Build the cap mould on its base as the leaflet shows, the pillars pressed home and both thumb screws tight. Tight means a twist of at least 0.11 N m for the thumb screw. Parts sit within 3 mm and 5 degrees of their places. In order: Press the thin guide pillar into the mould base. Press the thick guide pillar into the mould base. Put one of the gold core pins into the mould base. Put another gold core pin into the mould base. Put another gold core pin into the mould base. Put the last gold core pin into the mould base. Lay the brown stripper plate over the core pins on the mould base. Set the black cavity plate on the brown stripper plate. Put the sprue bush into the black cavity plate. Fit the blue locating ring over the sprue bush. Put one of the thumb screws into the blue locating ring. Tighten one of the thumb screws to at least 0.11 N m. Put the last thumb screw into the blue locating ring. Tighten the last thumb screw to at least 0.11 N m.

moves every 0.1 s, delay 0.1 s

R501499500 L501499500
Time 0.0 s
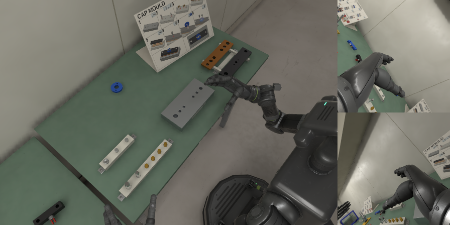C561 R545688369420492440448459575096t515488623i521606624m504606625r487607622l472604602e636771384 L476667270479492597598499521096t515512623i521394624m504394625r487393622l472396602e514749231

R502496500 L502496500
R502489500e499492495 L503489499e502492498
R503481499500500501500e501483492 L503481499500500501500e505483497
R503473499e501476491 L503473499e506477497
R503470499e498473494 L503470500e504473495
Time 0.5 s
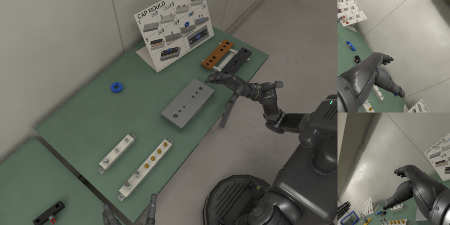C561 R546683368420492440448459575096t515488623i521606624m504606625r487607622l472604602e635768383 L477662270479492597598500521096t515512623i521394624m504394625r487393622l472396602e515746231

R501471501500500500500e498472495 L502470500500500500500e504472495
R500476501e502474494 L500475501e505476497
R500479501e505476494 L500478501e506479500
R500478501e504475494 L500477501e505478500
R501478501e504475495 L500477501e505478499
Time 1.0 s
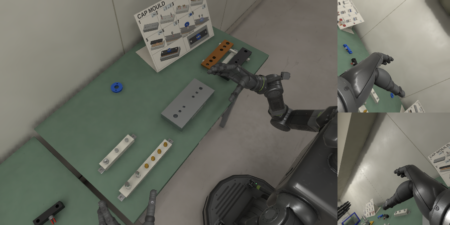C561 R546670368421492440448459575096t515488623i521606624m504606625r487607622l472604602e635755380 L477649269479492597598500521096t515512623i521394624m504394625r487393622l472396602e517733229

R501477502e502476495 L500477502e505477499
R500479502e502477495 L500478502e504479499
R499482502e503478494 L500481502e505481500
R500488502e508481493 L500487502e507486502
R500494502499500499500e505489494 L500494502500500499500e506493502
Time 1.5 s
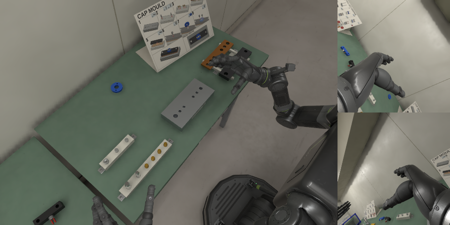C561 R546660368421492440448459575096t515488623i521606624m504606625r487607622l472604602e637743378 L477639270479492597598499521096t515512623i521394624m504394625r487393622l472396602e519722228

hold
hold
hold
hold
L501498501
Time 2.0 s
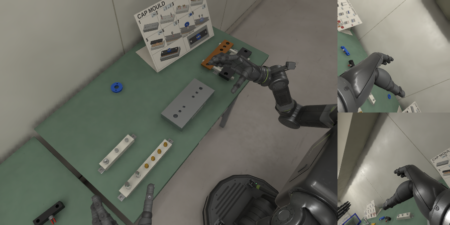C561 R545660369420492440447460575096t515488623i521606624m504606625r487607622l472604602e639741376 L476639270479492597598499521096t515512623i521394624m504394625r487393622l472396602e521721229

B502496505
B506486518
B513473536
B519462551
R502501508 B524454561
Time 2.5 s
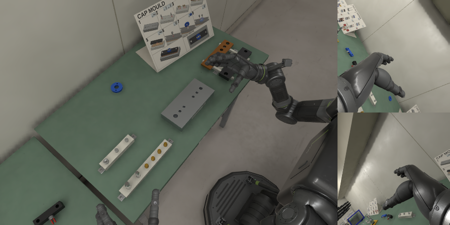C561 R543659369425492434442459571096t515488623i521606624m504606625r487607622l472604602e637741383 L481639266472492596596499528096t515512623i521394624m504394625r487393622l472396602e526721229

R499501505500500500500 B525450566
R498500500 B525451566
B522458558
B518466546
B511478529
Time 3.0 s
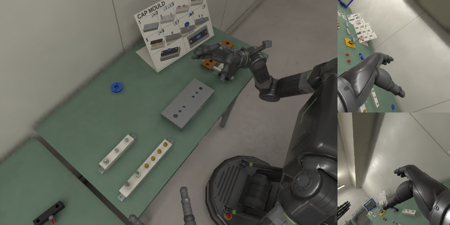C561 R534660379441492419428460556096t515488623i521606624m504606625r487607622l472604602e622741411 L497638264451492587587499549096t515512623i521394624m504394625r487393622l472396602e549721236

B504491513
hold
hold
hold
hold
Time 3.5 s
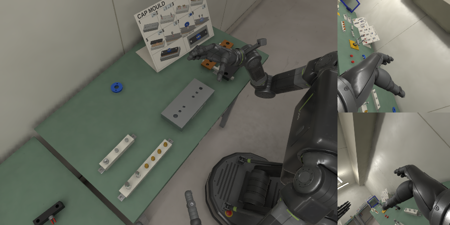C561 R532660377445493417426459553096t515488623i521606624m504606625r487607622l472604602e617741416 L499639261448492585586498552096t515512623i521394624m504394625r487393622l472396602e554721238

hold
hold
hold
hold
hold
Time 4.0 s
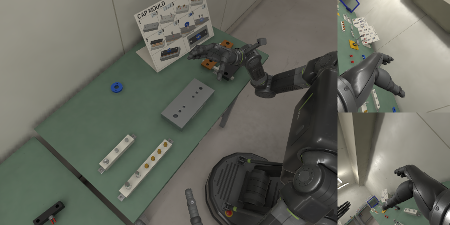C561 R532660378444492417426459554096t515488623i521606624m504606625r487607622l472604602e617741416 L499638263448492585586499552096t515512623i521394624m504394625r487393622l472396602e554721238

hold
hold
Li499500500m500508500r500503501
Li497500500m500530494r500525500l501510505
Li495500500m501553474r501555484l504540505
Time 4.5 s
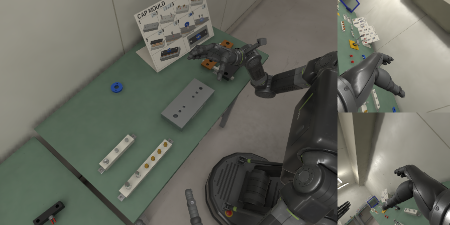C561 R532660378444492417426459554096t515488623i521606624m504606625r487607622l472604602e617741416 L499638263448492585586499552096t515512623i521394624m504395625r487394622l472396602e554721238

Li495500500m502552453r502560458l507562484
Lm502531456r503540446l506553457
Lr501514461l503526455
Lr501501483l500503472
Lr500500495l500500493
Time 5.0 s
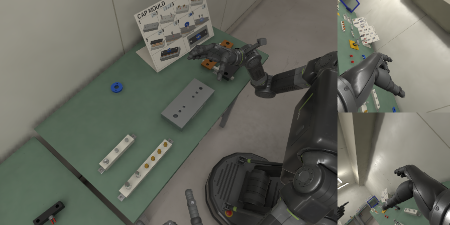C561 R532660378444492417426459554096t515488623i521606624m504606625r487607622l472604602e617741416 L499638263448492585586499552072t515512623i515395624m506456575r490460569l479462566e554721238

Ll501500498
Lr500500499l501500498
Rr500497501
Ri501500500m501500500r500476499l501488505
Ri502500500m502500500r501442481l504457504
Rr502439455l507437481
Ri502500500r503460449l506449456
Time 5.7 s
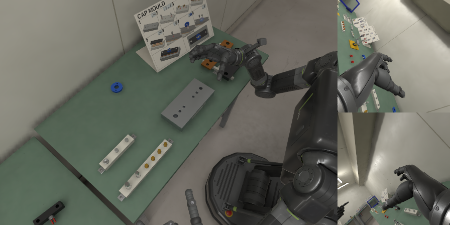C561 R532660378444492417426459554096t515488623i522605624m505606625r487579620l473589608e617741416 L499638262448492585586499552072t515512623i515395624m506456575r490460566l479461560e554721238

Rl503476456
Rr501499487l500498475
Rr500500496l500500494
Rr500501496l500501497
hold
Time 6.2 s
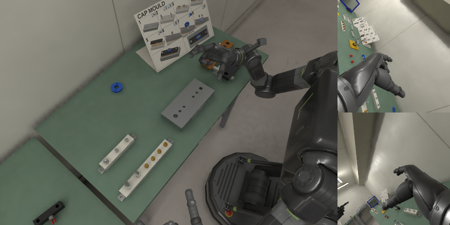C561 R532660378444492417426459554096t515488623i524605624m506606625r490539569l478539562e617741416 L499638263448492585586499552072t515512623i515395624m506456575r490460566l479461560e554721238

Rr500500498l501500498
Rl501500499
hold
Rr500501500
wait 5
R499500507504504502500t500505501i500492501m500495500 L499499510495503502500t500495502i500510502
R498501513509508504500t500510501i500486501m500489500 L497498520490505504500t500490502i500516502
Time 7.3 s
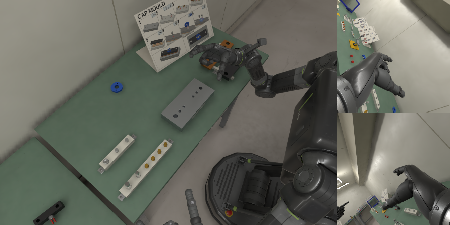C561 R532660378444492417426459554096t515488623i524605624m506606625r490540566l479539560e617741416 L499638263448492585586499552072t515512623i515395624m506456575r490460566l479461560e554721238

R498502518513512506500t500511501i500487501m500488500 L495497529486507506500t500489501i500516501
R498502519514513507500t500506500i500496500m500489500 L494496534484509507500t500488500i500512500
R497502520515513507500t500505500i500498500m500495500 L495497535483510508500t500490500i500511500
R497502520515513507500t500504501m500499500 L495498534482509508500t500489500i500512500
R497503519515513506500t500514501i499493500m500495500r500500498l500500498 L496500533483509508500t500488500i500512500
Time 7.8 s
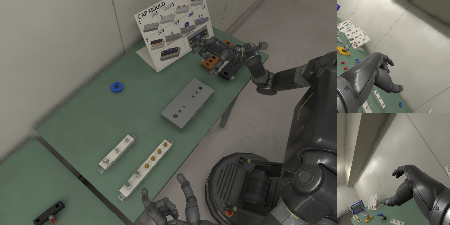C561 R530661386431502428440442556078t515499624i524592626m506592625r490540566l479539560e620740420 L497638276459508591590518539046t515497625i515415626m506456574r490460566l479461560e552717236

R498503519514514506500t500503500i500499500m500498500r499500500l500500499 L496501533483509508500t500490500i500512500
R498502519515514506500t500511500i500496501m500494500r500500498l500500499 L497502533483509509500t500491500i500505500
R499502519515513506500t500495499i500503500m501501500r500500501l500500501 L497503532483509509500t500491500i500506500
R499502519516513506500 L498504532483509509500t500490500
R500502519516513506500 L498505531484509509500t500499499i500505499
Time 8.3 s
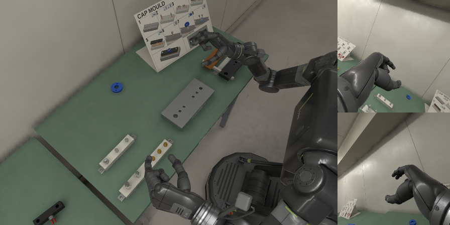C561 R528663396416510447460423549063t515510625i524588626m506587625r490540565l479539559e624739424 L495640291471530591591539517025t515482625i515429626m506456574r490460566l479461560e550710233

R500501518516513505500 L499506530484509510500t501489497i502515496m500500498r500500498l500500498
R501500518516513505500 L499507529484509510500t500497500i499500500m500501500r500499500l500500499
R501500517515513504500 L499508528484509510500t500491499i500506499m500500499r500500499
R502501517516513504500 L498509527484509510500t499503501i498492502m500500501r500500501l500500501
R502501517516513504500 L498511526484509511500t499501501
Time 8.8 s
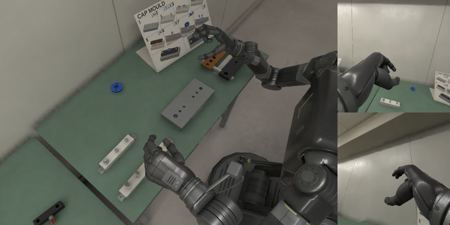C561 R528664405405514471476409533072t515504624i523591626m507590625r490540566l479539560e628739426 L494645305478550584584554490011t516472624i515437625m506457574r490460565l479461559e546703231

R502500518516513504500 L498512526484509511500
R503500517516513504500 L499514525484509511500i500498500
R503500516517512504500 L498514523485509510500
R504500515517512503500 L498516521485510510500
R504499514517512503500 L497517520485510511500
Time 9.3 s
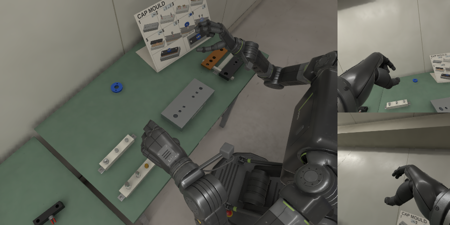C561 R528664414401512496487401510072t515504624i523591626m507590625r490540566l479539560e631739428 L493652317479568571569561462014t515474625i515433625m506456574r490460566l479461560e542698233

R504498514516513503500 L496519519485510511500
R504498514516513503500 L496520517485509511500
R505498514517513503500 L495521515485509511500
R506498513517512502500 L495522513485509512500
R506498512517512502500 L494524511485510512500
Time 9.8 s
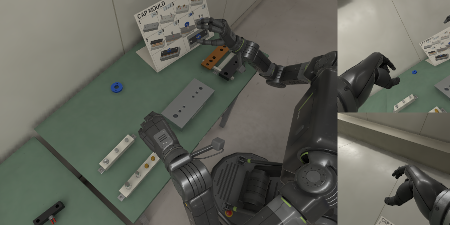C561 R530663422402505520491402484072t515504624i523591626m507590625r490540566l479539560e634738430 L490662325476580555550559436014t515474625i515433625m506456574r490460566l479461560e538697238

R505498512517512502500 L493526509485510512500
R505498511517512502500 L492527506486510511500
R505498511517512502500 L491528504486510511500
R506498510517512502500 L490530501485510511500
R506498510517512502500 L489531498485509512500
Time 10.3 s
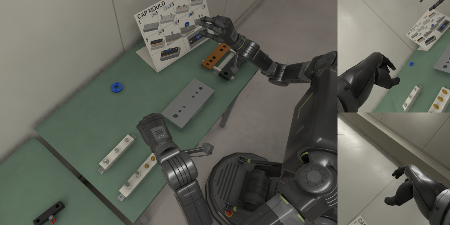C561 R533662428408494539488410458072t515504624i523591626m507590625r490540566l479539560e638738432 L486676328467586539526548416014t515474625i515433625m506456574r490460566l479461560e536698241

R506497509517512502500 L488532494485509512500
R506497508517512502500 L487534491486509512500
R507497508518512502500 L486536487485510511500
R507497507518512501500 L486536484485510511500
R507497507518512501500 L485538479485510512500
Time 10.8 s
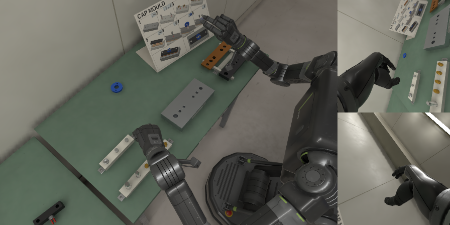C561 R536661433418477553480425437072t515504624i523591626m507590625r490540566l479539560e640738432 L479693324455586524504528404014t515474625i515433625m506456574r490460566l479461560e538700240

R506497506517512501500 L485539476486509512500
R506498506517511501500 L486542474487508510500
R506497505518511501500 L488543476488507509500
R506497505518511502500 L492541483492505506500
R506497504518512502500 L496537491495503503500
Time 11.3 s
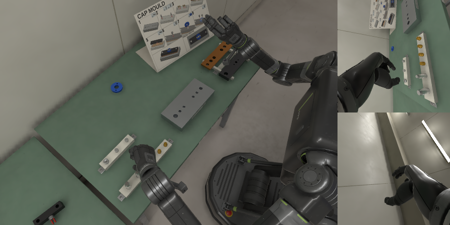C561 R539659436430459558467446422072t515503624i523591626m507590625r490540566l479539560e643738432 L471712312443581512487505401014t515474625i515433625m506456574r490460566l479461560e543702234

R506498503517511501500 L499528496498501501500
R506498503518511501500 L501520499
R506498503518511501500 L501510500
R506499502518511501500
R506498501518511501500
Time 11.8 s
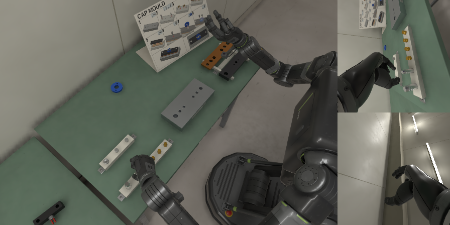C561 R542657437442440555453470417072t515503624i523591626m507590625r490540566l479539560e644739431 L470726310441580510484500401014t515474625i515433625m506456574r490460566l479461560e547706232

R505499501518511501500
R504500501518510501500
R504500501518510501500
R505500500518510501500
R505500499518510501500
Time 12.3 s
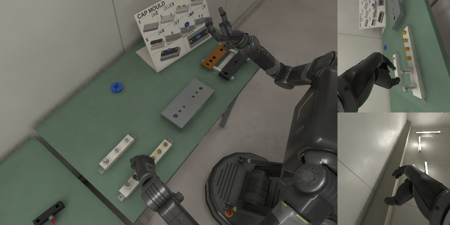C561 R544657437452424543438495422072t515503624i523591626m507590625r490540566l479539560e645740429 L470726310441580510484500401014t515474625i515433625m506456574r490460566l479461560e547706232

R504501499518510501500e499504494
R503501499519510501500e499504494
R503502499519510500500
R504502498519509500500
R504503497519509500500
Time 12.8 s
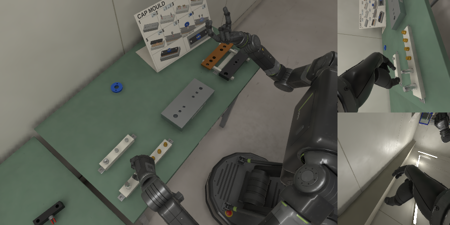C561 R546657435459412524426517435072t515503624i523591626m507590625r490540566l479539560e645741427 L470726310441580510484500401014t515474625i515433625m506456574r490460566l479461560e547706232

R503503498519509501500
R502503498519509501500
R502504498519508501500
R502505497519508501500
R502506497519508500500
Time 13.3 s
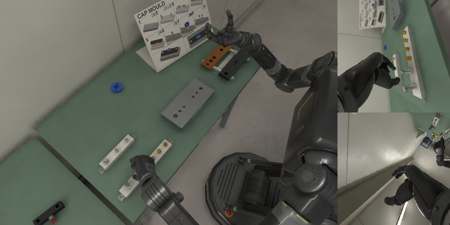C561 R547659433462408501417534456072t515503624i523591626m507590625r490540566l479539560e646742426 L470726310441580510484500401014t515474625i515433625m506456574r490460566l479461560e547706232

R502506497519508500500
R502506497520508500500
R502507498520507501500
R501508497520507500500
R501509498519507500500
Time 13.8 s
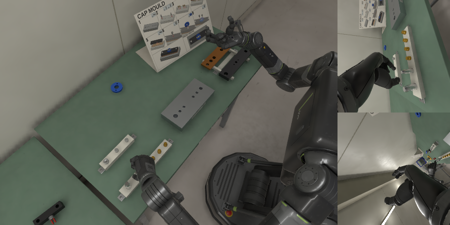C561 R548662430461411475412544481072t515503624i523591626m507590625r490540566l479539560e648741427 L470726310441580510484500401014t515474625i515433625m506456574r490460566l479461560e547706232

R501509498520507500500
R501510498520506500500
R501510498520506500500
R500511499520506500500
R500511500519506500500
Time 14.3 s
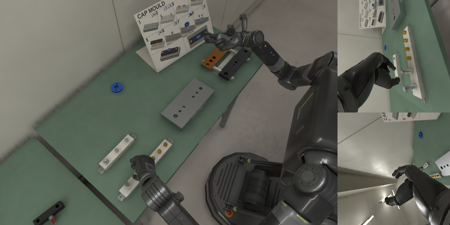C561 R548668428457424452412547506072t515503624i523591626m507590625r490540566l479539560e651740429 L470726310441580510484500401014t515474625i515433625m506456574r490460566l479461560e547706232

R500507500512504500500
R501503500505501500500
hold
hold
hold
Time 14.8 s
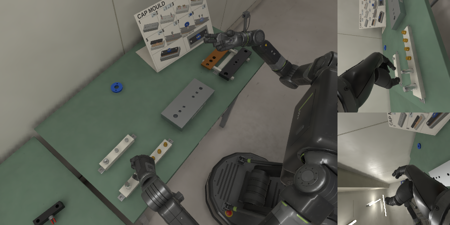C561 R548671427454434441412544519072t515503624i523591626m507590625r490540566l479539560e652739430 L470726310441580510484500401014t515474625i515433625m506456574r490460566l479461560e547706232

hold
hold
R501498501 L501498501
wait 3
R500505500508502500500
R500510500516504499500
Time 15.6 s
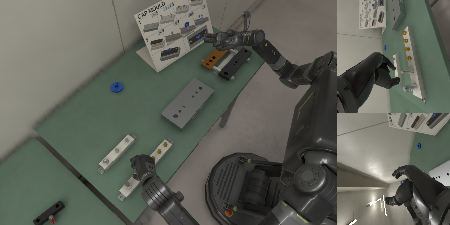C561 R548671427454434441412544519072t515503624i523591626m507590625r490540566l479539560e652739430 L470726310441580510484500401014t515474625i515433625m506456574r490460566l479461560e547706232

R501514501520505499500e505496505
R501514502521505499500e506496504
R500515502521504499500
R500515502521504499500
R501515502520504499500
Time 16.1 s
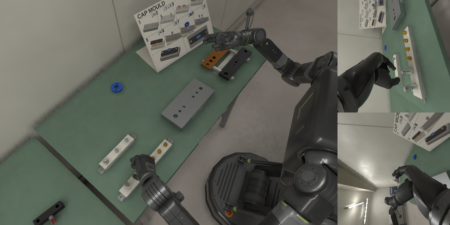C561 R548678427448455427415536538072t515503624i523591626m507590625r490540566l479539560e655737433 L470725310441580510484500401014t515474625i515433625m506456574r490460566l479461560e547705232

R501515503521504498500
R502516504521503498500
R502517505521502498500
R502517507521502498500
R502517508521502497500
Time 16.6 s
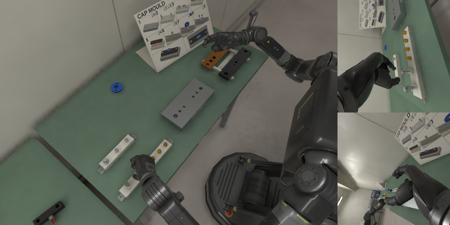C561 R548687429443484419418522553072t515503624i523591626m507590625r490540566l479539560e659734436 L470726310441580510484500401014t515474625i515433625m506456574r490460566l479461560e547706232

R503517509520502497500
R503517509521502497500
R503517509521502497500
R503518509521501496500
R503518509520501496500
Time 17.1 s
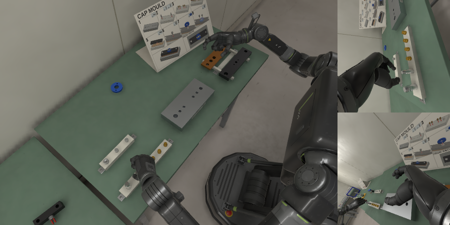C561 R549697433441516421421506561072t515503624i523591626m507590625r490540566l479539560e663729440 L470726310441580510484500401014t515474625i515433625m506456574r490460566l479461560e547706232

R504517511521501496500
R505516512521500496500
R507516514521500495500
R507516516520500494500
R507515517520500494500e507489508
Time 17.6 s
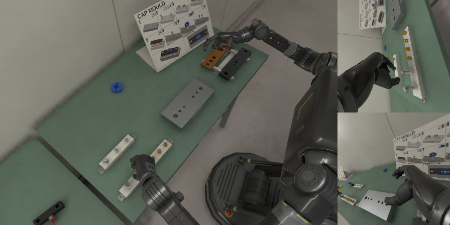C561 R551707439442546433421490560072t515503624i523591626m507590625r490540566l479539560e668723444 L470726310441580510484500401014t515474625i515433625m506456574r490460566l479461560e547706232

R508515517520499494500
R508516517520499494500
R508516517520499494500
R507515516520499494500
R506513514517499495500
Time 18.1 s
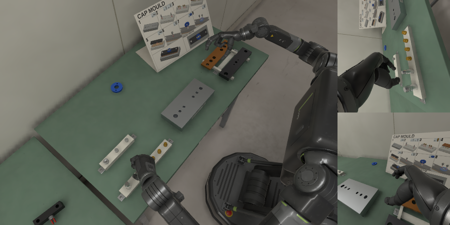C561 R555716448449572452419478554072t515503624i523591626m507590625r490540566l479539560e672718448 L470725310441580510484500401014t515474625i515433625m506456574r490460566l479461560e547706232

R505510511513499496500
R503506506507500497500
hold
hold
hold
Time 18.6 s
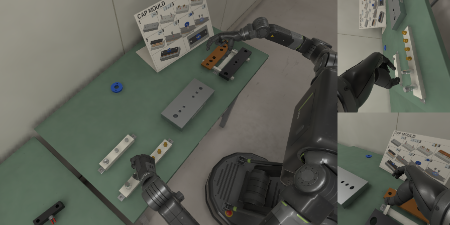C561 R557721453454582466417474549072t515503624i523591626m507590625r490540566l479539560e674714449 L470725310441580510484500401014t515474625i515433625m506456574r490460566l479461560e547706232

hold
L500504500
L500509500
L500514500
L500517500
L500519500
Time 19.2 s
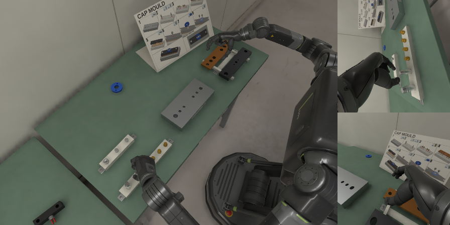C561 R557721453454582466417474549072t515503624i523591626m507590625r490540566l479539560e674714449 L470729310441580510484500401014t515474625i515433625m506456574r490460566l479461560e548707232

L500518500t500495499i500502500
L500515500t500494499i500504500
L500512500t500495500i500504500
L500507500t500499500i500502500
Lt501497499i501504499m500500499l500500499
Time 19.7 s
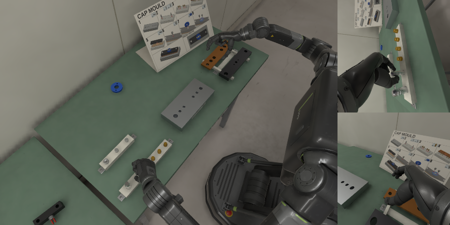C561 R557721453454582466417474549072t515503624i523591626m507590625r490540566l479539560e674714449 L470737310441580510484500401008t515469624i515436625m506456574r490460566l479461560e549710232

Lt501491498i501509498m500500497r500500497l501500498
Lt501492498i501508498l501500497
Lt501489497i501510497m500500497r500500497
Lm500500497r500500497l501500497
Lt501489497i502511497m500500497r500500497
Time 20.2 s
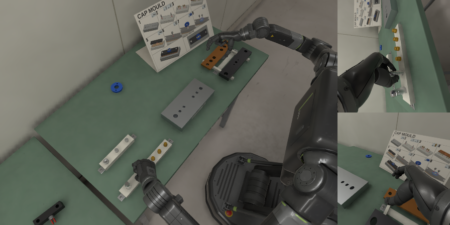C561 R557721453454582466417474549072t515503624i523591626m507590625r490540566l479539560e674714449 L470738310441580510484500401003t515466624i516440625m507456571r490460563l479461557e549710233

Lm500500497l501499498
Lm500500497r500500497l500500498
Lm500500497l500500498
hold
Lm500500497r500499498l500499498
hold
L500500499
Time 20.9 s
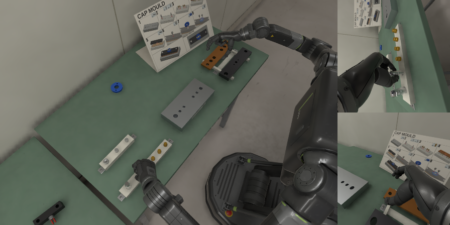C561 R557721453454582466417474549072t515503624i523591626m507590625r490540566l479539560e674714449 L470738310441580510484500401003t515466624i516440625m507456565r491460558l479460552e549710233

Lm500499498r499499499l500499499
hold
hold
L500490500r500498499l500499499
L500480500
L500467501
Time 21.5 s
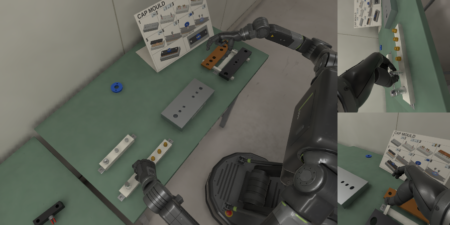C561 R557721453454582466417474549072t515503624i523591626m507590625r490540566l479539560e674714449 L470737310441580510484500401003t515466624i516440625m507455562r490458556l478459551e549710232

L502462503
L508462512500501500500
L516467523500502500500
L524480536500503500500
L529490544500504500500
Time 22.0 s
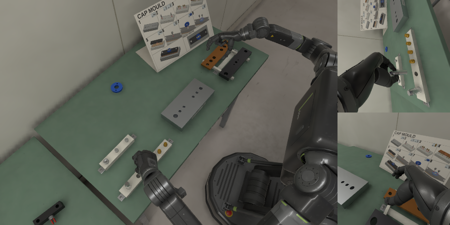C561 R557721453454582466417474549072t515503624i523591626m507590625r490540566l479539560e674714449 L473721314441580510483500401003t515466624i516440625m507455562r490457556l478458550e545705234

L531497548500505500500
L532499548500505500500
L532500548500505500500
L533499548501505500500
L532499548501505500500
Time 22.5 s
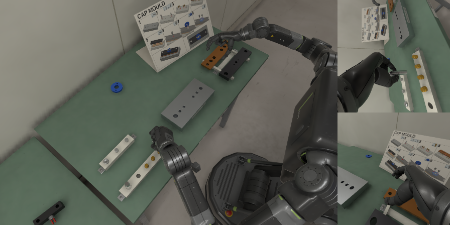C561 R557721453454582466417474549072t515503624i523591626m507590625r490540566l479539560e674714449 L488719337442580514476500403003t515466624i516440625m507455562r490457556l478458550e540710245

L532499548500505500500
L533499549500505500500
L532499548500505500500
L532499548501505500500
L532499547501505500500e497509546
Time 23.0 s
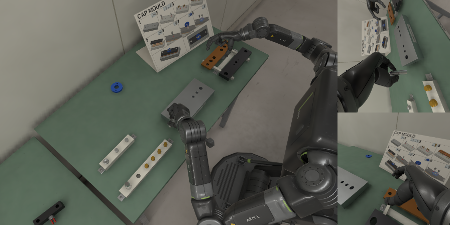C561 R557721453454582466417474549072t515503624i523591626m507590625r490540566l479539560e674714449 L502719359443580519468500405003t515466624i516440625m507455562r490457556l478458550e534715263

L533499547501505500500
L533499547500505500500
L532499547500505500500
L532498547500505500500
L531499546501504500500
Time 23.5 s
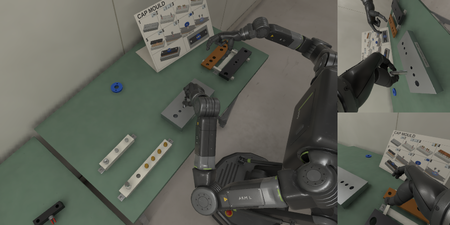C561 R557721453454582466417474549072t515503624i523591626m507590625r490540566l479539560e674714449 L520719385445580524460500408003t515466624i516440625m507455562r490457556l478458550e534717286

L532499547501504500500
L530501544501505500500
L529503541500505500500
L522512531
L515518521501502500500
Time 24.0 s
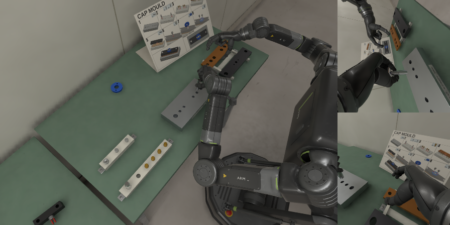C561 R557722453454582466417474549072t515503624i523591626m507590625r490540566l479539560e674714449 L535720408447580528453500412003t515466624i516440625m507455562r490457556l478458550e537716307

L507520510
L503517503
L501509499
hold
hold
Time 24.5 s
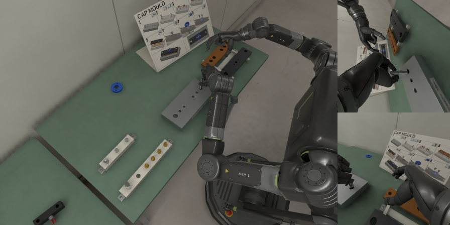C561 R557721453454582466417474549072t515503624i523591626m507590625r490540566l479539560e673714449 L539728414447580529452500413003t515466624i516440625m507455562r490457556l478458550e541720310

L500499499
hold
hold
hold
L500498498
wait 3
L500500498501500498500
L500500498502500496500
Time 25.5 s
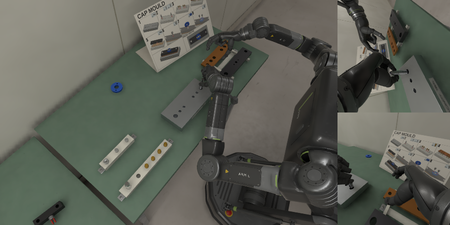C561 R557721453454582466417474549072t515503624i523591626m507590625r490540566l479539560e674714449 L539728414448580530451500413003t515466624i516440625m507455562r490457556l478458550e541720310

L500501498
L500501499
L500504499
L500505499
hold
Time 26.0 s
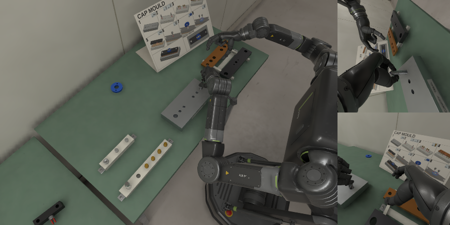C561 R557721453454582466417474549072t515503624i523591626m507590625r490540566l479539560e674714449 L539730414450581531452504413003t515466624i516440625m507455562r490457556l478458550e541721309

hold
hold
L500506499t502486496i502514495m500500501l500500501
L500512499t503476490i504523489r500500501
L500515498t504471487i505528486
L500513498t504470486i506529485
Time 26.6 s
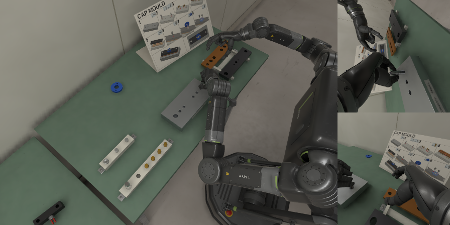C561 R557721453454582466417474549072t515503624i523591626m507590625r490540566l479539560e674714449 L539733414450581531452503413003t515465624i516440625m507455563r490457556l478458551e542722308

L500512498i506529486r500500499
L500511499
L500514498
L499517498
L499517499
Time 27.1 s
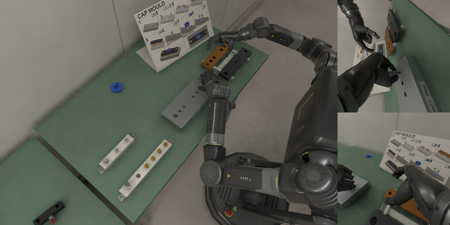C561 R558721453454582466417474549072t515503624i523591626m507590625r490540566l479539560e674714449 L539736414450580532451505413002t513464623i516440625m507455563r490457556l478458551e544724306

L499515499498500499500
L499508499
L499500498
L499494499
L499491498t508471487l501500499
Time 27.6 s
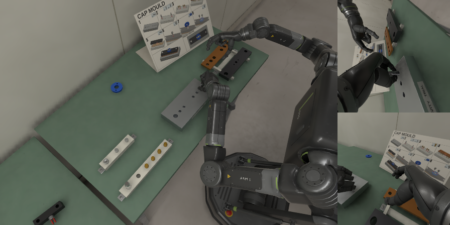C561 R558722453454582466417474549072t515503624i523591626m507590625r490540566l479539560e674714449 L539737414450580532451504413001t511464623i516441625m507455563r490457556l478458551e544725306

L500491498
L500491498
hold
hold
L500494498t502484494i502515494
L500496498t499500500i500501500
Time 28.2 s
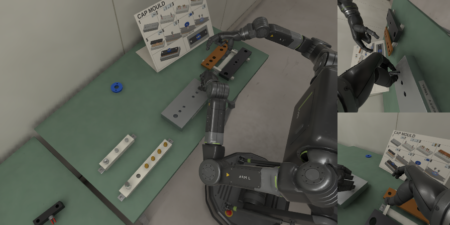C561 R557722454454582466417474549072t515503624i523591626m507590625r490540566l479539560e674714449 L539737414451582530451503413002t512464623i516440625m507455563r490457556l478458551e543724307

Lt500501500i500499500
L500495499t500502500i500499500
L500496499t500502500i500499500
L500495499t500503500i500499500
L500488499t502509500i500492499m500502503r500501504l500502502
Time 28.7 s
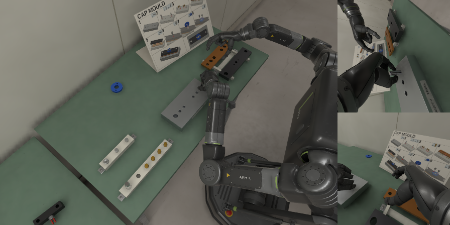C561 R557721453454582466417474549072t515503624i523591626m507590625r490540566l479539560e673714449 L539735414450581531451504413006t512467624i515437625m507455563r490457556l478458551e543724307

L500479498i499491499m500500504l501502505
L496468492t502506501i499494500m500501506r500502507l500501504
L490463484500498500500i500499501m499500506l500501503
L480472470500497500500t501501501m499500506r500500504l500500503e488492484
L473486459500495500500t501500500m500500502r500500502l500500503
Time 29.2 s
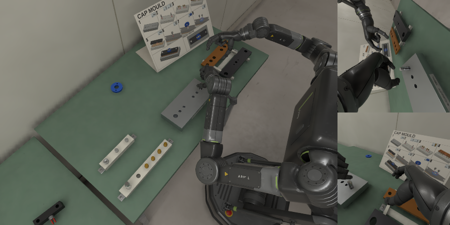C561 R557721453454582466417474549072t515503624i523591626m507590625r490540566l479539560e674714449 L536723410450581531453504412018t514475625i515429625m506456570r490459563l478460555e539719307

L468496451499495500500m500500502r500500502
L467498450499495500500m500500502l500500502
L467499450499495500500r500500502
L467499451499495500500
L467499450499495499500
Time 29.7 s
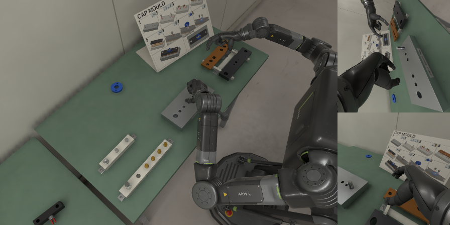C561 R557721453454582466417474549072t515503624i523591626m507590625r490540566l479539560e674714449 L521721387447581526460503408017t515475624i515430626m506456574r490459566l478460559e535719289

L467499450499495500500l501501501
L466499450499494500500
L466499450499494500500
L467499451499495500500
L467499450499495500500e508493461
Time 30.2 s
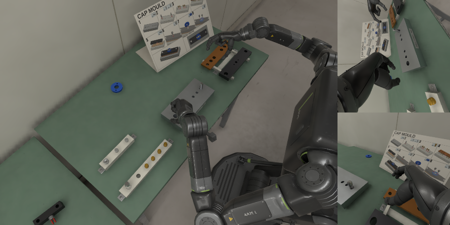C561 R557721453454582466417474549072t515503624i523591626m507590625r490540566l479539560e674714449 L504721363445581520468502405017t515475624i515430626m506456574r490459566l479461560e535716266

L467499450500495500500
L466499450500495500500
L466500450499495500500
L467499451499495500500
L467499451499494500500
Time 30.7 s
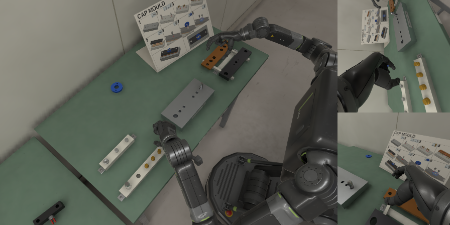C561 R557721453454582466417474549072t515503624i523591626m507590625r490540566l479539560e674714449 L488721339444582515476501403017t515475624i515430626m506456574r490459566l479461560e539711248

L467499451499494500500
L467500451499495500500
L467499451499495500500
L468501453499495500500
L470502456499495500500
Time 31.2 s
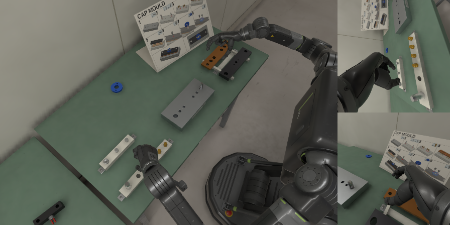C561 R557721453454582466417474549072t515503624i523591626m507590625r490540566l479539560e674714449 L472720314443582509485500401017t515475624i515430626m506456574r490459566l479461560e543705236

L475506463500496500500
L481510471500497500500
L488514482
L494514491499499500500
L498509497
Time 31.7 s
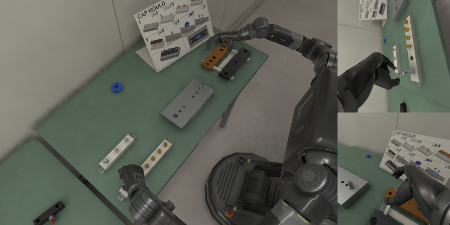C561 R557721453454582466417474549072t515503624i523591626m507590625r490540566l479539560e674714449 L462725300443582506490500401017t515475624i515430626m506456574r490459566l479461560e545704232

hold
hold
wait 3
L501500501
hold
hold
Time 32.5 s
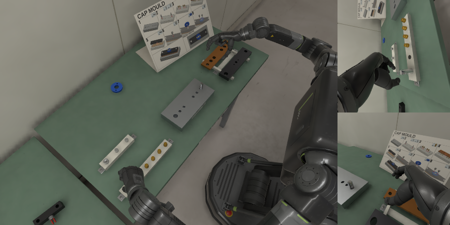C561 R557721453454582466417474549072t515503624i523591626m507590625r490540566l479539560e674714449 L461727299443582505490499400017t515475624i515430626m506456574r490459566l479461560e546704232

L500499501
hold
hold
L500505499501499500500
L501512499
L501519499
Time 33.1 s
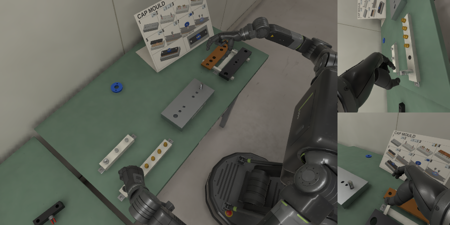C561 R557721453454582466417474549072t515503624i523591626m507590625r490540566l479539560e674714449 L461727300443582505491500400017t515475624i515430626m506456574r490459566l479461560e546704233

L500520500t500497500i499504500
L500519500t500495500i500506500
L500515501i500506500
L500509500i500504499
Lt501493499i501508498m500500499r500500498l500499498
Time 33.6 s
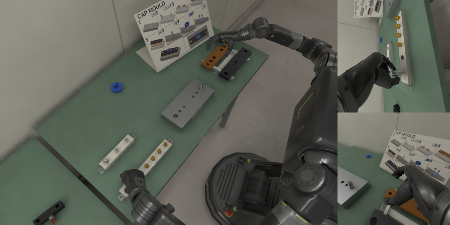C561 R557721453454582466417474549072t515503624i523591626m507590625r490540566l479539560e674714449 L462736299443582505491500400012t515472624i515434626m506456574r490459566l479461560e548708233

Lt500499500i500501500m500500501r500501500l500499500
Li500499500
Lt500496499i500503499m500501500r499500500
Lt501491497i501509497m500500497r500500497l500500498
Lt501487496i502512496
Li502511497m500500497r500500497
Lm500500497r500500497l501500498
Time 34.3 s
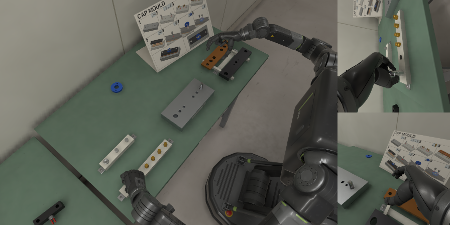C561 R557721453454582466417474549072t515503624i523591626m507590625r490540566l479539560e674714449 L461738299443582505491500400006t515469624i515438625m506457573r490460564l479460558e548708233

Lm500500497r500500497l501499498
Lm500500497r500500497l501499498
Lm500500497r500500497l500500498
hold
L501494500m500500497r500499497l500500498
L501485500
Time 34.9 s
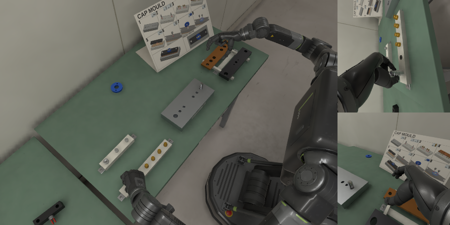C561 R557721453454582466417474549072t515503624i523591626m507590625r490540566l479539560e674714449 L461737299443582505491500400006t515468624i516439625m506456567r490460559l479460554e548708233

L500473500i501511496m500500497l500499498
L501464501
L505461508m500499498r499499499l500499498
L511464518500501500500
L519473531500503500500
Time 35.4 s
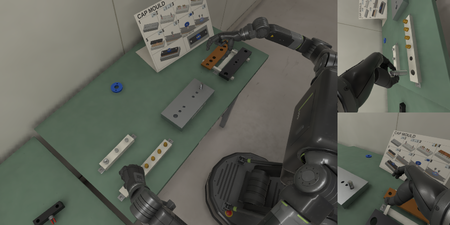C561 R557721453454582466417474549072t515503624i523591626m507590625r490540566l479539560e674714449 L463724301443582505491500400006t515468624i515439625m507456563r490459557l478459551e546704232

L525485541500505500500i502511497r500498499
L529494547500505500500
L530499550500505500500
L530499550501505500500
L530499550501506500500
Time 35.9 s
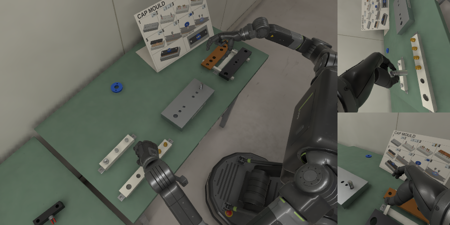C561 R557721453454582466417474549072t515503624i523591626m507590625r490540566l479539560e674714449 L475719322443582509484500401007t515468624i516439625m507455563r490457556l478458551e542705238

L530499549500506500500
L530498549500506500500
L530499550500505500500
L530498549501505500500
L530499549501505500500
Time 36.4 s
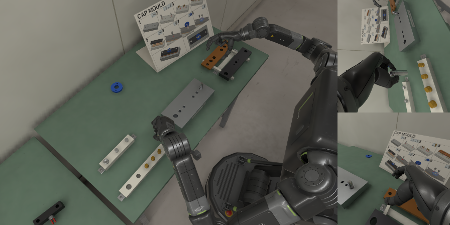C561 R557721453454582466417474549072t515503624i523591626m507590625r490540566l479539560e674714449 L490719347445582514475500403007t515468624i516439625m507455563r490457556l478458551e536710252

L530499548500506500500
L529500548500505500500
L528501545500505500500
L524507537501504500500
L518515527501503500500
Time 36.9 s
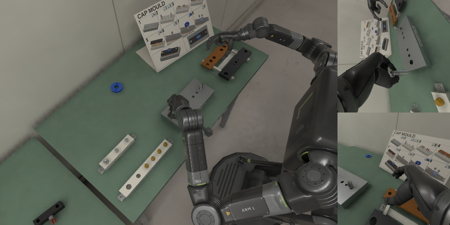C561 R557722453454582466417474549072t515503624i523591626m507590625r490540566l479539560e674714449 L504719371446582519467500406006t515468624i516439625m507455563r490457556l478458551e532714271

L511520516501502500500
L505519506
L502513501
hold
hold
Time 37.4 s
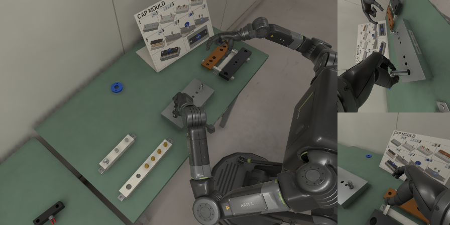C561 R557721453454582466417474549072t515503624i523591626m507590625r490540566l479539560e674714449 L508728377446582521464501407007t515468624i516439625m507455563r490457556l478458551e534718276

hold
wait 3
L499498497
hold
hold
L501499499
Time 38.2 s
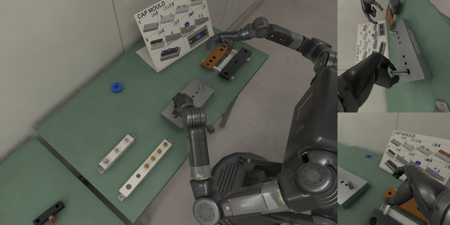C561 R557721453454582466417474549072t515503624i523591626m507590625r490540566l479539560e674714449 L507728377446582521464501407007t515468624i516439625m507455563r490457556l478458551e535718276

L501499499499500500500
L501499499500500500500
L501500499501500499500
L501502498503500497500
L501502498
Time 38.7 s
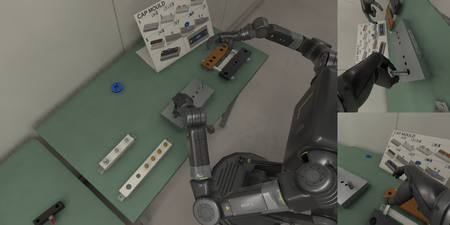C561 R557722453454582466417474549072t515503624i523591626m507590625r490540566l479539560e674714449 L508728377447582521464501407007t515468624i516439625m507455563r490457556l478458551e535718276

L500503498
L501504499
L500506499
hold
L500501498
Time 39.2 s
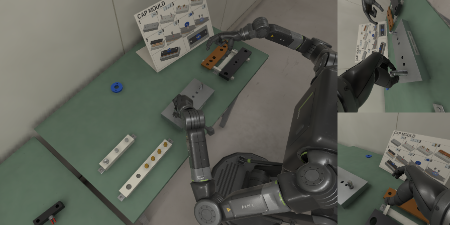C561 R557721453454582466417474549072t515503624i523591626m507590625r490540566l479539560e674714449 L508730377448583523464503407007t515468624i516439625m507455563r490457556l478458551e536720275

Lt501490497
hold
hold
L500505499t502482494i503519492m500500501r500500501l500500501
L500511499t503472488i505528486
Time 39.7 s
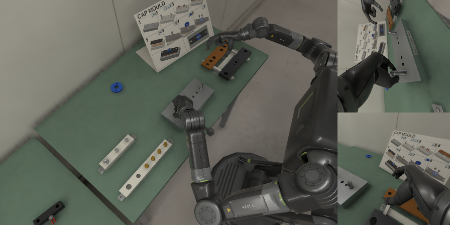C561 R557721453454582466417474549072t515503624i523591626m507590625r490540566l479539560e674714449 L508731376448583523464503407007t515468624i516439625m507455563r490457556l478458551e536720274

L500515499t503471488i505529486
L501514499t503470487
L501512499m500500499r500500499l500500499
L501511498t504471488
L500515498
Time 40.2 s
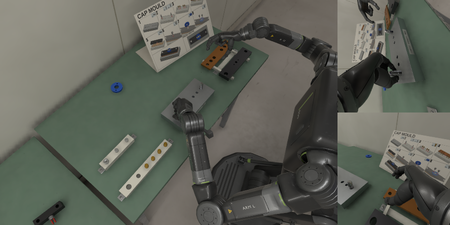C561 R557721453454582466417474549072t515503624i523591626m507590625r490540566l479539560e674714449 L508736377448582523464504407005t514468624i516440624m507455563r490457557l478458552e538722273

L500517498
L499517498t506470487
L499515499
L499509499
L499502499
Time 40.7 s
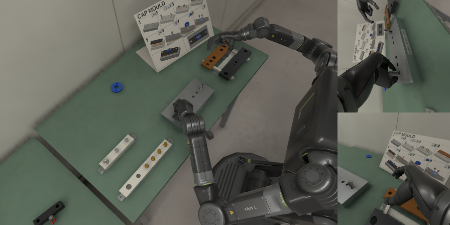C561 R558721453454582466417474549072t515503624i523591626m507590625r490540566l479539560e674714449 L508737376447581524465505407005t510467623i516440624m507455563r490457556l478458551e539723272

L499497499
L499493499
L500493499
hold
hold
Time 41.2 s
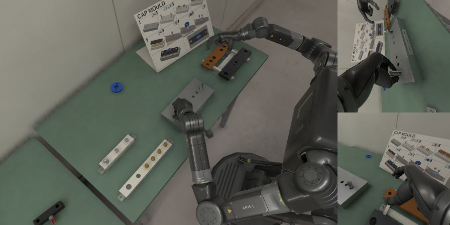C561 R557722453454582466417474549072t515503624i523591626m507590625r490540566l479539560e674714449 L508736376449583522464503407005t513468624i517440625m507455563r490457556l478458551e538722273

L500497499t502484495i502515495
L500499499t499500500i500501500
Lt500501500i500499500
L500498499t500501500i500499500
L500498499t500501499i500498499
L500496499t500502500i500498500
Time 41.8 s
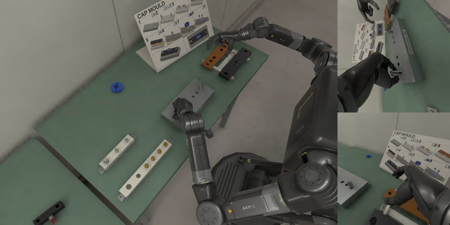C561 R558721453454582466417474549072t515503624i523591626m507590625r490540566l479539560e674714449 L508736376448582523464504407009t514470624i517438625m507455563r490457556l478458551e538722273

L501488499t500506500i499493500m500501504r500501504l501501503
L500478497t501506500i499494500m500502507
L496468491500498500500t501504500m500501509r500502507l501502506
L491465481499496499500t501498500i499501500m500500508r500502507l501502507
L483473467499492499500t501492499i500505499l501501505
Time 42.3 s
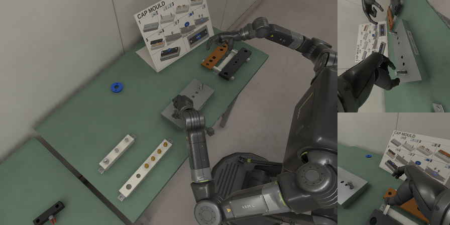C561 R557721453454582466417474549072t515503624i523591626m507590625r490540566l479539560e674714449 L508728376448583522465503406017t514476624i516431625m507457569r490458560l478460554e535719274

L477485455499489498500t501498501i499499501l500500503e501493472
L473496448499487498500t501498500i500501500
L472499447499488498500t501489497i501511497m500500498r500499499l500500499
L471499447498488498500t500501500i500501500m499500500r500500501l501500500
L472499447498487498500t500496499i500504499r499500500l500500499
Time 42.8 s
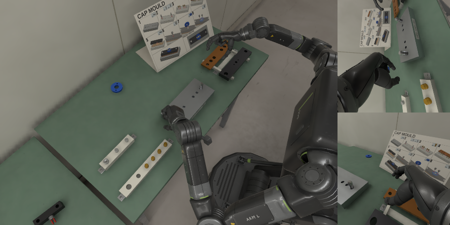C561 R557721453454582466417474549072t515503624i523591626m507590625r490540566l479539560e674714449 L497721355447584512482503402009t516470624i516435625m507457574r490460565l479461559e536714260

L472499446498487498500t499507502i499494502r500500501l500500501
L473501447499487498500m500500501
L474507451499488499500
L477517458499490499500
L484525470498493499500t500501500
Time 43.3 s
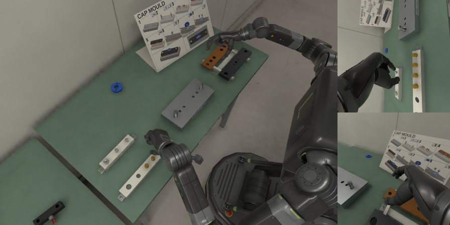C561 R557721453454582466417474549072t515503624i523591626m507590625r490540566l479539560e674714449 L483722329449586499503501400012t515472624i515434625m506457574r490460566l479461560e541710243

L490529481499495499500
L495526492
L498520496
L500510499
hold
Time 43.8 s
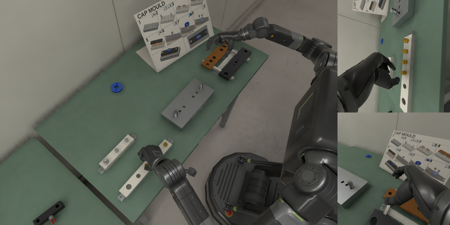C561 R557721453454582466417474549072t515503624i523591626m507590625r490540566l479539560e674714449 L478734320450587495510500401013t515473624i515434625m506457574r490460566l479461560e546711238

hold
hold
hold
L500500501
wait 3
L499505500
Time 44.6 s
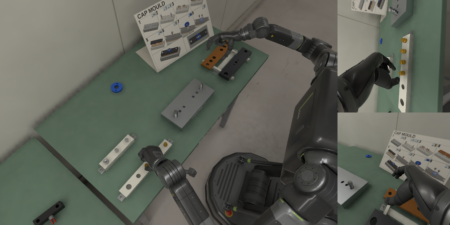C561 R557721453454582466417474549072t515503624i523591626m507590625r490540566l479539560e674714449 L478735320450587494510500401013t515473624i515434625m506457574r490460566l479461560e546712238

L499510500t501497500i500502500
L499514500t500495500i500505500
L500513499
L500509499t500499500i500502500
Lt501494499i501506499m500500499r500500499l500500499
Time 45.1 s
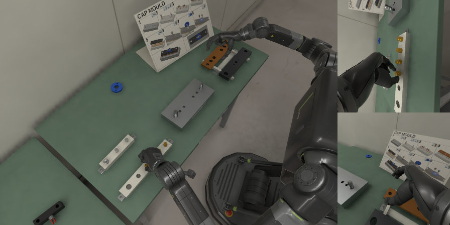C561 R557721453454582466417474549072t515503624i523591626m507590625r490540566l479539560e674714449 L478740320450587494510499401006t515468624i515438625m506457574r490460566l479461560e547713238

Lt501500500i500501500m500499500r499500500l501500500
Lt500496499i500505499m500500499r500500499l500500499
Lt501492497i501508497m500500497r500500497l500500497
Lt501490497i502510497l501500497
Lm500500497r500500497
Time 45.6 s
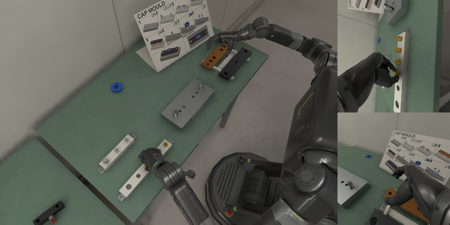C561 R557721453454582466417474549072t515503624i523591626m507590625r490540566l479539560e674714449 L478741320450587494510500401003t515466624i516441625m506456572r490460564l478461558e547713238

Lt500491497i501509497m500500497r500500497l501499498
Lm500500497l500500498
Lm500500497r500500497l500500498
Lt501491498m500500497r500500497l500500498
L500494500
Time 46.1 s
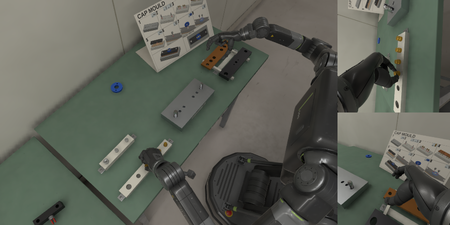C561 R557721453454582466417474549072t515503624i523591626m507590625r490540566l479539560e674714449 L478741320450587494510500401002t515466623i516441625m506456568r490460560l479461554e547713238

L500485500m500500497r500499497l500499498
L500474500
L500466500m500500497l500499498
L502461503
L506460508m500499498r499499499l500499499
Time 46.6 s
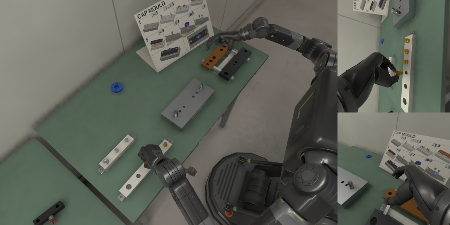C561 R557721453454582466417474549072t515503624i523591626m507590625r490540566l479539560e674714449 L478730320450586495510500401003t515466624i516441625m506456564r490459557l478459552e545711238

L512466519500498500500
L520478532500497500500
L526489543500496500500r500498500
L530495548500495500500
L531498549500495500500
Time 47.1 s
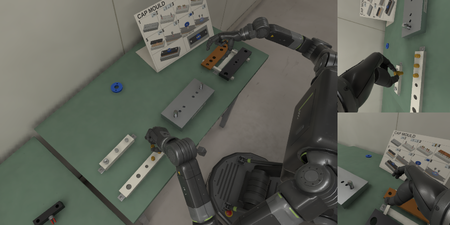C561 R557721453454582466417474549072t515503624i523591626m507590625r490540566l479539560e674714449 L487719334450586492515500401003t515466624i516441625m506455563r490457556l478458551e538709247

L531499549500495500500
L531499549500496500500
L531500549500496500500
L531500548501495500500
L531499549501495500500
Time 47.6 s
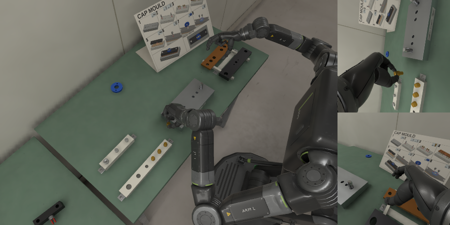C561 R557721453454582466417474549072t515503624i523591626m507590625r490540566l479539560e674714449 L502719358451587488522499403003t515466624i516441625m506455563r490457556l478458551e533714271

L531499548500495500500
L531499548500496501500
L531499548500496500500e504494553
L531499548501496500500e499481548
L531499548500495500500e500475548
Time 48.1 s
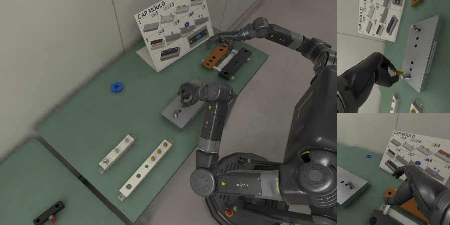C561 R557722453454582466417474549072t515503624i523591626m507590625r490540566l479539560e674714449 L517719382452587484530499405003t515466624i516441625m506455563r490457556l478458551e533715297

L530499547500495500500e508480549
L530502546501496500500e515488549
L528508543501496500500e513485542
L521516533e506481528
L513523520e499481514
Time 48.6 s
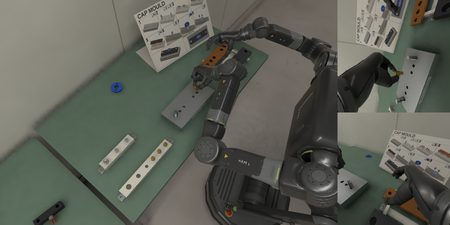C561 R558722453454582466417474549072t515503624i523591626m507590625r490540566l479539560e674714449 L531721405454586481538499407003t515466624i516441625m506455563r490457556l478458551e537706320

L506526508501499500500e496487503
L501522501e494490499
L500514499e496492499
Le498496500
L501500499
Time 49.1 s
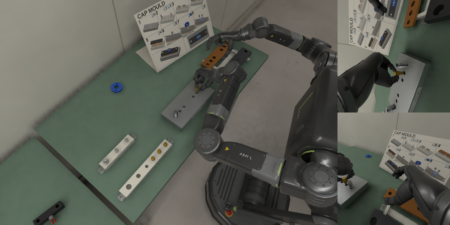C561 R557721453454582466417474549072t515503624i523591626m507590625r490540566l479539560e673714449 L534731409454586480539500408003t515466624i516441625m506455563r490457556l478458551e535699323

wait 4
L500499498
hold
hold
hold
L500501498e499497499
L500503497501500499500e497496498
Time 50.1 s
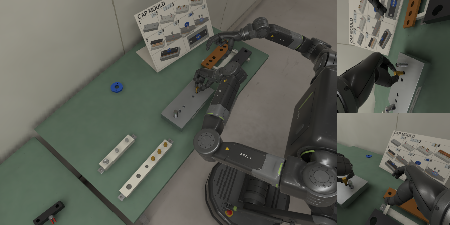C561 R557721453454582466417474549072t515503624i523591626m507590625r490540566l479539560e674714449 L534731409454587481539500408003t515466624i516441625m506455563r490457556l478458551e535699323

L500505498502500499500e497495498
L500505498e497496499
L501503499e499496501
hold
hold
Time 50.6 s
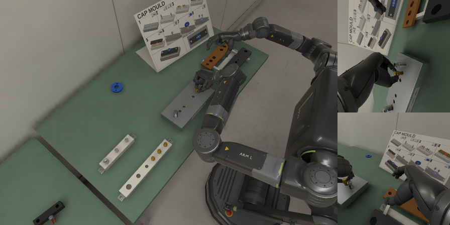C561 R558721453454582466417474549072t515503624i523591626m507590625r490540566l479539560e674714449 L534733409454587482539502408003t514466624i516441625m506455563r490457556l478458551e534697322

hold
L499500498
L500497498e498492502
L500494498e497487502
L500493499e497486503
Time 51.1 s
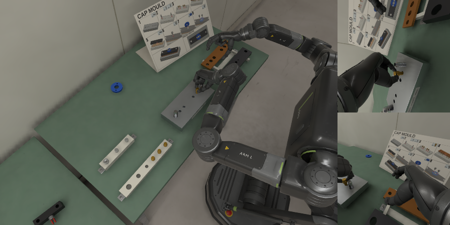C561 R557722453454582466417474549072t515503624i523591626m507590625r490540566l479539560e674714449 L534733408454587482539501408003t515466624i516441625m506455563r490457556l478458551e533696322

L500494499
hold
L500498499
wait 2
L500500499
L500501500501500501500
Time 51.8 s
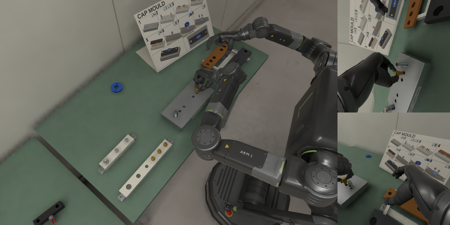C561 R557721453454582466417474549072t515503624i523591626m507590625r490540566l479539560e674714449 L534731408455587482539501408003t515466624i516441625m506455563r490457556l478458551e532692322

L500502499
L501503499501500500500
L501504499t502490497
L500505499
L500503499
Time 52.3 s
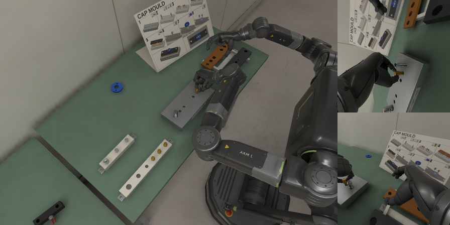C561 R557721453454582466417474549072t515503624i523591626m507590625r490540566l479539560e674714449 L534733409454587483539502408003t515466624i516441625m506455563r490457556l478458551e532693322

hold
hold
L500502499
L500505499
L500507498
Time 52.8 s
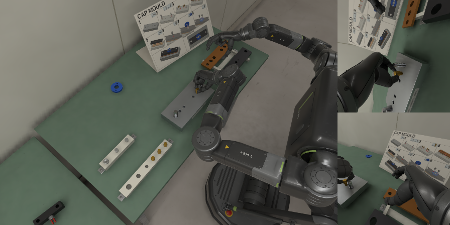C561 R557721453454582466417474549072t515503624i523591626m507590625r490540566l479539560e674714449 L534734409454587483539502408003t515466624i516441625m506455563r490457556l478458551e533694322

L500505498t501493498i501506498
L500503499t500498499i500502499
Lt500501500i500499500
Lt500501500i500499500
L500498499t500502500i500498500
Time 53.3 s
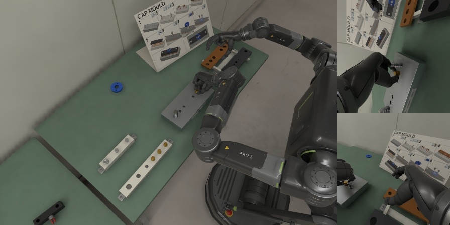C561 R557721453454582466417474549072t515503624i523591626m507590625r490540566l479539560e674714449 L534737409454587483539502408004t515467624i516440625m506455563r490457556l478458551e533695321

Lt500502500i500498500
Lt500504500i499496500
Lt500504500m500500502r500501502l500501501
Li499497500m500501505r500502503l500501504
Li500498500m500503506r500502506l500501503
L500493499t500501500m500501507l501501505
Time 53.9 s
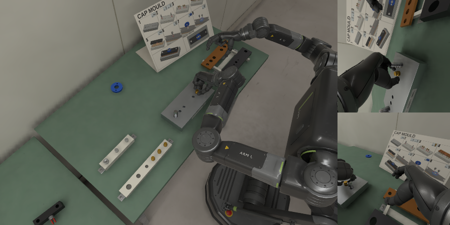C561 R557721453454582466417474549072t515503624i523591626m507590625r490540566l479539560e674714449 L534737409454587483539502408012t515472624i515435625m506456564r490458558l478459552e533695321

L500484499m500500504r500500504
L499472496m500500503r500500502l500500503
L497462491500501501500m500500502r500500502l500500502e492479496
L489464480500503501500m500500502r500500502l500500502e486479483
L480475466500505501500m500500502
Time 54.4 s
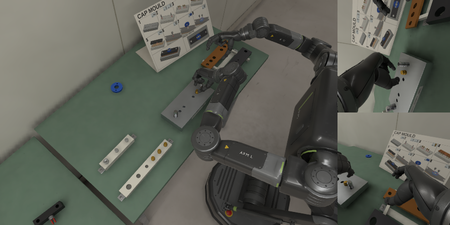C561 R557721453454582466417474549072t515503624i523591626m507590625r490540566l479539560e674714449 L533728408454587483538503408012t515473624i515433625m507458571r490459564l478460558e531691321

L473489454499506501500r500501501
L469495448499506502500m500499502r500501501l501501501
L470499448499506502500
L470500448499507502500e489495437
L471500449498507502500
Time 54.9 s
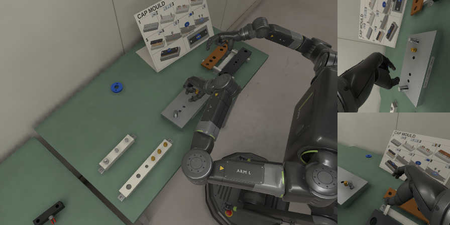C561 R557721453454582466417474549072t515503624i523591626m507590625r490540566l479539560e674714449 L521721387450586487529503404013t515473624i515433625m507457574r490460566l479461560e522688297

L470499448498507502500
L469499448499506502500
L469499448499506501500
L470499448499507501500
L470500448499507502500e518489440
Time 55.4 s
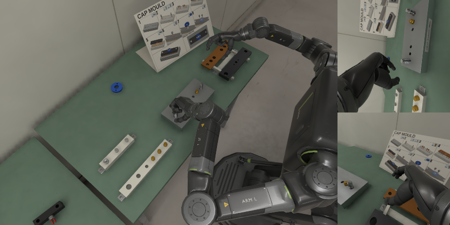C561 R557721453454582466417474549072t515503624i523591626m507590625r490540566l479539560e674714449 L506721363446584492518502402013t515473624i515433625m507457574r490460566l479461560e522685265

L470500449499507502500
L469500448499507502500
L471505451499506502500
L473513455499505502500
L479522465499504501500
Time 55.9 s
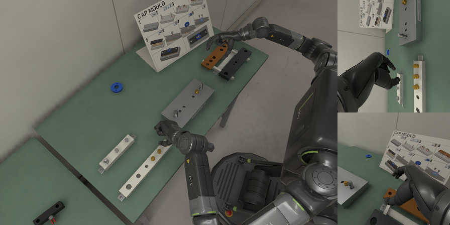C561 R557721453454582466417474549072t515503624i523591626m507590625r490540566l479539560e674714449 L491721338442581497506501400013t515473624i515434625m507457574r490460566l479461560e533680239

L486528477500503500500
L493528489500502500500
L497523495
L500515499
hold
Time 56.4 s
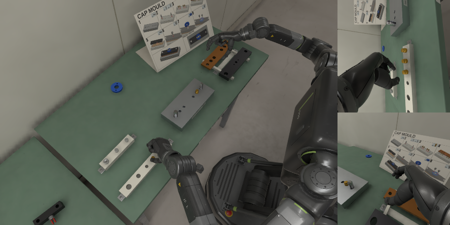C561 R557721453454582466417474549072t515503624i523591626m507590625r490540566l479539560e674714449 L484733328441581499501500400013t515473624i515434625m507457574r490460566l479461560e538682232

hold
hold
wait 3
L500500501
hold
hold
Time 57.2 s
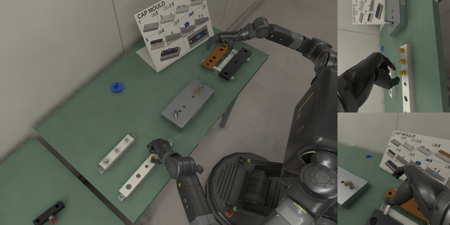C561 R557721453454582466417474549072t515503624i523591626m507590625r490540566l479539560e674714449 L485735328441581499501500400013t515473624i515434625m507457574r490460566l479461560e538683232

hold
L500505499
L500510498t500499500i500501500
L500513498t500496500i500503500
L500512499
L501508500i500503500
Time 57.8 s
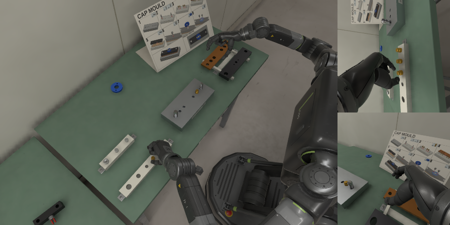C561 R557721453454582466417474549072t515503624i523591626m507590625r490540566l479539560e674714449 L484738327441581499501500400011t515472624i515434625m507457574r490460566l479461560e538684232

Lt500497500i500503500
hold
Lt500500501i500501500
Lt500497500i500504500
Lt500496500
Lt500495500
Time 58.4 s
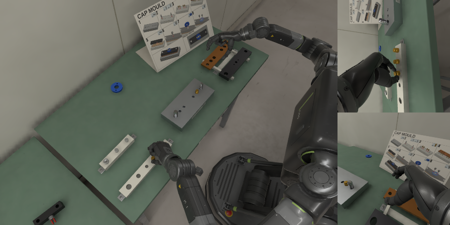C561 R557721453454582466417474549072t515503624i523591626m507590625r490540566l479539560e674714449 L485741328441581499501500400004t515467624i515439625m507456574r490460566l479461560e538685232

Lt500498499i500502499
Lt501494498i501506498m500500498r500500499l500499499
Lt501490496i502510496m500500497r500500497l500500497
Lt501489497i502511497l501500497
Lm500500497r500500497l501500497
Lm500500497r500500497l501499497
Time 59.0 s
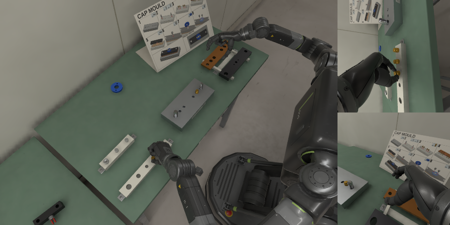C561 R557721453454582466417474549072t515503624i523591626m507590625r490540566l479539560e674714449 L485741328441581499501500400002t515465624i516441625m507456572r490460564l479461557e538685232

Lm500500497
Lm500500497r500500497l500500498
Lm500500497r500500497l500500498
hold
L499495500m500500497r500499498l500499498
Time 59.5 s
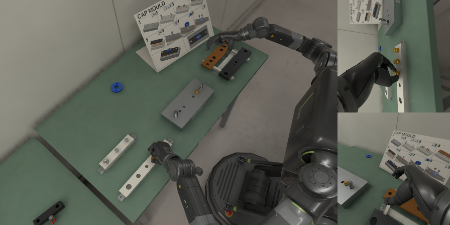C561 R557721453454582466417474549072t515503624i523591626m507590625r490540566l479539560e674714449 L485741328441581499501500400002t515465624i516441625m507456567r490460559l479460553e538685232

L499485500
L500473500
L500463500i501510496m500499498r499499499l500499499e499483497
L503459504
L507459510
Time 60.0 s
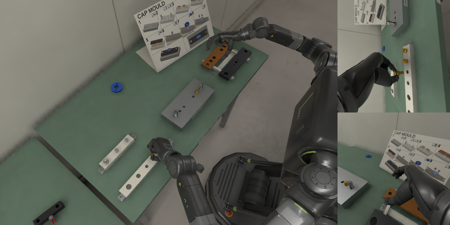C561 R557721453454582466417474549072t515503624i523591626m507590625r490540566l479539560e674714449 L485732328441581499501500400002t515465624i516441625m507456564r490459557l479459552e538682232

L514467523500499500500r500499499
L521479536500498500500
L528491547
L530497551500498500500
L531499552500498500500e476506550
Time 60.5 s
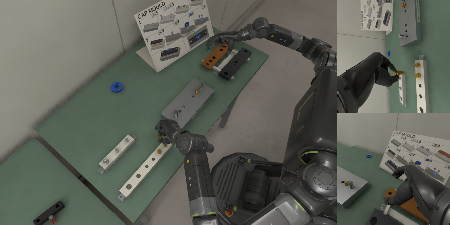C561 R557721453454582466417474549072t515503624i523591626m507590625r490540566l479539560e674714449 L494719343441581498503500400003t515465624i516441625m507455563r490458556l478459551e532679240

L532499552500498500500e478505554
L531499551500498500500e482506558
L532500552501498500500e485506560
L531499551501498500500
L532499551500498500500
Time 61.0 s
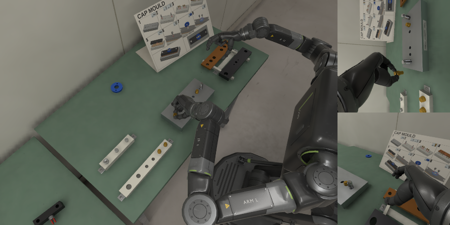C561 R557722453454582466417474549072t515503624i523591626m507590625r490540566l479539560e674714449 L509719369442581496507500400003t515465624i516441625m507455563r490458556l478459551e522683267

L531499550500498500500
L531499550500498501500
L530502549500498501500
L529506546e512503557
L524514537501499500500e513506544
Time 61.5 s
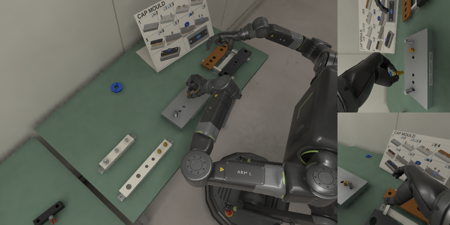C561 R557722453454582466417474549072t515503624i523591626m507590625r490540566l479539560e674714449 L524719394441581493511499401003t515465624i516441625m507455563r490458556l478459551e522685298

L516523523501499500500
L507527510
L502523502
L501515500
hold
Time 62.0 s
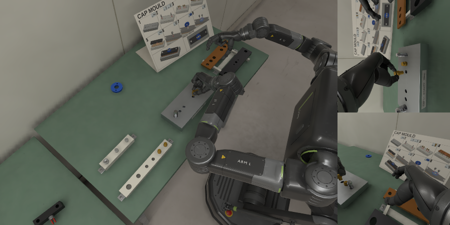C561 R557721453454582466417474549072t515503624i523591626m507590625r490540566l479539560e673714449 L529730402442581493512500401003t515465624i516441625m507455563r490458556l478459551e526690310

hold
hold
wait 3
L500499498
L500499497
hold
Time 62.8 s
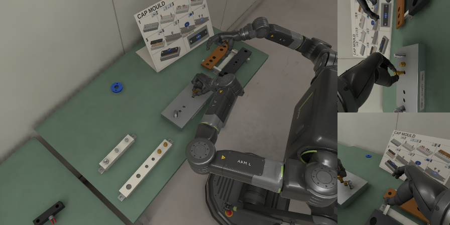C561 R557721453454582466417474549072t515503624i523591626m507590625r490540566l479539560e674714449 L530731403442581493512500401003t515465624i516441625m507455563r490458556l478459551e527691310

hold
hold
L499500500
L499501500501500500500
L500502500
L500503499
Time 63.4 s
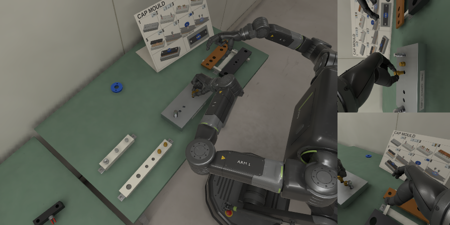C561 R557721453454582466417474549072t515503624i523591626m507590625r490540566l479539560e674714449 L529732403442581494512501401003t515465624i516441625m507455563r490458556l478459551e527692310

L500504499
L500505499
hold
L500501499
hold
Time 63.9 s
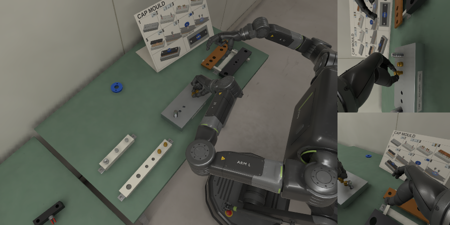C561 R557721453454582466417474549072t515503624i523591626m507590625r490540566l479539560e674714449 L529734403442581494512501401003t515465624i516441625m507455563r490458556l478459551e527693310

hold
L500502499
L500505499
L501506498
L501505498t501492497i501507498
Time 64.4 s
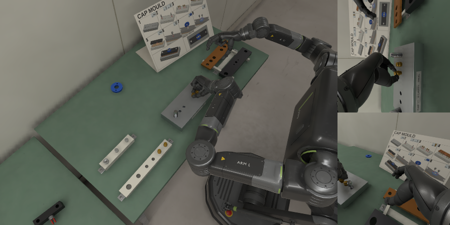C561 R557721453454582466417474549072t515503624i523591626m507590625r490540566l479539560e674714449 L529735403442581494512501401003t515465624i516441625m507455563r490458556l478459551e527694309

L500503499t500497499i500502499
Lt500501500i500499500
L500499499t500502500i500499500
L500498499t500502500i500498500
Lt500502500i500498500
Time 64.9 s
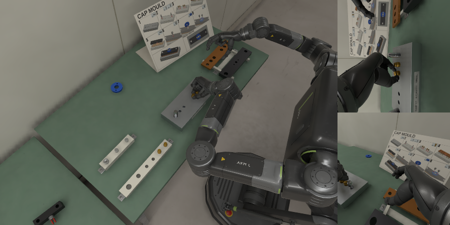C561 R557721453454582466417474549072t515503624i523591626m507590625r490540566l479539560e674714449 L529737403442581494512501401005t515467624i516439625m507455563r490458556l478459551e527695309

Lt500506500i500495500m500500502r500501501l500501501
Lt500505500m500499504r500503503l500501504
Lm500500505r500501506l500501503
Li499499500m499501507r500501505l501501506
L500493499
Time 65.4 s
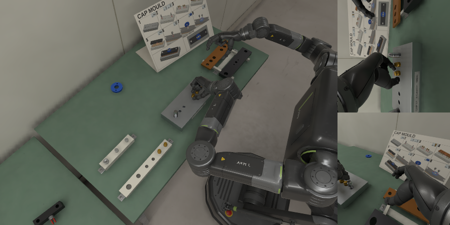C561 R557721453454582466417474549072t515503624i523591626m507590625r490540566l479539560e674714449 L529736403442581494512501401013t515473624i516434625m507455567r490460561l478460554e527695309

L500483499m500500503r500500502
L498471495m500500502r500500502l500500502e495482499
L495461489m500500502r500500502e491476492
L487463476500501499500r500500502
L479477461m500500502r500500502
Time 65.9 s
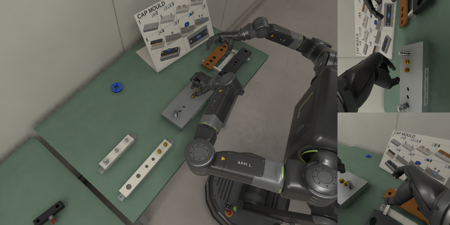C561 R557722453454582466417474549072t515503624i523591626m507590625r490540566l479539560e674714449 L528725400441581494511501401013t515473624i515434625m506456573r490460564l478460559e525689308

L472490450500502499500
L469497445500502499500
L469499444500502498500e496495434
L469500445500502498500e501492435
L469499445499502499500
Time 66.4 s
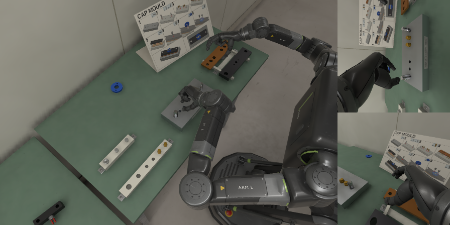C561 R557721453454582466417474549072t515503624i523591626m507590625r490540566l479539560e674714449 L514721376443582496508501400013t515473624i515434625m506456574r490460566l479460559e521686282

L469499445499502499500
L469499445500502499500
L470500445500503498500
L470504446
L472511450500502499500
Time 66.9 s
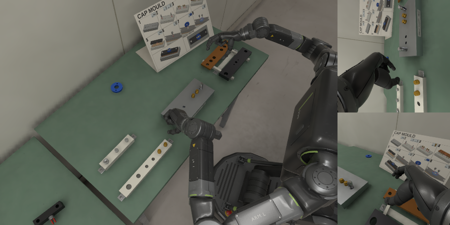C561 R557721453454582466417474549072t515503624i523591626m507590625r490540566l479539560e674714449 L499721350445583498504500400013t515473624i515434625m506456574r490460566l479460559e526682251

L478521461
L485528474500501499500
L492529486
L496524494e503504496
L499516498
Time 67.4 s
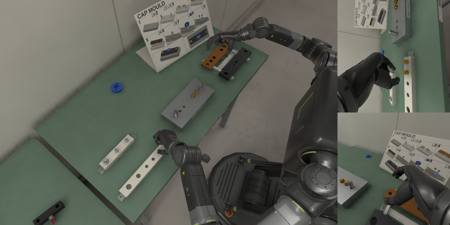C561 R557721453454582466417474549072t515503624i523591626m507590625r490540566l479539560e674714449 L491732335446584499502500400013t515473624i515434625m506456574r490460566l479460559e535683237

hold
L501502500
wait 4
L500499500
L500499501
hold
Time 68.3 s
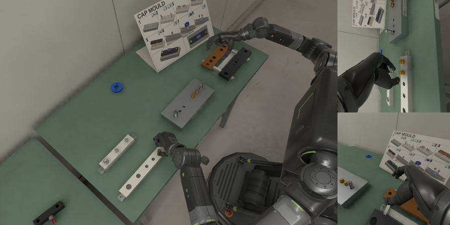C561 R557721453454582466417474549072t515503624i523591626m507590625r490540566l479539560e674714449 L491735335446584499502500400013t515473624i515434625m506456574r490460566l479460559e535684237

hold
hold
L500505499499501500500
L500510499t500498500i500502500
L500514499t500495500i500504500
L500512499
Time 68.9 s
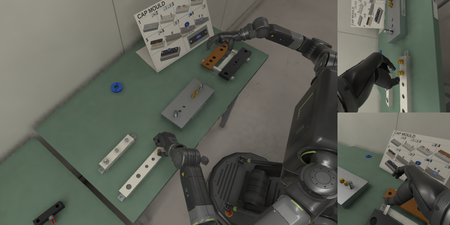C561 R557721453454582466417474549072t515503624i523591626m507590625r490540566l479539560e674714449 L491737335446584499501499400013t515473624i515434625m506456574r490460566l479460559e534684237

L500508499t500498500
Lt501496499i501504499m500500499r500500499
Lt500499500i500501500m499500500r500499500
Lt500498500i500502500
Lt500495499i500505499m500500498r500500498l500500499
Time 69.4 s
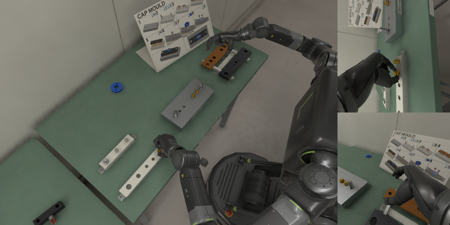C561 R557721453454582466417474549072t515503624i523591626m507590625r490540566l479539560e674714449 L491741335446584499501499400005t515467624i516438625m506456574r490460566l479460559e535686237

Lt501489497i502511497m500500497r500500497l501500497
hold
Lm500500497r500500497
Lm500500497r500500497l500500498
Lm500500497l500500498
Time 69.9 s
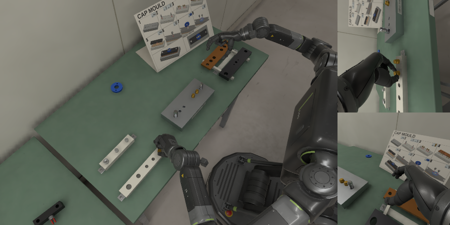C561 R557721453454582466417474549072t515503624i523591626m507590625r490540566l479539560e674714449 L491741335446584499501499400002t515465624i516440625m506456570r490460562l479460556e535686237

Lm500500497r500500497l500500498
Lm500500497l500499498
Lm500500497r500499497l500499498
L500494500
L500484500m500500497r500499498l500499498
L500472500
L500463500
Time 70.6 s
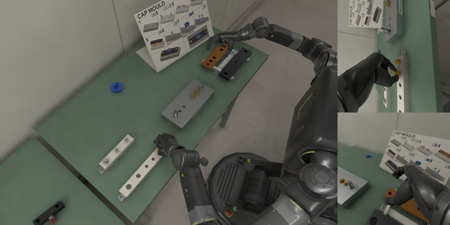C561 R557721453454582466417474549072t515503624i523591626m507590625r490540566l479539560e674714449 L491739335446584499501499400002t515465624i516440625m506456565r490459557l478459552e535685237

L502459504500499500500m500499499r499499499
L506459512
L512466526500498500500
L518480540500496500500e479496536
L523491550500494500500
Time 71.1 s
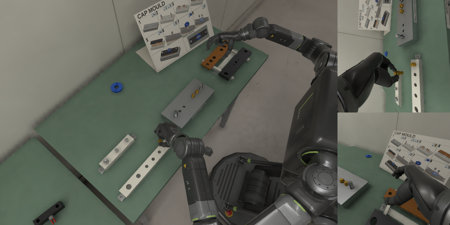C561 R557721453454582466417474549072t515503624i523591626m507590625r490540566l479539560e674714449 L493721340446584498503500400003t515465624i516440625m506455563r490458556l478458551e532679240

L526498554500494500500
L527499555500494500500
L527499555500494500500
L525501553500494501500e489504564
L524507550500495501500e494505560
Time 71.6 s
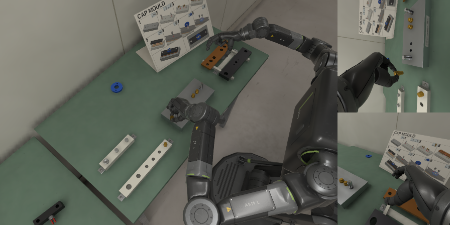C561 R557722453454582466417474549072t515503624i523591626m507590625r490540566l479539560e674714449 L505719365446584493512499401003t515465624i516440625m506455563r490458556l478458551e521682268

L520515540500496501500e499509549
L513524524e503515530
L506527510501499500500e504516513
L502524502
L501515499
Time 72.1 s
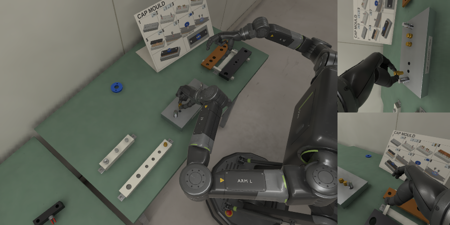C561 R557722454454582466417474549072t515503624i523591626m507590625r490540566l479539560e674714449 L513727383446584489518499402003t515465624i516440625m506455563r490458556l478458551e521687288

hold
hold
L500499500
hold
Lt502491497r500499499
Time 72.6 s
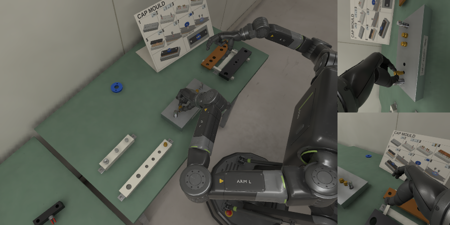C561 R557721453454582466417474549072t515503624i523591626m507590625r490540566l479539560e674714449 L514731383446584490518500402003t515465624i516440625m506455563r490458556l478458551e522689288

hold
hold
L500499498
L500499497
hold
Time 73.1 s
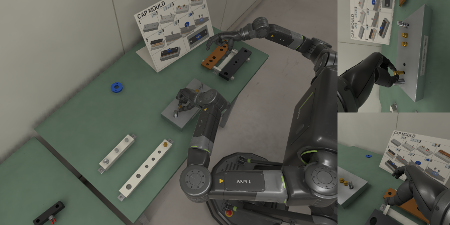C561 R557721453454582466417474549072t515503624i523591626m507590625r490540566l479539560e674714449 L513732383446584490518500402003t516465624i516440625m506455563r490457556l478458551e522689288

hold
hold
L500500499501500500500
L500500500503500501500
L500501500
L500502499
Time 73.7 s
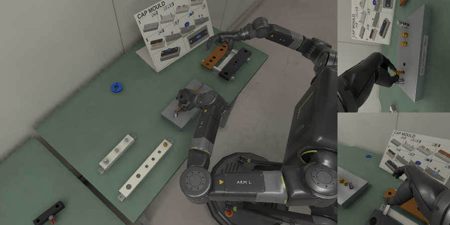C561 R557722453454582466417474549072t515503624i523591626m507590625r490540566l479539560e674714449 L513732383446584492518502402003t516465624i516440625m506455563r490457556l478458551e522690287

L500504499
L500505499
L500503499
hold
hold
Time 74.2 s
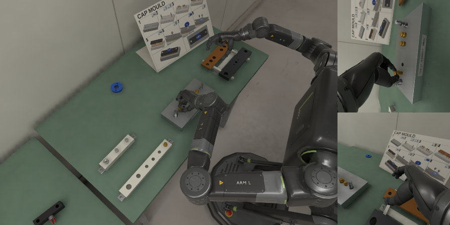C561 R557721453454582466417474549072t515503624i523591626m507590625r490540566l479539560e674714449 L513734383446584492518502402003t516465624i516440625m506455563r490457556l478458551e522691287

L500502499
L500505499
L500507499
L501505499t500494498i501508497
L501503499t500498499i500503499
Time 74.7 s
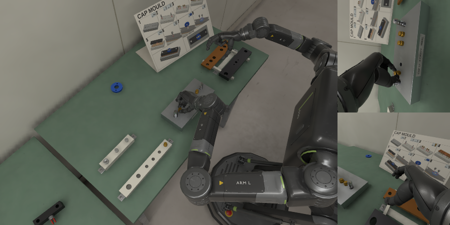C561 R557721453454582466417474549072t515503624i523591626m507590625r490540566l479539560e674714449 L513736383446584492518502402003t516465624i516440625m506455563r490457556l478458551e522692287

L500501499t500501500i500499500
L500499499t500501500i500498500
Lt500501500i500498500
L500498499t500502500i500497500
L500498499t500503500i500497500
Lt500503500i500497500m500500502r500501501l500501501
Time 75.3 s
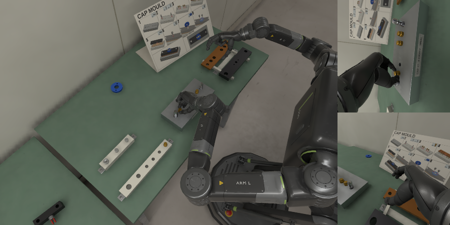C561 R557721453454582466417474549072t515503624i523591626m507590625r490540566l479539560e674714449 L513737383446584492518502402006t516468624i516438625m506455563r490457556l478458551e522693287

Lt499504500i499498500m500501506r500501502l500501504
Li499498500r500502506l500501503
L500494498m500500505r500501504l501501506
L500486498t500501501m500499504l501501504
L499475497t500501501r500502503l501501504
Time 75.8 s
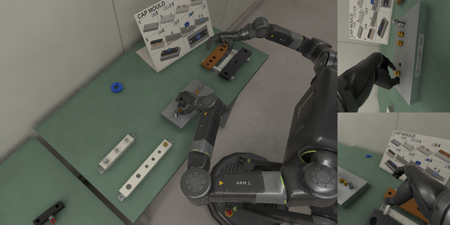C561 R557722453454582466417474549072t515503624i523591626m507590625r490540566l479539560e674714449 L513736383446584492518502402012t515472624i515434625m506456568r490459560l478460555e522693287

L498465494m500500502r500502503
L494464483500502500500m500500502r500501503e495477483
L488473468499504499500l500500501e496479463
L483486455499506499500m500500502r500499501e501486448
L480494449499507499500r500499501e506490440
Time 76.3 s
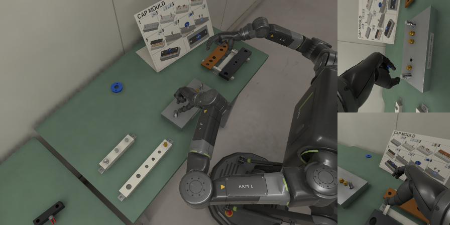C561 R557722453454582466417474549072t515503624i523591626m507590625r490540566l479539560e674714449 L511722377446584493515502401014t515473625i515433625m506456572r490461564l479461559e520684280

L480498447499508499500r500499501
L480501448499508499500m500501501r500499501
L481506452500507499500r500500501
L483515457500506499500
L487524467499504499500
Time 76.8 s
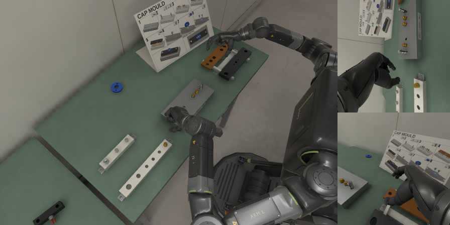C561 R557721453454582466417474549072t515503624i523591626m507590625r490540566l479539560e674714449 L501722353446584499503501400013t515473625i515433625m506456574r490460566l478461560e526681251

L492528479499503499500
L496526490
L498521496
L500513499
hold
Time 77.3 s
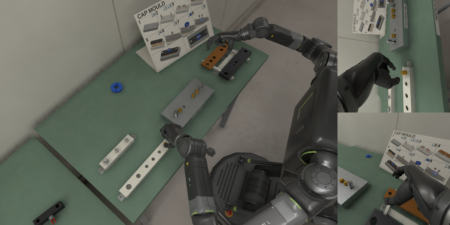C561 R557721453454582466417474549072t515503624i523591626m507590625r490540566l479539560e674714449 L498733343447585501498500400013t515473625i515433625m506457574r490460566l478461560e531684242

L500501499
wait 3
L500499500
hold
L500499501
hold
hold
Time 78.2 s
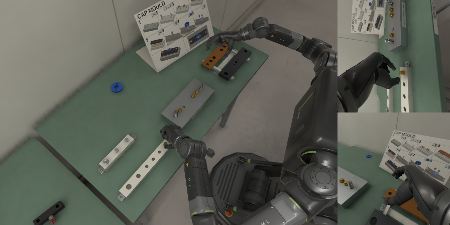C561 R557721453454582466417474549072t515503624i523591626m507590625r490540566l479539560e674714449 L498735343447585501498500400013t515473625i515433625m506457574r490460566l478461560e532685242

hold
L499505499
L499510499t500496500i500501501
L499514499t500494500i500503501
L500512499501500500500i500504500
L500508499t500497499
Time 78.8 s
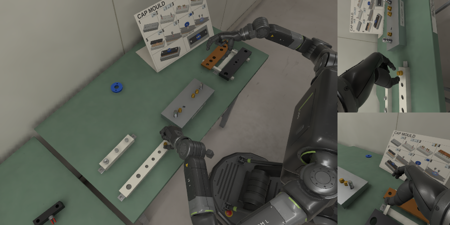C561 R557721453454582466417474549072t515503624i523591626m507590625r490540566l479539560e674714449 L497738343447585501498500400010t515470625i515434626m506457574r490460566l478461560e532686242

L500503499t500493498i501508498m500500499r500500499l501500499
Lt500498499i500503499m500500501r500499500l501500500
Lt500495499i500505499m500500499r500500499l501500499
Lt501491498i501509498m500500497r500500497l500500497
Lt501490497i502510497r500500497
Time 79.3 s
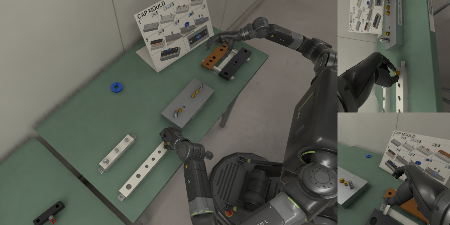C561 R557721453454582466417474549072t515503624i523591626m507590625r490540566l479539560e674714449 L497741343447585501498500400003t515466624i516439625m507457573r490460565l479461559e532688242

Lt501490497i502510497m500500497r500500497l501500497
Lt501489497i502510497m500500497r500500497l501499498
Li501510497m500500497l501499498
Lm500500497r500500497l500500498
Lt501490497m500500497r500500497l500500498
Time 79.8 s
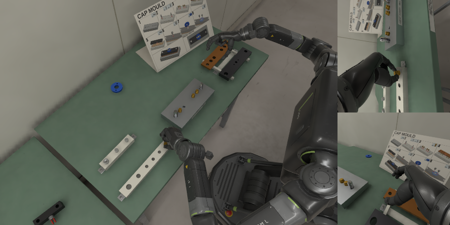C561 R557721453454582466417474549072t515503624i523591626m507590625r490540566l479539560e674714449 L497741343447585501498500400001t515464624i516440625m507456568r490460561l479460555e532688242

L500494500
L500485500m500500497r500499498l500499498
L500473500e498485498
L500465499
L501460503m500499498r499499499l500499499
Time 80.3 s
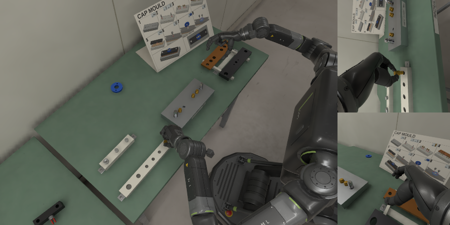C561 R557721453454582466417474549072t515503624i523591626m507590625r490540566l479539560e674714449 L497734343447585501498501400002t515465624i516440625m507456564r490459557l479459552e532685242

L505460510500499500500
L510466523500498500500
L517478537500496500500r500498499
L522490548500495500500e478499551
L524496553500494500500
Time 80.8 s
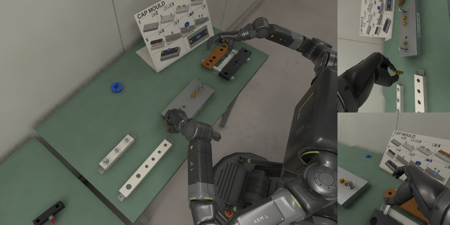C561 R557721453454582466417474549072t515503624i523591626m507590625r490540566l479539560e674714449 L502719353447585500502501400002t515464624i516440625m507455563r490458556l478458551e527679249

L524498554499494500500
L524498553500494500500
L524501551500494500500
L523507548501494500500
L518516537500496501500
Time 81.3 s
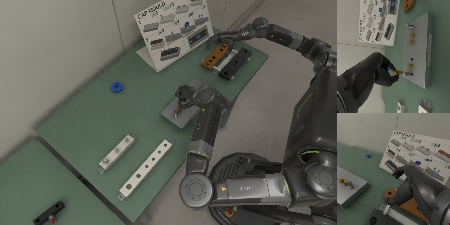C561 R557721453454582466417474549072t515503624i523591626m507590625r490540566l479539560e674714449 L512719377448585494511500401002t515464624i516440625m507455563r490457556l478458551e520681280

L512524523500498501500e505514529
L506527510e504513513
L502522503e503511504
L501515499501500500500e502508501
hold
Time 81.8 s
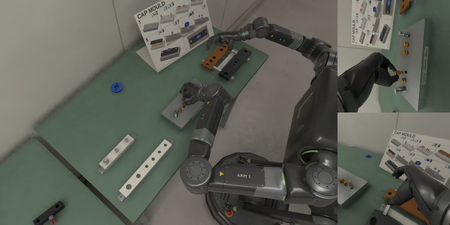C561 R557721453454582466417474549072t515503624i523591626m507590625r490540566l479539560e674714449 L518730389447585492515500401002t515464624i516440625m507455563r490457556l478458551e522687294

hold
L500499499
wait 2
L500500498501500499500
L501502498502500499500
L501503498
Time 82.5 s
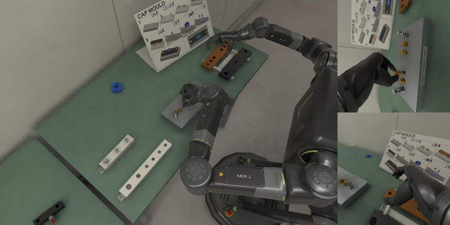C561 R557722453454582466417474549072t515503624i523591626m507590625r490540566l479539560e674714449 L518731389448585492515501401002t515464624i516440625m507455563r490457556l478458551e522688293

L501503499
L500504499
L500505499
hold
L500501499
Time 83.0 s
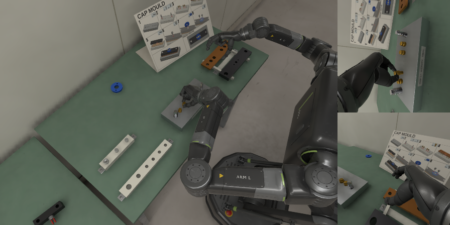C561 R557721453454582466417474549072t515503624i523591626m507590625r490540566l479539560e674714449 L518733389448585493515502401002t515464624i516440625m507455563r490457556l478458551e522690292

hold
hold
hold
hold
hold
L501499498
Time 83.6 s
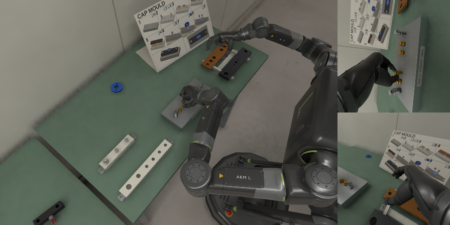C561 R557721453454582466417474549072t515503624i523591626m507590625r490540566l479539560e674714449 L518734389448585493515502401002t515465624i516440625m507455563r490457556l478458551e522690292

hold
hold
hold
L500502499
L500504499
L500506499
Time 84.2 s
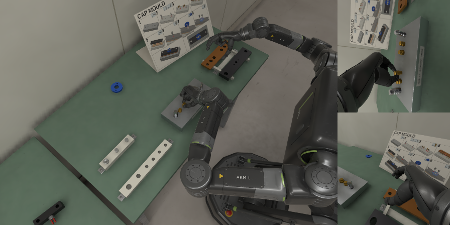C561 R557721453454582466417474549072t515503624i523591626m507590625r490540566l479539560e674714449 L518734388448585493515502401002t515464624i516440625m507455563r490457556l478458551e522690292

L500505499t500493498i501508498
L501503499t500497499i500503499
L501501499t500501500i500499500
L500499499t500501500i500499500
L500498499t500502500i500498500
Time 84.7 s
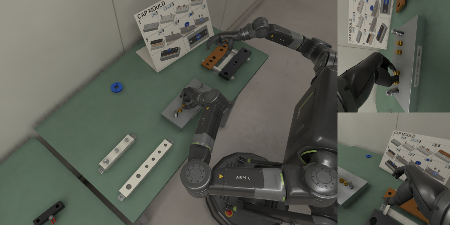C561 R557721453454582466417474549072t515503624i523591626m507590625r490540566l479539560e674714449 L518737388448585493515502401004t515466624i515439625m507455563r490457556l478458551e523692292

Lt501502500i500498500
Lt500506500i499495500m500500502r500501501l500501501
Li500496500r500500503l500501504
Lm500501507r500501504l500501503
Lt500502500i500499500m500501504r500503504l501501506
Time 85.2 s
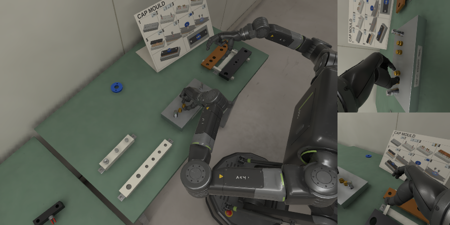C561 R557721453454582466417474549072t515503624i523591626m507590625r490540566l479539560e674714449 L518736388448585493515502401011t515471624i515434626m507455564r490458557l478459552e522692292

R501500502502501498500 L500493499m499501507r500502506
R503503507504504494500 L500484499t500501500m499500505l501501504
R505507512506506490500 L498473494501498498500m500500505l500500502
R507509515507507487500 L494466485503494495500r500500502
R507510516507508485500 L488469475505490491500t500506500i500495500l500500501
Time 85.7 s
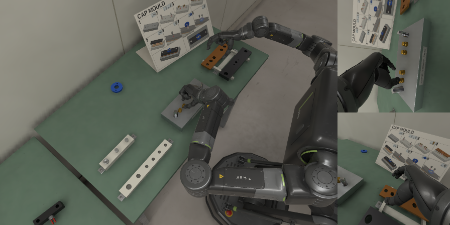C561 R559724457460588473417479552072t515503624i523591626m507590625r490540566l479539560e673712451 L518730387450586493517502401013t515473624i515433626m506457573r490460565l479461559e522689292

R507510516508509484500e489488511 L485480468506488488500t500512500i500489500e497492468
R506511517508509484500 L483491464507486487500t500516500i500484500r500500501e499497463
R506511517508508485500 L483495463507486487500t500518500i500483500
R507510518508508485500 L483496463507485486500t500514500i500487500
R507510517508508485500 L483497464507486486500
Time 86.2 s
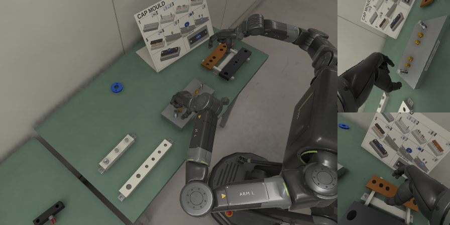C561 R563730466482598489422493562072t515503624i523591626m507590625r490540566l479539560e668706456 L511723372469595495539507408040t515491624i515415626m507457574r490460566l479461560e521686276

R506509516507508487500 L483497463508485486500
R505508512506506489500 L483498462508486487500
R503505508504510493500 L483497462507486487500
R502501503502519496500 L484498463507486486500
R500500499501532499500 L483497463507485486500e513495466
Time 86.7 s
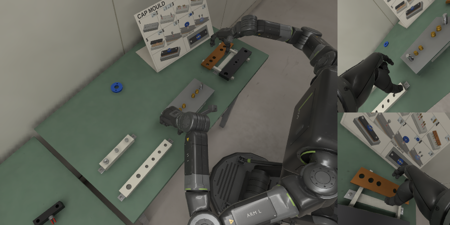C561 R566735474499600499431500573072t515503624i523591626m507590625r490540566l479539560e661705458 L503722354492600502561507421049t515497624i515410626m507457574r490460566l479461560e525688257

R500499498500544499500e463505501 L484498464507486487500
R499499498500553500500e457493506 L486497468506488489500
R500498500500556499500e454483508 L489499475504491491500
R499498498500549500500e458471510 L493499484503494494500
R500498499501538499500e468458513 L497499493
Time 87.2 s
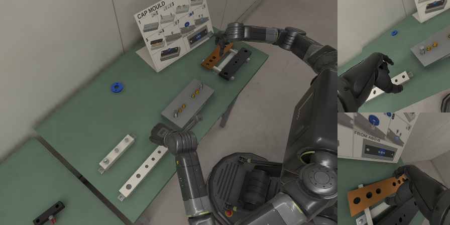C561 R566735473500600499504501600072t515503624i523591626m507590625r490540566l479539560e644706459 L497721340510599513577500436049t515497624i515410626m507457574r490460566l479461560e531686243

R501499501501529499500e478452513
R502499501500526500500e480456509
R502499500499528500500e479460505
R502499499499536500500e473460501
R501498499500545500500e468461497
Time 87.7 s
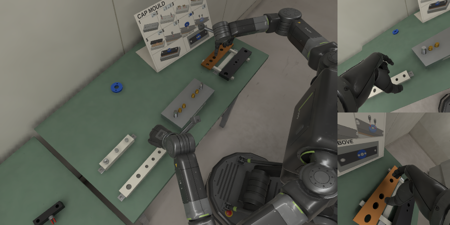C561 R566735473500600500553500585072t515503624i523591626m507590625r490540566l479539560e631686464 L497721339511598514577500437049t515497624i515410626m507457574r490460566l479461560e532686242

R501498500500551500500e466468493
R501498500500554499500e468476490
R501498500500555499500e472483489
R501499499500555500500e478491491
R501499499499556500500e483495493
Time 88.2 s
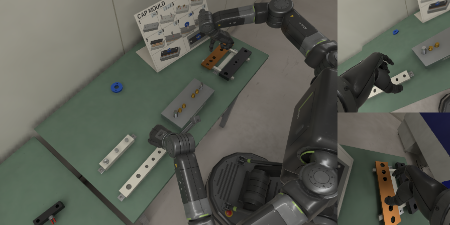C561 R566735474500600500599500513072t515503624i523591626m507590625r490540566l479539560e616671461 L497721339511598514577500437049t515497624i515410626m507457574r490460566l479461560e532685242

R501499499499554500500e488490494
R501498499500547500500e492491497
R501498499500536501500
R501499499500521501500
R501499500500509500500
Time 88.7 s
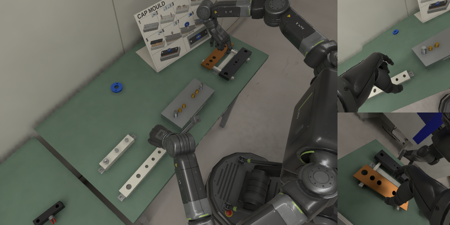C561 R566734473500600500580500440072t515503624i523591626m507590625r490540566l479539560e611668458 L497721339511598514577500437049t515497624i515410626m507457574r490460566l479461560e532686241

hold
hold
hold
hold
R502499499
R502499498
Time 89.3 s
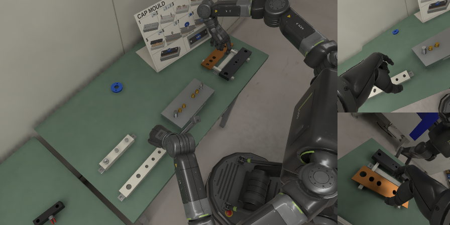C561 R566734474500600500578500437072t515503624i523591626m507590625r490540566l479539560e612668459 L497721339511598514577500437049t515497624i515410626m507457574r490460566l479461560e532686241

hold
hold
hold
R500504499
R500510499500500501500
R500516498 L502499500
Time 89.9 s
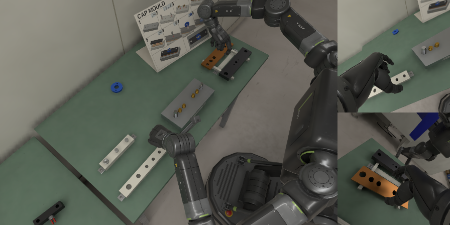C561 R566735473500600500578500437072t515503624i523591626m507590625r490540566l479539560e612669459 L497721339511598514577500437049t515497624i515410626m507457574r490460566l479461560e532686242

R501518499t500504500i500499500m500497500
R501516499t500506500i500496500m500495500
R501513500t500506500
Rt500505500i500496500m500495500
R501502499i500496500
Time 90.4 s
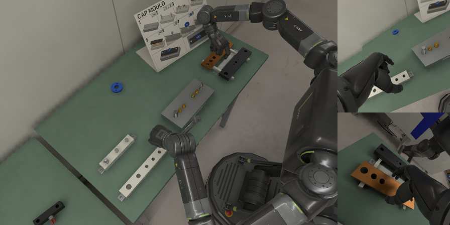C561 R566743473500600500578500437063t515508624i523588626m507586625r490540566l479539560e611673458 L497721339511598514577500437049t515497624i515410626m507457574r490460566l479461560e532686242

Rt499500500i500496500
R501499499i500496500m500495500
Ri500496500m500495500
Ri500496500m500495500 L500499499
Ri500495500m499500500
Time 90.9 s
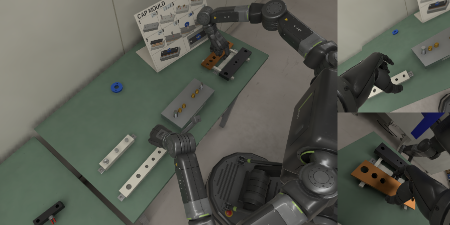C561 R566744473500600500578500437057t515509624i523582626m507580625r490540566l479539560e611673458 L497721339511598514577500437049t515497624i515410626m507457574r490460566l479461560e532686242

Rt500501500i500495500
Rt500502500i500500499m500499499
Rt501515499i500494499m500492498r500500499l500500499
Rt502527496i499488498m500487497r500500497l501500497
Rt502535493i499483497m499483496
Rr500500497
Rt502534493i499482497m500482496r500500497l501500497
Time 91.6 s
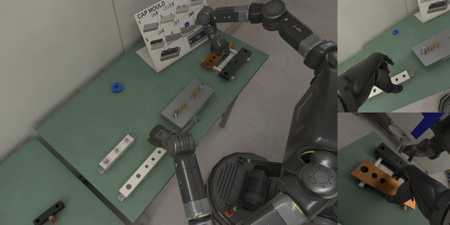C561 R566744473500600500578500437052t515511624i524578625m506579625r490540563l479539557e611673458 L497721339511598514577500437049t515497624i515410626m507457574r490460566l479461560e532686242

Rm500482495
Rr500500497 L501499499
Rt503535492r500500497l500500498
hold
hold
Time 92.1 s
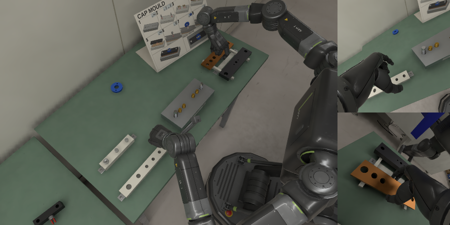C561 R566744473500600500578500437052t515511624i524578625m507578625r491540559l479539554e611673458 L497721339511598514577500437049t515497624i515410626m507457574r490460566l479461560e532686242

R501494499r500501498l500501499
R501488499
R501476500
R500464499r499501499l500501499
R500453497500499500500
R499453494500496500500e502476499
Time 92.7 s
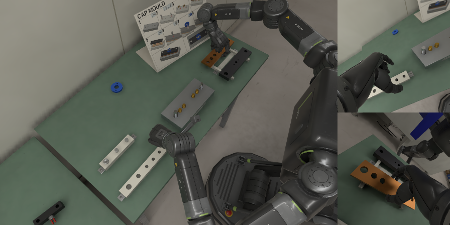C561 R566738473500600500578500437052t515511624i524578625m507578625r490541557l479540552e612670459 L497721340511598513577500437049t515497624i515410626m507457574r490460566l479461560e532686241

R496457490500491500500r500502499l500501499
R493465486500485500500
R491474482500481500500e492482494
R491480481500480500500e490482492
R491486480500479500500e489485492
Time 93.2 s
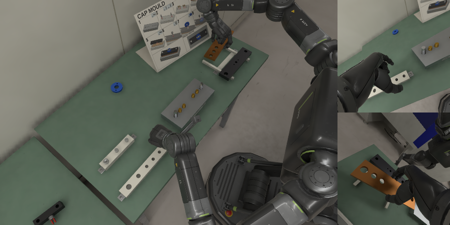C561 R563721469499600500588500452052t515511624i524578625m507578625r490543556l478542551e612660458 L497721339511598514577500437049t515497624i515410626m507457574r490460566l479461560e532685241

R491490481500479500500e489489492
R491493481501479500500e489490492
R491493481501479500500e488488491
R491494481500479500500e489486490
R491496481500480500500
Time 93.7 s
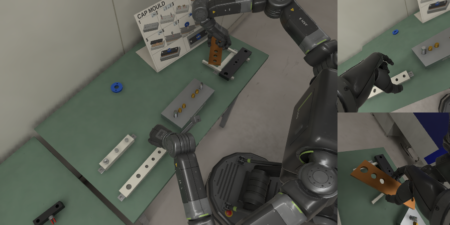C561 R558718460500600500599500486052t515511624i524578625m507578625r490543556l478542551e607654454 L497721339511598514577500437049t515497624i515410626m507457574r490460566l479461560e532686241

R491496481500480500500
R491496481500479500500
R491495482500479501500
R491495482500479501500
R491495481500479501500
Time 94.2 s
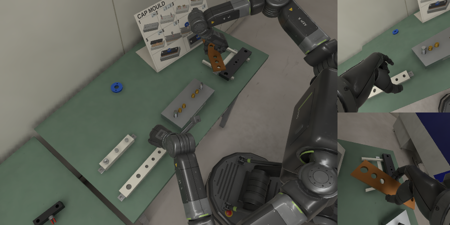C561 R554718451500600500598500521052t515511624i524578625m507578625r490543556l478542551e603651451 L497721339511598514577500437049t515497624i515410626m507457574r490460566l479461560e532686241

R491495481500479500500
R491495481500479500500
R491496482500480500500
R491496482500480501500
R491496481501479501500
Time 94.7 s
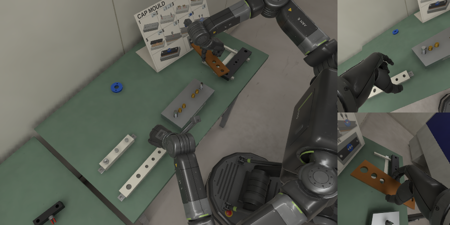C561 R549717442500600499584500554052t515511624i524578625m507578625r490543556l478542551e599649447 L497721339511598514577500437049t515497624i515410626m507457574r490460566l479461560e532686241

R492495482501479500500e492493491
R492496482500479500500e493492491
R491495482500479500500
R491496482500479501500
R491495481500479501500
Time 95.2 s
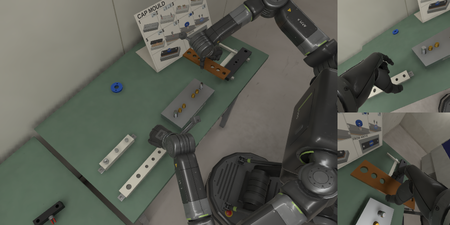C561 R544718434500600500560500580052t515511624i524578625m507578625r490543556l478542551e596646444 L497721339511598514577500437049t515497624i515410626m507457574r490460566l479461560e532686241

R491496482500479500500
R491495482500480500500
R491496482500479500500
R492495482500479501500
R492496482500479501500
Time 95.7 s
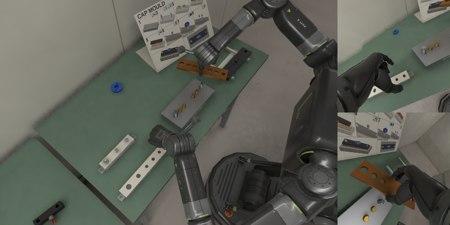C561 R539717425500600500528500596052t515511624i524578625m507578625r490543556l478542551e593644441 L497721339511598514577500437049t515497624i515410626m507457574r490460566l479461560e532686241

R492495482500479501500
R491496482499479500500
R491495482500480500500
R491496482500480500500
R491496482500479501500
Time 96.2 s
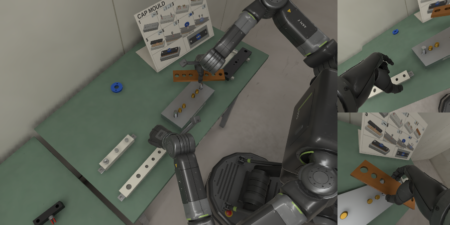C561 R534717417500600500496500600052t515511624i524578625m507578625r490543556l478542551e592643439 L497721339511598514577500437049t515497624i515410626m507457574r490460566l479461560e532686241

R492496483500479500500
R492495482500479500500
R492495482500479500500
R491496482499479501500
R491496483499479501500
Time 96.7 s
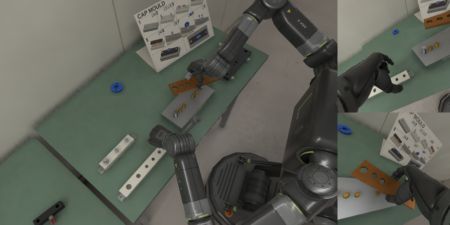C561 R529717407500600500458500591052t515511624i524578625m507578625r490543556l478542551e591642438 L497721339511598514577500437049t515497624i515410626m507457574r490460566l479461560e532686241

R491497483499479501500
R492499483500479500500
R493506483500481500500
R493512485500483501500
R496515490500489501500
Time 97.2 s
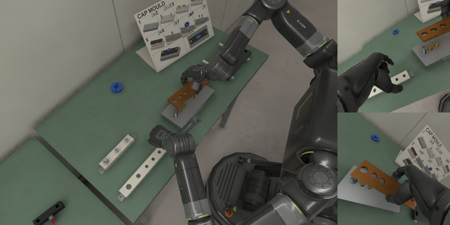C561 R524719399500600500430500571052t515511624i524578625m507578625r490543556l478542551e591644438 L497721339511598514577500437049t515497624i515410626m507457574r490460566l479461560e532686241

R499513496500494500500
R501506500
hold
hold
hold
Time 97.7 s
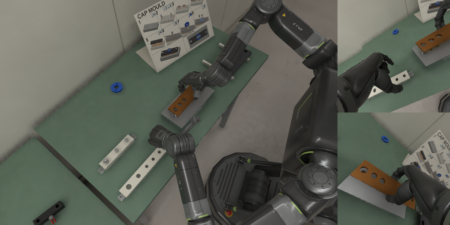C561 R522726396500600500422500563052t515511624i524578625m507578625r490543556l478542551e589648437 L497721339511598514577500437049t515497624i515410626m507457574r490460566l479461560e532686241

R501496500
hold
R501496501
hold
hold
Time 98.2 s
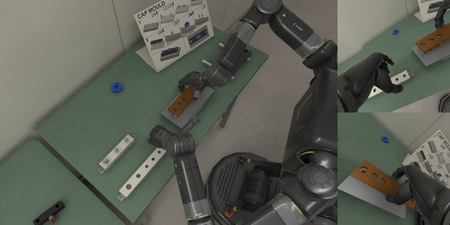C561 R522726396500600500422500563052t515511624i524578625m507578625r490543556l478542551e589648437 L497721339511598514577500437049t515497624i515410626m507457574r490460566l479461560e532686241

hold
R502499501499500500500
R503503501
R503506501
R502505500
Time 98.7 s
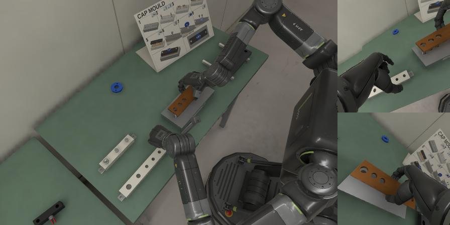C561 R523727396500600499422501563052t515511624i524578625m507578625r490543556l478542551e589648438 L497721339511598514577500437049t515497624i515410626m507457574r490460566l479461560e532686241

R502505500
R502506500
R502507501
R501507501
R501508500
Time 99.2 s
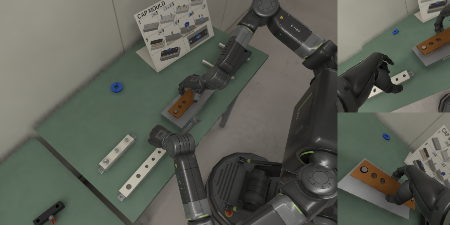C561 R523732396500600499422501563052t515511624i524578625m507578625r490543556l478542551e588651438 L497721339511598514577500437049t515497624i515410626m507457574r490460566l479461560e532686241

R501508500
R502507500
R502508500t501527495i498487498m500487497
R502506500t500509499i499496499m500496499
Rt500499500i500501500m500501500
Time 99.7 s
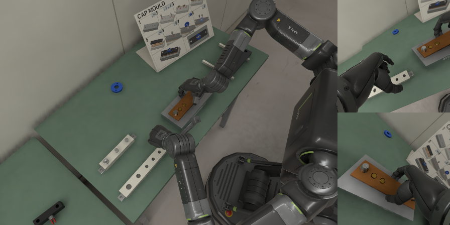C561 R523737396500600499422501563052t515511624i524578625m507578625r490543556l478542551e586655438 L497721339511598514577500437049t515497624i515410626m507457574r490460566l479461560e532686241

R502499500t500499500
R501498501t500499500i501502500m500502500
R501497501t500499500i500502500m500502500
R502495501t500496500i500506500m500506500r500499501l500499501
R502488500t500492500i500510500m500510500r500499502
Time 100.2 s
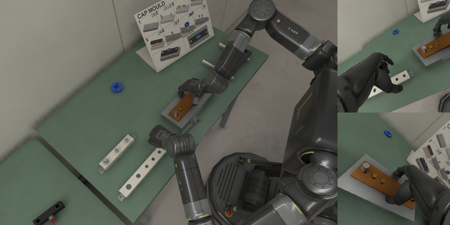C561 R523738396500600499422501563058t515508624i524580625m507580625r490543556l478542551e586655438 L497721339511598514577500437049t515497624i515410626m507457574r490460566l479461560e532686242

R502479500t500494500r500498506l501498505
R501470500t500498500i500505500r500499504l501499504
R502466501r500499507l501498504
R502470501l500499505
R501478501t500501500r500499504
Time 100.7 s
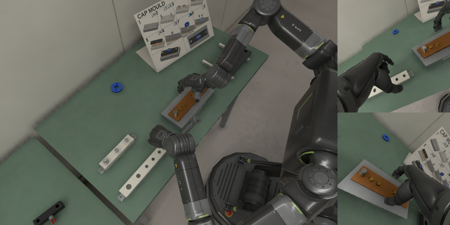C561 R523727396500600499422501563073t515502624i524590625m507590625r490541562l479539555e589649438 L497721339511598514577500437049t515497624i515410626m507457574r490460566l479461560e532686242

R501489501
R501495501r500500501
hold
hold
hold
B500500496
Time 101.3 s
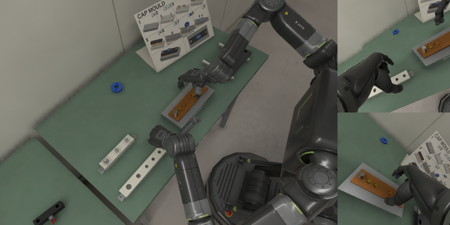C561 R523722396500600499422501563073t515503624i524590625m507590625r490540566l478539560e590646439 L497721339511598514577500437049t515497624i515410626m507457574r490460566l479461560e532686242

B501500485
B502499468
B504498452
B505498440
B505498433
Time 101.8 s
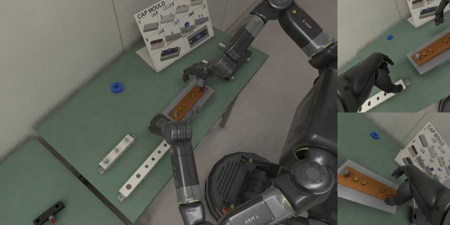C561 R530722408500600499429501571073t515503624i524590625m507590625r490540566l478539560e599646442 L497721353513598513570500429049t515497624i515410626m507457574r490460566l479461560e524686251

B505498429
B505498431
B505498438
B504498447
B503499462
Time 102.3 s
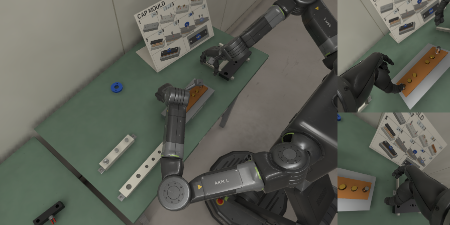C561 R549722432500600499449501586073t515503624i524590625m507590625r490540566l478539560e625646448 L505721387515598509551500414049t515497624i515410626m507457574r490460566l479461560e506686281

B501499479
hold
hold
hold
hold
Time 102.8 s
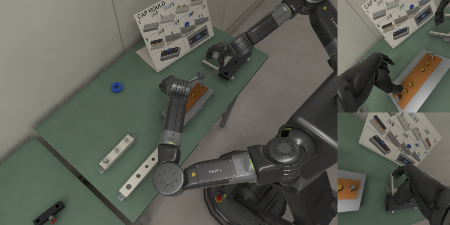C561 R554721436500600499453501588073t515503624i524590625m507590625r490540566l478539560e633646449 L508721394516598508546500411049t515497624i515410626m507457574r490460566l479461560e502686290

hold
hold
hold
R510499506499498502500 L510499506500499500500
R520500514498495503500 L520500513501497499500
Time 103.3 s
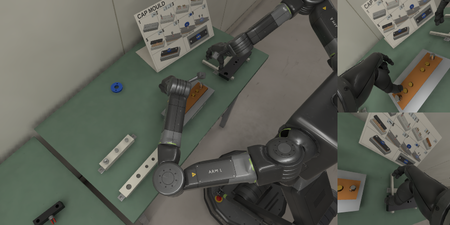C561 R554722436500600499453501588073t515503624i524590625m507590625r490540566l478539560e633646449 L508721394516598508547500412049t515497624i515410626m507457574r490460566l479461560e502686290

R534502526496492506500 L535501523502494498500
R544503533494490507500 L544501530502492498500
R550503538493489508500 L551501535502492498500
R550502538493488509500 L551501536502492498500
R550503539493488509500e585519497 L551502535502491497500e509509554
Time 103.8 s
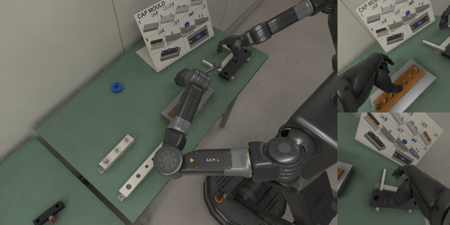C561 R572723450490599490440502580073t515503624i524590625m507590625r490540566l478539560e660651457 L526722407518598513556501417049t515497624i515410626m507457574r490460566l479461560e502690305

R550504537493488509500e577520489 L551502534503491497500
R548506537494488508500e568518484 L551502534503491497500
R544510534494489508500e555519483 L551503535503491497500
R534517527496491506500e536523488 L550504535502491497500
R524520519497494505500e522520492 L549501534503492498500
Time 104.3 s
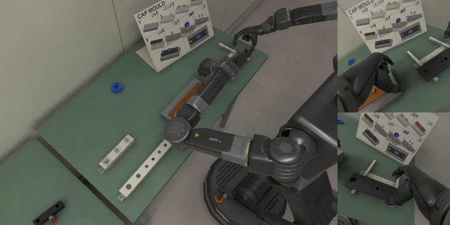C561 R594727468480595476426501567073t515503624i524590625m507590625r490540566l478539560e696661452 L551724425521596520568500427049t515497624i515410626m507457574r490460566l479461560e510695332

R514522509e509512497 L548505532502492498500
R506517503e502506499 L545509530502492498500
R501509499500499500500e499502500 L536515523502494498500
Re499501500 L526521516502496498500
L514521508502497499500
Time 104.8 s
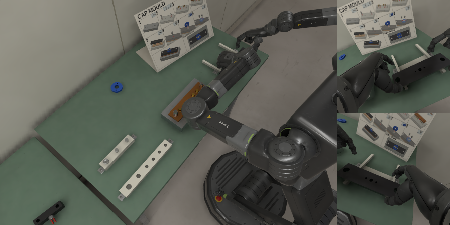C561 R600735472478594473422500563073t515503624i524590625m507590625r490540566l478539560e701666450 L572729440521594525576500435049t515497624i515410626m507457574r490460566l479461560e526699354

L506518503
L501510500
hold
hold
R500499499
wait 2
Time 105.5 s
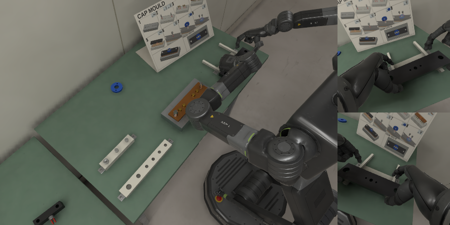C561 R599735472478594473422500563073t515503624i524590625m507590625r490540566l478539560e701666450 L575735442521594527578500437049t515497624i515410626m507457574r490460566l479461560e530704356

hold
R499498497 L499499498
hold
L499499498
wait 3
R499504499501500499500 L499503498
R499509500 L499507498
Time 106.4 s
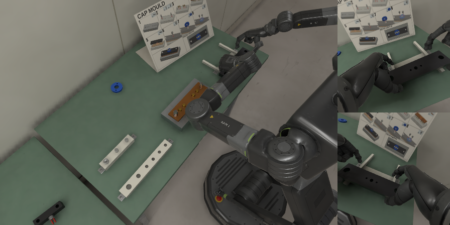C561 R599735471478594473422500563073t515503624i524590625m507590625r490540566l478539560e701666450 L575735442521594527578500437049t515497624i515410626m507457574r490460566l479461560e530704356

R499514499 L499512498
R499514499t500503500i499497500m500497500 L500514499t500496500i500501500
R500512499t500505500i499495500m500495500 L500513498t500494500i500504500
R500508499t500505500 L500509498
R500504499t500505500i500495500m500495500 Lt500495500i500504500
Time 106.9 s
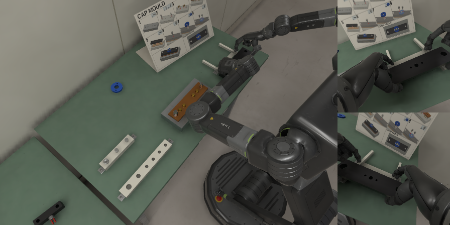C561 R599741472479594474422500563068t515505624i523588625m507588625r490540566l478539560e699667451 L575741442521594527578500437045t515494624i515411626m507457574r490460566l479461560e530707355

R500501498t500501500i501500500m499500500 L500501499i500504500
Rt500508500i500496500m500496500r500500499l501501499 Lt500500501i500499500
Rt501518499i500492500m499491499r500500497l501500497 Lt500493500i500506500r500500499l500500499
Rt501528496i499486499m500486497l501500497 Lt501482498i501516498m500500497r500500497l500500497
Rt502532494i499486499m499486497r500500497l501500497 Lt502471494i502528495l501500497
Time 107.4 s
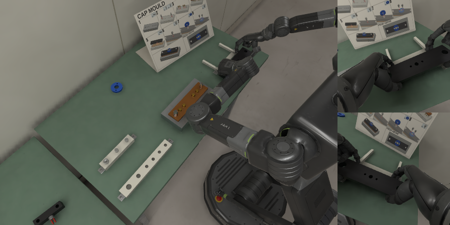C561 R599743471479594474422500563056t515511624i524582626m506582625r490540565l479539559e699668451 L575742441521594527578500437039t515490625i515415626m507457574r490460566l479461560e530707354

Rt502534492i499483497m500483496r500500497l501500497 Lt503467492i503530493m500500497r500500497
Lt503465491i504533492m500500497r500500497l501499498
Rr500500497l500500498 Lm500500497l501500498
Rr500500497l500500498 Lm500500497r500500497l500500498
Rt502534491m499484496 Lm500500497r500500497l500500498
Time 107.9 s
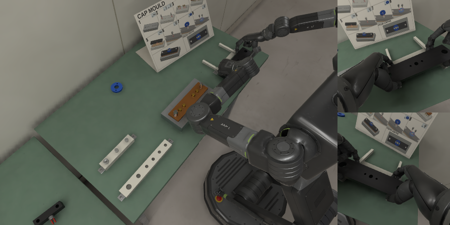C561 R599743471479594474422500563052t515513625i524580625m507580625r491540560l479539554e699668451 L575742441521594527578500437033t515486624i516420625m507457569r490460561l479460556e530708354

L499498500
Rr499501498l500501499 Lm500500497r500499497l500499498
R499497499 L499496500
R499493499 L499493500
R499487499r500501499l500501499 L499486500m500499498r499499499l500499498
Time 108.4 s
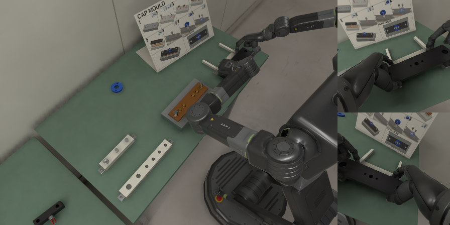C561 R599743471479594474422500563052t515513624i524580625m506580625r490541557l479540552e699668451 L575742441521594526578500437033t515486624i517420626m507457565r490459557l479459552e530708354

R499479499 L500478499e498487504
R499469497 L500469497
R498458495r500502499l500501499 L498460494i502534491m500499499r500498499
R493456490 L492457489500501500500
R485458484 L484458484
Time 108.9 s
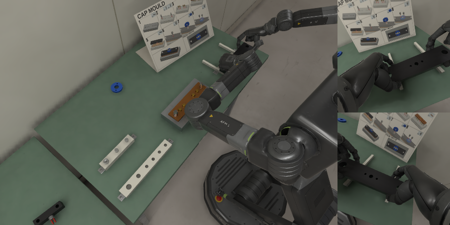C561 R598731471479594474423500563052t515513624i524580625m506580625r490542556l478541551e701665450 L574731441521594527578500437034t515486624i516419625m507455563r490458556l478458551e529703356

R477467476 L475468476e478486484
R469477470 L468478469e473491474
R464487464 L462486464e470495464
R461492461 L459492461e470498457
R461494460 L459494460e472499453
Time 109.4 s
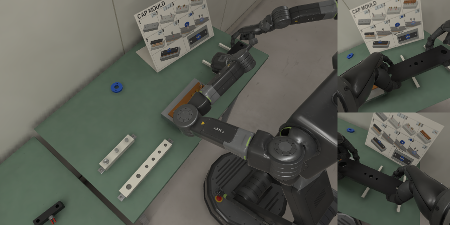C561 R587721460479594474423500563052t515513624i524580625m506580625r490543556l478542551e693660453 L562721430521594526577500436034t515486624i515419625m507455562r490457556l478458551e518698346

R461495460 L460496459e474498449
R461495460 L460495460e478496448
R461495461 L460495460e481494445
R461495461 L460495460e484493443
R461496461 L460496460e488491441
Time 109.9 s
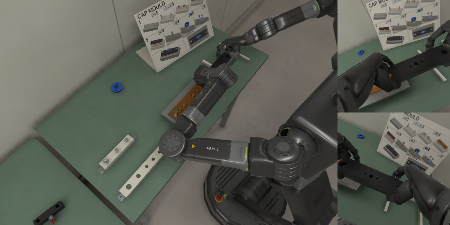C561 R565720439479594474423500563052t515513624i524580625m506580625r490543556l478542551e671656457 L540720410521594526577500436034t514486624i515419625m507455562r490457556l478458551e506697321

R461495461 L460496460e492489440
R461495461 L459495460e496487440
R462495461 L460495461e500485442
R463495463 L462495463e503484444
R467498467 L466497466e506484451
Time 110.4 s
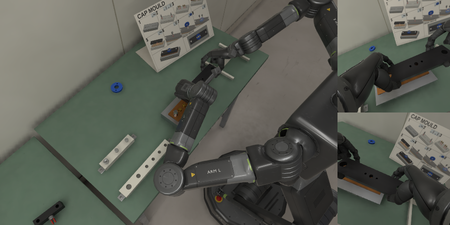C561 R545720420479594474423500563052t515513624i524580625m506580625r490543556l478542551e645655455 L521719391522594526577500436034t514486624i515419625m507455562r490457556l478458551e503692292

R474503473 L472502472e507487460
R483507483 L482507481
R492510492 L491510491
R499509499 L499509497
hold
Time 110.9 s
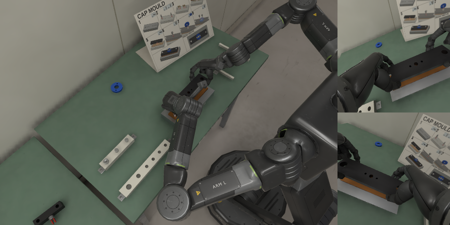C561 R534724410479594474423500563052t516513624i524580625m506580625r490543556l478542551e628657450 L510724381522594526577500436034t514486624i515419625m507455562r490457556l478458551e506687274

hold
R503496500
hold
hold
hold
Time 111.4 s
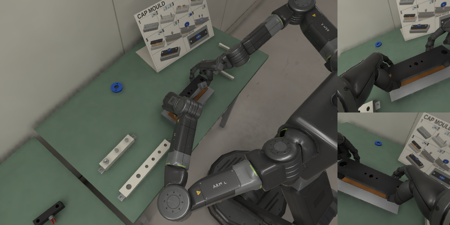C561 R534725410479594474423500563052t515513624i524580625m506580625r490543556l478542551e628658450 L510725381522594526577500436034t514486624i515419625m507455562r490457556l478458551e506687274

R504499501500499501500 L503499499500499500500
R505503501 L505502499
R505506500 L505505498500499500500
R503505500501499500500 L503505499
R502505500 L501506499
R502506500 L501507499
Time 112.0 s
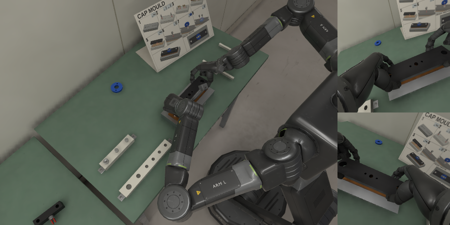C561 R535728411479594474422500563052t515513624i524580625m506580625r490543556l478542551e628660450 L511728381521594527578500437034t514486624i515419625m507455562r490457556l478458551e507688274

R502507500 L501507499
R502508500 L501507499
R502507501 L501507499
R502509500500500501500t501526495i499487498m500487497 L502509500t504474495i503526495
R502506500t500509499i500496499m500496499 L502506500t501491499i501509499
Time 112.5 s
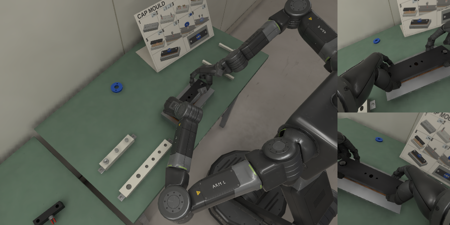C561 R535734411479594474422500562052t515513624i524580625m506580625r490543556l478542551e628664450 L511733381521594527578500437034t514486624i515419625m507455562r490457556l478458551e507690273

R502502500t500499500i500501500m500501500 Lt500501500i500499500
R502501500t500499500i500501500m500501500 L501501500t500501500i500499500
R502500500t500498500i500502500m500502500 L501500500t500502500i500499500
R502499500t500498500i500502500m500502500 L501498500t500502500i500498500
R502496500t500494500i500506500m500506500r500499501l500499501 L502496499t500506500i500495500m500501502r500501501l500501501
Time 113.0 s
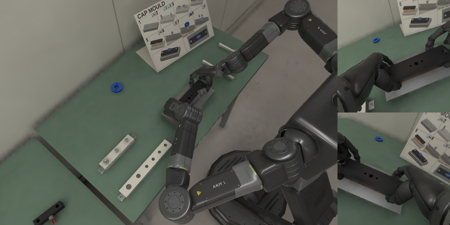C561 R535735411478594474422499562057t516511624i524582625m506582625r490543556l478542551e628665451 L511735381521594527578500437038t514488624i515417625m507455562r490457556l478458551e507691274

R502489500t500491500i500509500m500509500r500499502l501497503 L502489500t500511499i500490500m500501506r500501502
R501481499t500493500i500506500m500507500r500498506l500499504 L502481500t500508500i500493500r500502506l500501504
R501475500t499497500m500503500r500499504l501499503 L502474500t501504500i500497500m500500506r500501504l501501504
R501472500r500497504l501500506 L501472499i500501500m500500506r500501507l501501506
R502475500r500499505 L501475500
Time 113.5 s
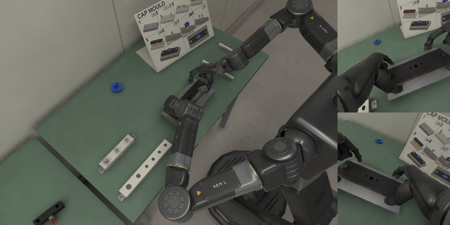C561 R535729410478594474422499562073t515502624i524591625m506591625r490541560l478540554e628662451 L511729381521594527578500437051t514498624i515408625m507456568r490459561l478460554e507689274

R502482500 L501482500t500499500m499501504r500501504l500501504
R502490500r500501503l500500502 L502490500l500500502
R501495500 L501495500
hold
hold
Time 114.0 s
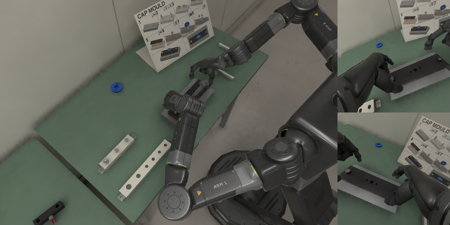C561 R535722411478594474422499562073t515503624i524591625m506591625r490540566l479539560e630657450 L511721380521594527578500437049t515497624i515409625m506457574r490460566l478461559e506687275

hold
hold
L502499500
R503499501 L503499501
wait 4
Lt500501500i500498500
Lt500505500i500494500
Lt500511500i500488499
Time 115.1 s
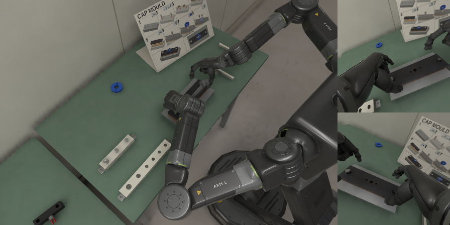C561 R536722411478594474422499562073t515503624i524591625m506591625r490540566l479539560e630657451 L511721381521594527578500437049t515497624i515409625m506457574r490460566l478461559e506687275

Lt500513499i500488499
Lt500510498i500492498
hold
hold
Lt500501500
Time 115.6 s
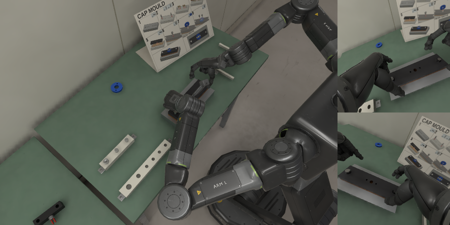C561 R536722411478594474422499562073t515503624i524591625m506591625r490540566l479539560e630657451 L511721381521594527578500437069t515511623i515398625m506457574r490460566l478461559e506687275

hold
R502498501
R505498507500499501500 L496498497499502502500
R510498515500498503500 L489497491498504505500t500499500i501500500
R517499529500497507500e535504514 L478497483497507508500t500494501i500505500
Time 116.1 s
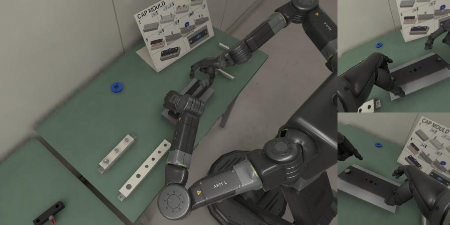C561 R536722412478594474422499562073t515503624i524591625m506591625r490540566l479539560e631657451 L511722380521594526577500437070t515512623i515399625m506457574r490460566l478461559e506687275

R523499541499496510500 L469497476495511511500t500489501i500510500
R528499549499495511500 L464498472494513513500t500486500
R530499551499494511500 L462498471494513513500t500487496
R529499551500494511500 L461499470494513513500t500488490i500506491
R528499550500494511500 L459499469494514514500t501487484i501511483
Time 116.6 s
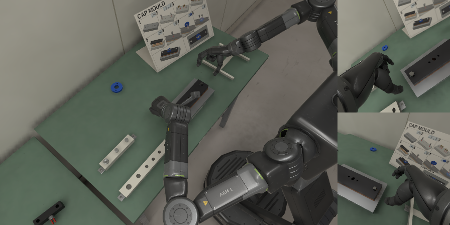C561 R546721431467590471418487556073t515503624i524591625m506591625r490540566l479539560e654661458 L495721369508598516565507424049t515497623i515410626m506457574r490460566l478461559e510681264

R524499544499495510500e540500500 L460499469494514514500t501490486i501511483
R520499537499496509500e526492498 L461498469493513514500t501489491i501509489
R515499528499497507500e516489497 L461499470493513514500t500496497i500503497e506492491
R512498520500498505500 L460499470494514514500t500496499i500504499e507489488
R508500512 L461501469494514513500
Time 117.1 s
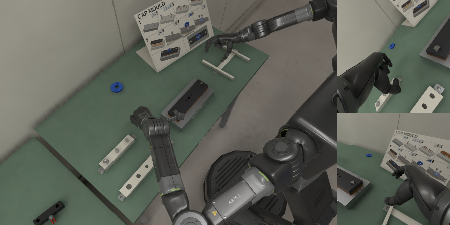C561 R556721451455583467417474550073t515503624i524591625m506591625r490540566l479539560e672661458 L474721354487599505544511411025t516481607i516425607m506457574r490460566l478461559e515675255

L460498468494514514500t500501500i500501500
R501499501500500500500 L461500468493514514500t500499500i500501500
L461500469493513514500t500494499i501507498m501500498r500500499l500500499
L460501469493513514500t500498500i500502500m500499500r500500501l501500500
L461504470493514514500t501496499i501505499m500500499r500499500
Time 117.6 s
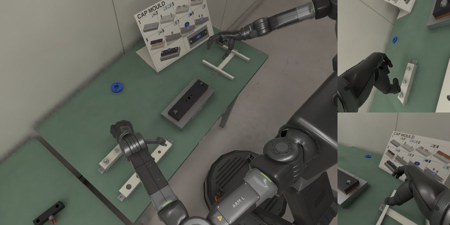C561 R558721454454582467417473549073t515503624i524591625m506591625r490540566l479539560e673659458 L454721338466594501519508402021t516479606i517428607m506457574r490460566l478461559e517672251

L465513473494513513500t500501500i499497501m500500501r500500501l500500501
L471524477495511511500
L480532483497507508500t500502501
L489533490498504505500
L497528496
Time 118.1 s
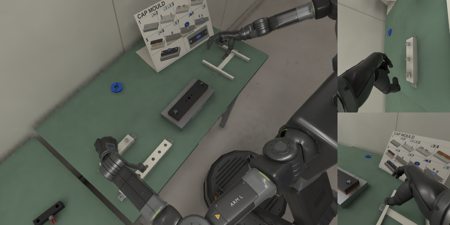C561 R558721454454582467417473549073t515503624i524591625m506591625r490540566l479539560e673659458 L437730326449586501500501400020t516477606i517428607m506457574r490460566l478461560e517674252

L500520500
L502511501
hold
hold
L501498500
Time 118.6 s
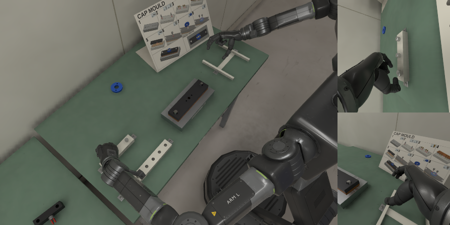C561 R558721454454582467417473549073t515503624i524591625m506591625r490540566l479539560e673659458 L436739325447585501498500400020t517478607i517428607m506457574r490460566l478461560e516676253

hold
hold
hold
R501500500
R501501500 L501498501
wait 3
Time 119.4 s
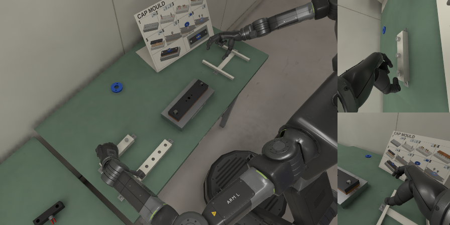C561 R558721454454582467417473549073t515503624i524591625m506591625r490540566l479539560e673659458 L436739325447585501498500400020t517478607i517428607m506457574r490460566l478461560e516676253

L500503500
L499508499t500497500i500502501
L500512499500501500500t501495500i501504501
L501511499i501505500
L501507500i501505500
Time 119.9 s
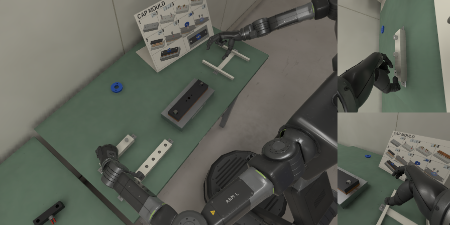C561 R558721454454582467417473549073t515503624i524591625m506591625r490540566l479539560e673659458 L435743325447585501498500400016t517474607i517431608m506457574r490460566l478461560e515677254

Li500504500
Lt500499500
Lt500498500i500504500
Lt500497500i501505500
Lt500496500i501505500
Lt500501499i500501499
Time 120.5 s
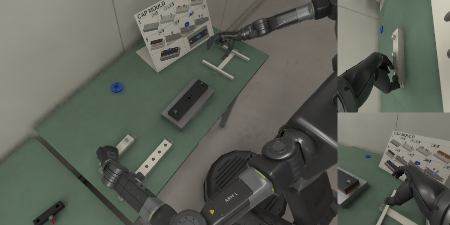C561 R558721454454582467417473549073t515503624i524591625m506591625r490540566l479539560e673659458 L435744325447585502497500400009t518471607i518437608m506457574r490460566l478461560e515678254

Lt500498498i500502498m500500499r500500499l501500499
Lt501496497i501505497m500500497r500500497l501500497
Lt501494497
Lt500495498m500500497r500500497
Li501506498m500500497r500500497l500500498
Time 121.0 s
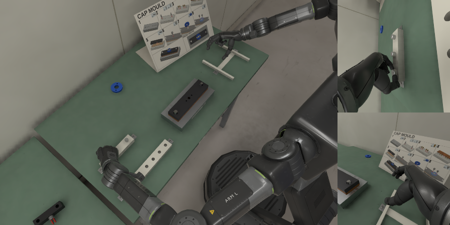C561 R558721454454582467417473549073t515503624i524591625m506591625r490540566l479539560e673659458 L435744325447585502498500400008t518470606i518438608m506457572r490460564l479461557e515678254

Lt500498499i500505498m500500497l500500498
Li500504498m500500497r500500497l500500498
Lt500499499m500500497r500499498l500499498
R504499502500497500500 L501494501m500499498
R510499507500494500500 L501484501
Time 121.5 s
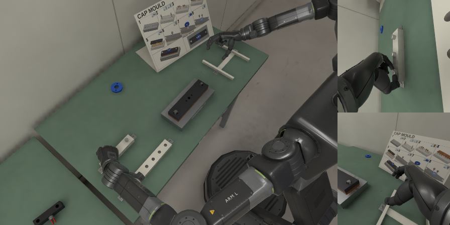C561 R558721454454582467417473549073t515503624i524591625m506591625r490540566l479539560e673659458 L435744325447585502498500400008t518470606i518437608m506457567r490460560l479460555e515678254

R515498513500493501500e486460492 L501472500
R516498514500494500500e494476494 L501463500
R513500509500495500500e500493498 L503459501
R508500505500497499500e500498499 L504457502
Re500500500 L510461507
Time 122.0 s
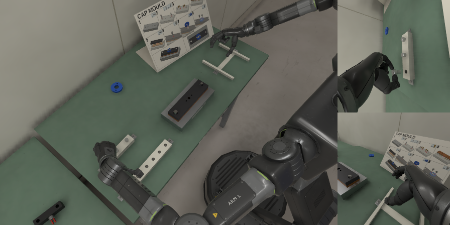C561 R563721458457582463413473541073t515503624i524591625m506591625r490540566l479539560e669647455 L435732325447585501498500400008t518470606i518438608m506456566r490459560l479460554e516675252

L521469515499499500500
L534478525500498500500
L543489531500498500500
L548495534500498500500
R501499500 L549498535t500498499m500500501r500499500
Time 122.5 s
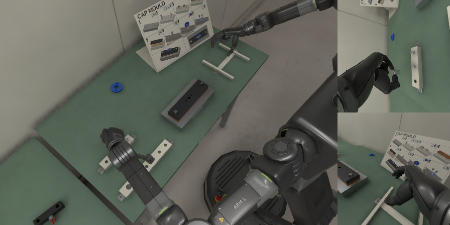C561 R564721458458583462412473540073t515503624i524591625m506591625r490540566l479539560e669647455 L446719333447585500499500400008t518470606i518438608m506456566r490459560l479460554e518671249

L549499536500498500500t500497499i501505498m500501500r500499499
L549499536m500500499l500499499
L549499535501498500500t500496498i501506497m500499498r499499498l500499498
L549499535501498499500t500495497m500499498
L549499535500498499500i501507497m500499498r500499498
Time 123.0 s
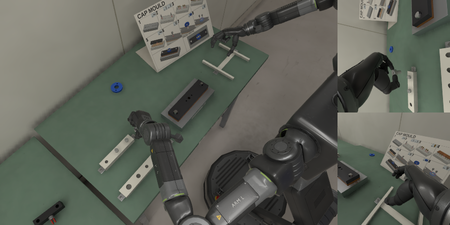C561 R564721458458583462412473540073t515503624i524591625m506591625r490540566l479539560e669647455 L470718350447585499502500400008t518470607i518438608m506456565r490458558l478459553e516674252

L548499535500498500500m500500498r500499498l500500499e483516529
L548499535500498500500t500496498e482518536
L549499535500498500500t500495498e481519543
L549499535500498500500
L549499535500498500500t500495497
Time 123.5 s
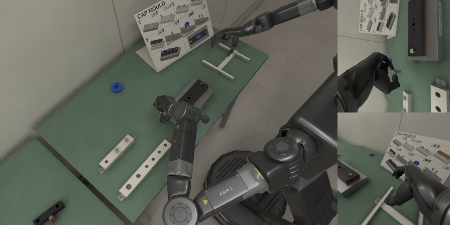C561 R564721458458583462412473540073t515503624i524591625m506591625r490540566l479539560e669647455 L493719367447585497506500400008t518470607i518438608m506455563r490457556l478458551e508682268

L548498535500498500500
L549499534i501506497
L548499534500498500500i501507497
L546499532t499497498i501505498
L541499528499498500500t499498499i500504499m500500501r500500501l501500501e506509561
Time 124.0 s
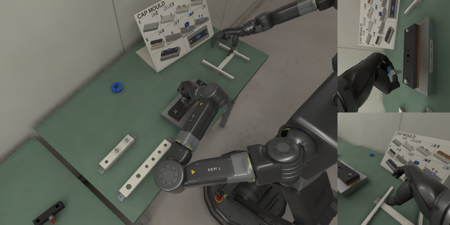C561 R564721458458583462412473540073t515503624i524591625m506591625r490540566l479539560e669647455 L517718384447585496509500400008t518470607i518438608m506455563r490457556l478458551e503693297

L534499523i501504498m500500502r500501502e507504550
L526498518500499501500m500501503l501501502
L520500513r500501502
L514498508
L507499503
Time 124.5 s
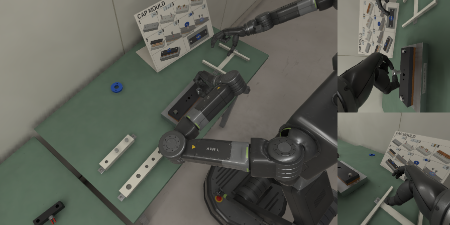C561 R564721459458582462412473540073t515503624i524591625m506591625r490540566l479539560e669647455 L533718396447585494511500401008t517470607i518438608m506456566r490458558l479459553e506696321

hold
hold
hold
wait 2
R500498498 L499500498
R499498498 L499500497
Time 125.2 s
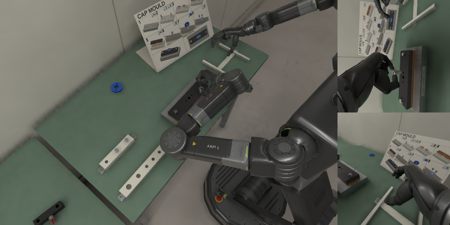C561 R564721459458582462412473540073t515503624i524591625m506591625r490540566l479539560e669647455 L534718397447585494511500401008t517470607i518438608m506456566r490459559l479459553e507696323

hold
hold
hold
hold
B502508494
B505523484
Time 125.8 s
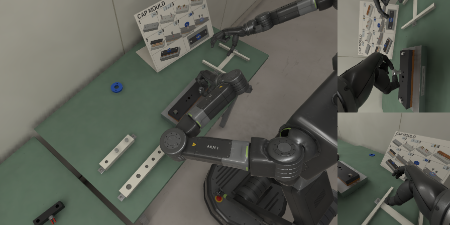C561 R564721458458582462412473540073t515503624i524591625m506591625r490540566l479539560e669647455 L534719396447585494511500401008t517470607i518438608m506456566r490459559l479459553e507696322

B508537473
L494500495501499499500 B509544469
B509542471
B506531479
B503514490
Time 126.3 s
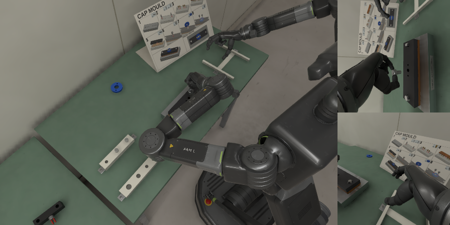C561 R557721453455583467416474548073t515503624i524591625m506591625r490540566l479539560e663647442 L521719394447585499503501400008t517470607i518438608m506456566r490459559l479459553e490697323

hold
hold
hold
hold
hold
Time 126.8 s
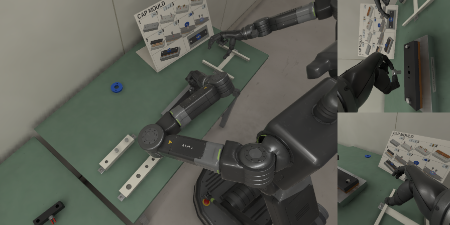C561 R559721454454582467417473549073t515503624i524591625m506591625r490540566l479539560e663647440 L523718396446584499501500400008t517470607i518438608m506456566r490459559l479459553e488696325

hold
hold
hold
hold
L500499499
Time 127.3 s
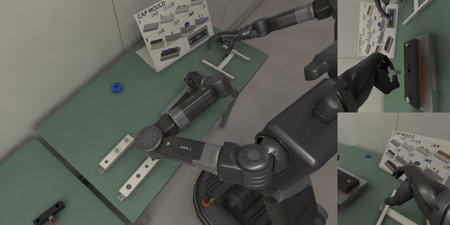C561 R558721454454582467417473549073t515503624i524591625m506591625r490540566l479539560e663647440 L522719395447585499501500400008t517470607i518438608m506456566r490459559l479459553e487697325

hold
L499504499
L500510499
L500515499t501498498m500500501l500500501
L500516500
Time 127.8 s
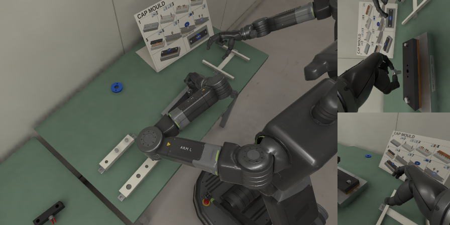C561 R558721454454582467417473549073t515503624i524591625m506591625r490540566l479539560e663647440 L522721395447585499501500400008t517470607i518438608m506456566r490459559l479459553e488697324

L499515499
L499511499
L500506499
hold
hold
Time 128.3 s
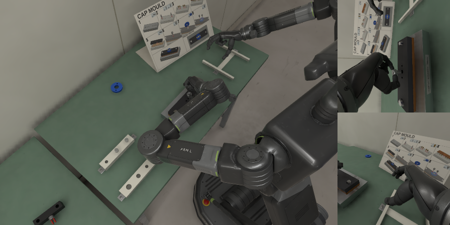C561 R558721454454582467417473549073t515503624i524591625m506591625r490540566l479539560e663647440 L522727396447585499501500400008t519470607i518438608m506456567r490458559l478459554e488701322

hold
L500500499498500501500
L500502500496500503500
L500505500496500503500
L501506499
L501504499
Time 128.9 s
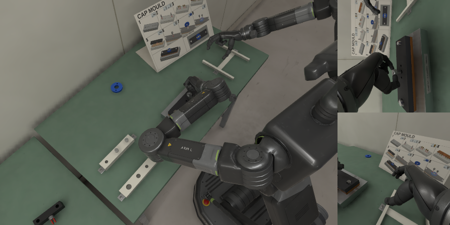C561 R558721454454582467417473549073t515503624i524591625m506591625r490540566l479539560e663647440 L522728396444583496501496400008t519470607i518438608m506456567r490458559l478459554e489701324

hold
hold
hold
L500503499
L500506499
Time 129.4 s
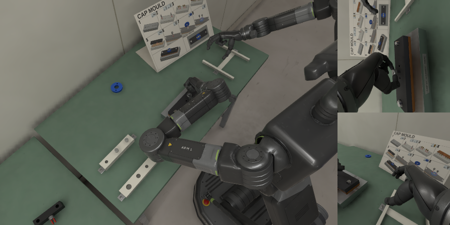C561 R558721454454582467417473549073t515503624i524591625m506591625r490540566l479539560e663647440 L522730396444583496501496400008t519470607i518438608m506456567r490458559l478459554e489701324

L500509498
L500507499t499499499i500503499
L500505499t500499500i500501500
L500502499t500501500i500499500
L500499499t500502500
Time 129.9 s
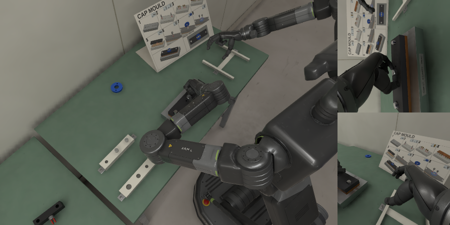C561 R558721454454582467417473549073t515503624i524591625m506591625r490540566l479539560e663647440 L522733396444583496501496400008t518470607i518438609m506456567r490458559l478459554e489703323

L500496499t500502500i500498500
L500490499t500503500i500497500
L500483499t499506501i499494500m500500501r500500501l500500501
L500479499t499506500i499493500m500500504r500501503l500501502
L500478498i499495499m500500505r500501505l500501504
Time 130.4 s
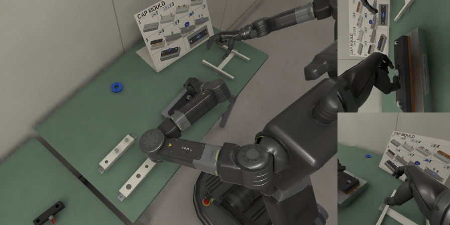C561 R558721454454582467417473549073t515503624i524591625m506591625r490540566l479539560e663647440 L522729396444583496501496400016t518475607i517432608m506456567r490459560l478460555e489702324

L500485498m500500505r500501505l501501504
Lm500500504r500501503
Lt499500500r500500502
L500499499l500500501
hold
Lt500500501i500499502
Lt501505508i498492510
L500499499t503517516i498479517
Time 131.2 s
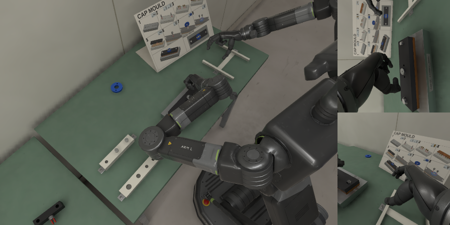C561 R558721454454582467417473549073t515503624i524591625m506591625r490540566l479539560e663647440 L522725396444583496501496400021t517478607i517428608m506456574r490460566l479461559e489700325

Lt500527516i499473514
Lt499528508i500478506
Lt497518501
Li501494499
Lt498503499
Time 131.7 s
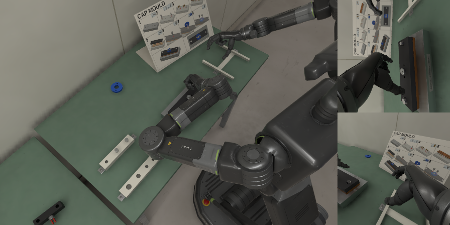C561 R558721454454582467417473549073t515503624i524591625m506591625r490540566l479539560e663647440 L522725396444583496501496400064t517507624i515398625m506456574r490460566l479461560e489700325

Li500498499
hold
L497496500t500491501i500504501e497494499
L490491502500501500500t500485502i500508501
L477489505501503500500t500484501i500511500
L461494509501506500500t500494500
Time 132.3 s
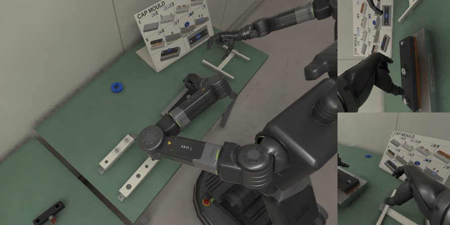C561 R558721454454582467417473549073t515503624i524591625m506591625r490540566l479539560e663647440 L520723396444583496501496400059t515504624i515403626m506456574r490460566l479461560e488698325

L447499513501508500500t500496500i500503498
L441503515501509500500t500496500i500495499
L440504516501509501500t500491500i500502500m500500499r500500499l500500499
L440504516502509501500t500499500i500502500m500500501r500500501l501500500
L440503516502509501500t500497500i500508500m500500499r500500499l500500499
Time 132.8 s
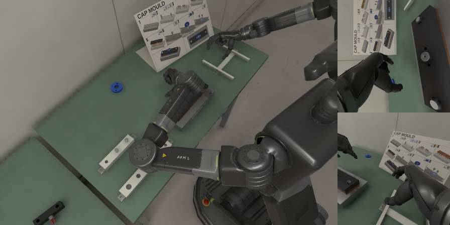C561 R558721454454582467417473549073t515503624i524591625m506591625r490540566l479539560e663647440 L497723403444583503489496401046t515493624i515408626m506456574r490460566l479461559e482694310

L441503516502509500500t500504500i500501500m500500501r500500501l500500501
L440503516502509501500e497492494
L441504516502509501500e498492501
L440504516502509501500
L441504517502509500500
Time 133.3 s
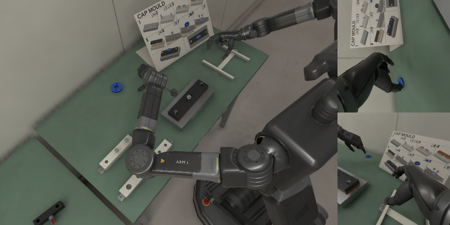C561 R558721454454582467417473549073t515503624i524591625m506591625r490540566l479539560e663647440 L467725412444582513474498403045t515494624i515412626m506456575r490460566l478461560e481690305

L443507516502509501500
L448514515501508501500
L457522512501507501500
L472528509501505501500
L485530505
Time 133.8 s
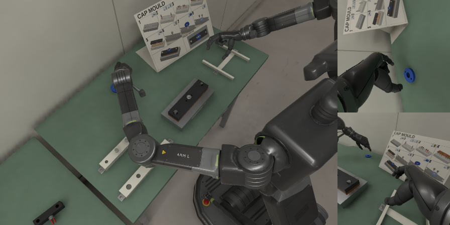C561 R558721454454583467417473549073t515503624i524591625m506591625r490540566l479539560e663647440 L440731420446582522461500408045t515494624i515412626m506456575r490460566l478461560e483690316

L495526502
L499517500
L501508499
hold
hold
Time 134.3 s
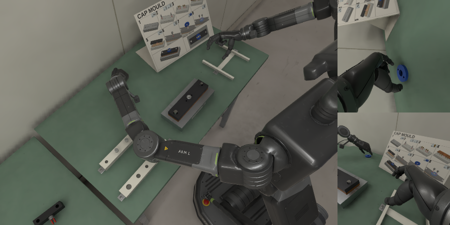C561 R558721454454582467417473549073t515503624i524591625m506591625r490540566l479539560e663647440 L436742421446581524459500409045t515494624i515412626m506456575r490460566l478461560e485695320

hold
hold
hold
L501498500
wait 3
L501504499500501500500
L501509499t500498500i500502500
L501513499t500496500i500504500
L501511499501500500500i500504500
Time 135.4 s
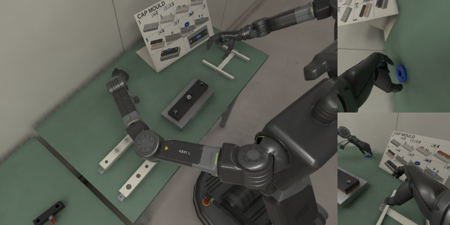C561 R558721454454582467417473549073t515503624i524591625m506591625r490540566l479539560e663647440 L436743422447581524459500409045t515494624i515412626m506456575r490460566l478461560e486696321

L501507498t500496500i500504500
Lt500496500i500504500m500500499r500500499l501500499
Lt500492500i500508500m500500497r500500497l501500497
Lt500492500i500508500
Lt501489499i501511499m500500497r500500497
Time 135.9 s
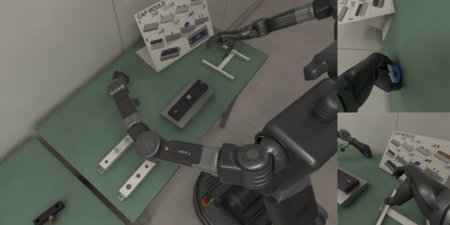C561 R558721454454582467417473549073t515503624i524591625m506591625r490540566l479539560e663647440 L436747421447581525459501409036t515489624i515418626m506456574r490460565l479461559e487698321

Lm500500497r500500497l501500497
Lt501488499i501512499m500500497
Lm500500497r500500497
Lm500500497r500500497l500500498
Lm500500497l500500498
Lm500500497r500499497l500500498
L500494499
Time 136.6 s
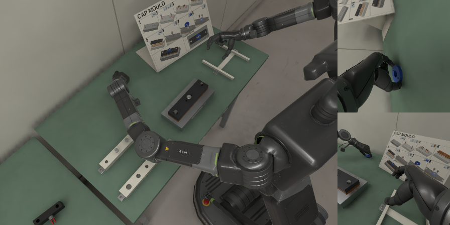C561 R558721454454582467417473549073t515503624i524591625m506591625r490540566l479539560e663647440 L436747421447581525459500409035t515488625i515420626m506456566r491460559l479461553e487698321

L500485499t500488499m500500497l500499499
L502472499
L504460498500501500500m500499498r499499499l500499499e492481494
L511455496500502500500
L519454493500504500500
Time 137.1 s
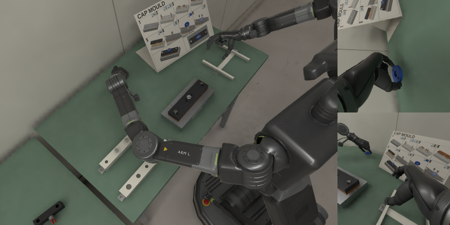C561 R558721454454582467417473549073t515503624i524591625m506591625r490540566l479539560e663647440 L437735421447581525458500409035t515488625i515420626m506456563r490459557l479460552e485694319

L530462490500506500500r500499499l500499499
L540471487500508500500
L548482484500510499500
L554491482500512499500
L555497481500512499500e497499473
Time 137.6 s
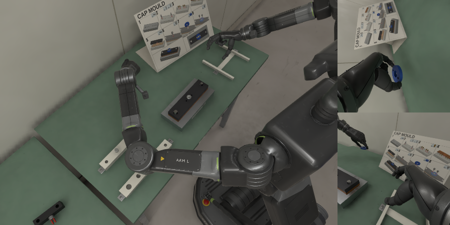C561 R558721454454582467417473549073t515503624i524591625m506591625r490540566l479539560e663647440 L455721416450581532447501415035t515488625i515420626m506455563r490458556l478459551e481688308

L556500481500512500500
L556500481500512500500
L556500482500512499500
L556499482500512499500
L557499482500512499500
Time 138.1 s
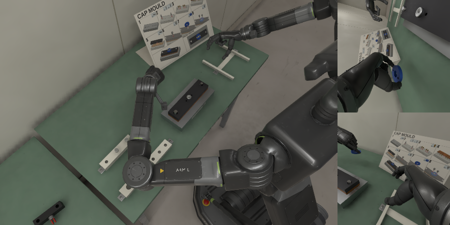C561 R558721454454582467417473549073t515503624i524591625m506591625r490540566l479539560e663647440 L482721407457581541431501427035t515488625i515420626m506455563r490458556l478459551e480688296

L556499481499512499500
L557499481499512499500
L554499482500512500500e500499495
L552499483500512500500e500500499
L546501485500510499500e500501500
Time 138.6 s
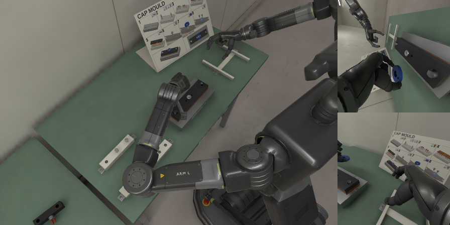C561 R558721454454582467417473549073t515503624i524591625m506591625r490540566l479539560e663647440 L509721399466581549418500442035t515488625i515420626m506455563r490458556l478459551e480689291

L539505487500508499500
L527509491500506499500
L517512494500504500500
L507510497
hold
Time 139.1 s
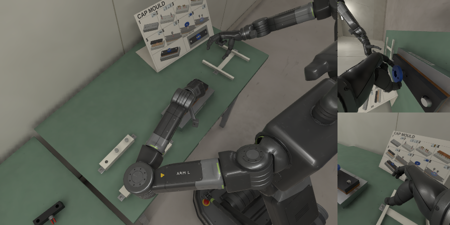C561 R558721454454582467417473549073t515503624i524591625m506591625r490540566l479539560e662647440 L524725394472581552412501452035t515487625i515420626m506455563r490458556l478459551e480691291

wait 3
L501499499
L501500500
L500503500
L499505501500501500500
L500506500
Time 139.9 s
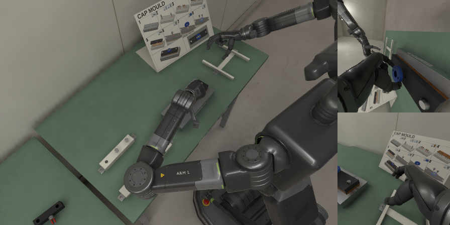C561 R558721454454582467417473549073t515503624i524591625m506591625r490540566l479539560e662647440 L524726394472581552412501452035t515488625i515420626m506455563r490458556l478459551e481692291

L500506500
L500507499
L500506499t500494500i500506500
L501504499t501500500i500501500
Lt500501500i500499500
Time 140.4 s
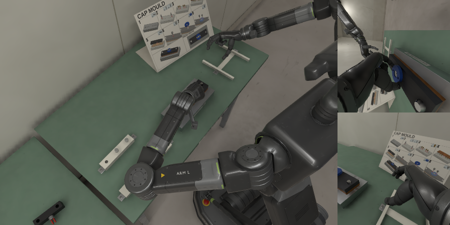C561 R558721454454582467417473549073t515503624i524591625m506591625r490540566l479539560e662647440 L524730395473581552412501453035t515488625i515420626m506455563r490458556l478459551e481693291

L501498499t500502500i500498500
L500495499t500502500i500498500
L500490499t500503500i500497500
L500486499t500505500i500495500m500501504r500500503l500501503
L501484499t500504500m500501506r500501504
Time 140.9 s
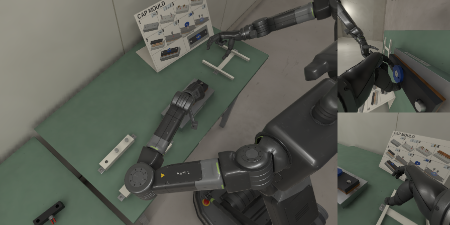C561 R558721454454582467417473549073t515503624i524591625m506591625r490540566l479539560e662647440 L523729395473581552412501453040t515491625i515417626m506455563r490458556l478459551e481693291

L501486499m500500506r500502507l501502506
Lm500500506l500501504
L501497499m500500506r500500504l500500503
Lr500500502l500500502
Lr500500502
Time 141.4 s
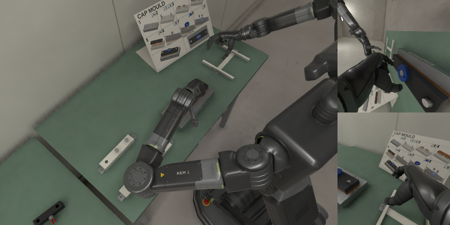C561 R558721454454582467417473549073t515503624i524591625m506591625r490540566l479539560e662647440 L524724395473581552412501452045t515495625i515413626m506456572r490460563l478460557e480691291

Lr500500502
Lt500501500i501497500m500500505l501500501
Lt500507500i504491500m499498521
Lt500513499i506488500m498478542
Lt500515499i506488499m500445545l500500501
Lt500511499i505492499m501446530
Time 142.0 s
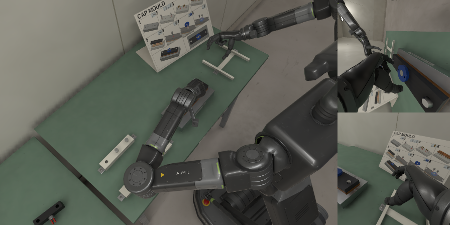C561 R558721454454582467417473549073t515503624i524591625m506591625r490540566l479539560e662647440 L524724395473581552412501452052t515498625i517407626m506457587r490459566l479461559e480691291

Lt500506499i503494498m502459509
Li502496499m501482500
hold
hold
L498489498500499499500
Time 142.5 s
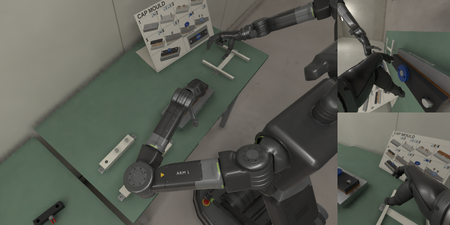C561 R558721454454582467417473549073t515503624i524591625m506591625r490540566l479539560e662647440 L524724395473581552412501452096t515512623i524394624m506395626r490459566l479461560e480691291

L495479495499497499500t500497501i500503501m500502500
L484476487499491496500t500492501i500508501m500508499
L474481480498486494500t500489501i500511501m500511500
L466490474497482492500t500489500i500513500m500512500
L465495473497481492500t500488500i500511500m500513500
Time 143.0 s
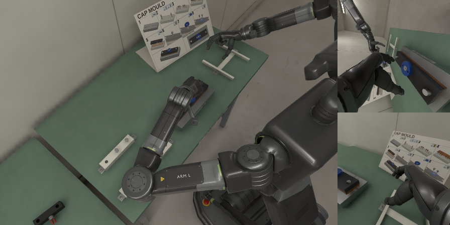C561 R558721454454582467417473549073t515503624i524591625m506591625r490540566l479539560e663647440 L518717390471583548418504443088t515505624i524402626m506401625r490459566l479461560e480687285

L465498473497481491500t500488500i500512500m500512500
L464498473497481491500t500486500i500512500m500512500
L463499473496481491500t500488500i500512500m500512500
L464499473496481492500t500489500i500512500m500512500
L464499473497481492500t500490500i500512500m500512500
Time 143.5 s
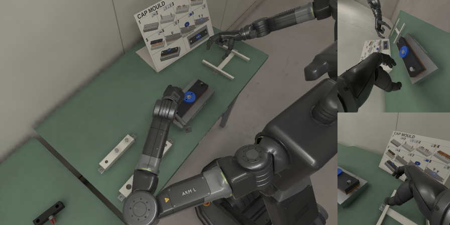C561 R558721454454582467417473549073t515503624i524591625m506591625r490540566l479539560e662647440 L500716377471590534441511420051t515486624i524421625m506420625r490459566l479461560e484680267

L464498473497481492500t500491500i500505500m500505500
L464498473497481492500t500498500i500505500m500505500
L464498474497481491500t500497500m500503500
L464499474497481491500t501500500i500502500m500501500
L464499473496481492500t501494499i500503499m500503499r500500499l500500499
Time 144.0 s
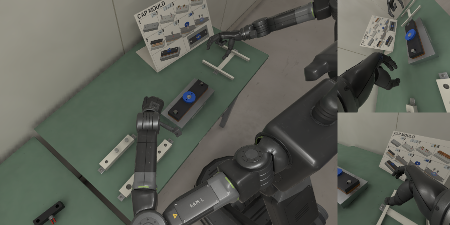C561 R558721453454582467417473549073t515503624i524591625m506591625r490540566l479539560e662647440 L482716363476595520471513405030t515477624i524432626m506432625r490459566l479461560e489673254

L464499473496481492500t501500500i500501500m500501500r500501500l500501500
L464499473496481492500t500496499i500502499m500502499
L463499473497480491500t500500501i500499500m500499500r500500501
L464499474497481492500
L464501474497481492500m500499501
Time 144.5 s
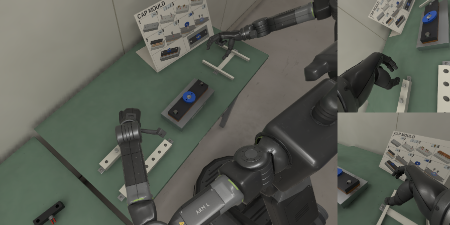C561 R558721453454582467417473549073t515503624i524591625m506591625r490540566l479539560e662647440 L465716350486599508505509401024t515473624i524435625m506434625r490460566l478461560e493669248

L464505474496482492500
L467517476496483492500
L472528479497485494500
L482535486498490496500
L491535493499495499500
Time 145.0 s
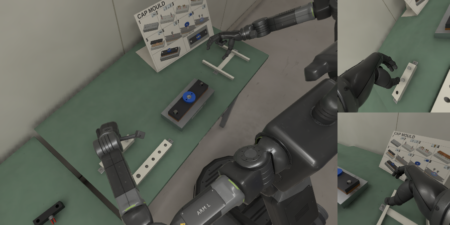C561 R558721453454583467417473549073t515503624i524591625m506591625r490540566l479539560e663647440 L448722337499600501535501406026t515473625i524433625m506433625r490460566l478462560e494668247

L498528499
L501520500
L501509500500500500500
L501503500
L501499500
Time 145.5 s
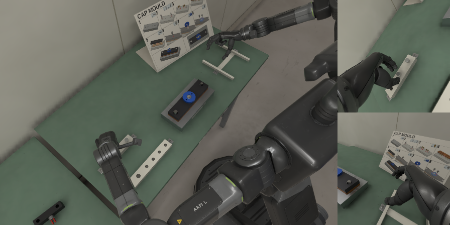C561 R558721453454583467417473549073t515503624i524591625m506591625r490540566l479539560e662647440 L446735335500600500539500408026t515473625i524433625m506433625r490460566l478462560e493670248

hold
hold
L502503501
L502508501t500495500i500501501m500503500
L502511501t500494500i500503501m500505500
L501511501500500501500i500504500m500505499
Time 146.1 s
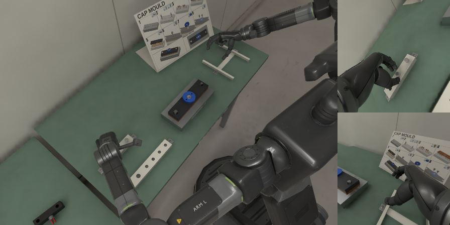C561 R558721453454583467417473549073t515503624i524591625m506591625r490540566l479539560e662647440 L446737336500600500539500408025t515473625i524433625m506433626r490460566l478462560e493670248

Lt500497499i500502499m500501499
L501502500t500493498i500504499m500503499r500500499l501499499
Lt499500499i500502500m500501500r499500500l500499500
Lt500498499i500501500m500501500r500500499
Lt500495499i500501500m500501500r500500498l500500499
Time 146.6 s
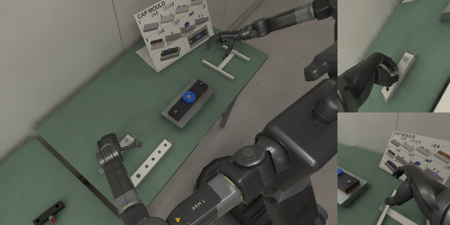C561 R558721453454583467417473549073t515503624i524591625m506591625r490540566l479539560e662647440 L446740336500600500539500408012t515465624i524438625m506438625r490460566l479461559e492671249

Lt501490497i499504498m500504498r500500497l501500497
Li499504499r500500497
Lr500500497l501499497
Lm500504499r500500497
Lt500493498l500500498
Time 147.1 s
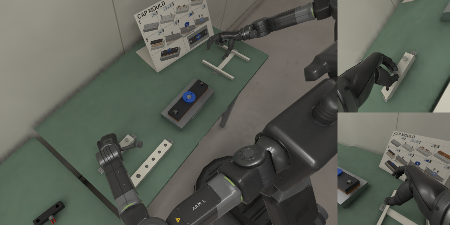C561 R558721453454583467417473549073t515503624i524591625m506591625r490540566l479539560e662647440 L446740336500600500539500408008t516462623i523439625m506439624r490460562l479460556e492671249

Lr500500497l500500498
Ll500500498
hold
Lr500499498l500499498
L501499501
hold
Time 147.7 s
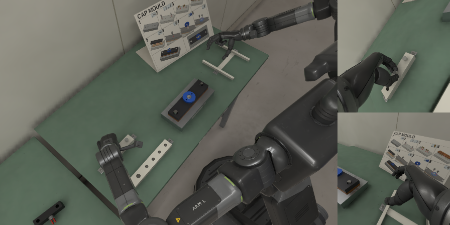C561 R558721453454583467417473549073t515503624i524591625m506591625r490540566l479539560e662647440 L446740336500600500539500408008t515463623i523440625m506439625r490460558l479460553e492671249

L501499502r500499499l500499499
hold
hold
Lt500492498r499499499
hold
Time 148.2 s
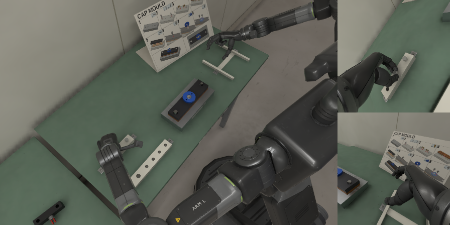C561 R558721453454583467417473549073t515503624i524591625m506591625r490540566l479539560e662647440 L446740336500600500539500408008t515463623i523440625m506439625r490458557l478458551e492671249

R498500499500501500500 L500494501
R494500496500503500500 L500485501
R490499492500504500500 L500473501
R487499490500506500500 L501464500t501491497i500503499m500505498
R487499490500506500500 L503460500500499500500
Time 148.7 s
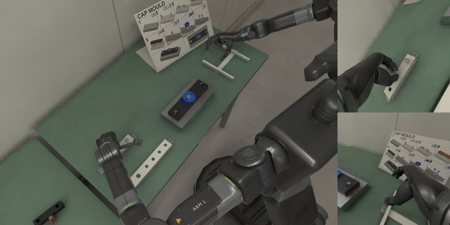C561 R555721452453583469418473551073t515503624i524591625m506591625r490540566l479539560e663649440 L446735336500600500539500408008t515462623i523440625m506439625r490458556l478458551e493670248

R490499492500505500500 L504458502500498500500
R494499495 L512463510500495500500
L523471520500489500500
L533483529500484500500
R501499500 L538491535500481500500
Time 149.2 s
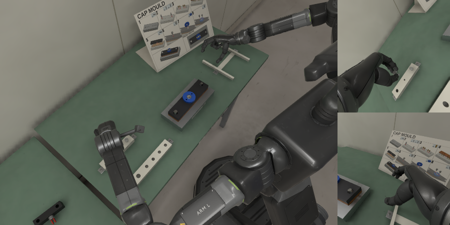C561 R551721448452583472422473556073t515503624i524591625m506591625r490540566l479539560e663655442 L450718340500600500545500411008t515462623i524440625m506439625r490458556l478458551e494668247

L540497537500480500500
L541499537500479500500e480520534
L540499536500479500500e479520542
L540498537500479500500e478519552
L540499537500480500500
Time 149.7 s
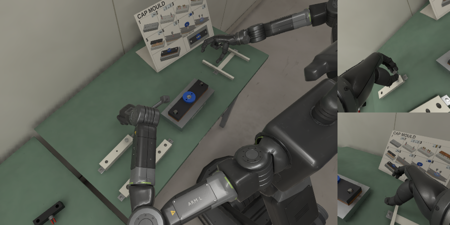C561 R550721448451583472422473556073t515503624i524591625m506591625r490540566l479539560e663655442 L467716355499600500570500428008t515462623i524440625m507439625r490458556l478458551e486676261

L540499536500480500500
L541499536500480500500
L540499535500480500500e496514576
L540500535500480499500e501502576
L540499535500479499500e505487575
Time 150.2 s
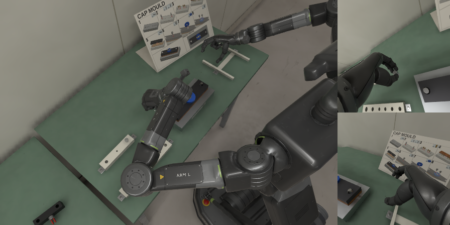C561 R550721449451583472422473556073t515503624i524591625m506591625r490540566l479539560e663655442 L488716375500600500591501459008t515462623i524440625m507439625r490458556l478458551e479686294

L540499535500480500500e509470572
L539498534500481500500e515458568
L535498531500482500500e519457560
L530499526500484500500e521468550
L524499520500487500500e520478539
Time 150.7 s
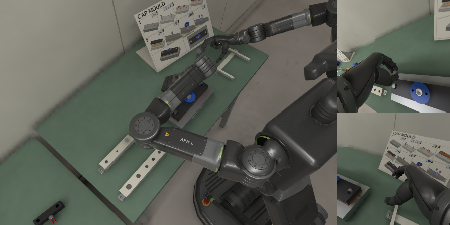C561 R551721449451583472422473556073t515503624i524591625m506591625r490540566l479539560e664655442 L507716392500600500600500491008t515462623i524440625m507439625r490458556l478458551e484672327

L518499515500491500500e515485526
L511499509500494500500e510491516
Le506496509
hold
hold
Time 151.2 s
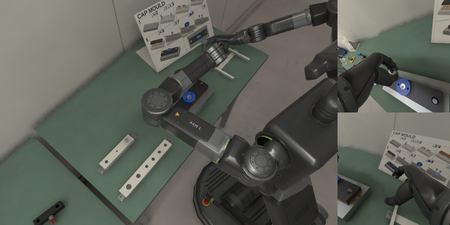C561 R551721449451583471422473556073t515503624i524591625m506591625r490540566l479539560e664655442 L515716399499600500600501506008t515462623i524440625m507439625r490458556l478458551e491665340

hold
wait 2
L500499498
L499499497
hold
hold
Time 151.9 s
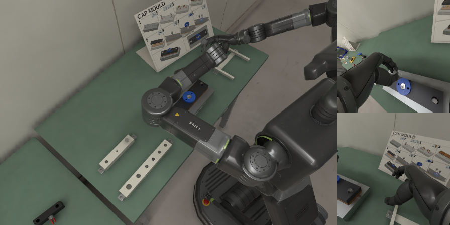C561 R551721449451583471422473556073t515503624i524591625m506591625r490540566l479539560e664655442 L515716399499600500600501506008t515462623i524440625m507439625r490458556l478458551e491665340

hold
B500499501
B498491506
B496478515
L503498500500500500500 B494464524
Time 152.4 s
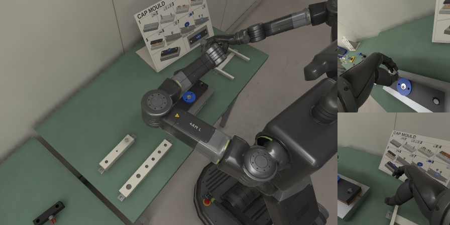C561 R550721449452583471421474555073t515503624i524591625m506591625r490540566l479539560e664655443 L515716398500600500600500507008t515462623i524440625m507439625r490458556l478458551e492665339

B494458528
B494459527
B495468521
R496499497500500500500 B497484512
L494501495
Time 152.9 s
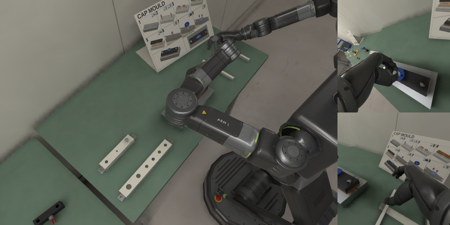C561 R559721454454582467417473549073t515503624i524591625m506591625r490540566l479539560e670655457 L528716401499600499599501515008t515462623i524440625m507439625r490458556l478458551e508665339

Lm499506497
hold
hold
hold
hold
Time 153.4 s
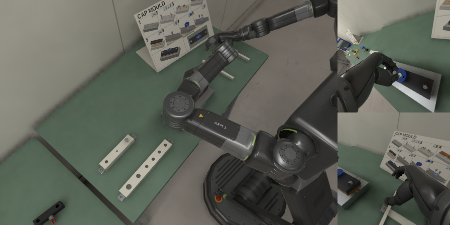C561 R557721453454582467417473548073t515503624i524591625m506591625r490540566l479539560e670656457 L526716399500600500599500516008t515462623i524440625m506439624r490458556l478458551e508665338

hold
hold
L499505498e500498500
L500511498e500493499
L500513499e501494501
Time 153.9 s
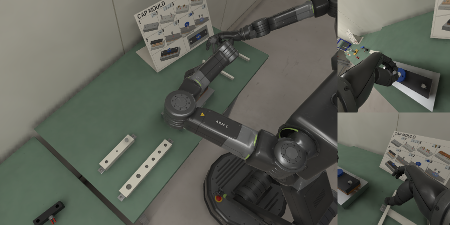C561 R557721453454582467417473548073t515503624i524591625m506591625r490540566l479539560e670656457 L526717399500600500599500516008t515462623i524440625m506439624r490458556l478458551e508665338

L500511498e500494499
L500507498500500499500
hold
hold
hold
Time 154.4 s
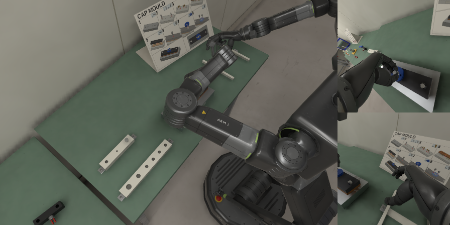C561 R557721453454582467417473548073t515503624i524591625m506591625r490540566l479539560e670656457 L526722399500600500599500516008t515462623i524440625m506439624r490458556l478458551e509663338

L503500500501500504500e503495505
L506502501502500506500e506494510
L506503501501501505500e506491509
L502503500500500502500e503493504
L500504499e503493503
L500506499e502497503
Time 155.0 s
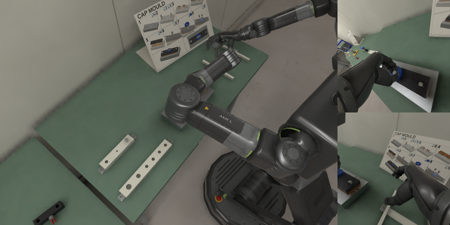C561 R557721453454582467417473548073t515503624i524591625m506591625r490540566l479539560e670656457 L527723400495600501599505515008t515462623i524440625m506439624r490458556l478458551e511660341

L500503499e501496501
hold
hold
hold
hold
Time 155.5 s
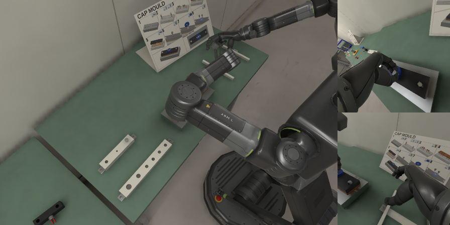C561 R557721453454582467417473548073t515503624i524591625m506591625r490540566l479539560e670656457 L527724400494600501599505516008t515462623i524440625m506439624r490458556l478458551e511658342

L498502498500500499500
L497504498500500497500e499496497
L497506498500501496500e498494495
L497504498500503496500e498493494
L498503497499512498500t500490497i499503499m500504499e495495490
L498501498499525499500
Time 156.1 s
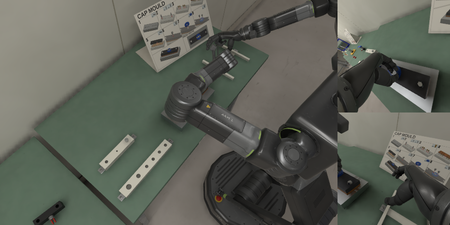C561 R557721453454582467417473548073t515503624i524591625m506591625r490540566l479539560e670656457 L527726400499600501599501514007t516463624i523441624m506440624r490458556l478458551e511657340

L498501498500541500500
L498501498500553500500
L498501498500559500500
L498501498500560500500
L498501499501559500500e488505445
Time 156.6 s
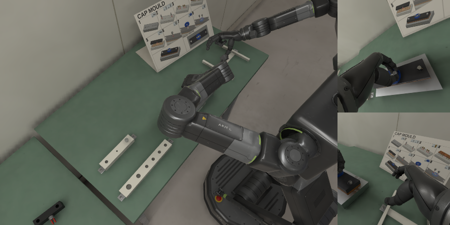C561 R557721453454582467417473548073t515503624i524591625m506591625r490540566l479539560e670656457 L527727400500600500586500449008t516464624i523442624m505441624r490458556l478458551e504656324

L498501499501557500500
L499501499501550500500e497500467
L499501500501543500500
L499501500501537500500
L499501500500535500500
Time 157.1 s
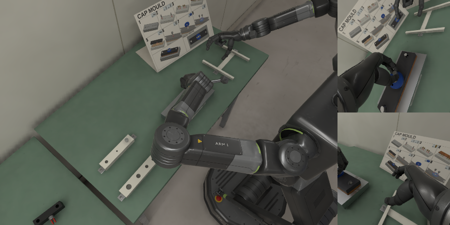C561 R557721453454582467417473548073t515503624i524591625m506591625r490540566l479539560e670656457 L526726399500600500514500401007t516463624i523441624m505441624r490458556l478458551e501656305

L499501501500535500500t498489497i500501500m501502500
L499501501500535500500e497523502
L500501501501536500500e496535504
L500501501501540499500e497545511
L501501501500546499500
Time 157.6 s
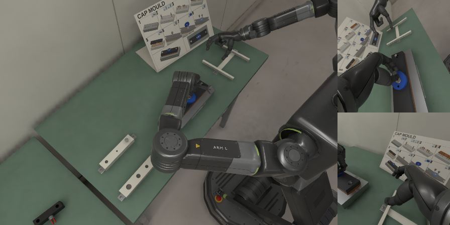C561 R557721453454582467417473548073t515503624i524591625m506591625r490540566l479539560e670656457 L526726399499600500457499410008t516463624i523441625m506441625r490458556l478458551e500663304

L501502501500552500500
L502501501500557500500
L502501501500560500500
L503501501500561499500e514506557
L503501500499562500500e518497557
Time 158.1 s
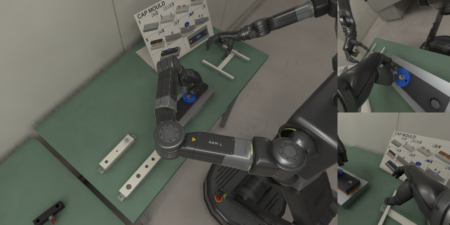C561 R557721453454582467417473548073t515503624i524591625m506591625r490540566l479539560e670656457 L525726399499600501404499473008t516463624i523441625m506440625r490458556l478458551e502675320

L503501500499562500500
L503501500499561501500e524493550
L504501499499561500500e524483543
L503501499499555500500e522476535
L503501498499545500500e517479525
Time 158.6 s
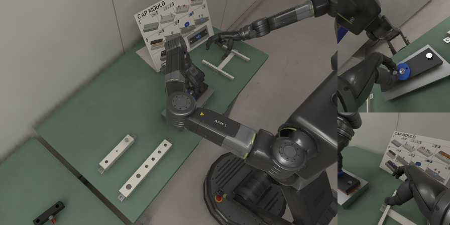C561 R557721453454582467417473548073t515503624i524591625m506591625r490540566l479539560e670656457 L526727400500600501427499568008t516463624i523441625m506440625r490458556l478458551e511671344

Lt499494498i500501500m500502499
L502501497499498500500t500501500i500501500m500501500
L502501497499472500500i500499500m500499500e494502491
L501501498500454500500t499501500i500498500m500498500
L501500498500444500500t500501500i500497500m500496500
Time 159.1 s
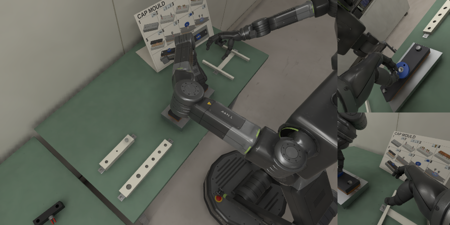C561 R557721453454582467417473548073t515503624i524591625m506591625r490540566l479539560e671656457 L526727400500600500445499583010t516466625i524441625m507440625r490458556l478458551e514666348

L500500498501440499500t500502500i500497500m500496500e477504459
L500499498501439499500m500498500
L500499498501439499500t501501499i499500500e479497448
L501498498501440499500t500502499i500501500r500502502l500501501
L501498498501440499500i500500501r500502506l501502505e487490448
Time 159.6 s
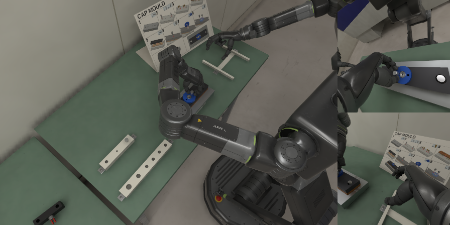C561 R557721453454582467417473548073t515503624i524591625m506591625r490540566l479539560e671656457 L526727400499600500400499500016t515468625i523437625m507436625r490458556l478458551e504666328

L501498499501442499500i501499500r500500505l500501503
L501499499501447499500r500500503l501501505e497479463
L501498499501452500500i500499500r500500502l501501504
L501498499501460500500r500500502l501501504
L502499499501468500500r500500502e506470494
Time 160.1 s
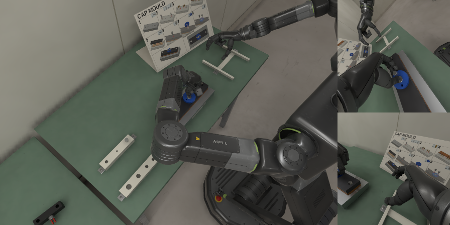C561 R557720453454582467417473548073t515503624i524591625m506591625r490540566l479539560e670655457 L526727399499600500440499420018t515470624i524437625m507436625r490459562l479460557e501658308

L501498500501473500500r500500502e510463504
L501498500500475500500t500501501r500500502l500500501
L501499499500475500500r500500502e512468510
L502499498500474500500e507484506
L502499499500474500500e499503501
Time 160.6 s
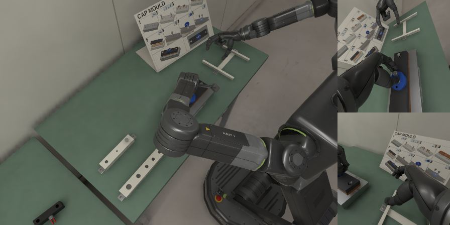C561 R557721453454582467417473548073t515503624i524591625m506591625r490540566l479539560e670656457 L526727399499600500484500401019t515470625i524436625m507436625r490459565l478461560e505642309

L500499500500473500500e493518498
L499499500501473500500e491525498
L499499499501466500500e491529503
L500499499500453500500
L501499500500444500500
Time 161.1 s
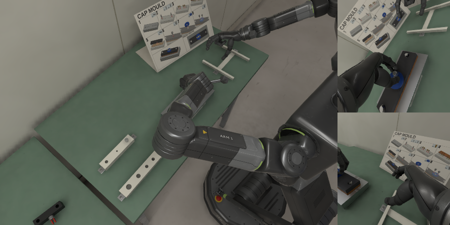C561 R557721453454582467417473548073t515503624i524591625m506591625r490540566l479539560e670656457 L526727399500600500530500405020t515471625i524436625m507436625r490459566l478461560e503649309

L502498501500441500500
L502499500500440500500e515500555
L501499499500439500500t500498500i500501500
L501499499499446501500t500494500i500505500m500504501e520497548
L501499499499456501500t500494500
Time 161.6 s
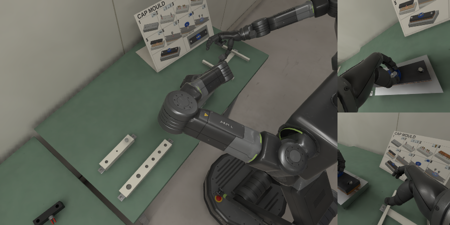C561 R557721453454582467417473548073t515503624i524591625m506591625r490540566l479539560e670656457 L526727400501600501596500472019t515470625i524436625m507436625r490459566l478461560e507652331

L501499498499471500500t500494500i500505500m500505500
L500500498499486500500t500499500i500506500m500506500
Lt500500499m500506499
Lt500494498i500501499m500502499
Lt501488497i499501499m499502498r500500499l501500498
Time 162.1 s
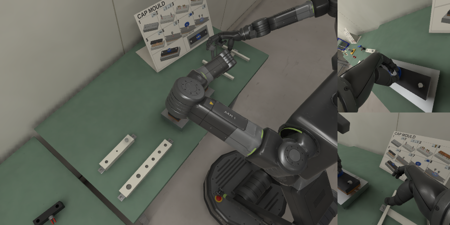C561 R557721453454582467417473548073t515503624i524591625m506591625r490540566l479539560e670656457 L526727400499600500599501515010t515467625i524443626m507442626r490459566l478461560e512652341

L501500499500503500500t502483495i499503498m499503497r500500497
L500499499500514500500m499505497l501500497
L499499498500527500500t502487496i499505498r500500497e492493481
L498499498501542500500r500500497l501500497
L499499498500553500500t500488496e483494456
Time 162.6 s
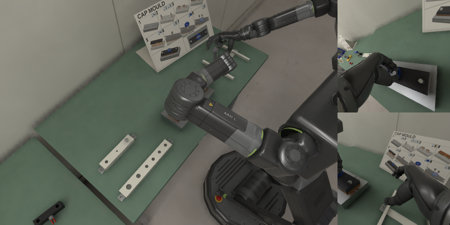C561 R557721453454582467417473548073t515503624i524591625m506591625r490540566l479539560e670656457 L527727400500600500600500497007t516464624i524443625m506442625r490459563l479461557e511652338

L499499499500559500500r500500497l500500498
L499499499500560500500r500499497l500500498e484501445
L499499499501559500500
L499499499501556500500m500504499r500499497l500499498e494497457
L499499499501547500500e499492472
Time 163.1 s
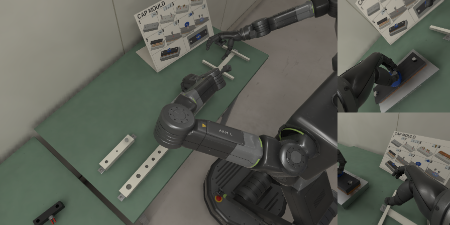C561 R557721453454582467417473548073t515503624i524591625m506591625r490540566l479539560e670656457 L526727399500600499557500418007t516464624i524443625m506442625r490459559l479461554e503651315

L499499499501538500500
L500499500500532500500t498488496r500499499l500499499
L499499500500531500500
L499499501501531500500e497511496
L499499501501530499500e492529492
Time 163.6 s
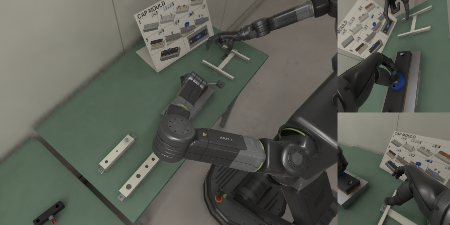C561 R557721453454582467417473548073t515503624i524591625m506591625r490540566l479539560e670656457 L526727399499600499494499400007t516464624i524443625m506442625r490458556l478459552e503647307

L500499501501530499500e491538494
L500499500500531500500e493542499
L500499501500539500500e495547509
L500499501500547499500
L500499500500554499500
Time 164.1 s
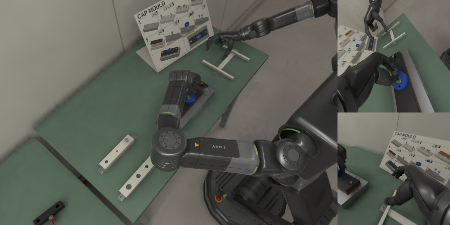C561 R557721453454582467417473548073t515503624i524591625m506591625r490540566l479539560e670656457 L526727399499600500444499417007t516464624i524443625m506442625r490458556l478459551e500664306

L501499501500558500500
L501499501500559500500e511509552
L502499500500560499500t497489496r499499499l500499499
L502499500500561500500e519496556
L502499500499561500500
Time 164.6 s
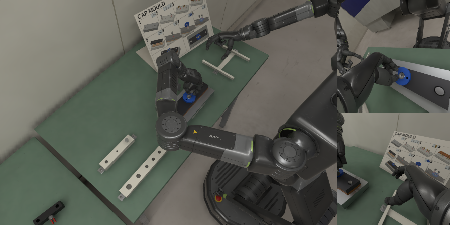C561 R557721453454582467417473548073t515503624i524591625m506591625r490540566l479539560e670656457 L526727399499600501400499498007t516464624i524443625m506442625r490458556l478459551e503673326

L502498500499560501500e524491550
L502498500499560500500e524486542
L502498500499553500500e522477533
L502498499499543500500t498489497
L502498499499519501500t499495498i500502499m500502499e509489511
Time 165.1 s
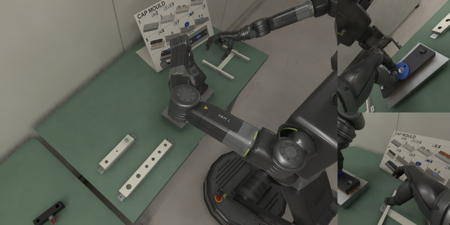C561 R557721453454582467417473548073t515503624i524591625m506591625r490540566l479539560e670656457 L526727400500600501443499582007t515464624i524443625m506442625r489457555l478458551e513667347

L502498498500492500500t500501500i500499500m500499500
L502499498500467500500
L501499498500450500500t500501500i500498500m500498500e484505475
L500499499500442500500t500501500i500498500m500497500
L500499499501440500500t500503500i500496500m500496500e478499459
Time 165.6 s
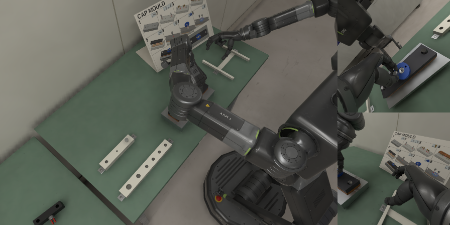C561 R557721453454582467417473548073t515503624i524591625m506591625r490540566l479539560e671656457 L526727400499600500429499570011t515467625i524441625m506441625r489457555l478458551e512666345

L500499498501440499500t500503499
L500498498501440499500m500498500e480495447
L500499498501439499500t500501500r500502504l501502503
L500499499501440500500i500499500r500501504l500501503e489486449
L500498499501443500500r500502507l501502506
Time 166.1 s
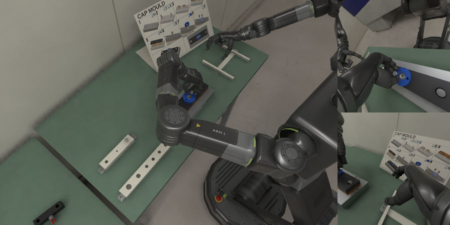C561 R557721453454582467417473548073t515503624i524591625m506591625r490540566l479539560e671656457 L526727400499600500403499476018t514470624i524438625m506437625r490457556l478458551e502665322

L501498499501448500500m501500500l500501503
L501500499501453500500r500500504e502473476
L501498500501463500500r500500502l500500502
L501498499501471500500r500500502
L501498499501475500500r500500502e511463505
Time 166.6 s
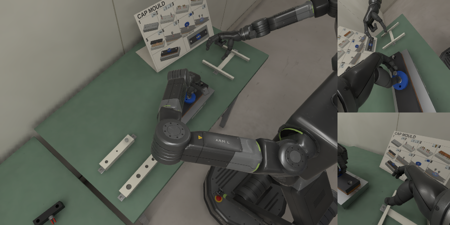C561 R557721453454582467417473548073t515503624i524591625m506591625r490540566l479539560e670656457 L526727399499600500453500412019t514470625i524437625m507436625r490459563l478460556e502653307

L501499499500475500500l501500502
L501499499500476500500r500500501e516462515
L501500499500477500500e510478509
L501499499500477500500l500501501e501498502
L500498499500477500500e494514497
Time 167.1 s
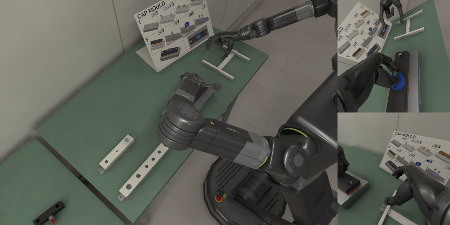C561 R557721453454582467417473548073t515503624i524591625m506591625r490540566l479539560e670656457 L526727399500600500491500400019t515470625i524437625m507436625r490459566l479460559e507637311

L500499499501476500500e490523495
L500499499501474500500e490527498
L500499500500464500500l501500500e491529508
L500499500500452500500
L501499500500443500500e506506543
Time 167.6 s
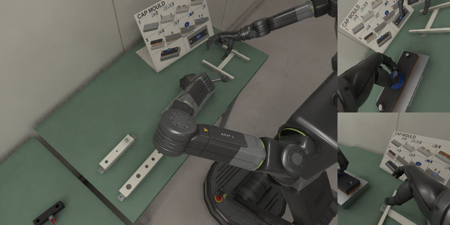C561 R557721453454582467417473548073t515503624i524591625m506591625r490540566l479539560e670656457 L526727399500600500535500406019t514470625i524437625m507436625r490459566l478461560e504647310

L501498500500441500500t500497500i500501500m500503500
L501499500500440500500t500494500i500504500m500505500e518498556
L501499500500441501500m500505500
L501499499499448501500t501500500i500504500m500506500
L501499499499461500500i500504500m500506499e514505531
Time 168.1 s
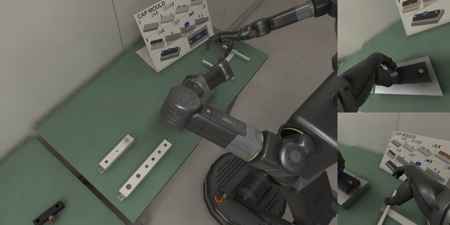C561 R557721453454582467417473548073t515503624i524591625m506591625r490540566l479539560e670656457 L526727400500600501597500477013t514468625i524440625m507441626r490459566l479461560e509649333

L500500498499487500500i500504500m500501499
L501500498500514500500i500505500
L501499498500538500500i500505500
L501499498500552500500t500497500i499501500m500502500e484493459
L500499498499558500500t500492498i499502499m499504499r500500499l500500499
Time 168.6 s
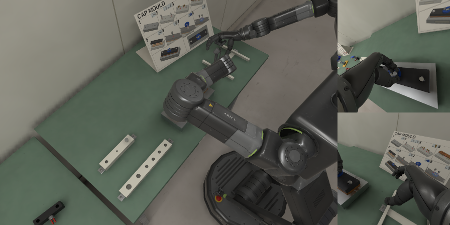C561 R557721453454582467417473548073t515503624i524591625m506591625r490540566l479539560e670656457 L526727400500600501599501486010t515468625i524445626m507442625r490459566l479461560e510650335

L501499499500560500500t501488497i498504498m499505498r500500497l500500497e484498446
L501500499500559500500t500488496i498507497m499505497l501500497
L500499499500556500500t500488496i499508497m500506498r500500497
L500499498500548499500r500500497l501499497e497494468
L500499499501539499500
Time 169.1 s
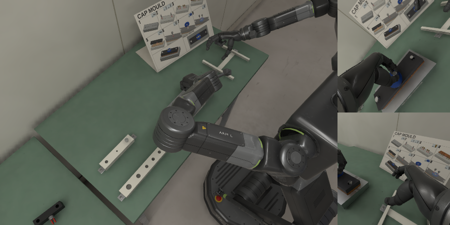C561 R557721453454582467417473548073t515503624i524591625m506591625r490540566l479539560e670656457 L526727399499600499544500410007t516465624i524444626m506444625r490459563l479461557e503649312

L500499499501532499500t499490497r500500497e503488492
L500499499500529500500i498506498m500506497r500499497l500500498e501495495
L500499499500529500500e497510495
L500499499500529500500r500499497l500500498e492528493
L500499499500530500500
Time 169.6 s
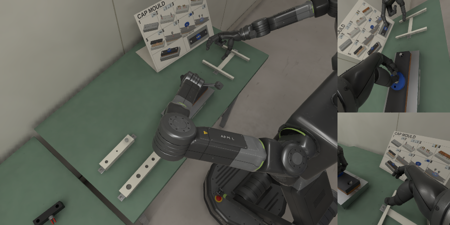C561 R557721453454582467417473548073t515503624i524591625m506591625r490540566l479539560e670656457 L526727399499600500488500401007t516466624i524445625m506444625r490459559l479460553e503647307

L500499499501531500500
L500499499501535500500r500499499l500499499
L500499499500541500500
L500499499500547500500
L500499499500553500500e503520537
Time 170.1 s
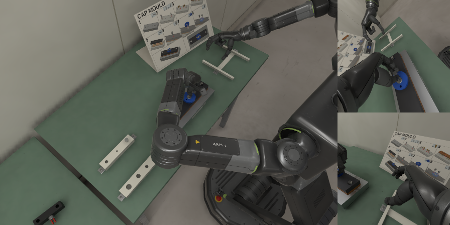C561 R557721453454582467417473548073t515503624i524591625m506591625r490540566l479539560e670656457 L526727399499600500437500423007t516466624i524445626m506443625r490458557l478459551e500662308

L500499499500557500500
L500499500500560500500e513506554
L501499500500561501500
L501499499500561501500
L501499499500560501500t498489497r500499499l500499499e522501550
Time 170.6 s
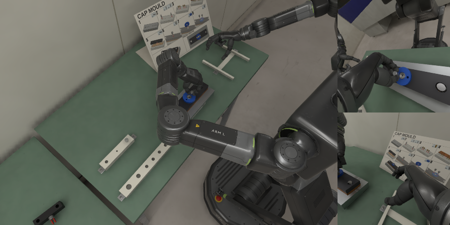C561 R557721453454582467417473548073t515503624i524591625m506591625r490540566l479539560e670656457 L526727399500600501400500506007t516466624i524445626m506443625r490458556l478459551e504668329

L500499499500560501500
L500498500500558502500e523490539
L501498500500550502500e520484530
L501498499499538502500
L501499499500521501500
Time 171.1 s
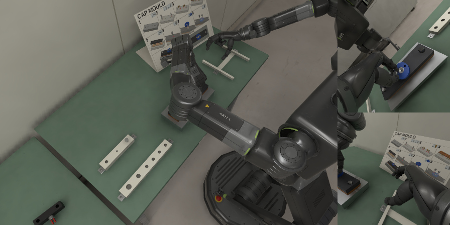C561 R557721453454582467417473548073t515503624i524591625m506591625r490540566l479539560e671656457 L526727399501600501448500585007t516466625i524445626m506444625r490457556l478458550e514666348

hold
L501498499500502501500
hold
hold
L501499499501498501500t498489496i498505498
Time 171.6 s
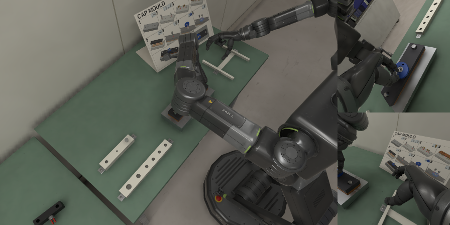C561 R557721453454582467417473548073t515503624i524591625m506591625r490540566l479539560e671656457 L526727399501600500465500594007t516466625i524445626m506444625r490457556l478458550e516665350

L501499499501487501500t499495499i499502499m500503499e498499498
L501499499501474501500t500501500i501500500m500499500
L500498499501458501500i500499500
L500499499500447500500t500501500i500498500m500498500e483503474
L500499499500441500500t500502500i499498500m500498500
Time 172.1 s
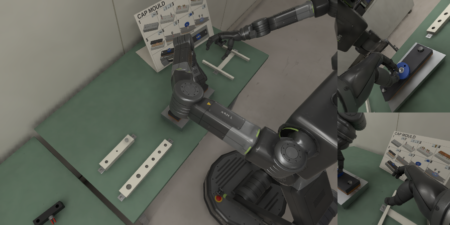C561 R557721453454582467417473548073t515503624i524591625m506591625r490540566l479539560e671656457 L526727399500600500438499579010t516468625i525444626m506442625r490457556l478458550e513666347

L499499499500440500500t500503500i500497500m500496500
L499499498501440500500t500504500i500493500m500495500r500501502l500501501e478498450
L499499498501439500500t500502500i500494500r500502506l501502505
L500499498501439500500t500500499r500502505l500502504e485488445
L500499499501441500500i499499500m500499500r500503504l501501506
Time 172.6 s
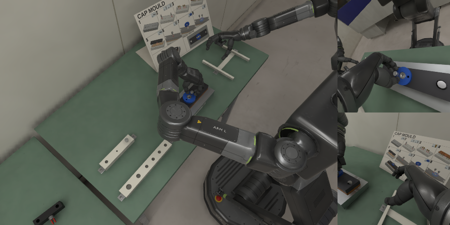C561 R557721453454582467417473548073t515503624i524591625m506591625r490540566l479539560e671656457 L526727400500600500400500490020t515472625i524437626m506437625r490458558l478459552e503665326

L500498499501444500500r500501505
L500499499501448500500l501500504e500474468
L501499499501455500500l500500502
L501499500501465500500r500500502
L501498500501472500500l500500501
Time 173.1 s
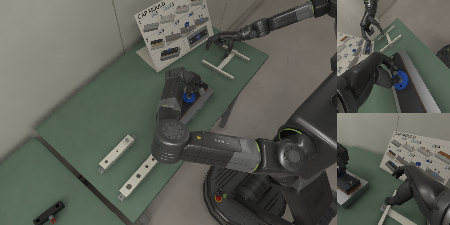C561 R557721453454582467417473548073t515503624i524591625m506591625r490540566l479539560e670656457 L526727399500600500446500416020t515471624i523436626m506436625r490460565l479461559e501655308

L501499499500475501500
L501499499500476501500
L501499499500476500500e511472510
L501499499500475499500e503491503
L501499499500475499500e495510497
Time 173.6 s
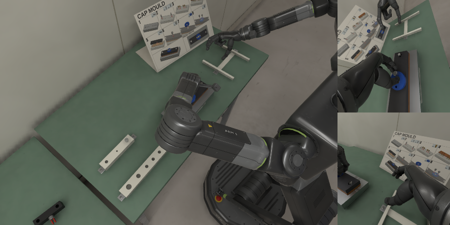C561 R557721453454582467417473548073t515503624i524591625m506591625r490540566l479539560e670656457 L526727399499600500487500401020t515471624i523436626m506436625r490460566l479461560e507639310

L500499499500474500500e492521497
L500499499501473501500e491526498
L500499500501464501500e490533505
L500498500500452500500
L500498500500442500500
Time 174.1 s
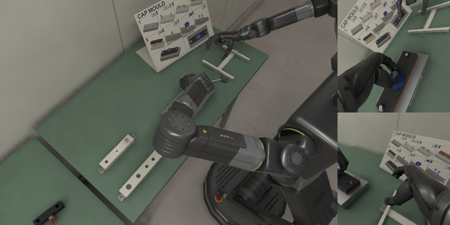C561 R557721453454582467417473548073t515503624i524591625m506591625r490540566l479539560e670656457 L526727399500600500533500406020t515471624i523436626m506436625r490460566l479461560e503649310

L501498500500439500500t500499500i500503500m500502500
L502499500500439500500t500496500i500506500m500505500
L501500499500441500500i500506500e518504553
L501500499499448501500i500506500m500505500
L501499499499460501500t500501500i500506500m500505500
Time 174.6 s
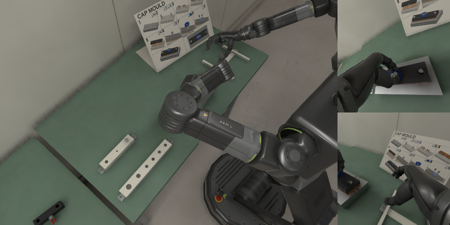C561 R557721453454582467417473548073t515503624i524591625m506591625r490540566l479539560e670656457 L526727400501600501597500476013t515468624i523441626m506440625r490460566l479461560e507653331

L501499498499485500500i500506500m500505500
L501500498499512500500t500499500i500504499m500501499e498496494
L501500498500536499500t500495499m499503498r500500499l500500499
L501500498500551499500t501490497i499504497m499504497r500500497l500500497e486492461
L501499498500559500500t501489497i498505497m500506497l501500497
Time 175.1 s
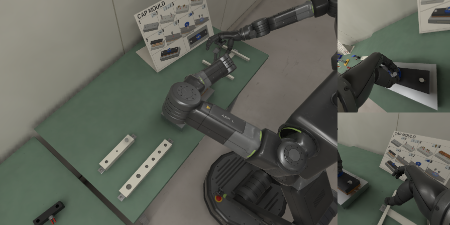C561 R557721453454582467417473548073t515503624i524591625m506591625r490540566l479539560e670656457 L526727400500600500599500489009t515468624i524445626m506443625r490460566l479461560e509653335

L501499498500561500500i498506498r500500497
L500499498500559500500t499491498r500500497l501499498e487503446
L500499498500558500500i499507498l500500498
L501499498500551500500m499505498r500500497l500500498e498492468
L500499498501542500500t499491497r500500497l500500498
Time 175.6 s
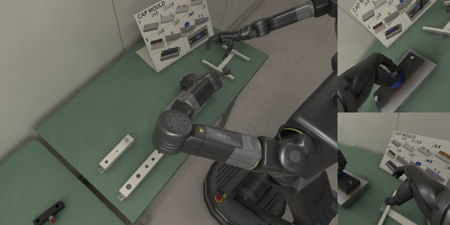C561 R557721453454582467417473548073t515503624i524591625m506591625r490540566l479539560e670656457 L526727400500600499546500411007t516466624i524445626m507443625r490460561l479460555e502653311

L500499498501535500500
L500499498501533500500m500506498r500499497l500499498
L499499499500533500500e498508496
L499499499500532500500
L499499499500532499500r499499499l500499498
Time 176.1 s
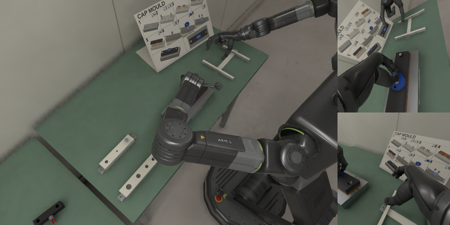C561 R557721453454582467417473548073t515503624i524591625m506591625r490540566l479539560e670656457 L526727399499600500485500401007t516466624i524445626m506443625r491460558l479459553e502651305

L499499499500533499500
L499499499501539499500
L499499499501545500500r500498499
L499499499501551500500e502520533
L499499499500556500500
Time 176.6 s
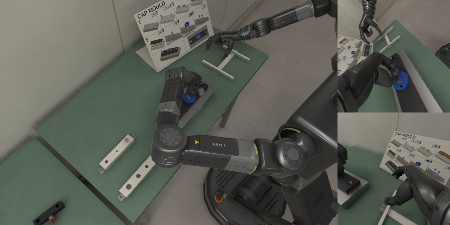C561 R557721453454582467417473548073t515503624i524591625m506591625r490540566l479539560e670656457 L526727399499600500431500427007t516466624i524445626m506443625r490458556l478458551e500664309

L500499500500559500500
L500499500500560500500e514509555
L500499500500561500500
L500499500500561500500e521500553
L500498500499560500500
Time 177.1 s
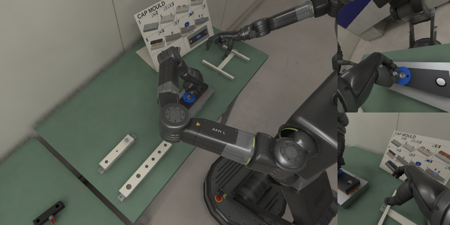C561 R557721453454582467417473548073t515503624i524591625m506591625r490540566l479539560e670656457 L526727399499600501401499516007t516466624i524446626m506443625r490457556l478458551e505669331

L500498500499560500500e524494542
L500498500499554500500e521491532
L501498500500544500500t499491498i498505498m500505498e516487522
L501498500500522500500t499496499i499503499m500502499
L501498500500495500500t500500499i501500500m499500500e502493501
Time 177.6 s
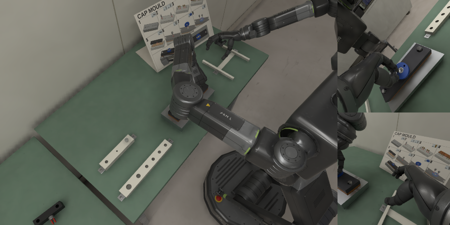C561 R557721453454582467417473548073t515503624i524591625m506591625r490540566l479539560e670656457 L526727399500600500453500588007t516466624i524446626m506443625r490457556l478458551e515666349

L501499500501469500500t500501500i500499500m500499500e493498490
L501499499501452500500t500502500i500498500m500498500
L500499499501443500500t500502500i499498499m500498499
L500499499500441499500t500503500i500497500m500497500e478503458
L500498499500440499500t500504500i500497500m500496500
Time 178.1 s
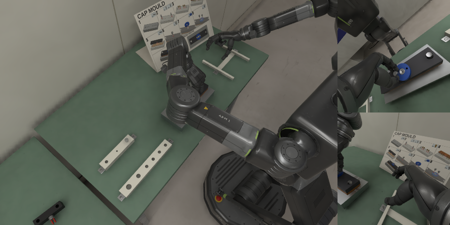C561 R557721453454582467417473548073t515503624i524591625m506591625r490540566l479539560e670656457 L526727400499600500417499556012t516469624i524443626m506441625r490457556l478458551e510666342

L500498499500440500500t500501500i500497500m500497500e481493448
L500498498501440500500t500499500i500495500m500497500r500501502l500501501
L500499498501440500500r500502506l500502505e488486448
L500500498501442500500t500499500i499497500r500501505l500502504
L500498499501447500500r500501503l500500505
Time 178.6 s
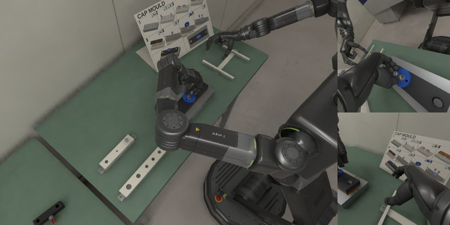C561 R557721453454582467417473548073t515503624i524591625m506591625r490540566l479539560e670656457 L526727399499600499409499459019t516470624i524437626m506436625r490458558l478459552e502663318

L501499499502453500500r500500502l501501504e502472475
L501499500501461500500r500500502l501501504
L501498500501469500500r500500502
L501498500500473500500r500500502
L501499499500474500500r500500502l500500501
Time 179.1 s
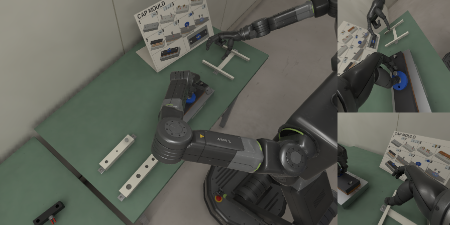C561 R557721453454582467417473548073t515503624i524591625m506591625r490540566l479539560e670656457 L526727400500600500461500408019t516470624i523436626m506436625r490459563l479461559e502650307

L501499498500475500500r500500502e510473508
L501499498500475500500e504490503
L501499499500474500500r500501501e496509498
L500499500501473500500e492522497
L499498500501472500500e491526498
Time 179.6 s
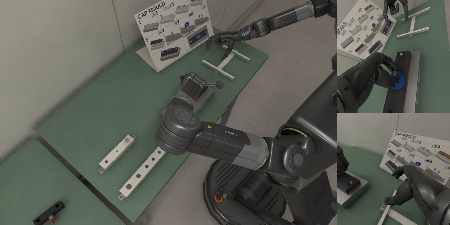C561 R557721453454582467417473548073t515503624i524591625m506591625r490540566l479539560e670656457 L526727399500600499502499400019t516470624i523436626m506436625r490459565l479461560e505642309

L500500500500463500500e491531507
L500499500500451500500e496525524
L501499500500443500500
L501498500501441501500
L501499500500440501500e516501557
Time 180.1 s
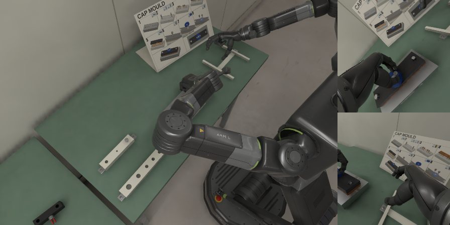C561 R557721453454582467417473548073t515503624i524591625m506591625r490540566l479539560e670656457 L526727399501600500566500425019t516470624i523436626m506436625r490460566l479461560e503653316

L501499499499441500500i500502500m500502500e521496556
L501499499499448500500t499497501i500506500m500505500
L501499499499458500500m500505500e515501533
L501500498499474500500t500496500i500506500m500505500
Lt500494500i500506500m500505500
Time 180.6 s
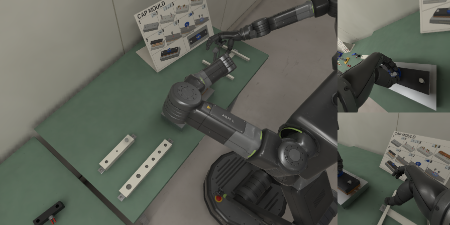C561 R557721453454582467417473548073t515503624i524591625m506591625r490540566l479539560e670656457 L526727400500600501600500505013t515468625i523440626m506440626r490460566l479461560e510654338

Lt500494500i500506500m500501500
L501499498500500500500t500497499i500502499m500502499
Lt501493497i499503498m500503498r500500499l500499499
Lt501489496i499505497m500506497r500500497l501500497
L500499499500505500500t501492497i499504498m500505498
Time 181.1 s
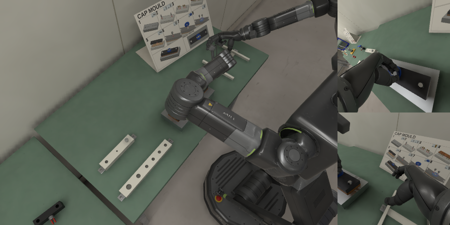C561 R557721453454582467417473548073t515503624i524591625m506591625r490540566l479539560e670656457 L526727400500600500599500515009t515466625i524443626m506442626r490460566l478461559e511654340

L500499499500516500500r500500497l501499497
L500499499500530500500t500493498r500500497l501500497
L500499499500545500500t500492498i499504499e486493466
L500499499500555500500r500500497l500500498
L500499498500559500500r500500497l500500498e483498447
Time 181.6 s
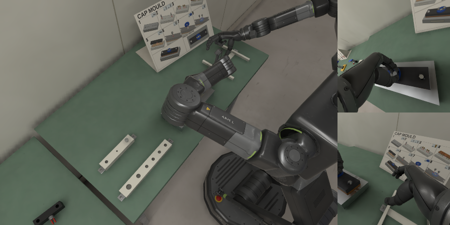C561 R557721453454582467417473548073t515503624i524591625m506591625r490540566l479539560e670656457 L526727400500600500598500479008t516466624i524444625m507443625r490460561l479461555e508653333

R500499499 L500499498501559500500t500490497i499505498e485501444
L500499499501557500500t500488496m499505497r500499498l500499498
L500499499500554500500e494498459
L500499499500546500500e499490473
L500499499500538499500t500490497m500505498r499499499l500499499
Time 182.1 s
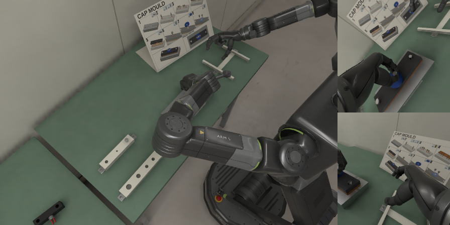C561 R557721453454582467417473548073t515503624i524591625m506591625r490540566l479539560e670656457 L526727399499600500538500408007t516465624i524444625m506443625r491460557l479460552e502652310

L500499499500533499500
L499499500500532500500
L500498500501531500500r500498499l500499499e495519494
L500499500501531500500e492535494
L500499500500531500500e493541497
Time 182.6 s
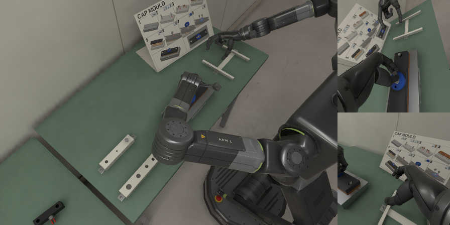C561 R557721453454582467417473548073t515503624i524591625m506591625r490540566l479539560e670656457 L526727399499600500480500402007t516465624i524444625m506443625r490458556l478459551e502651305

L500498500500535500500e495542506
L500498500500542500500t499489496e497543513
L500499499500549500500
L500499500500555500500
L501498500500559500500e509510550
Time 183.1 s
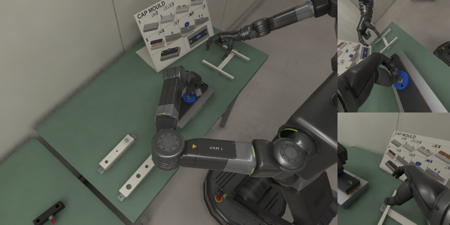C561 R557721453454582467417473548073t515503624i524591625m506591625r490540566l479539560e670656457 L526727399500600500426500433007t516465624i524444625m506443625r490457556l478458550e500671309

L501498500500560500500t498490497i498506498
L501498500499561501500e518498557
L501499500499561501500e521494556
L501498500499560501500
L502498499499561501500e523492545
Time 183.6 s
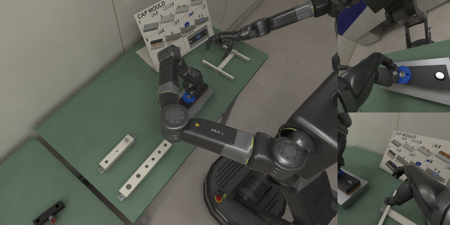C561 R557721453454582467417473548073t515503624i524591625m506591625r490540566l479539560e670656457 L526727399500600501403500526007t516465624i524443625m506443625r490457556l478458550e506673333

L502498499499559501500e523479539
L501498499499550501500e520475531
L501498499499535501500t498492498i499504499m500503499
L501498499499508501500t499498500i500501500m500501500
L501498499499482501500t500501500i500499500m500499500
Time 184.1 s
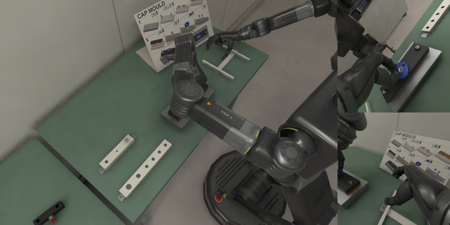C561 R557721453454582467417473548073t515503624i524591625m506591625r490540566l479539560e671656457 L526727400501600501457500590007t516465624i523443625m506443625r490457556l478458550e515665349

L501498499500459501500t500501500m500499500e489502485
L501499499500447501500t500502499i500498499m500498499
L500499498500442500500t500502500i500498500m500497500
L500499498500440499500t500504500i499497500m500496500e478500456
L500499498500440500500i499497500
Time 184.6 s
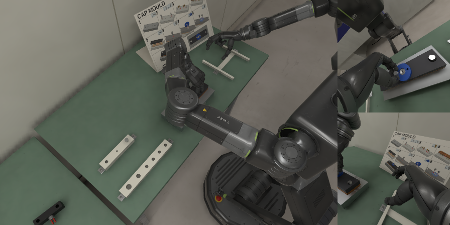C561 R557721453454582467417473548073t515503624i524591625m506591625r490540566l479539560e671656457 L526727400499600500412499547013t516468624i524440625m506440625r490457556l478458550e509667340

L500498498500440500500t500501500i500497500m500498500r500502502l500501502
L500499498501440500500m500498500r500501504l500501503e485493446
L500498498501441500500r500503505l501502506
Re500500500 L500499498501446500500t499500500i500499500r500501506l501501503e495481458
L501499499501450500500r500500504
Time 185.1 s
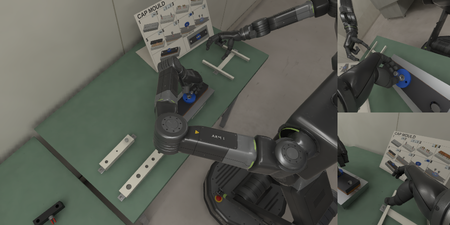C561 R557721453454582467417473548073t515503624i524591625m506591625r490540566l479539560e671656457 L526727400499600500413499451019t516470624i524437626m506436625r490459559l478459554e501664315

L501499499501458500500r500500504l501501503e503472482
L501499499501466500500r500500502
L501499499501472500500r500500502e509464501
L501499499500474500500r500500501l500500502
L501498499500475500500r500500501e513464511
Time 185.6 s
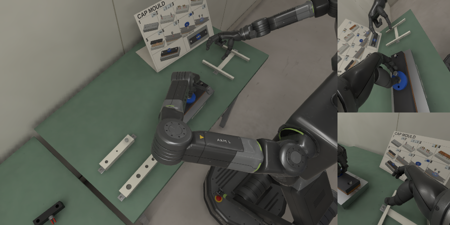C561 R557721453454582467417473548073t515503624i524591625m506591625r490540566l479539560e670656457 L526727399500600500464500407019t515470624i524436625m506436625r490460565l479461558e502650307

L501499499500475500500e508479506
L501499499500475500500e501497501
L501499499500474500500e495513498
L500499500500473500500e491523497
L500499500500469500500e491528502
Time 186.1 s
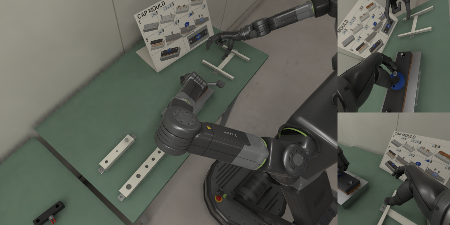C561 R557721453454582467417473548073t515503624i524591625m506591625r490540566l479539560e670656457 L526727399500600500506500400019t515470624i524436625m506436625r490460566l479461559e505643309

L500499500501458500500e494526514
L500499499501447500500
L501498500501441501500
L501498500500440501500t500496500i500504500m500504500e514498556
L501499500499440500500t500495500i500505500m500505500
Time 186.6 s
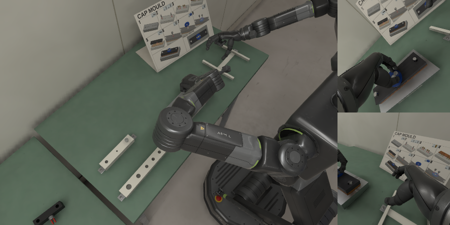C561 R557721453454582467417473548073t515503624i524591625m506591625r490540566l479539560e670656457 L526727399500600501572500430019t515470624i524436625m506436625r490460566l479461559e503652318

L501499499499443500500t500495500i500505500
L501500499499452500500t501500500i500506500m500505500e517505541
L501500499499468500500t501501500i500506500m500505500
L500500499499495500500i500506500m500505500
L500500498500521500500t500498499i500502499m500501499
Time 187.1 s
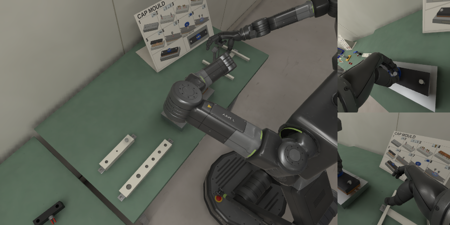C561 R557721453454582467417473548073t515503624i524591625m506591625r490540566l479539560e670656457 L526727400500600501600500507011t515468625i524443626m506442626r490460566l479461559e511653339

L501499498500543500500t500493498i499502498m500503498r500500499l500500499
L501499498500554500500t501489497i499504498m500504498r500500497l500500498e484494456
L501499498500559500500t500488497i498506498m500505498l501500497
L500499498500560500500r500500497e486500446
L500499498500558500500r500500497l501499497
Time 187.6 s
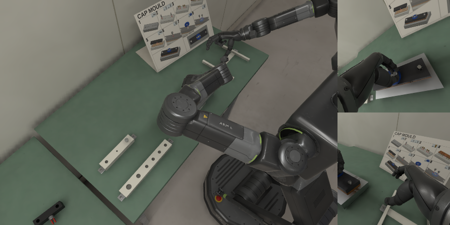C561 R557721453454582467417473548073t515503624i524591625m506591625r490540566l479539560e671656457 L526727400500600500583500445007t516466624i524445625m506443625r490460564l479461558e505652324

L500499498500555500500i499507497m500506497e494498458
L500499498500547500500r500500497l500500498e499493473
L500499499501539499500r500500497l500500498
L500499499501535499500
L500499499501532499500i498506498r500499497l500499498
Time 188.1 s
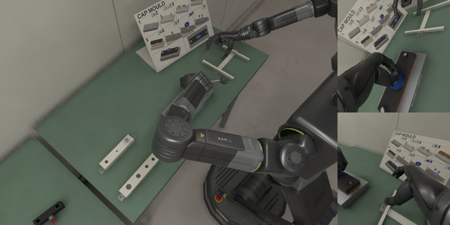C561 R557721453454582467417473548073t515503624i524591625m506591625r490540566l479539560e671656457 L526727399499600499513500401007t516466624i524445625m506443625r491460560l479460554e502650307

L500499499500531500500e496515495
L500499499500532500500e493531495
L499499499500532500500t499492497i499505498m500505498r499499499l500499499e493540497
L500499499501536500500t499493498e495542505
L500499499501542500500t499491497r499499499e497542513
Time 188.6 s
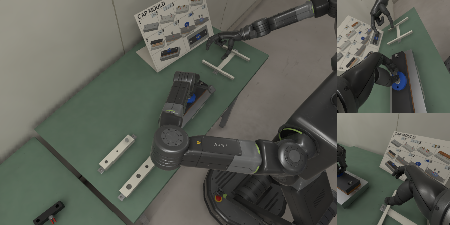C561 R557721453454582467417473548073t515503624i524591625m506591625r490540566l479539560e670656457 L526727399500600500461500408007t516466624i524445625m506443625r490459557l479459552e500659304

L500499499500549500500t499490497i499506498r500498499
L500499499500555500500m499506497
L500498500500559501500
L500499500500560500500t500490497e513505554
L500498500500560501500e517497556
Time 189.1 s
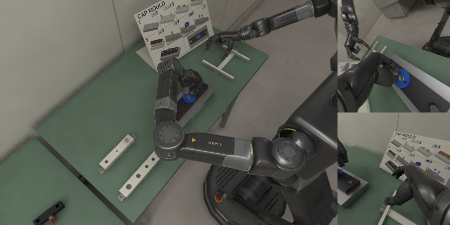C561 R557721453454582467417473548073t515503624i524591625m506591625r490540566l479539560e670656457 L526727399500600500406500467007t515466624i524445625m506443625r490457556l478458551e501674318

L500498500500560501500e521492555
L501498500500561501500
L501498500500561501500e524489546
L501498500500559502500e523478540
L501498500500550502500e520473531
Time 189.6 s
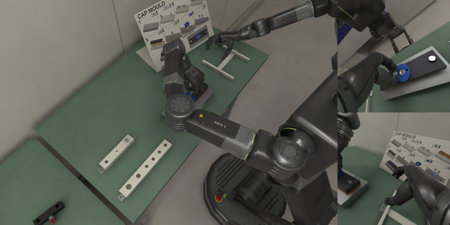C561 R557721453454582467417473548073t515503624i524591625m506591625r490540566l479539560e671656457 L526727399501600501421500562007t516466624i524445625m506444625r490457556l478458551e510672342

L501498500500538502500
L501498499500521501500
hold
Lt498489497m500504499
hold
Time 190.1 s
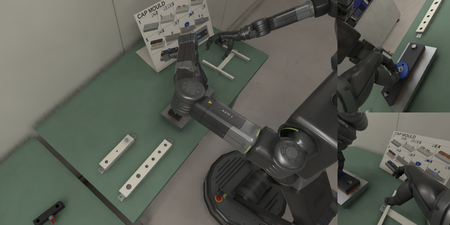C561 R557721453454582467417473548073t515503624i524591625m506591625r490540566l479539560e671656457 L526727399501600500465500594007t516466624i524445625m506444625r490457556l478458551e515665350

hold
L501498500500498502500t499495498i499502499m500502499
L501498500500495502500t500500499i500499500m500500499
L501498500500488501500t500501500m500499500
L500499499501479501500t500502500i500499500m500498500
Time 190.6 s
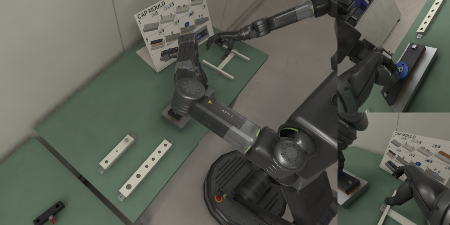C561 R557721453454582467417473548073t515503624i524591625m506591625r490540566l479539560e671656457 L526727399500600500462500593008t516467624i524444625m506443625r490457556l478458551e516665350

L500499499501466501500t500502500i500498500m500497500e490502486
L499499499501454501500t500503500i500497500m500496500
L499499499500447500500t500503500i500496500m500496500e482501469
L499499498500444500500t500501500
L499499498500444500500i500496500m500498500r500501502l500501502e480498457
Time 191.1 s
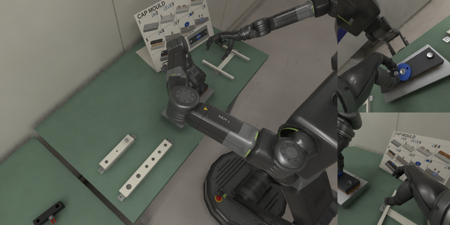C561 R557721453454582467417473548073t515503624i524591625m506591625r490540566l479539560e671656457 L526727400500600500416499555016t516471624i525440626m506439625r490457556l478458551e510667342

L500499498501443500500t499499500i499497500m500498500r500500504l500501504
L500499498501444500500r500501504l500501503e484493450
L500499498501444500500r500503504l501501505
L500499499501445500500r500503504
L500500499501445500500r500501504l501501504e495482460
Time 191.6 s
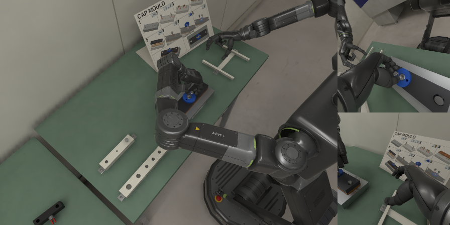C561 R557721453454582467417473548073t515503624i524591625m506591625r490540566l479539560e671656457 L526727399499600499407499465019t515470624i524436626m506436625r490458560l478460555e502664319

L500499499502450500500r500499503l500500502
L501498499502458500500r500500502e503471480
L501498499501464500500r500500502l500500501
L501499499500467500500e510462503
L501499499500470500500e511464507
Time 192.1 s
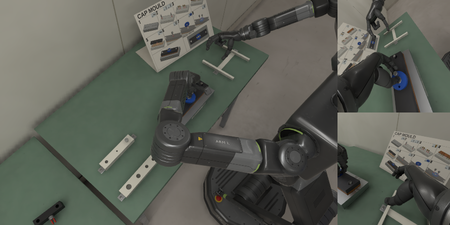C561 R557721453454582467417473548073t515503624i524591625m506591625r490540566l479539560e670656457 L526727399500600500459500409019t515470624i524436626m506436625r490460565l479460559e502653306

L502499499500472500500e507478505
L502499499500473500500e500500501
L501499499500471500500e494519498
L500499500500463500500e491531502
L499499500501454500500
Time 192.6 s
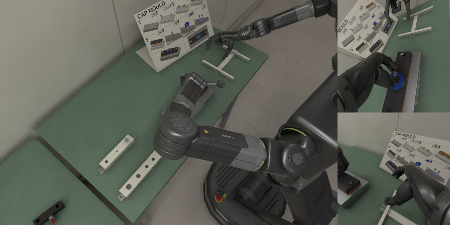C561 R557721453454582467417473548073t515503624i524591625m506591625r490540566l479539560e670656457 L527727399500600500507500400019t515470624i524436626m506436625r490460566l479461560e503647307

L499497500501455501500
L500498500501463501500
L501498500500478501500
L501500499500490500500
hold
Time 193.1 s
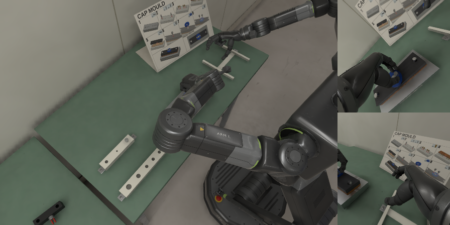C561 R557721453454582467417473548073t515503624i524591625m506591625r490540566l479539560e670656457 L526727400500600501564501423019t515470624i524436626m506436625r490460566l479461560e503653315

Lt500498500i500503500m500502500
Lt500495500i500506500m500505500
Li500506500
Lt500495500i500506500m500505500
Lt500501500i500506500m500505500
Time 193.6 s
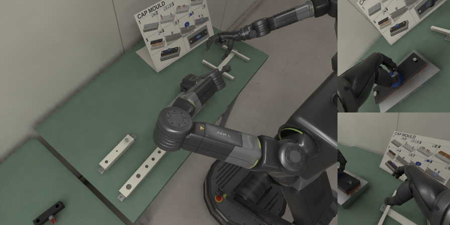C561 R557721453454582467417473548073t515503624i524591625m506591625r490540566l479539560e670656457 L526727399500600501566501425012t515467625i524441626m506440625r490460566l479461560e503653316

Li500503500m500505500
Lt500494498i499504498m500501499
L501499499t501483495i498507497m500504497r500500498l500500498
Lt502475491i498510495m500508495r500500497
Lt503474490i498512495m499510495l501500497
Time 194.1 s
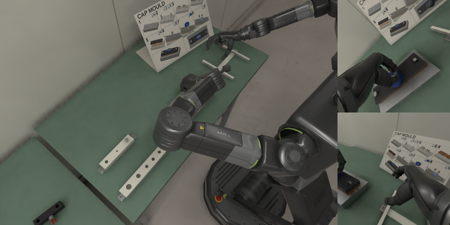C561 R557721453454582467417473548073t515503624i524591625m506591625r490540566l479539560e670656457 L526727400500600500566500424008t515467624i524444626m506443625r490460566l479461559e503653316

L500499499500501500500i497513495r500500497
L500499500500509500500r500500497l501499497
L500499500500518500500
L500499499500529500500r500500497l500500498
L500499499500538500500l500500498
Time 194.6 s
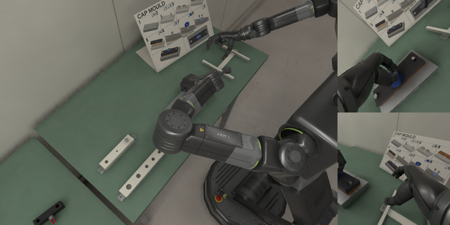C561 R557721453454582467417473548073t515503624i524591625m506591625r490540566l479539560e670656457 L526727399500600500557500418006t515465624i524444626m505444625r490460561l479460555e502654313

L500499499500540500500r500499497l500500498e499497479
L500499499500538500500e502490489
L500499499500534500500t502477491l500499498
L500499500501530500500i497514494r499499498
L501499500501526500500
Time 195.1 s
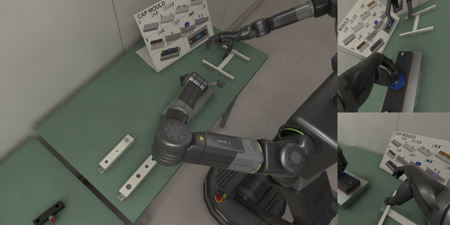C561 R557721453454582467417473548073t515503624i524591625m506591625r490540566l479539560e670656457 L526727399500600500499500400005t516464624i524443626m505445624r491459558l479460553e502651305

L501498500501523500500
L501498499500522500500t499477490m501507496r500498499l500499499e498511502
L502499499500522500500
L503499499500522501500
L504498498500523500500t496477491m500506497
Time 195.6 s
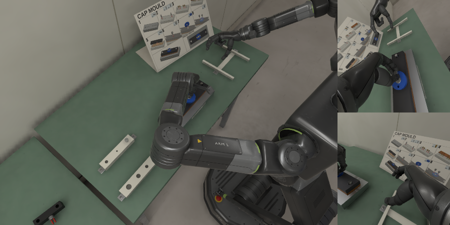C561 R557721453454582467417473548073t515503624i524591625m506591625r490540566l479539560e670656457 L526727399500600500460500408005t519464624i524443626m506446624r490457556l478458551e501656305

L504498497500523500500
L504499497500522500500
L505499497500522500500t494478491i497516494
L505499496499522500500e501506515
L505499495499523500500
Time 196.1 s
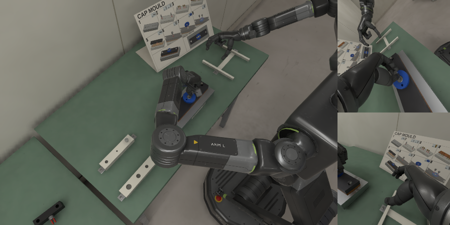C561 R557721453454582467417473548073t515503624i524591625m506591625r490540566l479539560e671656457 L526727399500600501430501429005t520463624i524442626m505446624r490457555l478458551e500664308

L505499495499523500500t493479491i497517493
L504499495499523500500
L504498494499523500500t491479491
L504498494499519500500
L504498494498512500500
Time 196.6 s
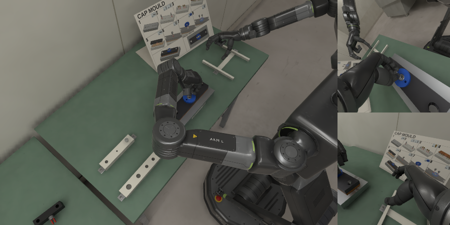C561 R557721453454582467417473548073t515503624i524591625m506591625r490540566l479539560e671656457 L526727399500600502409500458003t519462624i525442626m505447624r490457555l478458551e501667315

hold
L505498494t490480491m501503498
hold
Lt495485494i496513495
L504498496499498500500t497494498i498505498m500501499
L503498499499495500500t500501500i500499500m500499500
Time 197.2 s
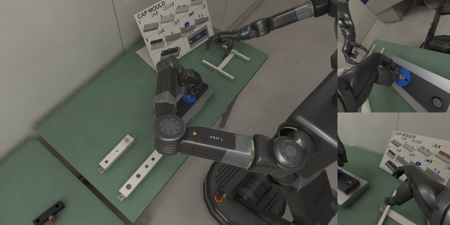C561 R557721453454582467417473548073t515503624i524591625m506591625r490540566l479539560e671656457 L526727399500600502406500467003t519462624i525442626m505448624r490457555l478458551e501667317

L502498499499487500500m500498500e499495496
L502499499499480500500t499501500i500498500m500497500
L501499499499468500500t499501500i500498500m500497500
L501499499499460500500t499504499i500494499m500493500r500501501l500500501e498485474
L500499498500455500500t498505500i499495500m501491501r500502504l500502504
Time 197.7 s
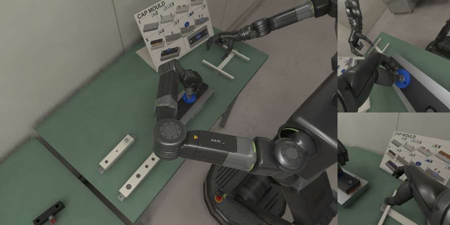C561 R557721453454582467417473548073t515503624i524591625m506591625r490540566l479539560e671656457 L526727400500600501418500443009t519467625i525440626m505445624r490457555l478458551e501665312

L501499499501455500500t497505500i499497500l500501503e503469481
L501499499501461500500t497502500r500502506l500501504
L502498499501470500500t498500500r500500504
L501499499500481499500t499499500i500501499r500500503l501502504e503487500
Lr500500502l501502503
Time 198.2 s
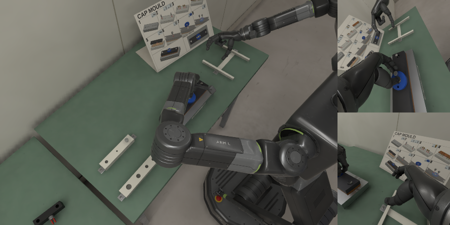C561 R557721453454582467417473548073t515503624i524591625m506591625r490540566l479539560e670656457 L526727399499600501471500404020t516471624i524436626m506436625r490459562l478459555e502652305

Lm501500500r500500502l501501503
L500499499t500499500i500501500m501501500r500501503
Lt500495500i500504500m500504500
Ll500500501
Lt499496500i500504500m500504500
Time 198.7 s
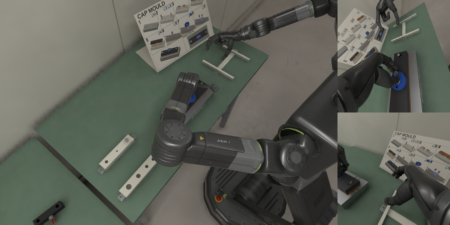C561 R557721453454582467417473548073t515503624i524591625m506591625r490540566l479539560e670656457 L526727399500600500478500402017t516469624i524438625m506437625r490460565l479461559e502651305

Lt500501500i500504500m500504500
Li500504500m500504500
Lt500501500i499505500m500504500
Li499500500m500504500
Lm500505500
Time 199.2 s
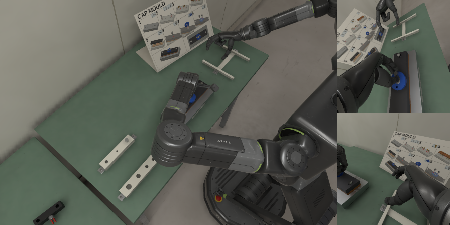C561 R557721453454582467417473548073t515503624i524591625m506591625r490540566l479539560e670656457 L526727400500600500478500402011t515469625i524443626m506443625r490460566l478461560e502651305

Lt500491497i499505498m500503498
Lt501482494i498510497m499506496r500500497l501500497
Lt502479493i498512496m499508495
Lr500500497
L500499499500506501500r500500497l501500497
L500499499500514501500r500500497
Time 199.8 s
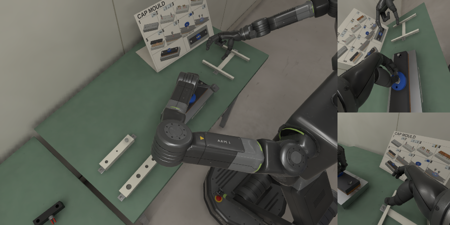C561 R557721453454582467417473548073t515503624i524591625m506591625r490540566l479539560e670656457 L526727399500600500478500402006t515466624i524444625m505445624r490460563l479461557e502651305

L501499499500520500500
L502499499500522500500r500500497l500500498
L502499498500522500500
L503499497500522500500
L503499497500522500500t499480492i497514494r500499498l500499498
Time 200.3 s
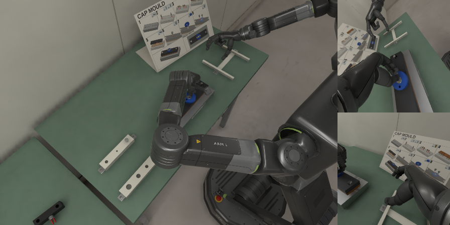C561 R557721453454582467417473548073t515503624i524591625m506591625r490540566l479539560e670656457 L526727399500600500450500413005t517465624i524443626m505447624r491460559l479461553e501658306

L504499497500522500500t498478491i497516493m500508496
L504499496500522500500t498476489i496518492m500509495
L504499496500522500500t497476490r499499499l500499499e501506515
L504499495499522500500m501508496
L504498495499522500500t495477490m501507496r499499499
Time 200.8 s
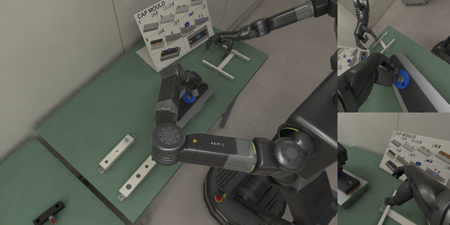C561 R557721453454582467417473548073t515503624i524591625m506591625r490540566l479539560e671656457 L526727399500600501423501436003t520463623i524443626m504448624r490459557l479460552e500665310

L504499495499522500500
L504499494499522500500
L503498494499516500500t491478490i496519492m500504497r500498499l500499500
L503498494499509500500
Lt489478490i497521491m501503498
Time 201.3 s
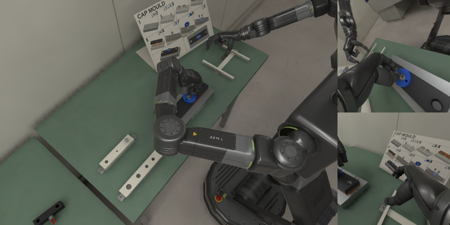C561 R557721453454582467417473548073t515503624i524591625m506591625r490540566l479539560e671656457 L526727400500600502406500465002t522463623i523442626m505451623r490458556l478459551e501667317

hold
hold
L503498496t493487495i493508496m500502498
L503497498t500498499i496499500m500501499
L503496499t502501500i498495501m499500500
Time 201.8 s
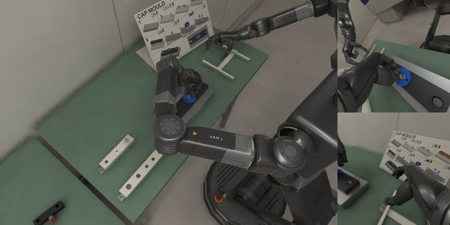C561 R557721453454582467417473548073t515503624i524591625m506591625r490540566l479539560e671656457 L525727400500600502405500467000t520462623i528447624m505449623r490457556l478458551e501667318

L503495500t502502500i499496501m500499500
Lt501503500i499497500m500499499
Lt500502500i499497500m500498500
Lt498507500i499492499m500488500r500502502l500501502
Lt495510501i498492500m501483502r500501504l501502503
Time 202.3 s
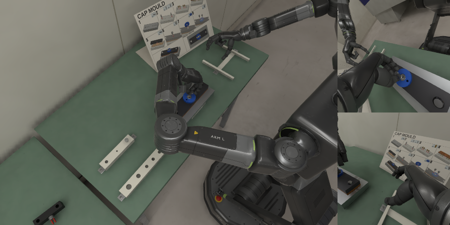C561 R557721453454582467417473548073t515503624i524591625m506591625r490540566l479539560e671656457 L526726400500600501405500468007t522466623i526440626m505448623r490457556l478458551e502667319

Lt495508501m502483502r500502507l501502506
L500499499t496502500i499498500m502493501r500501506l500501503
L500497499t497499500m501500500r500500504l500500502
L500489498r500500502l500500502
L497480497500498500500m500502500r500500502e500488497
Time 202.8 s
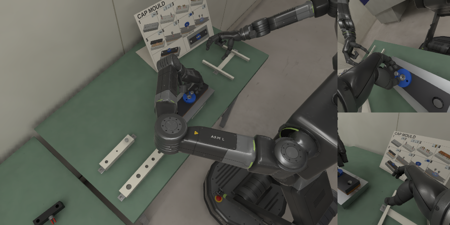C561 R557721453454582467417473548073t515503624i524591625m506591625r490540566l479539560e671656457 L526726399500600501405500468027t516474624i524433625m506431625r490459563l478460556e502667319

L489474491500492500500
L480475484500486500500r500500502l500500502
L473484478500482500500r500501501
L471493477500481500500l501500501
L469498477500480500500
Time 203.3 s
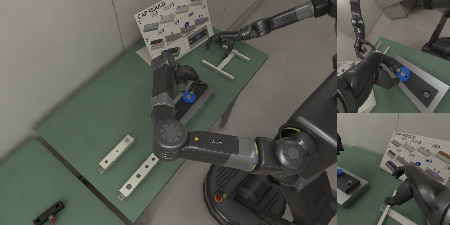C561 R557721453454582467417473548073t515503624i524591625m506591625r490540566l479539560e671656457 L519716395500600501411500453026t515473624i524433625m506433625r490459566l478460559e500662310

Re499501500 L470499477500480500500e500498466
L470499477500480500500e501497467
L470499477500479500500
L470498477500479500500
L470499477500480500500
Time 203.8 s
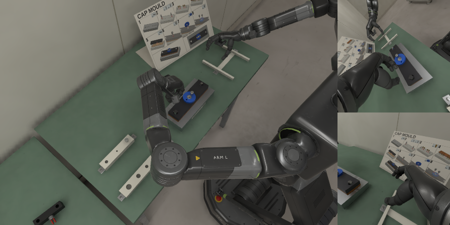C561 R557721453454582467417473548073t515503624i524591625m506591625r490540566l479539560e671656457 L504716384500600501433500426026t515473624i524433625m506433625r490460566l479460559e500662292

L470499477500480500500
L470499477500480500500
L471499477500480501500
L471499477500480501500e508499477
L471499477500480500500
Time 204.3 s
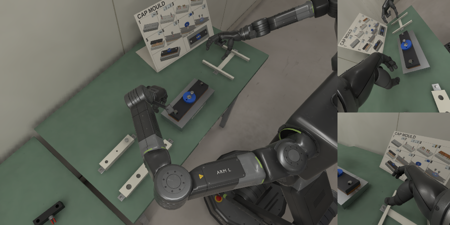C561 R557721453454582467417473548073t515503624i524591625m506591625r490540566l479539560e671656457 L489716372500600501462501408026t515473624i524433625m506433625r490460566l479460559e503664279

L470498477500480500500
L470499477499479500500
L470499478500479500500
L471499478500480500500
L470499477500480501500
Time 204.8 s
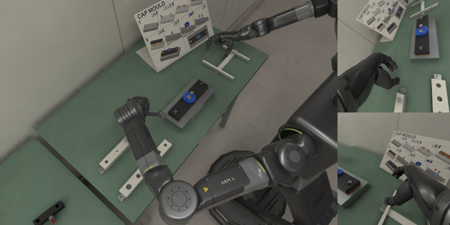C561 R557721453454582467417473548073t515503624i524591625m506591625r490540566l479539560e670656457 L474716361500600500496500400026t515473624i524433625m506433625r490460566l479460559e506665269

L471502477500480501500
L471507478500480501500
L474518480500482500500
L478528483499484500500
L486534489499489500500e499503499
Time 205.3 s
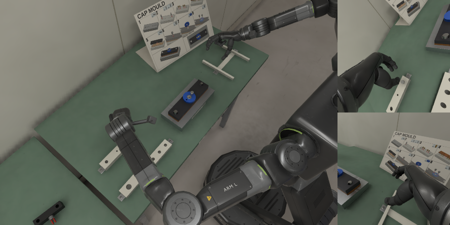C561 R557721453454582467417473548073t515503624i524591625m506591625r490540566l479539560e670656457 L459720351500600501529501404026t515473624i524433625m506433625r490460566l479460559e509667264

L493533494e499502502
L499526499
L501519500
L502509500
hold
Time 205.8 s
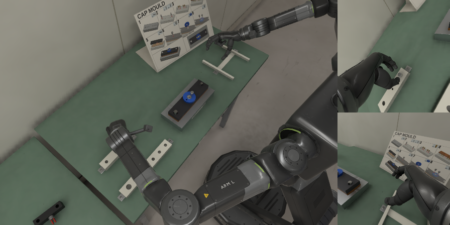C561 R557721453454582467417473548073t515503624i524591625m506591625r490540566l479539560e670656457 L455734348500600500538500408026t515473624i524433625m506433625r490460566l479460559e508668265

hold
hold
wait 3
L502498502
hold
hold
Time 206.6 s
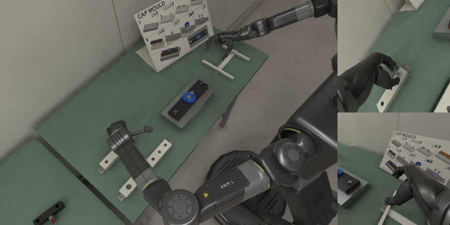C561 R557721453454582467417473548073t515503624i524591625m506591625r490540566l479539560e670656457 L455735348500600500538500408026t515473624i524433625m506433625r490460566l479460559e508669265

hold
L502503499500499500500
L502508498t500498500i500502500m500502500
L502512498500499501500t500496500i500505500m500504500
L501510499t500496500m500504500
L502506500t500496500i500505500m500504500
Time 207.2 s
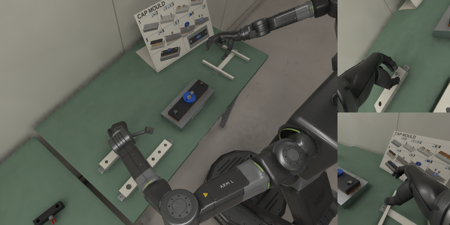C561 R557721453454582467417473548073t515503624i524591625m506591625r490540566l479539560e670656457 L455738348500600500539500408022t515472624i524435625m506435625r490460566l479460559e508669265

Lt500499500i500501500m500501500
Lt500494498i499503499m500503499r500499499l500500499
Lt500497500i500503500m500504500r500499500l500501500
Lt500497500i500504500
Lt500504501m500501501r500500501
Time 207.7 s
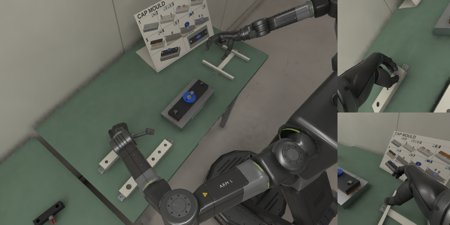C561 R557721453454582467417473548073t515503624i524591625m506591625r490540566l479539560e670656457 L455740348499600500539500408011t515466623i524440625m506439625r490460565l479460559e508670265

Li500505500m500498500
Lt500498500i500501500m500501500
Lt500492498i499502499m500503498r500500499
Lt501488497i499503498m500506498r500500497l501500497
Lt501493498i499503499m500504499
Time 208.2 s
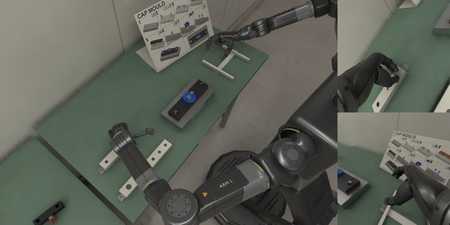C561 R557721453454582467417473548073t515503624i524591625m506591625r490540566l479539560e670656457 L455740348499600500539500408010t515467624i524443625m506441625r490460566l479461559e508670265

Lr500500497
Li499503499r500500497l501500497
Lt500494498m499504498
Lt500493498r500500497
Lr500500497l500500498
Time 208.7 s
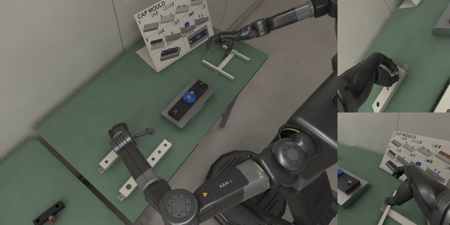C561 R557721453454582467417473548073t515503624i524591625m506591625r490540566l479539560e670656457 L455740348499600500539500408008t515466624i523443625m506441625r490460561l479461555e508670265

hold
L501493500t501492498i500504499r500499497l500499498
L501483500m500504499
L501471500
L501462500t500491498m500505498r499499499l500499499
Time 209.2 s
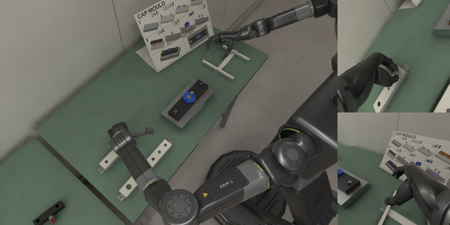C561 R557721453454582467417473548073t515503624i524591625m506591625r490540566l479539560e670656457 L455738348499600500539500408008t515465624i524444625m506442625r491459557l479460552e508669265

L504457502500499500500m500506497
L508457504500496500500
L516463509500491500500t501490497i499505498r500498499l500499500
L526473517500485500500
L534486523500481499500m500506498e500492503
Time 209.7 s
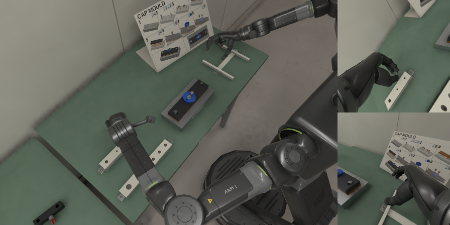C561 R557721453454582467417473548073t515503624i524591625m506591625r490540566l479539560e670656457 L458719349499600500544501410007t515465624i524444625m506442625r490458556l479459551e510667262

L537493525500480500500e497491508
L538497526500479500500e494490513
L538499525500478500500
L537498525501478500500
L536499525501479500500
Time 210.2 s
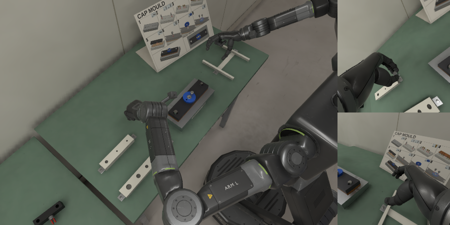C561 R557721453454582467417473548073t515503624i524591625m506591625r490540566l479539560e670656457 L475716361499600500571501430007t515465624i524445625m506442625r490457556l478459551e508663266

L537499525500479499500
L537499525500479499500e489482545
L537499525500479500500
L537499524500478500500
L537498524500478500500
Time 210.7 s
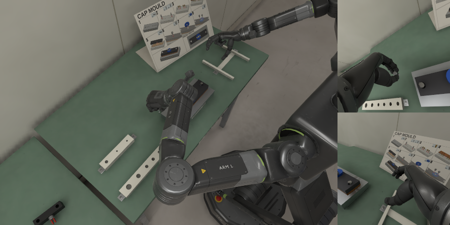C561 R557721453454582467417473548073t515503624i524591625m506591625r490540566l479539560e670656457 L490716372500600500590501456007t515465624i524445625m506442625r490457556l478459551e503656285

L536499524500479500500
L537499525500479500500
L537499524500479499500e508491561
L535501523500480499500
L532506521500481500500
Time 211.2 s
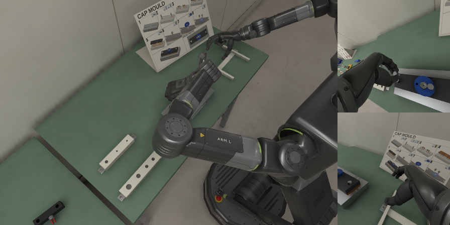C561 R557721453454582467417473548073t515503624i524591625m506591625r490540566l479539560e671656457 L510716385499600500600501494007t515465624i524445625m506442625r490457556l478459551e503651313

L524511516500485500500t501489497i499503499m499507497
L515513509500491500500
L506511503
hold
L500501499501500500500
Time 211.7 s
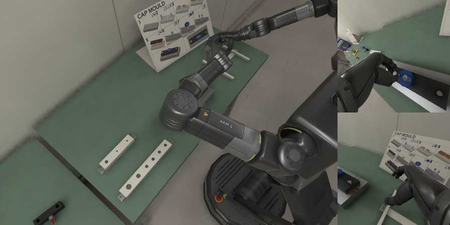C561 R557721453454582467417473548073t515503624i524591625m506591625r490540566l479539560e671656457 L520721392499600500599501516007t515465624i524444625m506442625r490457556l478459551e507653330

hold
hold
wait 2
L499499498
L499499497
hold
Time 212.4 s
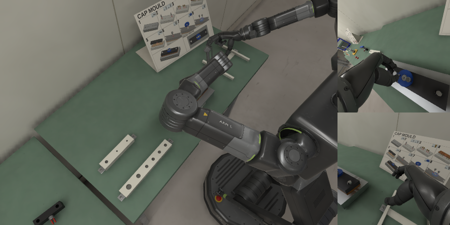C561 R557721453454582467417473548073t515503624i524591625m506591625r490540566l479539560e671656457 L520721392499600500599501516007t515465624i524444625m506442625r490457556l478459551e507654330

hold
hold
L501500500498500499500
L501502501496500499500
L501503501496500499500
L501503499
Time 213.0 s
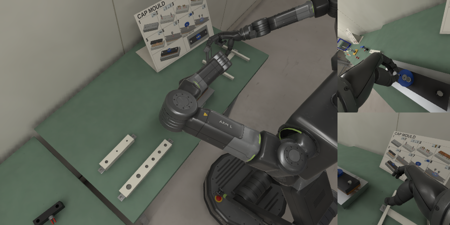C561 R557721453454582467417473548073t515503624i524591625m506591625r490540566l479539560e671656457 L520722392500600499599500516007t515465624i524444625m506442625r490457556l478459551e507654331

L501504498
L500505498
L500504499
hold
hold
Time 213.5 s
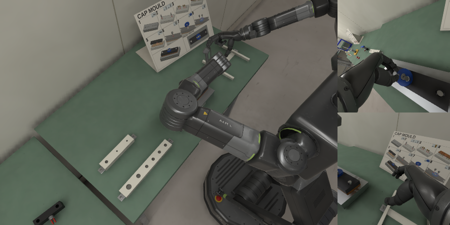C561 R557721453454582467417473548073t515503624i524591625m506591625r490540566l479539560e671656457 L520724392501600496599500516007t515465624i524444625m506442625r490457556l478459551e507655332

hold
L500501498501500500500t500490496m500507496
L500503498502500500500
L500505497503500500500
L500505497503502501500
L500503497502512500500e497497490
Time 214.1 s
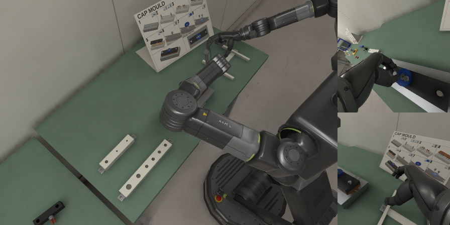C561 R557721453454582467417473548073t515503624i524591625m506591625r490540566l479539560e671656457 L520726392501600498599500515007t515465624i524444625m506442625r490457556l478459551e507656331

L500501498501525500500
L500501498500541500500
L500501498500553500500e488498453
L500501498500559500500
L500501498500560499500e491504441
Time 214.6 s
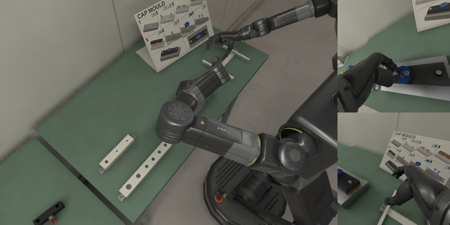C561 R557721453454582467417473548073t515503624i524591625m506591625r490540566l479539560e671656457 L520726392500600500594500467007t515465624i524444625m506443624r490457556l478459551e503655320

L500501498501557500500
L500501498501554500500e500497458
L500501499501547500500
L500501499500541499500
L500500499500536499500
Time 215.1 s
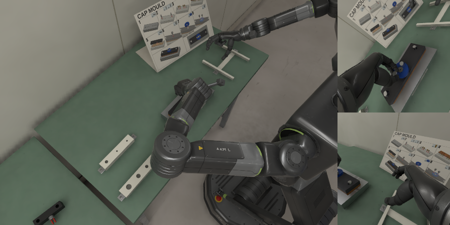C561 R557721453454582467417473548073t515503624i524591625m506591625r490540566l479539560e670656457 L520726392500600500531500405007t515465624i524444625m506443624r490457556l478459551e501654298

L499501499500533500500
L499501500501533500500t499489497m500506498e498512498
L500500500501534500500e495526499
L500500500501535499500e495535502
L500500500500539499500e495541509
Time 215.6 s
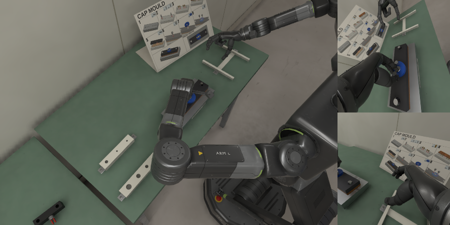C561 R557721453454582467417473548073t515503624i524591625m506591625r490540566l479539560e670656457 L520726391499600500474500404007t515465624i524444625m506443624r490457556l478459551e501658295

L500501500500546499500e497538522
L500501500500553500500
L500501500500557500500
L501501500500560499500
L501500501500560499500e508505557
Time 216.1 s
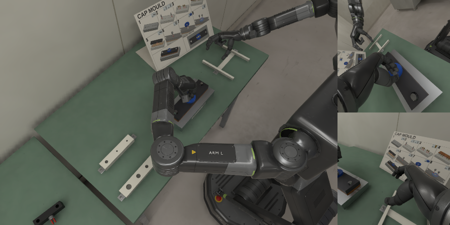C561 R557721453454582467417473548073t515503624i524591625m506591625r490540566l479539560e670656457 L520726391499600500413499451007t516465624i524444625m506442625r490457556l478459551e500673306

L501500501500561499500e512496557
L502500500500561500500
L502500500500561500500t497489497i498504499e517494550
L502500500499561500500e518486544
L502500500499557501500e518474539
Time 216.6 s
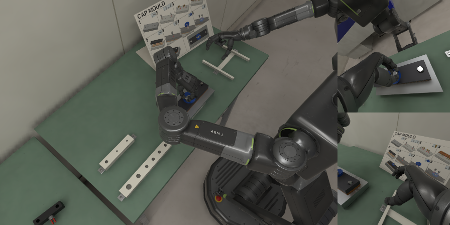C561 R557721453454582467417473548073t515503624i524591625m506591625r490540566l479539560e671656457 L520726391500600501412500548007t515465624i524444625m506443625r490457556l478459551e505672331

L502500500499548501500e515476527
L502500500499530500500t499493498i500503499m500503499e511481516
L502500499500502499500t500499500i500501500m500501500
L502500499500477500500t500501500i500499500m500499500e497497494
L502501499500456500500t500502500i499498500m500499500
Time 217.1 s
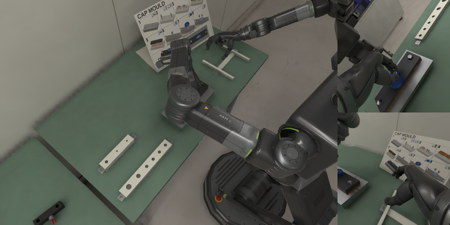C561 R557721453454582467417473548073t515503624i524591625m506591625r490540566l479539560e671656457 L520726392500600500456500590008t515465625i524444625m506442625r490457556l478459551e510663342

L502500499500445500500t500502500i500498500m500498500e486503472
L500500499500440499500t500502500i500498500m500497500
L500498499500440499500t500504500i500496500m500496500e484498455
L500498499501439499500
L500498499501440500500t500501500i500497500r500502503l500501502
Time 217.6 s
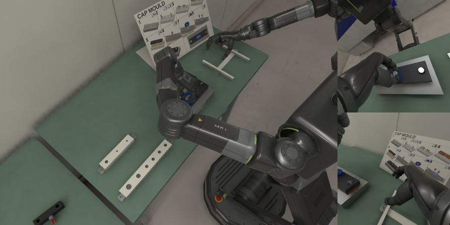C561 R557721453454582467417473548073t515503624i524591625m506591625r490540566l479539560e671656457 L520727392500600500406500534014t515469625i523440626m506439625r490457556l478459551e504664327

Re499502500 L501499498501440500500i500498500m500499500r500503504l500502505e491493446
L501498499501441500500r500502506l500501504
L500498499501444500500m500499500r500500504e500482457
L499499501501448500500r500500504l501500502
L501499500500456500500r500500502
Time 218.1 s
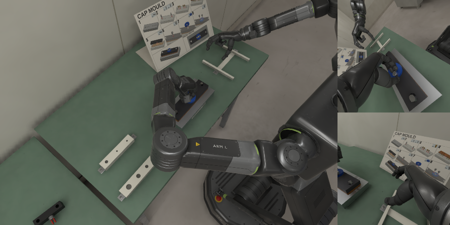C561 R557721453454582467417473548073t515503624i524591625m506591625r490540566l479539560e671656457 L520727391500600500427499431019t515470625i523436626m506437625r490459562l478460555e500659303

L502499500500465500500r500500502l500500502e506473490
L502498499501470500500r500500502l500500502
L501498499501472500500
L501498499500473500500e508474506
L501499499499474500500r500500501l500500501e503491503
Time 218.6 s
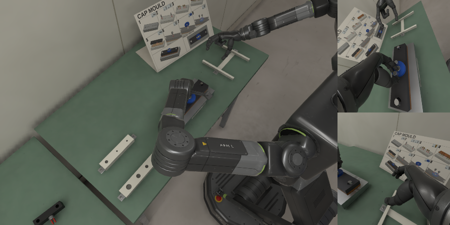C561 R557721453454582467417473548073t515503624i524591625m506591625r490540566l479539560e671656457 L520727392500600500480500402019t515470625i523436626m506436625r490459565l478460558e504646298

L501499500500473500500e498507500
L501499500500472500500e494518497
L500499500500469500500l501501501e492525500
L500499499500458500500e492529511
L500499499501447500500
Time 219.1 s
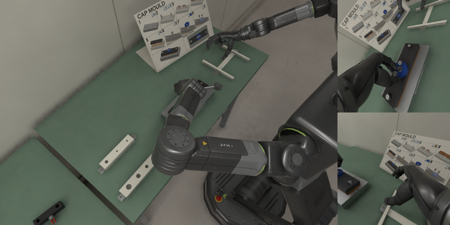C561 R557721453454582467417473548073t515503624i524591625m506591625r490540566l479539560e671656457 L520727391500600499526499403019t515470625i523436626m506436625r490459566l478461559e503649299

L501498500501441501500
L501498501500440501500e507496558
L501499501499440501500
L501499500499443500500t500495500i500505500m500503501
L501500498499452500500t500494500i500506500m500504501e512503543
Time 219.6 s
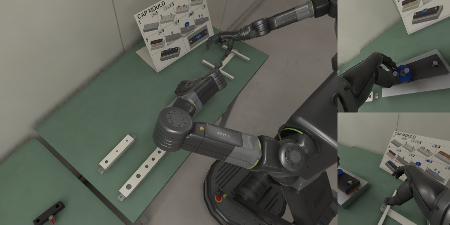C561 R557721453454582467417473548073t515503624i524591625m506591625r490540566l479539560e671656457 L520727392500600501594500465019t515470625i523436626m506436625r490459566l479461560e503653319

L501499498499464500500t500494500i500506500m500505500
L501499498499481500500t500499499i500506499m500506499
Lm500506499
Lt501496499i500502499m500501499
Lt501491498i499503499m500501499r500500499l500500499
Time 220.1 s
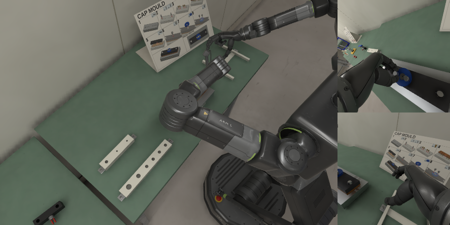C561 R557721453454582467417473548073t515503624i524591625m506591625r490540566l479539560e671656457 L520727392500600500599500516010t515467625i524443626m506442626r490459566l479461560e507654331

Lt501486497i499505498m500503498r500500497l500500497
L501499499500509500500t501486496i499507498m500505498l501500497
L500499499500521500500r500500497
L499499499500537500500r500500497l501499497e492495472
L499499499500549500500m500506497
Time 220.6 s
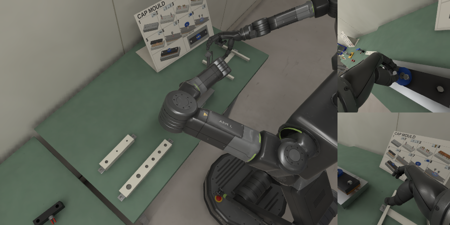C561 R557721453454582467417473548073t515503624i524591625m506591625r490540566l479539560e671656457 L520727392500600500600500508007t515464624i524443626m506442625r490460563l479461557e506654329

L499499499501557500500r500500497e488499446
L500499499501560500500r500500497l500500498
L500499499501559500500e494505445
L500500499501557500500m500505498r500499497l500500498e498501453
L500499499501551499500e502494468
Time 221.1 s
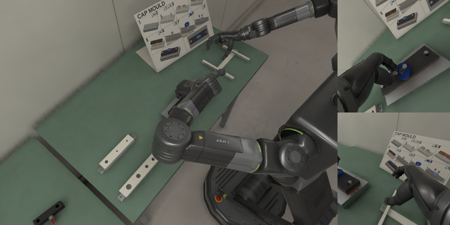C561 R557721453454582467417473548073t515503624i524591625m506591625r490540566l479539560e671656457 L520727391500600499564499423007t515464625i524444626m506442625r490460559l479460554e501654305

L500499499501542499500
L500499500501536499500r499499499l500499499
L500499500501533500500
L500499500501533500500e497516496
L501499500500533501500r500499499l500499499e494531498
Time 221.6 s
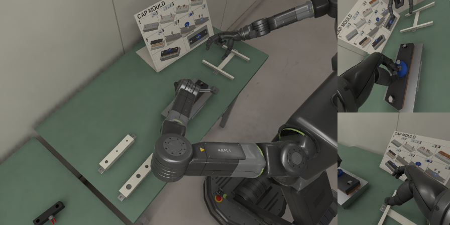C561 R557721453454582467417473548073t515503624i524591625m506591625r490540566l479539560e671656457 L520727391501600500497500400007t515464625i524444626m506442625r490458557l479459552e502652295

L501499500500534500500e494538500
L501499500500537500500e495539507
L501499500501545500500
L501499500501552500500
L501499500500557500500
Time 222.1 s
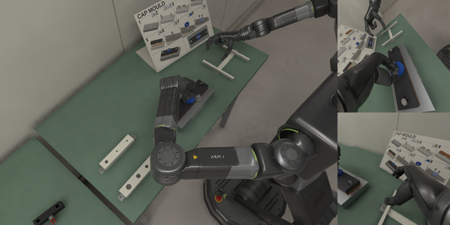C561 R557721453454582467417473548073t515503624i524591625m506591625r490540566l479539560e671656457 L520727391500600500447500415007t515464625i524444626m506442625r490458556l478458551e500668298

L502499500500559500500
L502499500500561500500e508505557
L502499500499561500500e512498558
L502499499499561501500e515493557
L502499499499560501500
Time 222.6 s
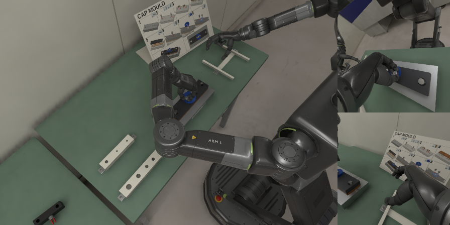C561 R557721453454582467417473548073t515503624i524591625m506591625r490540566l479539560e671656457 L520727392501600501400501505007t516464625i524444626m506442625r490458556l478458551e502672321

L502499499499561501500e519486546
L502499499499559501500e519477540
L502498499499549501500e516477530
L501498498499535501500t500491497i498504498m500503499
L501498498499508501500t500497500i499501500m500501500
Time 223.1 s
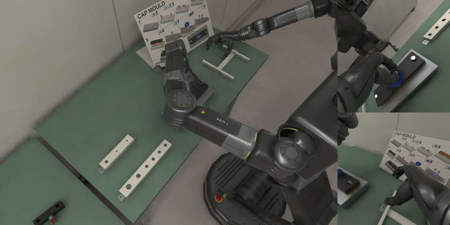C561 R557721453454582467417473548073t515503624i524591625m506591625r490540566l479539560e671656457 L520727392501600501447500585007t516465625i525443626m506443625r490458556l478458551e510665340

L501499498499482501500t500501500i500499500m500499500
L501499498500459501500t499501500m500498500e491503484
L500499498500447501500t500501499i500499499m500498499
L499499498500441501500t500502500i500498500m500497500e484501464
L499500498499440500500t500504499i500494499m500495500r500501502l500501501
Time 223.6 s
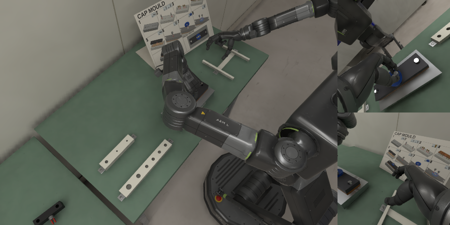C561 R557721453454582467417473548073t515503624i524591625m506591625r490540566l479539560e671656457 L520727392500600501423500563012t516468625i525441626m507441625r490458556l478458551e507665336

L500499498500440500500i500494500r500501504l500501503e484500450
L500499498500439500500t499502499i499496500l500501503e486498447
L500498498500440500500t499500500i499499500r500501506l501501505
L500498498500441500500r500501505e495489448
L500499498501443500500r500501505l500500503
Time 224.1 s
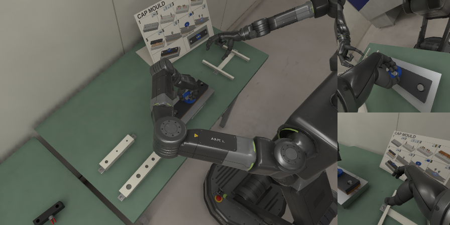C561 R557721453454582467417473548073t515503624i524591625m506591625r490540566l479539560e671656457 L520727392500600499403500477021t515471624i524435625m507436625r490459560l478460554e500665313

Re499499500 L500499499501446501500r500500502l500500502e502479463
L501500500501455500500r500500502l500500502e504476477
L501498500501463500500e506470489
L501499499500469500500
L501499499500471500500l500501501
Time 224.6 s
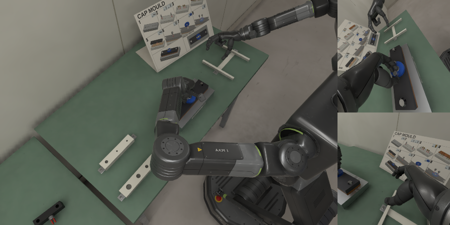C561 R557721453454582467417473548073t515503624i524591625m506591625r490540566l479539560e671656457 L520727392500600500460500408020t515471624i524436625m507436625r490460566l478460559e501655297

L502499499500471500500e504485500
L502499499500471500500e500500498
L501499499500470500500e497513499
L500499500500469500500l501500500e495519501
L500499500500462501500e493528507
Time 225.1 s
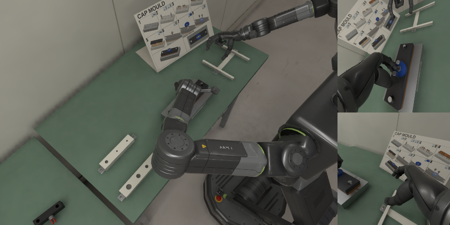C561 R557721453454582467417473548073t515503624i524591625m506591625r490540566l479539560e671656457 L520727391501600499508499400020t515471624i524436625m507436625r490460566l478461560e502650297

L500499500500452501500e493530520
L500498500500444501500
L500498500500441500500
L501498500500440501500t500495500i500504500m500504500e507499559
L501499500500439501500
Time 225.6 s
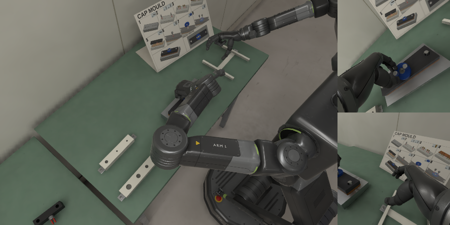C561 R557721453454582467417473548073t515503624i524591625m506591625r490540566l479539560e670656457 L520727391501600500577499436020t515471624i523436625m507436625r490460566l479461560e501660308

L502499500499446501500t500495500i500504500m500504500e511501551
L502500499499456500500t501500500i500504500m500504500e512502541
L501499498499479500500i500504500m500504500e508488521
L500498498499506500500t500501500i500504500m499500500
L500499498499531500500i500505500m500499500
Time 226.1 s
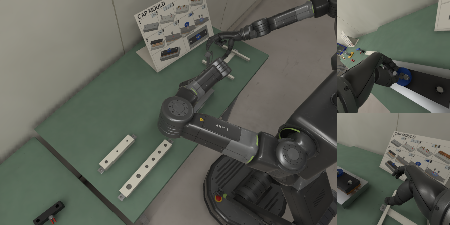C561 R557721453454582467417473548073t515503624i524591625m506591625r490540566l479539560e671656457 L520727392500600501600500509011t515467625i524442625m507441626r490460566l479461560e505659329

L501499498500548500500t500496499i500501499m500502499
L500500498500557500500t501492498i499502499m500505499r500500498l500499498
L500500498500560500500t501488497i499504498m500507498r500500497l500500497
L500499499500558500500t500489497i499506498l501500497e494504444
L501499499501555500500r500500497l501500497
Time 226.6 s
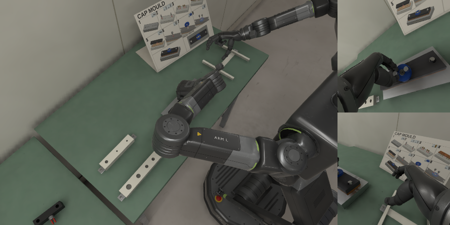C561 R557721453454582467417473548073t515503624i524591625m506591625r490540566l479539560e671656457 L520727392500600499579499439008t516466624i524443625m506443625r490460564l479461558e501658310

L501499499501551499500r500500497
L500499499501545499500l500500498e502498476
L500499499501540499500t499490497r500500497l500500498
L500499499501537500500
L500499499500536500500m499506497r500499497l500499498
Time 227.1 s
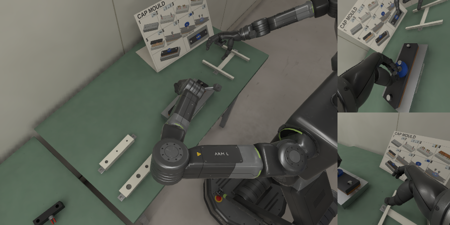C561 R557721453454582467417473548073t515503624i524591625m506591625r490540566l479539560e671656457 L520727391500600499509499400007t516465624i524444625m507442625r490460560l479461554e501658294

L500499500500536500500e498517502
L501499500501536500500e497528506
L500499500501541499500t498490497m500505498r499499498l500499499e496538511
L500499499500547500500e498535523
L501499500500554500500
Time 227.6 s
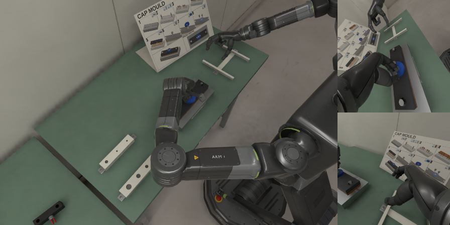C561 R557720453454582467417473548073t515503624i524591625m506591625r490540566l479539560e671656457 L520727391500600500450500414007t516465624i524444625m506443625r490459557l479460552e500667296

L501498500500558500500
L501499500500560499500r500498499l500499499e505507553
L501499500500561500500
L501499500500561500500e512494557
L502499500500561501500
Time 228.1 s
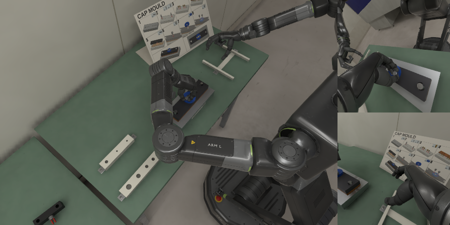C561 R557721453454582467417473548073t515503624i524591625m506591625r490540566l479539560e671656457 L520727391501600500400501491007t516465624i524444625m506443625r490457556l478458551e501675317

L502498500500560501500e516489549
L502498500500560501500e518478544
L502498500499556501500t497489496i499504499e518472536
L502498499499546501500e515475526
L501498499500533501500e510483516
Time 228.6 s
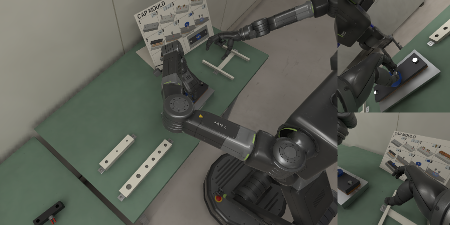C561 R557721453454582467417473548073t515503624i524591625m506591625r490540566l479539560e671656457 L520727392501600501438500579007t516465624i524444625m506443625r490457556l478458551e508668339

L501498499500517501500
hold
hold
L502498499500488501500t497491497i499503499m500504498
L502498499500474501500t499497499i500501499m500501499
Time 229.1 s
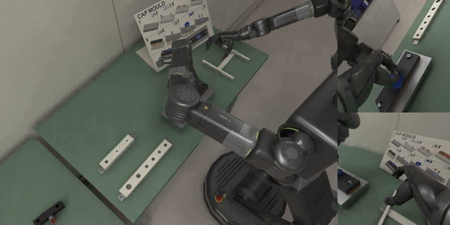C561 R557721453454582467417473548073t515503624i524591625m506591625r490540566l479539560e671656457 L520727392501600500464500593007t516465624i524444625m506443625r490457556l478458551e511663342

L501499499500458501500t500501500i500499500m500499500e491503484
L501499499500447501500t500501500m500499500
L501498499500441501500t500501500i500498500m500498500e484500463
L500499498500439500500t500502500i500498500m500497500
L499499498500439500500t501503500i500494500m500495500r500501501l500500501e484498451
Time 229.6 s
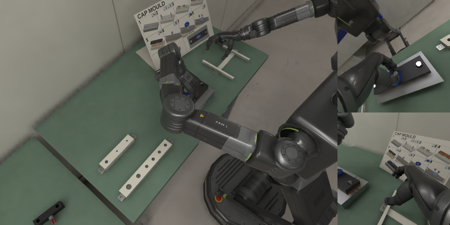C561 R557721453454582467417473548073t515503624i524591625m506591625r490540566l479539560e671656457 L520727392500600500413500549011t515468625i524442625m506442625r490457556l478458551e506665333

L499499498500439500500t500503499r500502504l500502504
L500499498500440500500t500502500i499496500m500497500r500501503l500501503e491491445
L500499498500440500500t499500500r500502506l500501504
L500499499501442500500r500501504
L501500499501446500500r500500504l501502504e502482463
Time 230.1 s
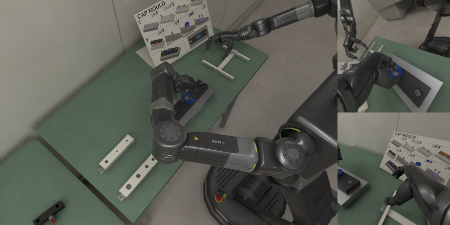C561 R557720453454582467417473548073t515503624i524591625m506591625r490540566l479539560e671656457 L520727392500600499413500451020t516472624i524436625m506436625r490459560l478459554e500662308

L501500499501453501500t500499500r500499503l501502503
L501499500500463501500r500500502l501501503
L501498500500469500500r500500502
L501499499500470500500r500501501
L501499498500471500500r500501501e506478501
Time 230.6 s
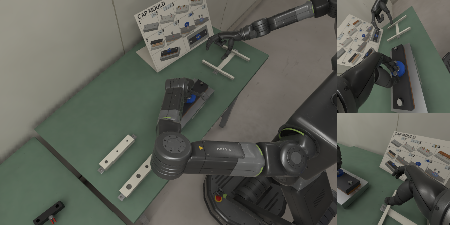C561 R557721453454582467417473548073t515503624i524591625m506591625r490540566l479539560e671656457 L520727392500600499469499405019t515470624i524436625m506436625r490459565l479461559e502652297

L502498499500471500500e502493500
L501499500500471500500e497511498
L500499500500470500500e494521498
L500499500500465500500e493527504
L500498500500455501500e494525518
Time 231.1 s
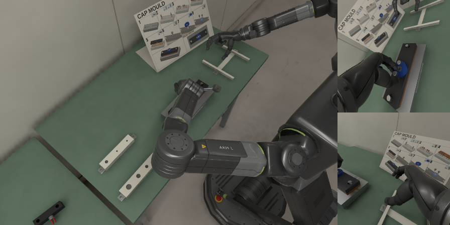C561 R557721453454582467417473548073t515503624i524591625m506591625r490540566l479539560e671656457 L520727391501600499517499401019t515470624i524436625m506436625r490460566l479461559e502651297

L500499500500446501500
L501498500501441501500
L501499500500440501500t500495500i500505500m500505500e506499557
L501499500500440501500e511497560
L501499499499444500500t500495500i500505500m500505500
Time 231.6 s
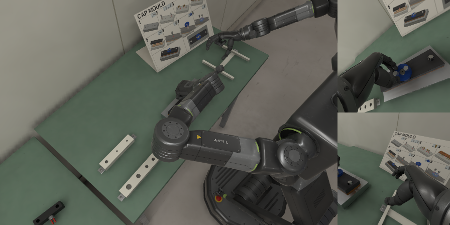C561 R557721453454582467417473548073t515503624i524591625m506591625r490540566l479539560e670656457 L520727392501600501587500450018t515469624i524437625m506437625r490460566l479461559e501658313

L501499499499453500500t500500499i500505500m500505500
L501499499499473500500i500505500m500502500
L501499499499501500500t500497500i500501500m500501500
L501500498499527500500t501493499i499501499m500502498r500500499e495494480
L500500498500546500500t501490498i499502498m500504498r500500497l500500497
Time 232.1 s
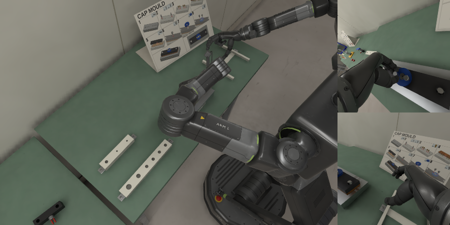C561 R557721453454582467417473548073t515503624i524591625m506591625r490540566l479539560e671656457 L520727392500600501600500506010t515467624i524444626m506441626r490460566l479461559e505659328

L500500498500555500500i499504498l501500497e489497450
L500499498500560500500t500491497m500504498r500500497
L500499499500559500500t500490497i499505498m500505498r500500497l501499498e494501444
L500499499501556500500t499489497l501499498
L500499499501551499500r500500497l500500498e501496463
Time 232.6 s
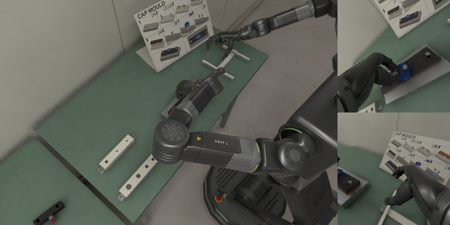C561 R557721453454582467417473548073t515503624i524591625m506591625r490540566l479539560e671656457 L520727392500600499568499427008t516465624i523443625m506442625r490460562l479461556e501658306

L500499499501545499500r500500497l500500498
L500499499501540500500l500500498
L500499499501537500500
L500499500501535500500r500499498l500499498
L500499500501534500500e498513501
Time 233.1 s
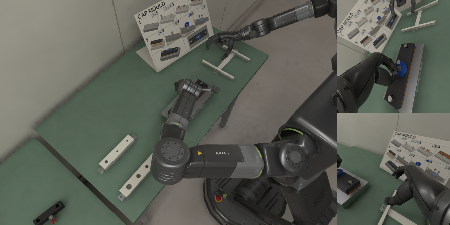C561 R557721453454582467417473548073t515503624i524591625m506591625r490540566l479539560e670656457 L520727391500600499507499400007t515465624i523443625m506442625r490460559l479460553e501656294

Re499500500 L500499500500534500500e496526503
L500499500500536500500i499504499r499499499l500499499e496534508
L500499500500543499500e496537517
L500499500501550499500
L501499500500556499500r500498499
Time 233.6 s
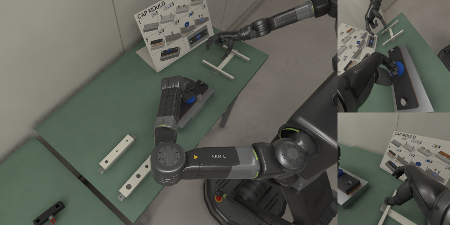C561 R557721453454582467417473548073t515503624i524591625m506591625r490540566l479539560e670656457 L520727391500600499443499418008t516465624i523443625m506442625r490459556l478458551e500668297

L501499500500560500500e504509550
L502499500500561500500
L502499500500560500500e511499556
L502499500500561500500e514495557
L502499500500561501500
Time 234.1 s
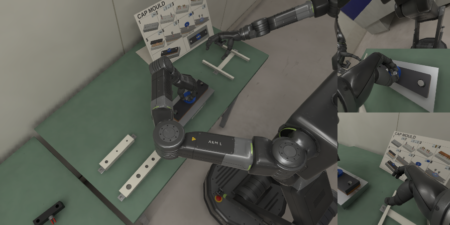C561 R557721453454582467417473548073t515503624i524591625m506591625r490540566l479539560e671656457 L520727391501600501400501500007t516465624i523443625m506442625r490457556l478458551e502673319

L502499500499561501500e518489547
L502499499499559501500t498489496e519476543
L502498499499552501500
L502498499499539501500t498491497i500503499m500504499e513480521
L502499499499513501500t499496499i500501499m500501499
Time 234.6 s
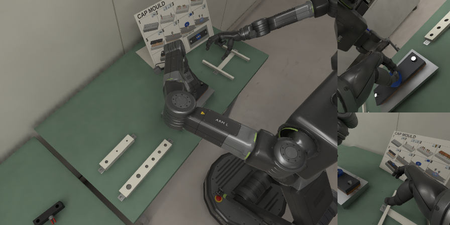C561 R557721453454582467417473548073t515503624i524591625m506591625r490540566l479539560e671656457 L520727392501600501445500583008t516465624i523443625m507442625r490457556l478458551e509666340

L502498499499487501500t500501500i500499500m500499500
L501499498500463501500m500499500e492503487
L501499498500449501500t500502500i499498500m500498500
L500499498500442500500t500502500i499498500m500497500e484502465
L500499498500439500500t500503500i500496500m500495500
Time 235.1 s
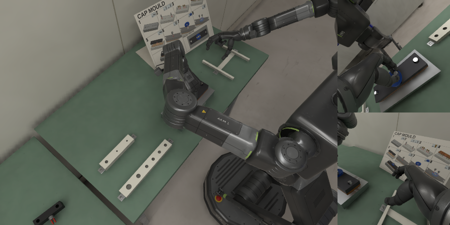C561 R557721453454582467417473548073t515503624i524591625m506591625r490540566l479539560e671656457 L520727392500600500426500567012t516468625i524441625m507441625r490457556l478458551e508664337

L499499498500440500500t501503500
L499499498500439500500t500502500r500501501l500500501e486497446
L500499498500440499500i500499500r500502504l500501504
L500499498500440500500t499499500i500499500r500501504l501503504e494489447
L501498499500442500500r500501507l500501504
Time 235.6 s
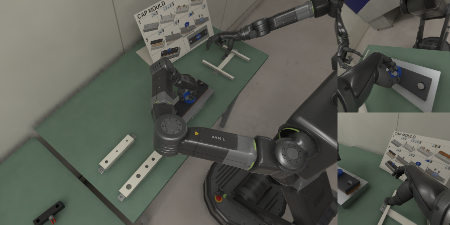C561 R557721453454582467417473548073t515503624i524591625m506591625r490540566l479539560e671656457 L520727392500600500404500472020t516471625i524437625m507436625r490458557l478459552e501664314

L500498500501445501500r500501505e502480462
L501500500501453500500r500501505l500500502
L501499500501461500500r500500502e505475484
L501498500501468500500r500500502l501500502
L501499499500471500500
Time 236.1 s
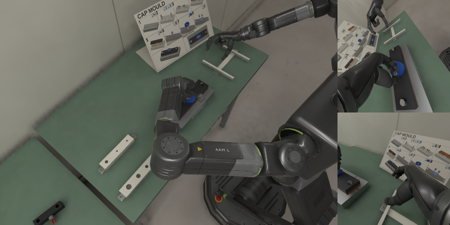C561 R557721453454582467417473548073t515503624i524591625m506591625r490540566l479539560e671656457 L520727392500600500459500409019t515470625i524436625m507436625r490460565l478460556e501655297

L501499498500471500500l500500502e506479502
L502499499500471500500e502493500
L502499499500470500500e498508499
L500499500500470500500e495518499
L500499500500466500500l501500501e493527503
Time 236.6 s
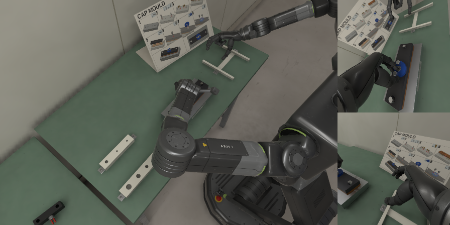C561 R557721453454582467417473548073t515503624i524591625m506591625r490540566l479539560e671656457 L520727391500600500506500400019t515470625i524436625m507436625r490460566l478460559e503648297

L500499500500456500500e493527514
L500498500500447501500
L500498500500441501500
L501498500500440501500e506498557
L501499500500440500500e512494561
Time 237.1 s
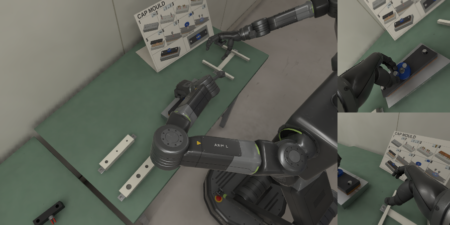C561 R557721453454582467417473548073t515503624i524591625m506591625r490540566l479539560e670656457 L520727391501600500573499432019t515470625i524436625m507436625r490460566l479460560e501657307

L501499499499443501500t500494500i500504500m500505500
L501499499499453501500i500505500e513498544
L501500498499466500500t500494500m500505500
L501499498499482500500t500499499i500505500m500505500
Li500505500m500506500
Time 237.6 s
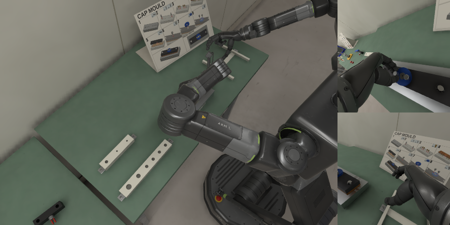C561 R557721453454582467417473548073t515503624i524591625m506591625r490540566l479539560e671656457 L520727392500600501599500510011t515466625i524441625m507440626r490460566l479460560e506656329

L500500499t501497499i500502500m500501499
Lt501491498i499501499m499502498
Lt501487496i499502498m499503497r500500497l500500498
L501500499500510500500t501485496i499504498m499506498
L500499499500523500500i499506498r500500497l501500497
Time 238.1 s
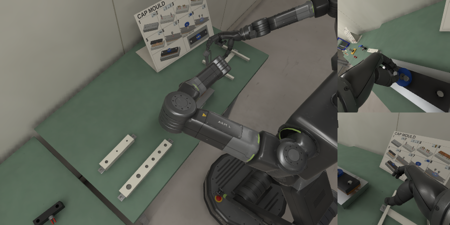C561 R557721453454582467417473548073t515503624i524591625m506591625r490540566l479539560e671656457 L520727392500600500599500515009t515465624i524442625m506442625r490460565l479460559e506657331

L499499498500539500500t502488496r500500497e491493468
L499499498500550499500m500506497r500500497l501500498
L499499498500557499500t500488496l500500498
L500499499501559500500r500500497l500500498e491502442
L500499499501557500500
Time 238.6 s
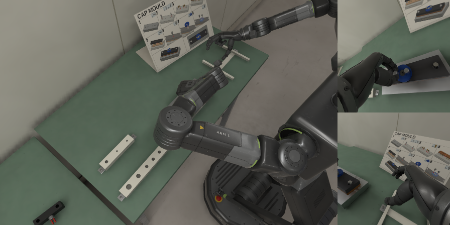C561 R557721453454582467417473548073t515503624i524591625m506591625r490540566l479539560e671656457 L520727392501600499588499452007t516464624i524442625m506443625r490460561l479460555e502655315

L500499499501554500500r500499497l500499498e499499456
L500499499501549499500e501497467
L500499499501542499500
L500499500501537499500t498488497m500505498r499499498l500499498
L500499500501535500500e501498496
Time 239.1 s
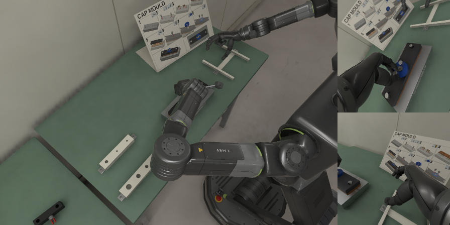C561 R557721453454582467417473548073t515503624i524591625m506591625r490540566l479539560e670656457 L520727391500600499520499402007t516464624i524442625m506442625r490459558l479459553e501655296

L500499500501534500500
L500499500501533500500t499488496r500498499e498508502
L500499500500533500500
L501499500501536500500
L501500500501541500500
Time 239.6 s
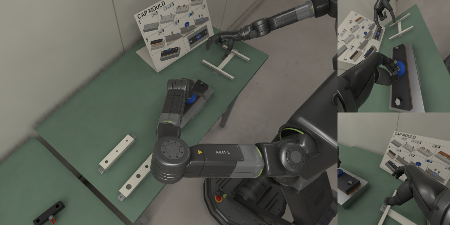C561 R557721453454582467417473548073t515503624i524591625m506591625r490540566l479539560e670656457 L520727391500600499464500407007t515464625i524442625m506442625r490457556l478458551e501657296

L501499500501546500500e497519527
L501499500500552500500
L501499500500556500500e502511548
L502499500500560500500
L502499500500561500500e511504557
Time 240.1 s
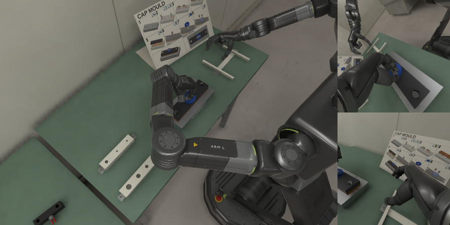C561 R557721453454582467417473548073t515503624i524591625m506591625r490540566l479539560e671656457 L520727391500600501409500459007t515464625i524442625m506442625r490457556l478458551e500666309

L502499500499561500500
L502499500499561501500e517500554
L503499499499561501500
L502499499499561501500t498488496e518496540
L502499499499553501500
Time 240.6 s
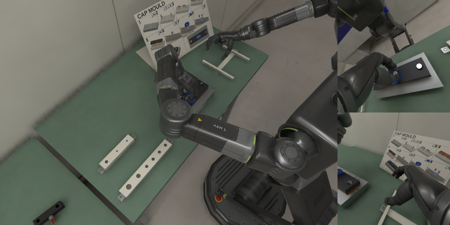C561 R557721453454582467417473548073t515503624i524591625m506591625r490540566l479539560e671656457 L520727392501600501417500556007t515464625i524443625m506442625r490457556l478458551e506667334

L502499499499542501500t498490496i499504498m500504498e513486521
L502498498499516501500t499496499i500502499m500502499
L502498498499489501500t500501500i500499500m500499500e500495500
L501499498500465501500t500501500
L501499498500450501500t500501500i500498500m500498500e488502478
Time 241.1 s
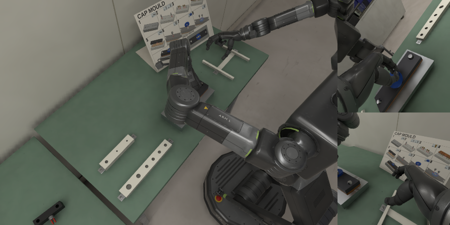C561 R557721453454582467417473548073t515503624i524591625m506591625r490540566l479539560e671656457 L520727392501600500452500588009t515466625i524442625m506442625r490457556l478458551e510663341

L500499498499442500500t500501500i500498500m500497500
L500499498500439500500t500504500i500495500m500495500e483500459
L499500498500440500500t500504499r500501502l501502503
L499499498500440500500r500502506l501502506e486496448
L500498498500440500500t500500499r500502505l500501504
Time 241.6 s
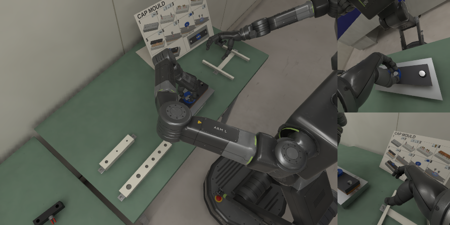C561 R557721453454582467417473548073t515503624i524591625m506591625r490540566l479539560e671656457 L520727392499600500401499514018t515470625i524437625m506437625r490457556l478459551e503664325

L501499498500440500500t500499500r500503504l500501502e493488447
L501499499501443500500r500502503l500500502
L500499499501445500500r500501503
L500500500501452500500e504477473
L501499500501461500500r500500502l500500502
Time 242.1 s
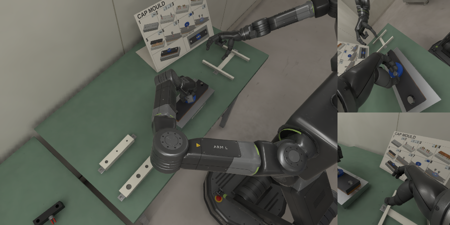C561 R557721453454582467417473548073t515503624i524591625m506591625r490540566l479539560e671656457 L520727391500600499434499425019t515470624i524436625m506437625r490461563l478461557e501658301

L501498500500469500500r500500502
L502499499500472500500
L501498499500473500500r500499501l501500501e509471506
L502498499500473500500e506481504
L501499499500473500500e501498501
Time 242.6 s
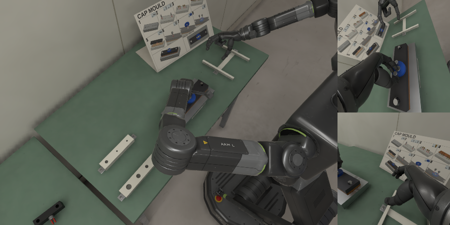C561 R557721453454582467417473548073t515503624i524591625m506591625r490540566l479539560e671656457 L520727392500600500484500401019t515470624i524436625m506436625r490461566l478461559e504645299

L501500499500473500500e496513499
L500499500500472500500e493521498
L500498500500464501500e491530504
L500499500500452501500
L500499500500443500500
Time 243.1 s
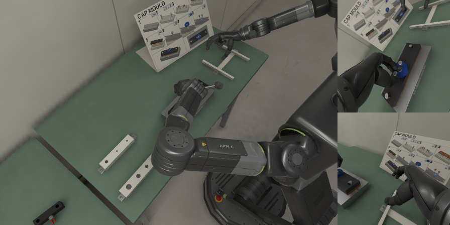C561 R557721453454582467417473548073t515503624i524591625m506591625r490540566l479539560e671656457 L520727391501600499532499405019t515470624i524436625m506436625r490460566l479461560e502650299

L501498501501439500500t500499500m500501500
L501498500500439501500t500495500i500504500m500505500
L501499500499440501500e512499559
L501499499499447501500t500495500i500505500m500505500
L501499499499458501500t501500500i500505500m500505500
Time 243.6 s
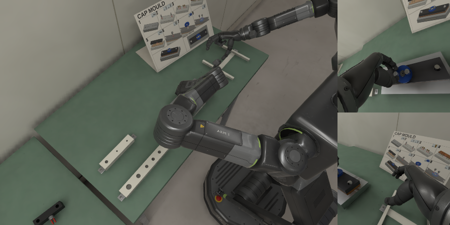C561 R557721453454582467417473548073t515503624i524591625m506591625r490540566l479539560e670656457 L520727392501600501597499474013t515468624i524439625m506440625r490460566l479461560e504654321

L501500498499482500500i500505500m501500500
L500500499499508499500i500505500e499496495
L500500498499533499500t500498500i499501500m500502499
L501499498500549500500t500493499i499502499m499505499r500500499l500500499
L501499498500558500500t500490497i499503498m499506498r500500497l500500497e488501447
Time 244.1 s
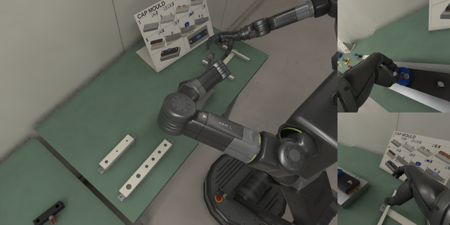C561 R557721453454582467417473548073t515503624i524591625m506591625r490540566l479539560e671656457 L520727392501600500600499491010t515468625i524444626m507441625r490460566l479461560e505653326

L501499498500561500500t500490497i499505498
L500499498501560500500t500490496m500506497r500500497e495502445
L500499498501557500500t500489496i499505498r500500497l501499498
L500499498501551499500l501499498e502493467
L500499499501543499500t499490497r500500497l501499498
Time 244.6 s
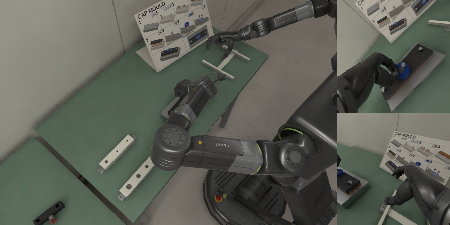C561 R557721453454582467417473548073t515503624i524591625m506591625r490540566l479539560e671656457 L520727392500600499548499413007t516465624i524444625m506443625r490460562l479460556e501654301

L500498499501537499500m500507497r500500497l500500498
L500498499501533500500
L500498500501533500500r500499497l500500498e497516496
L500499500500533500500e494531498
L500498499500534499500e494539500
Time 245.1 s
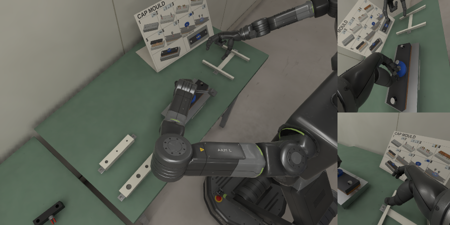C561 R557721453454582467417473548073t515503624i524591625m506591625r490540566l479539560e671656457 L520727392500600499486499401007t516465624i524444625m507442625r490460558l479460553e502654295

L500498499501538500500m499506498r499499499l500499499e495540506
L500499499501545500500
L500498499501551500500
L501498500500557500500t499490497r500498499l500499499
L501499500500559500500
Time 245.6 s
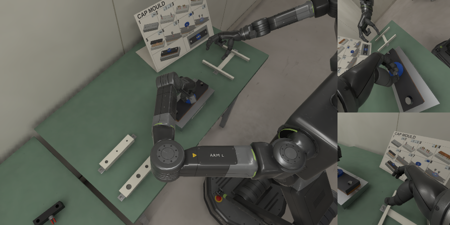C561 R557721453454582467417473548073t515503624i524591625m506591625r490540566l479539560e671656457 L520727391500600500427500432007t516465624i524444625m506442626r490459557l478459552e499670301

L501499500500560500500e508505556
L501499500500560500500e512498557
L501498500500561501500e515493557
L501498500500561501500
L502498500500561502500e518486547
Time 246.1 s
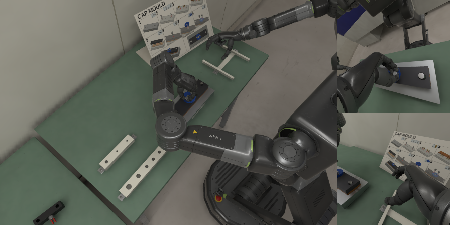C561 R557721453454582467417473548073t515503624i524591625m506591625r490540566l479539560e671656457 L520727391501600501403501525007t516466624i524444625m506443626r490457556l478458551e503672326

L502498500499558502500e519474540
L501498500499549502500t497489496i499504499m500505497
L501498499499538501500e512484521
L501498499500522501500
hold
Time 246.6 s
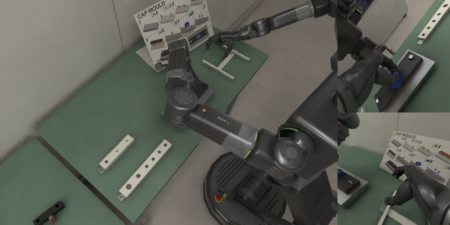C561 R557721453454582467417473548073t515503624i524591625m506591625r490540566l479539560e671656457 L520727392501600500457500590007t516466624i524444625m506444625r490457556l478458551e510665341

hold
Lt497489497
L501498499500497501500t499495498i500502499m500502499
L501498499500493501500t501500500i500499500m500499500
L501498499500483501500t500501500
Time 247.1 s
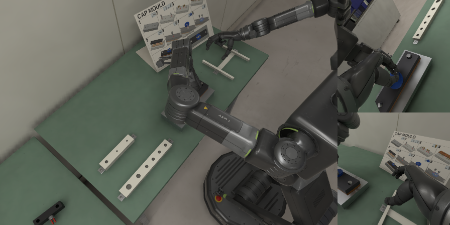C561 R557721453454582467417473548073t515503624i524591625m506591625r490540566l479539560e671656457 L520727392501600500463500593008t516466624i524444625m506443625r490457556l478458551e511664342

L501498499500473501500t500501500i500498500m500498500
L500499499500460501500t499502500i500498500m500497500
L500499499500450501500t499503500i500497500m500496500e487504473
L499500499500443501500t500503500i500497500
L499499499500442500500t500502500i500496500m500497500r500501502l500501501e484499458
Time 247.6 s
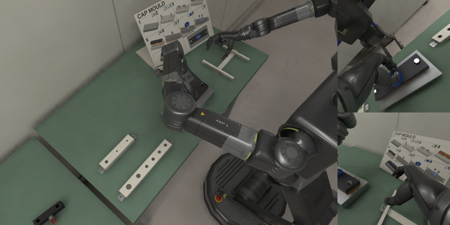C561 R557721453454582467417473548073t515503624i524591625m506591625r490540566l479539560e671656457 L520727392500600500422500563014t516470625i524441625m506440625r490457556l478458551e507666336

L499499498500443500500t500499500m500497500r500502504l500501502
L500498498500442500500i500497500r500501503l501502505e487496449
L501499498500442500500r500501506l500501503
L500499499501442500500r500501505l501502505e495488447
L500499499501444501500r500500504
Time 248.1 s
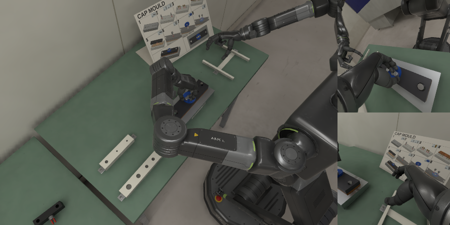C561 R557721453454582467417473548073t515503624i524591625m506591625r490540566l479539560e671656457 L520727392500600499404500471019t516470625i524436625m506436625r490459560l478460555e500665313

L499499500501446501500r500500502l501501504
L501502499501454500500r500500502l500500502e503483473
L501499500501461500500e505473484
L501498499500467500500
L502497499500468500500
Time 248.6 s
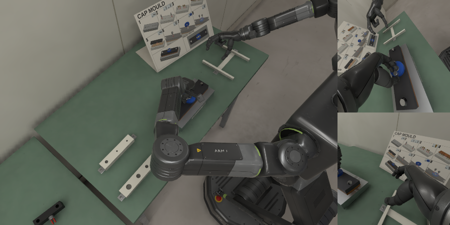C561 R557721453454582467417473548073t515503624i524591625m506591625r490540566l479539560e670656457 L520727392500600500458500409019t516470625i524436625m506436625r490459565l479461559e501656297

L502499499500470500500e505480501
L502499499500470500500e501496499
L501499500500470500500e497511499
L500499500500467500500e495522502
L500499500500459501500e493526508
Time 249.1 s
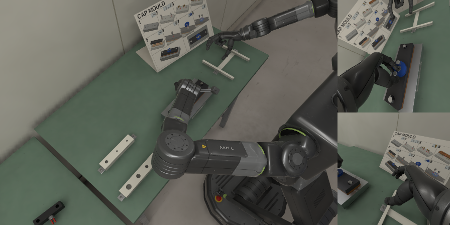C561 R557721453454582467417473548073t515503624i524591625m506591625r490540566l479539560e671656457 L520727391501600499508499400019t516470625i524436625m506436625r490459565l478461559e502650297

L500499499500451501500
L500498500501445501500
L501498500500443501500e503499551
L501499500500442500500
L501499500499444500500e512492557
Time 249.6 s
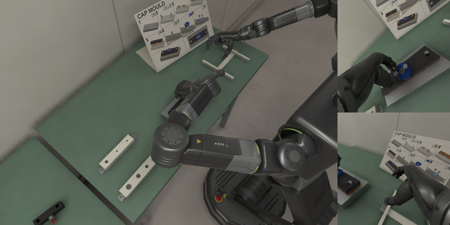C561 R557721453454582467417473548073t515503624i524591625m506591625r490540566l479539560e670656457 L520727391501600500577500437019t516470625i524436625m506436625r490459565l478461559e501657309

L501500499499453500500
L501498499499464501500
L501499498499480501500
hold
hold
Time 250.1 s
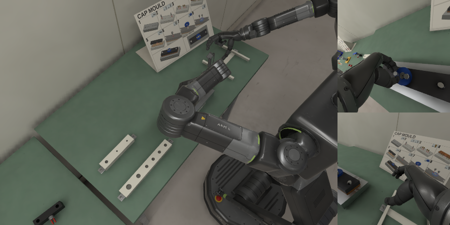C561 R557721453454582467417473548073t515503624i524591625m506591625r490540566l479539560e671656457 L520727392500600501600500502019t516470625i524436625m506436625r490459565l478461559e505656328

Lt499496500i499503500m500503500
Lt499495500i499505500m500504500
Lt500495500m500504500
Lt500495500i500505500m500504500
Lt500500499i500505500m500504500
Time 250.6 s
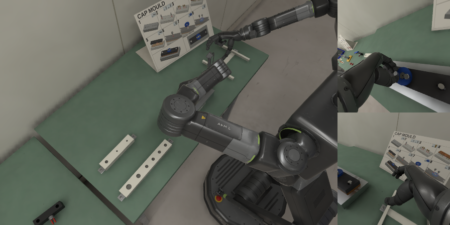C561 R557721453454582467417473548073t515503624i524591625m506591625r490540566l479539560e671656457 L520727392500600500600500503012t515467625i523440625m506440625r490459565l478461559e505656328

Li501500500m500504500
Lt500496499i500501500m501500500
Lt501486496i499505498m500503498r500500499l501500499
Lt502478493i498510496m500507496r500500497l501500497
Lt502480494i498509497
L500499499500502500500t502482494r500500497e501496500
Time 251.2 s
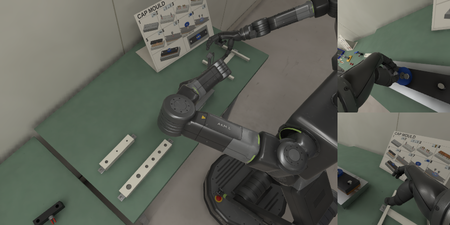C561 R557721453454582467417473548073t515503624i524591625m506591625r490540566l479539560e671656457 L520727392500600500600500503007t515465624i524442625m506442625r490459564l479461558e505656328

L500499499500512500500r500500497l501500498
L499499499500524500500t502481493l501499498
L499499499500537499500t502483494r500500497l500500498
L499499499500546499500l500500498e490499456
L500499499501551500500t502480492i498509496m499508496r500499497l500500498
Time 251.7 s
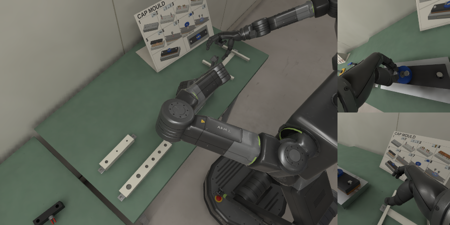C561 R557721453454582467417473548073t515503624i524591625m506591625r490540566l479539560e671656457 L520727392500600499597500475007t515464624i524443626m507442625r490459560l479460555e504655322

L500499499501553500500t502478491i498510496m499509496l500499498e494501449
L500499499501553500500t502475490i498511495m499510495
L500499500501552500500r499499498l500499499
L500499500501547500500t501476490l500499499e501497471
L501499500501541499500t500476490
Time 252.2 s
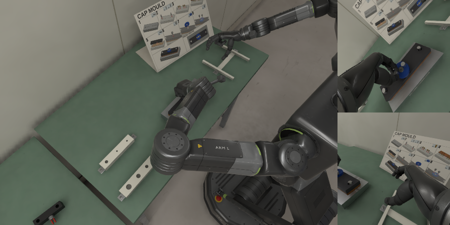C561 R557721453454582467417473548073t515503624i524591625m506591625r490540566l479539560e670656457 L520727391500600499544499410006t517464624i524443625m506443624r490458557l479460552e501656299

L501499500501537499500t498478491m500508496r500499499l500499499
L501499501501533500500t496484494i498510497m501505498e501497498
L502498501501530500500t494482493i497511496m501505498
L503498501500526500500t493480491i497513495m500505497
L503498500500524500500t492478491m500505497
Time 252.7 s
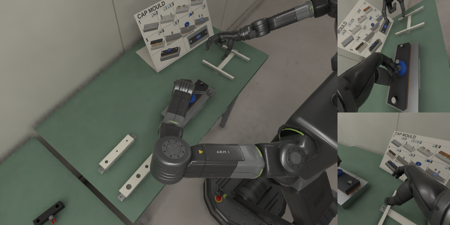C561 R557721453454582467417473548073t515503624i524591625m506591625r490540566l479539560e670656457 L519727391500600500484500401004t521462624i525441625m506446624r490457556l478458551e502654295

L504498500500523500500i497514495
L504498500500522500500t491479491
L505498499500522500500t490479491
L505498499500523500500
L506498498500523500500t488480491i497515494
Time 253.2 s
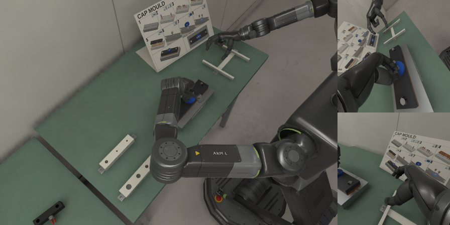C561 R557721453454582467417473548073t515503624i524591625m506591625r490540566l479539560e671656457 L519727391500600500449500414003t522461624i524441626m505446624r490457556l478458551e500661297

L506498497500523499500e499506514
L507498497499523499500t486480491e499506515
L507498496499523499500e500504517
L507498496499523500500e500505517
L507498495499523500500
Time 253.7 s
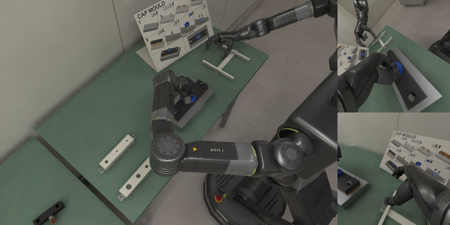C561 R557721453454582467417474548073t515503624i524591625m506591625r490540566l479539560e671656457 L519727391500600501422501437000t523459623i525441626m505448623r490457556l478458551e500664302

L507498495499524500500
L506497495498521499500
L506497495498514499500t485483492m501501499
hold
hold
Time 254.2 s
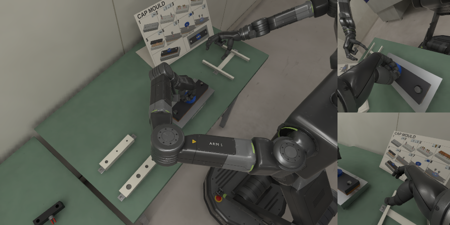C561 R557721453454582467417473548073t515503624i524591625m506591625r490540566l479539560e671656457 L519727391500600501406501465000t524458623i525441626m505450623r490457556l478458551e500666309

L506497497498499500500t490486493i496514494m501500499
L505497500498495500500t494494498i498507498
L505497500499487499500t499500500i500499500m500499500
L504497499499479499500t499501500
L504498499499468500500t499501500i500498500m500497501e499492477
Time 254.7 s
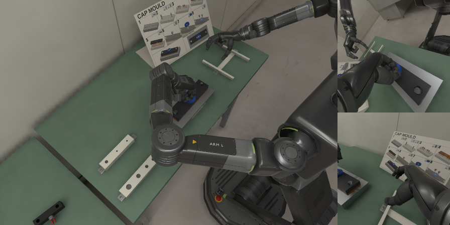C561 R557721453454582467417473548073t515503624i524591625m506591625r490540566l479539560e671656457 L519727392500600501409500458000t525459623i525440626m505450622r490457556l478458551e500666309

L504498499499460500500t498501499i500498499m500497500e500485473
L503498498500457500500t498502499i500496499m500495500e501483473
L503498498500457499500t494506500i499496500m500489501r500500503l500502504
L503498499500463499500t491507500i499498500m501487502r500501503l500501503
L503500499500469500500t490508501m502490502r500502507l501502506e504479494
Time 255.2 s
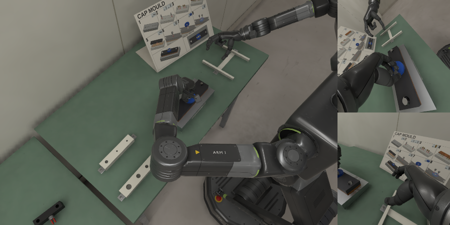C561 R557720453454582467417473548073t515503624i524591625m506591625r490540566l479539560e671656457 L520727392500600500452500412010t523465623i525436625m505444623r490457556l478459551e500660297

L501499500500481500500t495503501i499501500m501497502r500501503
Lm501501501l500500503
L501499499500498500500r500500502l500500502
Lt500498500i500502500m500502500r500501505l500500503
Lt500494500i500505500m500506500
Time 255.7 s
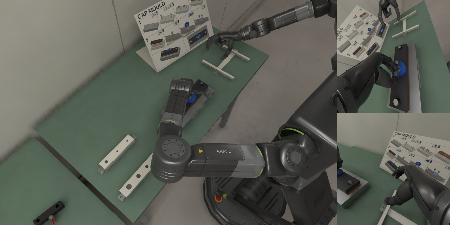C561 R557721453454582467417473548073t515503624i524591625m506591625r490540566l479539560e670656457 L520727392501600500479500402020t515471625i524436625m506436626r490459562l478460557e502654295

Li500505500
Lt500495500i500505500m500506500
Lt500500499i500505500m500506500
L500499500i500505500m500501500
Lt500498500i500503500m500502499
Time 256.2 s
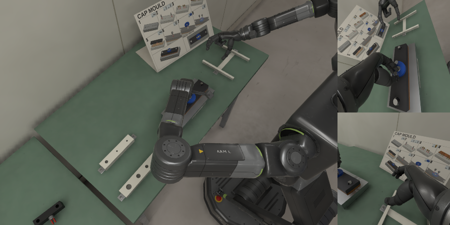C561 R557721453454582467417473548073t515503624i524591625m506591625r490540566l479539560e671656457 L520727392500600500479500402010t515467625i524442626m506442626r490460566l478461560e502654295

Lt501488497i499504498m500505497r500500499l501500499
Lt502478493i498507496m499509495r500500497l501500497
Lt502477492i498508496m499510495
L501499499500501500500t502479492i498509496r500500497
L501498500500507500500t502479492i498510496m500511495r500500497l501500498
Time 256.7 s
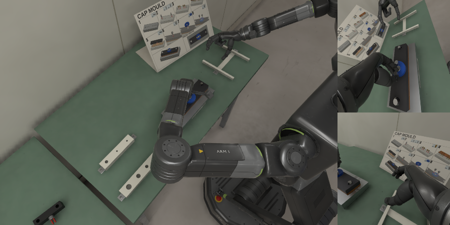C561 R557721453454582467417473548073t515503624i524591625m506591625r490540566l479539560e671656457 L520727391500600500479500402007t515465624i524444625m506443625r490460564l479461558e501654295

L501499500500514500500t502480493i498509497m500510496l501500498
L501499500500520500500r500500497l500500498
L502499499500522500500r500500497l500500498
L503499498500522500500t499480492l500500498
L504499498500522500500t498477491i497512495m499510495r500499497l500499498
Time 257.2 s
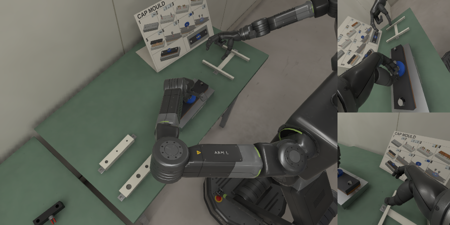C561 R557721453454582467417473548073t515503624i524591625m506591625r490540566l479539560e670656457 L520727392500600500457500410006t518465624i524443626m506444625r490460560l479460555e501659296

L504499497500522500500t498475489i497514494m499510494l500499498e498506510
L504499497500522500500t498473488i497515494m499511494l500499498
L504499496500522500500r499499499
L505498496499522500500m501511494l500499499
L505498496499522500500t497475489r500499499
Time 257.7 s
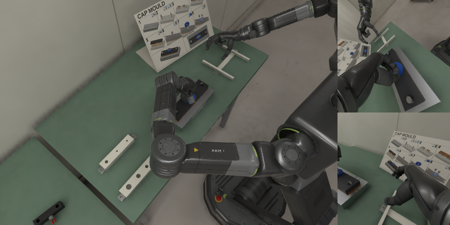C561 R557721453454582467417473548073t515503624i524591625m506591625r490540566l479539560e671656457 L520727391500600501428501431003t518463624i524443625m504446625r490459557l478459552e500663301

L505498496499522500500
L505498495499523499500t493476489i496516493r500498499
L505498494499522499500e501503521
L505498494498516500500t490476489m500508495e502498515
L505498493498508500500
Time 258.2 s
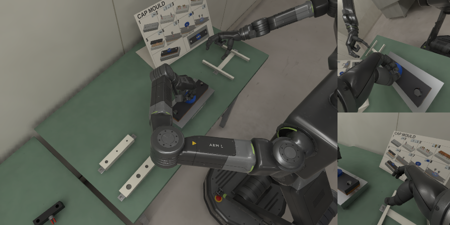C561 R557721453454582467417473548073t515503624i524591625m506591625r490540566l479539560e671656457 L519727392500600502408501460002t523462624i525443626m505448624r490457556l478458551e500666308

Lt488476489m500506496
Lt496476489i496514494m500509494
hold
L504498495t497485494i497508497m501505497
L503497498t499498500i500501500m501501500
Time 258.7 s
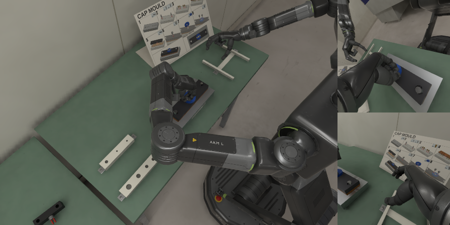C561 R557721453454582467417473548073t515503624i524591625m506591625r490540566l479539560e671656457 L519727392500600501406500466000t523461623i525443625m504449624r490457556l478458551e500665310

L503496499t500501500i501499500m500499500
L503495499t499502500i500499500m500498500
L502495498t499502500i500498500m500497500
Lt499501500i500497500m500497500
L500499499t497507500i500493500m500490500r500502502l500501502
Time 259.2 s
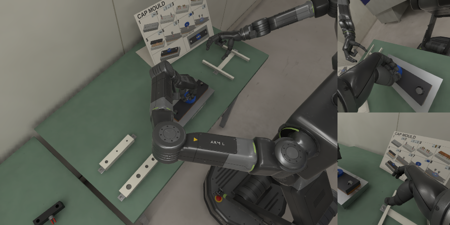C561 R557721453454582467417473548073t515503624i524591625m506591625r490540566l479539560e671656457 L520726392501600500406501467006t523464624i525441626m504446625r490457556l478458551e500665311

Lt495509500i499493500m501486500r500501504l501502503
Lt494507500m502488500r500503504l501502505
Lt495504500m502495500r500501506l500501504
Lr500501503
L500495499t498501500r500500502l500500502
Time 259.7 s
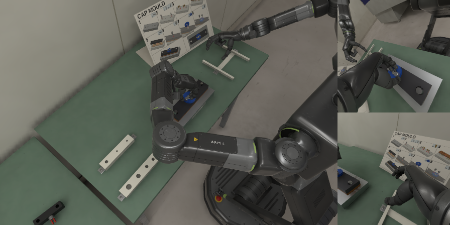C561 R557721453454582467417473548073t515503624i524591625m506591625r490540566l479539560e671656457 L520726392501600500406500467025t517472624i524433626m506432625r490460561l479461556e500665311

L500487499r500500502
L500477495501498501500l501500502
L498470487503494503500r500500502
L496471477505490505500t499505501i500495500m500496501r500500502
L494478469507486507500t499511501i500489500m500490501l500500501
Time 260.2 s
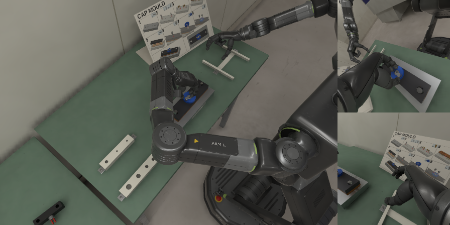C561 R557721453454582467417473548073t515503624i524591625m506591625r490540566l479539560e671656457 L519719390499600501407499464026t516473624i524433626m506432625r490460564l479461558e500662308

L494487466508484507500t500516500i500485499m500485500e505494443
L494492465508484507500t500518500i499483500m500483500
L495494466508484507500i499487500m500487500
L495494466508484507500
L495494466508484507500
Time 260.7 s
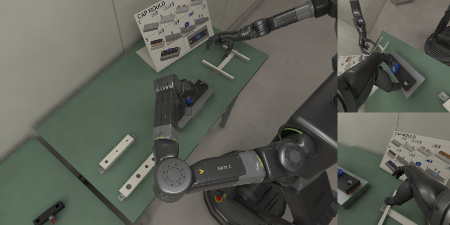C561 R557721453454582467417473548073t515503624i524591625m506591625r490540566l479539560e671656457 L516712375485598512419495441065t515493625i524413626m506413625r490460566l478461559e503660281

L494494466508483508500
L494494467508483508500
L495494467508484508500
L495494467508484507500
L495495468508485507500
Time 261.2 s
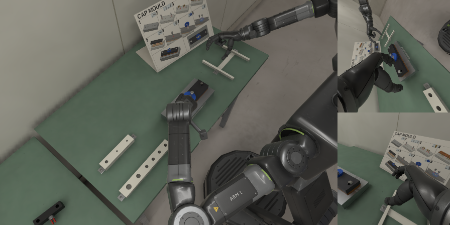C561 R557721453454582467417473548073t515503624i524591625m506591625r490540566l479539560e670656457 L512709359468593519440496420070t515496625i523411626m506411626r490460566l478461559e514668255

L495496472507486506500
L496496478505489505500e526519475
L497497485503492504500
L499498493
L500499498
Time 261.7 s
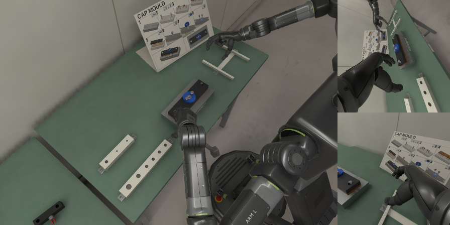C561 R557721452454582467417473548073t515503624i524591625m506591625r490540566l479539560e670656457 L509707346455587521458500409070t515496625i523411626m506411626r490460566l478461559e528677240

hold
hold
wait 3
L500500502
hold
hold
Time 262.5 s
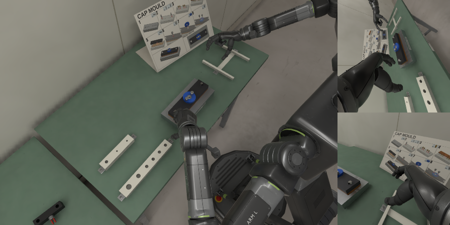C561 R557721453454582467417473548073t515503624i524591625m506591625r490540566l479539560e670656457 L509707346455587520459500409070t515496625i523411626m506411626r490460566l478461559e528677239

L501499500
hold
hold
hold
hold
hold
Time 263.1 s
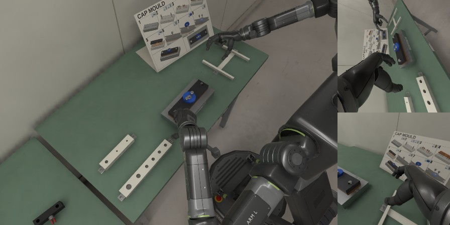C561 R557721453454582467417473548073t515503624i524591625m506591625r490540566l479539560e670656457 L509707346455587520459500409070t515496625i523411626m506411626r490460566l478461559e528677240

hold
hold
hold
hold
hold
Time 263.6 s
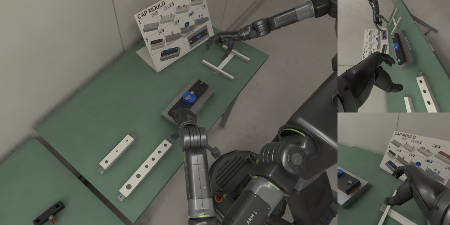C561 R557721453454582467417473548073t515503624i524591625m506591625r490540566l479539560e670656457 L509707346455587520459500409070t515496625i523411626m506411626r490460566l478461559e528677240

done
